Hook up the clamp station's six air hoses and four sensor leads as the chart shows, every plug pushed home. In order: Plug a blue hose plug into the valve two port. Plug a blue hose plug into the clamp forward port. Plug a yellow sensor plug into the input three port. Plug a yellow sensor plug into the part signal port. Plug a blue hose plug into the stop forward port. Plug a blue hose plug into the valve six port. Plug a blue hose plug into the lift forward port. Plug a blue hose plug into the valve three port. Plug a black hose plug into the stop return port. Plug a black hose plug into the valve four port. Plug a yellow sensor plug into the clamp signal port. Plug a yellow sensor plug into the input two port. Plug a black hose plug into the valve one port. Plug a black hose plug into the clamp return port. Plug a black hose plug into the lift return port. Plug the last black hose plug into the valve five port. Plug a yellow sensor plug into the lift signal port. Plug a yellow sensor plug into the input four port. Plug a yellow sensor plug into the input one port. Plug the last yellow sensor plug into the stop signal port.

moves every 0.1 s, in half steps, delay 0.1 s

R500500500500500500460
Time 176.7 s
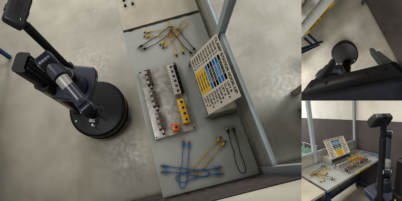C571 R381848336500600500486500401110e327770398

R509500506500500500460
R522500517500502500460
R541500529501508502460
R555500537501516502460
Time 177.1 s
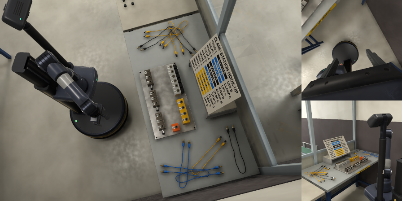C571 R384848338500600500485500401084e328770398

R569500545502524503460
R576500552503530505460
R581500556505534504500
R582500558505534504500
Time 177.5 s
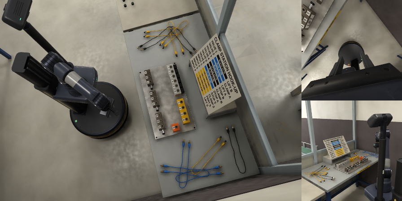C571 R400848349496600502466501406048e334771397

R581500556503534505500
R585504556503534505500
R584508557505534504500
R583514560504534502500
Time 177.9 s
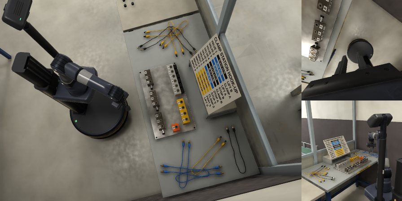C571 R418849361493600506444501417031e346775396

R573532554504534502500
R558558542505534504500
R536572525503532505500
R517574513502528503500
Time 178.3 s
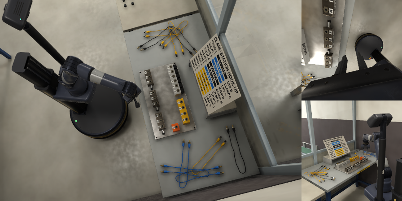C571 R433858371492599510425500434031e359781395

R504560507503520501500
R499546503502510499500
R497530499500504500500
R497518499
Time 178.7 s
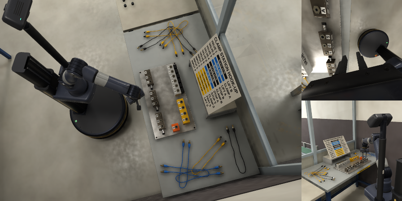C571 R434870373491599512417500444031e364785394

R497508499
R497504499
hold
hold
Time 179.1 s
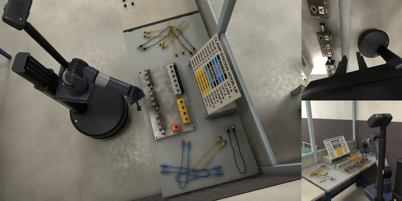C571 R434873372491599512417499445031e365785394

R499498498
hold
hold
B504497500
B510491500
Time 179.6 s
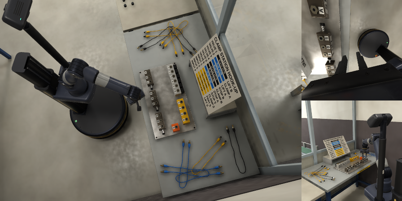C571 R434872372491599512417500445031e365785394

B517484500
B523478500
B529473500
R499500498 B534469501
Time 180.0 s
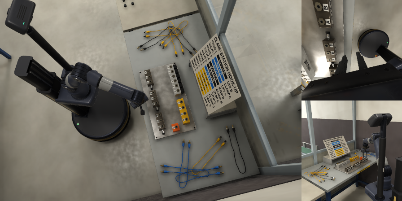C571 R440872365491599512417500445031e370785387

B539465501
B544460501
B546457500
B549454500
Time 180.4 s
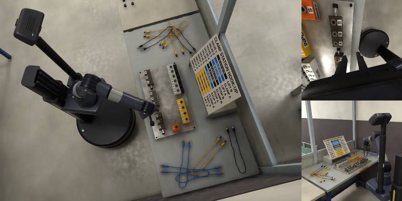C571 R456873346491599512417499444031e385785370

B551453500
B551453501
B551453501
B551454501
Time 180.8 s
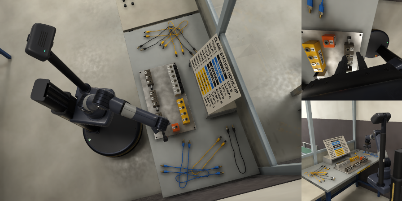C571 R475873323491599512417499444031e404785347

B550454500
B546457500
B542461500
B539465501
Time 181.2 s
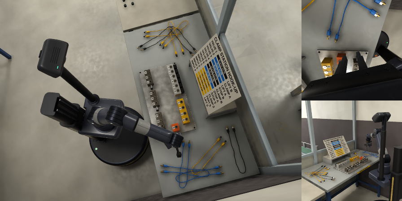C571 R493873301491599512417499444031e422785325

B534469501
B528474500
B522480500
B515486500
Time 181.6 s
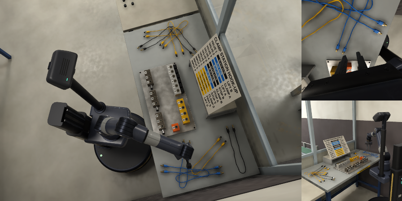C571 R505873287491599512417500444031e435785309

B508492500
hold
B501499500
hold
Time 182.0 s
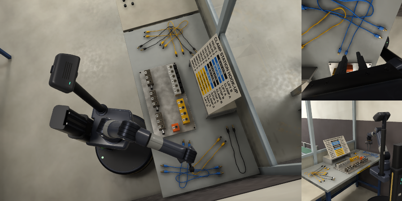C571 R508872284491599512417500444031e439785305

B502498500
B503498500
B504497500
B504497500
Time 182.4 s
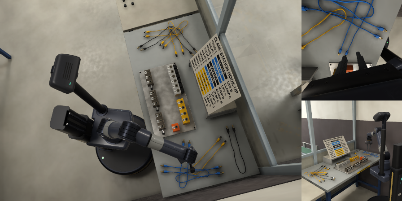C571 R509873283491599512417500444031e440785304

B504496500
B505495500
B505494500
B506494500
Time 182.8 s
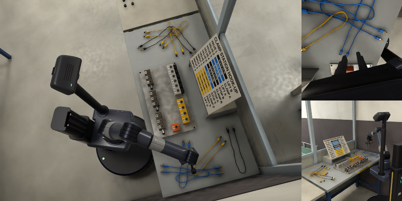C571 R511872281491599512417500444031e441785302

B507494500
B507494500
B507494500
B507493500
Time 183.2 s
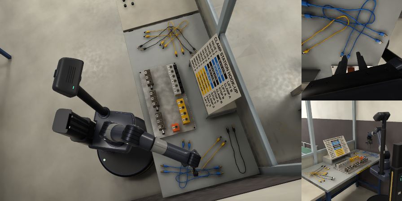C571 R513873278491599512417499444031e444785299

B508493500
B508493500
B508493501
B508493501
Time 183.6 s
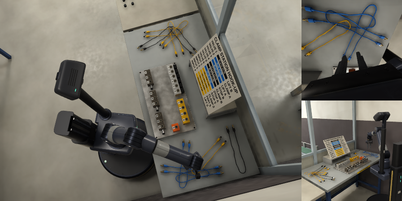C571 R516873274491599512417499444031e446785296

B508492500
B508492500
B508493500
B507493500
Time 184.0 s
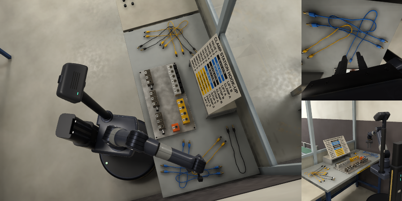C571 R519873271491599512417500444031e449785292

B507493500
B507494500
B507494500
B506494500
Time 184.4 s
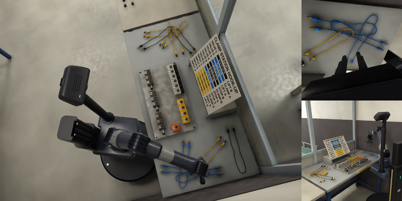C571 R522873268491599512417500444031e452785289

B505495500
B505496500
B505496500
B504496500
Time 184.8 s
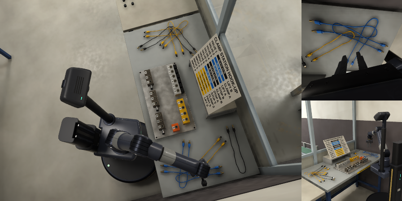C571 R524872265491599512417500444031e454785286

B503497500
B503497500
hold
B501499500
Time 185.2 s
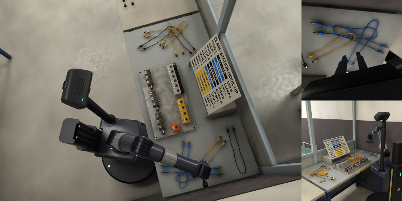C571 R525873264491599512417499444031e456785285

hold
hold
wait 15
R485506495500498500500
R470512493502496499500
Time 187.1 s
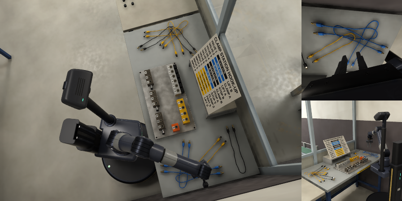C571 R525873264491599512417500444031e456785284

R453520488502492499500
R445524486501490502500
R442524486501490502500
R443524487501492502500
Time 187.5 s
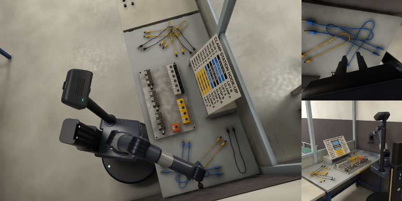C571 R517877261490599513420500440031e452783284

R454518490500494500500
R468514494500496500500
R484506496
hold
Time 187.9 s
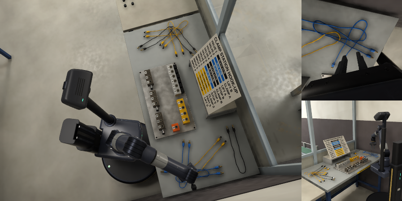C571 R507881259490599513423500436031e447781283

hold
hold
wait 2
R483500499501496502500
R466502497503494505500
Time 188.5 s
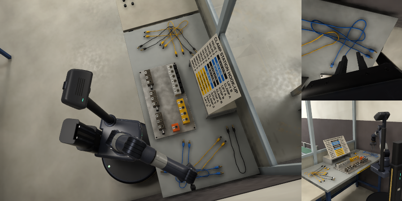C571 R506881259489599513424500436031e447780283

R463502497505488509500
R469500500507482515500
R472500500509478518500
R473500502511474522500
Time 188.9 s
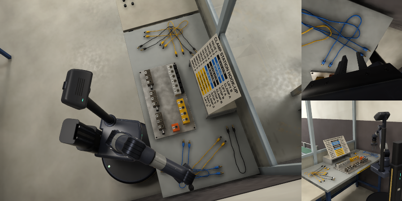C571 R499882259479597515431497428031e447780282

R474500499509472523500
R477502497509472523500
R478502499511472522500
R480502498512472523500
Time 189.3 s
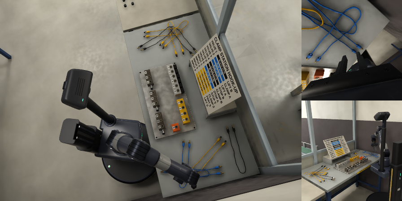C571 R494882258461591516448493415031e452784281

R480504498509472523500
R480506498509472523500
R482506497511472522500
R484508496511472522500
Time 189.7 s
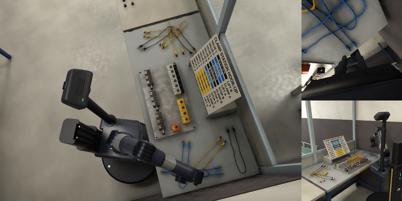C571 R490883258443581512469493405031e458788280

R482512497509472523500
R485514498509474523500
R486516497510476520500
R491518496508480516500
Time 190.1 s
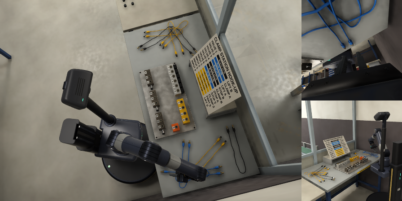C571 R487886257429570505489497401031e465794279

R493522500504486511500
R494526501504490507500
R496522500502494503500
R498516501
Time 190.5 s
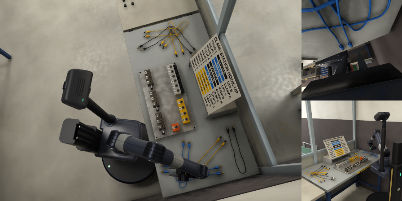C571 R486891257423564501499500400031e470799279

R500508500
hold
hold
R498500501
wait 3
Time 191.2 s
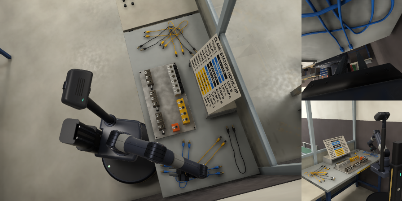C571 R486893257423564500500500400031e471800279

hold
R497498499
hold
R497498499
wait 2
R487504498500500500495
R476508498
R464516498
R460522499
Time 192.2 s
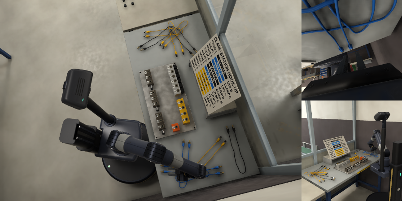C571 R484894257423564500500500400026e470799279

R467530499
R480532498
R490526499
R496518500
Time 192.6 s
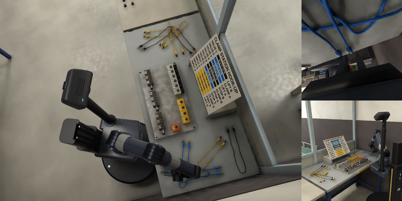C571 R477900257423564500500500400026e470800277

R498512501
R498508501
R498504501
hold
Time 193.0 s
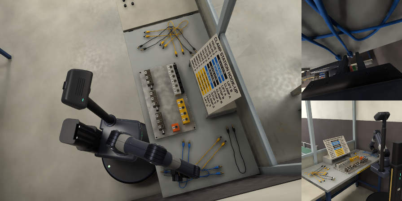C571 R477903257423564500500500400026e471801277

hold
hold
R500498500
R503496501
hold
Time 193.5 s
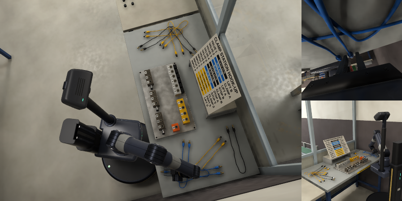C571 R477903257423564500500500400026e471801277

R501500502
hold
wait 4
R500500500500500500474
hold
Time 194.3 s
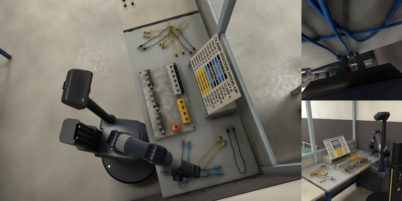C571 R477903257423564500500500400026e471802277

hold
hold
hold
hold
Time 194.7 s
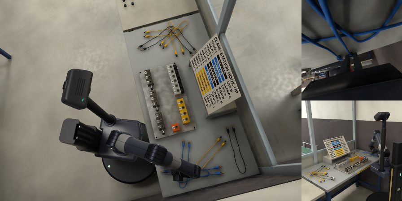C571 R478904257423564500500500400014e471802277

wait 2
R497480499
R498460501501502497500
R501440506500508496500
R508430509500514496500
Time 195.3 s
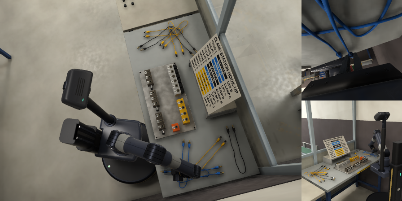C571 R478900257424565501499500400014e469799278

R518420515499522491500
R527418521499530487500
R531422528498534485500
R532426530498536485500
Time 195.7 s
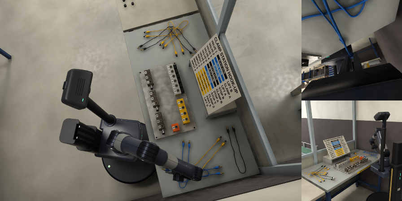C571 R481885260428569509487500401014e461791280

R536432529497536488500
R541438529497536490500
R543444528497534490500
R543446528497536490500
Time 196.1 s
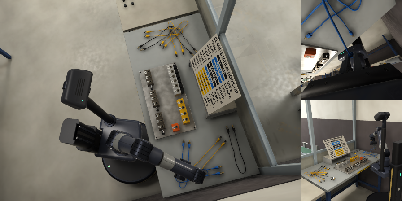C571 R490868267442577527458500409014e455786281

R547448528495536491500
R550452526496536493500
R550452526496538493500
R549452524496538493500
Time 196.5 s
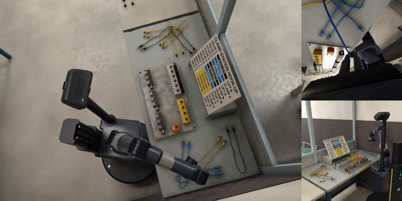C571 R500857273455581537436500423014e453784283

R553454522494536494500
R557460521495536496500
R562464521495538496500
R562470521495538496500
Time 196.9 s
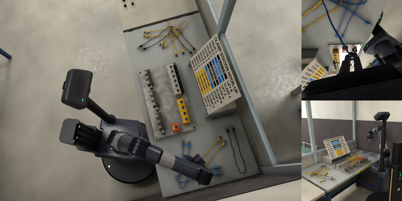C571 R512848277470584545417500444014e453784283

R562474521498538497500
R563478523499538498500
R562486521500536500500
R565492522502536499500
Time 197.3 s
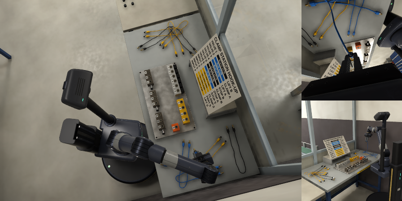C571 R526842282484586549405500469014e457786284

R565498522503538498500
R566500521503538498500
R567504518504538500500
R570510519506538499500
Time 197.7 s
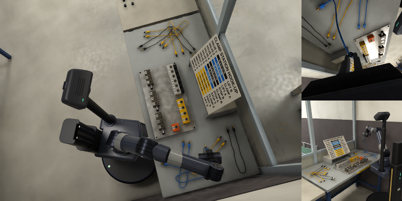C571 R541841287498585553400500496014e462790284

R571516518506538499500
R571518518505536497500
R572520519507536496500
R573522521507538496500
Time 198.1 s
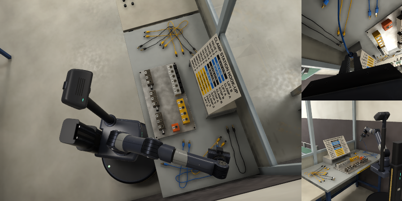C571 R557845291513583554403500524014e468795284

R574530523507538496500
R577536523509536495500
R578548521508536493500
R576558522508536493500
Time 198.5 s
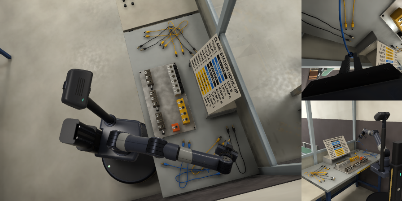C571 R573851296530579553413500550014e474801285

R576566522509536492500
R574574523508532490500
R568578520507530489500
R561582519507528489500
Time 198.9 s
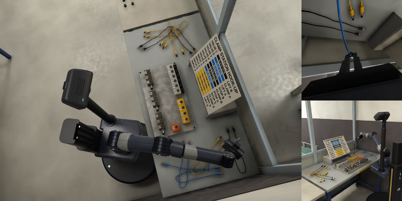C571 R590865300547574548428499570014e480809288

R552586520509526488500
R542588519510524485500
R527588514508518486500
R513582506505512490500
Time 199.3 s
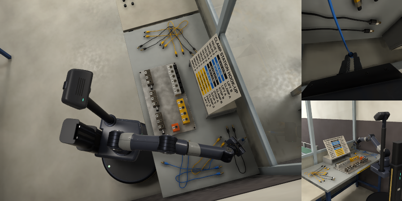C571 R601881304560567543442499581014e486818291

R505568501505506492500
R503550501501502495500
R498536501
R497524502
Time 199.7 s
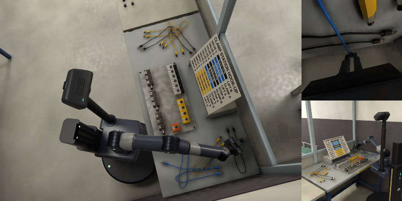C571 R605899306568561541448500586014e489825292

R497512499
R498506497
hold
hold
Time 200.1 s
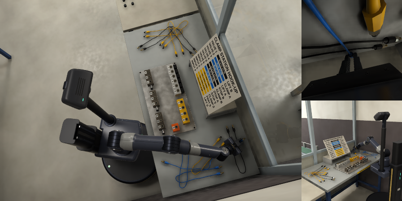C571 R605903306568561541448500586014e490827292

hold
R498498501500500500516
hold
hold
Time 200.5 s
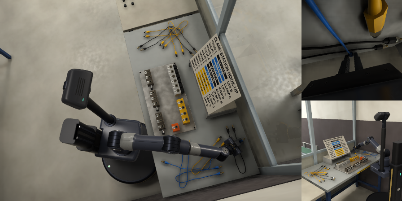C571 R605903306568561541448500586021e490827292

hold
hold
hold
R497488499
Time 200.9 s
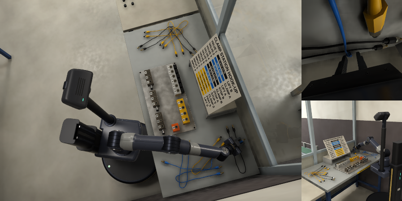C571 R605903306568561541448500586030e490827292

R498472501
R497454502502498499500
R496438500502494499500
R477432497500486500500
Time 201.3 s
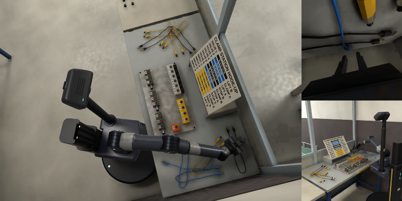C571 R604896306568560542447500585030e489825292

R449432496498476501500
R422448491498470501500
R404472483498468501500
R391490482499466503500
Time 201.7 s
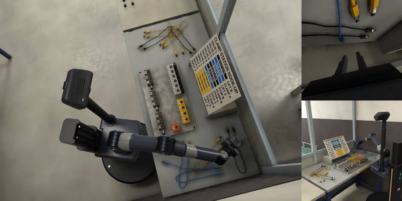C571 R592884305559561552433501574030e483814289

R389496483501466502500
R389498483500466500500
R391498482498466501500
R391498482498466501500
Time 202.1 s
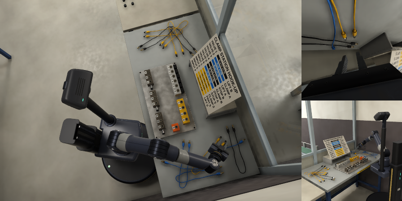C571 R569883301545562565417501556030e475803284

R391500482499466503500
R394502482499466503500
R391502482498466501500
R390502480498466501500
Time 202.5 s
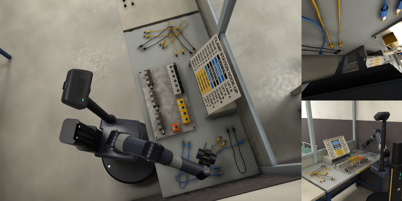C571 R547883298527563573406501534030e468797280

R391502477499466503500
R403510479499468503500
R420520483498472501500
R440530490498478501500
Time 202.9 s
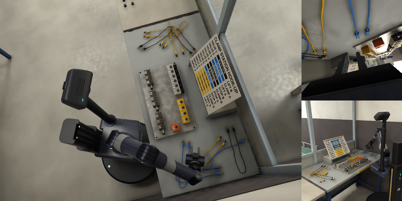C571 R525885293510564577401501512030e462793277

R465536496500486500500
R484532500
R494522501
R496512500
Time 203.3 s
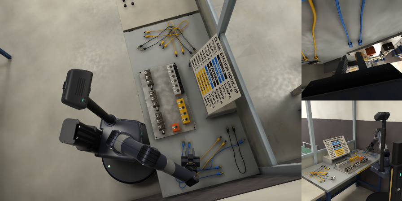C571 R519891292503564577400501504030e463794274

R497506499
R497502499498500501500
hold
hold
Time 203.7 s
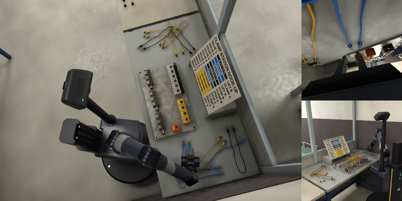C571 R519893292503564577400500504030e464795274

R501504509500502500500
R501510521500506500500
R499518533500510500500
R498526539500510500500
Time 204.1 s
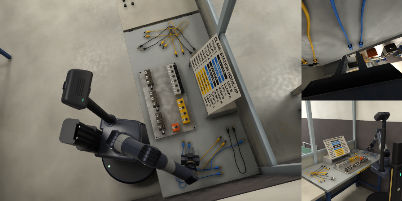C571 R519895295505564576400500507030e464795275

R500532531500508500500
R503532517500506500500
R501526506
R499518503
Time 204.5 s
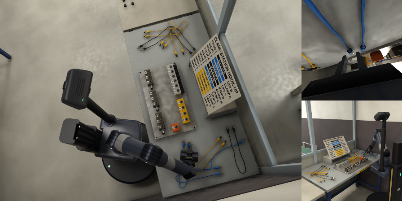C571 R519901301509564576401500512030e466796277

R497512499
R495508499
hold
R500500500
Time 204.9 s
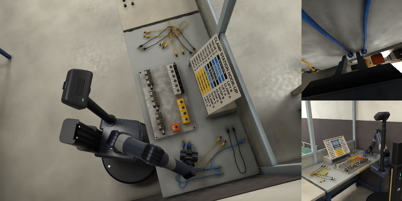C571 R519904301509564576401500512030e468798276

hold
hold
hold
R497498499500500500470
hold
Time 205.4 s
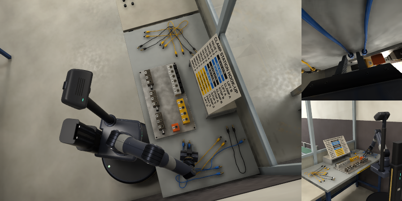C571 R519904301509564576401500512030e468798276

hold
hold
hold
hold
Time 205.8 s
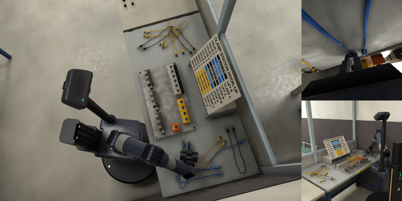C571 R519904301509564576401500512014e468798276

hold
hold
R500482500
R502460499500502500500
R506442491500510500500
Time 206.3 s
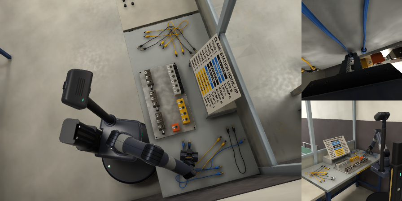C571 R519902301509564576401500512014e467797276

R510432482502518499500
R516426472502526499500
R522430466502534499500
R528438462502538499500
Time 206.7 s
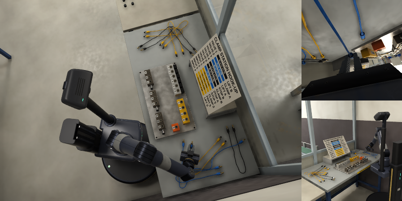C571 R523887296521564574404500527014e459790278

R534446459502538499500
R534456456502538499500
R536464455500538500500
R539474453500538500500
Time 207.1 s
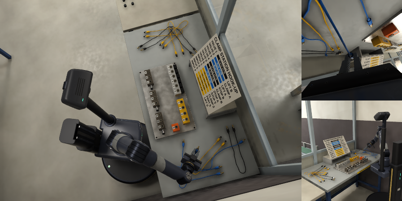C571 R530877287541563566415500553014e451784279

R542482454500538500500
R544488453499538498500
R545490452499538498500
R549494449500538500500
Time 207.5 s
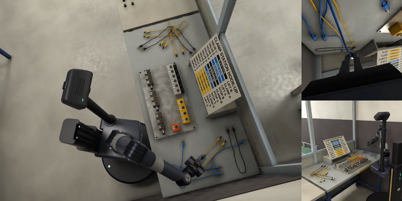C571 R539873277558563552434500575014e448782279

R554498451500538500500
R560504452500540500500
R564514455500538500500
R575532462499534498500
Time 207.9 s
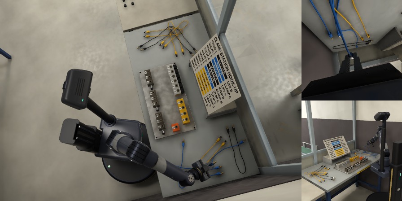C571 R552873266570563533458499591014e451784278

R582548474499528498500
R585562491500520500500
R579568504498512501500
R565572510497506499500
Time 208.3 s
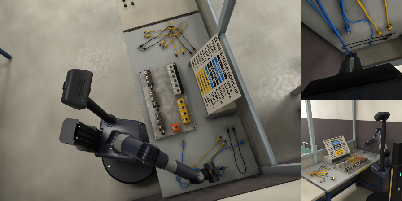C571 R569885262575563520475499597014e463793277

R547570512
R526560508
R510550505
R501536502
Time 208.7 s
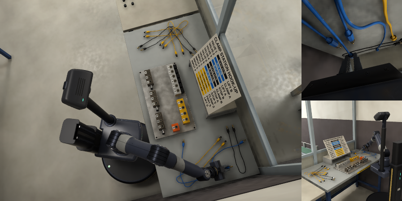C571 R578897263575563518477500597014e474805276

R498524501
R497514499500502500500
R498506501
R498502501
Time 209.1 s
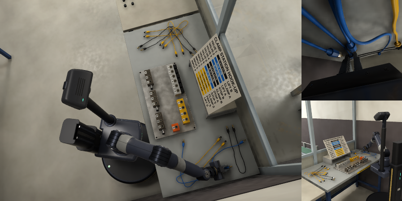C571 R579904263576563518477500597014e476809276

hold
hold
R497498499500500500516
hold
hold
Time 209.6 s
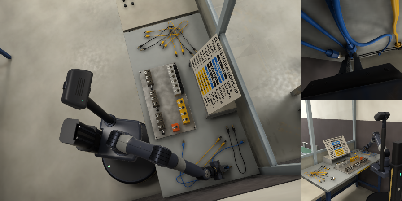C571 R579904264575563518477500597018e477809276

hold
R498490501
R498474501
R497458507500496500500
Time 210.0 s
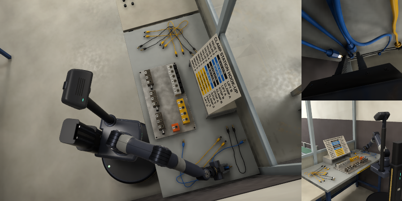C571 R579903264575563518477500597030e476809276

R494450518500492500500
R489458532500484500500
R483472550500472500500
R482488555500466500500
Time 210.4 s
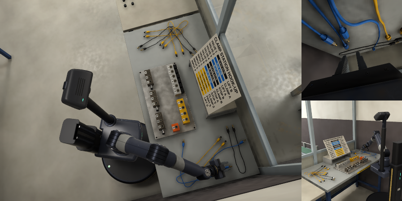C571 R577894267574563522471500596030e473803277

R481496554500464500500
R482498551500464500500
R479500550500464500500
R479500550500466500500
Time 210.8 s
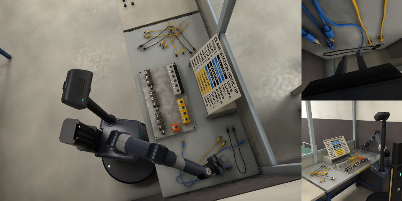C571 R574893279566563540448500585030e473803278

R479498550500470500500
R482498548501478502500
R485500542500486500500
R487500533500494500500
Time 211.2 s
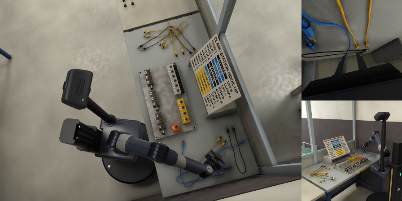C571 R570893290555564553431500572030e474804280

R491498524
R494498513
R497498507
hold
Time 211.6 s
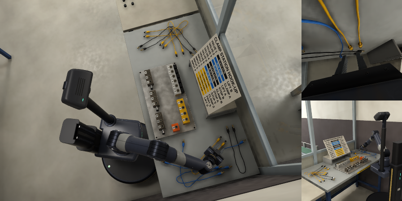C571 R568894295554564555429500570030e474803282

hold
hold
R506502506500498500500
R515508514
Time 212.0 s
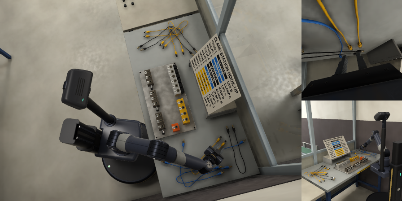C571 R569893296554564555429500570030e474802282

R524518525500496500500
R529522529500496500500
R524530521
R514532512500498500500
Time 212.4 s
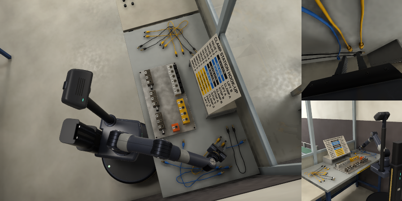C571 R574898301552564556427500568030e478807284

R506528506
R501520502
R497512499
R497506499
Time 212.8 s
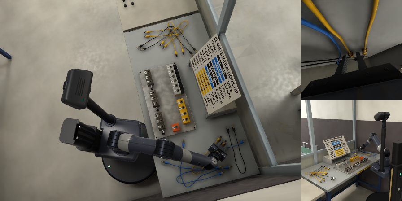C571 R576904302551564557426500567030e482812284

R497502499
R498500501
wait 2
R498500501500500500470
hold
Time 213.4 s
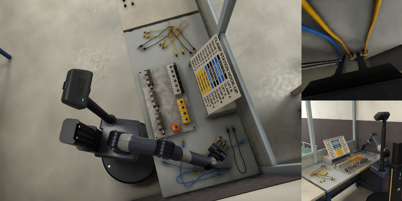C571 R576904302552564557426500568030e482813284

hold
hold
hold
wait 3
R497482502
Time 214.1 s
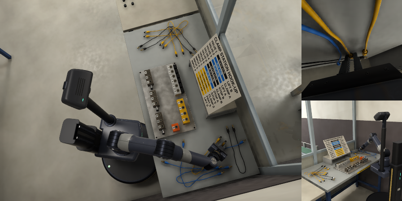C571 R576904302552564556426500568014e482813284

R497462499500502500500
R504442488499508498500
R511436475501516497500
R518446461502526499500
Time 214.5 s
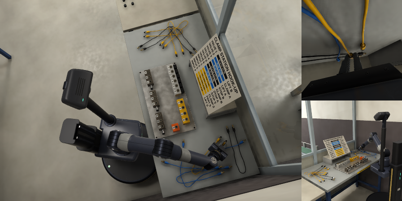C571 R576898301553564555428500569014e479809285

R522466452502532499500
R524488446501536497500
R520506441501536497500
R516526446499532498500
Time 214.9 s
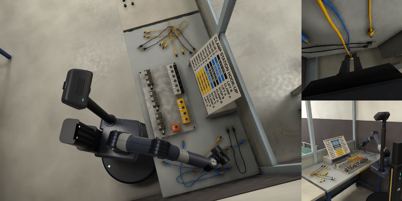C571 R581890291565563543445500584014e476804284

R512542453500526500500
R505548469500516500500
R501544483499508498500
R500534493
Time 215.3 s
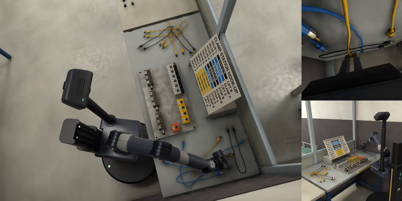C571 R584898282572563530462500592014e478808282

R499522498
R498512501
R498506501
hold
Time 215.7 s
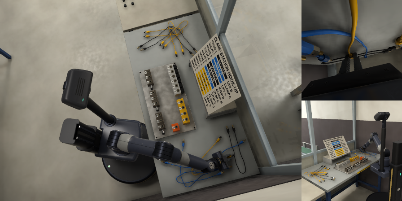C571 R584904281573563529463500593014e480812282

hold
R498500501501500502516
hold
R498500501500500500500
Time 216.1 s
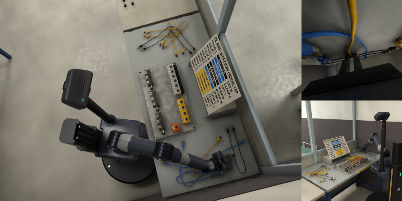C571 R584904281572563529463500593014e480812282

hold
hold
hold
R499490498
R499476498
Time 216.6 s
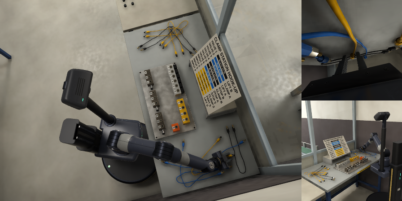C571 R584904281572563529463500593029e480812282

R502458503
R506446513500496500500
R517452532498490501500
R532470558498484501500
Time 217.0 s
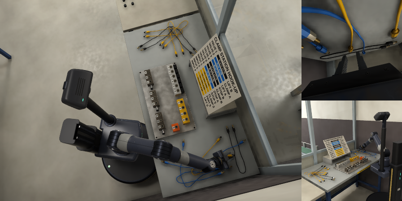C571 R585897282572563530462500593030e478808283

R540488574499482503500
R534494568499482503500
R523494554500486500500
R517496539
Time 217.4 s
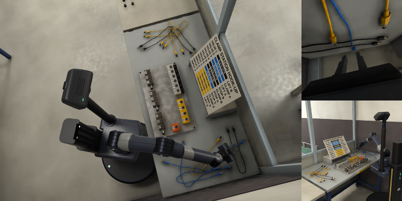C571 R593893296566565537451500587030e482812288

R511500530500496500500
R510500520
R504500511
R501498506
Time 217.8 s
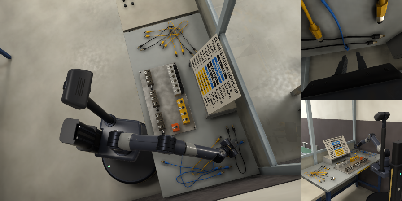C571 R596893303565565540447500585030e484815291

hold
R500498500
hold
hold
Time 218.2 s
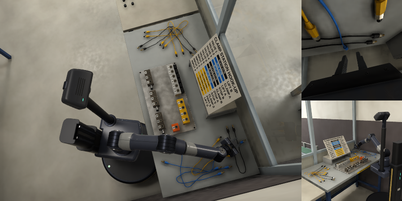C571 R597893304565565540447500585030e484815291

hold
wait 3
R509504499
R522510498
R536520502502498499500
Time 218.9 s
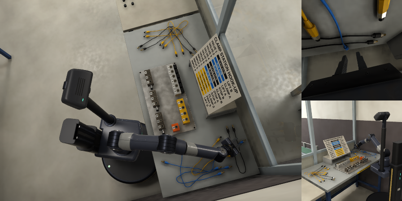C571 R597894304565565540447500585030e485816291

R542526503
R531534505
R518534503
R505528501
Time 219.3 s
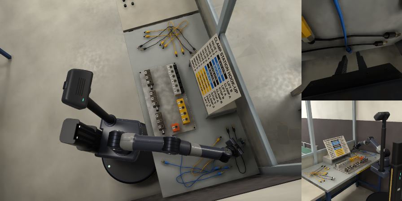C571 R606901304565564541447500585030e490828291

R500520500
R497512499
R499506498
hold
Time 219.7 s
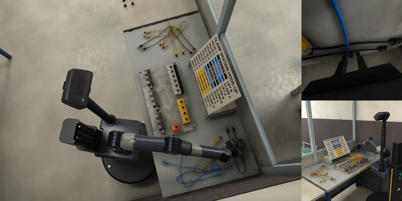C571 R606904304565564541447500585030e492832291

hold
hold
R497504499500500500471
hold
hold
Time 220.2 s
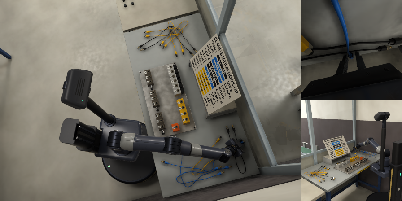C571 R606904304565563541447500585021e492832291

hold
hold
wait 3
R497488499
R496466500498498501500
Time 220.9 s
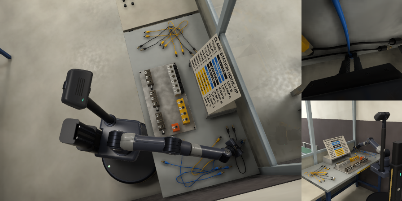C571 R606904304565564541447500585014e492832291

R490438499493494497500
R478424499488488496500
R457416495481482493500
R439412492478476490500
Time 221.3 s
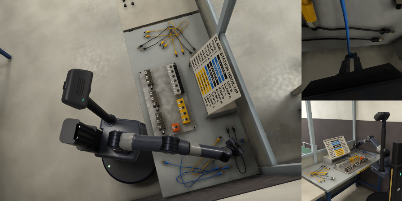C571 R603892304564565541441507581014e489824291

R428414492476474491500
R423420493476474491500
R421426494476472491500
R419428493476472491500
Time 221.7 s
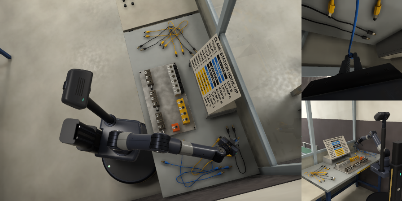C571 R588874303562567541429525566014e477803291

R414426489476474491500
R408428488476474491500
R403436491475472489500
R401448499476472491500
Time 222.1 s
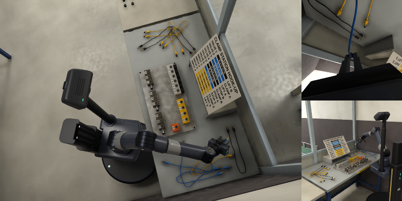C571 R570859301559570540421541545014e460787292

R397454504476474491500
R395460505475474489500
R394464506475474489500
R390468508474472492500
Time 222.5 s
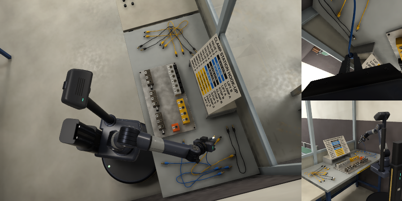C571 R548849301557573538418554520014e441775295

R392476511474474492500
R390480515476474491500
R392484518476472491500
R399488522476472491500
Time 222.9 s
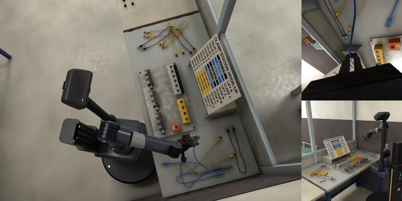C571 R525844304555575535421561494014e418769300

R400494532476474491500
R405502543476474491500
R420512565475472489500
R444522581476474491500
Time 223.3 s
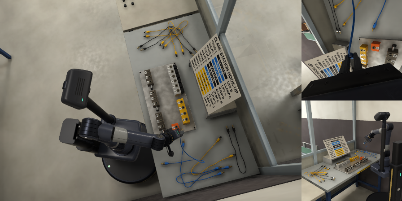C571 R504844312555577532430563468014e396768305

R460530589476474491500
R475534590476474491500
R487536594476472491500
R492536596478474490500
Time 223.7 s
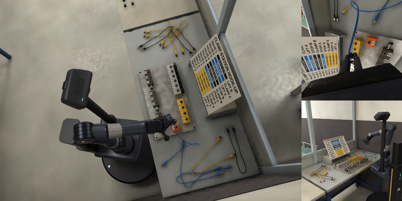C571 R496850332554579527443559443014e388770300

R492538598478474490500
R492540598478472490500
R493540600478472490500
R494542602475474489500
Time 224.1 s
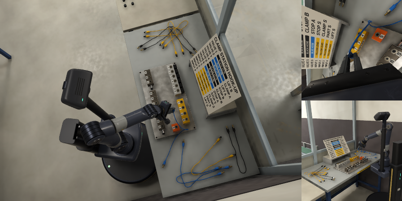C571 R494859353555580524460550423014e399768300

R495540604477474488500
R496538605478474490500
R496532605478474490500
R494528606476474491500
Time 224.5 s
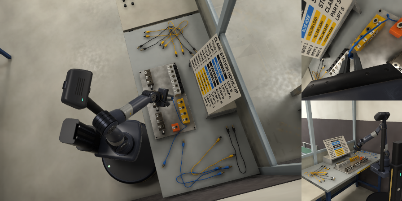C571 R493867375557580520480538409014e413769311

R496526605476474491500
R499522603478474490500
R501518602477474488500
R502514599477472488500
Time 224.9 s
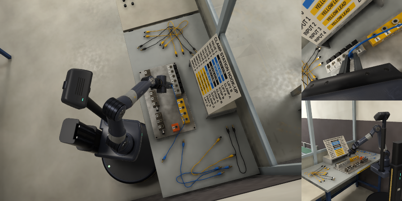C571 R493873398559579517501521402014e422773329

R506514599478472490500
R511514599478474490500
R507514589483482491500
R501510572492490495500
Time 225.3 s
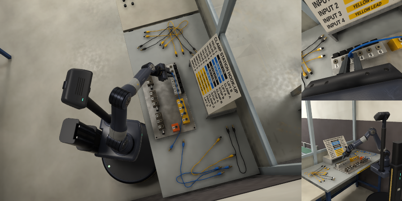C571 R494876420562577515520503402014e427782347

R499510549
R500512531500498500500
R499512514
R498510504
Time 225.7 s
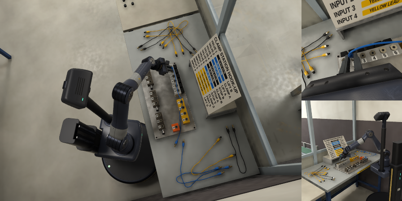C571 R494879430562577515523500403014e429788356

hold
R497502499
hold
hold
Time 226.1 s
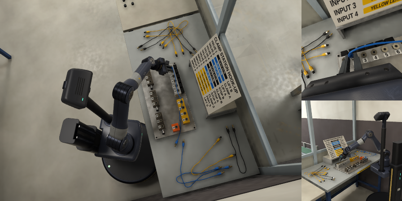C571 R494880431562577515523500403014e429789357

R501498497
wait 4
R501498497
hold
hold
hold
R499502498
R500506496499500498500
R500510496
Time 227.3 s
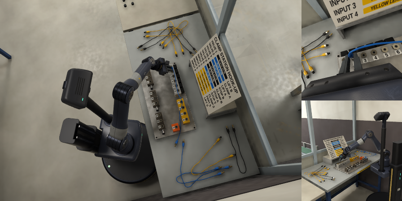C571 R494880431562577515523500403014e429789357

R501510497
R501508497
R501508497
R499508498
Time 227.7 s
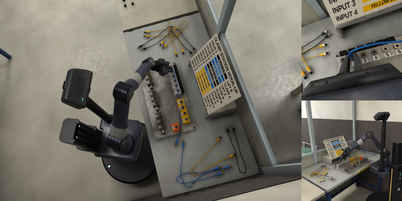C571 R495883430563576515523500403014e429790358

R499510498
R501514497
R501514497
R501514497
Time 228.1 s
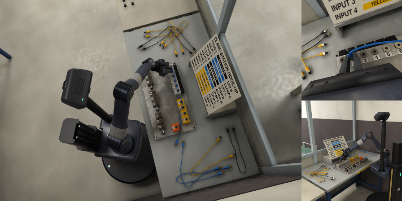C571 R494885430563576515523500403014e430790358

R501516497
R499518498
R501520497
R501520497499500503500
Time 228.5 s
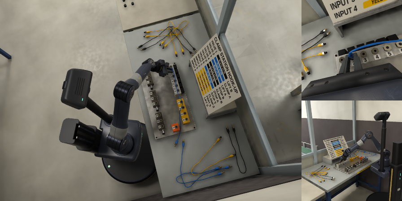C571 R494886430563576515523500403014e430791359

R501524497
R499528498
R502500499500500500500
R500500500499500503500
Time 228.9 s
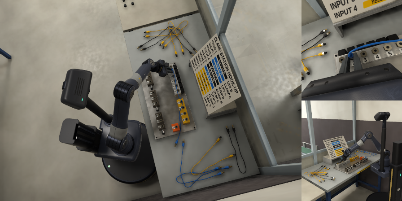C571 R494886430564575515523500403014e430791360

hold
hold
hold
hold
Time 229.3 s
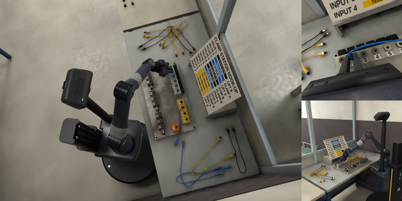C571 R494886430564576514523499403014e430791359

R499498498500500500500
hold
hold
hold
R499498498500500500516
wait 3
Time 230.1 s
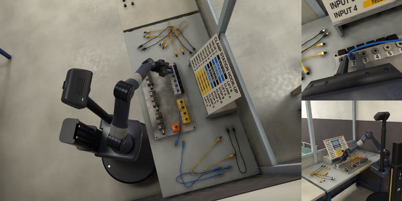C571 R494886430564576514523499403028e430791359

hold
R492490495501500502500
R481474493502500503500
R476454491500498504500
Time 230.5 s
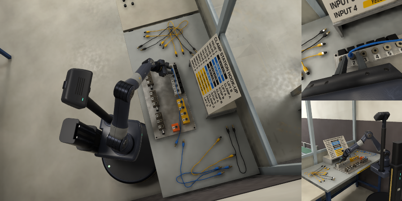C571 R494886430563576514523499403030e430791359

R476438491498498504500
R484422477492496510500
R495412461488490519500
R506430433485488525500
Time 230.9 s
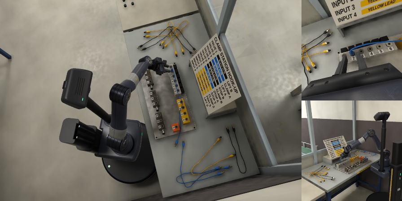C571 R489873428560579514525498403030e426784352

R510464408483486526500
R510490393484486524500
R511500386484488524500
R512502385482488525500
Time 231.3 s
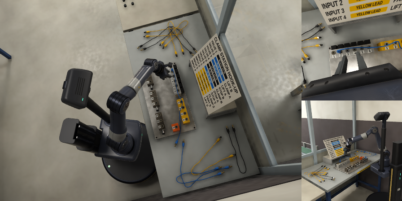C571 R491863410543590510535493407030e426777337

R515502386483486526500
R515500381483486526500
R512502381482488525500
R511500383482488525500
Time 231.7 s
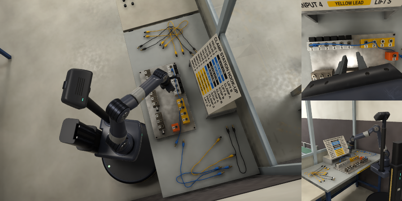C571 R494864385525597502546490412030e427774327

R511498386482488525500
R512496385482486525500
R514496384482486525500
R519498381482488525500
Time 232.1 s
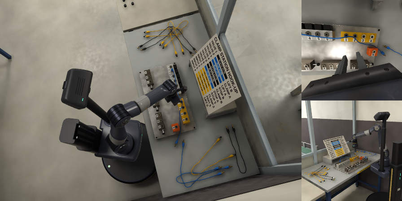C571 R496864361507599492557489418030e429773320

R522502382482488525500
R520502383482486525500
R516502387481486523500
R515510390479488524500
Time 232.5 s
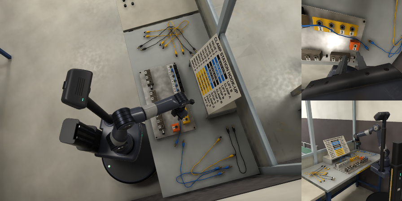C571 R500864336489597480566492426030e435774316

R515528393481488526500
R512558416482486525500
R506584448481486523500
R500590477483486522500
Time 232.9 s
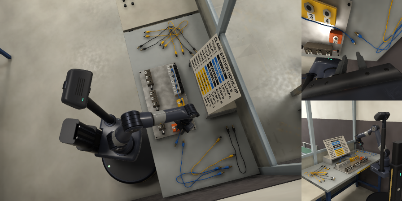C571 R503870315474591467574496433030e446778314

R495580491485488518500
R493562497488492512500
R495550496494496506500
R500534496499498503500
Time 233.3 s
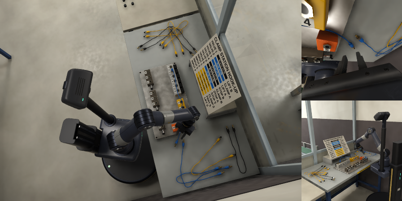C571 R503888312465582455580500440030e459787319

R498522497
R499512498
R499504498
hold
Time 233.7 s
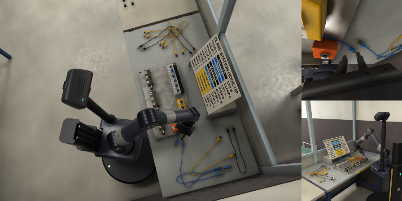C571 R503893312465581454580501441030e462790320

R497500499
hold
hold
R494504490499500498500
R489508481498498497500
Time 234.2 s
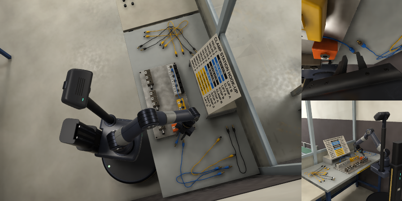C571 R503894312465581454580501440030e462790320

R483516473499496498500
R480522470500496500500
R481528476
R486530488502498499500
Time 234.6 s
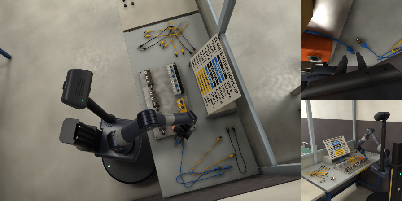C571 R499898306466581453582500442030e462789319

R491528494
R497520495
R498514497
R499508498
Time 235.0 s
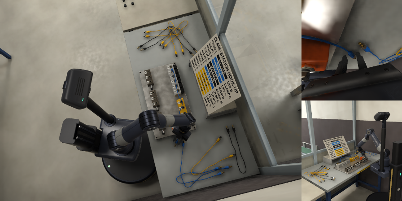C571 R498903305467582453582500443030e464791319

hold
R499500498
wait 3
R499500498500500500470
hold
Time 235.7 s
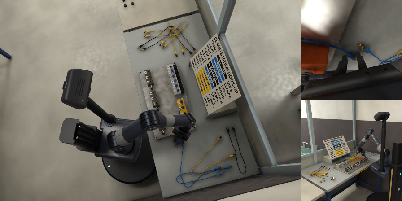C571 R498904305467582453582500443030e465791319

hold
hold
hold
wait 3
R498482501
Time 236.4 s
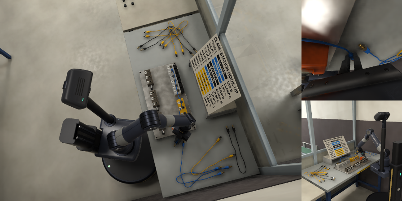C571 R498905305467582453582500443014e465791319

R497462502501500497500
R493442504503502493500
R484430508509506488500
R471420518514510480500
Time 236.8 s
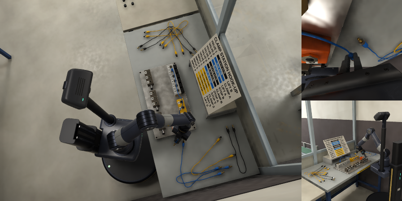C571 R497898305469583454582499442014e460787318

R455416527518512475500
R447422536518512473500
R444430546518512473500
R443446560518512475500
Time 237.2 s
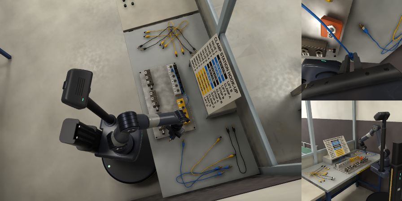C571 R489880311482592466576492436014e436774312

R445458575519512474500
R455474588519510474500
R458484598519512474500
R464492606519512474500
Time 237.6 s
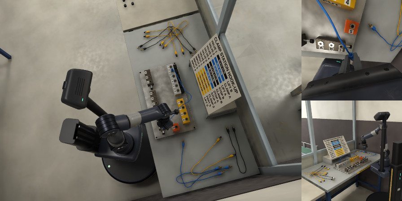C571 R478871327499598480568486428014e415768308

R468496610521512473500
R474502612521512473500
R476504608521510473500
R474506607521510473500
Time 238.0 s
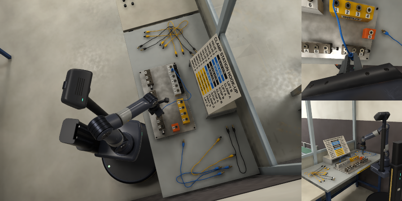C571 R471870350517598492558484420014e408768306

R470506609521512473500
R472506608521512473500
R474506604519510474500
R476504603518510473500
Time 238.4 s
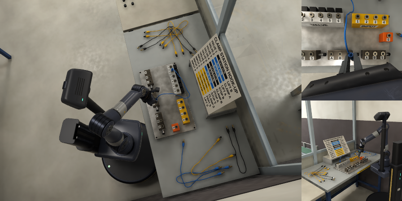C571 R465871373537593504548485413014e409768310

R477502605520512471500
R476502608521510473500
R475504606521510473500
R472506601518510473500
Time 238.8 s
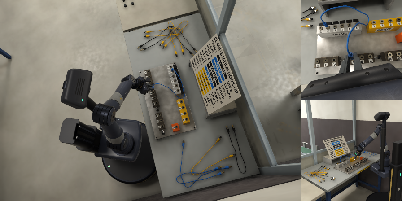C571 R460872396555582512537489408014e411770324

R468506601520512471500
R469508600520512471500
R476510596519510474500
R481516584514506480500
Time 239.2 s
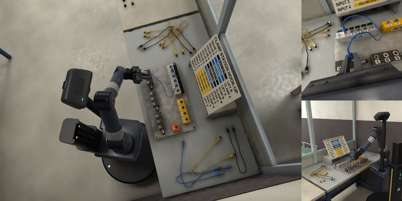C571 R453873418572567517527495404014e408778345

R484520563507504489500
R489524539
R495524519
R500520507
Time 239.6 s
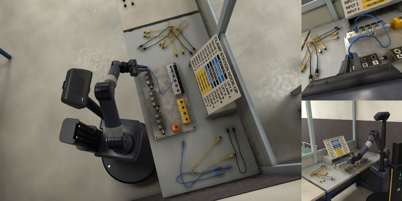C571 R450878433579558518523499403014e404787359

R501512502
R501506497
R500502496
R500500496
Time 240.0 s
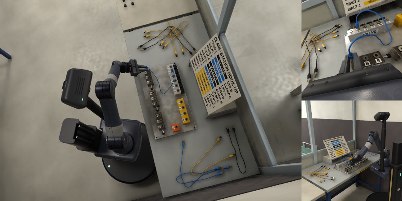C571 R450881434579558518523499403014e404789361

hold
R501500497
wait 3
R501500497502500499500
R504502495503500501500
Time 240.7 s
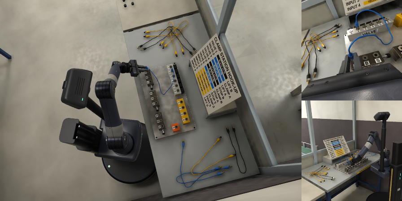C571 R450881434579558518523499403014e404789361

R504506495
R503506498
R503508498
R502508496
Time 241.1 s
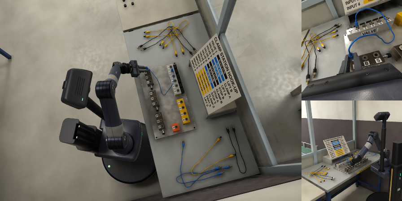C571 R450883433579558519523500403014e405789362

R502508496
R501508497
R501510497
R501512497
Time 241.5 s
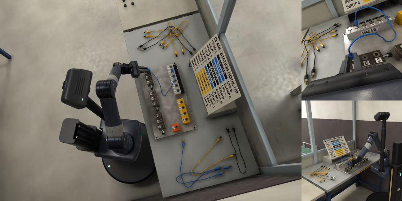C571 R450885433579558519523500403014e405790362

R501512497500500500500
R501514497
R501514497
R501518497
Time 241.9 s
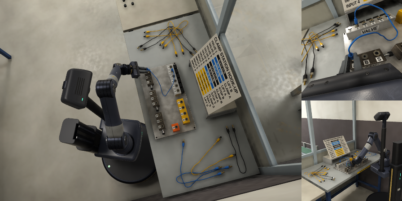C571 R450886433580557520523501403014e405791364

R502520499
R501518497
R501522497
R502500499499500503500
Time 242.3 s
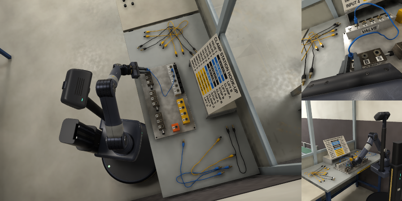C571 R450887433580556520523501403014e404792365

hold
hold
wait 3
R501502497
R501506497
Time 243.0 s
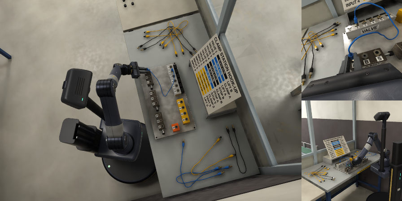C571 R450887433580557519523500403014e404791364

R501512497499500503500
R501516497
R500522496
R501526497
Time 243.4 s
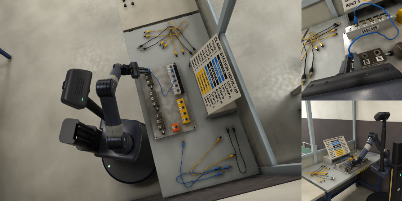C571 R450887433580557519523500403014e404792365

R502500499500500500500
R501500497499500503500
hold
R501500497
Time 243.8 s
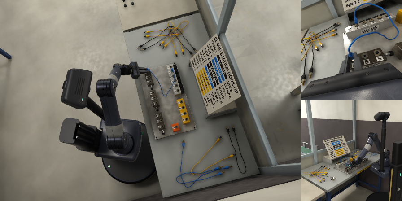C571 R450887433580556519523500403014e404792365

hold
hold
R501500497499500503516
hold
R501498497499500503500
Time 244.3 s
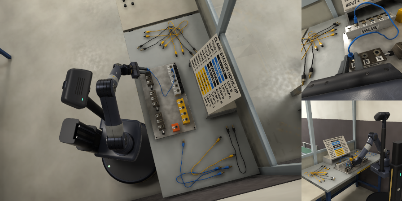C571 R450888433580557519523500403022e404791365

hold
R499498498
R490490495
R479478492
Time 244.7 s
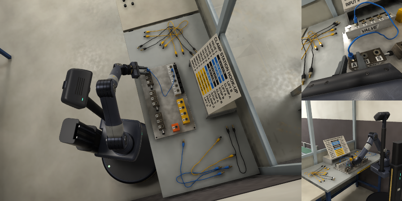C571 R450887433579558519523500403030e405791364

R476454487
R479432485501504502500
R495414480502516508500
R512406474504526511500
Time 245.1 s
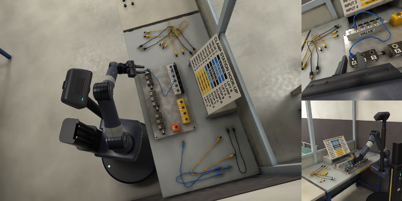C571 R446878431579558518522501402030e403786358

R530422454507532515500
R542444430508536516500
R549472414507534515500
R555488409508534514500
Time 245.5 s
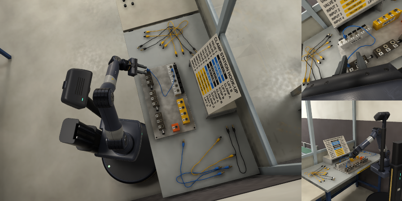C571 R452861419574567502496507400030e406779347

R553498410510534513500
R549500412510536513500
R544502415510536513500
R545504417510534513500
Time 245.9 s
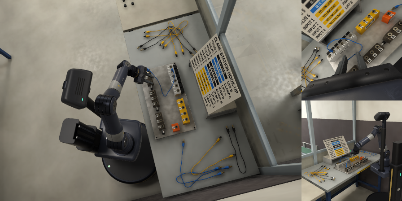C571 R463861400566575489470512405030e411774336

R547506415512534512500
R547506415512534512500
R546504421512534512500
R548502422513536511500
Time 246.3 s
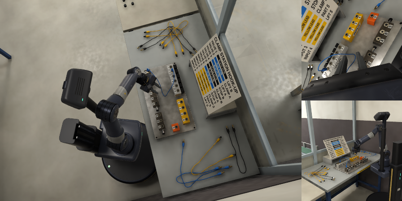C571 R473862382555582481446516417030e414771327

R548504424512534509500
R546506425514534508500
R544504426514534508500
R543502425514534508500
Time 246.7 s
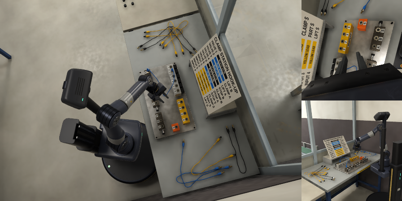C571 R484863366543587477426520436030e416770320

R543500428513534506500
R547498427515534505500
R547500432516534504500
R546502430516534504500
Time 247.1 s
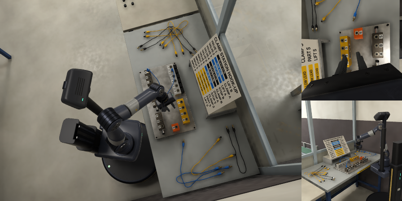C571 R493864351532592477411521459030e418770315

R545500431515534505500
R546498433515534502500
R546498433515534502500
R545500431515534502500
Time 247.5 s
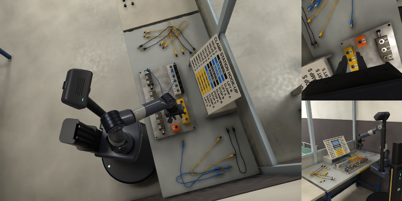C571 R503864336524595482403522486030e422770312

R546500430516534500500
R548498429516534500500
R548496429516534500500
R546498430515534498500
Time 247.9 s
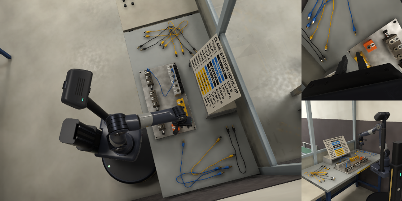C571 R514864321519598488403520514030e428771310

R547498432515534498500
R550500432515534498500
R550502432514534496500
R546502433516532495500
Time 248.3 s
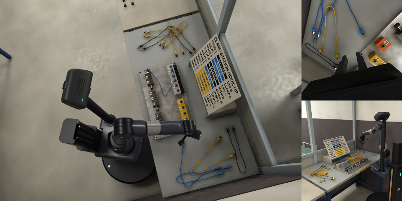C571 R525864307518598495410518541030e435773306

R548500429516534495500
R552500424516534495500
R554500423515534493500
R554498423515534493500
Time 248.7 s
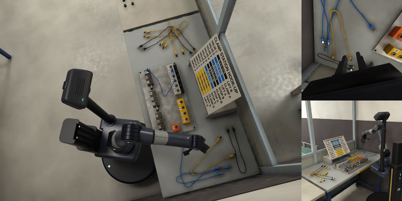C571 R536864291521598503425514564030e444776300

R554496423515534493500
R556500422514534492500
R553512421514534492500
R550530421514534492500
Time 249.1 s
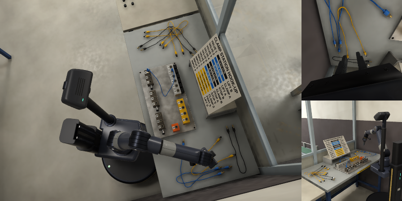C571 R548865274527596507444509582030e453782292

R541558436513534490500
R529582459513534490500
R513588483511530491500
R504582495510526489500
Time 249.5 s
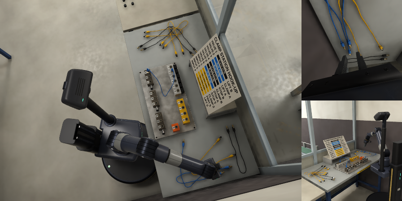C571 R556879263534593509467503594030e462790284

R500564500506518491500
R497548499502510496500
R497532499
R497520502
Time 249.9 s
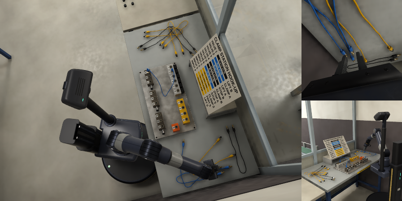C571 R557892262539592509478500598030e465794282

R497510502
hold
R497500499
hold
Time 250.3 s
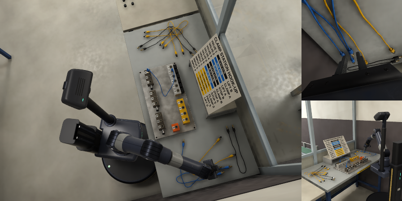C571 R557894262539591509478500598030e466795281

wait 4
R498498501
R497496502
hold
hold
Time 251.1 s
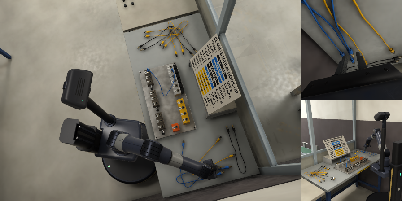C571 R556894262539591509478500598030e466795281

hold
R503504501500498504492
R508508502498496513500
R514516503495492522500
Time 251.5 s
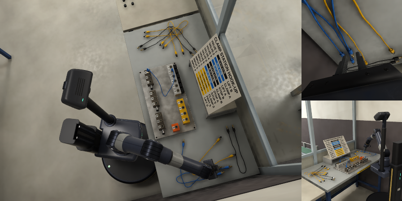C571 R557895263537592509477500597024e467795281

R518522503493490527500
R515530502494492525500
R512532500494494518500
R504526500496496509500
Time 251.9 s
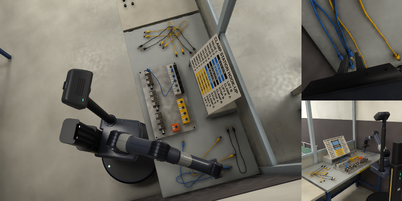C571 R561900263519598506471499596022e475805282

R500520500
R498514501
R498512501
hold
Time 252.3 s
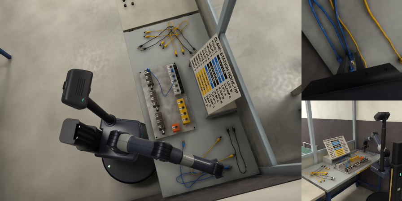C571 R561905263517598506470500595022e479809281

hold
hold
R499500498500500500489
R499502498
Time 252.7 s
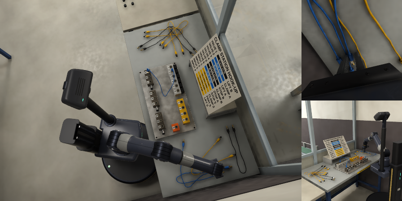C571 R561905263517598505470500595022e479809281

R497502499
hold
hold
R497502499500500500496
R497502499500500500505
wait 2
R496488500
R497470502500498500500
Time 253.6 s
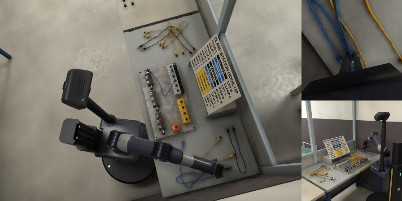C571 R561905263517598505470500595014e479809281

R492450510500494500500
R486442523500488500500
R481456542500480500500
R478474556500474500500
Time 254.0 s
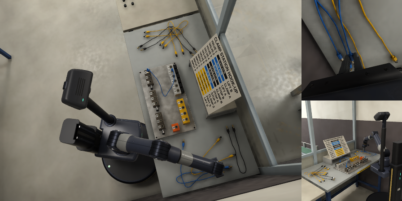C571 R560896265517598506466500594014e476804283

R476492557500470500500
R471504553502470499500
R469520542502474499500
R470534535500478500500
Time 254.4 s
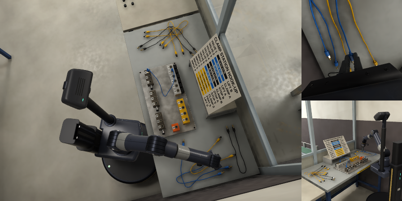C571 R555894277515598509447500585014e472798288

R481540519500486500500
R492536507
R497528499
R498520501
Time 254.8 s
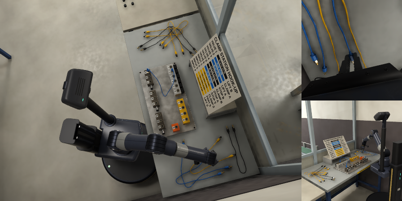C571 R551902282514598511438500578014e473799289

R498510501
hold
R499500498500498500500
hold
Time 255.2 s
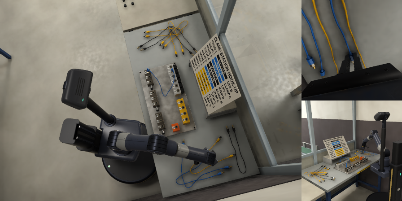C571 R551905282514598511438500578014e474800289

R497500499500500500500
hold
R497500499500500500516
hold
hold
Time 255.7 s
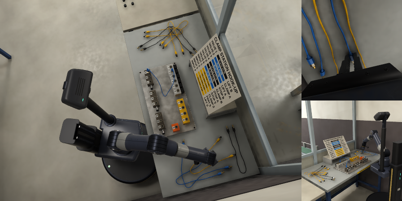C571 R551905282514598511437500578016e474800289

hold
R498494501
R498480501
R501466502
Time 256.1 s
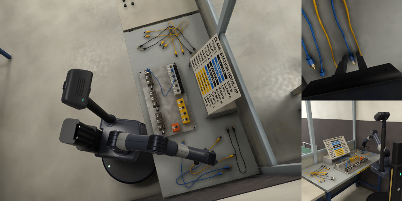C571 R551905282514598511437500578030e474800289

R505456509504500495500
R508458516510498489500
R510472524516496483500
R514488527520494479500
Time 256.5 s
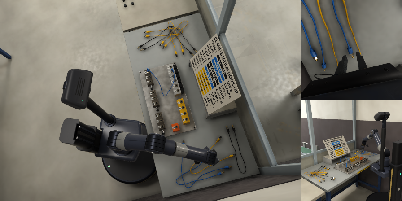C571 R552897284518597515437500578030e471797290

R512494528522494475500
R511494526524496474500
R510494524524496474500
R512494523524494474500
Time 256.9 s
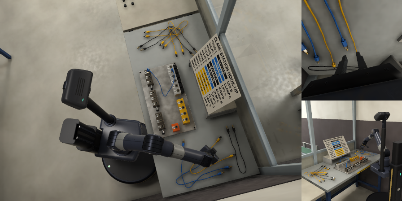C571 R555895290533589530434499575030e468795288

R512492523524494474500
R511492526522494475500
R510492524519496477500
R509494523516496481500
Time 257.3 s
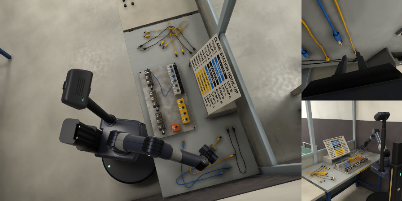C571 R558894295547575546430499572030e468795286

R510494524512496486500
R508496525509498492500
R506496522
R505498516
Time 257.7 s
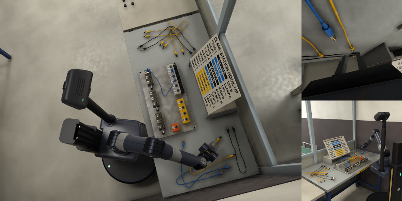C571 R561893300553565554429500570030e470797285

R502498511501500497500
R501498506
R499498503500500500500
hold
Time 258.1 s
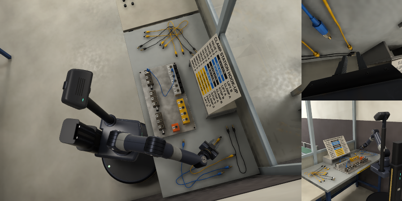C571 R562893303554564554429500570030e470797286

R497498499
hold
R500498500
R506502506
R513508513
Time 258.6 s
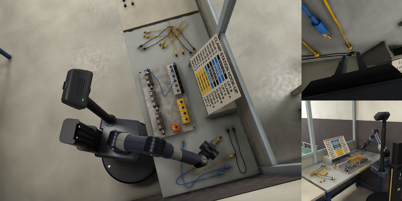C571 R562893303554564554429500570030e471797287

R522516522500498500500
R529524525
R523530519502498499500
R513530511
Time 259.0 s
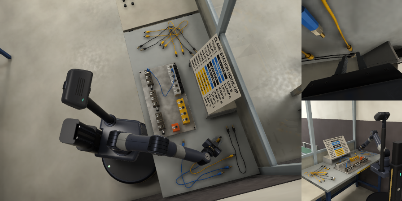C571 R567898308553564555428500569030e475801288

R505524504
R498520501
R496512498
R496506498
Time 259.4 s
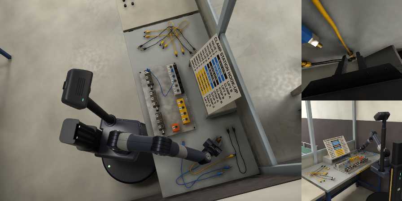C571 R569903309553564556428500569030e478806288

hold
R497500499
hold
R498500501
hold
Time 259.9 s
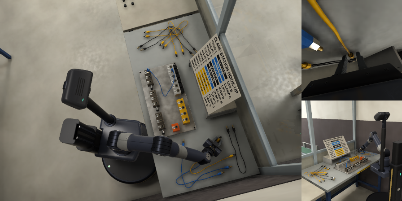C571 R568904309553564556428500569030e478806288

hold
R497498499500500500470
hold
hold
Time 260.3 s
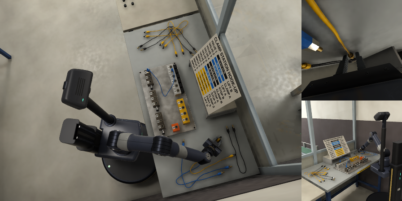C571 R568904309553564556428500569021e479807288

hold
hold
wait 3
R499480498
R499460498497498499500
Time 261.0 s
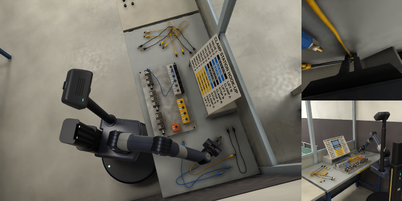C571 R568904309553564556428500569014e479807288

R495438499493494497500
R490426499487488494500
R478410495481480493500
R469400491476476491500
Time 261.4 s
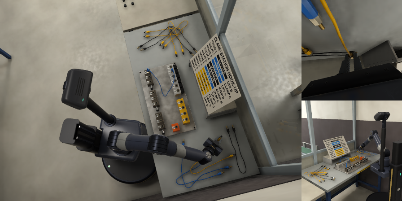C571 R568892308552566555425505566014e473800289

R463394492475474489500
R462396495475474489500
R463400492475474489500
R464410491475474489500
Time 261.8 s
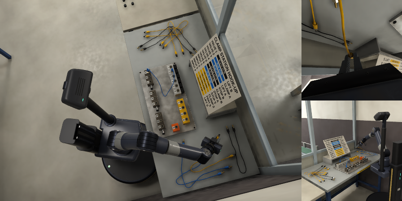C571 R560870307547572551415522548014e460787292

R466414495475474489500
R467418496473474490500
R467426499473472490500
R467436504475472489500
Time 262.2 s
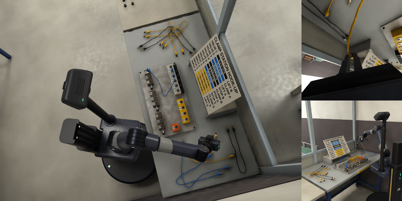C571 R553852306544577545410536526014e449779295

R468448510475474489500
R467456515475476489500
R463466520476474491500
R462476523476474491500
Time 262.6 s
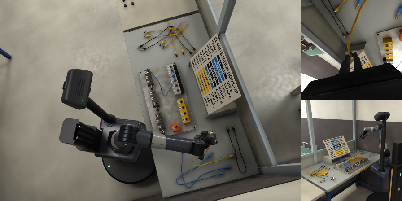C571 R547840308542582538411546500014e440775298

R466482525475474489500
R469484526474474488500
R469488526475474489500
R468492529473474490500
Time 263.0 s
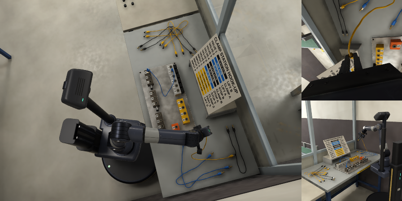C571 R539836313542585531418550473014e432772301

R469496530473474490500
R470498532475474489500
R470504532476474491500
R469506533475474489500
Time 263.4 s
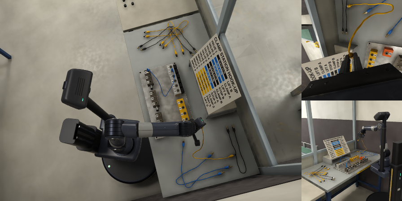C571 R533835320543587522429548448014e424770304

R470508535475476489500
R470510535475476489500
R470514535475474489500
R469516537475474489500
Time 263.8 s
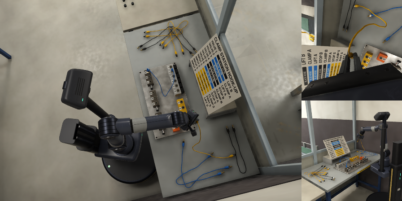C571 R527837327547587513444541428014e417769305

R466522541475474489500
R466528544475474489500
R468536547476474491500
R472546550476474491500
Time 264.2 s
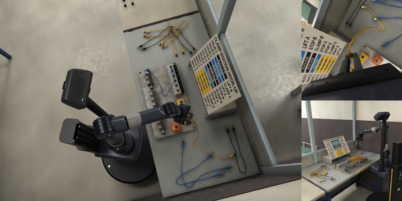C571 R520842337552585506463529411014e413768306

R476560549475474489500
R480574547475474489500
R485588542475474489500
R487594533478474490500
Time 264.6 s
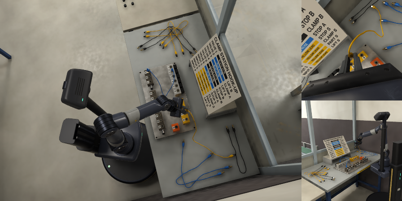C571 R515855347558582501483513402014e415769309

R490586518484482493500
R493574504491490496500
R496554498496494498500
R498538497
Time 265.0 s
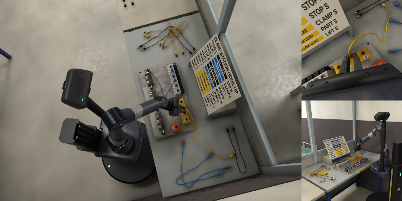C571 R513873352562578498497500400014e425771317

R501522497500500500500
R501514497
R501506497
hold
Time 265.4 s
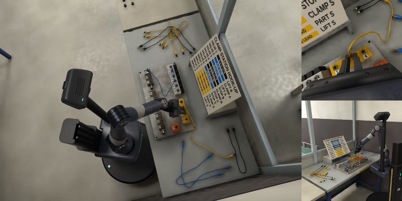C571 R513880352562578499498500400014e429772319

hold
hold
hold
R501498497
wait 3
R501502497
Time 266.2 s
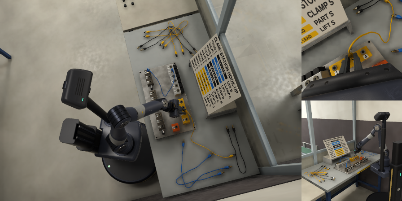C571 R513880352562578499498500400014e429772319

R502506496
R503508498
R501508497
R499508498
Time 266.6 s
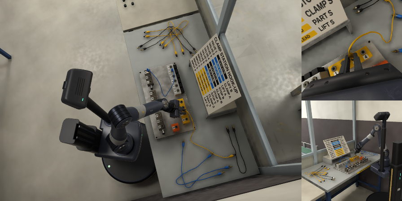C571 R514881352562578499498500400014e430773320

R499506498
R499506498
R499508498
R499510498
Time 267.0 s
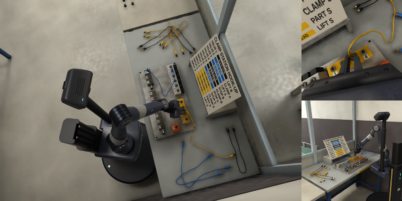C571 R514883352562578499498500400014e431773321

R501512497
R501512497
R501512497
R501516497
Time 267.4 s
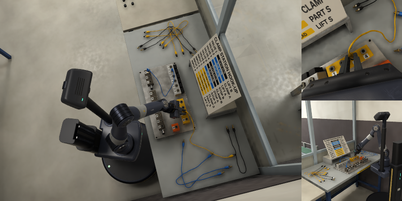C571 R513884352563578499498500400014e432774322

R501518497
R502520499
R502520496
R502526496
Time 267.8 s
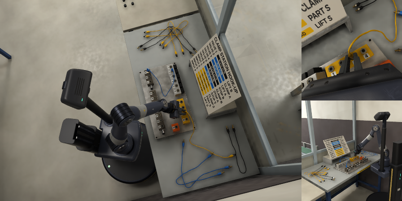C571 R513886352563577499498500400014e433774323

R502500499500500500500
R503500498499500503500
hold
hold
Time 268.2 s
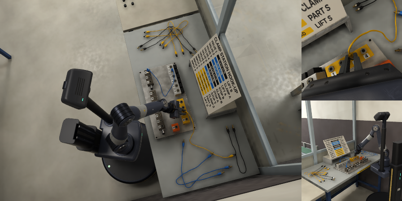C571 R513886352563578499498500400014e433774322

hold
hold
R499500498
hold
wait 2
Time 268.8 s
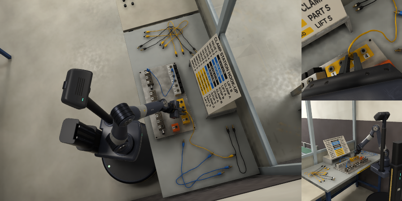C571 R513886352563578499498500400014e433774322

hold
R501500497500500500516
hold
hold
hold
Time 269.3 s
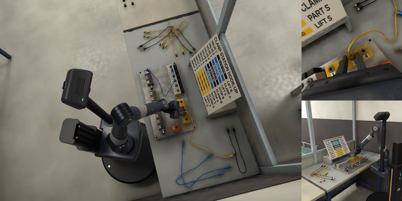C571 R514886352563578499498500400030e433774322

R493490500501500502500
R485474498
R479454496501502502500
R481434495503504501500
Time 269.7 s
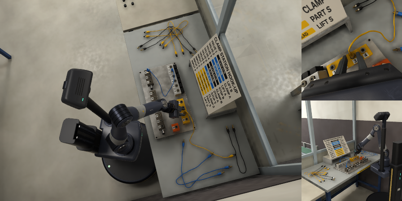C571 R512882352562578499498500400030e431773321

R494424490510508501500
R514422477518518503500
R531434463524526504500
R543456451526528505500
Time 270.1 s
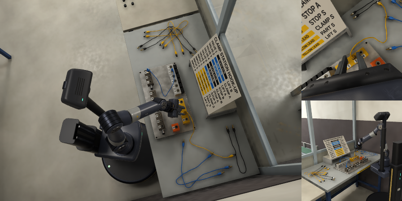C571 R512866348561579500488510401030e420770313

R547478446528528504500
R544492450527528502500
R541498452525528503500
R539500456525528503500
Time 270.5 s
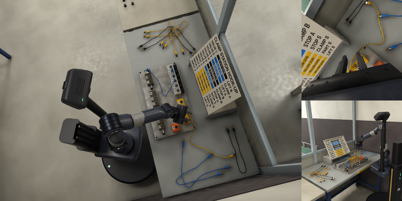C571 R522862338559581504468528410030e420769309

R538500458527526502500
R536498462528526504500
R536496462526528505500
R532498464525528503500
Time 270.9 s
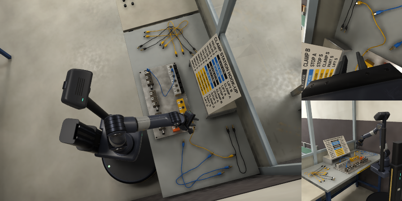C571 R530862329558581509450544426030e425770308

R530498465525528503500
R532500464526528505500
R532500464528528504500
R530500465527528502500
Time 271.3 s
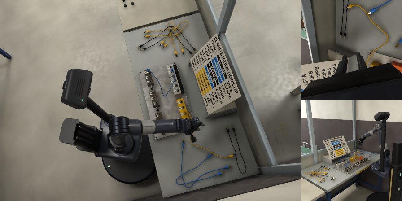C571 R537862322557581513434554448030e431771306

R529498466525526503500
R530498468525526503500
R530498468525528503500
R528498469526528505500
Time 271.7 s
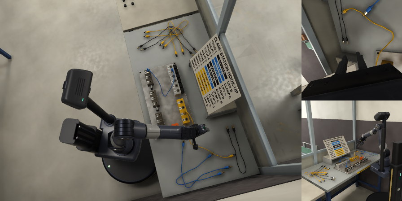C571 R544862315558580517425560474030e436773304

R526498470526526505500
R527500467527528502500
R529500466527528502500
R529500466525526503500
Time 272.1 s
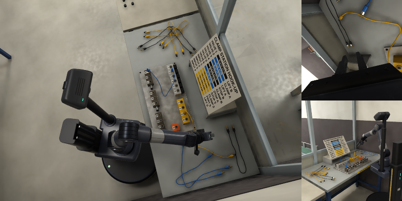C571 R550862308559578521420560502030e441775301

R528500469525526503500
R528500469525528503500
R529500466526528505500
R529500464526528505500
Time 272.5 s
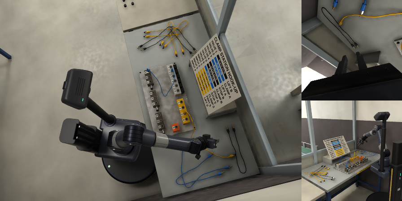C571 R557862301561575523422555530030e446778298

R529500464527528502500
R534498463527526502500
R536496459525526503500
R538498458525528503500
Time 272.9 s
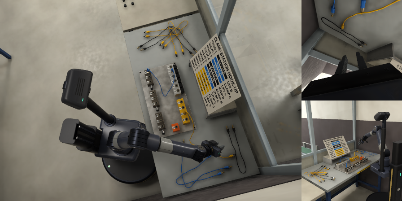C571 R564863293564572526429543555030e452781294

R536500459525528503500
R537504461525526503500
R536518459527526502500
R534536459527528502500
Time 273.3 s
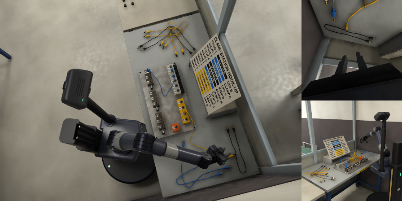C571 R573864285567569526441528576030e458786290

R529558466525528503500
R518578480525528503500
R509584492525526503500
R501576497521522504500
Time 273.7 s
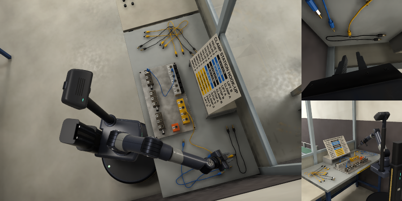C571 R578878279571566526458510590030e467794285

R497562499515516502500
R497550502510510501500
R498534501
R500522500
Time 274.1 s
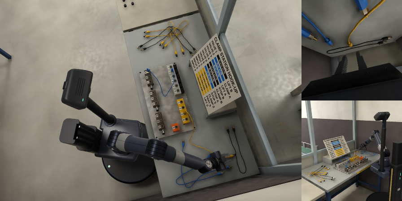C571 R579891279572565525468499595030e472800283

R499512498
R498504501
R498502501
R498500501
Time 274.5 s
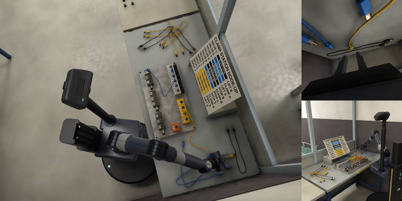C571 R579894279572565525468500595030e474802283

hold
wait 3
R497498502
hold
hold
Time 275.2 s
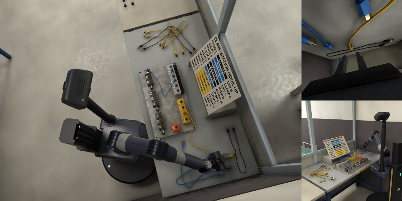C571 R579894279572565525468500595030e474802283

hold
R507500503
R519506507499498498500
R532516511499496498500
R538524512502496499500
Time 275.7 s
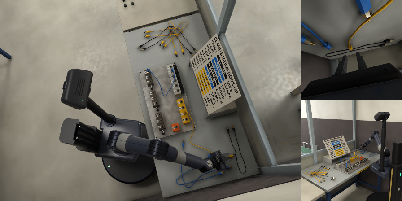C571 R581894280572564525467500594030e475803283

R528526508502496499500
R515528505
R507522503
R501518502
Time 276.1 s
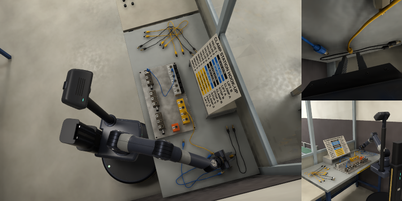C571 R587900282572564528464500593030e480811283

R498512501
R496508500
hold
R497500499
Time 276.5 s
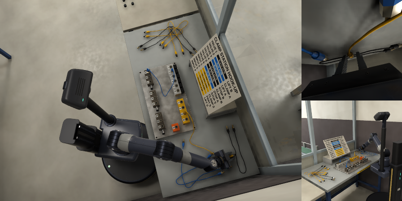C571 R587904282572564527465500594030e481813283

hold
hold
R498498501
hold
R498498501500500500470
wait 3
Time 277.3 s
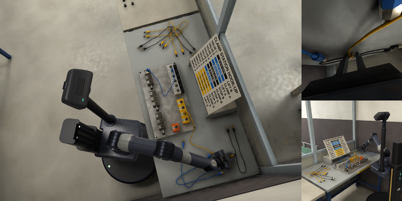C571 R587904282572564527465500594021e482813283

hold
hold
hold
hold
R499480498
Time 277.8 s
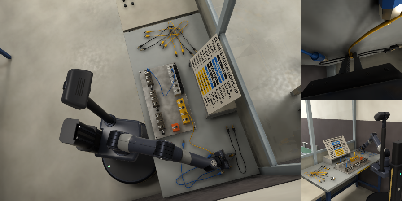C571 R587904282572564527465500594014e482813283

R497460499497498499500
R491440505493494500500
R482428516487488501500
R466422532480482502500
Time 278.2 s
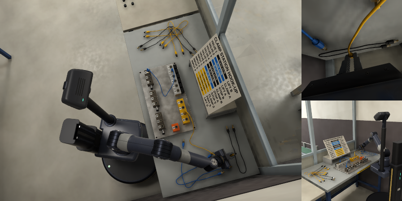C571 R586895283571565527462503592014e479808284

R450426544476478503500
R445430552472474503500
R447438555472474503500
R449444554472474503500
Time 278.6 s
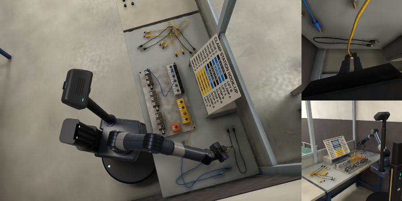C571 R576879293565571526447519582014e469795290

R451450546473474502500
R454452544474474504500
R458456542473474505500
R457462538472476503500
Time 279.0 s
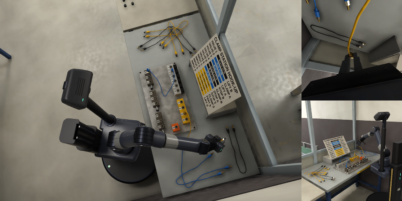C571 R566869303559578523432533565014e458785297

R458466530473476502500
R459472525473474502500
R459478520473474502500
R458480519473476502500
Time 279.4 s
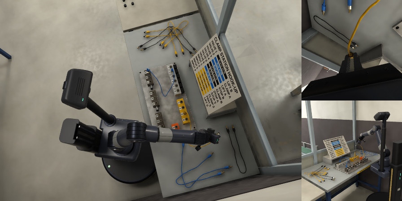C571 R558862310554583516421543543014e450779302

R456482517473476505500
R458488516473474505500
R460492515473474502500
R461494512473476502500
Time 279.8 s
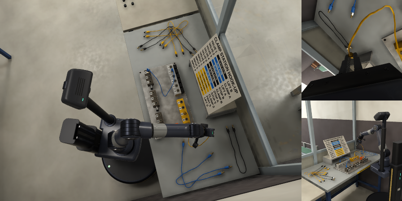C571 R549859314550586509414548518014e443776305

R460496510472476503500
R462496511472474503500
R461496512473474502500
R458498511473476502500
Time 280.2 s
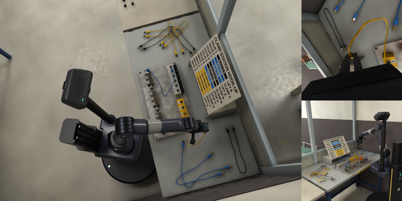C571 R541859316547588499412547491014e437773307

R455502511473476502500
R457504510474476504500
R457506510473476505500
R454506509472474503500
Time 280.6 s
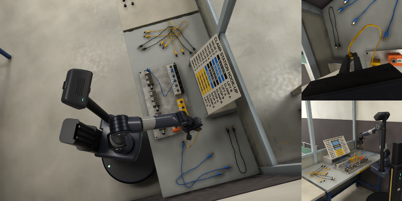C571 R532859319547588490415541466014e430771308

R452506510473474502500
R450508514473476502500
R447508516472476503500
R444508520472474503500
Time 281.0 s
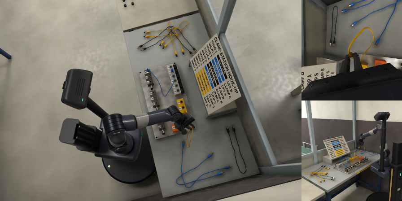C571 R521861322548586481423530443014e424770309

R442508521474476504500
R436512522474476504500
R431516521473476502500
R431532518473476502500
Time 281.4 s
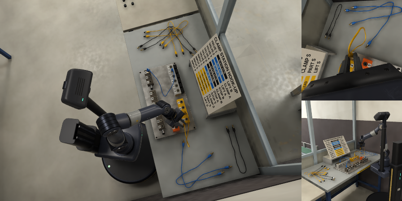C571 R508863327551582473435515425014e417769309

R437550515474476504500
R459564509481482504500
R483568503489490502500
R496554500
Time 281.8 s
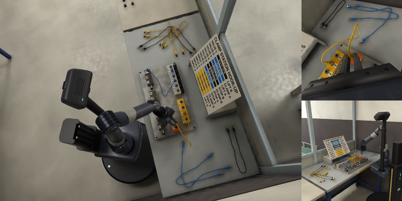C571 R497875330554578467447501415014e417769312

R497536499
R499520498
R501510497
R499504498
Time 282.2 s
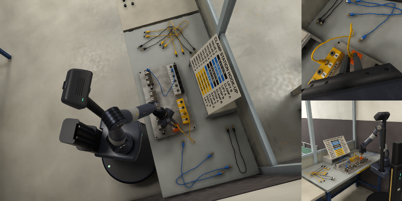C571 R497882330554577467448500415014e423771317

R499502498
hold
hold
hold
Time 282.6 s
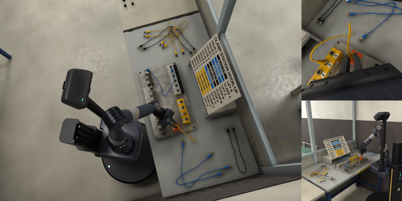C571 R497882330554578467448500415014e424771317

hold
hold
R502500499
hold
R501500497
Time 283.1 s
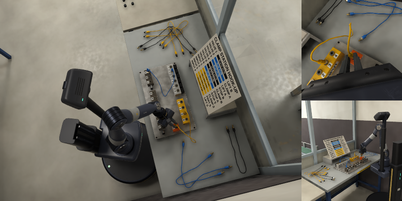C571 R497882330554578467448500415014e424771317

hold
hold
hold
R502502496502500503500
R505506497503500505500
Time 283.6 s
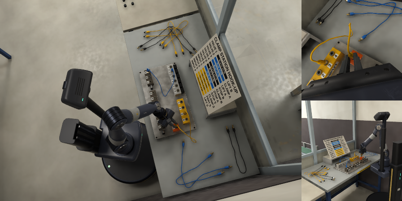C571 R498883330554578467448500415014e424771317

R505508497
R502508496501500502500
R501508497
R499510498
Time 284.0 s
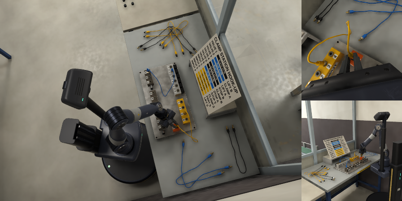C571 R499884329552580468448500415014e425771317

R499510498
R499510498
R501510497
R501510497
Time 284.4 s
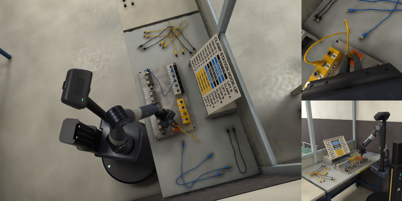C571 R498886329552580468448500415014e427772318

R501512497
R501516497
R500518496
R500518496
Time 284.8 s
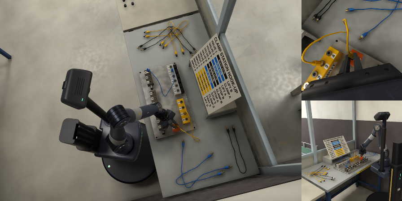C571 R498888329552579468448500415014e428772320

R498518497
R499524498
R499528498
R501500497502500503500
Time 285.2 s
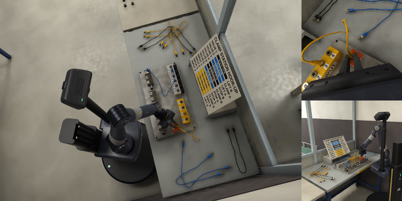C571 R498888329554578467448500415014e429773321

hold
hold
hold
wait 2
R501498497501500502516
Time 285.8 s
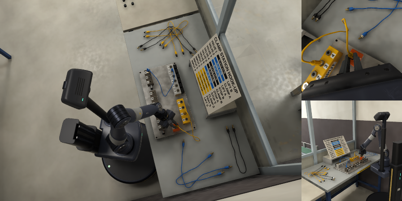C571 R498888329552579468448500415014e429772320

hold
hold
hold
hold
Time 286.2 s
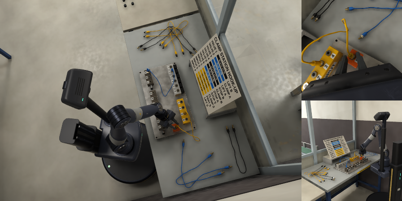C571 R498888329552580469448500415030e428772319

hold
R494494501
R484480505
R481460507
R484438508502504499500
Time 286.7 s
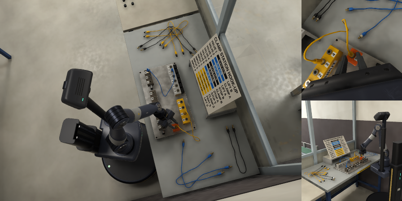C571 R496885330552580469448500415030e426772319

R493422500508510498500
R505412485517520497500
R520422467521528497500
R534446452523530495500
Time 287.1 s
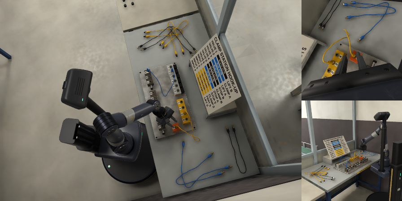C571 R496869329550581470440508421030e414768310

R540470443523532495500
R541486445523532495500
R537496449522530494500
R533500454522530494500
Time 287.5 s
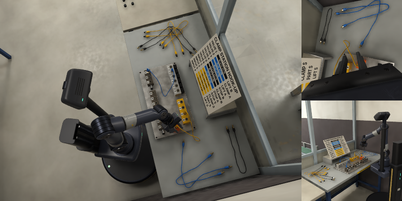C571 R505863318546585474424522440030e411768306

R532500457523530495500
R534500459523530495500
R532500460520530495500
R528500462522530494500
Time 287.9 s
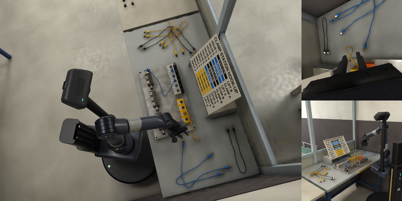C571 R512863308543587478413534463030e415768306

R528500465523530495500
R528502462523530495500
R528502462523530495500
R527500463523532495500
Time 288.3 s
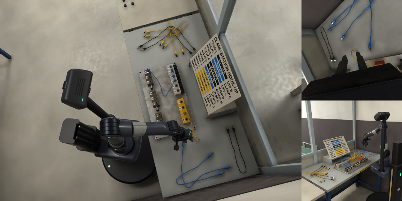C571 R518864301542589484409541490030e420769305

R527498463522532494500
R527502463522530494500
R527500463522530494500
R527500463523530495500
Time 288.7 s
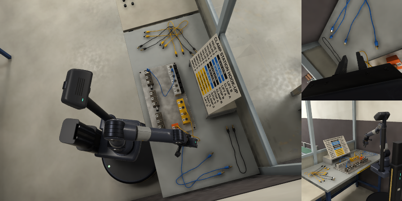C571 R524864293542590489412544518030e425770303

R531500463523530495500
R531500463521530497500
R531498463523530495500
R532496464522530494500
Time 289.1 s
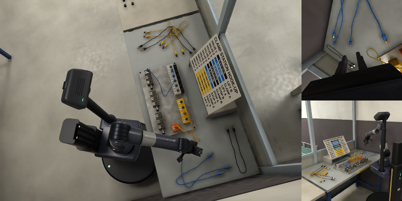C571 R531864285543590495420540545030e431772300

R531496463522530494500
R528498462523530495500
R529500459523530495500
R532500460522530494500
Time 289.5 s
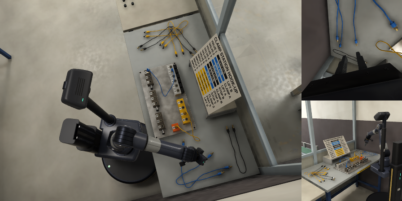C571 R538863277546589501435533568030e437774296

R532498457522530494500
R535496453523532495500
R537496452523532495500
R540500450523530495500
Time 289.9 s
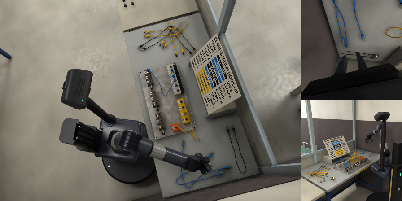C571 R545863267549587505454522586030e443777291

R543512448522530494500
R547530446522530494500
R541550452520530495500
R529574466519526496500
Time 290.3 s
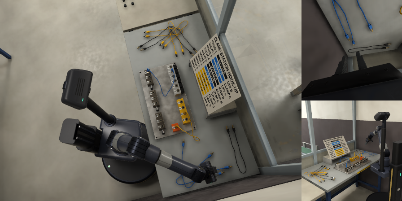C571 R555868256554584507475507597030e452783284

R516584483514518496500
R503584493
R495568499
R494552501
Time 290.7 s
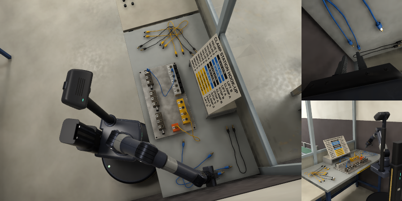C571 R558885253556582508486499599030e460791278

R496538500
R497526502
R497516502
hold
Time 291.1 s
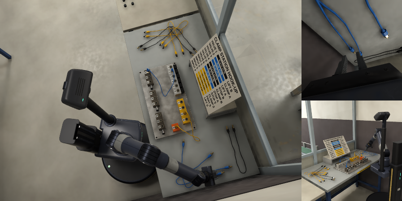C571 R558893253556582508486500599030e463794276

R497502499
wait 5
R497498502
hold
hold
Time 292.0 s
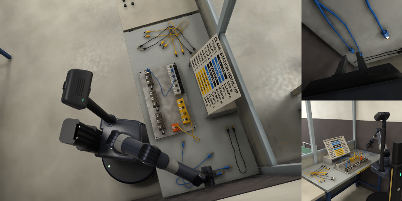C571 R558894253556582508486500599030e464794276

hold
R509502499
R519508500499500498500
R530518503
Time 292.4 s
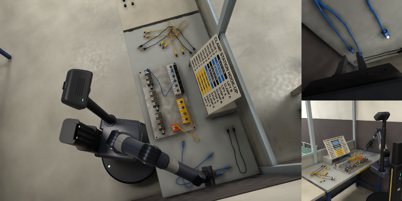C571 R559895253556582508486500599030e464795276

R535522504
R528530504
R515530502
R505524501
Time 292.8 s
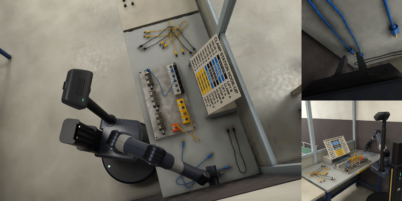C571 R566900254556582508486500599030e470800276

R500518500
R497510499
R497508499
hold
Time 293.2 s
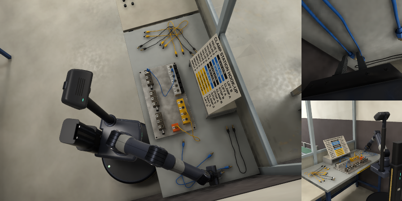C571 R566904254557582508486500599030e472803275

hold
hold
R497498499502500499470
hold
hold
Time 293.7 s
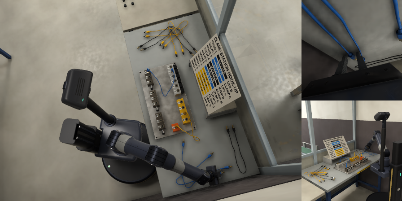C571 R566905254557582508486500599030e472803275

hold
hold
hold
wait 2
R497482499
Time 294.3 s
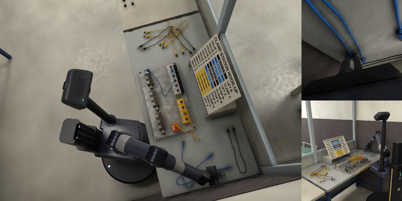C571 R566905253557582508486499599014e472804275

R496464500
R489446502499498498500
R483432506
R466422509501496497500
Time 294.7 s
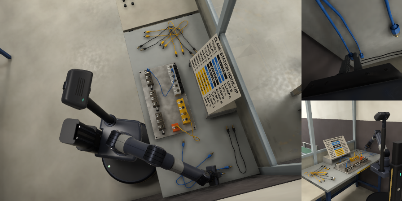C571 R565898254557581508486500599014e469800276

R454418513502494496500
R446424523501486495500
R447440536501480495500
R462478549502474496500
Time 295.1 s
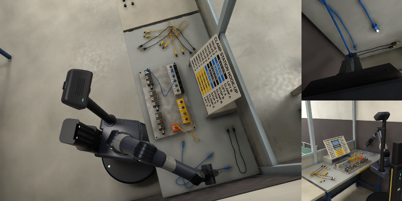C571 R556882257559580512480500598014e458788279

R483516553502470499500
R502550546500468500500
R513568534500472500500
R517574520500482500500
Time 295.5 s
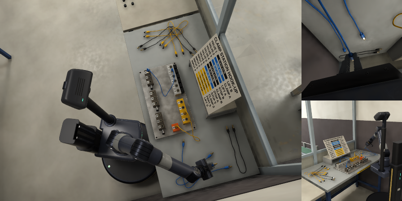C571 R552883267556579525460500592014e457787280

R513570513500492500500
R507560508
R502550503
R498534501500498500500
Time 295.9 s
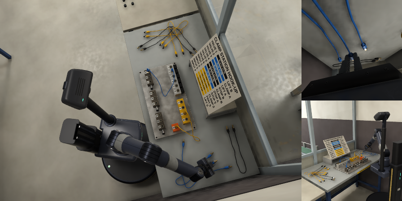C571 R555897270554579530452500588014e466795278

R496522500
R496510500
R496506500
hold
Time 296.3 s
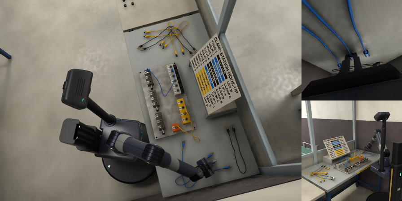C571 R555904271554579530451500587014e468798277

hold
R498498501500500500516
hold
hold
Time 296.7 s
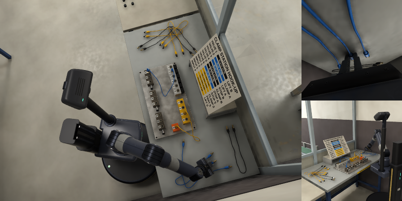C571 R555905271554579530451500587018e468798277

hold
R497496499
R497480499
R497462499
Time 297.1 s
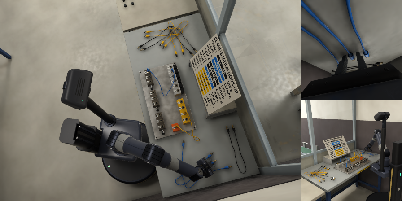C571 R555904271554579530451500587030e468798277

R492448502500494500500
R485448507498486501500
R478464513498478504500
R469482519496476505500
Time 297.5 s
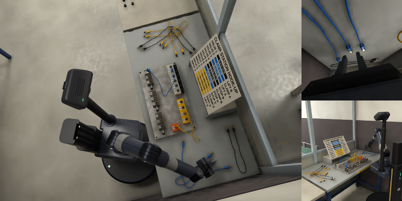C571 R553895271552579532447500585030e464794278

R469494519498480504500
R471498518499486503500
R478500513
R485500509500498500500
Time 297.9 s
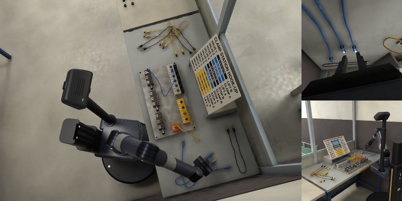C571 R547893275544581538435500576030e461791279

R490500506
hold
hold
hold
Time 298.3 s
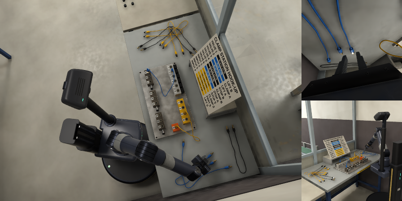C571 R545893277544581538435500576030e460790280

R506502506
R514508515498500501500
R522518524498502501500
R525526527
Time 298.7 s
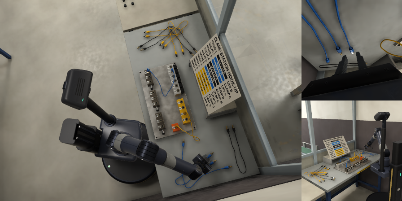C571 R547894278544582538435500576030e462791280

R521530520
R512532512
R503526505
R500520500
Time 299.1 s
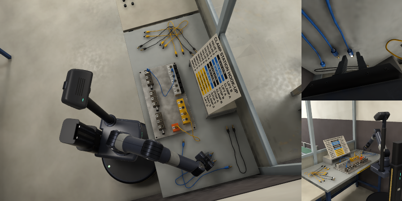C571 R551902283544582537435500576030e467795281

R498514501
R498508501
R497504499
hold
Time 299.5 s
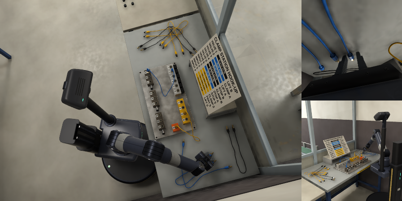C571 R552904283544582537435500576030e469797281

hold
hold
R498498501498500501470
hold
hold
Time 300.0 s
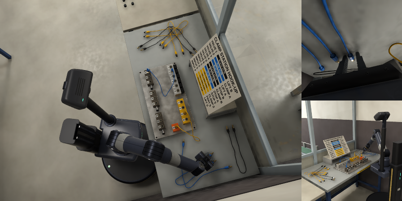C571 R551905283543582537435500576023e469797281

hold
hold
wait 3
R497480499
R496460498
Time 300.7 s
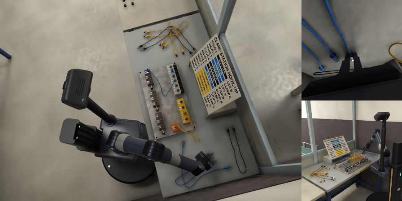C571 R552905283543582536435500576014e469797281

R487440498502496499500
R476430503502490499500
R457420503502482499500
R443414502502474499500
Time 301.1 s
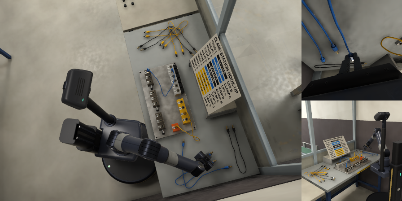C571 R549893283543582538433500574014e463791282

R433414498502470499500
R426416498502468499500
R418422500504466500500
R413432503503464501500
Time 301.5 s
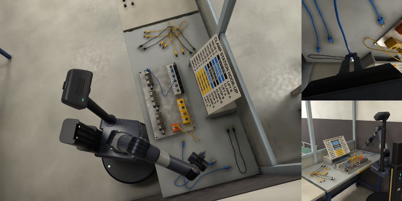C571 R538878283536581546421501561014e450782284

R408448506503462501500
R405462506503462501500
R401474506501464502500
R396482506500462500500
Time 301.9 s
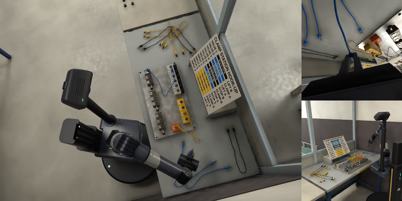C571 R517864284522580556407500536014e439776286

R396492506500462500500
R396498506501462502500
R399504507501462502500
R400510509499462503500
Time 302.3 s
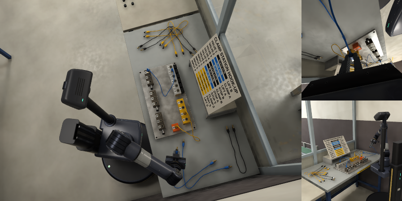C571 R495861285506580560400500510014e429772289

R404526516499464503500
R413546522500466500500
R426568528500470500500
R442582532500474500500
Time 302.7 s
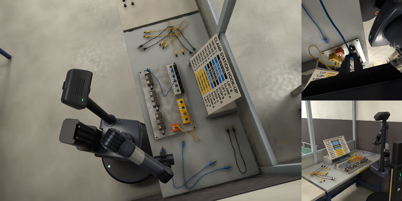C571 R475867288490580559401500484014e423770291

R455592530501478502500
R466596521498480501500
R483588506498486501500
R497574495
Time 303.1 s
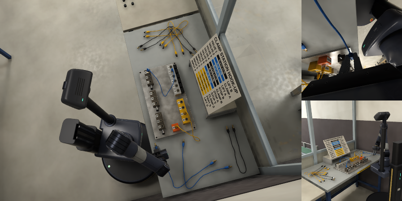C571 R465886294479580557406499467014e432773288

R502562492499498498500
R501550495
R501536497
R499526498500500500500
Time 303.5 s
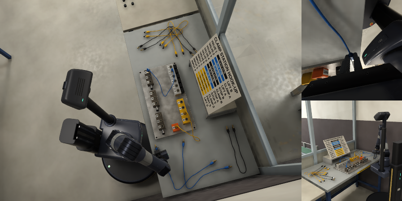C571 R464899294478580556407500463014e443779281

R498514501
R498506501
hold
hold
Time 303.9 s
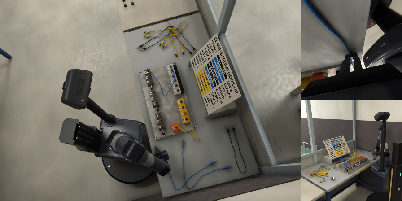C571 R464904294478580556407500464014e446781279

hold
R498500501500500500516
hold
hold
R499498498
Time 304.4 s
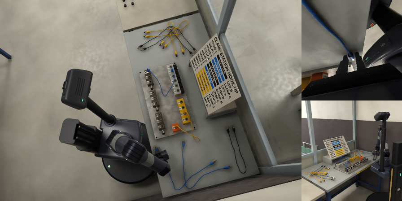C571 R464904294478580556407499464029e446781279

R499490498
R500474500
R510458501502502499500
R525450503503506501500
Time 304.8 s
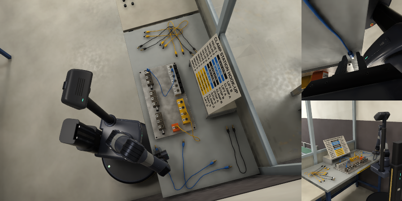C571 R464902293478580556407500464030e444780280

R544458504505514501500
R565476503513524502500
R576490503515532502500
R580494501514534501500
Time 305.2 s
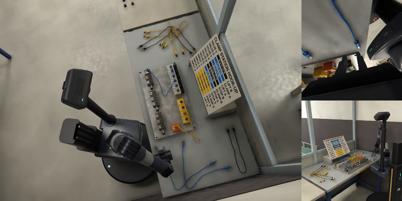C571 R474893294483577561404500473030e442778282

R577494500514534501500
R575496501514534501500
R574496502514532501500
R569496503512526500500
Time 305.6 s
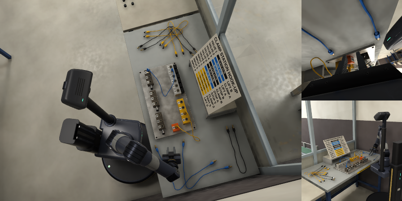C571 R491892294499570572400500498030e449783278

R558498500509520499500
R548498499506514499500
R534498498
R521500499
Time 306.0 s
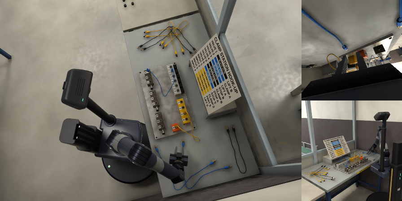C571 R504892294510565576401500514030e454787276

R510502501
R505502501
hold
hold
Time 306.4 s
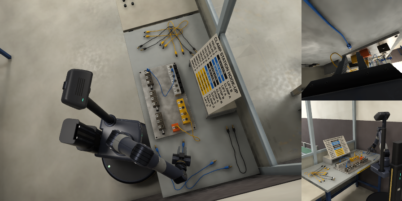C571 R507892295511564576401500514030e455788275

hold
R501506509
R502512520500502500500
R508520528
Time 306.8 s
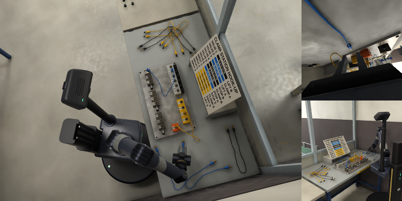C571 R508893296511564576401500514030e456788276

R510528532500502500500
R508534528
R504532519
R501528509
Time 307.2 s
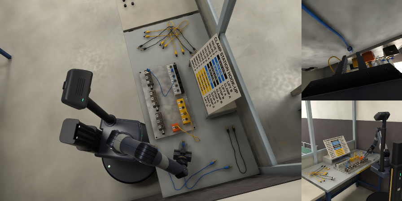C571 R510900302512565576401500516030e460791277

R499520503
R498514501
R498508501
R497504499
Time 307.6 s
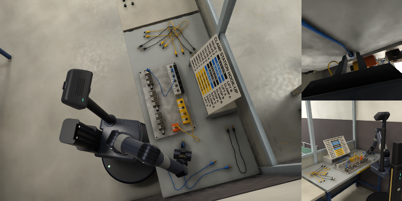C571 R510904303512564576401500516030e463794277

hold
hold
R497500499500502500470
hold
hold
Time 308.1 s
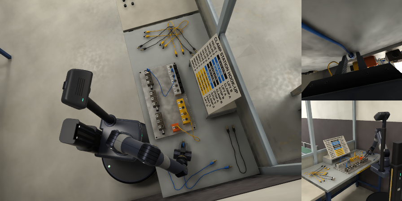C571 R510904303512564576401500516026e463794276

hold
hold
hold
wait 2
R501482502
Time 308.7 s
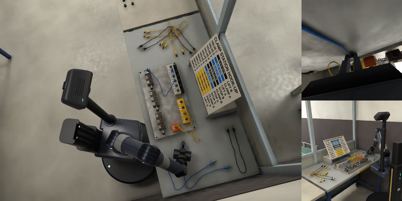C571 R510904303512564576401500516014e463794276

R501462502499498498500
R497440499492494495500
R493426497484490493500
R490410495478486490500
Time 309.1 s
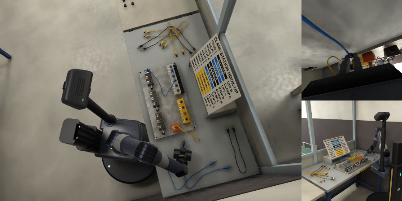C571 R510897303512566574401502515014e459789279

R487400494474482488500
R483396491471480487500
R480400491468480486500
R481410493468480486500
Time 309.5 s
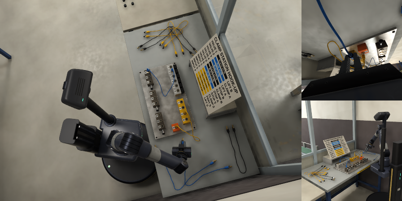C571 R507877301510578561401512501014e441776289

R484414493470480485500
R481424500471482487500
R473434505471482487500
R467454515471480487500
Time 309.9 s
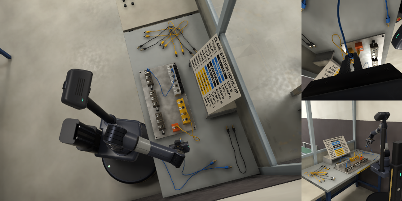C571 R503858300511589543404521483014e424770298

R465472523471480487500
R464486529468480486500
R463498532470482485500
R462510534470482485500
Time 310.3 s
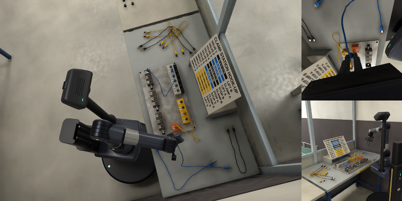C571 R496851305516596524410524464014e408768303

R463518536470480485500
R463522536471480487500
R464526538471482487500
R464530541468482486500
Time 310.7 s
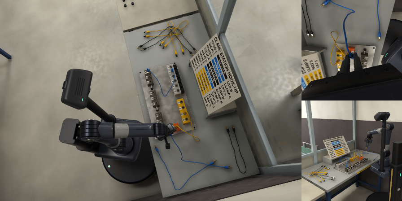C571 R488854313524597505419523447014e395768302

R463530543471480487500
R462532549471480487500
R461538556471480487500
R465538566471482487500
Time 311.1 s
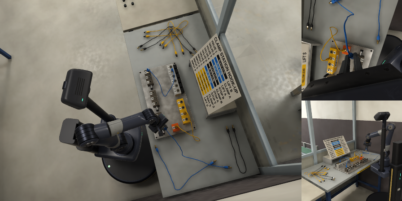C571 R480861322535593487430517431014e392769297

R467538576471482487500
R475538585471480487500
R482540586472482489500
R485544572480486491500
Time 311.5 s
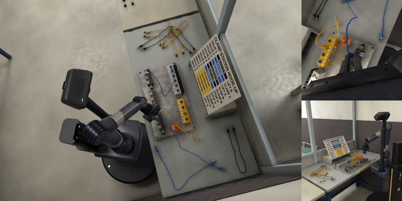C571 R473869339547584473442506419014e405768303

R485544553490492495500
R492540528496496498500
R497534511
R498522501
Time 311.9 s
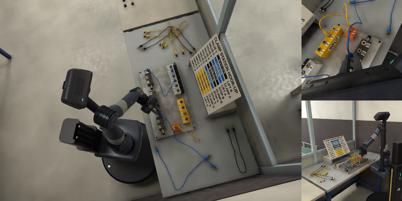C571 R471879351553578467448500415014e414770320

R499512498
R499506498
R498504497
hold
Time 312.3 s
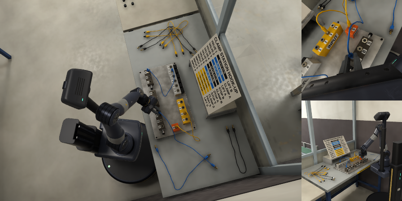C571 R471882351553578468448500415014e415771323

hold
hold
hold
R501498497
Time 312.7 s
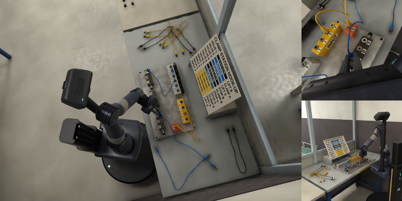C571 R470882351553578468448500415014e415771323

R502500496
hold
hold
hold
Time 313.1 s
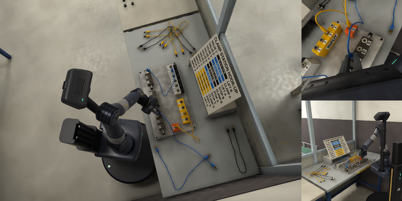C571 R471883351553578468448500415014e415771323

hold
hold
R497500495498500501500
R498502492
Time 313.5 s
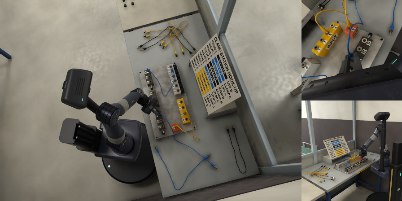C571 R471883351553578468448500415014e415771323

R499504494
R499506498
R499508498
R499508498
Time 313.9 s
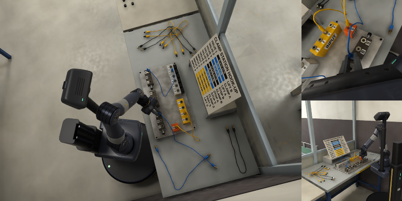C571 R470884350553578467448499415014e416771324

R499508498
R500510500
R501510497
R498512497
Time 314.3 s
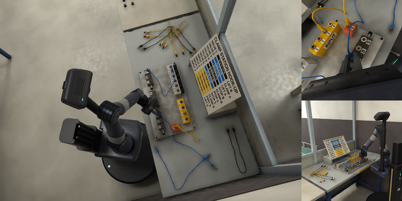C571 R470886351553578467448499415014e417771325

R498512497
R498514497
R498514497
R498516497
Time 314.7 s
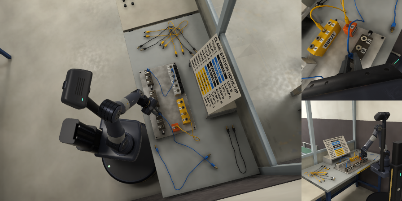C571 R470887351554578467448500415014e417772327

R498518497
R498518497
R498522497
R501500497501500502500
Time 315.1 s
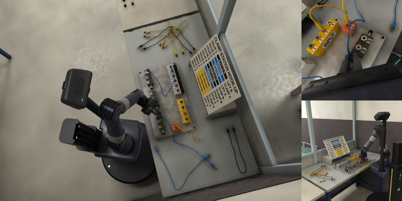C571 R470888351555577466448500415014e418772329

R501500497502500503500
hold
hold
hold
hold
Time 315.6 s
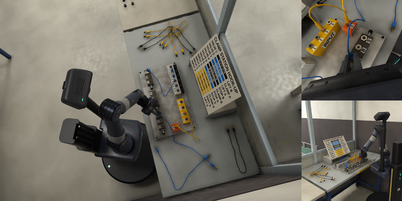C571 R470888351554578467448500415014e418772328

R500500496501500502516
hold
hold
hold
hold
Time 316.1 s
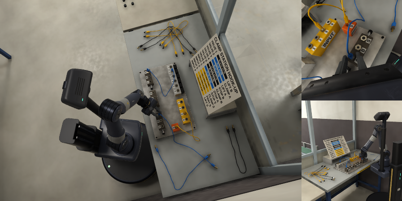C571 R470888350553578467448500415030e418772328

hold
R496492500
R487478506
R482460509
R482442509498498501500
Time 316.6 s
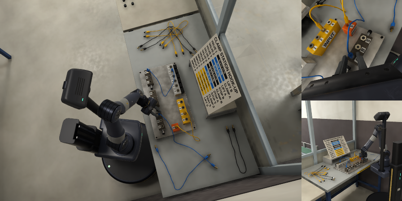C571 R469886351553578467448500415030e417771326

R490426503494492506500
R505418492487484510500
R522424475481478511500
R538444458478474513500
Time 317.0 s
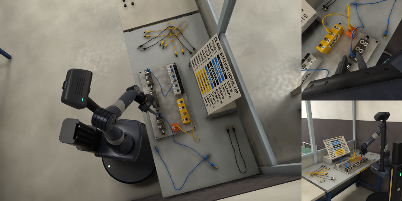C571 R467871352552579467454494412030e410769314

R548466448479474515500
R550486444478474513500
R550496447478472513500
R548498452478472513500
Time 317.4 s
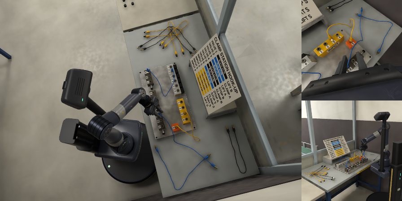C571 R475863343550579465471478407030e407768306

R545498454478474513500
R541500459478474513500
R538500463478474513500
R539502460478472513500
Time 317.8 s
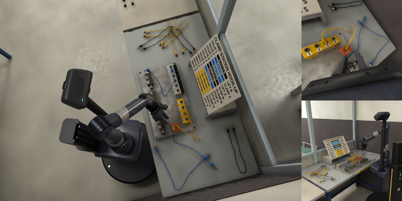C571 R485863333549578462493460408030e408768306

R538502458479472515500
R537500461479474515500
R537498461478474513500
R536498459479472512500
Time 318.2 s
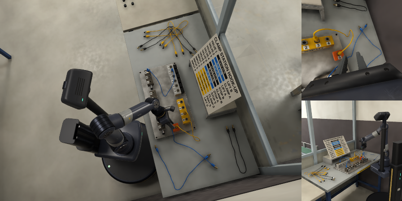C571 R495863324548577459519445418030e411768307

R536498459479472512500
R537498464478474513500
R534498468478474513500
R536498467478474513500
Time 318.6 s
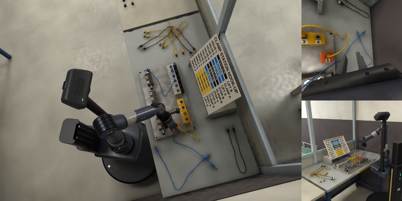C571 R503863316549576457540437434030e414768308

R536498467478474513500
R535498465479474515500
R531498463479474515500
R530498465479472512500
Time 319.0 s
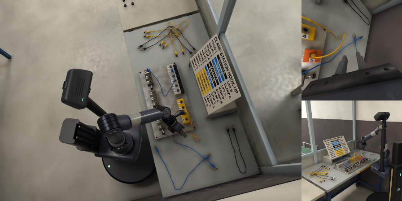C571 R510863309549574455559433455030e419769309

R530496468479472512500
R529498466478474513500
R529500466478474513500
R530500465479474515500
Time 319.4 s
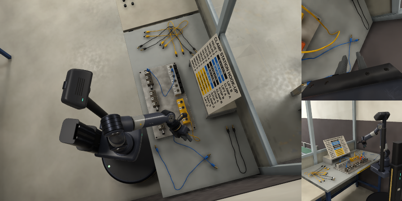C571 R517863302551572453573435479030e422770309

R532496464479474515500
R535496465478472513500
R536496467479472512500
R538498466479474515500
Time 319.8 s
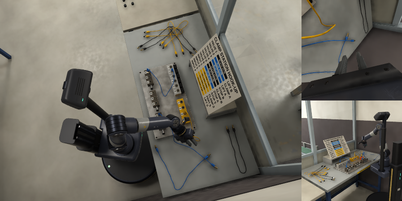C571 R524862294553570452581442504030e427771308

R537500464478474513500
R535502465479474512500
R534500463479474512500
R536500459478472513500
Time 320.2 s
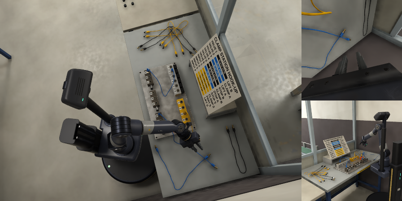C571 R532863287555569452584454529030e433772307

R540502457479472515500
R544506457479474515500
R546518460478474513500
R543538462478474513500
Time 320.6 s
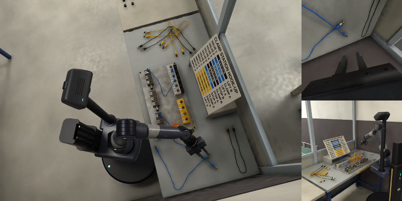C571 R541863278557567453580470552030e439774304

R530558468479474512500
R516578481479472512500
R506586491479474512500
R502582499482478513500
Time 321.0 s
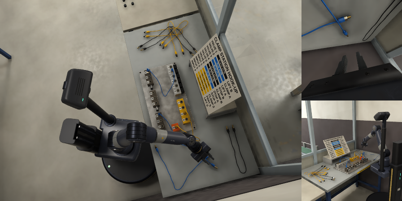C571 R549876272560566454569487571030e451780301

R500568500486484508500
R497550499493490504500
R497534499497496502500
R499520498
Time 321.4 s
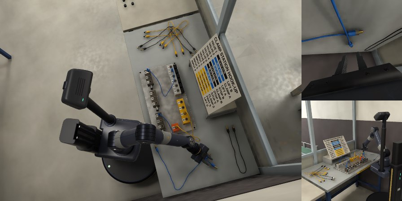C571 R549891272561565455560500580030e461786301

R500512500
R499504498
hold
hold
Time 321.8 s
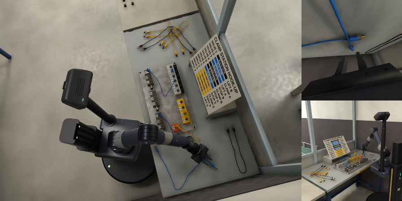C571 R549894271561565454560501580030e463788301

hold
hold
hold
R497498499
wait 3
R508502493
R517508485
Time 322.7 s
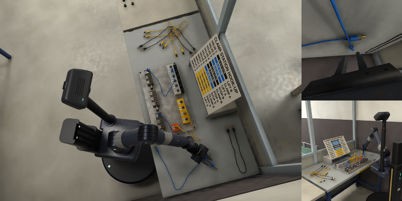C571 R549894271561565454560500580030e463788300

R526516477502502499500
R532522476501504497500
R526528482
R514530492
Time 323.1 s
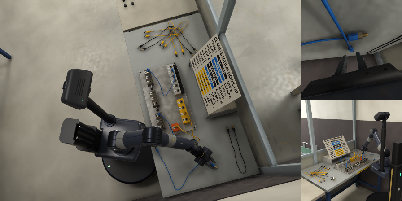C571 R555899267560565453561500579030e468792298

R505524497
R500518500
R498512501
R497508499
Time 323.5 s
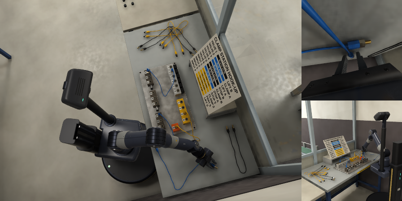C571 R557903266560565453561500579030e472797298

hold
R497500499
hold
hold
R497500499500500500470
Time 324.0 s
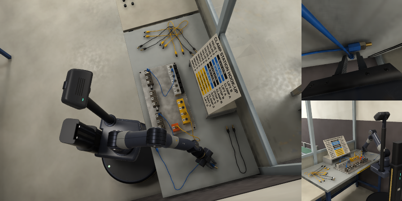C571 R557904266561564453561500579030e473797298

hold
hold
hold
R500500500
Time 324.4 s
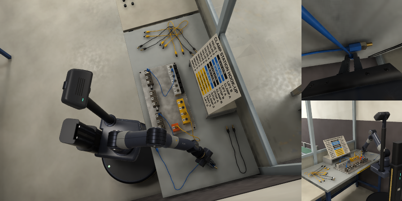C571 R557904266560564453561500579014e472797298

hold
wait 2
R500482500
R501462502503502501500
R493440504506506499500
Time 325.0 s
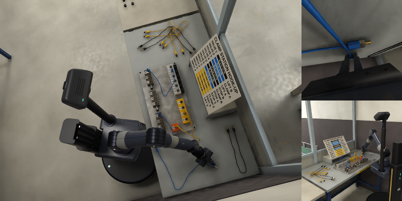C571 R557902266560565453561500579014e472797298

R481428511512512497500
R462426525519518496500
R444430539523524495500
R432434546526526496500
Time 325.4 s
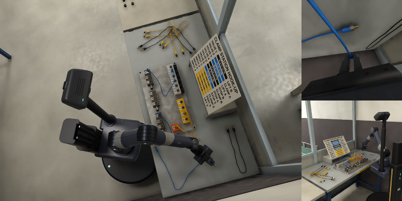C571 R551887270557568454569490571014e462787300

R427436546527526495500
R422436549527526495500
R422440549527526495500
R427442549527526495500
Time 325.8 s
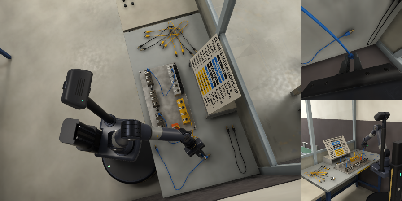C571 R538875280552574457579476556014e443776304

R432446546526526496500
R433448543526526496500
R434450542527526495500
R439454546527526495500
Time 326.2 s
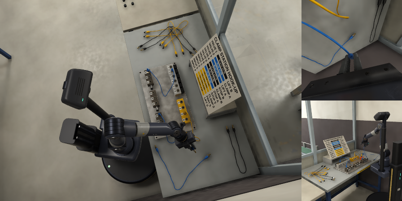C571 R521862291547580464587462531014e425770305

R444458550527526495500
R449464554527526495500
R454470556527526495500
R460478557526528496500
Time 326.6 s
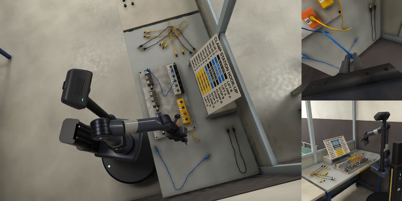C571 R509853303545585472589455505014e409768304

R464486557526528496500
R469492561527526495500
R473498563527526495500
R475502564527526495500
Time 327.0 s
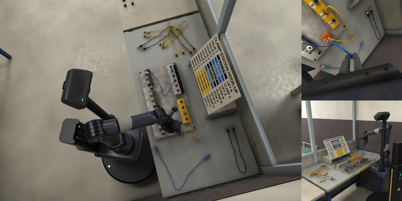C571 R502850316543588480586453479014e403768302

R478506565526526493500
R481510565526524493500
R483512569527524495500
R484514570527526495500
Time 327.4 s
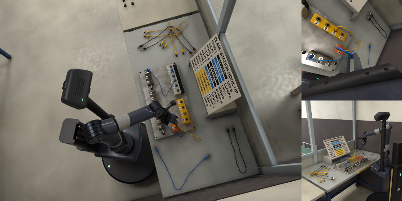C571 R497852330544589489577456454014e401768301

R485514572527526495500
R486514578527524495500
R487516583529524494500
R492516584528524492500
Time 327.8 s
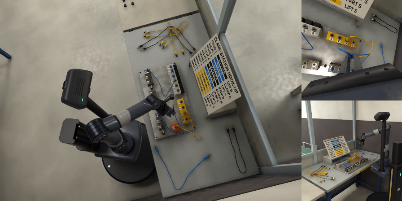C571 R494855347547588498564464432014e404768303

R501516586526526493500
R510518590527526495500
R518524592527524495500
R525526595527524495500
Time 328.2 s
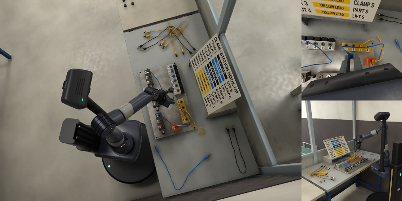C571 R495859366551586505548477415014e411768309

R527526596529526494500
R529528595528526492500
R528534588526524493500
R522548564520516495500
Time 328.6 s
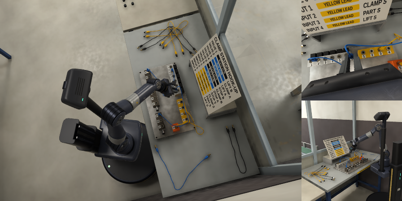C571 R501866387556582512530493405014e422771323

R511556530512508497500
R504548507
R499534498
R500520496
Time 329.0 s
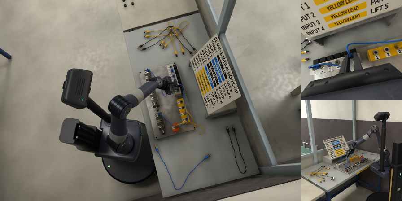C571 R503876394558580514524500403014e429776333

R500514496
hold
R501502497
hold
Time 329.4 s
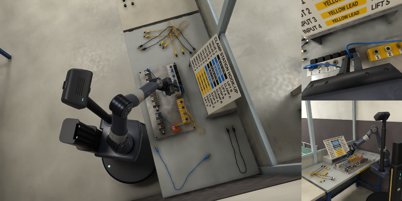C571 R504879393558580514524500403014e430777334

hold
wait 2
R499498498501502497500
R499500498501502495500
R499502498502500492500
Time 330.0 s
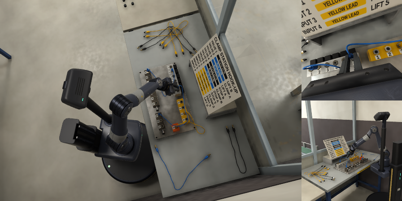C571 R504879393559579514523500403014e430777335

R502504499502500492500
R502502499502500492500
R500502500502500492500
R500502500502500492500
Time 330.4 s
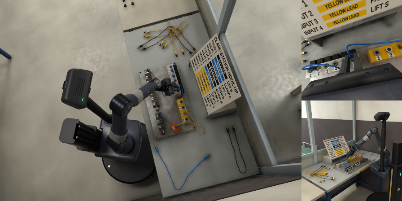C571 R504880393563576515523500403014e430777336

hold
R499500498
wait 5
R501498497
hold
hold
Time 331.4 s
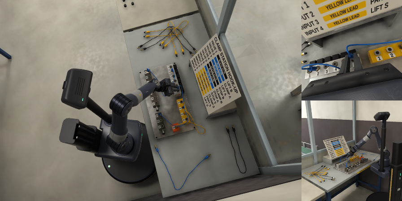C571 R504881393566573516523500403014e430778336

hold
R499500498
hold
R499502498499500505500
R499504498500500507500
R499506498
R499508498
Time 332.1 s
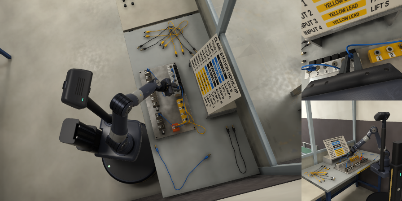C571 R504881393564575515523500403014e430778336

R499508498
R498508497
R498514497
R501518497
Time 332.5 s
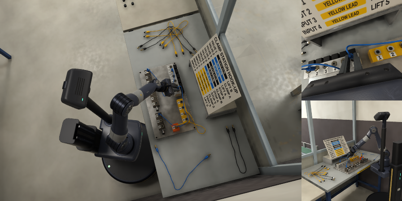C571 R504882393564575516523500403014e431778337

R499522498
R499528498
R502500499500500500500
R502500499499500505500
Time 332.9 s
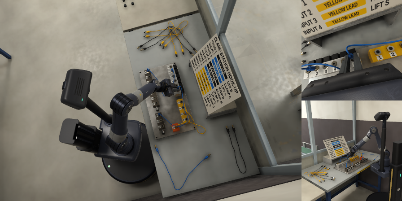C571 R504882393566574516523500403014e431778337

hold
hold
hold
hold
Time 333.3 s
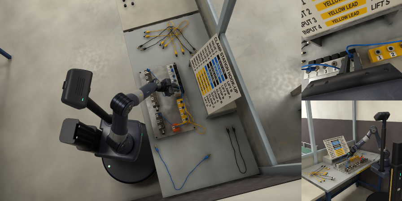C571 R504882394564575515523500403014e431778337

hold
R498504497
hold
R498504497499498503500
R499504498
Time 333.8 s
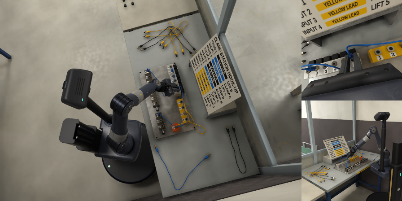C571 R504882394564575516523500403014e431778337

hold
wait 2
R500506496
R497506495
R497504495
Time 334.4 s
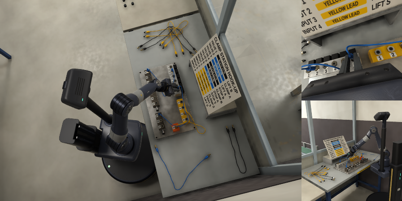C571 R504882394564575516524500403014e431778337

R496504498
hold
R493506497
R495506499
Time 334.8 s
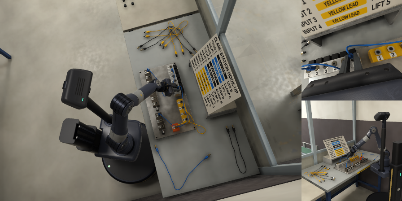C571 R504882394564575516524500403014e431778337

R497504502
hold
R498506501
R500506500
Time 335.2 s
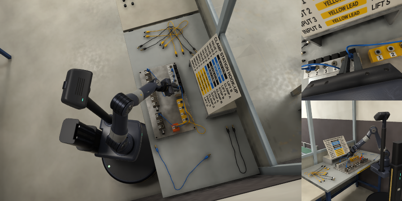C571 R504882394564575515523500403014e431778337

R503504501
hold
R503504498500500500500
R505504497
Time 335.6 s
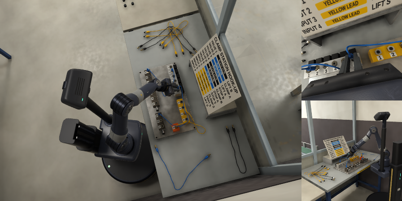C571 R504882394563576515524500403014e431778337

R506504494
R505504492
hold
R501504490
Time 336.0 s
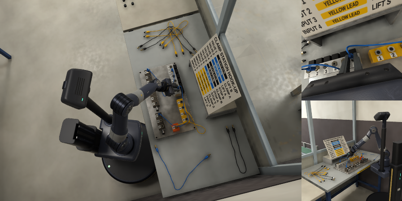C571 R504882394563576516524501403014e431778337

R500504488
R498504489
R496506493
R492506495
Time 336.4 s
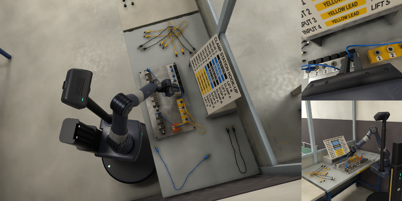C571 R504882393564575516524501403014e431778336

R492504498
R493506500
R493506500
R492506502
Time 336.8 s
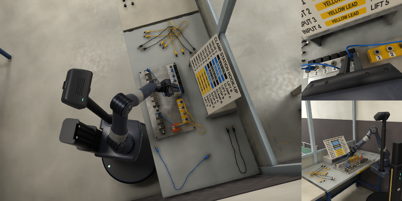C571 R504882393564575515523500403014e431778337

R493506504
R498502501
R499500498
R501502497502500499500
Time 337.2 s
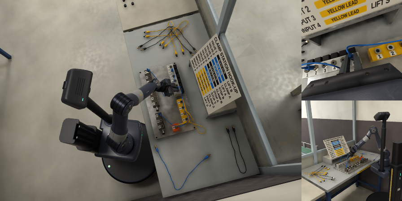C571 R503883393564576515523499403014e431778337

hold
R499504498
R499508498
R499508498
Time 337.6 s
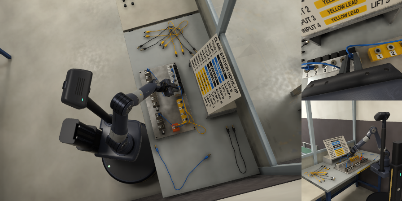C571 R503884393564575515523500403014e431778337

R499508498
R501508497
R501510497498500501500
R501512497
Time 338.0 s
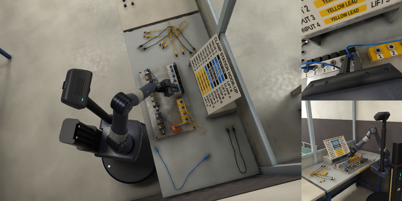C571 R503884393565575515523500403014e431779338

hold
R500512496500500500500
R500514496
hold
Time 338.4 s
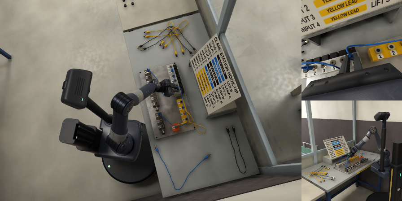C571 R503885393565574515523500403014e431779338

R501514497498500501500
hold
R502500499500500500500
R502500499501500502500
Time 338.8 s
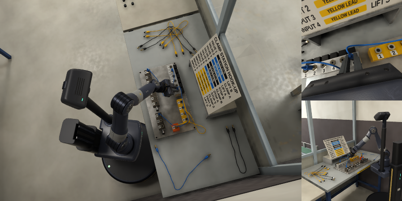C571 R503885393566574515523499403014e431779338

hold
hold
hold
R501502497
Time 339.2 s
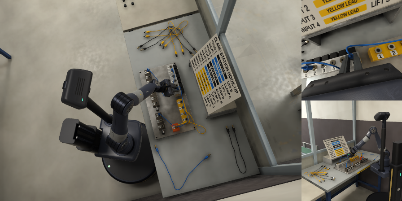C571 R503885393565574515523500403014e431779338

R501506497
R501510497
R499514498
R500518500
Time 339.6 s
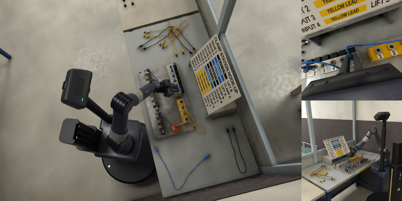C571 R503885393566574516523500403014e431779338

R502524499
R502528499
R502528499
R500500500500500500500
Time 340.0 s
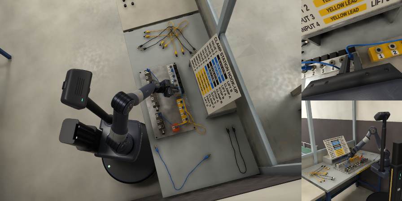C571 R503886393566573516523500403014e432779339

R500500500499500503500
hold
hold
hold
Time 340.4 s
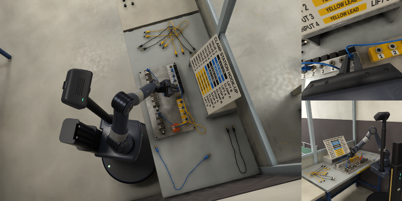C571 R503886394566574515523500403014e432779339

hold
R499498498500500500500
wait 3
R499498498500500500516
hold
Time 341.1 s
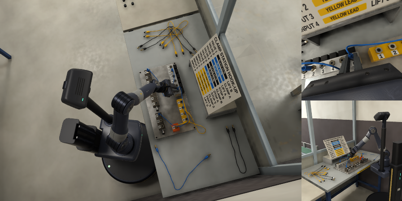C571 R504886394566574515523499403014e432779339

hold
hold
hold
R493492497503500501500
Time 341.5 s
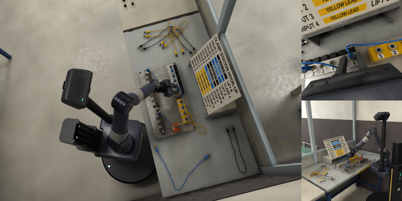C571 R503886394565574515523499403030e432779339

R482480494503498501500
R473458490503500501500
R474436488503504501500
R487424478509510504500
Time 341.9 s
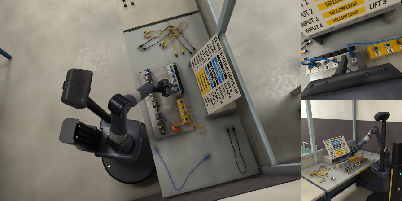C571 R500879392565574516522501403030e428777335

R504416465520518509500
R519428446523524512500
R524454432523526512500
R524480424523526512500
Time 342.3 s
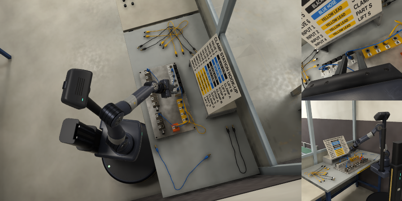C571 R501864384563576517508516402030e420771322

R525496422526526512500
R524500427526526512500
R525498433525528511500
R523498437525526511500
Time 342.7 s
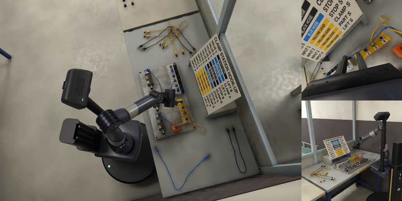C571 R506862368559578520487534407030e417769313

R523500437523526512500
R520500436523526512500
R519500439525526511500
R519500439525526511500
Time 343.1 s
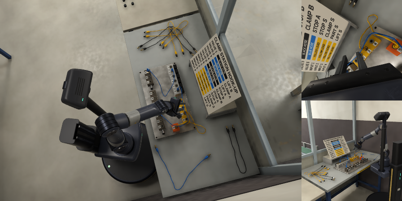C571 R511863355557579524466549419030e416769309

R520502441524526513500
R520502441524526513500
R519500446523526512500
R519498446525528511500
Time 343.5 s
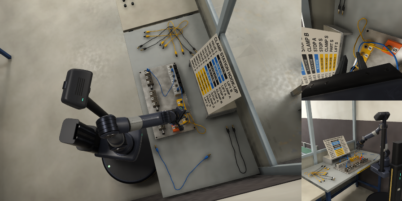C571 R516863342554579528447558438030e417769307

R516496446525528511500
R515496444525526511500
R515496447523526512500
R516498449523526512500
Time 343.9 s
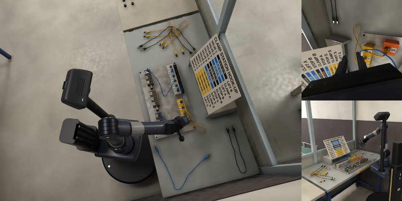C571 R519862331554578532432563462030e418769305

R516502449526526512500
R517504447526526512500
R519502446523526512500
R519502446523526512500
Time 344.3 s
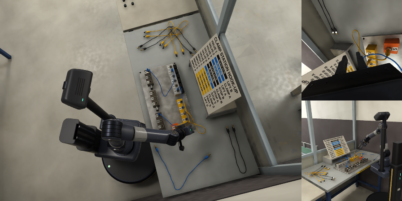C571 R523863320553577536421560488030e422769303

R522500447525526511500
R524498446525526511500
R521498443523526512500
R520500441523526512500
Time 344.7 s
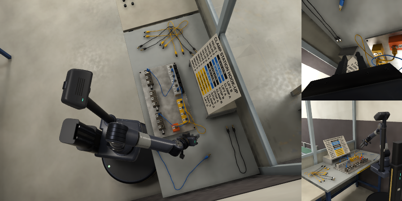C571 R528863308554574540417553515030e428771299

R523498442525526511500
R524498439526526512500
R521500438524526513500
R523504437523526512500
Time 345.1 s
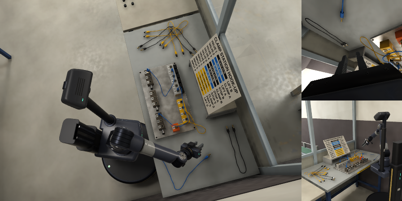C571 R533862295555571543418540540030e434773294

R525508436525526511500
R526520435525528511500
R525538436523528512500
R519562451523526512500
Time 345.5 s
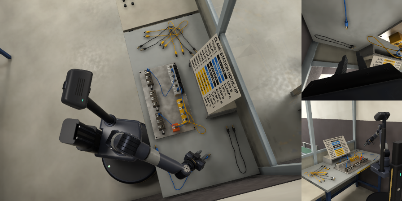C571 R538866281558568545425524562030e441777287

R511584472525526511500
R505586490522524510500
R500582496520522509500
R499564498513516506500
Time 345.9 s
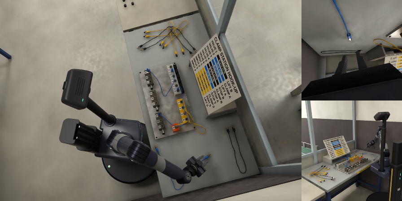C571 R541883276561565546436505577030e452784278

R500548500509510504500
R498532501
R497520502
R497512502
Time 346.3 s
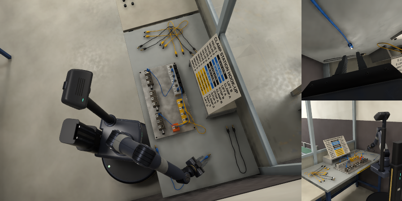C571 R541893276562564545442499581030e457790275

R497506502
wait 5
R498498501
hold
hold
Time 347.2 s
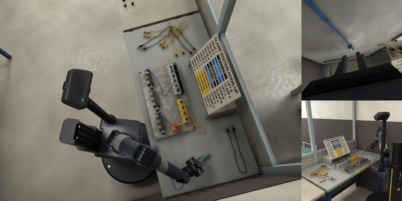C571 R541894276562564545441499581030e458790275

R499500503
R510504508
R521512515497498499500
R524524521497496499500
R523534519500496500500
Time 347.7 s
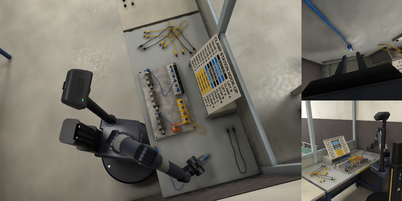C571 R543896278562564545441500581030e460792275

R514536512
R504528507
R499518503
R498512501
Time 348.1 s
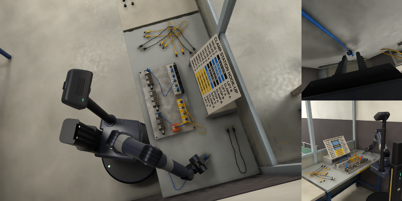C571 R547903281561564546439500580030e466797275

R500504500
hold
hold
R500500500500500500470
hold
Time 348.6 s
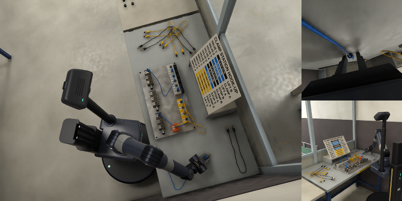C571 R547904281561564546439500580030e467798275

hold
hold
hold
hold
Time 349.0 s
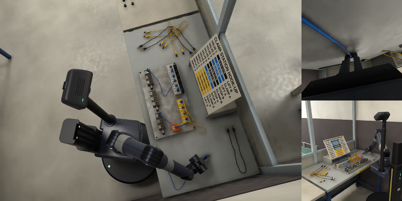C571 R547904281561564546440500580014e467798275

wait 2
R498480501
R497460502498498501500
R487440501497492502500
R474430499494484506500
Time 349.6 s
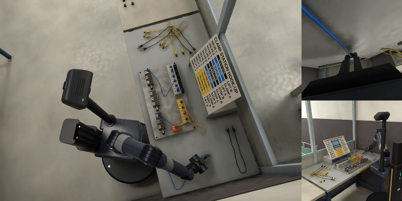C571 R547900281560565546439500579014e465795276

R451424504490476511500
R429420510487470513500
R416426511487466513500
R415432509487466513500
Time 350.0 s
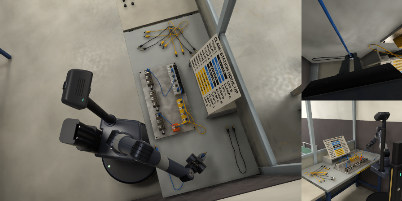C571 R537885282548572550427501569014e453785280

R415438509487466513500
R413438511484466512500
R417442510483466510500
R421446513482464509500
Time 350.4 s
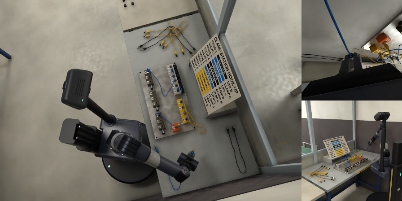C571 R519871284529581551413501549014e440776286

R429452517484464508500
R437458524484466508500
R444466527483466506500
R448474529481466504500
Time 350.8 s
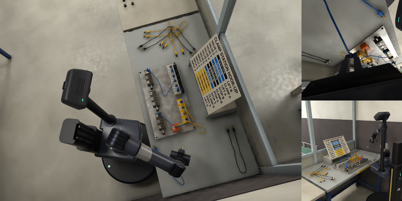C571 R504861288512588545403500525014e428771293

R451482532483466503500
R457486533482466501500
R461490535481466500500
R462492537481466500500
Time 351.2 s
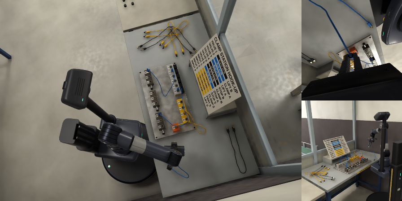C571 R493856294500594534400500500014e419769299

R464498538482468497500
R469500537484468496500
R470502539484466496500
R472504538482466494500
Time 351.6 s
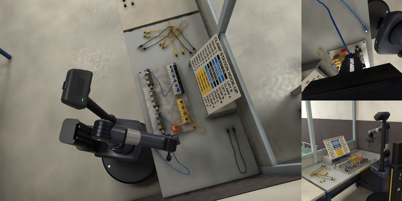C571 R486856303495598520403501475014e411768303

R473504540481468493500
R472504543484468493500
R475504543486468492500
R477504544485466490500
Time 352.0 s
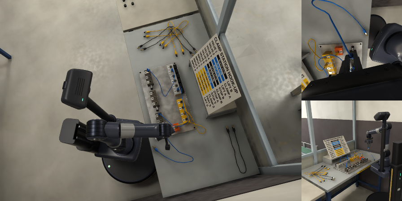C571 R481856311497600507411500455014e403768303

R476506545486466488500
R474508546487468487500
R475506548487468487500
R475504548488466488500
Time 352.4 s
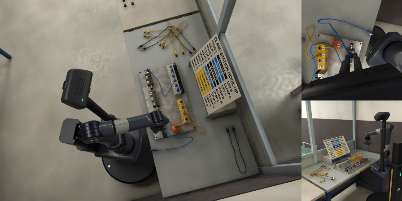C571 R475858322506600494427500432014e397768300

R474504550490466487500
R474504553491468485500
R474506553491468485500
R475506555492468484500
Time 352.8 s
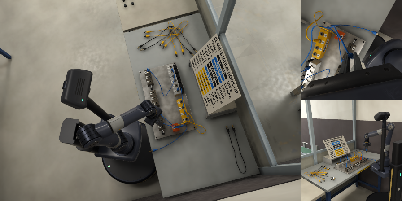C571 R469859333519598488446500416014e395769296

R474508562492466484500
R477510566495466484500
R480514571495466484500
R482516574497468483500
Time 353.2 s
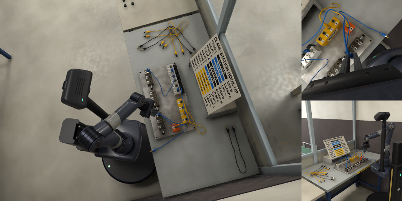C571 R464861346534593488469499405014e398769293

R485518579499468482500
R489518582499466482500
R493518589500466481500
R496520598501466483500
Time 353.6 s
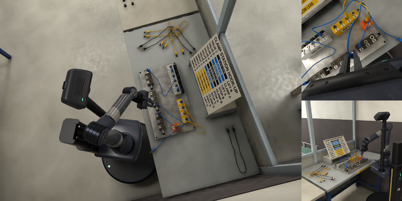C571 R461865363548588496493499400014e404768300

R501526602503468482500
R503534601503468482500
R500542577503476486500
R497550549503486493500
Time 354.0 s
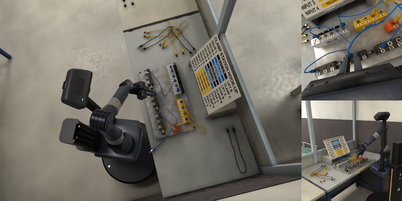C571 R460871385559580510517499401014e409769317

R497544523
R499534505502498499500
R499522498
R499514498
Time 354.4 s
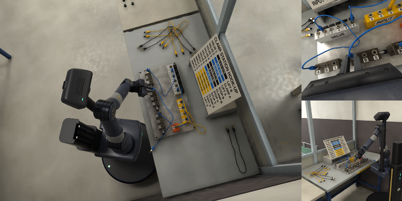C571 R460880393561578515524500403014e411772328

R499506498
hold
hold
hold
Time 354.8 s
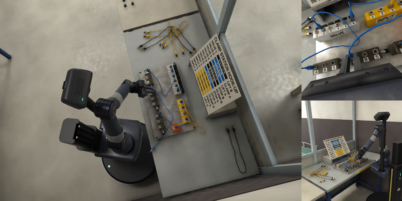C571 R459882393561578515524500403014e411772330

R501500497
R501500495
hold
R502498496
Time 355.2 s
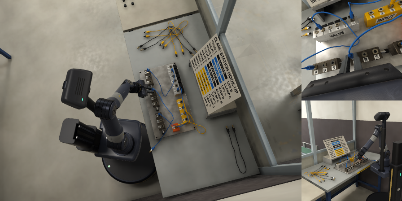C571 R459882392561578515524500403014e412772330

hold
hold
hold
hold
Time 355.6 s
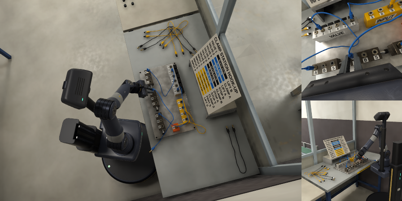C571 R460882392561578515524500403014e412772330

R502502496
R505504497
R505504497
R502504496
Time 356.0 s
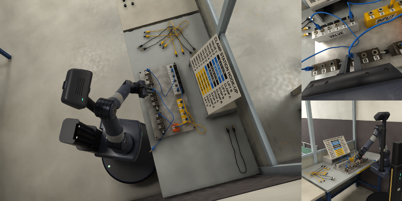C571 R460883392561578515524500403014e412772330

R501506497
R501506497
R499508498
R501510497
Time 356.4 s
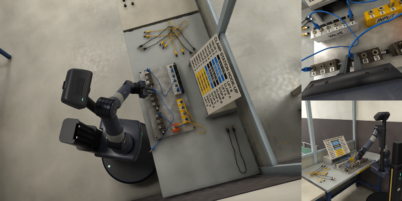C571 R461884392561578515524500403014e412773331

R501510497
R500512496
R500516496
R501516497498500501500
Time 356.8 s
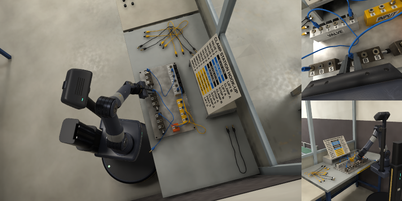C571 R460886392561578515524500403014e413773333

R499514498
R500516500
R500518500
R500516500
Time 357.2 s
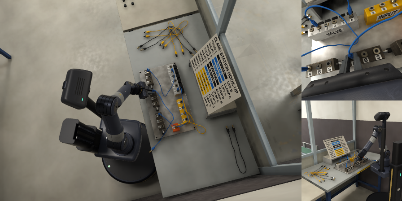C571 R460888392561578514524499403014e413774335

R500520500
R500524500
R500500500499500503500
hold
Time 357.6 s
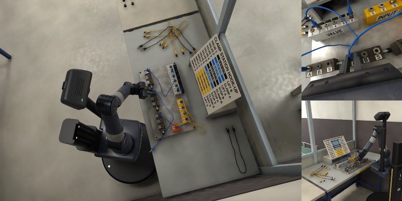C571 R460888392563576515523500403014e413774336

hold
hold
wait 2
R500500500501498502516
hold
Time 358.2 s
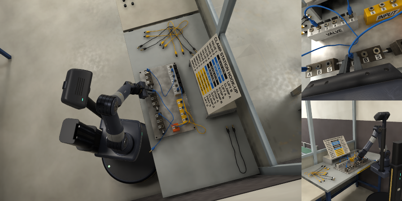C571 R460888392562577514523499403014e413774336

R500500500501500502500
hold
R498496497
R489482493501500502500
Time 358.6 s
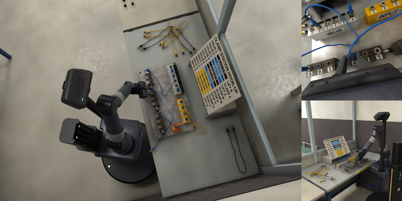C571 R460888392561578515524500403030e413774335

R480464491
R477444488501500502500
R480428486497498507500
R489416478490494518500
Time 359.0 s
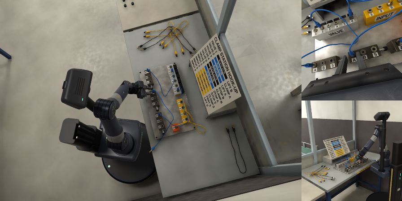C571 R457881391560579515524500403030e410771327

R499418463483490526500
R506442436483488529500
R509468415483488529500
R510486408481490530500
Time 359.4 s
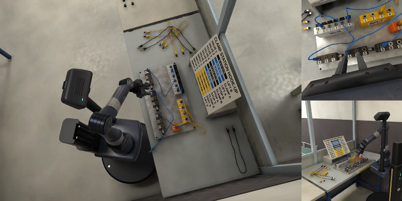C571 R456865383545589510530496405030e407768309

R510496408481490530500
R510502408481490530500
R510502408481490530500
R506500410481488530500
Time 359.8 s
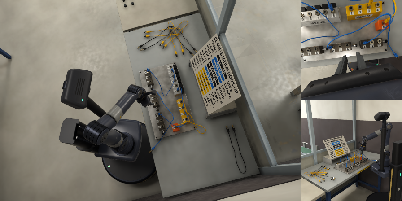C571 R458864364524597501540491409030e403768299

R504500414480488529500
R506500413478490530500
R509500410478490530500
R511502409479490531500
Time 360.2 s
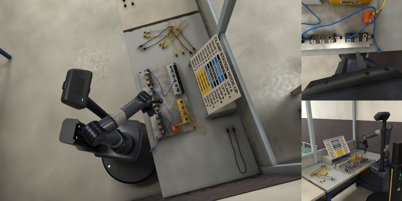C571 R459864345502599489550489414030e402768300

R511502409479488531500
R513500410478488530500
R513498410480490529500
R511500407480490529500
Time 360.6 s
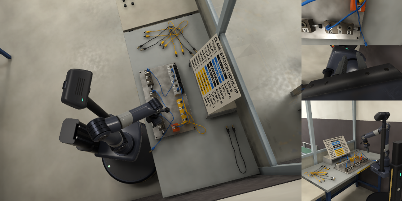C571 R461864326481595475559490420030e407768304

R508510404478488530500
R507528411478488530500
R507548426478488530500
R501572451478488530500
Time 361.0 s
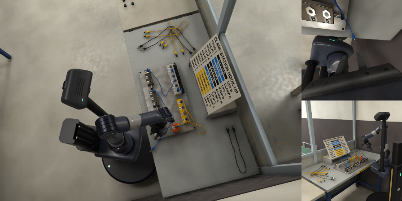C571 R463866307464585461567494426030e418769308

R498588473480488529500
R499584487482490525500
R499570491486492520500
R499554494493494511500
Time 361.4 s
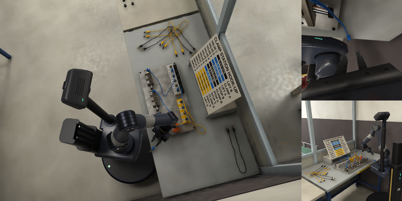C571 R463883301451569446573500432030e441776315

R498540497496496505500
R499526498
R500516500
R500508500
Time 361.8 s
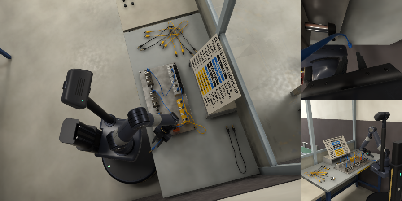C571 R462892300449563442575501434030e452782319

hold
R499500498
hold
hold
R499500498
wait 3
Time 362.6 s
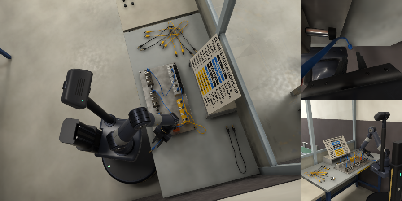C571 R463893300449564442575501434030e453783320

R490504492500502500500
R482510483499504498500
R477520474501504497500
R475526471502504499500
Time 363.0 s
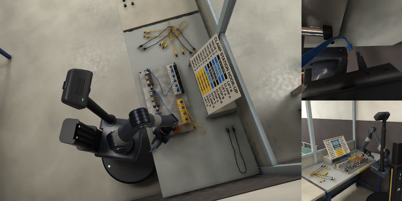C571 R460895298448564443574500433030e453783319

R479532477502504499500
R486532488
R491528494
R495520496
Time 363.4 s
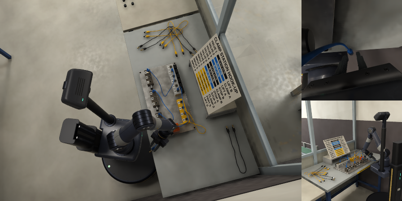C571 R457902294447564445573501431030e457785318

R499512498
R500508500
hold
hold
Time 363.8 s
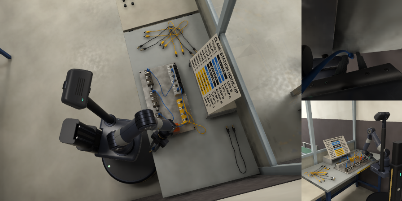C571 R456904294447564444573500432030e459787318

hold
R499502498500500500470
hold
hold
hold
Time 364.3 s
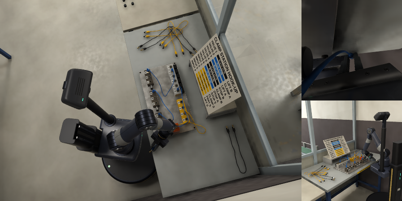C571 R457904294448564444573500432015e460787319

hold
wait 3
R499482498
R501460497501502497500
R508440498503504493500
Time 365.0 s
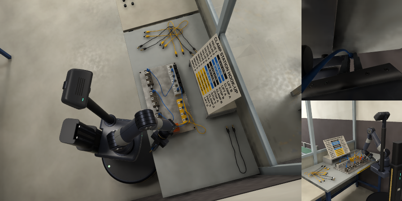C571 R457903294447564444573500432014e459786318

R517428501507504489500
R536420506510506482500
R552416508511508479500
R563412508513508478500
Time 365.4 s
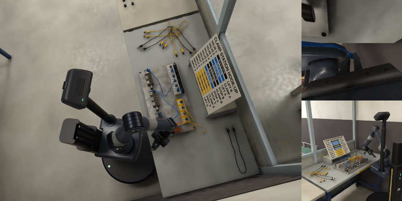C571 R461888294452571449571497429014e443777313

R568412508513508476500
R569412510513508476500
R569412514513508476500
R567418530513508476500
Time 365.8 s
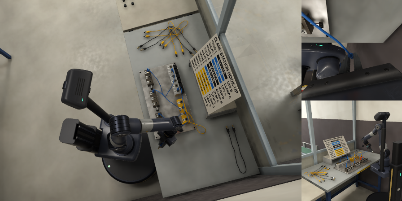C571 R475869296463584460565493424014e430771308

R565424545513508476500
R559436567513508476500
R552448583514508477500
R543464598516508476500
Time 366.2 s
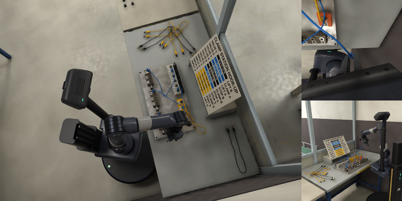C571 R489853306477593470559489420014e425770307

R536478609515508475500
R532486614515508475500
R527490614516508476500
R516496616516510476500
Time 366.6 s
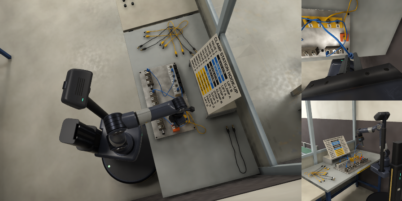C571 R498847329492598481552487416014e425770311

R503502617515508475500
R492510615515508475500
R485514610516508476500
R480518610516508476500
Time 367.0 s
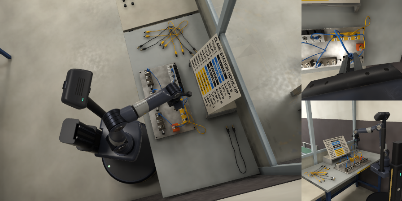C571 R499847354509599491544488411014e424770315

R478520611515508475500
R476524611515508475500
R473526605516508476500
R478528602516508476500
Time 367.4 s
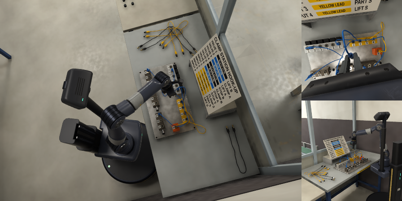C571 R495851378527596500536490407014e422771320

R487532602516508476500
R496538605515508475500
R505542605515506475500
R515552598515506475500
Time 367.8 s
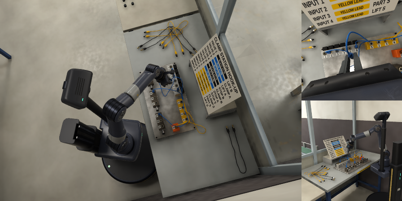C571 R492857400544589508529494404014e423774330

R522560587516506476500
R519566563510506482500
R511562538507502489500
R506556517
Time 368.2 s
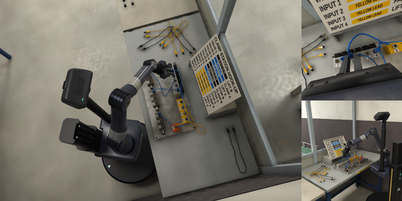C571 R496869419558580513523499403014e427781345

R502542503502500499500
R501526497
R499514498
R501506497
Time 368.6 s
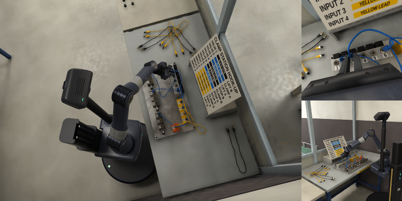C571 R497879421560579514523500403014e430785351

R501504497
hold
hold
hold
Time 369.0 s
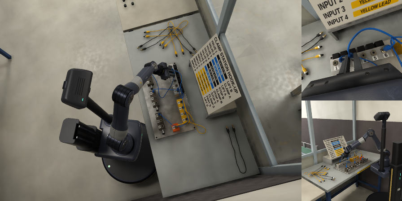C571 R497880421560579514523500403014e430785351

R499500498
R502504499501500497500
R502508499501500495500
R499510498501500495500
R499508498
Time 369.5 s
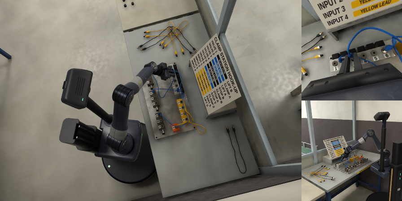C571 R497881421562577514523500403014e430786352

R499508498
R501510497
R501510497
R501514497
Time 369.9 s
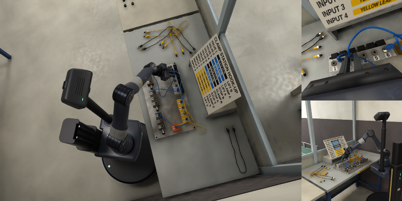C571 R497883421563577515523500403014e430786352

R502518499
R503522498
R503524498
R503516498
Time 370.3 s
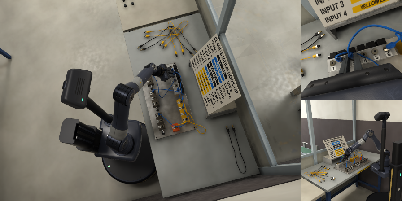C571 R497885421563577514523499403014e431787353

R503518498
R503520498
R503520498
R503524498
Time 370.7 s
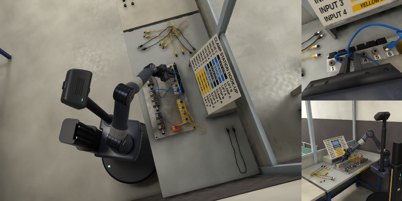C571 R497886421563576515523500403014e431788354

R503528498
R502500499500500500500
R503500498499500503500
hold
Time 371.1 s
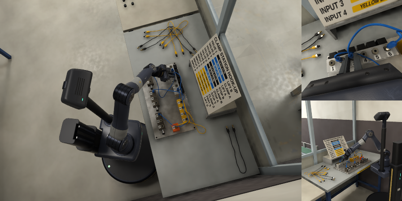C571 R497886421564576515523499403014e431788354

hold
hold
hold
R501498497
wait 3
R501498497500500500516
hold
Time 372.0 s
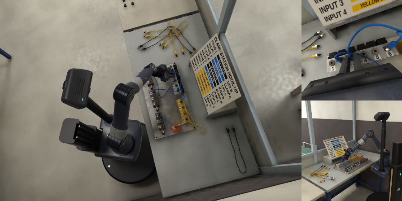C571 R497886421563576515523500403014e431787354

hold
R499500498
hold
R489488497
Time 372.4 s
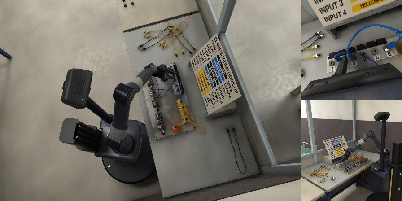C571 R497886421563576515523500403030e431787354

R481474495501500502500
R474454492
R476438487502504503500
R487424478505512509500
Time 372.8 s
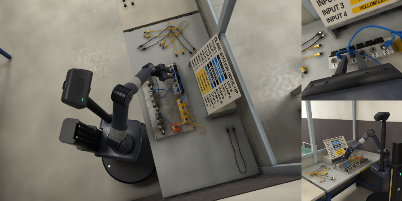C571 R494881420562577515523500403030e428784350

R503418470510520517500
R514432457513526522500
R520460444513526522500
R522482440513528522500
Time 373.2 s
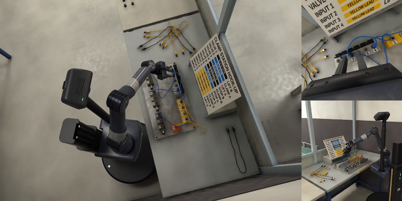C571 R493865414556582513509509401030e425778340

R520494444512528521500
R519500446512526521500
R517502447513526522500
R516500449513528522500
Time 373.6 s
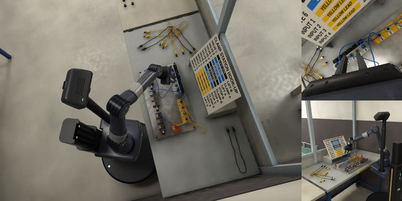C571 R498863402544589511487518402030e427776333

R515500451512528521500
R514500454513526522500
R515500456513526522500
R516500457513526522500
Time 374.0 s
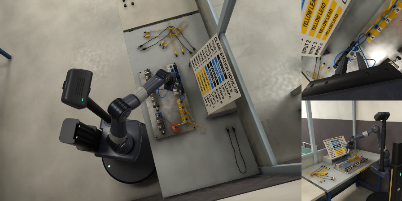C571 R501863392531594513465524410030e429775328

R515502458512526521500
R515502456512528521500
R515500456514528520500
R515498456515526521500
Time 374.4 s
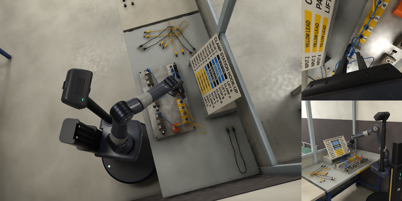C571 R505864383519597517443525421030e432774324

R515498458513526522500
R516498457512526521500
R516498457512526521500
R516500453513526522500
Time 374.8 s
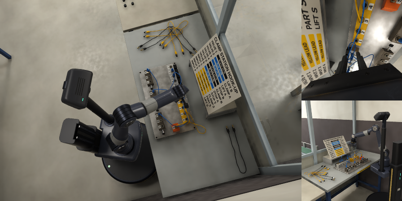C571 R508864374508597525425522437030e436775321

R517502450513526522500
R517500447512526521500
R521498443512528521500
R526496438512528521500
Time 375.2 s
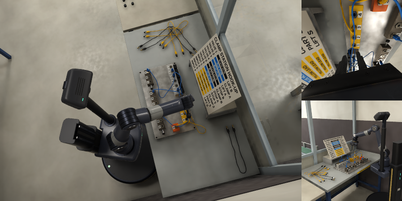C571 R512864364498594534412514455030e440776316

R530496433513526522500
R527496437513522518500
R526496442511518514500
R519496454506512510500
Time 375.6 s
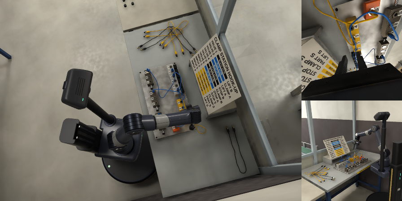C571 R518863350491589544403503474030e447778311

R514498466502506503500
R506500480
hold
R499498498
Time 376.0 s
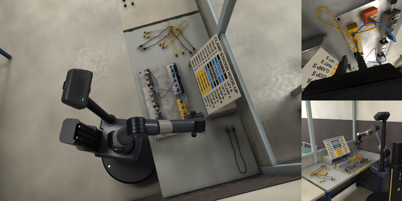C571 R522863343490588547402500480030e450779308

hold
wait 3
R498498501
hold
hold
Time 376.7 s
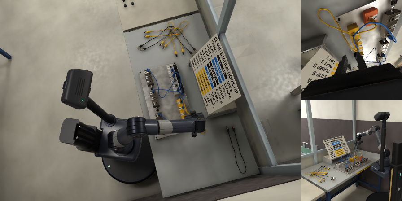C571 R522863343490588547402500480030e450779308

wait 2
B502498500
B503496500
B503495500
hold
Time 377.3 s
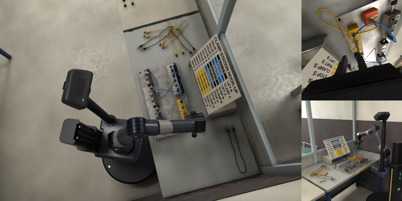C571 R523863342490588547402500480030e450779307

hold
R497498499
hold
hold
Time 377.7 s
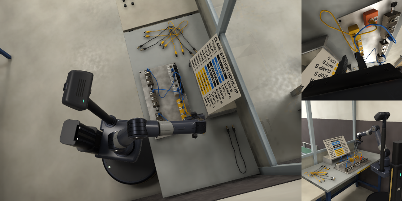C571 R523863341490588547402500480030e451779306

hold
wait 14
B502496500
B506484500
B511470499
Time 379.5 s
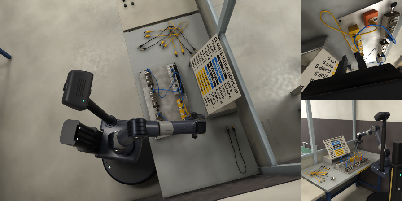C571 R523863340490588547402500480030e451779305

B514461499
B514462499
B511472500
B505487500
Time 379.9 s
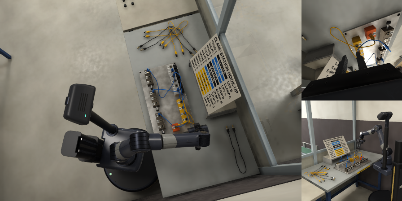C571 R527863323490588547402500480030e454779290

hold
hold
hold
hold
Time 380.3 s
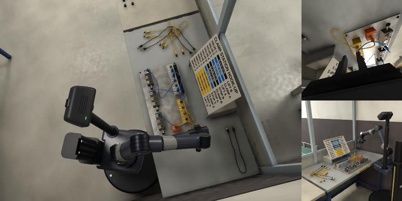C571 R527863322490588547402500480030e455779287

hold
hold
R503498482
R508498463502502499500
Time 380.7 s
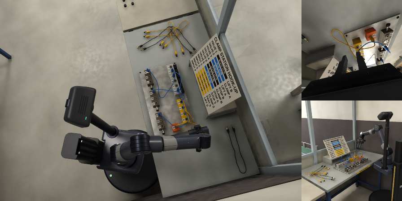C571 R527863322490588547402500480030e455779287

R516498446507504500500
R527498437511506503500
R550498432514510503500
R573496439517512501500
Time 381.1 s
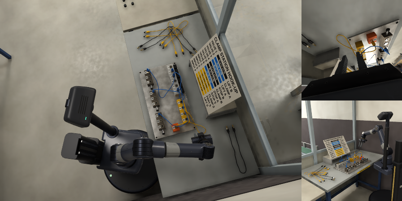C571 R533862310491585552401500484030e458781282

R590498467517512501500
R597498498518512503500
R601498521520512502500
R601498532519512500500
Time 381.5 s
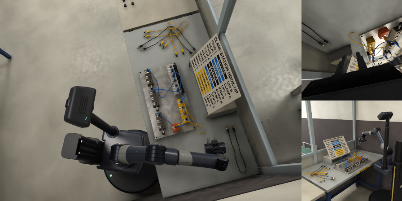C571 R552862305495577564400499493030e472792276

R603500536518512499500
R602504534518512499500
R593522530518512499500
R579544527513510499500
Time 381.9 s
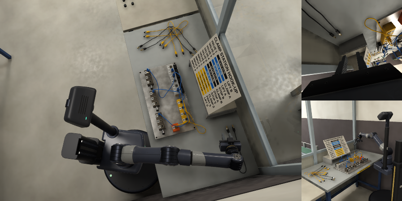C571 R575863311500568573400499501030e489812276

R551568518508506498500
R523584512
R506582506
R502578503
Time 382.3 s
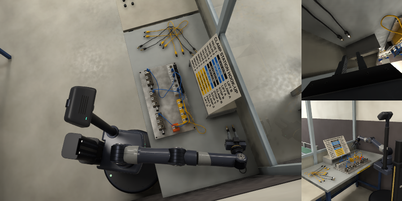C571 R584879315503564576400500504030e498833276

R501560502500500500500
R498544501
R497528499
R496516498
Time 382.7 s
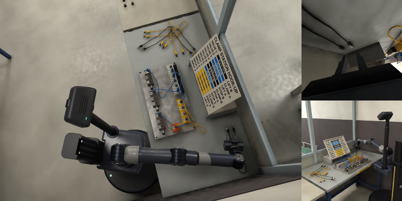C571 R585891315503564577400500504030e499839276

R496508498
R497504499
hold
hold
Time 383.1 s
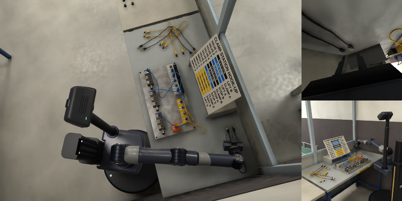C571 R585893315503564577400500504030e500839276

hold
R497502511
R499506522500498500500
R499514533
R499524538502498499500
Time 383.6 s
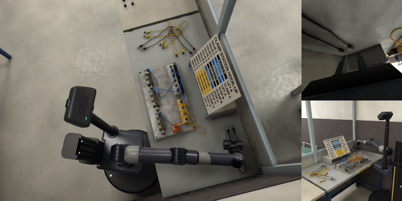C571 R585894318503564576400500504030e500841278

R498530532502498499500
R499530517
R500524507
R499520503
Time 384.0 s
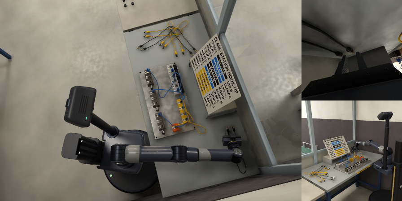C571 R585899324502564577400500502030e501845281

R498512501
R497506499
R496502498
hold
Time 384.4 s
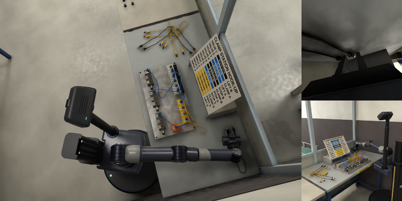C571 R585904325502564577400500502030e501847281

hold
hold
R497498499500500500470
hold
hold
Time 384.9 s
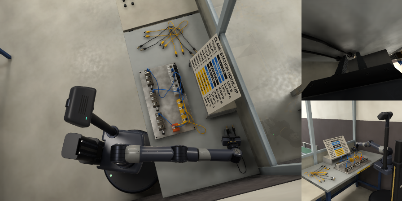C571 R585904325502564577400500502026e501847281

hold
hold
hold
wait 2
R498480497
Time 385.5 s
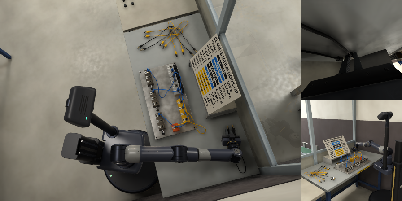C571 R585904325502564577400500502014e501847281

R495458496499498498500
R488436496494494494500
R480424498489490490500
R461416500485484486500
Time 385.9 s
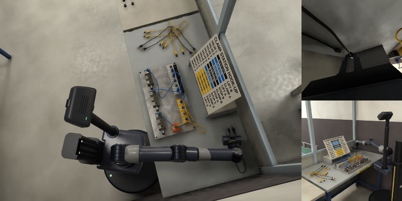C571 R584894324502566575400503500014e500841281

R443414502480480482500
R432416504478478478500
R432422504476478479500
R434426503477478481500
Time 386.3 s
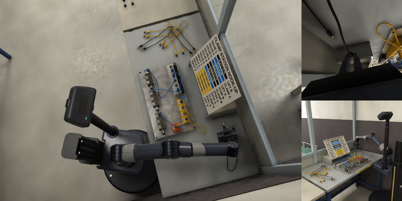C571 R572877325502576565403516484014e490814284

R432426504476476479500
R428432504478476478500
R423436507479478480500
R420444511479478480500
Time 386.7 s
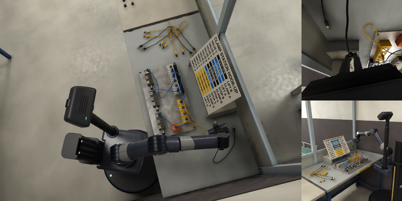C571 R557862326505586552410527464014e474794288

R422456514479478480500
R423466516479478480500
R422470514476478479500
R424474513476478479500
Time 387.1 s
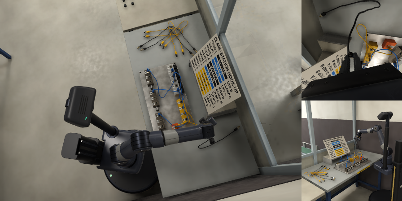C571 R540853329511592538422532446014e455780291

R425478515478478478500
R425482515479480480500
R424484513479478480500
R425486510479478480500
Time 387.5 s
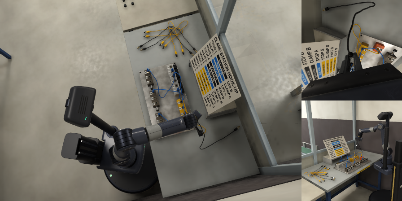C571 R524849333521595525438533429014e437772291

R425490510479478480500
R426496512479478480500
R427502514479478480500
R423512512478478478500
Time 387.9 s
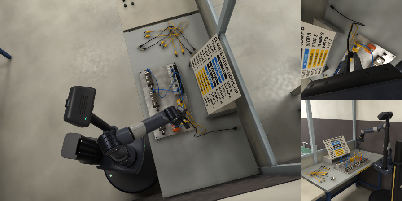C571 R508848336532594514456528415014e421769288

R421520508479480480500
R416528508479478480500
R416536508479478480500
R416544508479480480500
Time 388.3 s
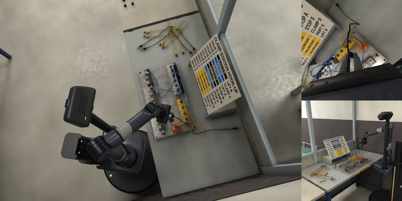C571 R491853338546589505474519405014e409768281

R419552509479478480500
R427562507479478480500
R440572506480480482500
R465574505486484488500
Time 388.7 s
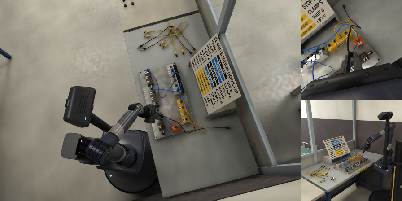C571 R474865340559581499492505400014e408768278

R490570503491490494500
R503552501
R502538499
R501522497502500499500
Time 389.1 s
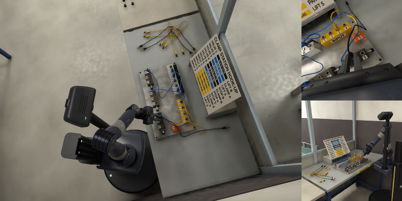C571 R472878341563578498498499400014e414768290

R501514497
R501508497
R502504499
hold
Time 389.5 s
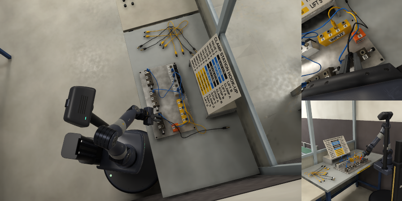C571 R472881341563578499498500400014e415769294

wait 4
R501500497
hold
hold
hold
R501502497
R501506497
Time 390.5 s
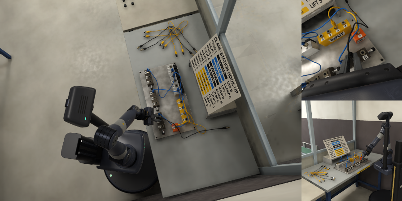C571 R472882341563578499498500400014e415769294

R499510498
R499512498
R499512498
R501510497
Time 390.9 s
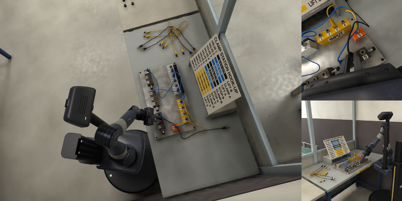C571 R472884341563578499498500400014e416769296

R501508497
R500510496
R500510496
R500514496
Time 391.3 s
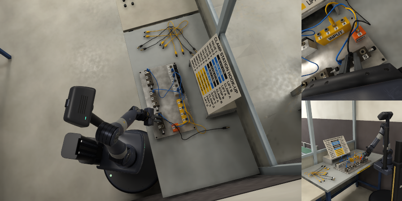C571 R472885341563577499498500400014e417769298

R500512496
R500514496
R500516496
R500518496
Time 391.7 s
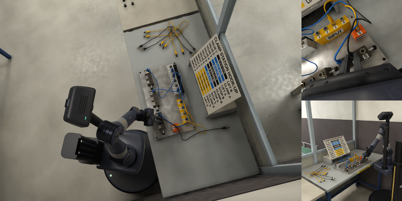C571 R472887341564577499498501400014e418770301

R501518495
R501520495
R501500497499500503500
hold
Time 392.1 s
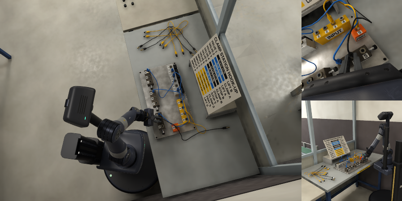C571 R472888341565576499498501400014e419770303

hold
hold
hold
hold
R500502496498502501500
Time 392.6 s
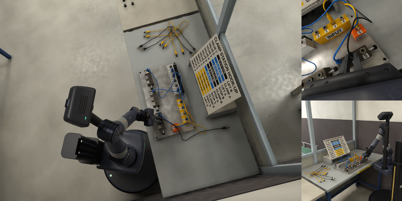C571 R472888341564577499498500400014e418770302

R499504494
R499508494
R499512494
R499518494
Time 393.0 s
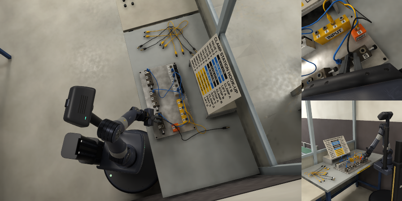C571 R472888341564577499498500400014e419770302

R500522493
R501500497499500503500
hold
hold
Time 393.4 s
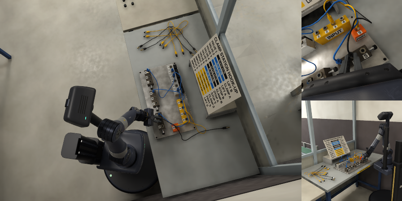C571 R472888341565576499498500400014e418770303

R500500496
hold
hold
R500500496499500503516
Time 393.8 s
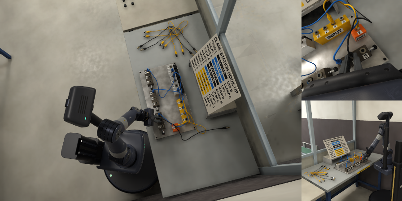C571 R472888341564577499498500400014e418770302

R499500494
hold
hold
R497496499
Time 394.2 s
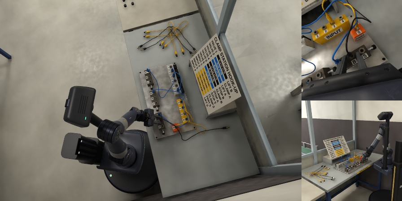C571 R472889340563577499498500400030e418770302

R488484500
R479466501498500501500
R479444501497498502500
R487428498494494501500
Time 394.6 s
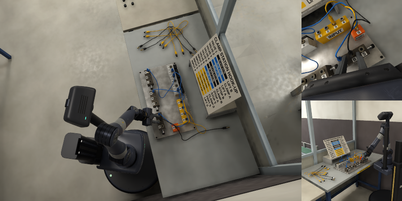C571 R469885341563577498498499400030e416769297

R504414495486486504500
R524414493478478506500
R546434491475472508500
R561460489475470508500
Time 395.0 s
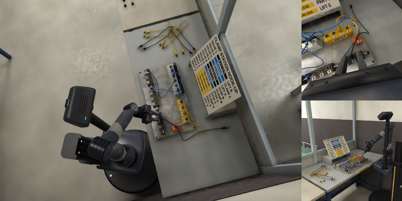C571 R470868340561579497508490401030e410768281

R567482490476470507500
R565494489476470507500
R558500488476470507500
R557502489478468506500
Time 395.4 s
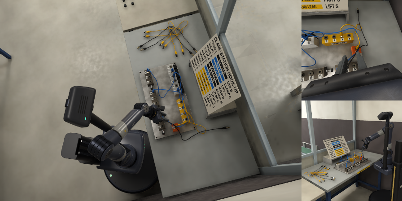C571 R485862338556583495533472410030e410768282

R554502489478466506500
R549502489478468506500
R544500492480468505500
R543500493483466506500
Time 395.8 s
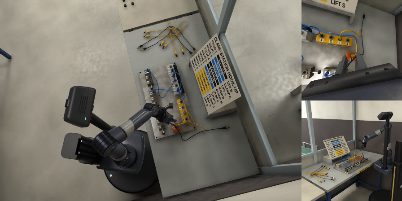C571 R496863336553585495555461426030e415768287

R543500493483466506500
R543500493481466504500
R541500494481466504500
R541500494481466504500
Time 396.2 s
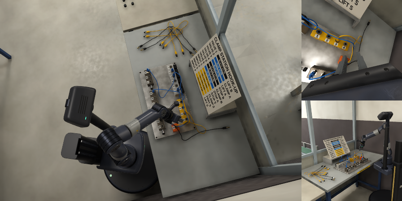C571 R505863335550586497571456446030e420769290

R541500494483466503500
R540500492483466503500
R539500491485466502500
R540502492485464502500
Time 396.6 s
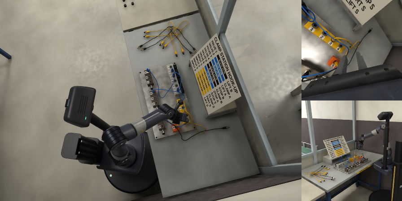C571 R514864334548588498585453475030e425770293

R538500493485464502500
R536498494484464500500
R536498494486464499500
R539500495486464499500
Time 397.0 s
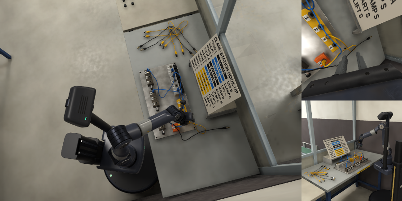C571 R523864333547588501588453504030e431771295

R538500493486466499500
R537500492485466498500
R537498492485464498500
R538498493486464497500
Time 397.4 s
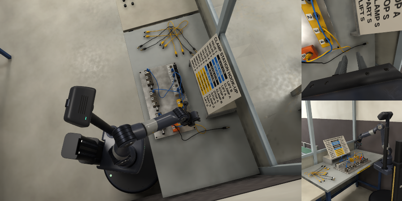C571 R531864332547588503583455532030e436773296

R538498493485464495500
R541498494485464495500
R541498494485466495500
R540500492484466493500
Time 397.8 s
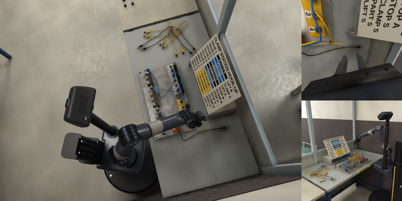C571 R540864331548587506570458558030e442774296

R540500492483466491500
R543500493483466491500
R545498494483466491500
R545498494483466491500
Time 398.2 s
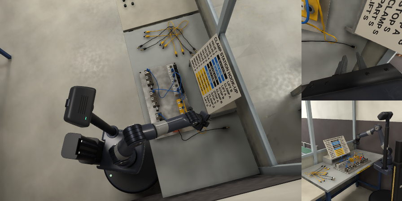C571 R550864329551586508550463578030e448777297

R545498494483468491500
R548500490483468491500
R549506489482468490500
R549514489481468488500
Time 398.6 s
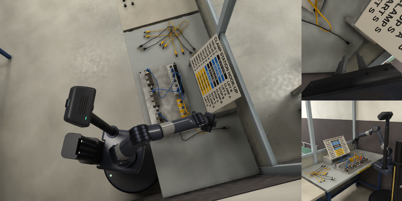C571 R560864328554584510526472592030e454780298

R549528492481468488500
R547544493479468489500
R534566494479470489500
R517578494481472488500
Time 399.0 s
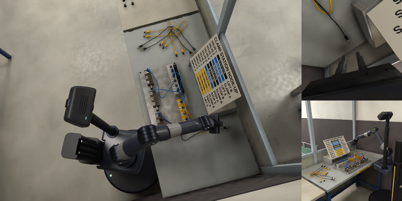C571 R571872327558581511502485599030e463786298

R505582497481474488500
R499572498485480490500
R497556499490488495500
R496540498493494497500
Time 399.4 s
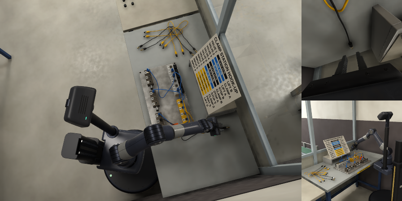C571 R572889326561578511484499599030e470792300

R498526497
R498518497
hold
R497500499
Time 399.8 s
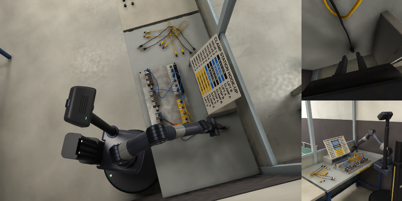C571 R572895326562578510482501598030e473795301

hold
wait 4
R496496498
hold
hold
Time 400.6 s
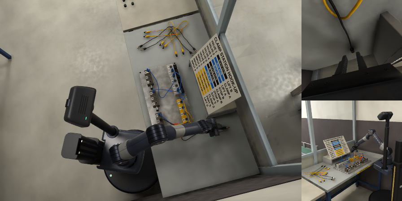C571 R572895326562578510483501598030e473795301

R500500500
R508502502502500499500
R518504503
R530512503501502497500
R535520504501504497500
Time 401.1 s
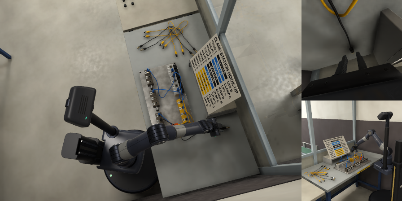C571 R574896327562578511483500598030e475797302

R529526506
R516528504501502497500
R505524501
R498518501
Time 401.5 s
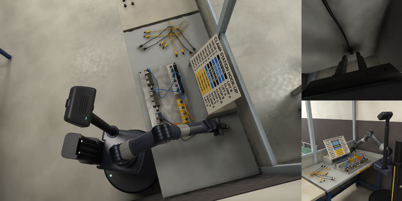C571 R580900328563577510485500599030e480803303

R497510499
R497506499
R498504497
hold
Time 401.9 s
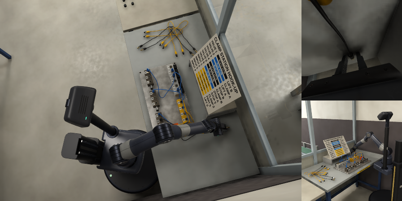C571 R581905328564576510485500599030e481805304

hold
R498500497500500500471
hold
hold
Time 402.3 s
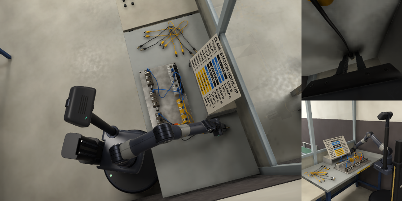C571 R581905328564576510485500599021e481805304

R497500499
hold
hold
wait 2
R499482498
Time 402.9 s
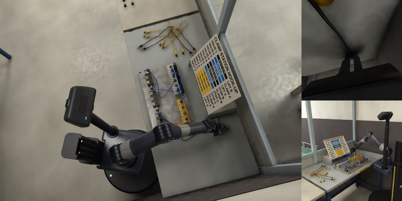C571 R581905328564576510485500599014e481805304

R496462498501502502500
R490438495508506502500
R479424492513512502500
R458416485518520503500
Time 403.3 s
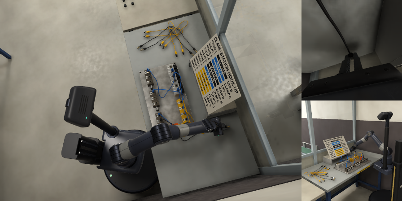C571 R580898328564577510487498599014e478801303

R442416481524524504500
R432418476526526505500
R431422474526526505500
R429422471527526507500
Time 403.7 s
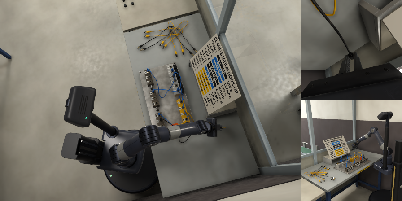C571 R569880324563576512504481598014e465787298

R429422471526526508500
R427424472525526506500
R427430476526526505500
R426434482526528505500
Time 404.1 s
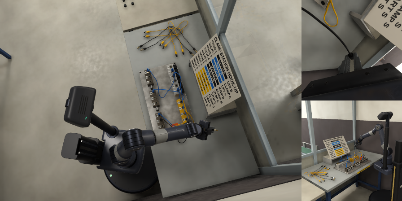C571 R552862318563576515526461589014e447776292

R426440486526528508500
R427446495525526506500
R425452503526526505500
R426458509526526505500
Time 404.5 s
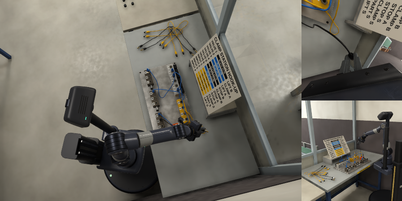C571 R536850316563575517544447572014e427770287

R432464511526526505500
R435470516527526507500
R435474520527526507500
R436478525526526505500
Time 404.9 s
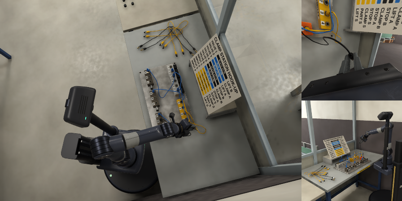C571 R521842319564574520559436550014e411768283

R439484527525526506500
R442486528525526506500
R445484529527526507500
R447486532527526507500
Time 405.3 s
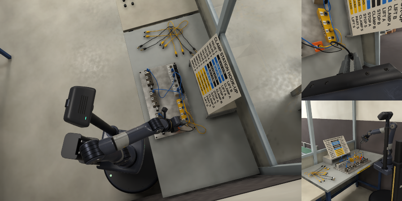C571 R508839325565573521569432525014e400769277

R452490536526526505500
R455494541526526505500
R457496545527526507500
R462498549527526507500
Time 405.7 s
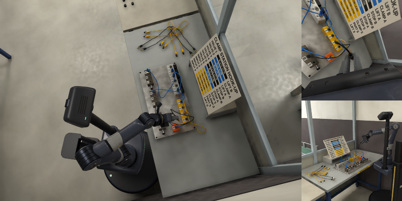C571 R498837334567571522573432497014e395770271

R468502552526526505500
R475510555526526505500
R479514557529526506500
R486518562529526506500
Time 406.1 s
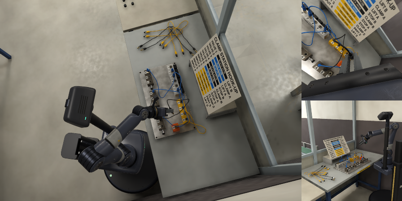C571 R491838345568569522573438470014e400769270

R491520566527526507500
R494524571526526505500
R495526573526526505500
R494524576526526505500
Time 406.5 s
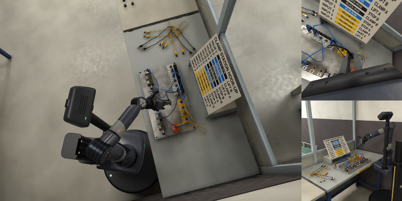C571 R489843360570568522566449445014e408768279

R494522579527526507500
R499524580527526507500
R505528581526526505500
R510534583528526504500
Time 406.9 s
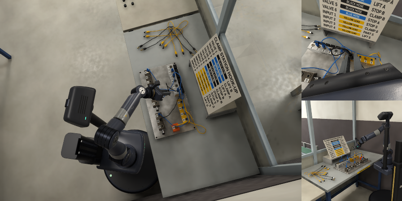C571 R489848378572567521555465424014e416769295

R516538584528526504500
R524544582526526505500
R530550580526526505500
R533556578528524504500
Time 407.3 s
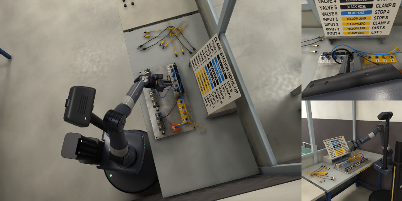C571 R493857396573565519538483409014e423775315

R530560573526524505500
R520562553518518503500
R511558530510510501500
R506546513
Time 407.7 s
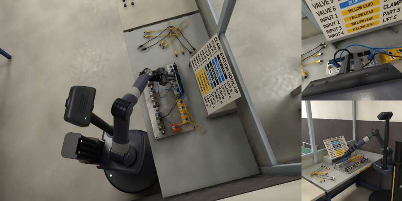C571 R498871410574564517524498403014e429785333

R505532504503500501500
R502520499
R499514498
R499506498
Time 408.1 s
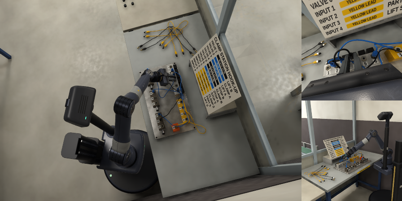C571 R499877412574564518523500403014e431789337

hold
R501498497
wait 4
R501498497
hold
R501500497
hold
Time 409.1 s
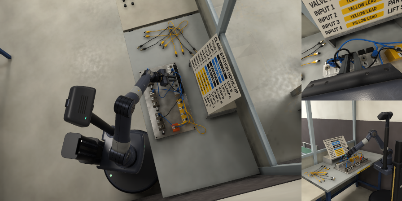C571 R499878412574564518523500403014e432789338

hold
hold
R498502501
R497506502
R497510502
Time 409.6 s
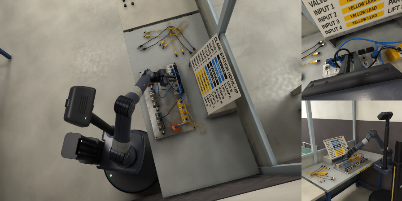C571 R499879412574564518523500403014e432790338

R498512501
R500512500
R499510498
R499508498
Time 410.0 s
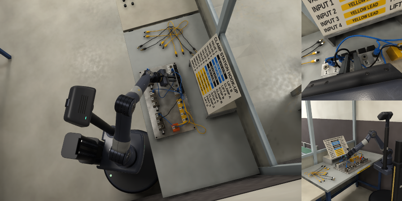C571 R499882412574564518523500403014e432791339

R499508498
R499510498
R499514498
R500516500
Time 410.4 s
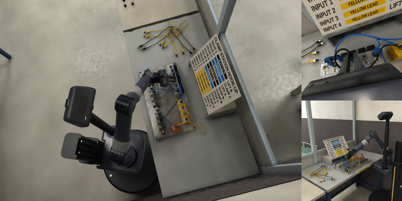C571 R499882412575563518523500403014e432792340

R500520500
R500514500
R500516500
R502518499
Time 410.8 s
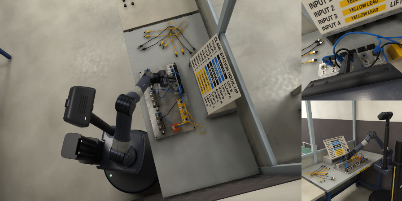C571 R499885412575564518523500403014e433793341

R502518499
R502518499
R503522501
R503528501
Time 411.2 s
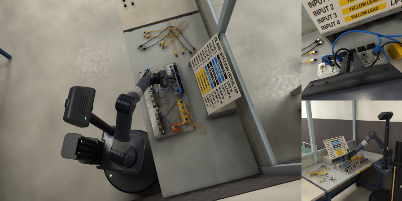C571 R499886412575563518523500403014e433793342

R502500499500500500500
R502500499499500503500
hold
hold
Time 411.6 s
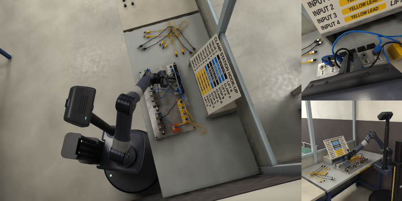C571 R499886412575564517523500403014e433793342

hold
hold
R501498497
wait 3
R499498498500500500516
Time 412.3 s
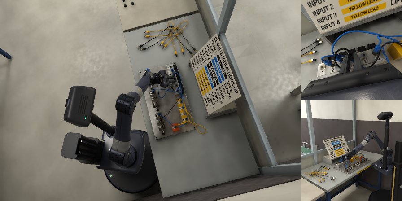C571 R499886412575564518523500403014e433793341

hold
hold
hold
hold
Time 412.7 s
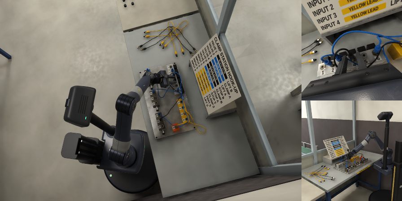C571 R499885412575564518523500403030e433793341

R491494496
R477486493501498502500
R462470488
R454456486500500500500
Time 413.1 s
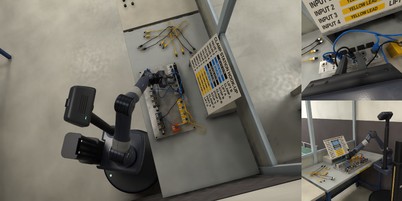C571 R496883411574564518524501403030e431791340

R451440485498502501500
R455422483499500505500
R468410482497500514500
R485408483494500525500
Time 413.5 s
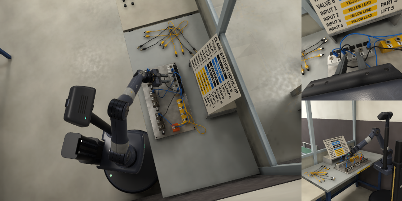C571 R486869408573566518524500403030e425784332

R500412477492500533500
R507416461490500534500
R509434438492500533500
R513466417493500535500
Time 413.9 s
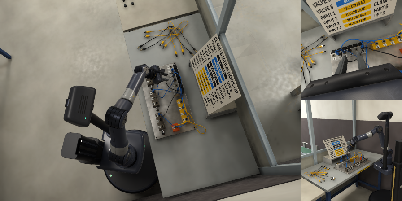C571 R486851402556582514524500403030e424777320

R518490403493500535500
R521498399490500534500
R519502400490500534500
R516504402490500534500
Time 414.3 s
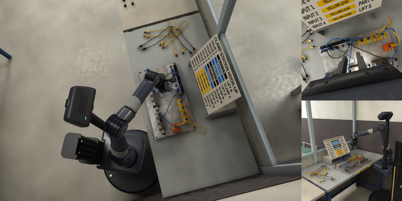C571 R490849381533594508524500403030e426773308

R513502401492500533500
R513502398492500533500
R513502406492500528500
R508504420493500523500
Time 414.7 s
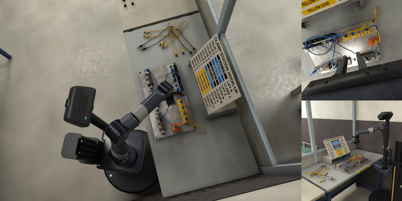C571 R493849360509600503524501403030e428771301

R508502439495500515500
R508500455497500507500
R505500474
R501500490498500501500
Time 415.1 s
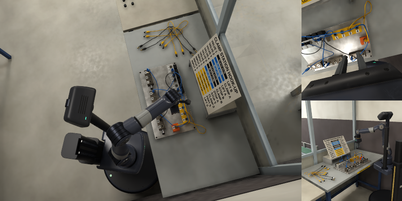C571 R495850349499600501524501403030e430771298

hold
hold
hold
B499504506
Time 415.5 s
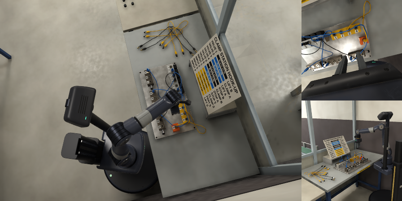C571 R495850348499600500524500403030e430771298

B496514519
B492526536
B489536551
B486543562
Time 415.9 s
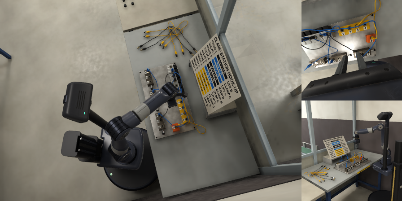C571 R488850363499600500531500405030e428771305

B485548567
R497498499 B485548567
B486544563
B488537554
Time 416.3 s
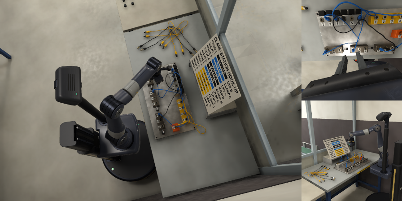C571 R467850401499600499549500413030e420771331

B491527540
B495516523
B499507507
B501508500
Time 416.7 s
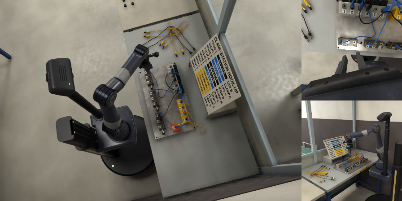C571 R452850417499600499558500419030e411771346

B501515500
B501525500
B501534500
B502542500
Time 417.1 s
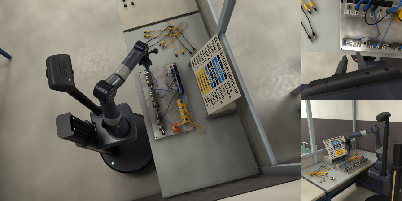C571 R451850425499600500558500419030e410771353

B503548500
B503554500
B503560500
B503564500
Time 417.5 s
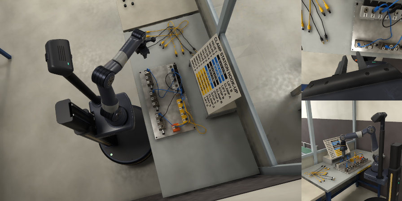C571 R447850447499600500558500419030e406771373

B503568501
B503570501
B503570500
B503570500
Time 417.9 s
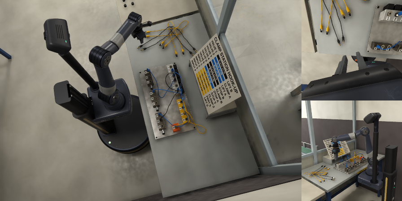C571 R441850476499600499558500419030e400771401

B503568501
B503565501
B503561500
B503557500
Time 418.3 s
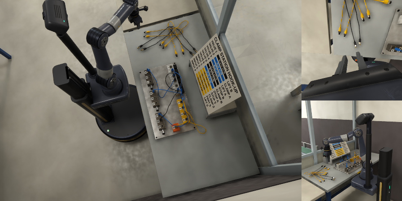C571 R436850501499600499558500419030e395771430

B503550500
B502543500
B502536500
B501528500
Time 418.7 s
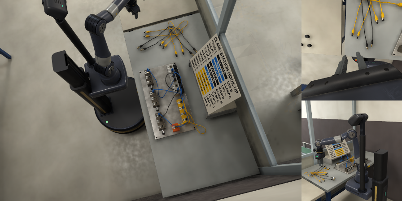C571 R431850525499600499558500419030e390771452

B501519501
B500509501
hold
hold
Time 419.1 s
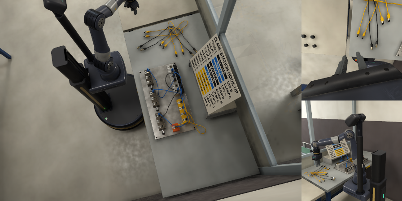C571 R430850532499600499558500419030e389771461

hold
hold
hold
hold
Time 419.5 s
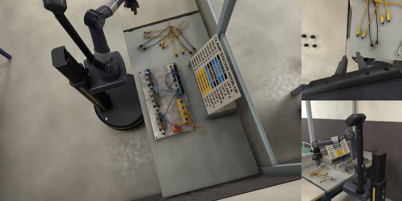C571 R430850532499600499558500419030e389771461

R516498495500500500540
R535498495502498499540
R556500496506490494540
R573500498508484490540
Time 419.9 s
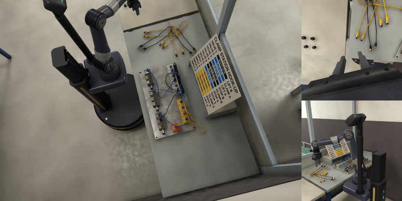C571 R435850531500600500560500420045e390772461

R588502498510476489540
R595504499508470490540
R595498499505468492540
R591492496502468496534
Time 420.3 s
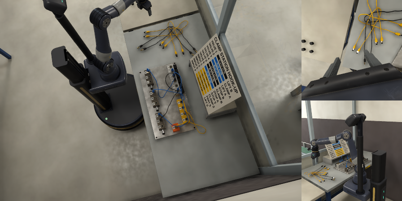C571 R454850531506600507574500433081e396773463

R591494492497466502500
R587500489490468506500
R586502492484470508500
R582504493482474509500
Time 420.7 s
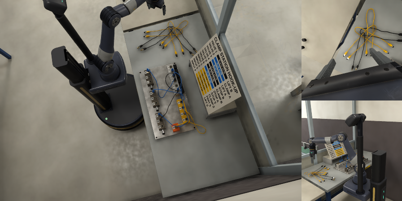C571 R473850530501600504588501452110e409779470

R579514492479476508500
R574530488476478507500
R556554488475478508500
R533574489472480508500
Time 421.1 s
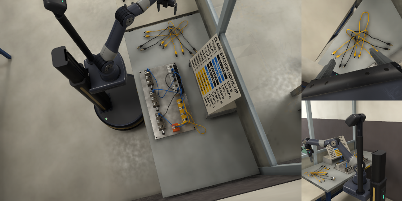C571 R490854528495599487595500469110e426795481

R515588491471482506500
R505588490473484505500
R498584489474486504500
R499576494478488502500
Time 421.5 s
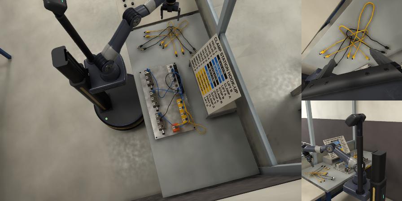C571 R494873527493594466598501482110e434810490

R500558496487492501500
R501538497494496501500
R499524498497498499500
R499516498
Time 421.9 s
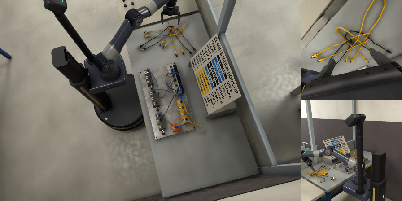C571 R494885526494590457599501487110e436817494

R499506498
R500502500
R500500500
hold
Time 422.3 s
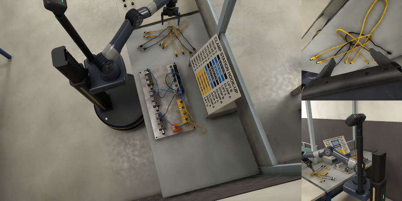C571 R494887527495590457599500487110e436819495

hold
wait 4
R493496481500502500460
R490496464498504501460
R491496454497512502460
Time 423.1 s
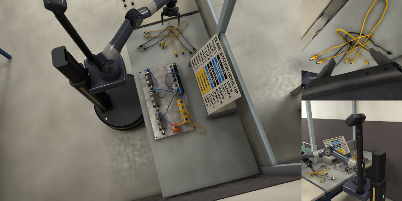C571 R494887525494590457599500487110e436817494

R494498452495520503500
R493498450493528504500
R491496454493532504500
R489496455492534502460
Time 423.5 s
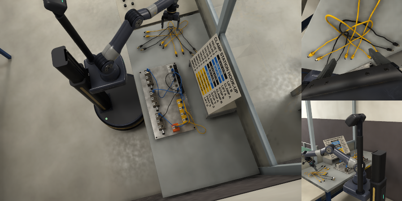C571 R492886516487588455596501474100e437813490

R489498458492532502460
R491498459491532505460
R492502460491532505460
R491508459492530502466
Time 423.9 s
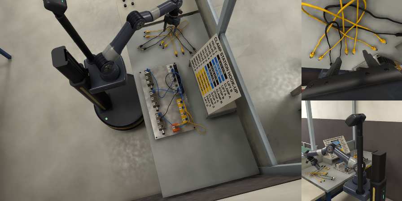C571 R490886507473585455587501451064e440813486

R491512461494524501500
R496518470497516502500
R499524479498510501500
R498522489
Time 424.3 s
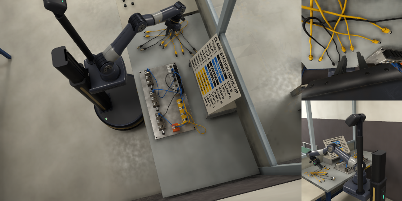C571 R489889500463582457577500436030e443814482

R497514495
R497508499
hold
hold
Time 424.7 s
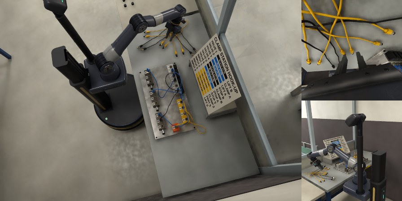C571 R489893498462582457575500434030e444815481

hold
R491502489500500500496
R482508478500502500500
R472518470
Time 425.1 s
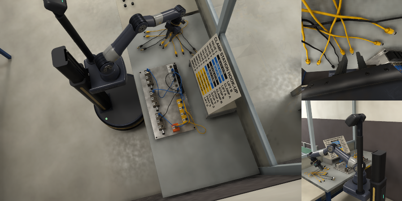C571 R488894497462582457575500434026e443814481

R467526469500502500500
R474532476
R486534485
R493530492
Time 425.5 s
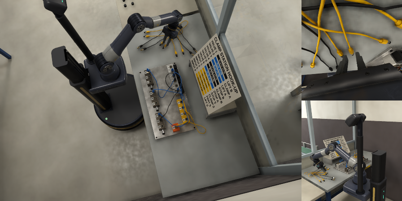C571 R482900492462582457574500433026e442810479

R496520498
R499512498
R501506497
hold
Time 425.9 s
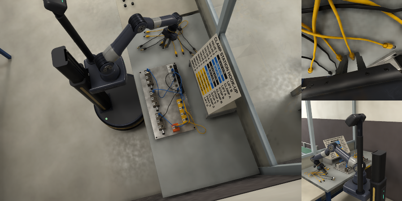C571 R482905491462582457574500433026e443812479

R499500498
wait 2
R499498498500502500474
hold
R499498498500500500500
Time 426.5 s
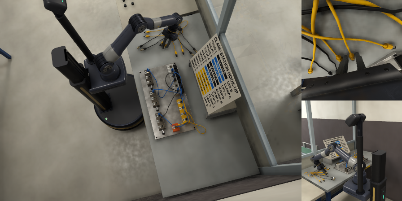C571 R482905491461582457574500433020e443812479

hold
hold
hold
R498480497
R501464497500496500500
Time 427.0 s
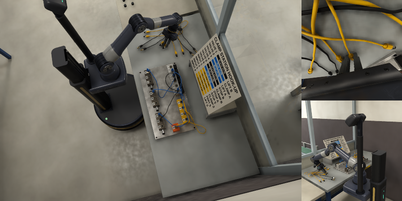C571 R482905492461582457574500433014e443812479

R511458496499486503500
R523464495498476504500
R532476495497468502500
R535486495497464502500
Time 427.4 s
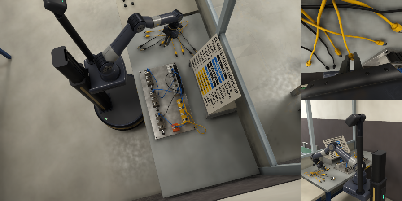C571 R485897491465581453580501440014e442810479

R537494496497464502500
R537498496496462500500
R537498496496462500500
R540498497496462500500
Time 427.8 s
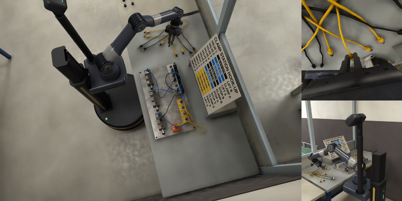C571 R493896490477579443593501464014e442813482

R540502497496462500500
R538508498496462500500
R531516498497468499500
R526524496497474499500
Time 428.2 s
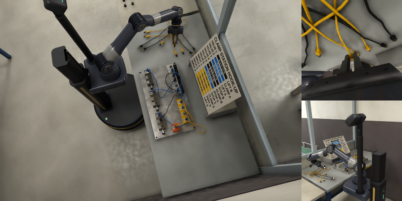C571 R502896490494577436600501492014e442815484

R514528496499484498500
R504526500
R502518499500498500500
R502512499
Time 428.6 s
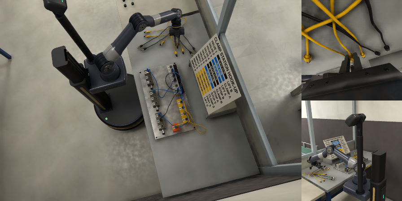C571 R506902490503576435600500504014e443817486

R499506498
R495502499502504499500
R489498497502510499500
R482498494500516500500
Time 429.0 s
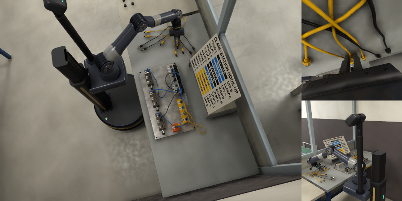C571 R506904490502576435600501504014e443819486

R477498493500520500500
R473500493500522500500
R474500495500520500500
R478500495500518500500
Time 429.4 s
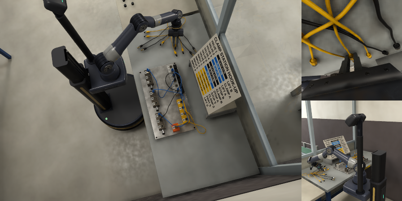C571 R501904489493576435599500490014e444819485

R482498494500514500500
R488496496500510500500
R493496497
R498498497500502500500
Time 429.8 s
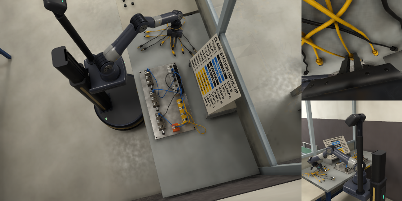C571 R498904489487576436598500480014e444819485

hold
hold
R497498499500500500516
hold
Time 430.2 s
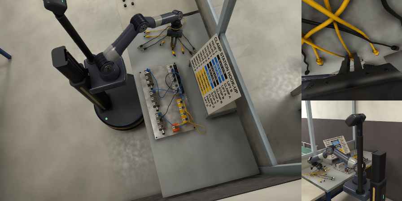C571 R498904489486576436598500479015e444819485

hold
hold
R498496497
R498482497
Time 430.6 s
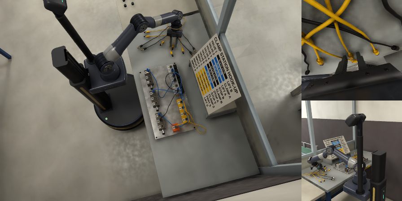C571 R497904489486576436598500479030e444819485

R498464497500498500500
R498456497500492500500
R500458496502482499500
R499468491502472499500
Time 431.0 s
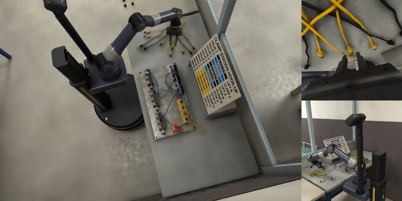C571 R497897488489576436599500483030e442815484

R498482489500464500500
R498492489500462500500
R498496489502462499500
R497496488502462499500
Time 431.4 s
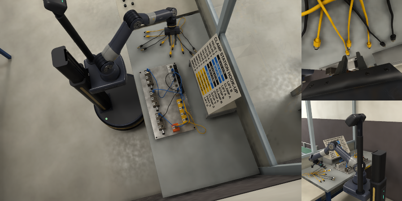C571 R497894487506576436600500509030e436806482

R497494488500462500500
R496494489500468500500
R496496489500472500500
R493498488500478500500
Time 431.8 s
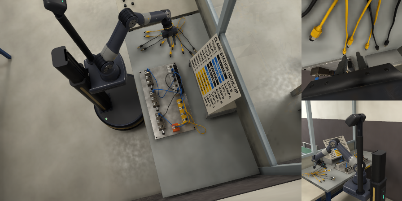C571 R497893484522576439594500535030e430798480

R491498485502484499500
R491498485
R491498485500498500500
R494498490
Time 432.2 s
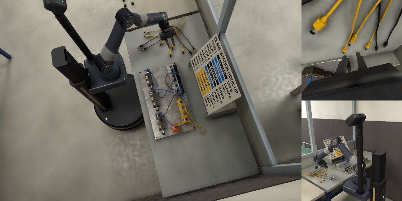C571 R495893482528577442590500544030e427794477

R496498493
hold
hold
hold
R499502494503508501500
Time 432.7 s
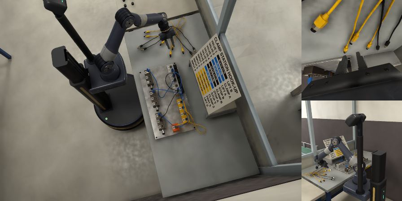C571 R495893481528576442590500544030e427793477

R497504488504514502500
R493506481504522502500
R490510476505530501500
R492514475508534502500
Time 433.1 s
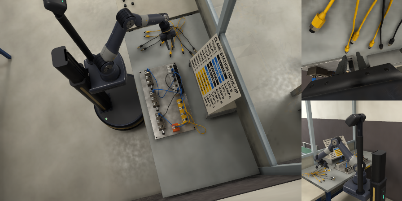C571 R494894479522578441594500535030e428794476

R492518475508532502500
R492524479505528501500
R494530483505524501500
R497530490503514501500
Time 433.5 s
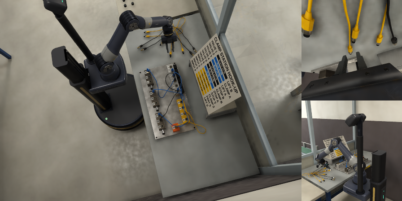C571 R493898474508581442599500514030e433797474

R495526496502506499500
R497518499
R500508500
R499502498
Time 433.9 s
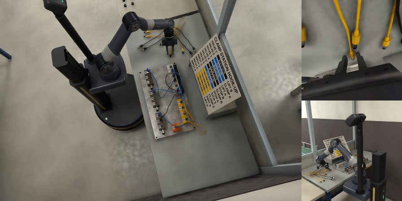C571 R492904473503582443600500505030e436800474

R499500498
R499500498
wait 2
R498500497500500500470
hold
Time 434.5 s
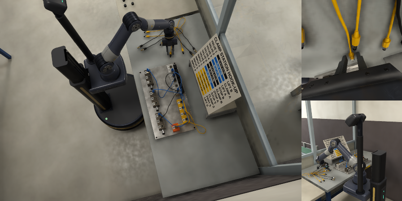C571 R492905473503582443600500505030e436800474

hold
R499500498
hold
hold
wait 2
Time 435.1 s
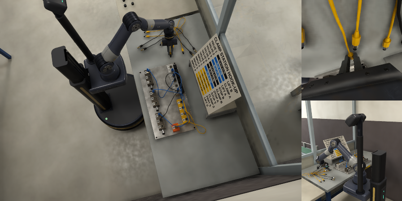C571 R492905473503582443600500505014e436800475

R495480499
R491460501498498501500
R493438511497490499500
R500430523497480499500
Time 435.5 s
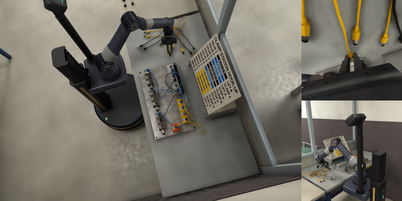C571 R491899473503581442600500506014e434798474

R511430533499470498500
R518438538500464500500
R527454537500462500500
R534470538500462500500
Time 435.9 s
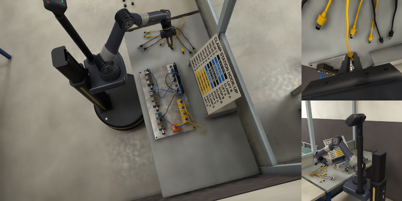C571 R494885481517581444596500529014e427791474

R540480535499462498500
R540484535499462498500
R541488536500460500500
R542492535502460499500
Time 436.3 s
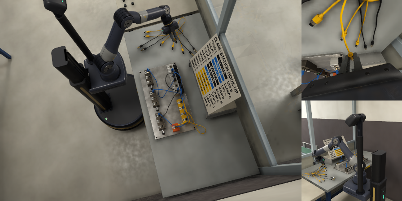C571 R503881489532581450583500555014e425791475

R546494533502462499500
R548494534502462499500
R548500534500462500500
R546506533500460500500
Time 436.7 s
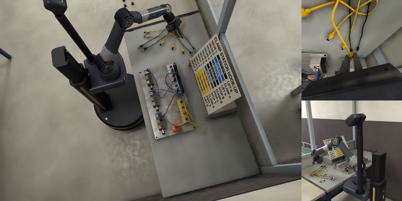C571 R513880497545581462564500577014e426792476

R544510534502460499500
R542512535502462499500
R543516537502462499500
R545522540502460499500
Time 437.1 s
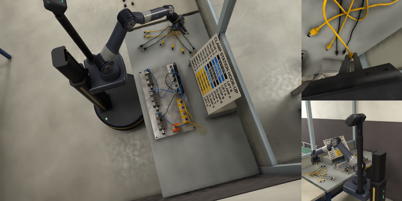C571 R523883505554581477539500592014e429795476

R548530541502460499500
R548540541502462499500
R546548538502466499500
R540552532502472499500
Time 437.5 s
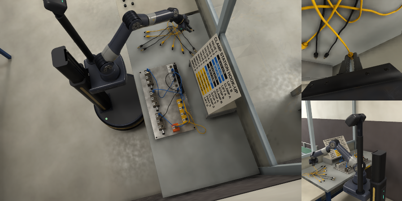C571 R533891514558581493511500599014e436802478

R527552518500480500500
R515548510500488500500
R507534503
R500522500
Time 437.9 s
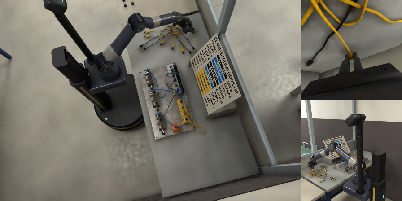C571 R539902518559581501499500600014e442811480

R496512498
R496508498
hold
hold
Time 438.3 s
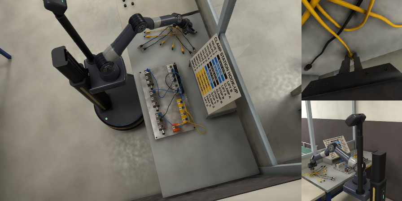C571 R539905518559581501499500600014e443812480

hold
hold
R498498497500498500516
hold
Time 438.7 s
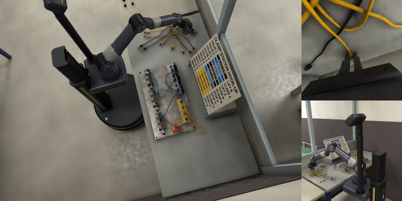C571 R539905518559581501499500600015e443813480

R499498498
hold
hold
R499486498
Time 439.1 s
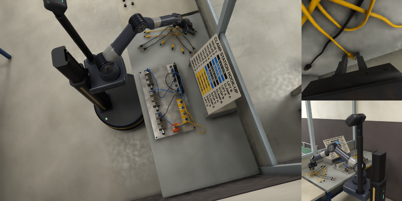C571 R539905518559581501498500600030e443812480

R498470497
R497454490502504499500
R495446480500510500500
R491456466500518500500
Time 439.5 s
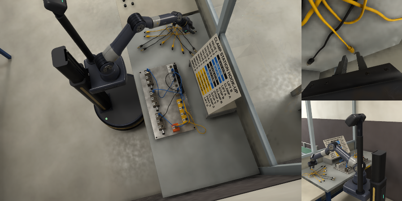C571 R538898517559581500500499600030e441809479

R487476454500528500500
R483490449500534500500
R484496454500536500500
R484496458500536500500
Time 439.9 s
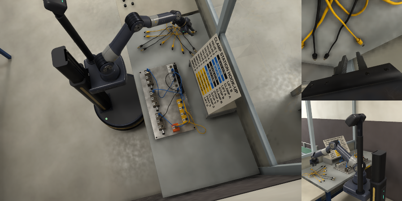C571 R536893508558581488521499598030e439805477

R485496464500536500500
R487496463500536500500
R487498463501536502500
R487496463501536502500
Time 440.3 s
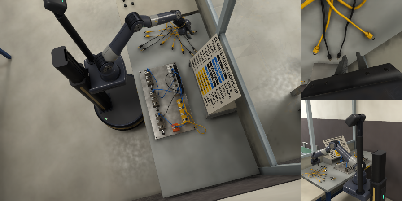C571 R533893500552581474546499589030e439805477

R485496464500536500500
R484498463500536500500
R485500460500536500500
R484500458500532500500
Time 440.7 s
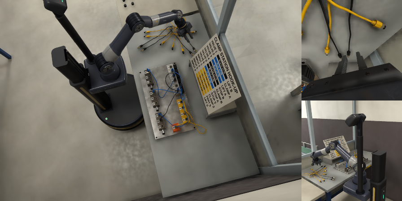C571 R531893494544581463566499575030e440806477

R482500459501528502500
R482498459501520502500
R485500460498514501500
R488500468
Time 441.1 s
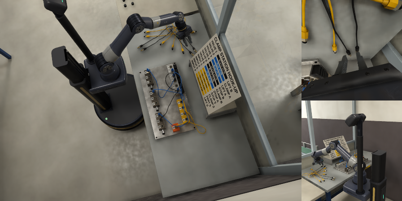C571 R527893484535582454581499559030e441806475

R492500479500502500500
R497498488
R498498492
hold
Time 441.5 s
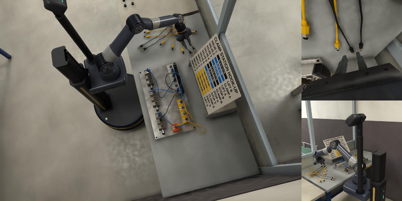C571 R526893480534582453582499558030e441804473

R498498497
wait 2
R501500497500500500496
R506504491500502500500
R510510482
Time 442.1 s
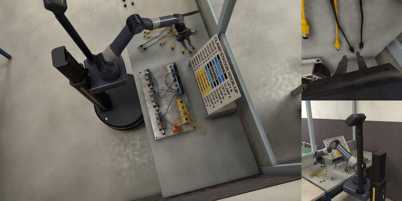C571 R526894480534582453582500558027e441804473

R517518474500504500500
R521526469500506500500
R516530476
R509528483
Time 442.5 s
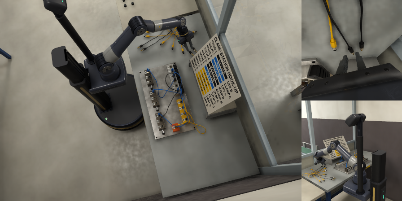C571 R530898475532582452584500555026e444808472

R502522492
R498520497
R500512500
R500506500
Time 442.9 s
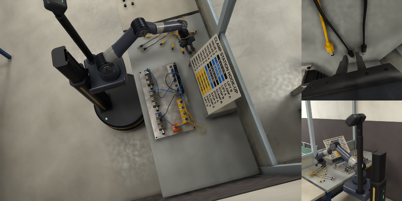C571 R531903473531582452584500555026e447811471

R499502498
hold
hold
R499498498500500500474
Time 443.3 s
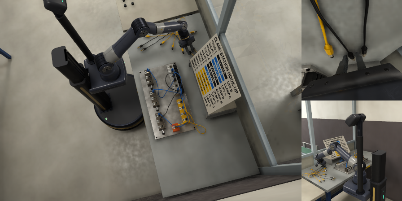C571 R531905473532582452584500555026e447812472

hold
hold
hold
hold
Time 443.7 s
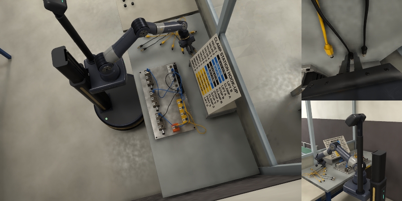C571 R531904473532582452584500555014e447812472

hold
R496482500500504500500
R489462502500510500500
R480450502500518500500
R469450500500526500500
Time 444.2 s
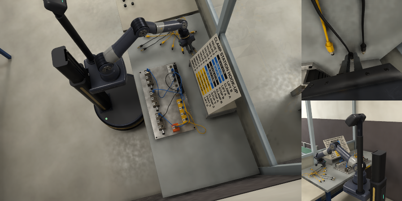C571 R530901474530582451586500552014e446810472

R456464494500532500500
R449480489500536500500
R446496484498538501500
R444506485498540501500
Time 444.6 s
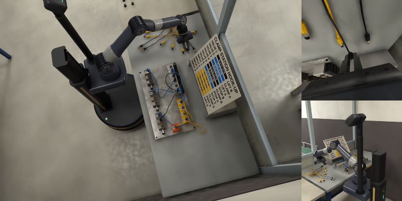C571 R524894473521582446594499535014e443807472

R444518485500540500500
R445526486500540500500
R449532484501538502500
R451534485501538502500
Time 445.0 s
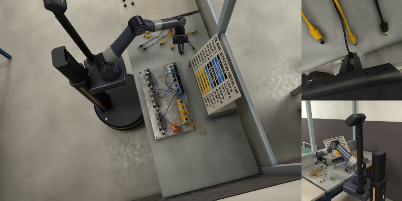C571 R511897470502581442600499503014e443807472

R457526486500536500500
R462514490500530500500
R469506495500524500500
R476502498500518500500
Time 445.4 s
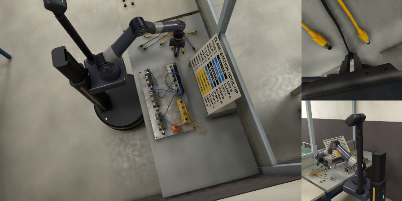C571 R501903468487581443597500477014e445808471

R483504499501514502500
R490502499501510502500
R495502499
R496502498
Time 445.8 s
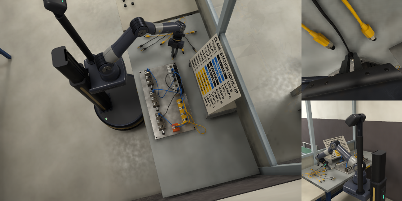C571 R498904468480581445594501466014e445809471

hold
hold
hold
R499498498500500500516
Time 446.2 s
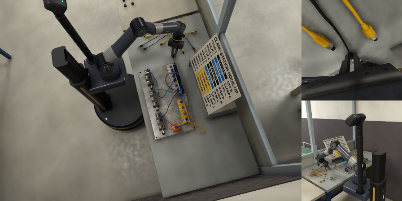C571 R497904467479581445594501466014e446809471

hold
hold
hold
R496488498
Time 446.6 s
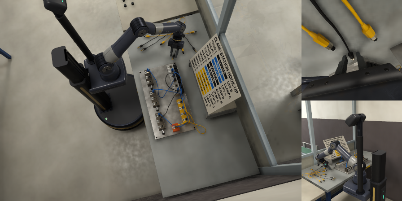C571 R498904467479581445594501466030e446809471

R496470498501500497500
R495450499501504497500
R495436499499508498500
R484438512500516500500
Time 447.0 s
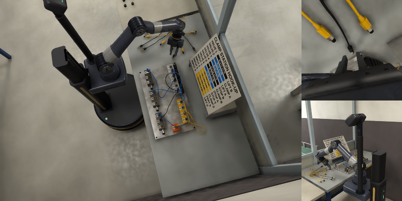C571 R497897467479582446593500464030e443806470

R464454538500528500500
R452472557500536500500
R447486560500538500500
R449494554500536500500
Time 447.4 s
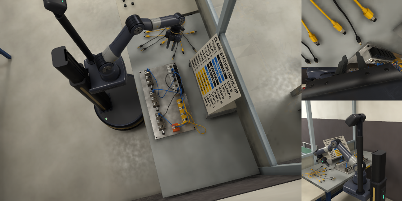C571 R490888476469582451584499445030e440802471

R451498551500536500500
R453498550503538501500
R456498547503538501500
R458498546500538500500
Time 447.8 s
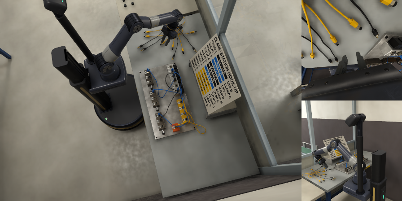C571 R479888488457582462565499424030e438802473

R458498546500538500500
R456498547503536501500
R457498549503536501500
R458498554502538499500
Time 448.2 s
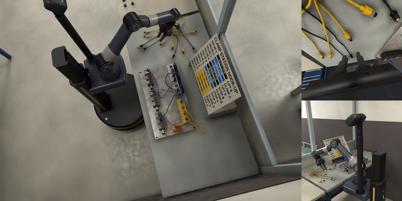C571 R470888498448582475542500409030e436801475

R454500558502538499500
R454502558502534499500
R456508555500530500500
R465514542501522502500
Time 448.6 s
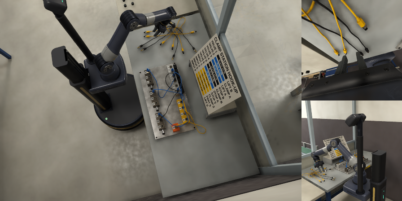C571 R461888511444582490517499401030e433798476

R474518530503512501500
R484520517502506499500
R491516505
R496510498
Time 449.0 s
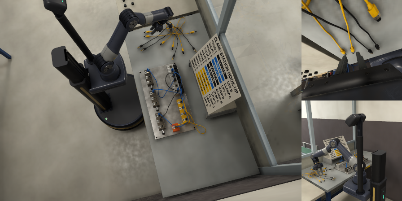C571 R456892517443582495508500400030e431798479

R498506497
R499502498
hold
hold
hold
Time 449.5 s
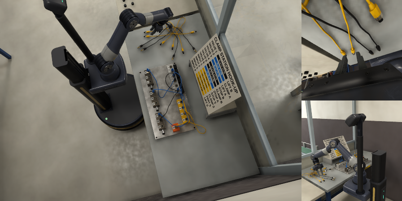C571 R456894517443582495508500400030e432799479

R488502496
R475508494
R464516491
R459524490499500503500
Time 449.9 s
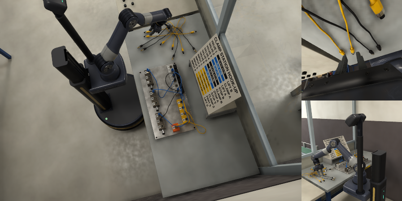C571 R453895517443582495508500400030e431798479

R467530492
R481532495
R491528496
R496518498
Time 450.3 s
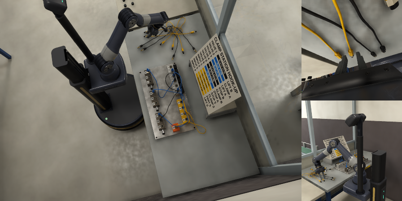C571 R447902515442581495508500400030e430798480

R498512497
R498508497
R499504498
hold
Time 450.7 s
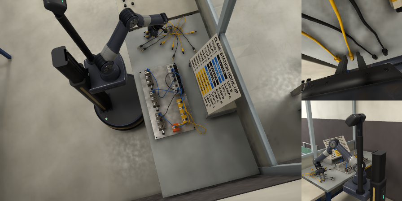C571 R447905515442581495509500400030e431799481

hold
R499500498502500499470
hold
hold
hold
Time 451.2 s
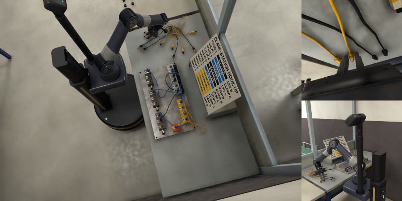C571 R447905515442582495509500400017e431799481

hold
hold
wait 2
R503482498500498500500
R507462496500494500500
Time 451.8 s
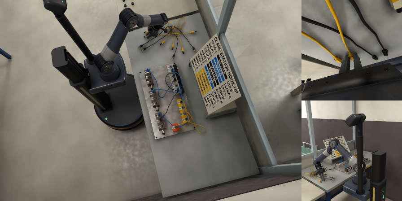C571 R447905515442582495509500400014e431799481

R515444486500488500500
R521436476500480500500
R529436459501470502500
R534446444498464501500
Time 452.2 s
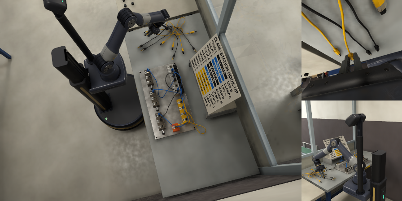C571 R450894513443582490517500402014e429796478

R536458436498464501500
R536466436498462501500
R539474441500462500500
R542480449499462498500
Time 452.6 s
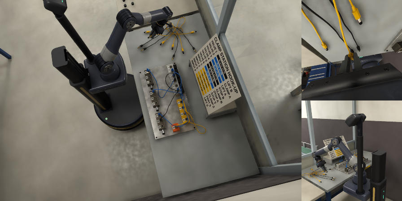C571 R458885501447581475543500410014e429793475

R545486452499460498500
R549490457499462498500
R551492457500462500500
R552496459500462500500
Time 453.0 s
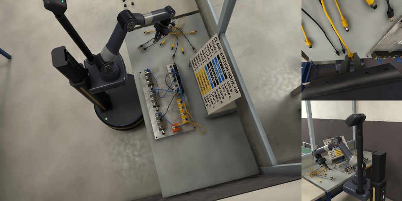C571 R468882490457581461567500426014e430794473

R552498462499462498500
R549500466499462498500
R552500466499462498500
R555500464499462498500
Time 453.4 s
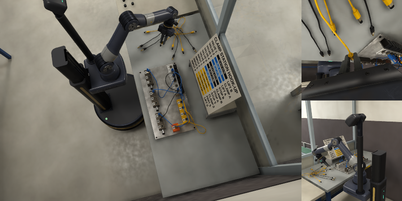C571 R479881483469581451585500447014e432795473

R558502468500462500500
R560504471500462500500
R562506474499462498500
R565508480499462498500
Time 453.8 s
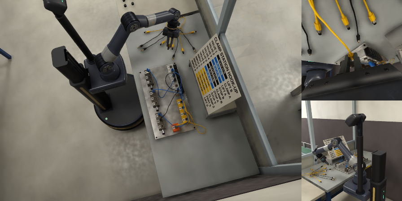C571 R490882477482581444595500470014e435797472

R568512485499460498500
R567516487500462500500
R567516490502462499500
R568520489501462497500
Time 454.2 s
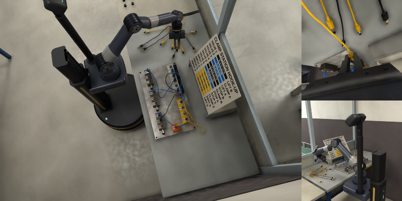C571 R506885473501581441600500501014e438801472

R562532483501464497500
R546544475502470499500
R506548464500488500500
R471544459500506500500
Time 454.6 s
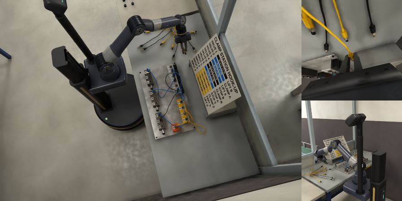C571 R520892469516581444596500527014e442805470

R459540466501514497500
R465534477502516499500
R477528486500510500500
R490522492500504500500
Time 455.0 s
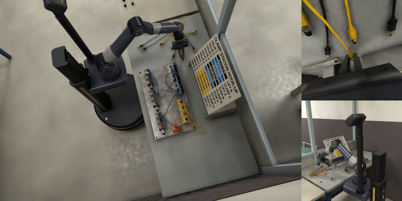C571 R513901462513581443598499520014e443804468

R495512496500502500500
R497506499
hold
hold
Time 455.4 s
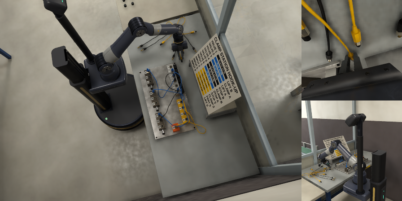C571 R512904461511581442598499518014e444805468

hold
R499498498500500500516
hold
hold
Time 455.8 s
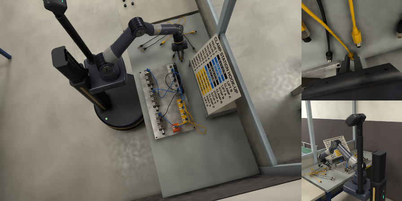C571 R512905462511581442598499518019e444806469

hold
R496488498
R496472498
R497458502
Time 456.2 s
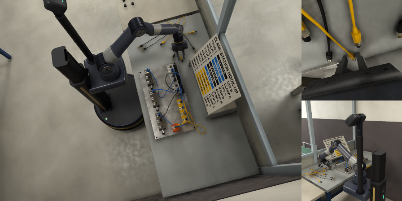C571 R512904462511581442598499518030e444805468

R497448511
R501454537500504500500
R506470571503508501500
R508488586503508501500
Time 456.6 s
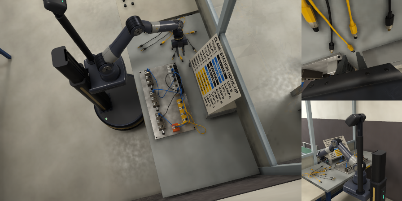C571 R512894465511581442599499517030e441802469

R507498577502508499500
R505500558
R501500541501502502500
R500498528
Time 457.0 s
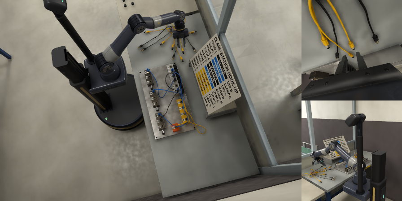C571 R514893482508582443599499512030e442809477

R500498519
R499496510
R499498503
R498500501
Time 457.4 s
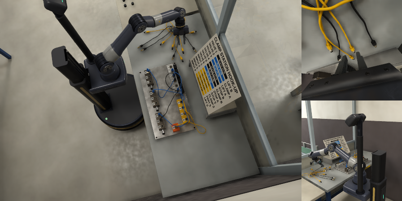C571 R514893487507582443599500512030e443812480

hold
hold
hold
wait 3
R502504487
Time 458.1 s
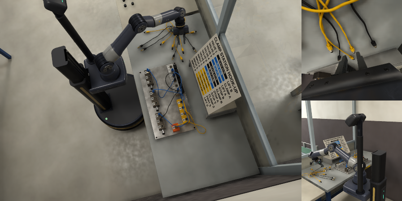C571 R514893487507582443599500512030e443812480

R504510479
R506520471499500498500
R505530469
R503536475
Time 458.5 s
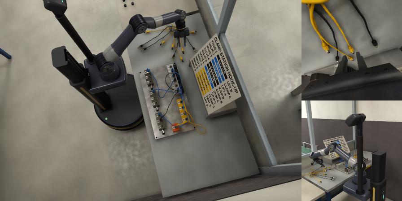C571 R515896483507582443599499512030e444812478

R501534483
R501526490
R501518495
R501510497
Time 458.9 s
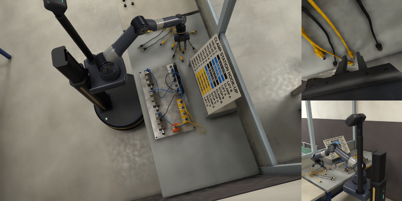C571 R516903480507582443599499512030e446815478

R500506496
hold
R499500498
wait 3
R497498499500500500470
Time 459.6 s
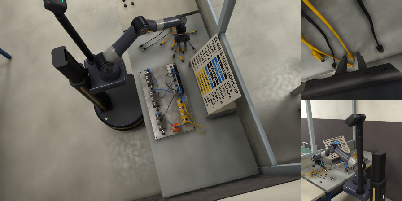C571 R516905479507582443599499512030e447816478

hold
hold
hold
hold
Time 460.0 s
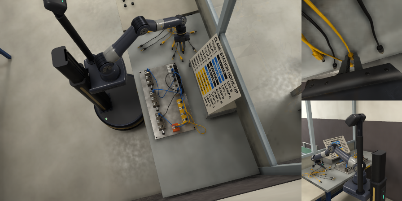C571 R516905480507582443599500512014e447816478

hold
hold
hold
hold
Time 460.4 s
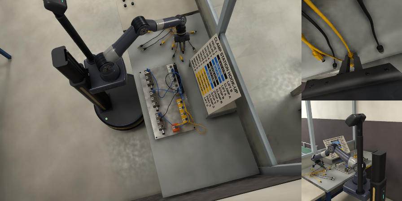C571 R516905479507582443599499512014e447816478

R498484501500502500500
R493466504500506500500
R482452509498514501500
R470446511498520501500
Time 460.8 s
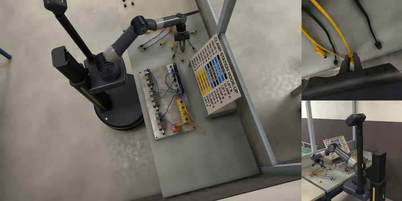C571 R515900480505581442600499509014e446814478

R456450512500528500500
R448462510500532500500
R443476511498534501500
R443484511499536503500
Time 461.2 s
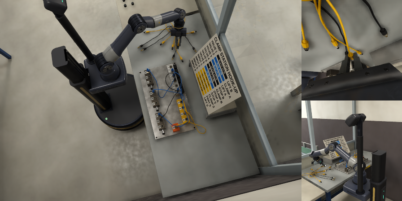C571 R506891483493581442599499488014e443810478

R443490511501536502500
R446496514500536500500
R446502519500536500500
R448508522501534502500
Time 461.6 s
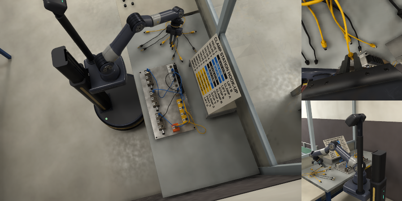C571 R494890487478581445592499462014e441808478

R452512524501534502500
R458518523500534500500
R466530509500530500500
R474536492502522499500
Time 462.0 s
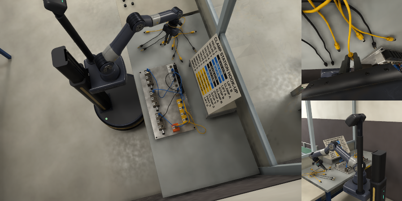C571 R484893492465581453580500440014e440808479

R485540486
R492538486
R497530490500500500500
R498520492
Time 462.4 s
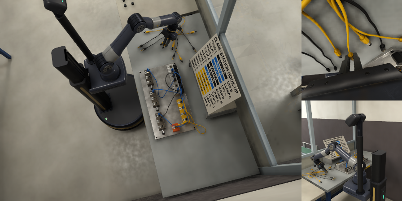C571 R481902489462581456576500434014e442809479

R498512497
R498506497
hold
hold
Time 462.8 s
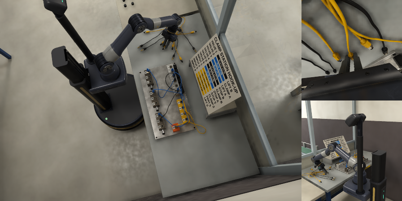C571 R481905489462581456575500434014e443811479

hold
R499498498500500500516
hold
hold
hold
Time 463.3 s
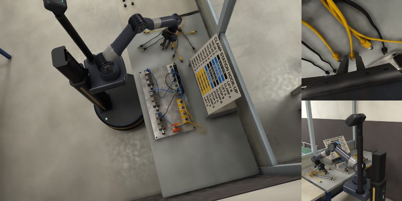C571 R481905489461581456575500434027e443811479

R499490498
R499474498
R499456503
R499446510502500499500
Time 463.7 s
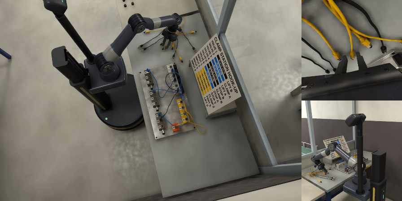C571 R482902489461581456575500434030e442810478

R500454528
R502474550502498499500
R504492556
R502500546
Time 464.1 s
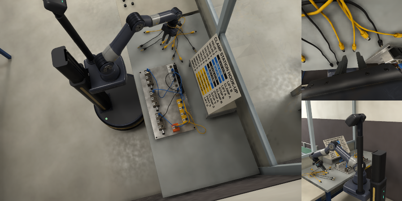C571 R482894495462582456576500435030e440808480

R501500529
R501498521502500499500
R500498512
hold
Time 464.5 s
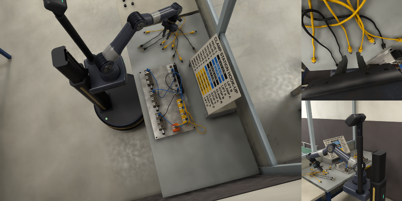C571 R483894503463582456576500435030e441813484

R498500501
hold
R499498498
hold
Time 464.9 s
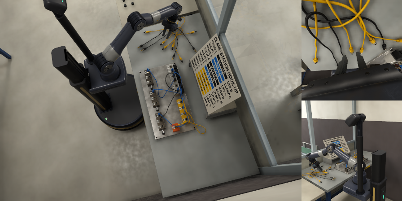C571 R483894504463582456576500435030e441813485

hold
R487504487500502500500
R478512476500504500500
R475524471500504500500
R480536475500504500500
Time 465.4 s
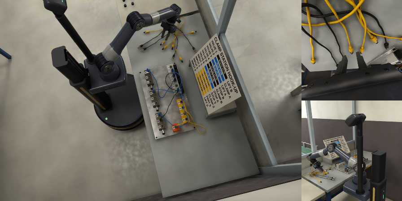C571 R480896501462582457575500434030e440811484

R487536482500504500500
R492530491
R495520496
R497512499
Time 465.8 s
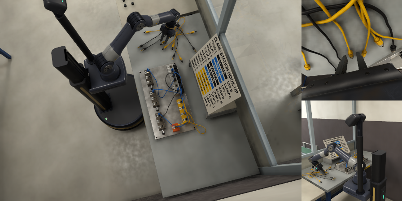C571 R478903498461582458574500432030e440811483

hold
R500500500
hold
hold
hold
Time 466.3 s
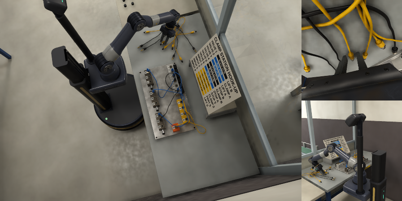C571 R478904499461582458574500432030e441812483

R498500497500500500470
hold
R499498498
hold
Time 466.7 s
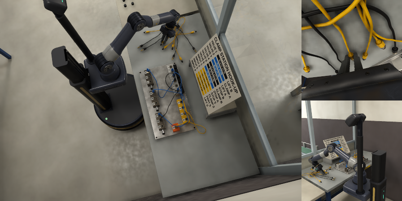C571 R478905499461582458574500432014e441812483

hold
hold
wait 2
R499480498
R498460497502500499500
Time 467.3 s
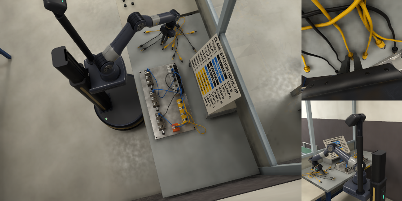C571 R478905499461582458574500432014e441812483

R492444486508500493500
R481438469513502487500
R465446446521502480500
R453460430526502477500
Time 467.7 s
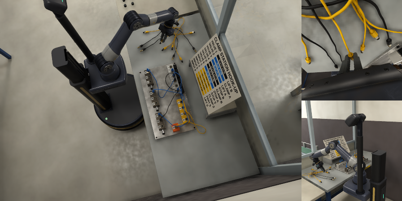C571 R476894496465586462573500432014e435801478

R452460424527502475500
R457454425527502475500
R467450429527502475500
R474450429527502475500
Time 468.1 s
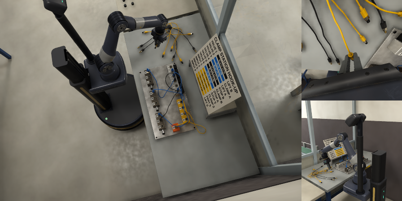C571 R467885481482596481572500431014e416780460

R476448433528502474500
R477448439527502475500
R480450440526502473500
R485452437526502473500
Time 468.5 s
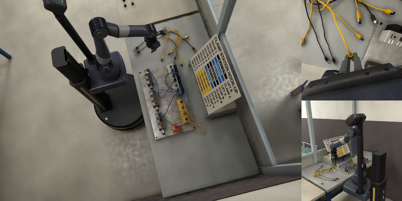C571 R461874467501600502571500430014e393770445

R490456433526502473500
R493464434527502475500
R497472434527502475500
R501480432526502473500
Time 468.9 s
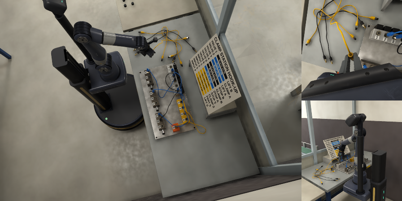C571 R459865453521595522570500429014e373768439

R502488426526502473500
R503496424524502474500
R500508423526502473500
R497522425525502471500
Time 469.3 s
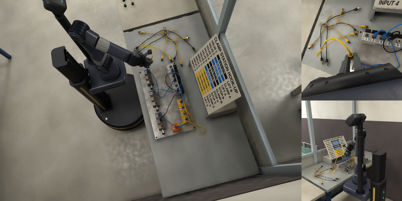C571 R459862438540583539569501428014e370768442

R490540425525502471500
R484556428524502474500
R482558439516502481500
R484554454509500488500
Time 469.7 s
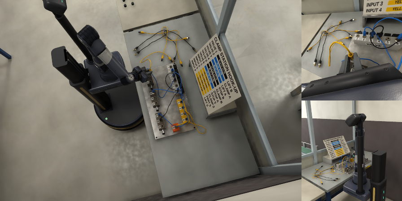C571 R457870421556564552568501427014e385769430

R488544472
R493534485
R497522495
R499514498
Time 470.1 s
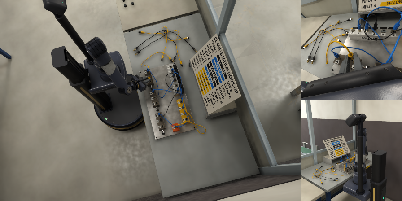C571 R454880414560559555568500427014e394773416

R500508500
R500504500
hold
hold
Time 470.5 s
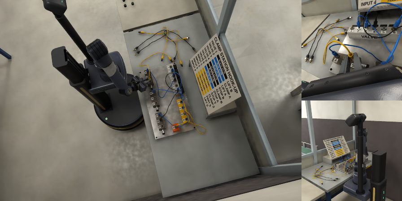C571 R454882414559559555568500427014e395773414

hold
hold
R499502503
R500502504
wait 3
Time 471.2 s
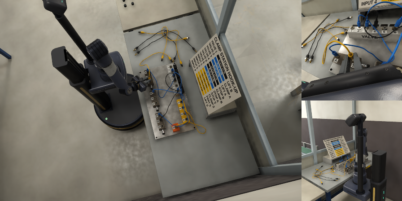C571 R454882414559559555568500427014e395774414

R502502499
R506504499
R506504499
R504504500
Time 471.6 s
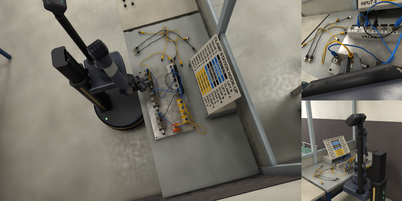C571 R455883414559559555568500427014e396774414

hold
R501502502
hold
hold
hold
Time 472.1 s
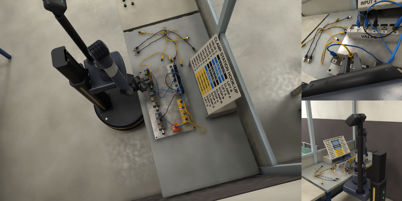C571 R456884414559559555568500427014e397774413

R500502500503500501500
R498504501
R498506501
R499506503
R501508502
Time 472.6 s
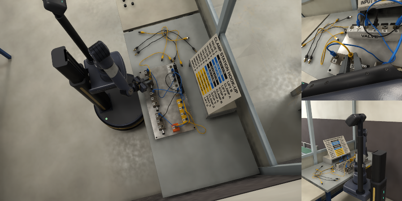C571 R455884414559559556568501427014e397775412

R501510502
R500510500
R500514500
R502518499
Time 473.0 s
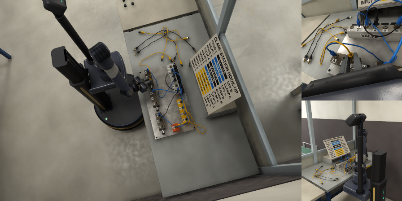C571 R455885415560558556568501427014e398775410

R500500500498500501500
R501500502496500505500
hold
hold
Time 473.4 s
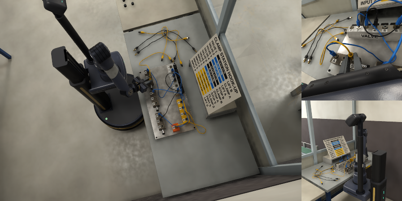C571 R455885414560558556568501427014e398775411

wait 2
R500502500
R500502500498500501500
R500504500
hold
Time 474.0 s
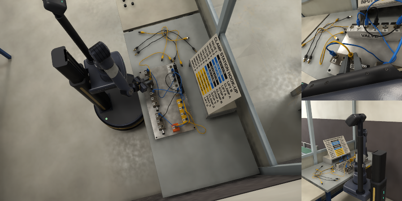C571 R455885415559559556568501427014e398775411

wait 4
R501504502
hold
R503504501
R503504498
R502504499
R501504497
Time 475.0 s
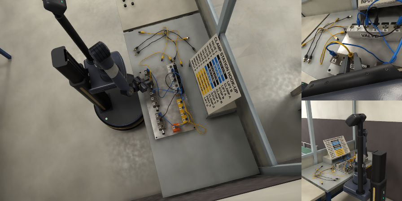C571 R456885415559559556568501427014e398775411

hold
R499504498
R496504498
R497504499
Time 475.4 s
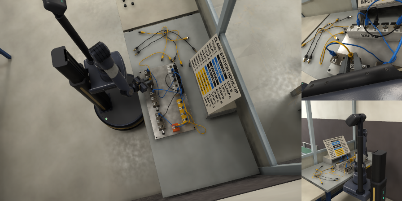C571 R455885414559558556568501427014e398775411

R498504501
R498504504
R498502504
R498502501
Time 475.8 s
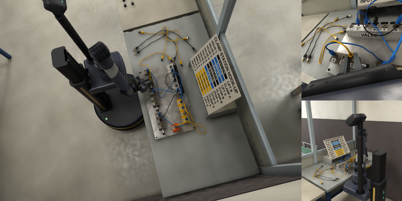C571 R455886414559559555568500426014e398775411

R498504501503502501500
R500504500
R500504500500502500500
R500504500
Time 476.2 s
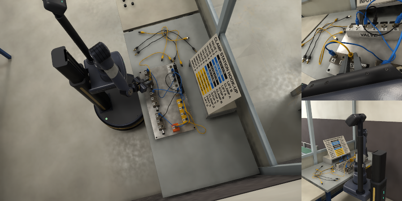C571 R455886414560558555567501426014e398775410

R500506500
hold
R500506500
hold
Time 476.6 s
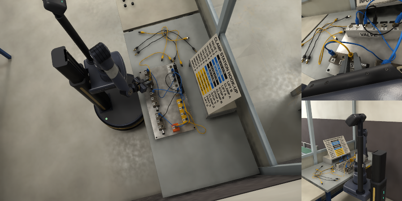C571 R455886414561558554567500426014e398776410

R501508502500502500500
hold
R501508502500500500500
hold
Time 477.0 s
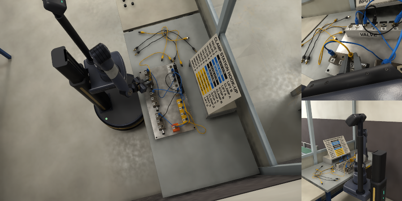C571 R455887414562557554566500425014e399776409

R503508501500500500500
R503508501
R503508501500500500500
R503508501
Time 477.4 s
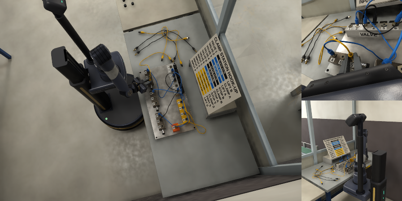C571 R455887414562557555566500425014e399777408

R503508501500500500500
hold
R502508499500500500500
hold
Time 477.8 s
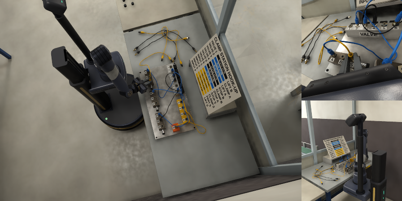C571 R455888414562556555566500425014e400777407

R503510501500500500500
R500500500
hold
hold
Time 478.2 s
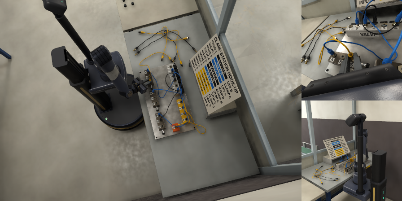C571 R455888414562555555567500425014e400777407

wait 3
R502504499
R503508501
R503514501
R503518501
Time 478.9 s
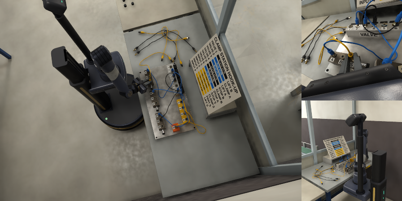C571 R455888414562555556567500425014e400777406

R502500499500500500500
hold
hold
hold
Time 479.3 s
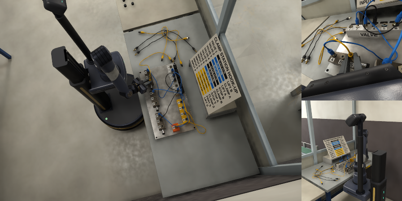C571 R455888414562555556567500426014e400778406

hold
hold
R503500501498500501516
hold
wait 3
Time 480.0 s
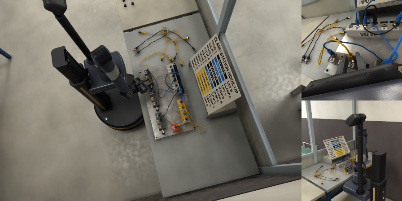C571 R455888414562555556567500426030e400777407

R491494494
R482482485
R477462481498500501500
R481444484496500500500
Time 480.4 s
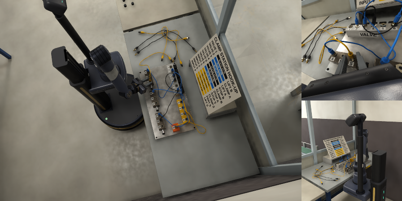C571 R454886412562555556567500426030e398776407

R488426491488494500500
R496414505478488502500
R507418524470484504500
R519438542467484504500
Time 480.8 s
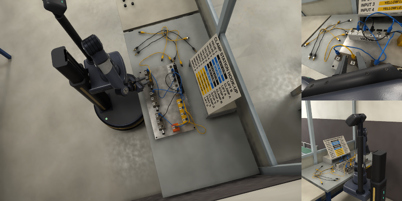C571 R451871410559561553570494429030e387770423

R526466550467484504500
R527484549467482504500
R527494549469482502500
R527500549469484502500
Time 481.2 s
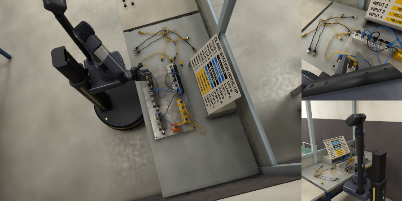C571 R455862420551575542579480442030e375768440

R523504547468484505500
R523506542468484505500
R524504539469484502500
R523502538469484502500
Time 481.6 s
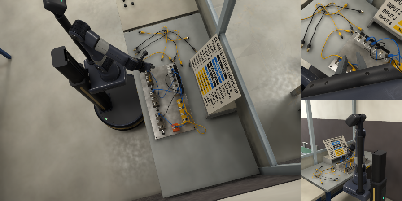C571 R461863430544585529586470458030e370768442

R523500538467482504500
R524500537467482504500
R524500537469484502500
R522502536469484502500
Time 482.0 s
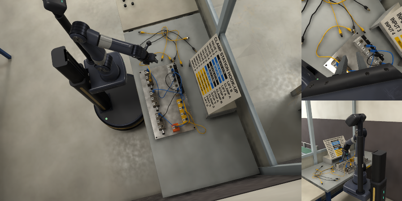C571 R466863439539591512591464478030e370768440

R523502538467484504500
R523504535468484505500
R523502535470484504500
R524500537469484502500
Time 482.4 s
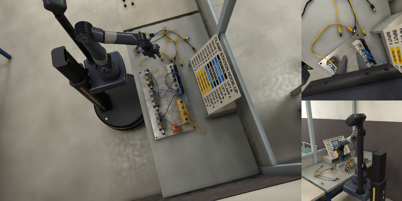C571 R471864447536593494593464498030e377768440

R524498539467482504500
R522498540467482504500
R524498539467484504500
R527498540469484502500
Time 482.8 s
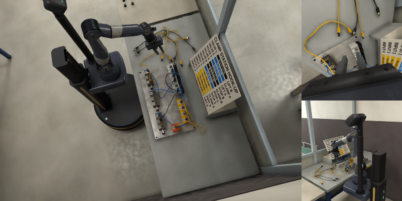C571 R476864455535590476593469518030e387769444

R528502542469484502500
R526510543467484504500
R523524542467482504500
R521540539467482504500
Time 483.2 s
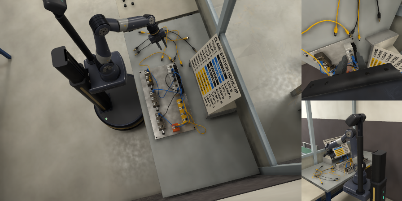C571 R482864465537583459591478536030e398772452

R519560528467484504500
R515580514467484504500
R508582502472484503500
R502576496476486503500
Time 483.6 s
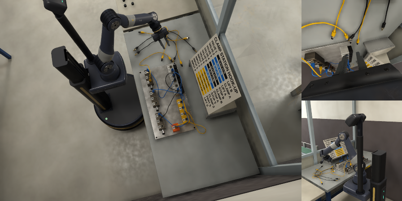C571 R487877471541572444586491551030e411779466

R500560496482490501500
R501546497489494502500
R501530497
R498520497
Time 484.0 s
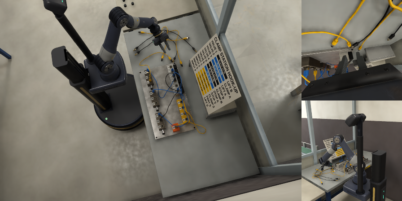C571 R487891471544564437581501558030e420787474

R496510498
R496506498
hold
hold
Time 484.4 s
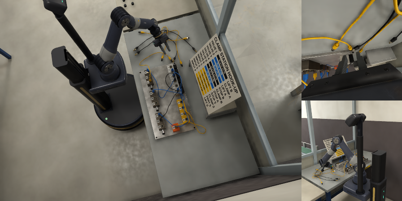C571 R487894471544564437581501558030e421788475

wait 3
R500498496
hold
hold
R498500497499500498492
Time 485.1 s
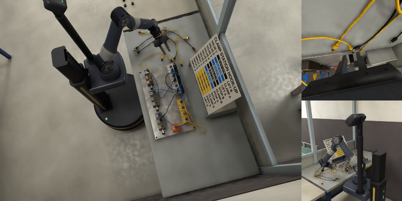C571 R487894470544564437581501558030e421788475

R503504489499502498500
R510508478502504499500
R518516468502506499500
R519522463499508498500
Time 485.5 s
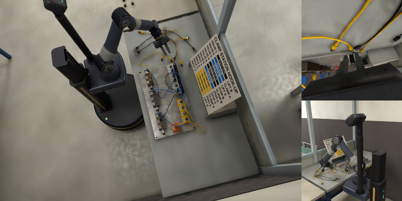C571 R488895467543564437583500556022e422789475

R515528470
R507530481500504500500
R504524491
R501518495
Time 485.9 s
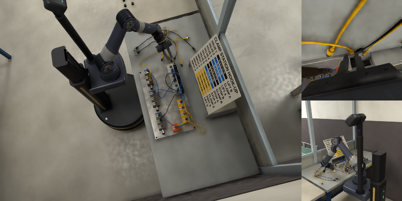C571 R491902462541564434585500553022e428793474

R501512497
R499508498
hold
hold
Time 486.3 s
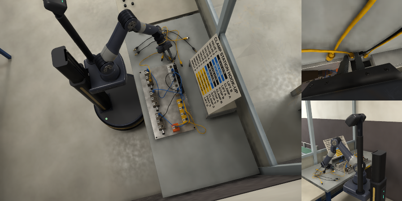C571 R492904462541564434585500553022e430795475

hold
R498500497500500500478
hold
R499498498
hold
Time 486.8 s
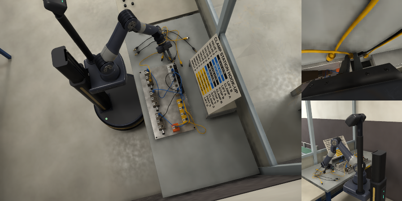C571 R491904462541564434585500553014e430795475

hold
hold
R499482498502500499500
R499462498
R498438497508506498500
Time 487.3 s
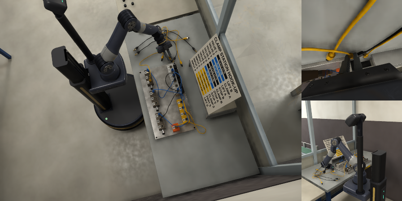C571 R492904462541564434585500553014e429794475

R499422494513512494500
R500406493520518490500
R503394493524522490500
R502392487527524491500
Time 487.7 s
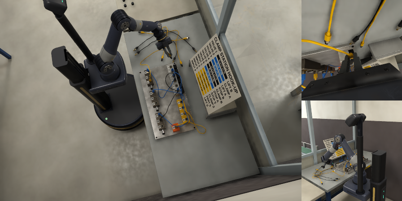C571 R492887461539568438588492546014e421784467

R501396478527526491500
R502402464528526488500
R502412450526524489500
R503420435526524489500
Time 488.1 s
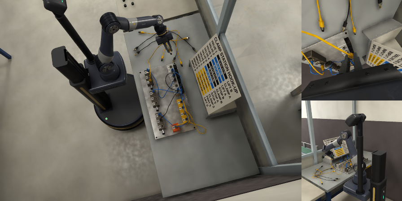C571 R492865457534577446594477525014e408775456

R502428426526524489500
R501438417528524488500
R503448412526524489500
R506456410526524489500
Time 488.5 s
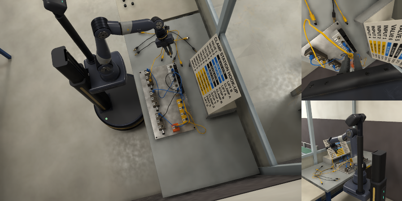C571 R493849442532585457594466503014e398771445

R508464413526524489500
R509474415526526489500
R510480419526526489500
R511488418528524488500
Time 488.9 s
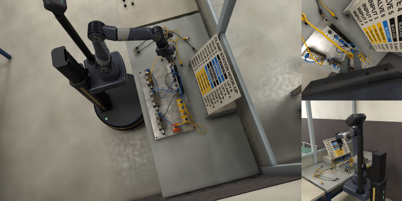C571 R495841423532590469589461478014e394770440

R511496418528524488500
R510496417526524489500
R511494414527524491500
R514498415526524489500
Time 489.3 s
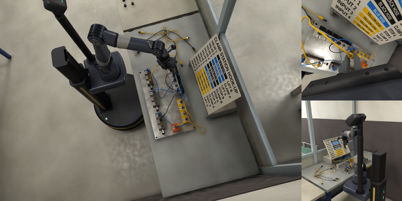C571 R497840405535592482580461454014e396770435

R515506416526524489500
R515510416526524489500
R517510415526524489500
R518512414526524489500
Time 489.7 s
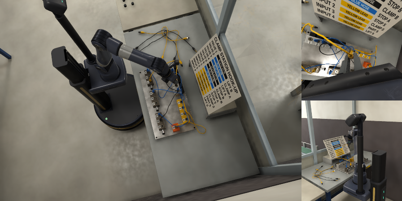C571 R500840387540591494567467433014e402773427

R522516409528526488500
R527526409528526488500
R529540417528524488500
R529562431526524489500
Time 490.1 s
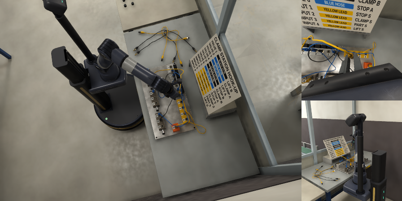C571 R505844367547588505550477416014e410778414

R523582449526524489500
R515594482526524489500
R508600509525524487500
R502590522518518491500
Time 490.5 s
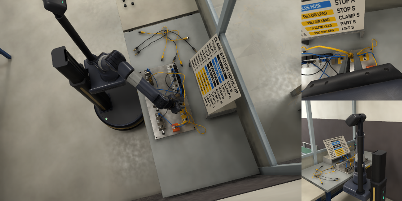C571 R511861356555582513533492406014e418787402

R499572522511510496500
R501550518
R500534512
R497520507
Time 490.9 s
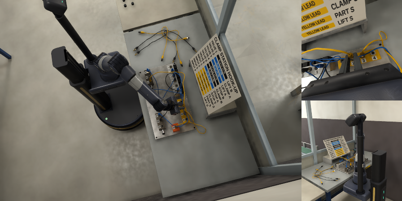C571 R511878360560578515524501403014e421790400

R497512502
R498506501
hold
hold
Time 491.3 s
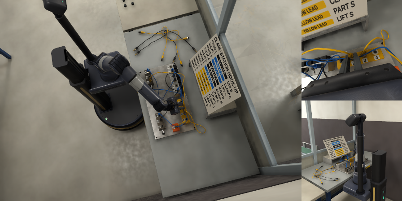C571 R511881361560578515524501403014e421791400

hold
hold
R498498504
hold
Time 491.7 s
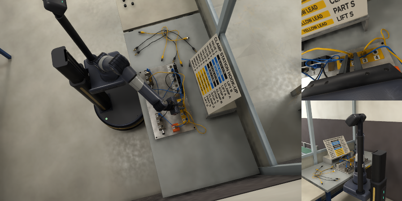C571 R511881361560578515524500403014e421791400

hold
hold
R498500504
R498502508
R499506510
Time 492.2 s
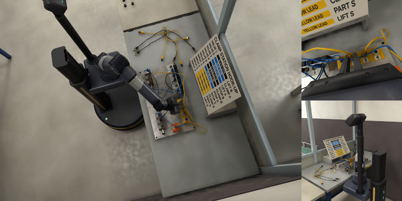C571 R511881362560578515524501403014e421790400

R499508505
R498508501
R498508501
R498510501
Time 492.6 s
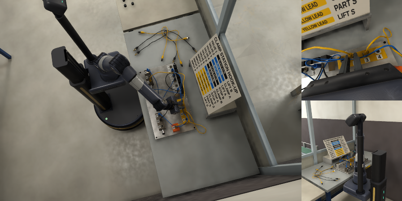C571 R511883363560578515524500403014e422791400

R498510501
R498510501
R498516501
R498520501
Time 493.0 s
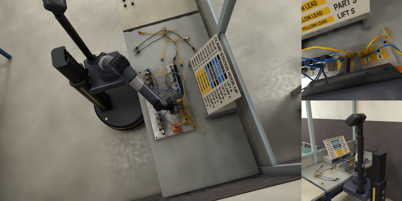C571 R511884363561578516524500403014e422791400

R498524501
R500500500500500500500
R500500500499500503500
hold
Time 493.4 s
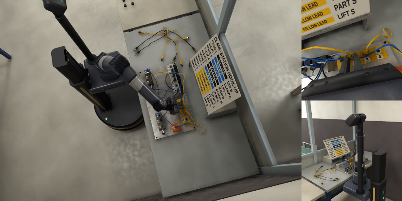C571 R511884363562577516524500403014e422791399

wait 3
R498502501
R497504502499500503500
hold
R497506502
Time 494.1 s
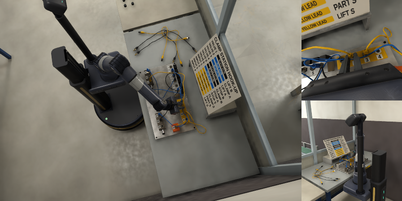C571 R511884363561578515524500403014e422791400

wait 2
R498506504
R499506503
hold
R500506500
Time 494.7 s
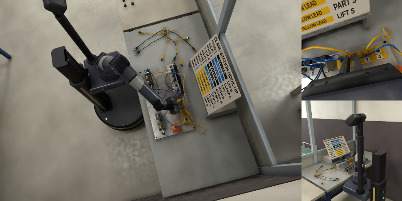C571 R511884363561578515524500403014e422791400

R497506499
hold
hold
R497506502
R495506503
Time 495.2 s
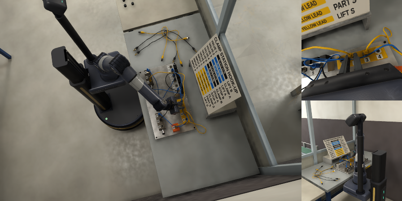C571 R511884363561578515524500403014e422791399

hold
R498506504
R497506507
R499506505
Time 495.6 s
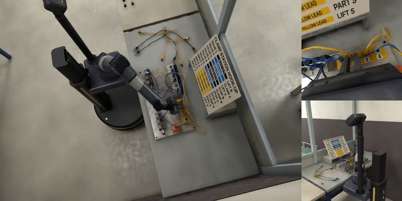C571 R511884363561578515524500403014e422791400

R500508504501500502500
R503508505
R503506505
R505506501
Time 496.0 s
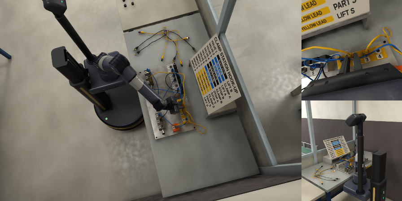C571 R511884363561578515524500403014e422791400

hold
R505506501
R504506500
R502506496
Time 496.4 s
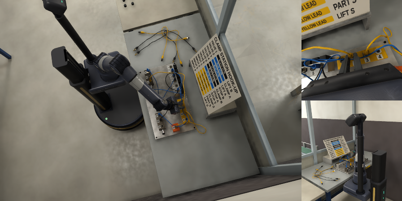C571 R511884363560578515524500403014e422791400

hold
R500506496
R499506494
R496504493
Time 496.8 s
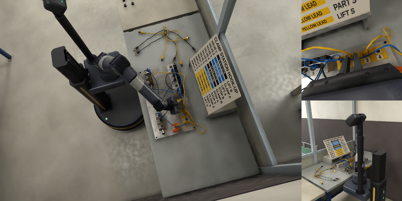C571 R511884363561578516524501403014e422791399

R494506494
R498502501
R498502501
R498504501500500500500
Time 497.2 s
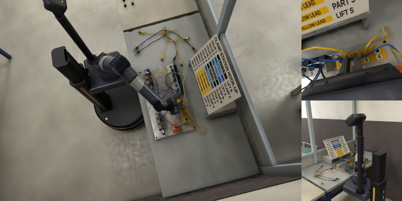C571 R511884362561578515524500403014e422792399

hold
R500506500
R500508500500500500500
R500510500
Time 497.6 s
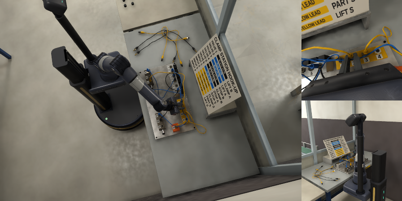C571 R511885362561578516524500403014e422792399

R498510501499500498500
R498512501
R500512500
R501514502501500502500
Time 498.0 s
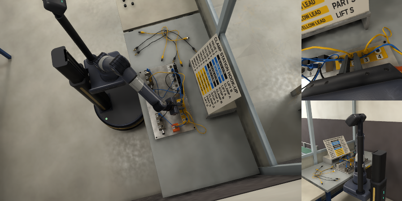C571 R511885362563577515524500403014e422792399

hold
R501512502502500499500
R501512502
R501512502
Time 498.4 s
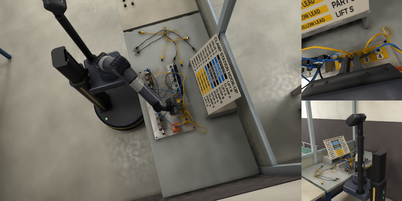C571 R511886362563576516524500403014e423792398

R501514502
R501514502500500500500
R501516502
R500500500
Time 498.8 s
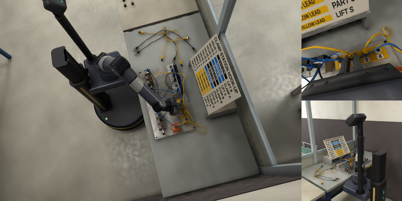C571 R511886362564575516524500403014e423792398

hold
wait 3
R500502500
R502506499
R502512499
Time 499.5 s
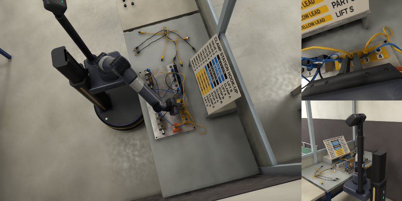C571 R511886362563576516524501403014e423792398

R500516500
R500520500
R500524500498500501500
R500526500
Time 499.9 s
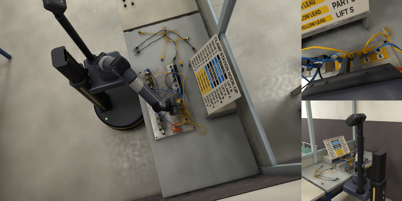C571 R511886362564575516524500403014e423793398

R502502499500500500500
R502502499499500503500
hold
hold
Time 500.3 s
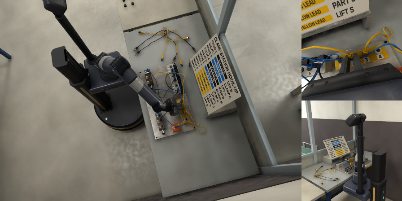C571 R511886362564575517525500403014e422793398

hold
hold
R500500500500500500500
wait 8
R498498501500500500516
hold
hold
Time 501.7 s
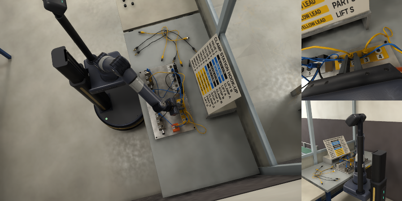C571 R511886362564575517525500403014e422792398

hold
R500500500
hold
R496494500
R486480497498502501500
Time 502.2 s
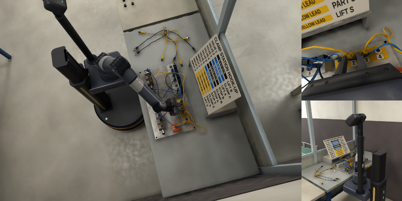C571 R511886362564575517525500403030e422792398

R478464495
R475446497497498499500
R479432508493490500500
R488420526485480498500
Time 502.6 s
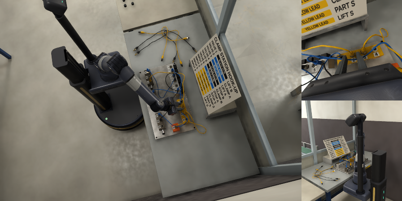C571 R507879361564576516525499403030e418788400

R498422550479474496500
R503448571479470496500
R507474585477470497500
R506492587477470497500
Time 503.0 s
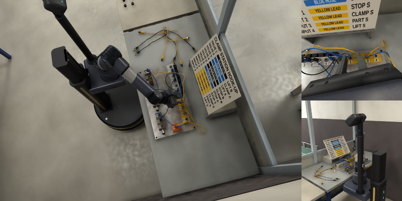C571 R506864371562576516541486410030e412781409

R504498588476470496500
R502498585478470495500
R502496581479470496500
R502496576477468497500
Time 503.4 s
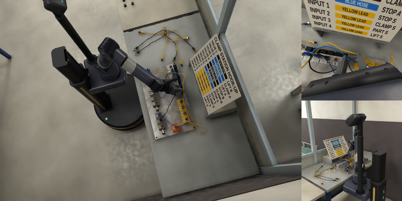C571 R507863389561577517559470425030e409777419

R502498573476468496500
R502498569476470496500
R503500566477470497500
R504500565479470496500
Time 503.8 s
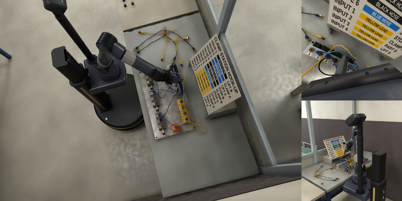C571 R508863405559579517573456447030e407774425

R505502562478470495500
R505498562476470496500
R505496562477470497500
R505496562479470496500
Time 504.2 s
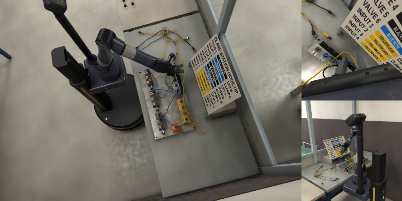C571 R509863419558580516581447473030e406773430

R503500563479470496500
R504502565476470496500
R504502565476470496500
R503500566476470496500
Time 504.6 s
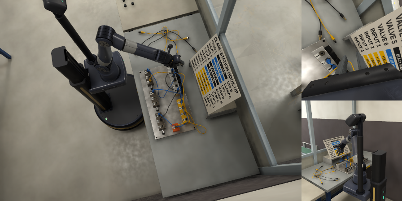C571 R511863433556581515582443501030e405773435

R502498562479470496500
R503498563479470496500
R503498563479470496500
R502500564476470496500
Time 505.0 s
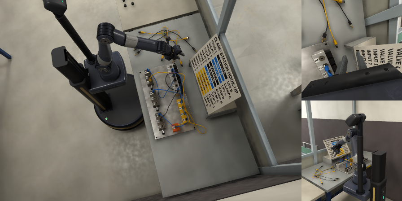C571 R511863447555582514577443529030e406773439

R499500561476470496500
R499500561477470497500
R502500562479470496500
R502498562478470495500
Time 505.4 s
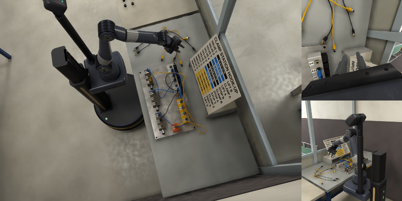C571 R512863461555583512566449555030e407773444

R503496563476468496500
R503496566477470497500
R506498569479470496500
R506500569478470495500
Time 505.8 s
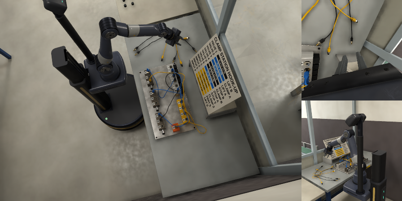C571 R513863475555583510549459577030e409775449

R506500569476470496500
R507500573476470496500
R505508574479470496500
R503528575479470496500
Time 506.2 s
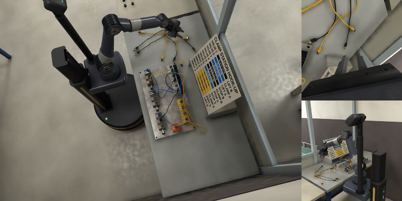C571 R514863490555583507529473592030e413777455

R503554566477470497500
R502578546476468496500
R501586521481470495500
R497582507484476496500
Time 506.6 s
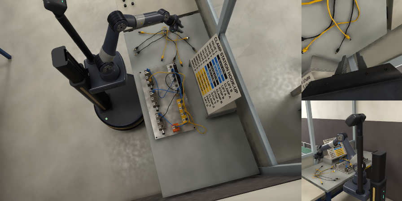C571 R515874504556583505506489599030e420783464

R496570500486482497500
R496554498492488498500
R498538497496492500500
R498522497
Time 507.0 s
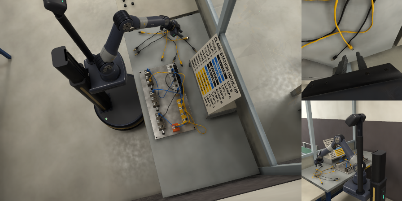C571 R515890505557582505492499600030e425788469

R498514497
R498508497
R499504498
hold
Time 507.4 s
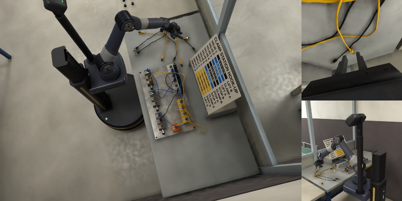C571 R515894505556583505490500600030e427790470

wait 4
R498498497
hold
hold
hold
R511502498502498499494
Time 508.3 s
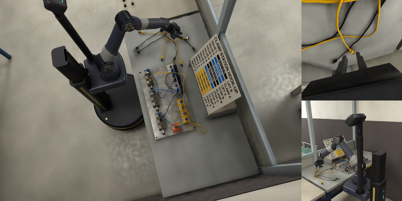C571 R515894505556583505490500600030e427790470

R522506498501496497500
R535514500499494498500
R542522500500492500500
R535528500502492499500
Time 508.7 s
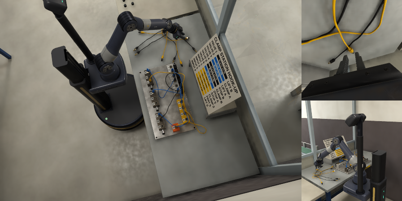C571 R521897505557582507487500599024e430792470

R522530501
R509524499
R502518499
R499510498
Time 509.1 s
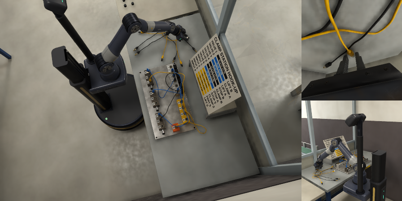C571 R525903505557582509484500599024e436798471

R498508497
R498504497
hold
R497502499
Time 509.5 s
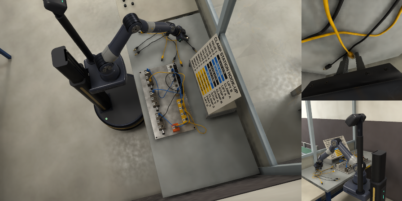C571 R525904505557582509484500599024e437799471

hold
hold
R497502499500500500476
hold
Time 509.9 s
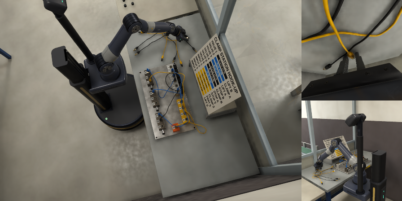C571 R525904505557581509484500599024e437799471

hold
R499498498
hold
hold
hold
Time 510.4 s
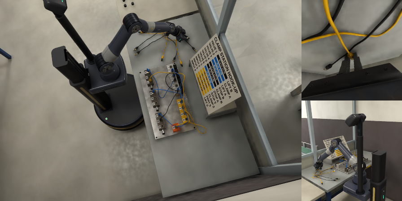C571 R525905505557582509484500599014e437799471

hold
R496482498501502495500
R492462495501508490500
R489448493502516487500
R485442490501522486500
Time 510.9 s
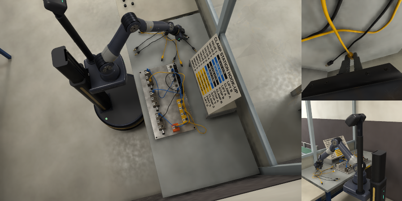C571 R524900505561579507488500599014e435797471

R481444481500528488500
R477450474500534493500
R474458469500536496500
R475464466499538498500
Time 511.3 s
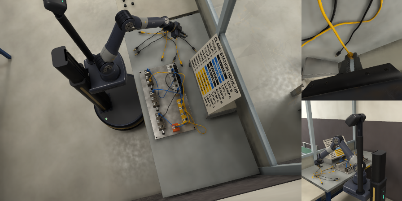C571 R520889501567574493510500599014e427791471

R473470467500538500500
R469478467500538500500
R467484469500538500500
R466488471500538500500
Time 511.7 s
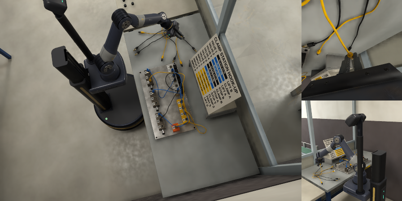C571 R514883494563574475537500593014e423788471

R466490471500538500500
R466492471500536500500
R465494472500538500500
R465496472498538501500
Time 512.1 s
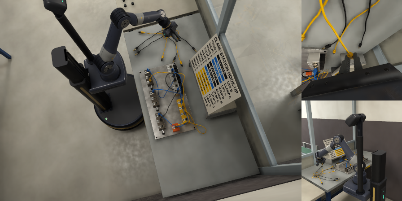C571 R508882489555574461559500581014e421787472

R463496473498538501500
R459496475500538500500
R458496476500536500500
R459498475500536500500
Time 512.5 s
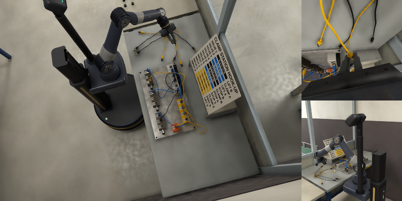C571 R499881483540573445581500558014e421788474

R459502475501538502500
R459504478501538502500
R456504482500538500500
R455504483500538500500
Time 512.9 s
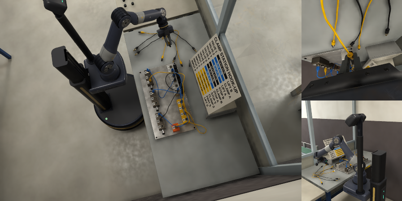C571 R490881479523574436594500534014e422788474

R455504483500538500500
R456506485500536500500
R452508489500536500500
R449510493501538502500
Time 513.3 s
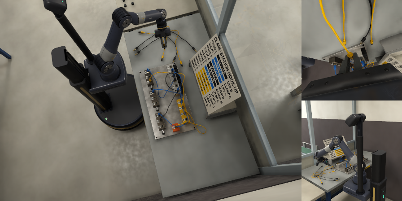C571 R480883476505574433600499507014e423789474

R449512496501538502500
R450514498500538500500
R449518500500538500500
R447522502500538500500
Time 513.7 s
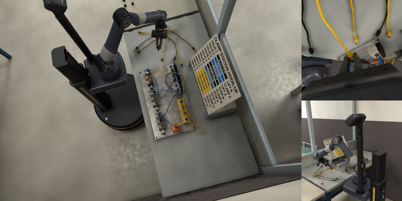C571 R469886476486574434598499478014e424790475

R448524499501538502500
R449526496501536502500
R451534497500532500500
R457542498500528500500
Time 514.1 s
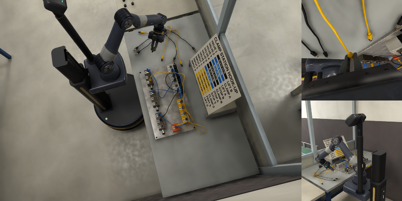C571 R458892476468573440588500453014e426791475

R467544496500520500500
R479544496500514500500
R491534496
R495524496
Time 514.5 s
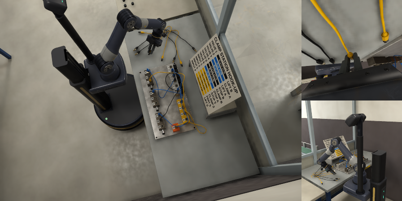C571 R452901475460573445581500441014e429794476

R498514497
R499506498502500499500
hold
R499500498
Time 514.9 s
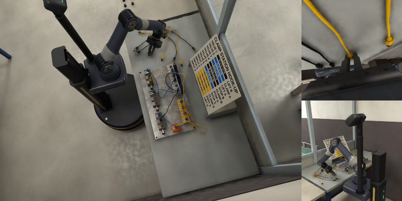C571 R452904475460574445581500441014e431796477

hold
hold
R499498498500500500516
hold
hold
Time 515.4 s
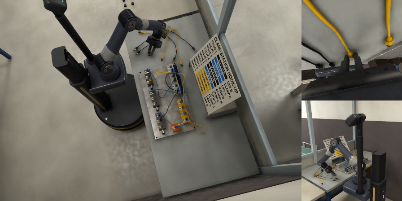C571 R452904475460574445581500441022e431796476

hold
R499496498
R501484497
R501468497
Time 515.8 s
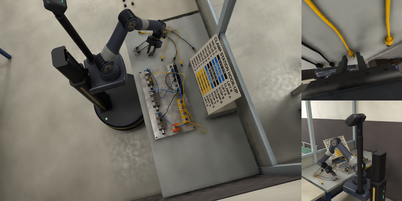C571 R452904475460573445581500441030e431796476

R508454498502494499500
R515448498504488500500
R528462497504480500500
R539484495506472499500
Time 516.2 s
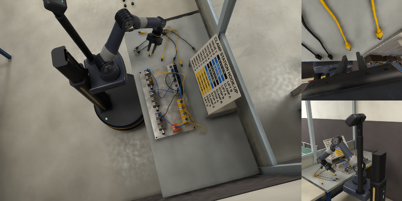C571 R455894475464575445584501446030e427791474

R542496496507468496500
R539498495507468496500
R537500496507468496500
R540500497508468498500
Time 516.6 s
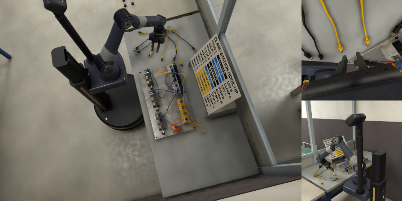C571 R464893474478578441594501467030e425790473

R539500500508470498500
R538500498507476496500
R536498497505484497500
R531496498502490499500
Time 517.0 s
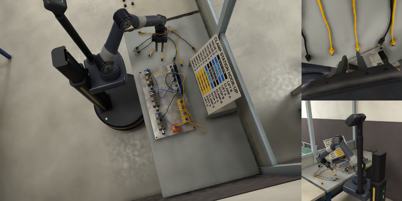C571 R472894474492581443599500486030e425789472

R525498499
R516500500
R508500498
R503498498
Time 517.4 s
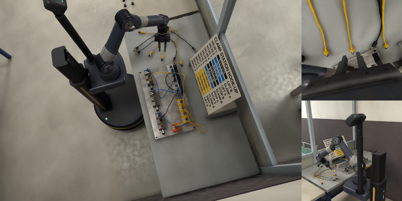C571 R477893474493582443599500489030e427791472

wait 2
R499500498
hold
R498500497
R497502488502498499500
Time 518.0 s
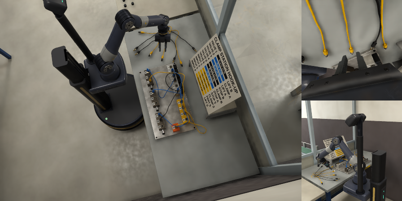C571 R478894474494582442599500489030e427791473

R497508479
R496520470502496499500
R494530464500496500500
R496532470500496500500
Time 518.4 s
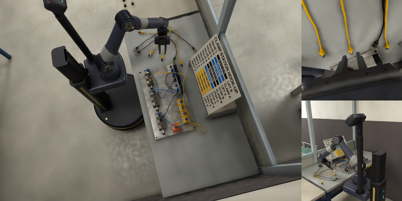C571 R477897469495582443600500491030e427790471

R499530482
R499526491
R500522496
R499514498
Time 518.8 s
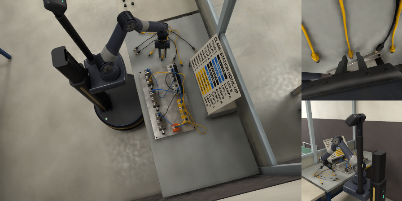C571 R477903466496582443600500492030e430792471

R497506499
R497502499
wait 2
R499500498500500500470
hold
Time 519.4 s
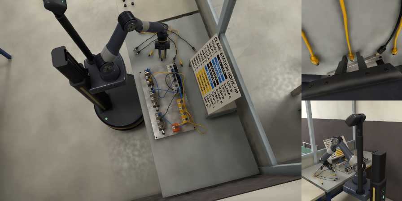C571 R477905466496582443600500492030e431793471

hold
hold
hold
hold
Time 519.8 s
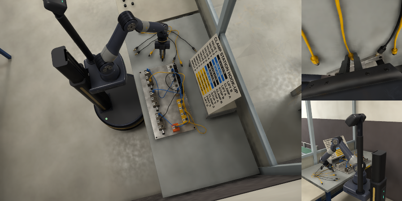C571 R477905466496582443600500492014e431793471

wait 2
R498482501500498500500
R499462505500496500500
R503442510498494501500
R511430514497490499500
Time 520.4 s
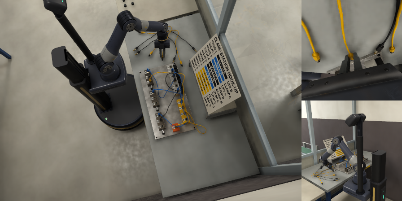C571 R477901467497582443600500494014e429791471

R528426527497478499500
R543426537500468500500
R553434541500466500500
R558440538500464500500
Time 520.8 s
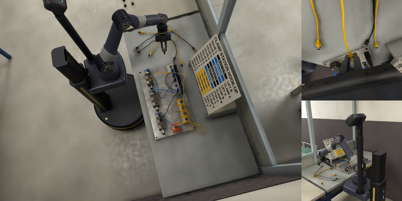C571 R483886473505581442600500509014e423787470

R560452538500464500500
R564460541499464498500
R568474547499462498500
R570484551502462499500
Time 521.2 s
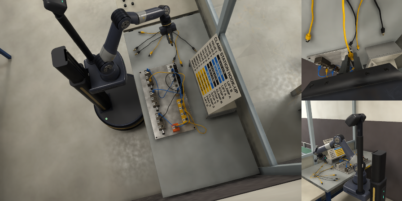C571 R494876481518581445595500532014e423787471

R569494556502464499500
R566502558502464499500
R569512561500462500500
R572520562501462497500
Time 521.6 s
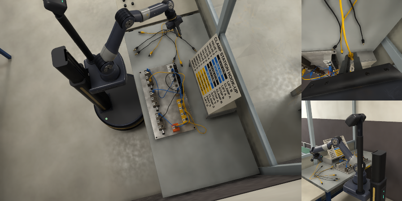C571 R511873494534581453580501559014e427793476

R578534560501464497500
R580546555502466499500
R575562539502472499500
R566574523502478499500
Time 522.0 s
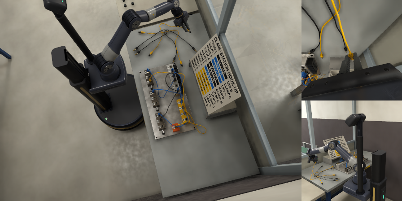C571 R528880507545581464562501579014e436805482

R551578511502486499500
R539574502
R524560497502498499500
R512546497
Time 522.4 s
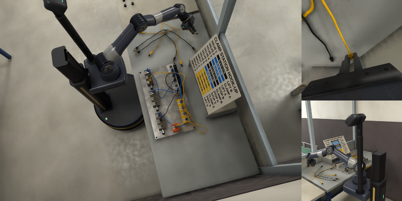C571 R540897511549581469553500585014e445820485

R503530498500498500500
R499520498
R498508497
R498506497
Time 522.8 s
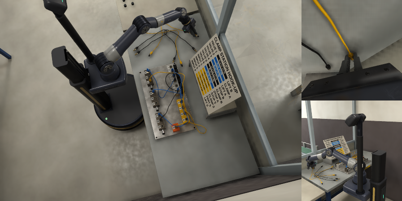C571 R542904511550581470552500586014e447825486

hold
hold
R498502497500500500516
hold
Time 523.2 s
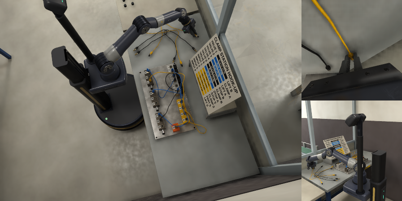C571 R542905511550581470552500586014e447825486

hold
hold
hold
hold
R500490500
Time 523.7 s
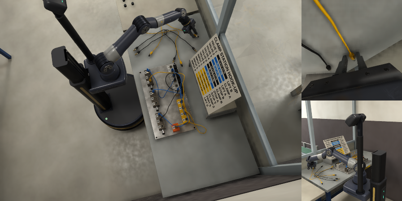C571 R541905511550581470552500586029e447825486

R500472500
R496448498500504500500
R491430496499508498500
R477422493497518499500
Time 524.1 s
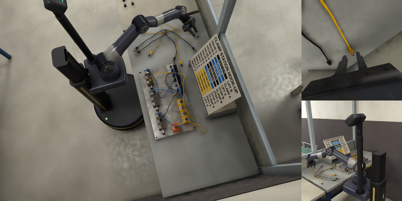C571 R541898511549581469553500585030e446822485

R458422488496528500500
R435438481495536499500
R419466474495538499500
R413486473493538500500
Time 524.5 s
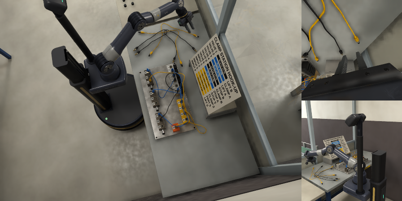C571 R531884508542580456570502571030e441815486

R415494475494538501500
R420496476494540501500
R424498476493540500500
R423498477493538500500
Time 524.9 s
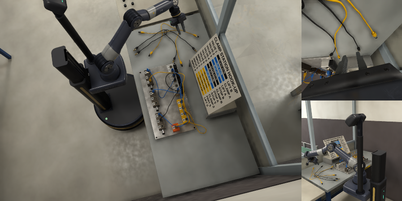C571 R514882503528577443587505549030e435808487

R424498478496538500500
R427498479496538500500
R424500478493540500500
R425500480493538500500
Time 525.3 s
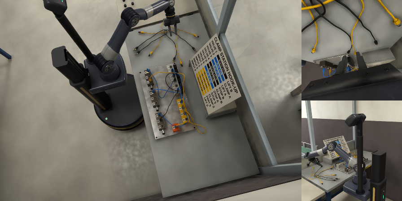C571 R498882499511575435597506523030e432805487

R428498481494538501500
R430496481496538500500
R433498482496538500500
R431498483494538501500
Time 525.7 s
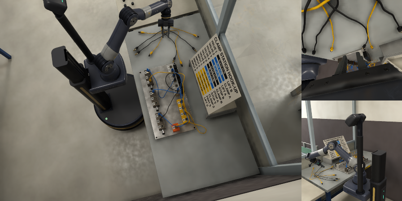C571 R482882496492572431600506495030e430803486

R427498483494538501500
R422496484495538499500
R420496483495538499500
R419496481496538500500
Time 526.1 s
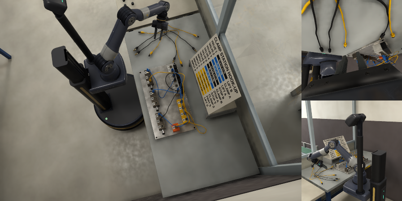C571 R466882492473569432594504467030e428799484

R419498479496538500500
R417502478496538500500
R409506480496538500500
R415516483496534500500
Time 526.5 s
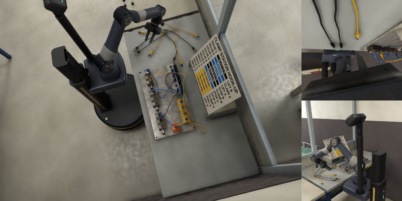C571 R449882488455566440581502442030e424793480

R430530484496530500500
R453538488496524500500
R474540495498516501500
R490532499
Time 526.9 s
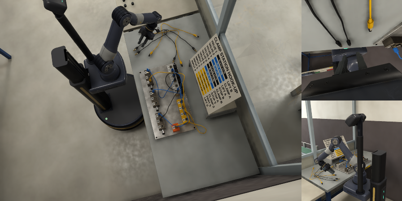C571 R435889486444564448568500427030e422791478

R499522498
R499512498
hold
R500500500
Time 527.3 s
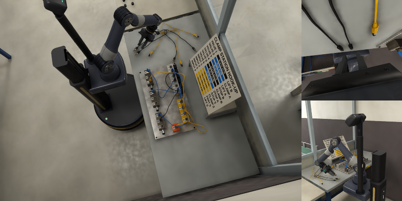C571 R435893486443564449567500426030e424793479

hold
R501500497
hold
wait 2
R490502492500502500500
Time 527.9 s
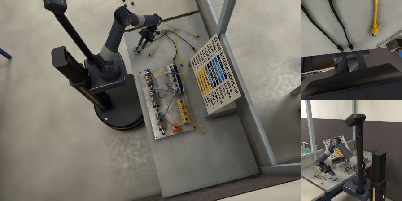C571 R435893486443564449567500426030e425793480

R482508483499504498500
R474516476499506498500
R470526474500506500500
R477532477
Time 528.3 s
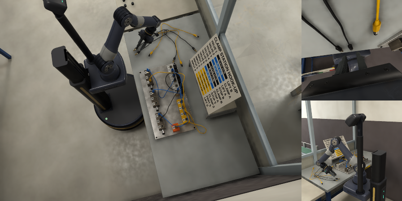C571 R432895483442564450565499424030e424792479

R486532485
R493526492
R498520497
R499512498
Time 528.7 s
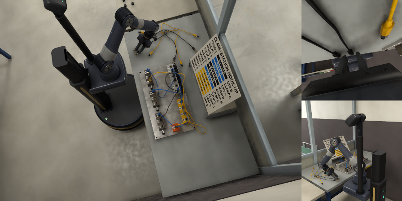C571 R428902480441564451564500423030e426794479

R500506500
R499502498
R499502498
hold
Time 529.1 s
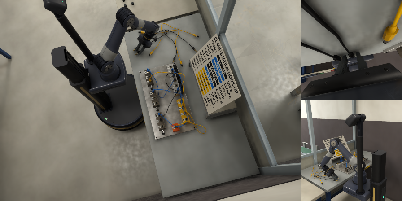C571 R428904480441564451564500423030e427795480

hold
hold
R499498498502502499470
hold
R498498497500500500500
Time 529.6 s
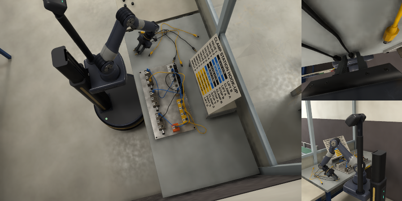C571 R428904480441564451563500423027e427795480

hold
R499500498
hold
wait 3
R501480497
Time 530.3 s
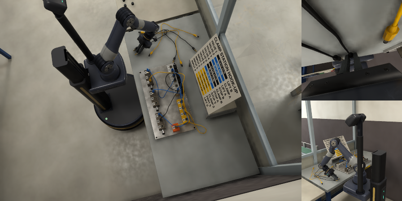C571 R428904480441564451563500423014e427795480

R503460498502500499500
R510444494506502494500
R519436489511506487500
R535434481516508481500
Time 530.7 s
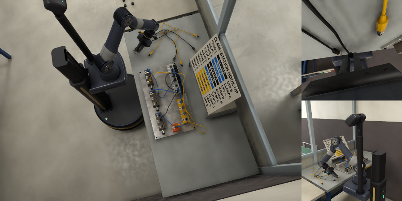C571 R429897480442566453563500422014e423790476

R548440476519508474500
R554452470520510471500
R554462465520510471500
R552472466518510473500
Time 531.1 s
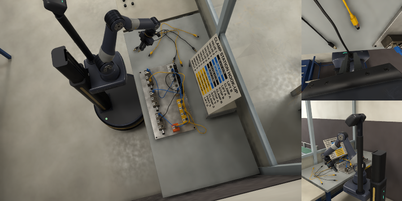C571 R439884475452581467557500418014e414779462

R549480468517510471500
R545482470518510468500
R542482472518510468500
R540480473516510469500
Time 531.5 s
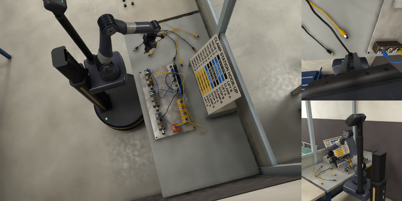C571 R450879468470594482551500414014e406774452

R540482473516510469500
R538484475515510467500
R536484474515510467500
R536486474515510467500
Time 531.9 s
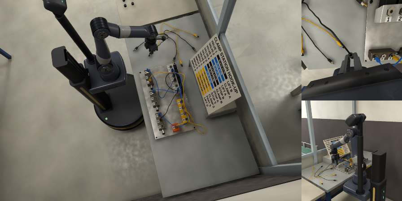C571 R459876463492600496544500410014e396770445

R537488476515510467500
R537488476514510468500
R537486473513510467500
R541488471513510467500
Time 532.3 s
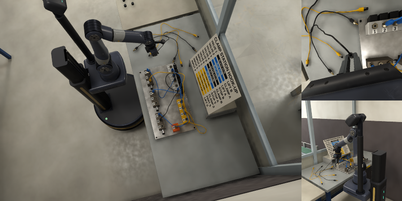C571 R467873458515599507537501407014e388769441

R542490470513510467500
R545492466510510466500
R547494462510510466500
R552500459510510466500
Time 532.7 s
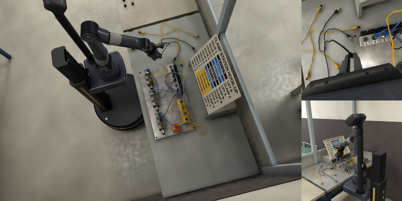C571 R476871451540591513531500405014e384768440

R555508455508510467500
R554518454506508475500
R546526460503504486500
R531528479500502493500
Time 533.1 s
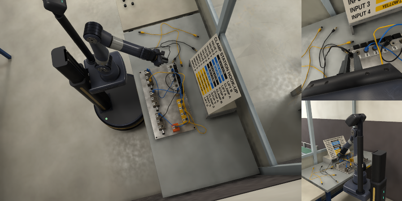C571 R487873442560579515524500403014e390769438

R515526493
R504520500
R503512498
R502506499
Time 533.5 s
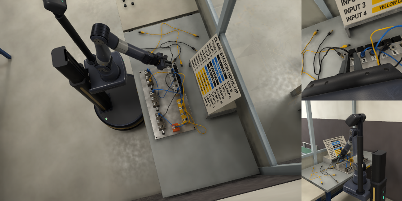C571 R492878439562577515523500403014e399771437

hold
hold
hold
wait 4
R498502501
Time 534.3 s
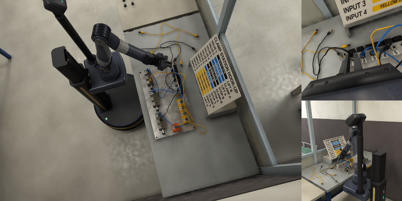C571 R492879439562577515523500403014e400771437

R499506503
R498510504
R498512504
R498512501
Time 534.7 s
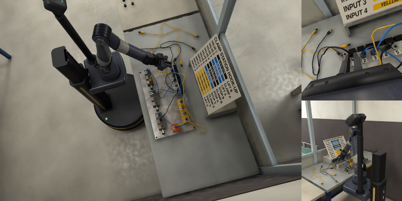C571 R492881440562577515523500403014e401771437

R500510500
R499508498
R497508499
R497510499
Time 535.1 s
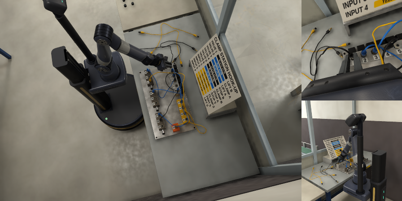C571 R492883440563577515523500403014e403772436

R497512499
R497512499501500502500
R497514499
R497516499
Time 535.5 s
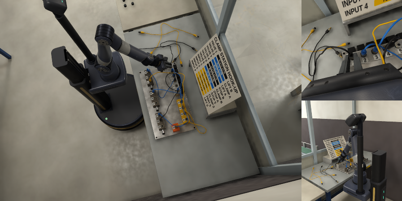C571 R492884440563576515523500403014e404772436

R498518501
R500520500
R500520500
R500522500
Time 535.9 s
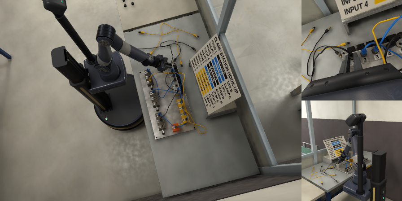C571 R492886440563576515523500403014e406773436

R500526500
R502500499501500502500
hold
R500502500499500503500
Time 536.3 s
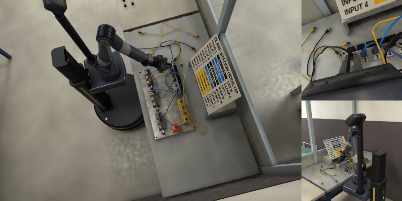C571 R492886439563576515523500403014e406773436

hold
hold
hold
R500502500501500502516
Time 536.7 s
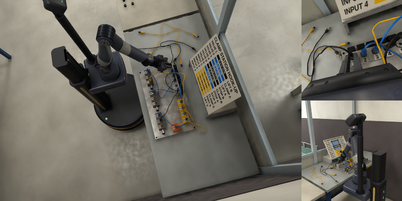C571 R492886440563576515523500403014e406773436

hold
hold
hold
R499496498
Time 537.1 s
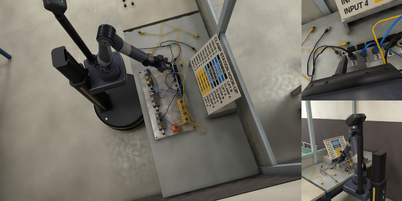C571 R492886440563577515523501403030e406773436

R489484497
R479468496
R477450497498498501500
R478436499498498504500
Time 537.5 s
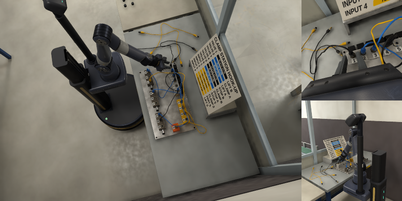C571 R489881439562577516523501403030e402772436

R488434507497494511500
R499440517495488519500
R507448524492486526500
R514464531490484530500
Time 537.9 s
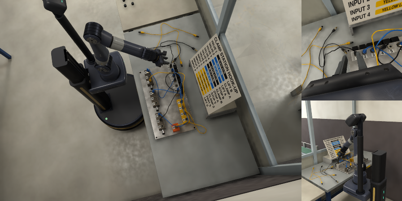C571 R488868442553583517530500405030e389769438

R518480538488482531500
R520492537488482531500
R518496534488482531500
R514500531485482530500
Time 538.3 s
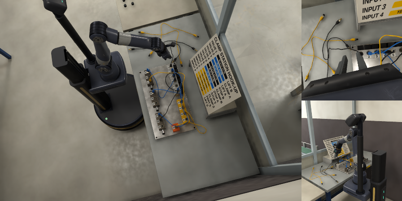C571 R492864449531594514542500409030e396770439

R511502530485480530500
R512502528484480528500
R514502527484482528500
R514502527482482527500
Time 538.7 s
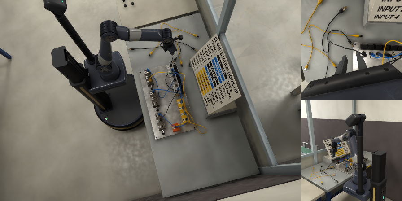C571 R495864456508600505554500416030e410774443

R516502526481482526500
R514500524481482526500
R513502525479482524500
R514504527478480525500
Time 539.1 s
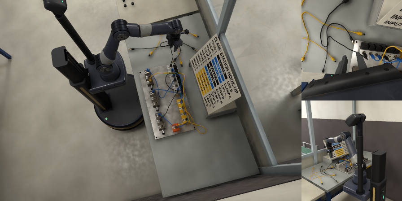C571 R498864461488599491565500424030e423782449

R512510528477480523500
R512516523477482523500
R512520521477482521500
R511532519475482520500
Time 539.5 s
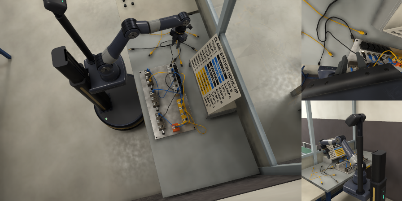C571 R501867467474592471575501434030e436793458

R508544514475480520500
R504558507475480520500
R500568500474482518500
R496568493476484514500
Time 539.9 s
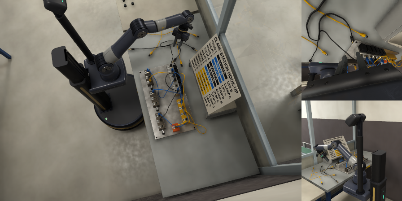C571 R503878470467580451584501445030e446807467

R496562489481488511500
R498548492487492506500
R500538496494496501500
R501526497498498501500
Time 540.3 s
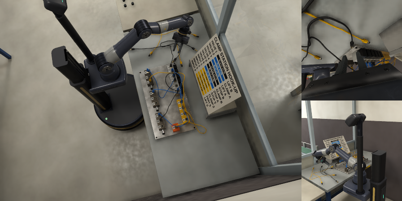C571 R503890469466571438588501452030e450818472

R501516497
R499506498
R497502499
hold
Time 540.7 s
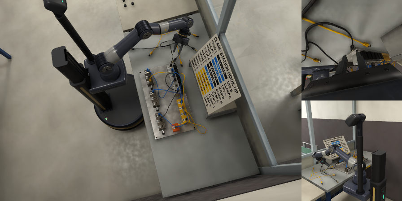C571 R503893469465570438588501452030e451820473

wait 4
R498498497
hold
hold
R494504487501504497500
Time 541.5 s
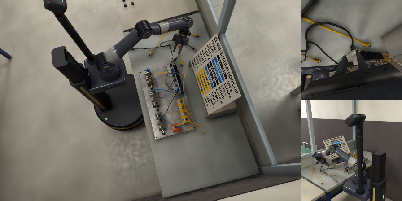C571 R503893469466570438588501452030e451820473

R492508475502508496500
R493516462505512497500
R493524457507516496500
R494530466505512497500
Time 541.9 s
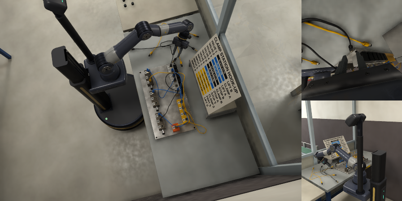C571 R502896463463572442584500446030e452818470

R495530480503508498500
R498528492
R500520496
R500512500
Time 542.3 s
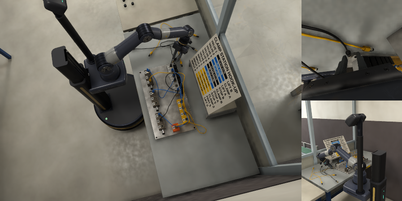C571 R501903459461574445581500442030e453819466

R500508500
hold
hold
hold
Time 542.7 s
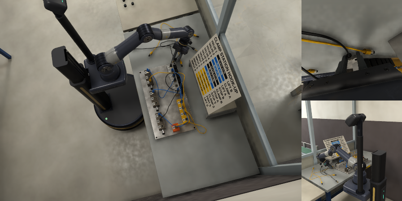C571 R501904459461574445581500442030e454820467

R497500499499500498470
hold
hold
hold
hold
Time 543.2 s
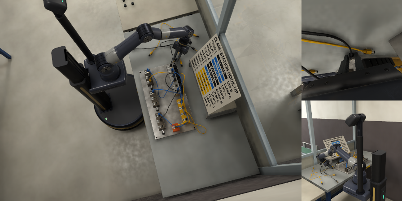C571 R501904460461574445581500442017e454820467

hold
hold
hold
R505494492
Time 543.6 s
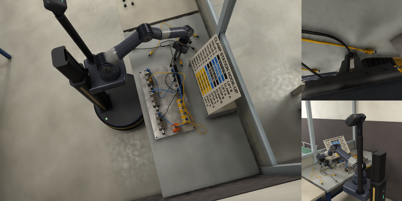C571 R500904461460574446581500441014e454820467

R504486495501496497500
R503468498502496496500
R504450500504498495500
R499432503511500491500
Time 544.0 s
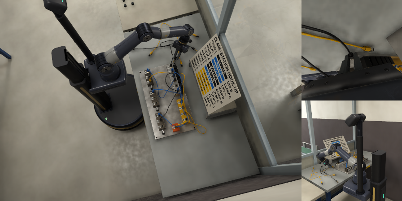C571 R501900461462576447581500442014e453818467

R495424503516502488500
R489422502521504485500
R485428502526504482500
R481436500529506478500
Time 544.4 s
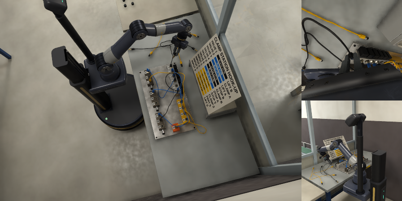C571 R500885462469585458580499440014e445804463

R480442498529506478500
R480450494529508478500
R478456487529508478500
R476462484527508479500
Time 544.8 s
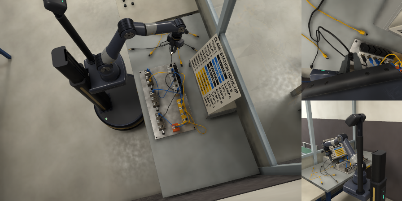C571 R496873461483596479577499436014e431788454

R477466481526510477500
R479470477525510476500
R479472473525510476500
R477476470525512476500
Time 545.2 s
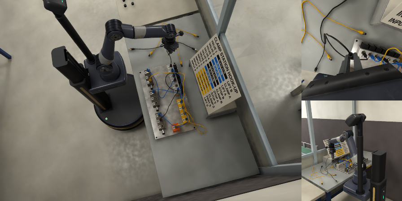C571 R492866457500600498573499431014e416777446

R476480463525512476500
R475484462523512477500
R476486461523512477500
R477486458521512476500
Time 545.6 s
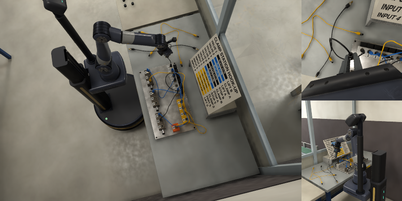C571 R487862449518597516566500425014e400771440

R476488456519512474500
R477488458519512474500
R477488458521514473500
R477488458518514473500
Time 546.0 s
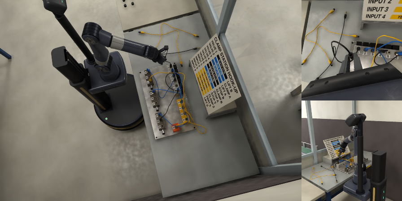C571 R482860440538588528559500419014e387769438

R479488457517514471500
R482490462513512476500
R486492469512510481500
R489494478508506486500
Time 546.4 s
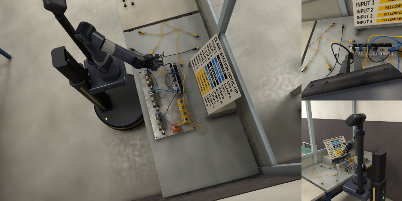C571 R477858432557575533550499414014e378768438

R493494485505504490500
R498496492
hold
hold
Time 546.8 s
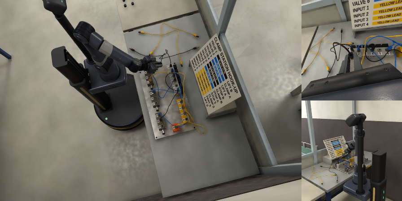C571 R476857429563570534548500412014e377768439

hold
hold
R500500500502500499500
R501502502
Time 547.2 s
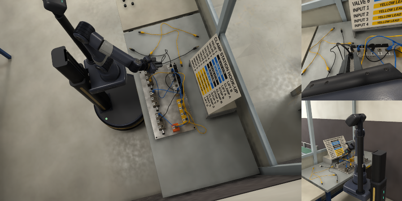C571 R476857429563570534548500412014e377768439

hold
hold
hold
B499501500
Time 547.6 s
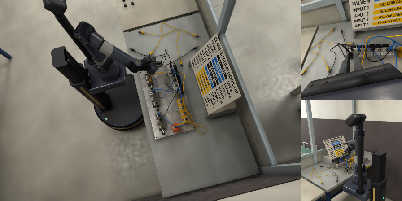C571 R476857429563570534548500412014e377768439

B495508500
B488521500
B481534499
B478539499
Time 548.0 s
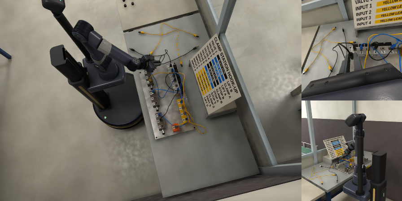C571 R472857434563570535548500412014e374768442

B479536500
B485525500
hold
hold
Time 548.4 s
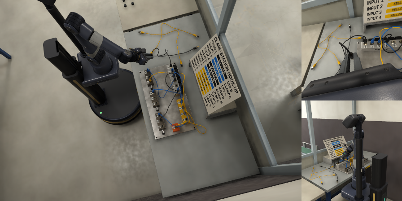C571 R460857445563570534548499412014e362768454

hold
hold
hold
hold
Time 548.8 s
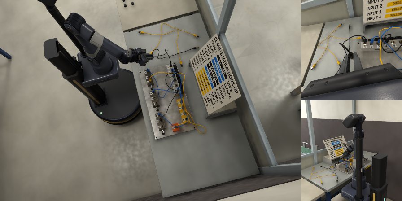C571 R461857445563570534548500412014e362768454

hold
R498500497
R493504485500504500500
R487508471500506500500
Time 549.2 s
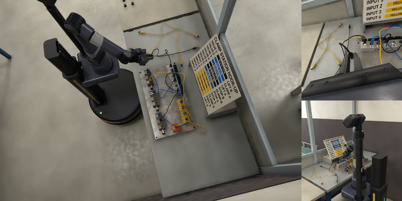C571 R461857444563570534548500412014e362768454

R481510453500510500500
R474516441498512501500
R469528433499514503500
R469542433499516503500
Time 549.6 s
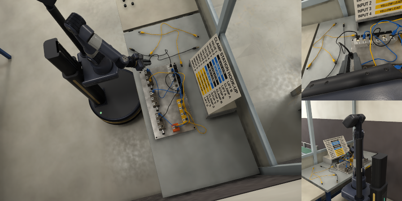C571 R456860433565570529541500409014e362768454

R478560448500512500500
R488572468500508500500
R494568483
R499552494
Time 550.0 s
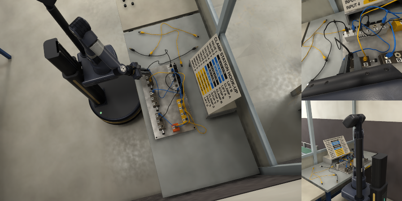C571 R452873424567570524533501406014e370769447

R500534500498500501500
R499524503
R498514501
R500506500
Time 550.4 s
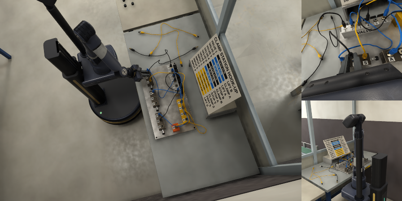C571 R452881424567571524533500406014e376770442

hold
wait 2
R500502500
R503506501
R503508501
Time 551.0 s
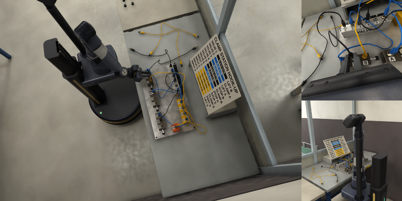C571 R452881423567571524533500406014e377770441

R502510499
R500512500
R498512501
R498508501
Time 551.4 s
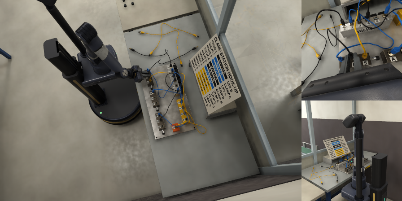C571 R453883423567571524533500406014e379771439

R500508500
R500508500
R501510502
R499512503
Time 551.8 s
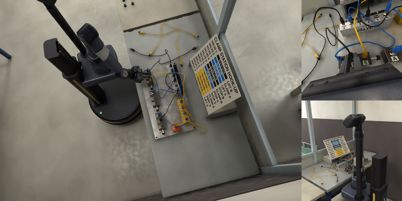C571 R453885423567570524533500406014e380772438

R499512503
R499512503
R499514503
R500518500
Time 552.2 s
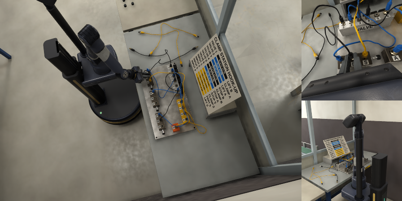C571 R453887423567570523533499406014e382772437

R499520503
R499518503
R498522501
R502500499500500500500
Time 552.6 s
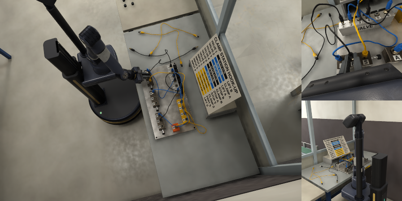C571 R453888423569569524533499406014e383773435

R500500500500500504500
hold
hold
hold
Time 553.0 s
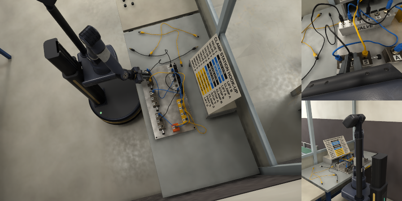C571 R453888423568569524533500406014e383773435

hold
R498502501498500501516
R498502501499500503500
hold
hold
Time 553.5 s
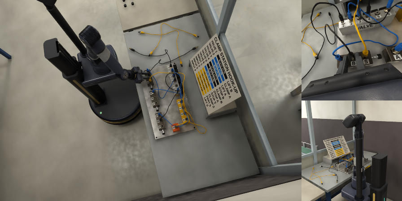C571 R452888424567570524533500406028e383773436

hold
R492490498
R482476494
R475458494501500502500
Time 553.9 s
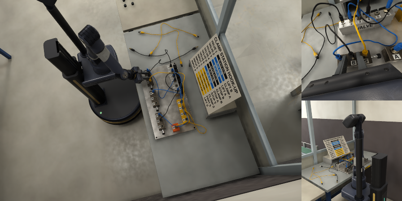C571 R451887423567570524533500406030e382772436

R475442497500502504500
R481438500501502509500
R490448506501504513500
R496456509500506516500
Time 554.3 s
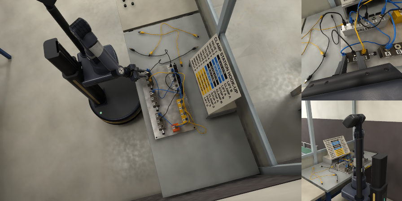C571 R447875423564573523532502405030e370769446

R497458511499506517500
R492460526500506523500
R487464548501510529500
R482474560502512534500
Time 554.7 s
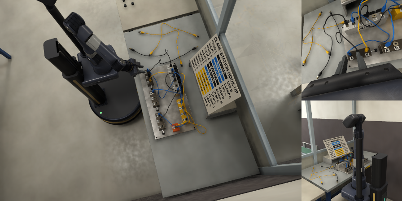C571 R445866427553582520527506404030e361768455

R482486562503512536500
R483498557503512536500
R480502556503512536500
R481502554503512536500
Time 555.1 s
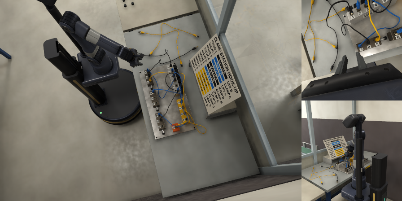C571 R441864440531593517515513402030e354768458

R484502551502512534500
R486500550502512534500
R484500551501512537500
R483500550501512537500
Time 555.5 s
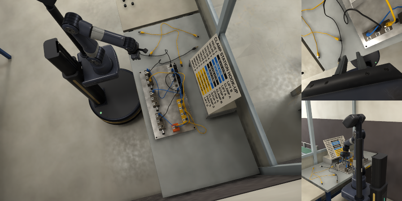C571 R438864452508598516503516401030e358768455

R484498547503512536500
R482498548503512536500
R482498551502510534500
R481498554502510534500
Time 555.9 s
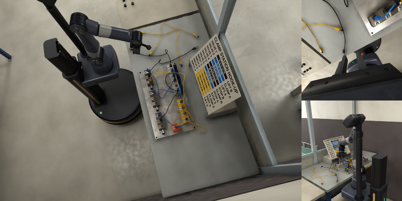C571 R434864462483597517490515402030e367768455

R483500553503512536500
R483506553503512536500
R481512554503512536500
R481526554503512536500
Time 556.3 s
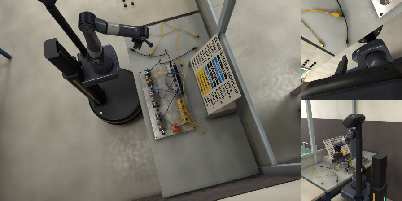C571 R430864474460590520478512403030e379770456

R482540548502512534500
R487558536502512534500
R489572521503512536500
R492576507501510532500
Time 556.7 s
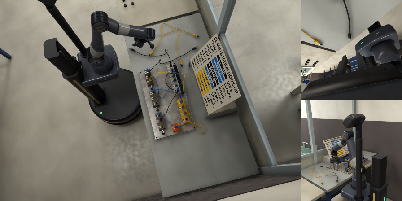C571 R427875483440576525467505406030e395775459

R493572500501508525500
R495560499501506518500
R496546498501504509500
R497530499500502504500
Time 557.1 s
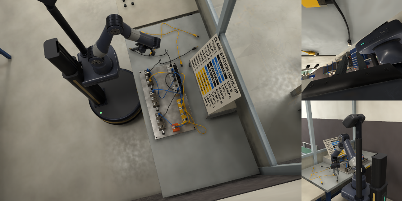C571 R426889484429564529461499408030e414785461

R495518499
R497510499
R499504498
hold
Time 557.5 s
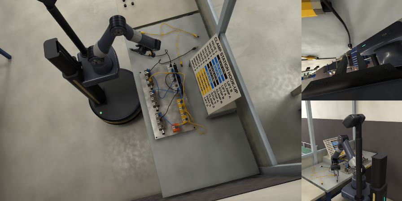C571 R425893484428563530461499408030e418788461

R499500498
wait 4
R499498498
hold
hold
R489504504
R477508509501502497500
R468518512
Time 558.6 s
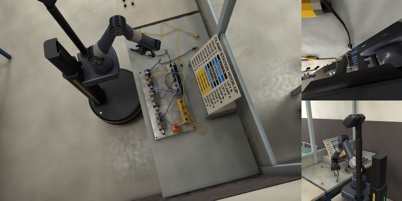C571 R425894484428563530461499408030e418788461

R466528513
R472532512499500498500
R484530508
R490526503
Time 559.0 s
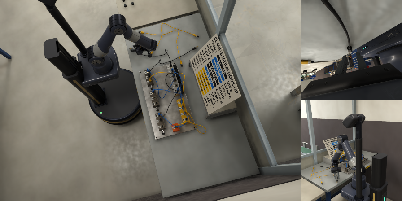C571 R419898487429564531460500408030e418788463

R496520500
R499514498
R499508498
R502504499
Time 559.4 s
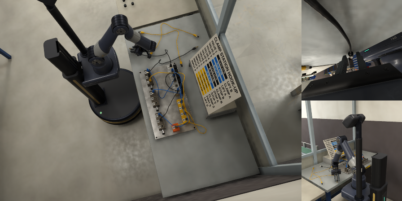C571 R417904487430564530460499408030e420791464

hold
hold
hold
R499500498502500499470
hold
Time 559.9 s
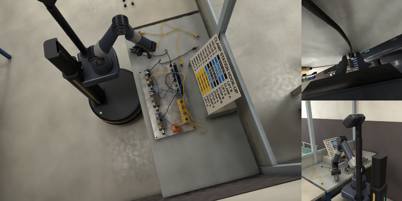C571 R417904487430564530460499408030e421791464

hold
hold
hold
hold
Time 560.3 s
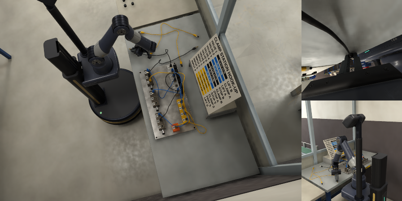C571 R417904487430564531460500408014e421791464

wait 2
R498480501
R497460499501500497500
R504442495499498491500
R516432488499496482500
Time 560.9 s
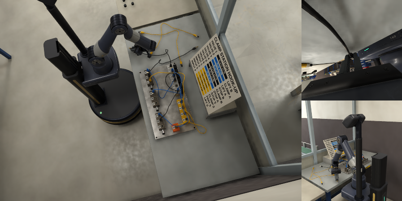C571 R417900487431565531460501408014e418788463

R536420474498492473500
R553414456498488469500
R563418446496488467500
R564428443495490465500
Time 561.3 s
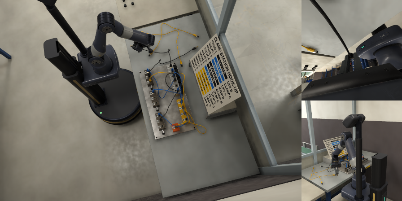C571 R425884482442577526466506406014e401777460

R566432435497488464500
R563432430497488464500
R561436426495488465500
R557440424494488464500
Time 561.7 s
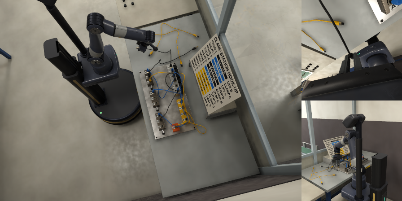C571 R439868468462590521476512404014e388772455

R555448418496488463500
R551454411497488464500
R550464405495490465500
R549472400495490465500
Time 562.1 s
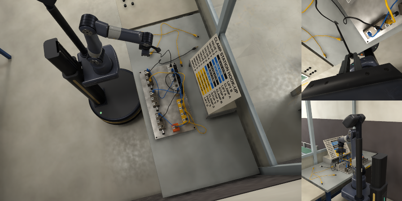C571 R451857451486598516488514402014e380770452

R546482395496488463500
R543490393496488463500
R537496391496490463500
R533504392494490464500
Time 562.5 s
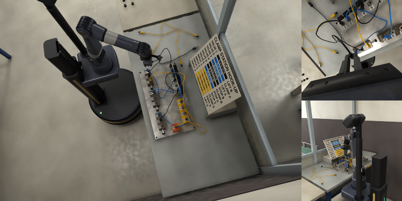C571 R461852428511598513500514401014e378770448

R525518391494490464500
R517530392497490464500
R508544397497488464500
R500558404496488463500
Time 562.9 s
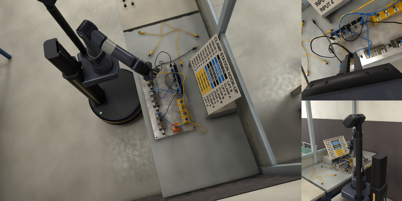C571 R466855405536592513511509401014e380771442

R492572421496490463500
R484580435497492464500
R482574450497494476500
R482562462498496485500
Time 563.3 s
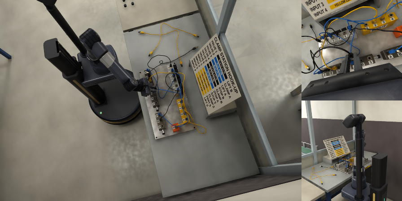C571 R465869387558580515521503402014e384774430

R487546478
R490534487
R494522494
R497514499
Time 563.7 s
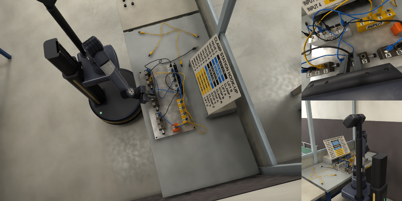C571 R462880381563576515523500403014e387778421

hold
R499502503
hold
hold
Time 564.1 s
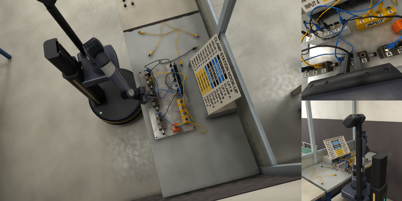C571 R462882381563576515523500403014e387779421

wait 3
R501500502
hold
hold
R499498503
hold
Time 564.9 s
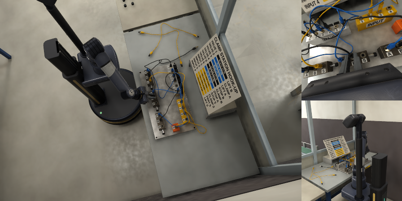C571 R462882381563576515523500403014e388779420

hold
R501502502
R500506504
R500506504
R500504504
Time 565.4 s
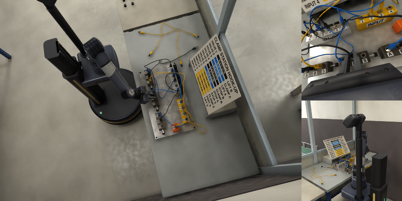C571 R462882382563576515523500403014e388779421

hold
hold
hold
R501500502
hold
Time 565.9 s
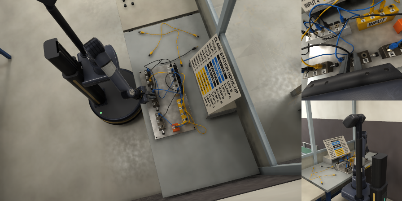C571 R462883382563576515523500403014e388779420

hold
R498498501
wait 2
R499502498
R499504498
R497506499
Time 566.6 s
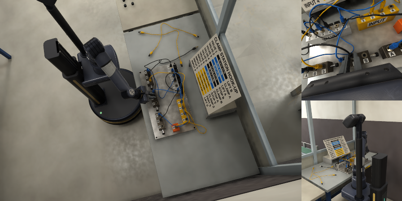C571 R463883382563576515523500403014e388779420

R498508501
R500508500
R500508500
R500510500
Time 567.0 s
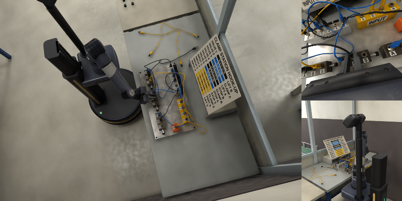C571 R462885382563576515523500403014e389780419

R497512499
R497512499
R498512501498500501500
R498512501
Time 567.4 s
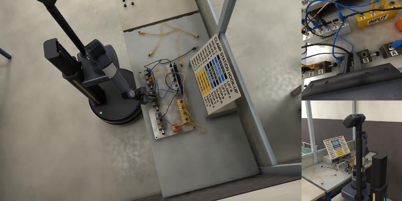C571 R462887382564576516523500403014e390781418

R497516499
R496518500
R497520502
R496518500
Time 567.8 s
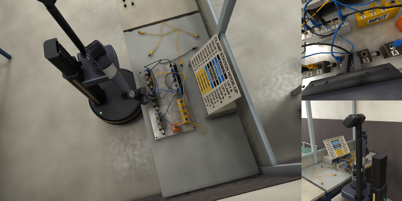C571 R462888382564575515523500403014e390781417

R496524500
R494528501
R498500501499500503500
hold
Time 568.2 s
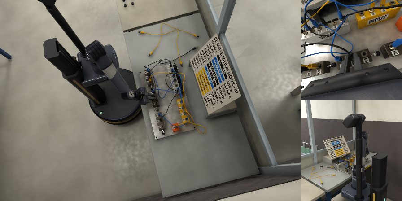C571 R462888382565574515523499403014e390781417

hold
R497500499
hold
hold
R500500500500500500500
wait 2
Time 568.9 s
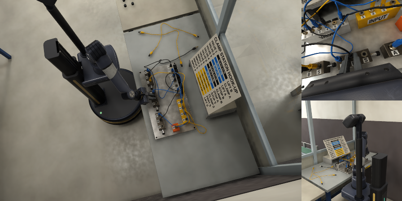C571 R462888382564575515524499403014e390781417

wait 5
R500500500500500500516
hold
hold
hold
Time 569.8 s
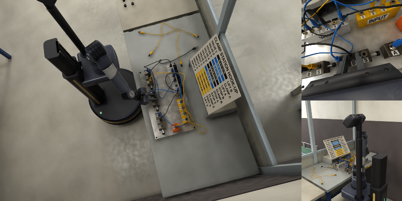C571 R462888382564575515524500403029e390781417

R498498501
R488486500499500503500
R479472496500500504500
R476450498502502503500
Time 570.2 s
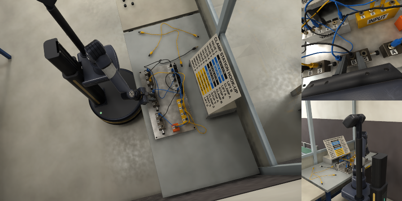C571 R461886382563576515524500403030e389781418

R480432502504504502500
R494416513512512504500
R511410522520522506500
R527426537524526509500
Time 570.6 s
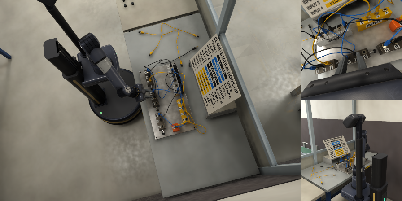C571 R458871383562577516517507402030e382775426

R538452552525526511500
R543478560525526511500
R544492562526526508500
R542500561526526508500
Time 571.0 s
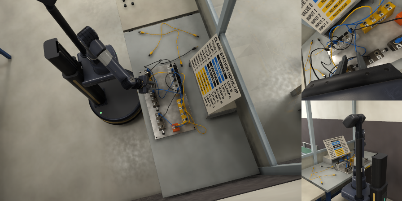C571 R467862394560578518496525403030e380772434

R541502560527526510500
R541502557525526511500
R539500553524526509500
R538500552524526509500
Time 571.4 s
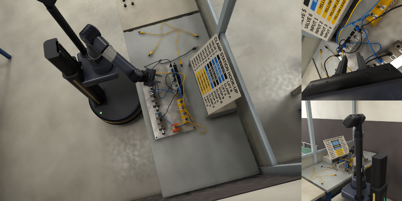C571 R476863407558579521475541412030e383772437

R533500548526526508500
R533500548526526508500
R533500548524526509500
R532500546525526511500
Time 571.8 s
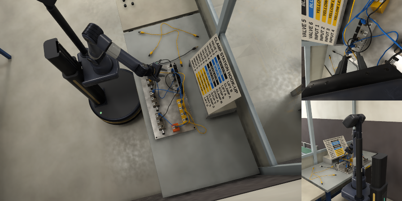C571 R483863417557578524456554428030e387773439

R532498541525526511500
R531498540526526508500
R530498542526526508500
R530498542524526509500
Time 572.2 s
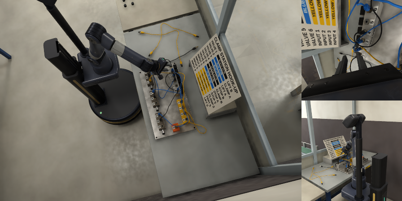C571 R490863427556578528439562450030e391774441

R530498542524526509500
R529500541524528509500
R528498539524526509500
R529500541527526510500
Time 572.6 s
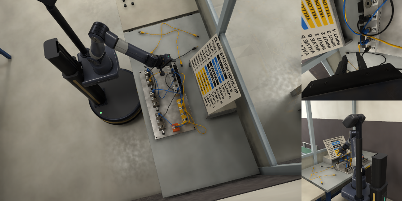C571 R497863436557577530427564474030e395775442

R529502541527526510500
R532500541524526509500
R530500542524526509500
R530500542524526509500
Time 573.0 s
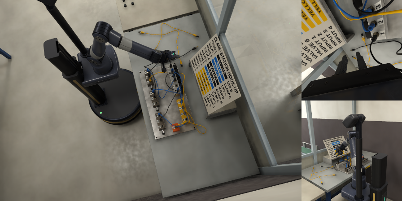C571 R504863445557575533420560501030e399777444

R532498541524526509500
R533498543526526508500
R533496543526526508500
R531496544524526509500
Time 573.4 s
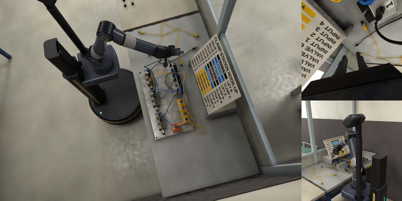C571 R511863454559573536419552528030e404779446

R532494546524526509500
R533494548524526509500
R535496551525528511500
R536500553527526510500
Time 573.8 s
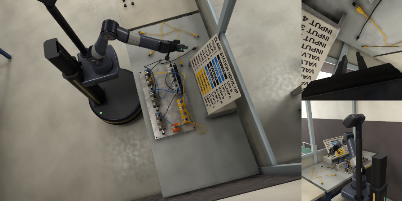C571 R519863464561571536424539552030e408781450

R539510556526526508500
R538526552524526509500
R536544544524526509500
R525568529524526509500
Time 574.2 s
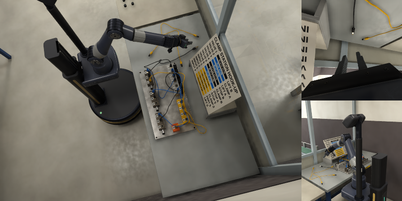C571 R528867476563568537434521572030e415786454

R511586519524526509500
R502588508521524508500
R499576503518520506500
R500558500512514504500
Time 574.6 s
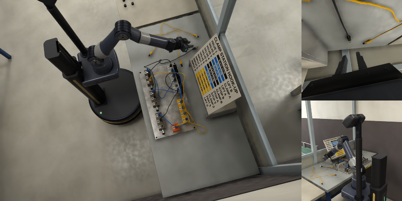C571 R530885479565566537448504585030e424793456

R501544497507508500500
R501530497
R498518497500500500500
R497508499
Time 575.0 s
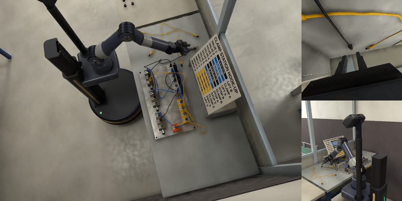C571 R531894479567565536453500588030e429798456

hold
R498500501
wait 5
R496496498
hold
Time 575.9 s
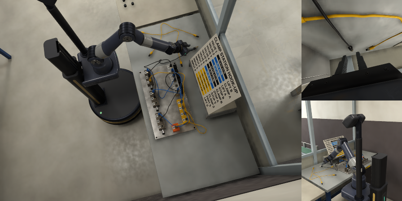C571 R531895479566565536452500588030e430799456

hold
hold
R507502503
R518504510502502499500
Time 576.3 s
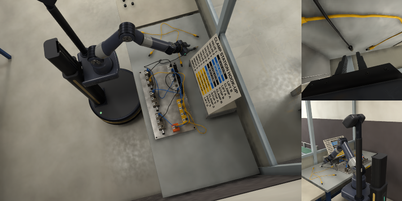C571 R531894479566565536452500588030e429799456

R528512516
R532518518501502497500
R526526512
R516528507
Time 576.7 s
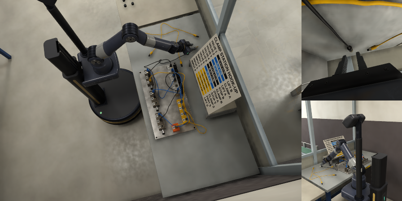C571 R537898483567565536453499588030e433803458

R505524501
R500516500
R497510499
R496506500
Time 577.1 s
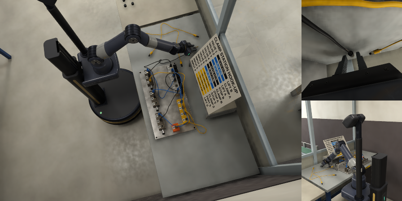C571 R539903483568564536454500589030e436808459

hold
R500500500
hold
hold
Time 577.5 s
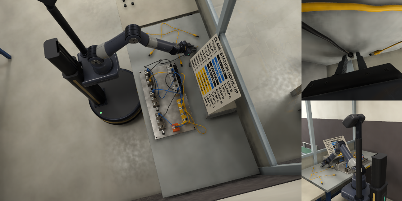C571 R539904483568564536454500589030e437808459

R497498499
hold
R497498499500500500470
hold
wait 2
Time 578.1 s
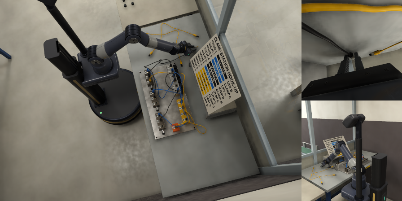C571 R538904483568564536454500589015e437808459

hold
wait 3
R500480500
R499460498499500498500
R489440497493494497500
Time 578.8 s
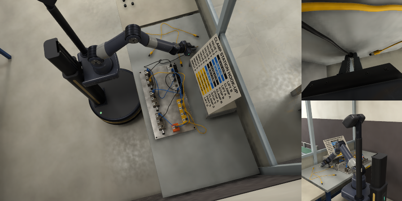C571 R539903483568564536454499589014e436808459

R479426496488486496500
R465412493481480493500
R456410489476476491500
R450412486476474491500
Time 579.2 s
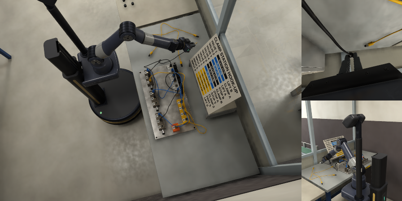C571 R535888483567565536446509584014e428798458

R445420482476472491500
R443428476476472491500
R444436469474474492500
R446442465474474492500
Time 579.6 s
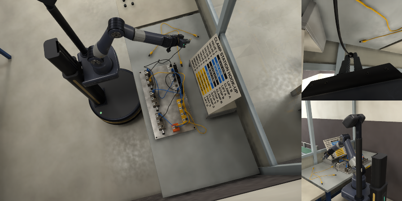C571 R523870479564567537432527568014e414785456

R449448463476472491500
R453454465476472491500
R457460468476474491500
R460468468473472490500
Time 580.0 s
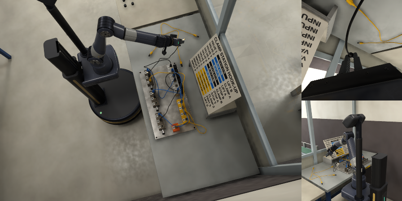C571 R512859471561570537423543547014e402778453

R463472469473472490500
R468476470476474491500
R474476472476474491500
R474480469476472491500
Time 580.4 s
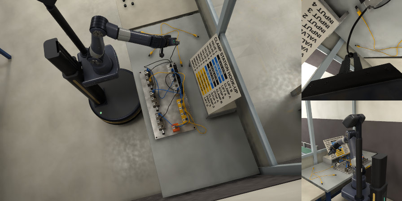C571 R505853465559572536420555521014e394774452

R476484468476472491500
R479488466474474492500
R482488466474474492500
R487488466476474491500
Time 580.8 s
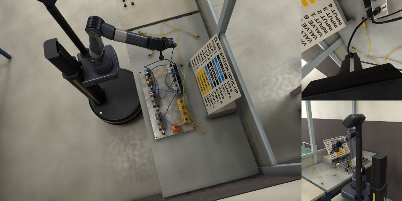C571 R500849458557575534422562494014e389772450

R489490467476474491500
R490492464476474491500
R490492464475474489500
R494494464475474489500
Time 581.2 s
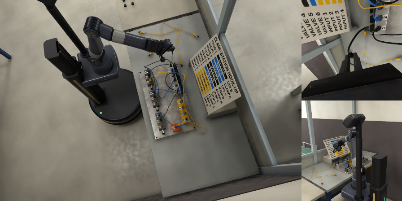C571 R497847451555577531430563467014e387772449

R497498464476474491500
R499500463474474492500
R499500463474474492500
R501500462476474491500
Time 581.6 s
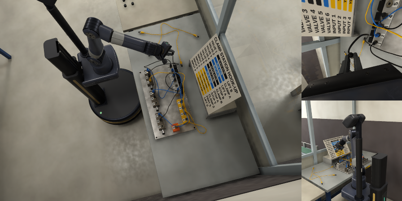C571 R496847444555578528442560446014e387772448

R501502460476474491500
R503504458475472489500
R506504459475472489500
R506502456473474490500
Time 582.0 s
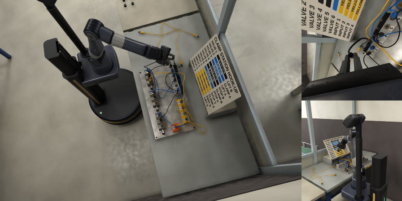C571 R497847435555580524461550423014e388773446

R505502455474474492500
R504506453476474491500
R505510450475474489500
R507516446475474489500
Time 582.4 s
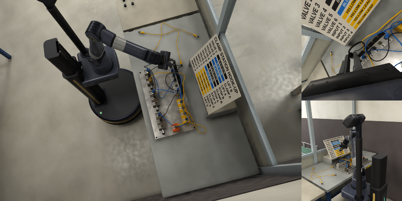C571 R498848425556580520482536409014e391774443

R509522445476474491500
R508532444476474491500
R506542445475474489500
R505566450473474490500
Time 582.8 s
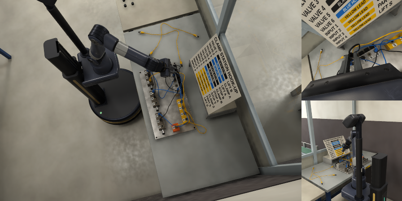C571 R500853413558579517503519402014e395776438

R501584460476476491500
R498584473482482494500
R496574481489490497500
R496556489495494499500
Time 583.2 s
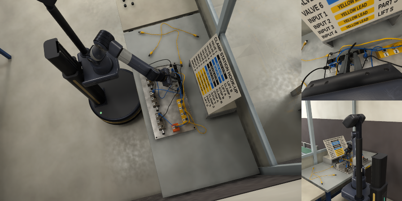C571 R501869404560578515521502402014e402781432

R496536493
R496520498
R498512501
R498504501
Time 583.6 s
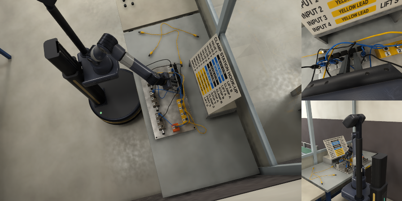C571 R500879402560578514523500403014e405784429

hold
hold
hold
R500502500
R503506501
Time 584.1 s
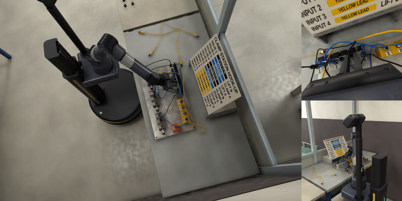C571 R500879403560578514523500403014e406784429

R504506502
R501506502
R500506500
R500508500
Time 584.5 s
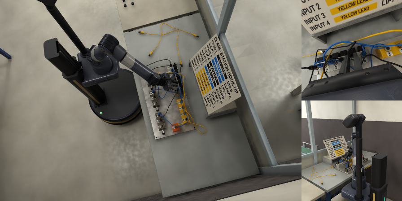C571 R501881403560578514523500403014e407785428

R500508500
R498508501
R497508499
R497512499
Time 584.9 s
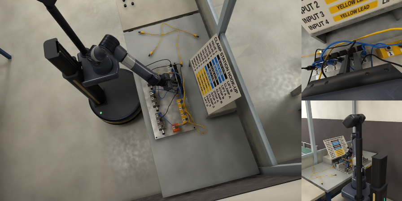C571 R501882403561578514523500403014e407785428

R497516499
R497514499
R498514501
R500516500
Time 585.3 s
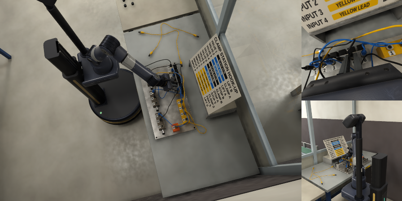C571 R501884403561578514523500403014e408786427

R500518500
R500520500
R500520500
R500524500
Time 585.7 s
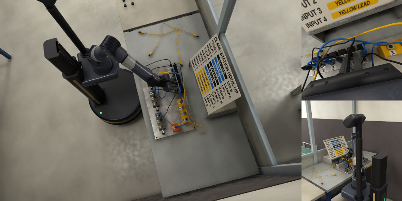C571 R501885403562577515523500403014e409786427

R501528502
R501532502
R500502500499500503500
hold
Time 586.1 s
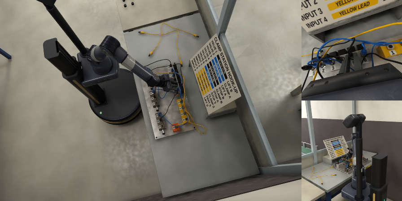C571 R501885403563577514523499403014e409787427

hold
hold
hold
hold
R500500500500500500500
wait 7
R498500501500500500516
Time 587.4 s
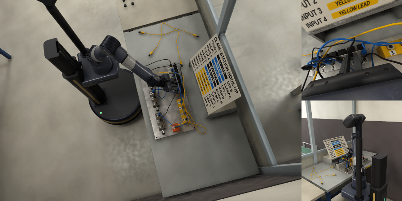C571 R501885403562577515523500403014e408786427

hold
R500498500
hold
R497496499
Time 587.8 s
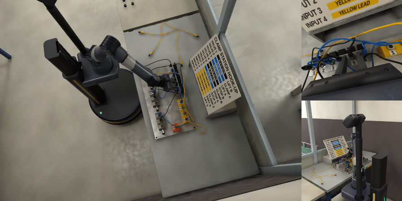C571 R501886403562577515523500403030e408786427

R486484497501500502500
R477466493500500504500
R474444492
R478428502499494505500
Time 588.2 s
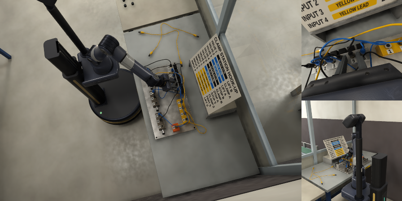C571 R499882402560578515523500403030e406784428

R488420523497484514500
R500428542493476523500
R507452554490474527500
R510474559490472527500
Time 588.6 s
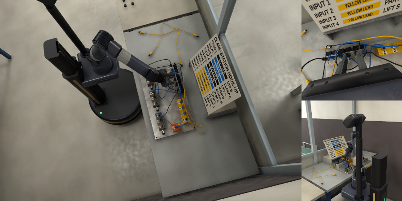C571 R496866406551584518533500406030e400780433

R510492559489472525500
R509498558487472524500
R506500552486472523500
R505502546486474523500
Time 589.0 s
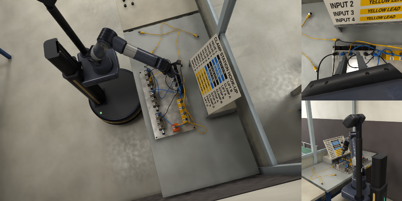C571 R498863418530594519552501414030e406782437

R504504545485474521500
R503504543482472520500
R501502541482472520500
R502502538481472519500
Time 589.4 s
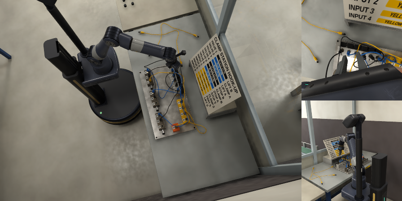C571 R499864428511599511568500427030e413786442

R503500540480472517500
R506498541480472517500
R506498536477474516500
R506500534476474514500
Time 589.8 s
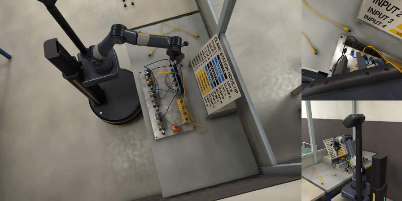C571 R501864437497600497582501442030e420790448

R506500534476472514500
R506498534477472512500
R508496533476474510500
R509496534475472508500
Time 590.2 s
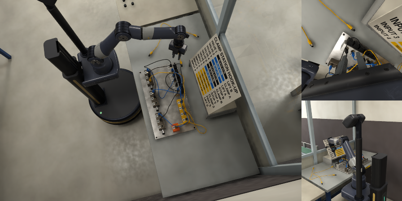C571 R502864444489597477592501460030e425794456

R511498538475472508500
R509500539474474507500
R512506539473472505500
R514514538473472505500
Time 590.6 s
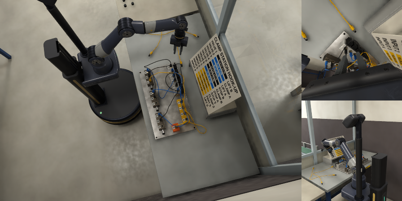C571 R505864452490590457598501479030e428798465

R512528535473474502500
R510544529472472500500
R507562519472472500500
R505574509474474499500
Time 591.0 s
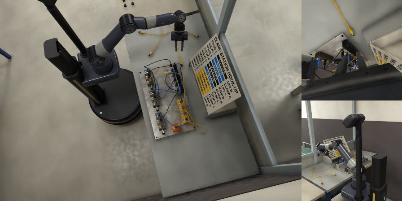C571 R508870460499579438600501499030e430802474

R504576500477476497500
R502568496482480497500
R501554497489488497500
R500540500493492497500
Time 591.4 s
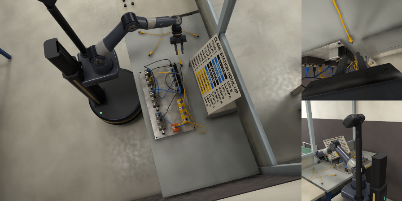C571 R509886461511567426599502517030e432807479

R498528501
R497518499
hold
R499504498
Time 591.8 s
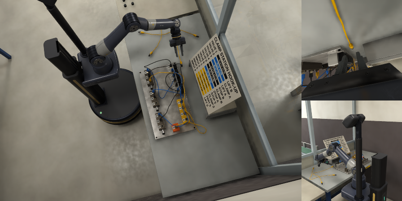C571 R509893461515564425598501520030e433810481

hold
hold
hold
R500502488
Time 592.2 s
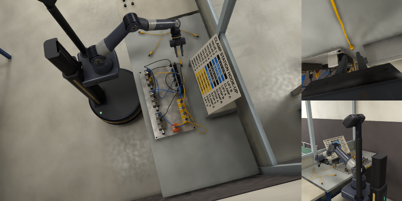C571 R509893461515564425598501520030e433810481

R503506477501500497500
R508516467
R511524463
R509532469500502500500
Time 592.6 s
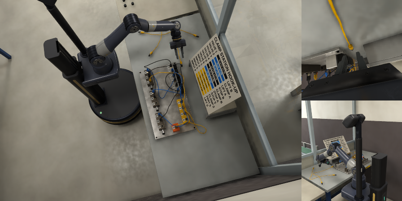C571 R510895457515564425598500520030e434811479

R505532481
R501528490
R499518494
R498512497
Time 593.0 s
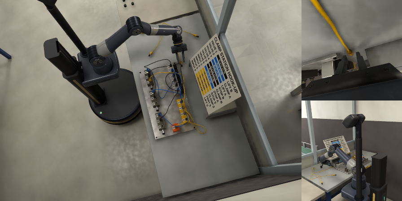C571 R512902453515564425598500519030e437815477

R496508498
hold
R499500498
hold
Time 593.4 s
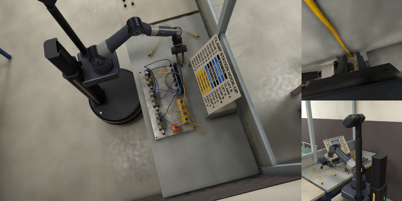C571 R512904452515564425598500519030e438816477

hold
hold
R497498499500500500470
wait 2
R499500498
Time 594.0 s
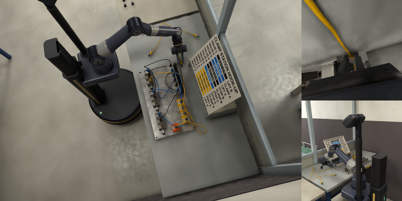C571 R512904452515564425598500519016e438816477

hold
hold
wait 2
R499482498
R498464501502500499500
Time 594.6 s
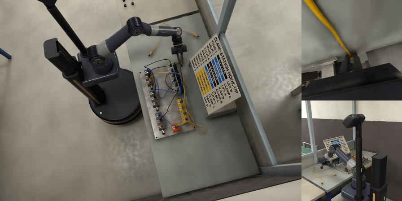C571 R512904452515564425598500519014e438816477

R499440505507504496500
R496428512512510493500
R491414524519516489500
R483408534524520486500
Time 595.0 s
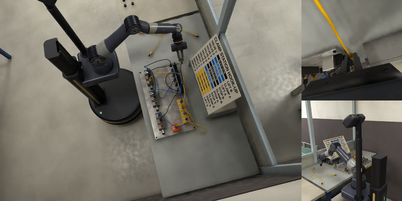C571 R512893454514567427599496516014e434809476

R467404522526522484500
R453408500526522484500
R446414484526522484500
R443420476526522484500
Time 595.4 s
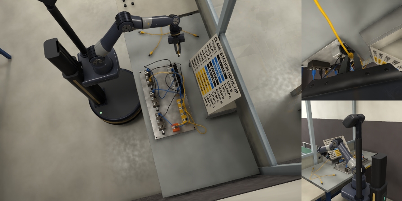C571 R505874458512578439599484499014e423795472

R446430469526522484500
R449436463526522484500
R450444453526522484500
R454452446526520484500
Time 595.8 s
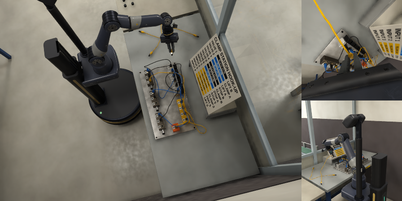C571 R494858452514587453594474479014e407781464

R458462439526520484500
R461470435526522484500
R467480434526522484500
R473488428526522484500
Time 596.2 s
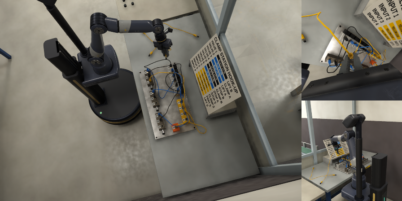C571 R486850441518592466587469462014e393774456

R479496426524522486500
R483502426523522484500
R483504426525522483500
R482504427525520483500
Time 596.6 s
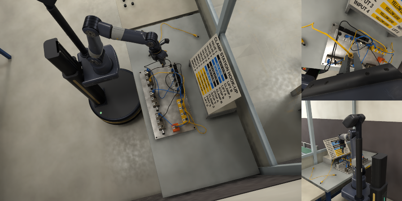C571 R480849424525595482574469440014e385771450

R481506425526520484500
R483508426526522484500
R484514423525522483500
R484522419523522484500
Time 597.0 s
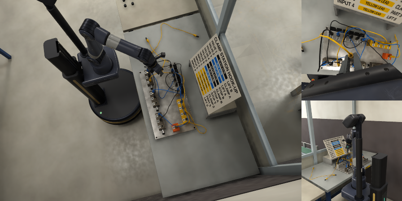C571 R477850408535594496559474424014e383771445

R484528419524520486500
R483534417526520484500
R478546425525522483500
R472558435525522483500
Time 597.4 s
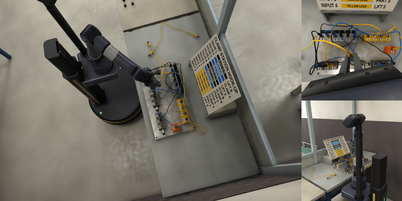C571 R473856390546588507544484412014e385773436

R470568443525522483500
R474572450524520486500
R477568458517514490500
R483558464509508495500
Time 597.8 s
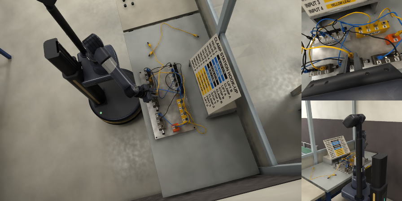C571 R467870377558580514528497404014e387778423

R488546477503504498500
R494536490
R496522498
R498512501
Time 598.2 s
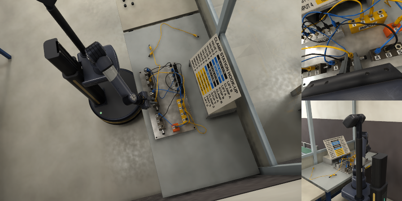C571 R465881372561578515524500403014e390782415

R499506503
R501504502
hold
hold
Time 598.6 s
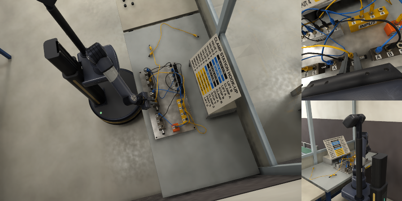C571 R465883372561578515524500403014e391783415

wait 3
R499498503
hold
R499500503
hold
hold
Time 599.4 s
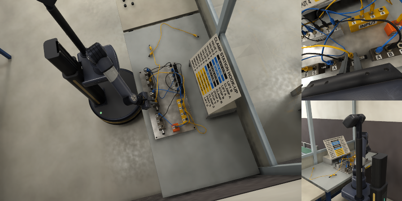C571 R465883372561578515524500403014e391783415

hold
R499502503
R499504505
R500506504
R501506502
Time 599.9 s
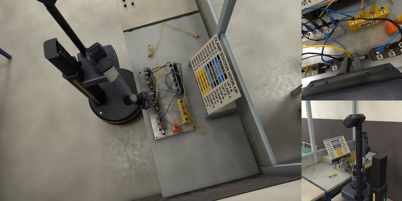C571 R465884372561578515524500403014e391783415

R500506500
R498508501
R499510503
R501510502
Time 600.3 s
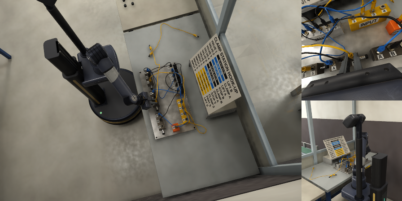C571 R465886373561578515524500403014e391783414

R501510502
R501512502
R501514502
R501516502
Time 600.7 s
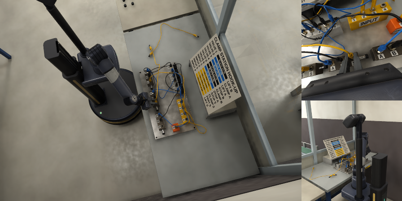C571 R465887372561578515524500403014e392784413

R501518502
R501520502
R501518502
R501522502
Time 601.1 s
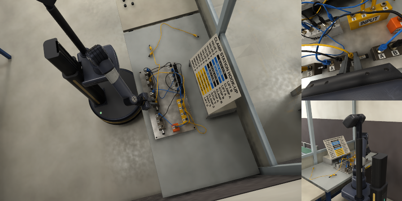C571 R465888372562577515524500403014e392785412

R501526502
R502500499500500500500
R503502501499500503500
hold
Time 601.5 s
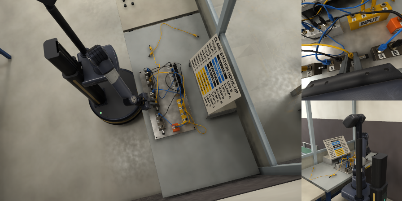C571 R465888372562576516524500403014e392785412

hold
hold
hold
R500500500
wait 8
R500500500500500500516
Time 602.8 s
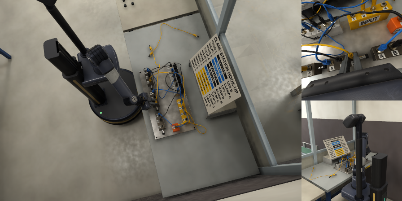C571 R465888372562577515524500403014e392785412

hold
hold
hold
R494494501
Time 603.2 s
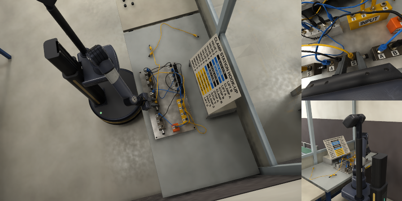C571 R465888372562577515524500403030e392785412

R486482499501500502500
R478464499501502502500
R474440499500502504500
R478420506503506510500
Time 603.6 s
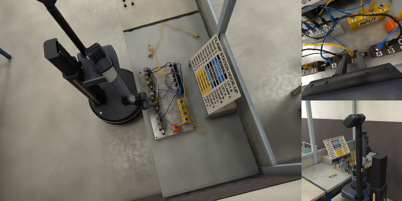C571 R462883372561578515523501403030e390783414

R488408519509512518500
R494414541513518525500
R498442567514520527500
R501470586515520528500
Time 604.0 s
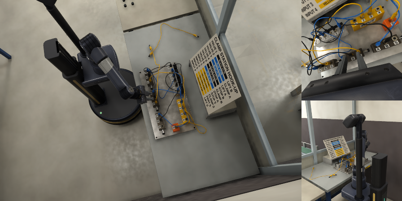C571 R459865378551585515513510401030e383776426

R500488596515520528500
R499496599515520528500
R497500595515520528500
R498504590515522528500
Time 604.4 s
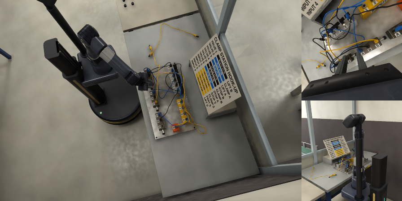C571 R459863398535592518494521402030e381772437

R498504590515522528500
R498504590515520528500
R497502584515520528500
R496500579515520528500
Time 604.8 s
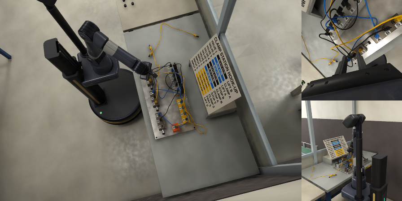C571 R459864418518596523474527407030e382771442

R496498579515520528500
R495496580515520528500
R496498579515520528500
R499500580515520528500
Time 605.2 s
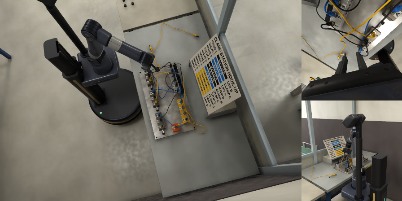C571 R458863435501595532454528416030e385772445

R499500580515520528500
R497498584515522528500
R496496586517522527500
R495496589517520527500
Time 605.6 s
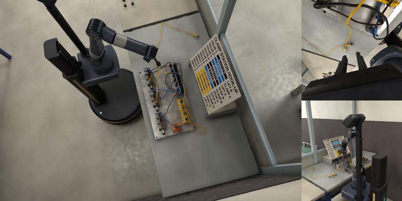C571 R457863453487590542435525428030e391773447

R497498588514520527500
R500506584514520527500
R499526580515520528500
R500550570517522527500
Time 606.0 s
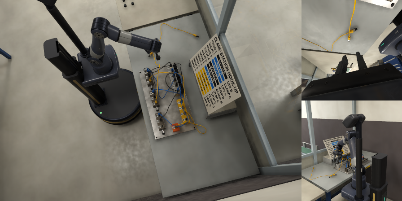C571 R457864472476581554421516441030e396775450

R499574549517522527500
R499586529514520527500
R497580511512518523500
R498566501510514517500
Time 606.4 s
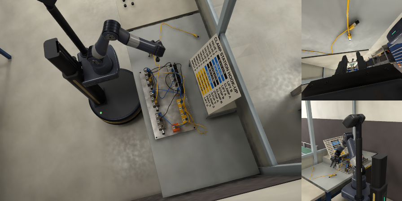C571 R457878481470570565412506453030e410782450

R499554498506510510500
R499542498503504505500
R498526501
R498516501
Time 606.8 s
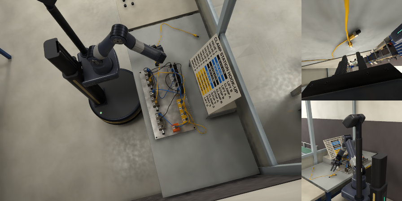C571 R457891482469563571408499460030e420790447

R498508501
R499504498
hold
hold
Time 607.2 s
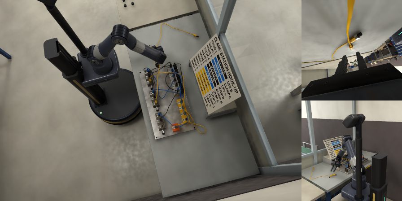C571 R457893482469564570408499460030e421791447

R498498501
hold
R496500505499500498500
R491506512495500496500
R486512523491500496500
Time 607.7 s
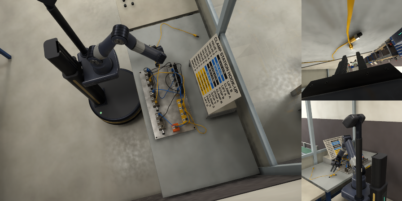C571 R457893482469564570408500460030e421791448

R482518532487498494500
R482524532486498492500
R486528523490498495500
R493530511493498497500
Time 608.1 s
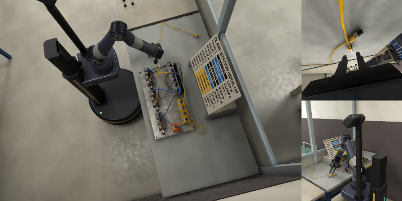C571 R454897488471571564409500459030e419788453

R498528501
R501522497
R501514497
R499506498
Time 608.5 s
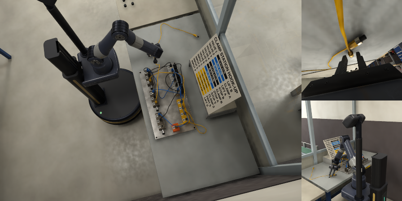C571 R453903490472573562409500458030e421791454

R499502498
hold
hold
hold
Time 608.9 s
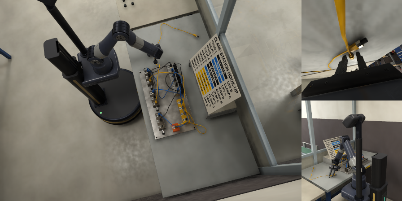C571 R453904490472573562409500458030e422791454

hold
hold
R496500498
hold
R499498498
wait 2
R498500501500500500470
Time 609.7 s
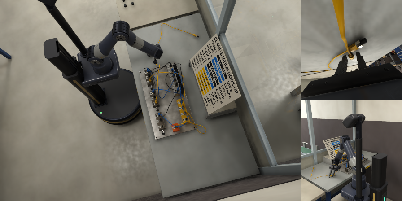C571 R453904489472573562409500458030e422791454

hold
hold
R499498498
hold
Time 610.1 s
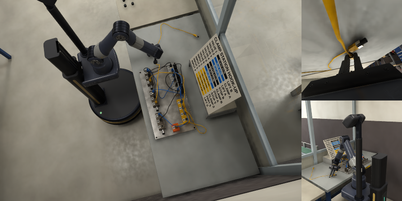C571 R453904490472573562409500458015e422791454

hold
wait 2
R499482498
R501460497
R499438494497498495500
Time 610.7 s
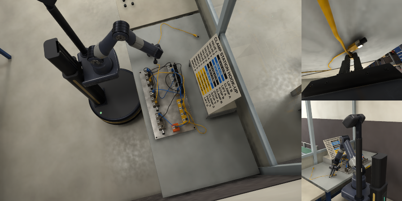C571 R453903489472573562409500458014e421791454

R500422488494494490500
R501406483492488486500
R507398477487486482500
R511398472486486480500
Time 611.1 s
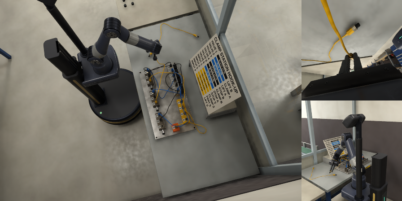C571 R454887487474578558411504454014e409781454

R513402464489486481500
R517406447489486481500
R520410432486484480500
R525422422486484480500
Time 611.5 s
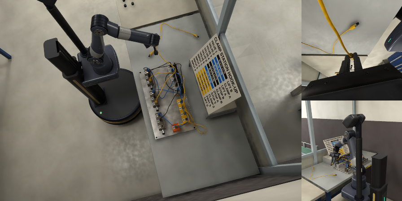C571 R457865479481586547418512444014e394774454

R533436415486486480500
R538450405486486480500
R540458396486486480500
R540466396486486480500
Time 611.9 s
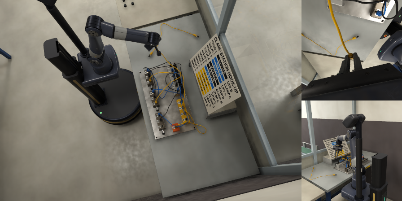C571 R463851461490593536427518434014e389772451

R540472399488486479500
R542476395488486479500
R543482393486486480500
R543486390485486479500
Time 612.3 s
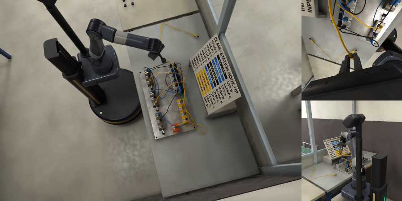C571 R472844438500596527437521425014e392774446

R543490390485486479500
R542494391486486480500
R541500394488486479500
R541504394487486478500
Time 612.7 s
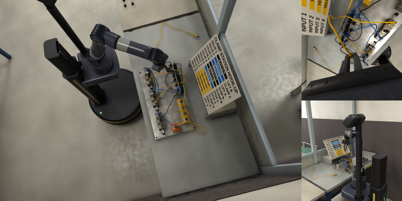C571 R480841417511598518447521418014e397777438

R542506391485486479500
R541504394485486479500
R543504393487486478500
R542506395487486478500
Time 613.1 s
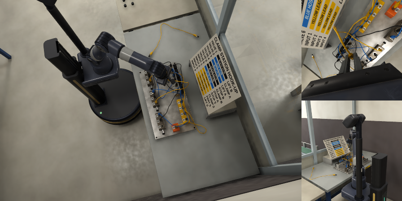C571 R490842391526596510461520410014e403782429

R540512396486486480500
R538518397485486479500
R538528397487486478500
R534538402487486478500
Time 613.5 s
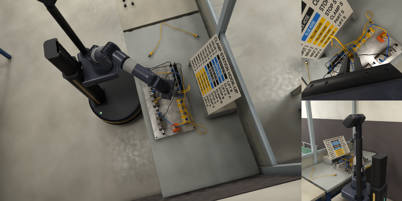C571 R499845368539592504474515405014e409791417

R535548407487486478500
R531560416487486478500
R525572429486488480500
R519588454485488479500
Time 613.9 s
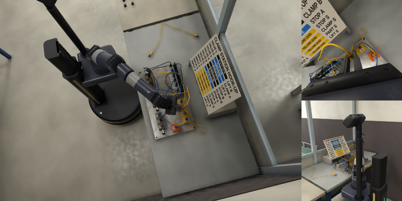C571 R507855348553585501487509401014e414804405

R515600479488486479500
R513592494491490485500
R515568502495496491500
R523538507498498497500
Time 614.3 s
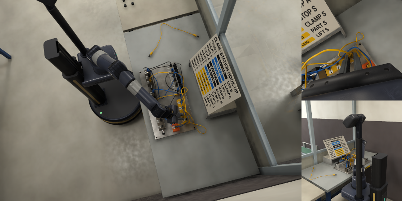C571 R510875341563577499497501400014e415810400

R527514507
R521502504
R511498503
R505498504499500498500
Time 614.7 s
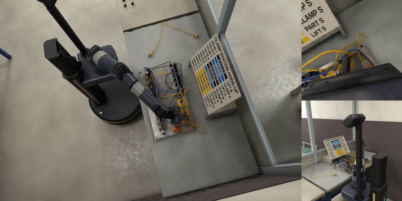C571 R516880341564576499498500400014e418815399

R502498503
hold
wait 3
R498498504
hold
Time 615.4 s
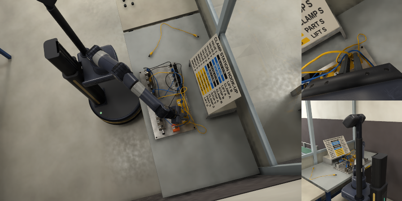C571 R516880341565576498498500400014e419816399

hold
R499498503
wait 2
R498504501
R498508501
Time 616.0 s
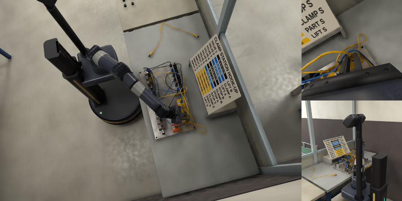C571 R516880342565576498498500400014e419815400

R500510500
R501508502
R499508503
R498508504
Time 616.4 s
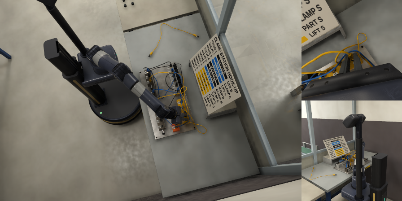C571 R517883342565576498498500400014e419816399

R497508502
R497510502
R497512502
R496514500
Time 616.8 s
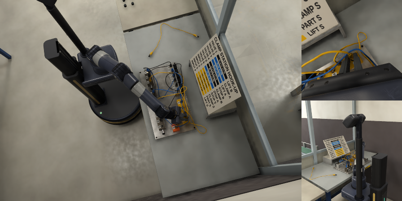C571 R516884342565576498498499400014e419816399

R497516499
R497520502
R497522502
R497524502
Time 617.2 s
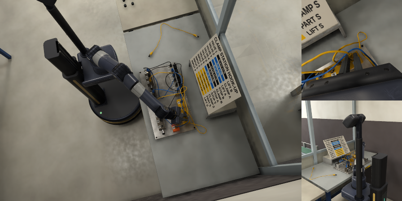C571 R516885342566575498498500400014e419817399

R497524502
R497528502
R497532502
R498536504
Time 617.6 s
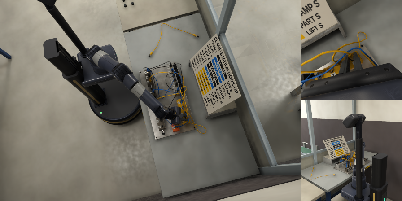C571 R516886342567574498498499400014e419817399

R500500500500500500500
R498502501500500504500
hold
R498502501501500502500
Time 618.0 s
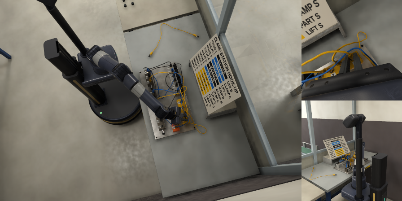C571 R516886342566575498498499400014e419817399

hold
hold
R498502501499500503516
R497502502500500504500
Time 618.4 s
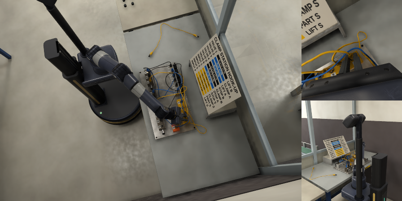C571 R516886342566575498498500400014e419817399

hold
hold
hold
R490486503
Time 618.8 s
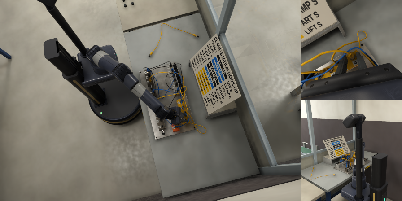C571 R516886342565576498498500400030e419817399

R480470505
R475448506
R478430506498496501500
R487416517489488502500
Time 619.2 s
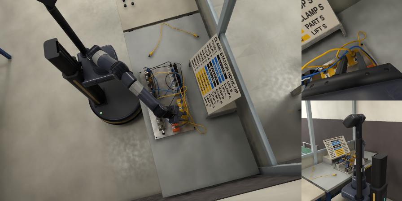C571 R513879343565576499498500400030e417812400

R496412535480480505500
R503430566475476508500
R507456589475474508500
R509482600475474508500
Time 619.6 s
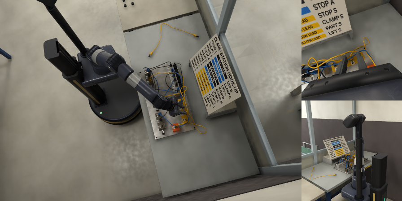C571 R512864350562578497511488401030e414802407

R510498597475474508500
R510504594474474507500
R510502594475474506500
R510502594476474507500
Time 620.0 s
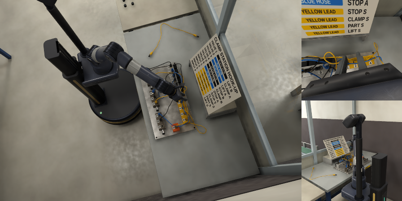C571 R515863373559581493533468411030e412792420

R511504596475474508500
R510502594475474508500
R511498592475474508500
R510496590475474508500
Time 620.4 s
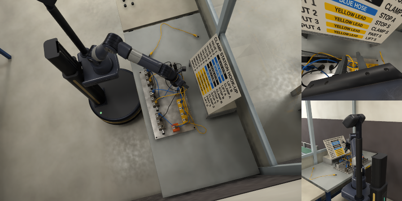C571 R517863394556582488551455427030e412787431

R510498590475474506500
R509498588475474506500
R509498585476474507500
R511496584475474508500
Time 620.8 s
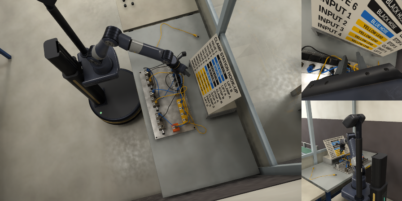C571 R520863413554582483566446448030e411784441

R509498585475474508500
R509498588476474507500
R509498588475474506500
R512500589474474507500
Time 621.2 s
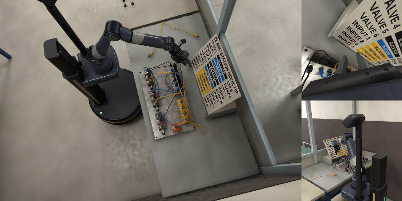C571 R522863429553582479576443469030e412784450

R513502588475474508500
R514500585476474507500
R511498584475474506500
R512496586474474507500
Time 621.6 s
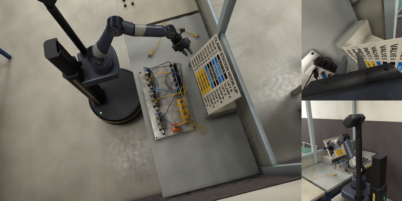C571 R525863451553580473583444499030e415786458

R514494589475474508500
R512496586476474507500
R513496583475474506500
R510496583475474506500
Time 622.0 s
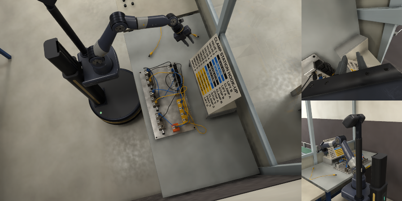C571 R528862470555577468584452526030e418789468

R509496585476474507500
R509496588475476508500
R511500592474476507500
R512502593475474506500
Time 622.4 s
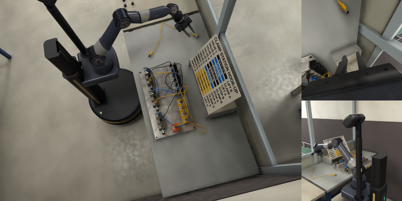C571 R531862489557574464579464550030e421795478

R514502592476474507500
R513518591476474507500
R511542587475474506500
R507568561475474506500
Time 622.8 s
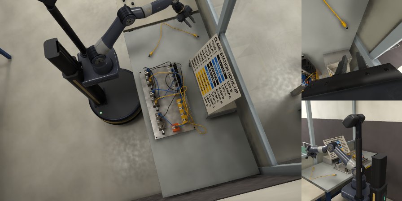C571 R534865509560571462569479570030e426805490

R502586534475474506500
R498590513478476506500
R495580503483480506500
R495560499488486503500
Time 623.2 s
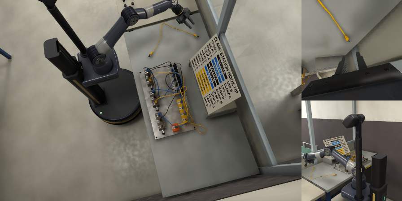C571 R535883517564567461555496583030e429815497

R496542498494492501500
R497528495497496502500
R497518495
R497508495
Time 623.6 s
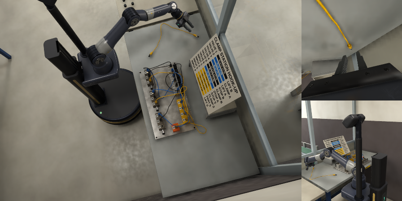C571 R534892516565566461550501586030e430819498

R498504497
hold
hold
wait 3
R497498495
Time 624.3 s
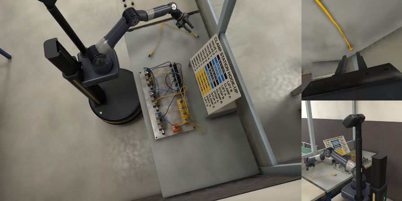C571 R534893516565566461551501586030e431819498

R499498494
hold
hold
hold
R506500491501500497500
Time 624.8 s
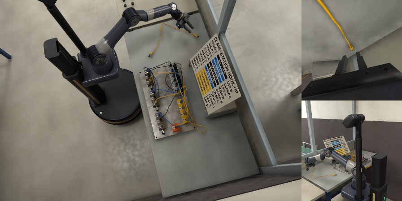C571 R534893516565566461551501586030e431819498

R518506484502500496500
R529514478
R535522477499502498500
R526528482
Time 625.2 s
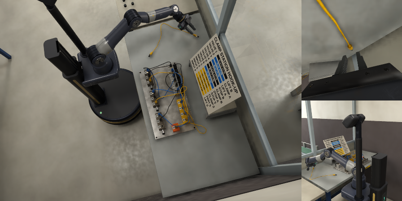C571 R538895513566565462551500586030e433821497

R514532489499500498500
R505526492501500497500
R501518495
R501512497
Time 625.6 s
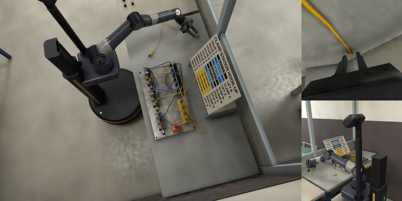C571 R542902510566564461551500586030e436828496

R501508497
R499504498
hold
hold
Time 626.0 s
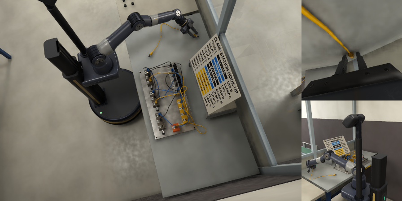C571 R542904510566564461551499586030e437829496

hold
R499498498500500500470
hold
hold
hold
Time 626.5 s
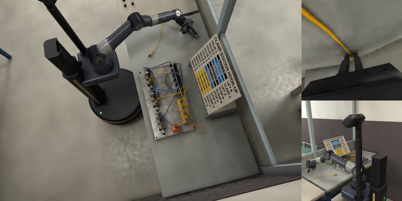C571 R542904510566564461551500586014e437830496

hold
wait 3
R496478498
R495458496
R492436491506506499500
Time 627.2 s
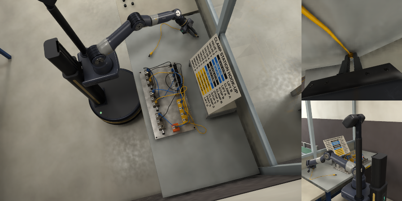C571 R542903510566564461551500586014e436828496

R485426483513514499500
R469416467521520499500
R452412455526524496500
R442416446527526495500
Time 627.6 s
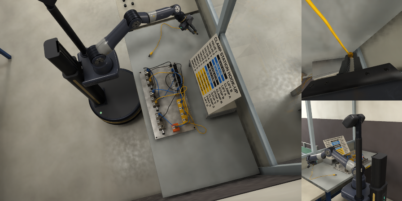C571 R539887507563567461559492581014e432816493

R436422440528528497500
R435434439528528497500
R436440436528526497500
R435444434528526497500
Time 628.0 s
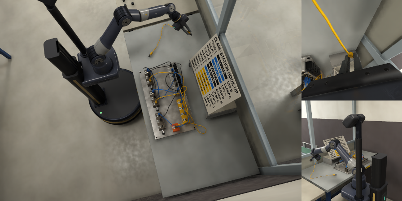C571 R526871495559572464572474564014e420796483

R435446434528528497500
R431454432527528498500
R428458431527526498500
R427458430528526497500
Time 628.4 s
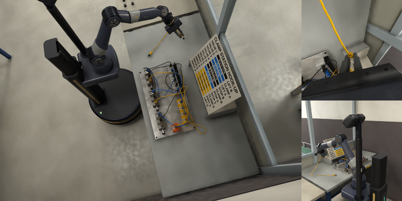C571 R512860481554578468582460542014e407782472

R432456429528528497500
R437458426528528497500
R440460420528528497500
R451466415527526498500
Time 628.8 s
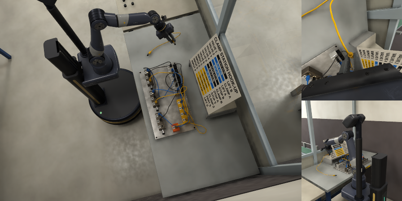C571 R499852468551582474586452519014e390773462

R462472411527526498500
R475478408527526495500
R484480404527526495500
R499484402526526496500
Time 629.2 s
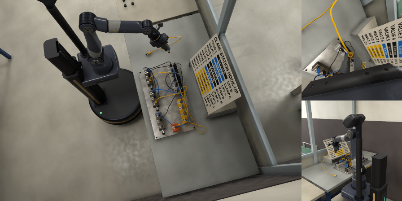C571 R488845447549585483585449488014e379770455

R508492402526528496500
R514500400528528497500
R516500402527526495500
R517502404527526495500
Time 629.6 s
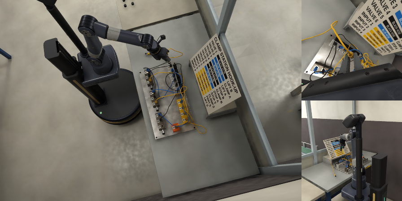C571 R490843426549587491578452461014e381770450

R515502405527526495500
R517504401527526495500
R519506400527526495500
R522512400526528496500
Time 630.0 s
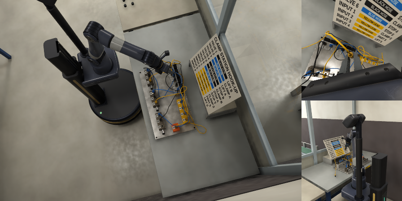C571 R493843405551586500567460437014e389774441

R523518402527528495500
R521530408527526495500
R520544413527526495500
R520562429527526495500
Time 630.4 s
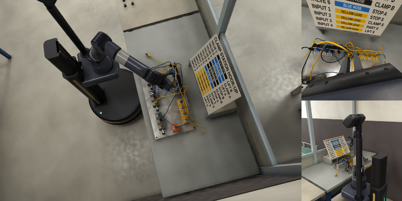C571 R498848384554584507551474418014e399781427

R518576445526526496500
R514570468523524495500
R506550491519520496500
R499540503517518497500
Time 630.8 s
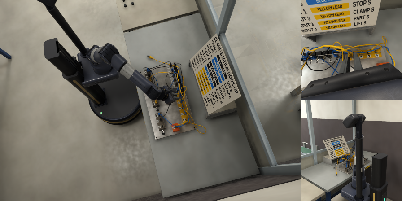C571 R502861372558581512536488407014e406790416

R499540503517516497500
R500542500
R499548498
R497548499500500500500
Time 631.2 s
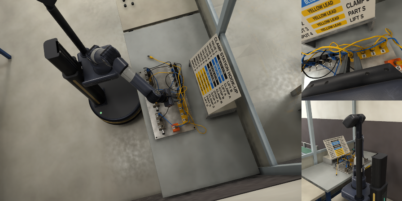C571 R503872371562577515524500403014e408793414

R500540500
R505526501
R511514503
R516504504
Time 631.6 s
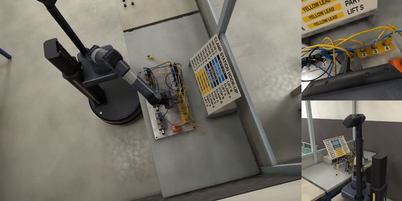C571 R503881371561577515524500403014e411796412

R518500506
R518496506
R512496504
R505498501
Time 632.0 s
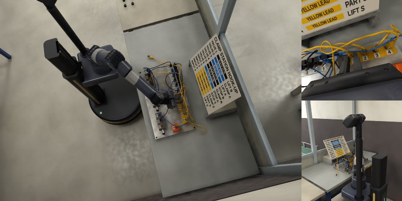C571 R507881372561578515524500403014e413798411

hold
hold
hold
hold
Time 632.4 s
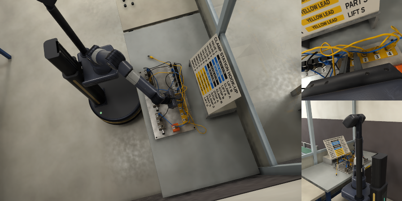C571 R508881372561577515524500403014e413798411

R499498503
hold
R499500503
R499500503
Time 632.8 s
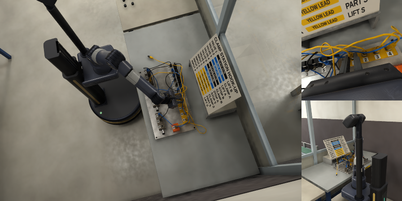C571 R508881372561577515524500403014e413798412

hold
hold
hold
hold
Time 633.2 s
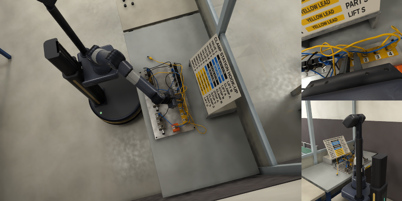C571 R508881372561577515524500403014e413798412

R498500501501500497500
R497502499503500493500
R499504498503500493500
R500506500
R500508504
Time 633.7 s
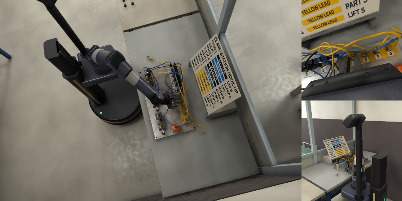C571 R508882372564575516524500403014e413799411

R499508505
R499508503
R500510500
R500512500
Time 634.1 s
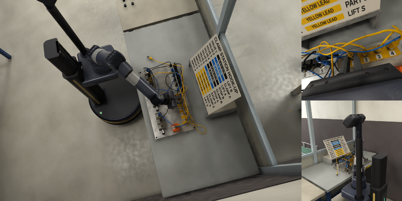C571 R508884372564575516524500403014e414799411

R499514503
R499514503
R499516503
R499520503
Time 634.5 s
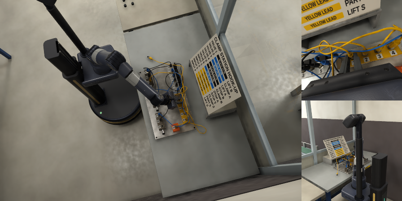C571 R508885372565575516524500403014e414800410

R499524503
R499522503
R499528503
R499532503
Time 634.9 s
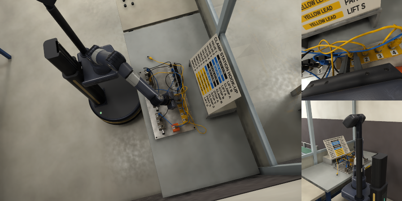C571 R508886372565574516524500403014e414800410

R502500499500500500500
R501500502500500504500
hold
hold
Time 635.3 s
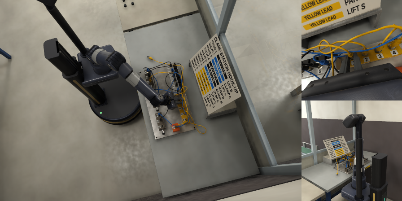C571 R508886372565574516524500403014e414800410

hold
hold
R499502503500500500516
hold
R499502503501500502500
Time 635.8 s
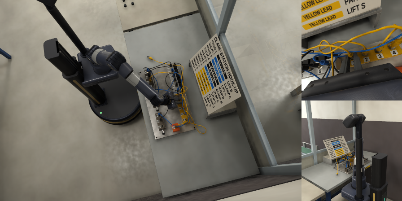C571 R508886372565575516524500403014e414800410

hold
R498496501
R488486500
R477472497
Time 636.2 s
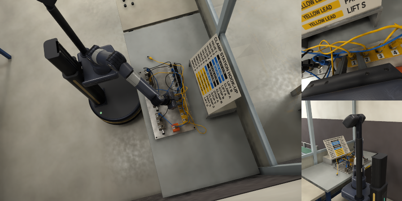C571 R508886373564575516524501403030e414800410

R469450495498502501500
R468432498500502504500
R471418513504508514500
R474416530506514525500
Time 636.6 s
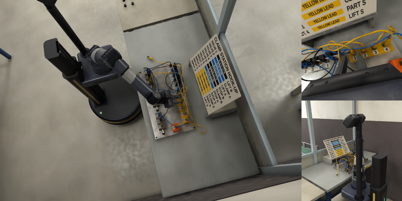C571 R502875372562577516522502402030e409794413

R469436556507516531500
R461466579508516533500
R459486590509516534500
R461498591509516534500
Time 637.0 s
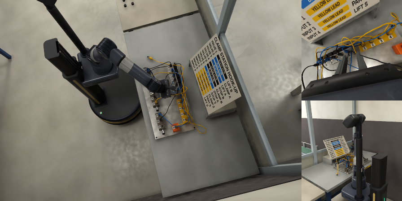C571 R495863385546588513509510401030e404785423

R461504591509518534500
R460506589508518533500
R459504588506516534500
R462502584509516534500
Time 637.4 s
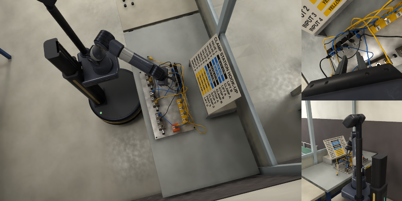C571 R487864404525596514492516402030e402781432

R462500581509516534500
R461500582508516533500
R460500585508518533500
R460498585511518533500
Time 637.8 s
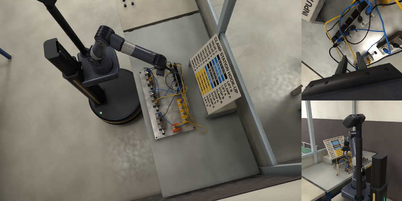C571 R479864422503598518476518405030e402779439

R459498583511516533500
R457498584509516534500
R457498587508516533500
R456498590508518533500
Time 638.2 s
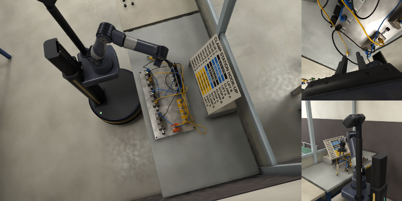C571 R470864440481595525459515410030e403779444

R460512585510518532500
R466534579511516533500
R472562559509516534500
R481584535508518533500
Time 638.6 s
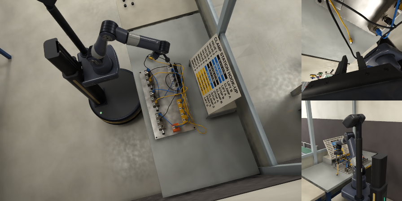C571 R462869458463586534445509417030e407781448

R488586514508516528500
R490578503507514524500
R496560500505510516500
R498544501503506510500
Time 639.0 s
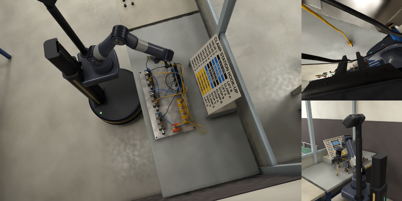C571 R460887461450576543435501424030e421791446

R498528501
R497516499
R496508500
R497506499
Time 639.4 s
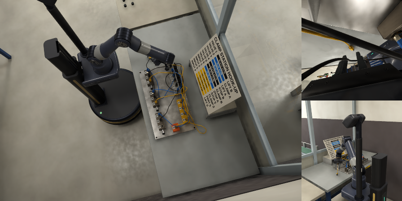C571 R460892461449574544434500425030e425795445

hold
hold
hold
R504490495
R512478488
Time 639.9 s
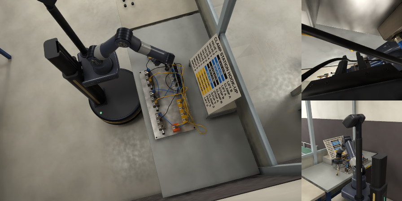C571 R460893461449574544434500425030e425795445

R520466479
R526458473
R527448475
R526438477
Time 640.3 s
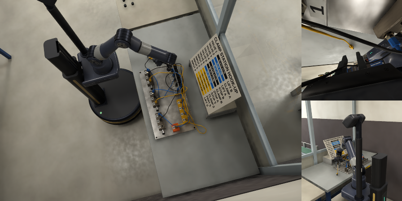C571 R464887457449574544434500425030e425795443

R518438484
R509448492
R505460497
R502470496
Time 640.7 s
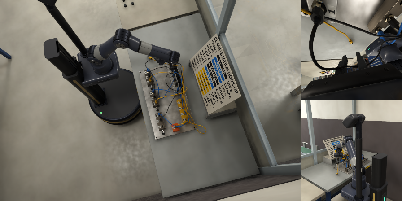C571 R468874454449574544434500425030e423794443

R501484497
hold
hold
hold
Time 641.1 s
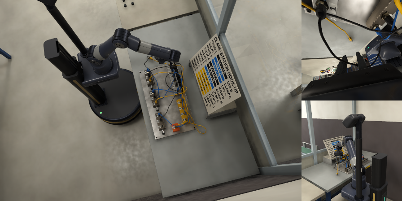C571 R469870453449574544434500425030e423793442

hold
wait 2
R499496498497500495500
R501492495493500488500
R503488493488500484500
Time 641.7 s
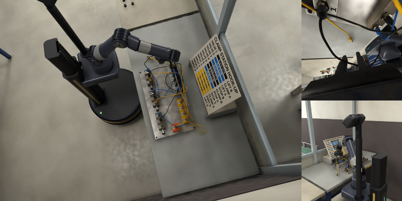C571 R469870453451576543434500425030e422793443

R506484494483500480500
R506478491478500476500
R507472489476500472500
R506466491476500472500
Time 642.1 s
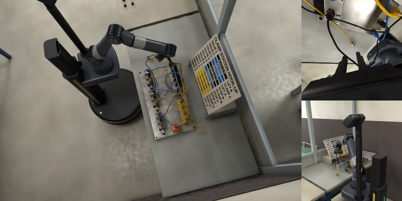C571 R471866451464588532434500425030e415786445

R508456493476500472500
R505436497477500474500
R498422501480500479500
R497424502485500483500
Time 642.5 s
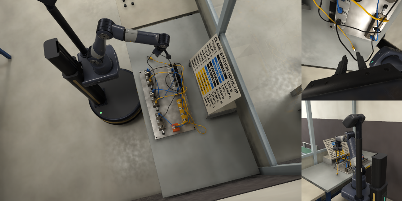C571 R472855450482597516434501425030e403778450

R497436502490500487500
R497454499493500492500
R499470498495500496500
R499484498
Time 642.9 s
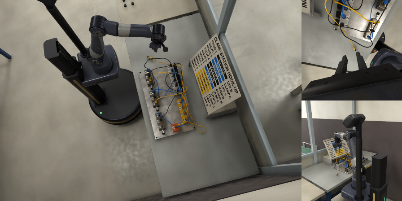C571 R472843451490599509434500425030e394774452

R499494498499500498500
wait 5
R499500498
hold
hold
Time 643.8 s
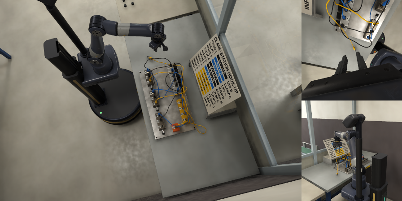C571 R472842450491599508434500425030e393774452

hold
R488508512503500505500
R475518524505498509500
R462526537510498513500
R451530543514498515500
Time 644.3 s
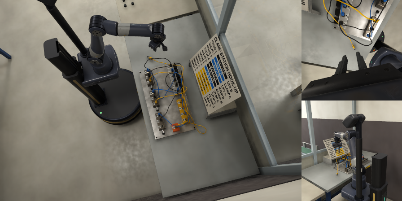C571 R470844453488599510435500424030e393774453

R448542545517496520500
R450554544522496524500
R463566536524498528500
R479570520524500528500
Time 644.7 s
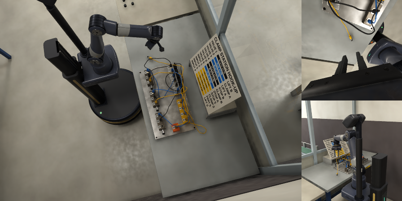C571 R459853463474594522436500423030e394774453

R495578503524500528500
R502584492521500527500
R507590489518500522500
R508592490515500517500
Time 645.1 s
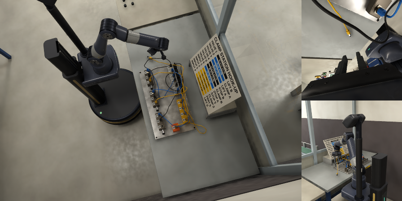C571 R457870465455582536437500423030e409782450

R511584491509500511500
R512570488505500504500
R507550489
R502534492500500500500
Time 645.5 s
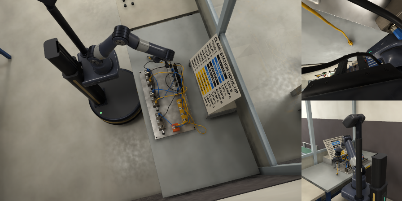C571 R460888462448574542437500423030e423793446

R500518496
hold
hold
hold
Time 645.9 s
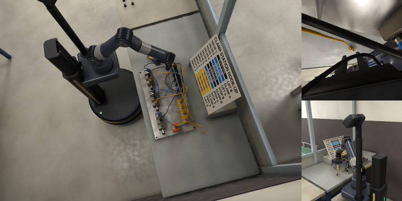C571 R460893461448574543437500423030e426796446

hold
R490504506
R479510512
R470518520500498500500
R467524522
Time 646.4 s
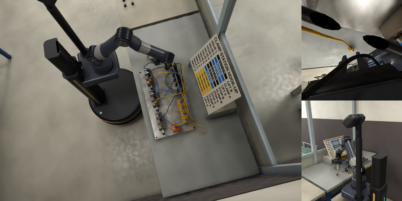C571 R459894462448574542437500423030e425795446

R473530517499498498500
R480534510
R490532503
R497524502
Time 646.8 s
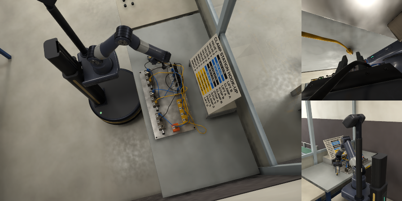C571 R453900466448575541438500422030e426795448

R500514500
R500508500
hold
hold
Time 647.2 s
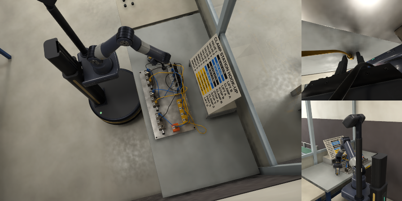C571 R453904467448575541438500422030e428797448

hold
R498500501
hold
hold
R497498499500500500470
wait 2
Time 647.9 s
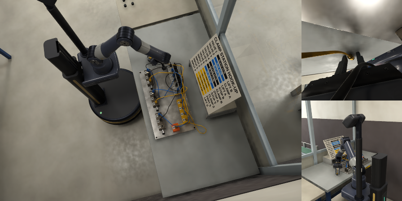C571 R453905467448575541438500422028e428797448

hold
R500500500
hold
hold
hold
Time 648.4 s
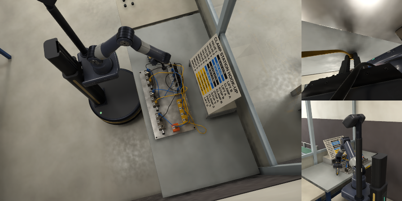C571 R453904467448575541438500422014e428797448

R499482498
R500462500
R498442501500498496500
R498426501499494491500
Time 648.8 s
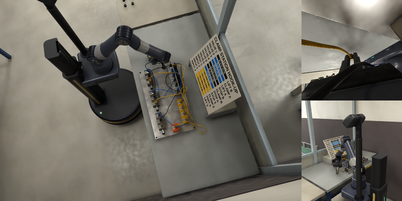C571 R453899467448575541438500422014e426795448

R502410503498492485500
R507400503496490481500
R504394502496488481500
R501394502496490481500
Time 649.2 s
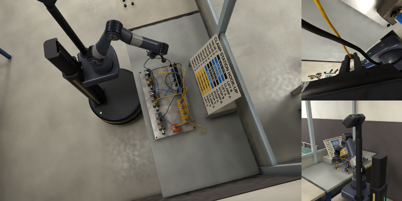C571 R454880467455582536444505418014e413784451

R505396501496490481500
R511398498496490481500
R517398482498488480500
R524400462498488480500
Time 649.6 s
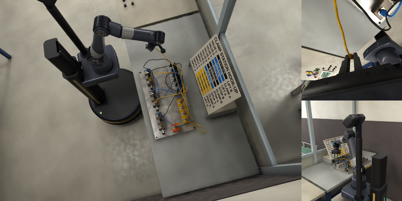C571 R456857467465589530451510413014e398776453

R537414445496490481500
R550428432496490481500
R556446422496490481500
R556456410495490480500
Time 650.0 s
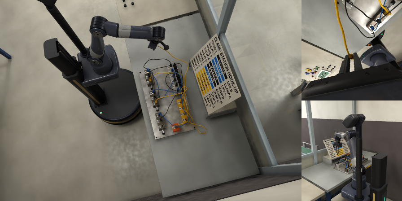C571 R465839455476594525460514409014e395774451

R551462406495490480500
R545468405495488480500
R542476400495488480500
R540484396495490480500
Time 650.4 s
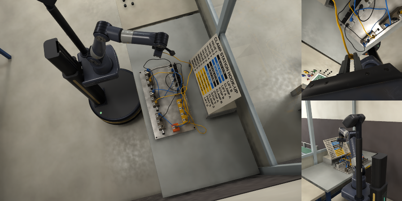C571 R475831435488597521470516406014e400777445

R535492392495490480500
R527496395495490480500
R523500395495490480500
R520502394495490480500
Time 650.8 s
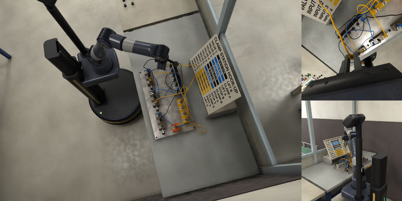C571 R483829412501598517480517404014e405781436

R521508392495490480500
R519512393495490480500
R517518392495490477500
R510522393495490477500
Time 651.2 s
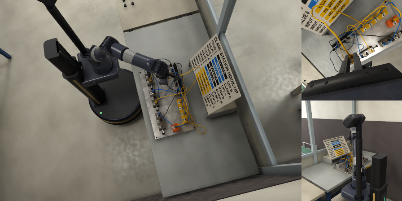C571 R487832388514598515490516402014e408786426

R501526397495490480500
R493532399495490480500
R484538404495490480500
R477540411495490480500
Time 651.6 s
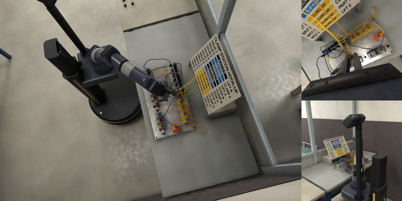C571 R487838366528595514500514401014e408792415

R467542415495490480500
R459544417495490480500
R455548417495490480500
R453550418495490480500
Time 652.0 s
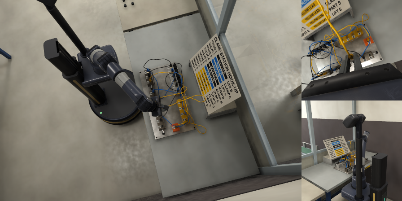C571 R480848347541590513510510401014e403795406

R457560425495490480500
R467574438495490480500
R483588461495490480500
R494594483496490481500
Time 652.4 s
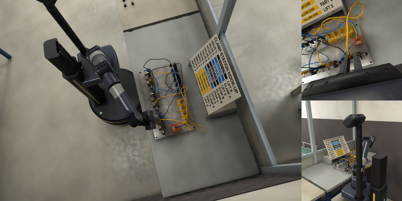C571 R472863332553583514519504402014e398800396

R501576495497494488500
R503552498498498492500
R503540501498498497500
R500536500
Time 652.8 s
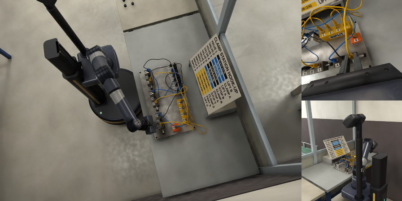C571 R473878330560579515523500403014e397805391

R501528502
R505514504
R510504505
R512500504
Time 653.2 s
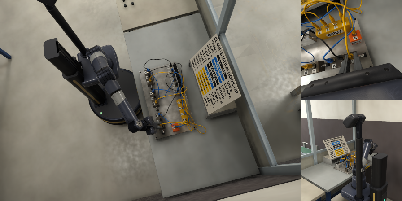C571 R473883330560579515524500403014e398807390

R510498505
R506498506
hold
hold
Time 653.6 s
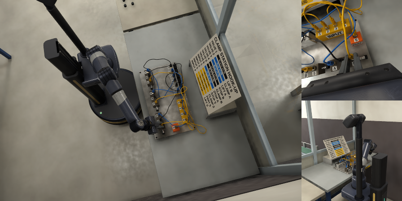C571 R475883331560579515524500403014e400808390

hold
hold
hold
R499496503
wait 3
R500500504
R503504505
R503506505
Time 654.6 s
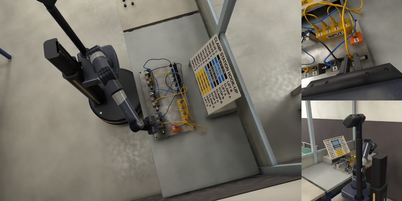C571 R476883331560579515524500403014e400807390

R502508503
R499508503
R499508503
R498508501
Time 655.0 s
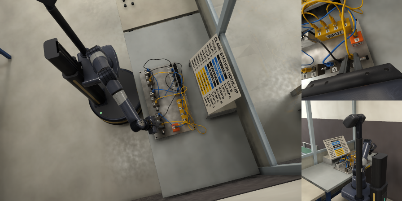C571 R476885332560579515524500403014e400808390

R498508501
R498510501
R498514501
R498520501
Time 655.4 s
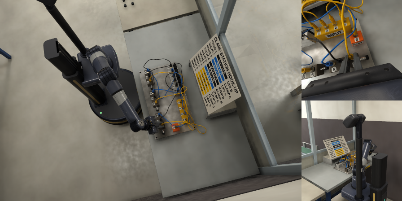C571 R476886332560578515524500403014e400808390

R498524501
R498528501
R499532503
R500500500499500503500
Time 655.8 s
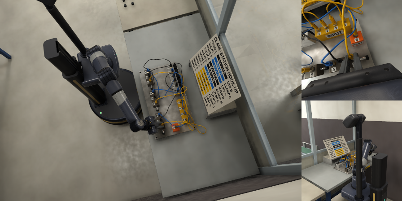C571 R476886332562577515524500403014e400808390

hold
hold
hold
hold
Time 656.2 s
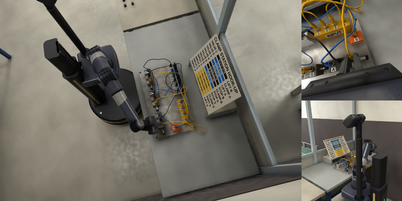C571 R476886331561578515524500403014e400808390

hold
R502502503501500502500
R500502504
R499504503
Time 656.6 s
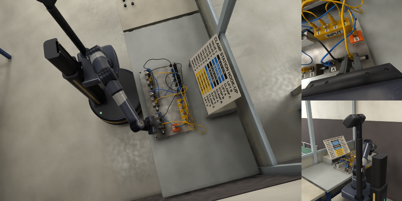C571 R476886331560579515524500403014e400808390

R499504503500500500500
hold
R500504504
hold
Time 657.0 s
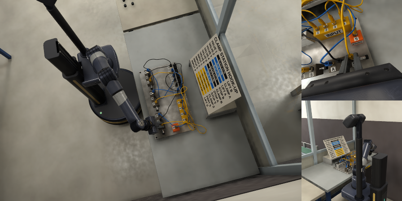C571 R476887331560579515524500403014e400808390

R500504504
R499504503
hold
R499506503500502500500
hold
R501506502
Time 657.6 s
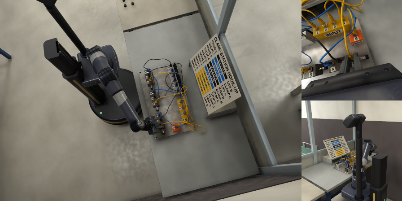C571 R476887331560579514523500403014e400808390

R501508502
R501510502
R498510501
R498512501
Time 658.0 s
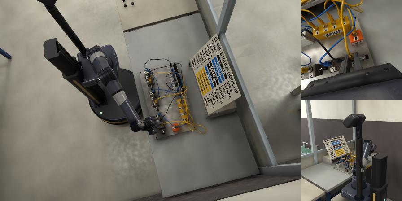C571 R476887331560579514523500403014e400809390

R499514503
R499514503501500502500
R499514503
R499512503502500499500
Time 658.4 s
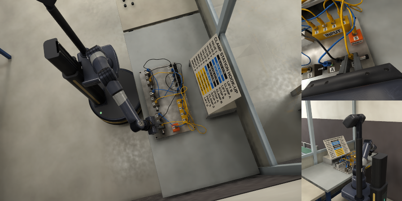C571 R476888331561578514523500403014e400809390

R501512502
R501514502
R501514502500500500500
R499516503
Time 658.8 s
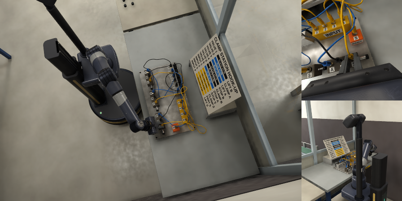C571 R476889331562577515523500403014e400809389

R500500500
hold
hold
hold
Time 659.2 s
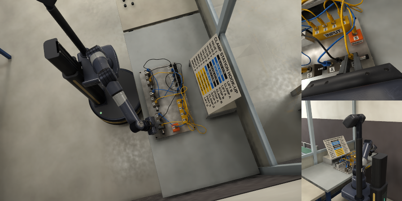C571 R476889331562577515523500403014e400809389

hold
R501502502
R501506502
R501510502
R501516502
R501520502
R503524501
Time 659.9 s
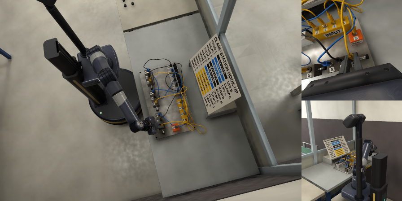C571 R476889331562577515523500403014e400809389

R503528501
hold
R502502499499500503500
R503502501
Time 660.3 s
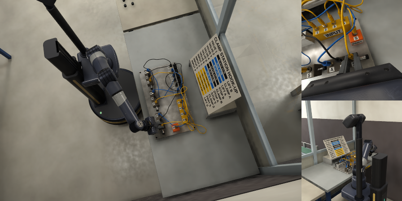C571 R476889331563576515523500403014e400810389

hold
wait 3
R500500500500500500500
hold
hold
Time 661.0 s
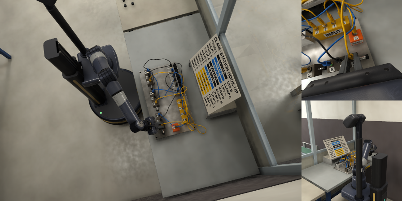C571 R476889331562577515523500403014e400809389

hold
R498498501
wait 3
R499498503500500500516
hold
hold
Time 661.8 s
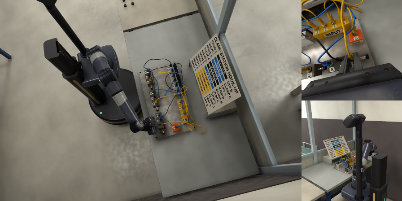C571 R476889331562577515523500403020e400809389

hold
R498498501
R492488498498500501500
R485472498
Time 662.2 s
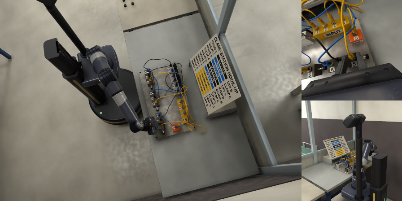C571 R475888331562577515523500403030e400809389

R478452499
R473436502
R473418509500498500500
R475408520500496500500
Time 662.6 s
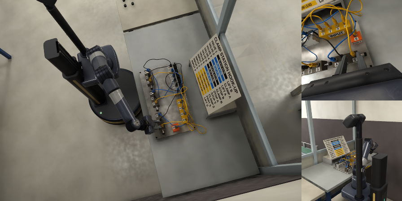C571 R471877331561577515523500403030e396804391

R460422543500494500500
R447444563500494500500
R460472550
R483490522
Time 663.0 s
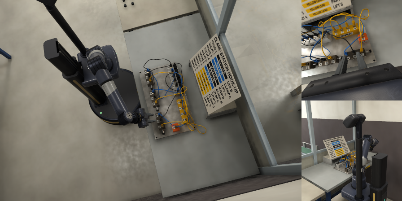C571 R462862340561577517527499404030e390792400

R498502504502498499500
hold
R501500502500500500500
hold
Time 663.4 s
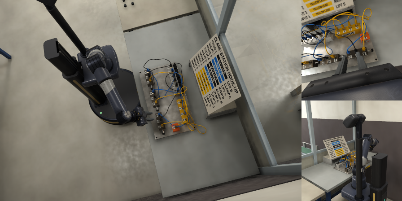C571 R461862341561577517527500404030e388790402

R497498507500500500540
R473500533500498500540
R448502564500496500540
R435498581499494498540
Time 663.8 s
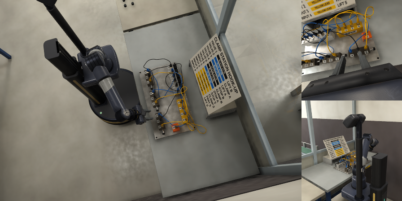C571 R457863346561577518528500404045e387788404

R435496581500494500540
R441496576500494500540
R450498565500494500540
R461498552501496502534
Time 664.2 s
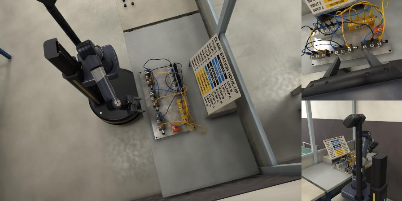C571 R444862362561577520532499405081e378778417

R471500536
R481502523
R488502514
R492502507
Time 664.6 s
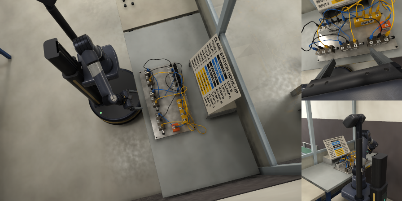C571 R439862370560577521533500406110e374774424

R495500503
hold
hold
R500500500
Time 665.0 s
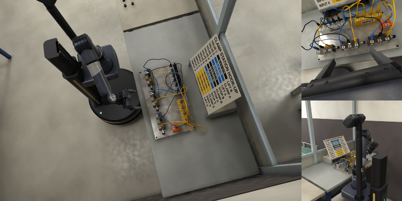C571 R438863370560577521533500406110e374774425

hold
hold
hold
hold
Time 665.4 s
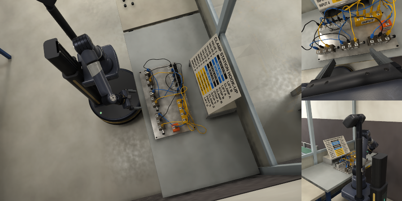C571 R438863370560577521533500406110e374774424

hold
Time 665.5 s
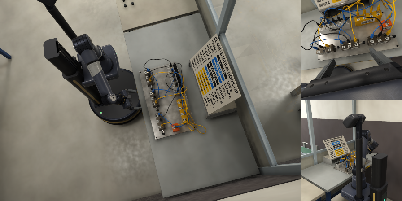C571 R438863370560577521533500406110e374774424

R501500502
hold
R500500500
R500500500
done
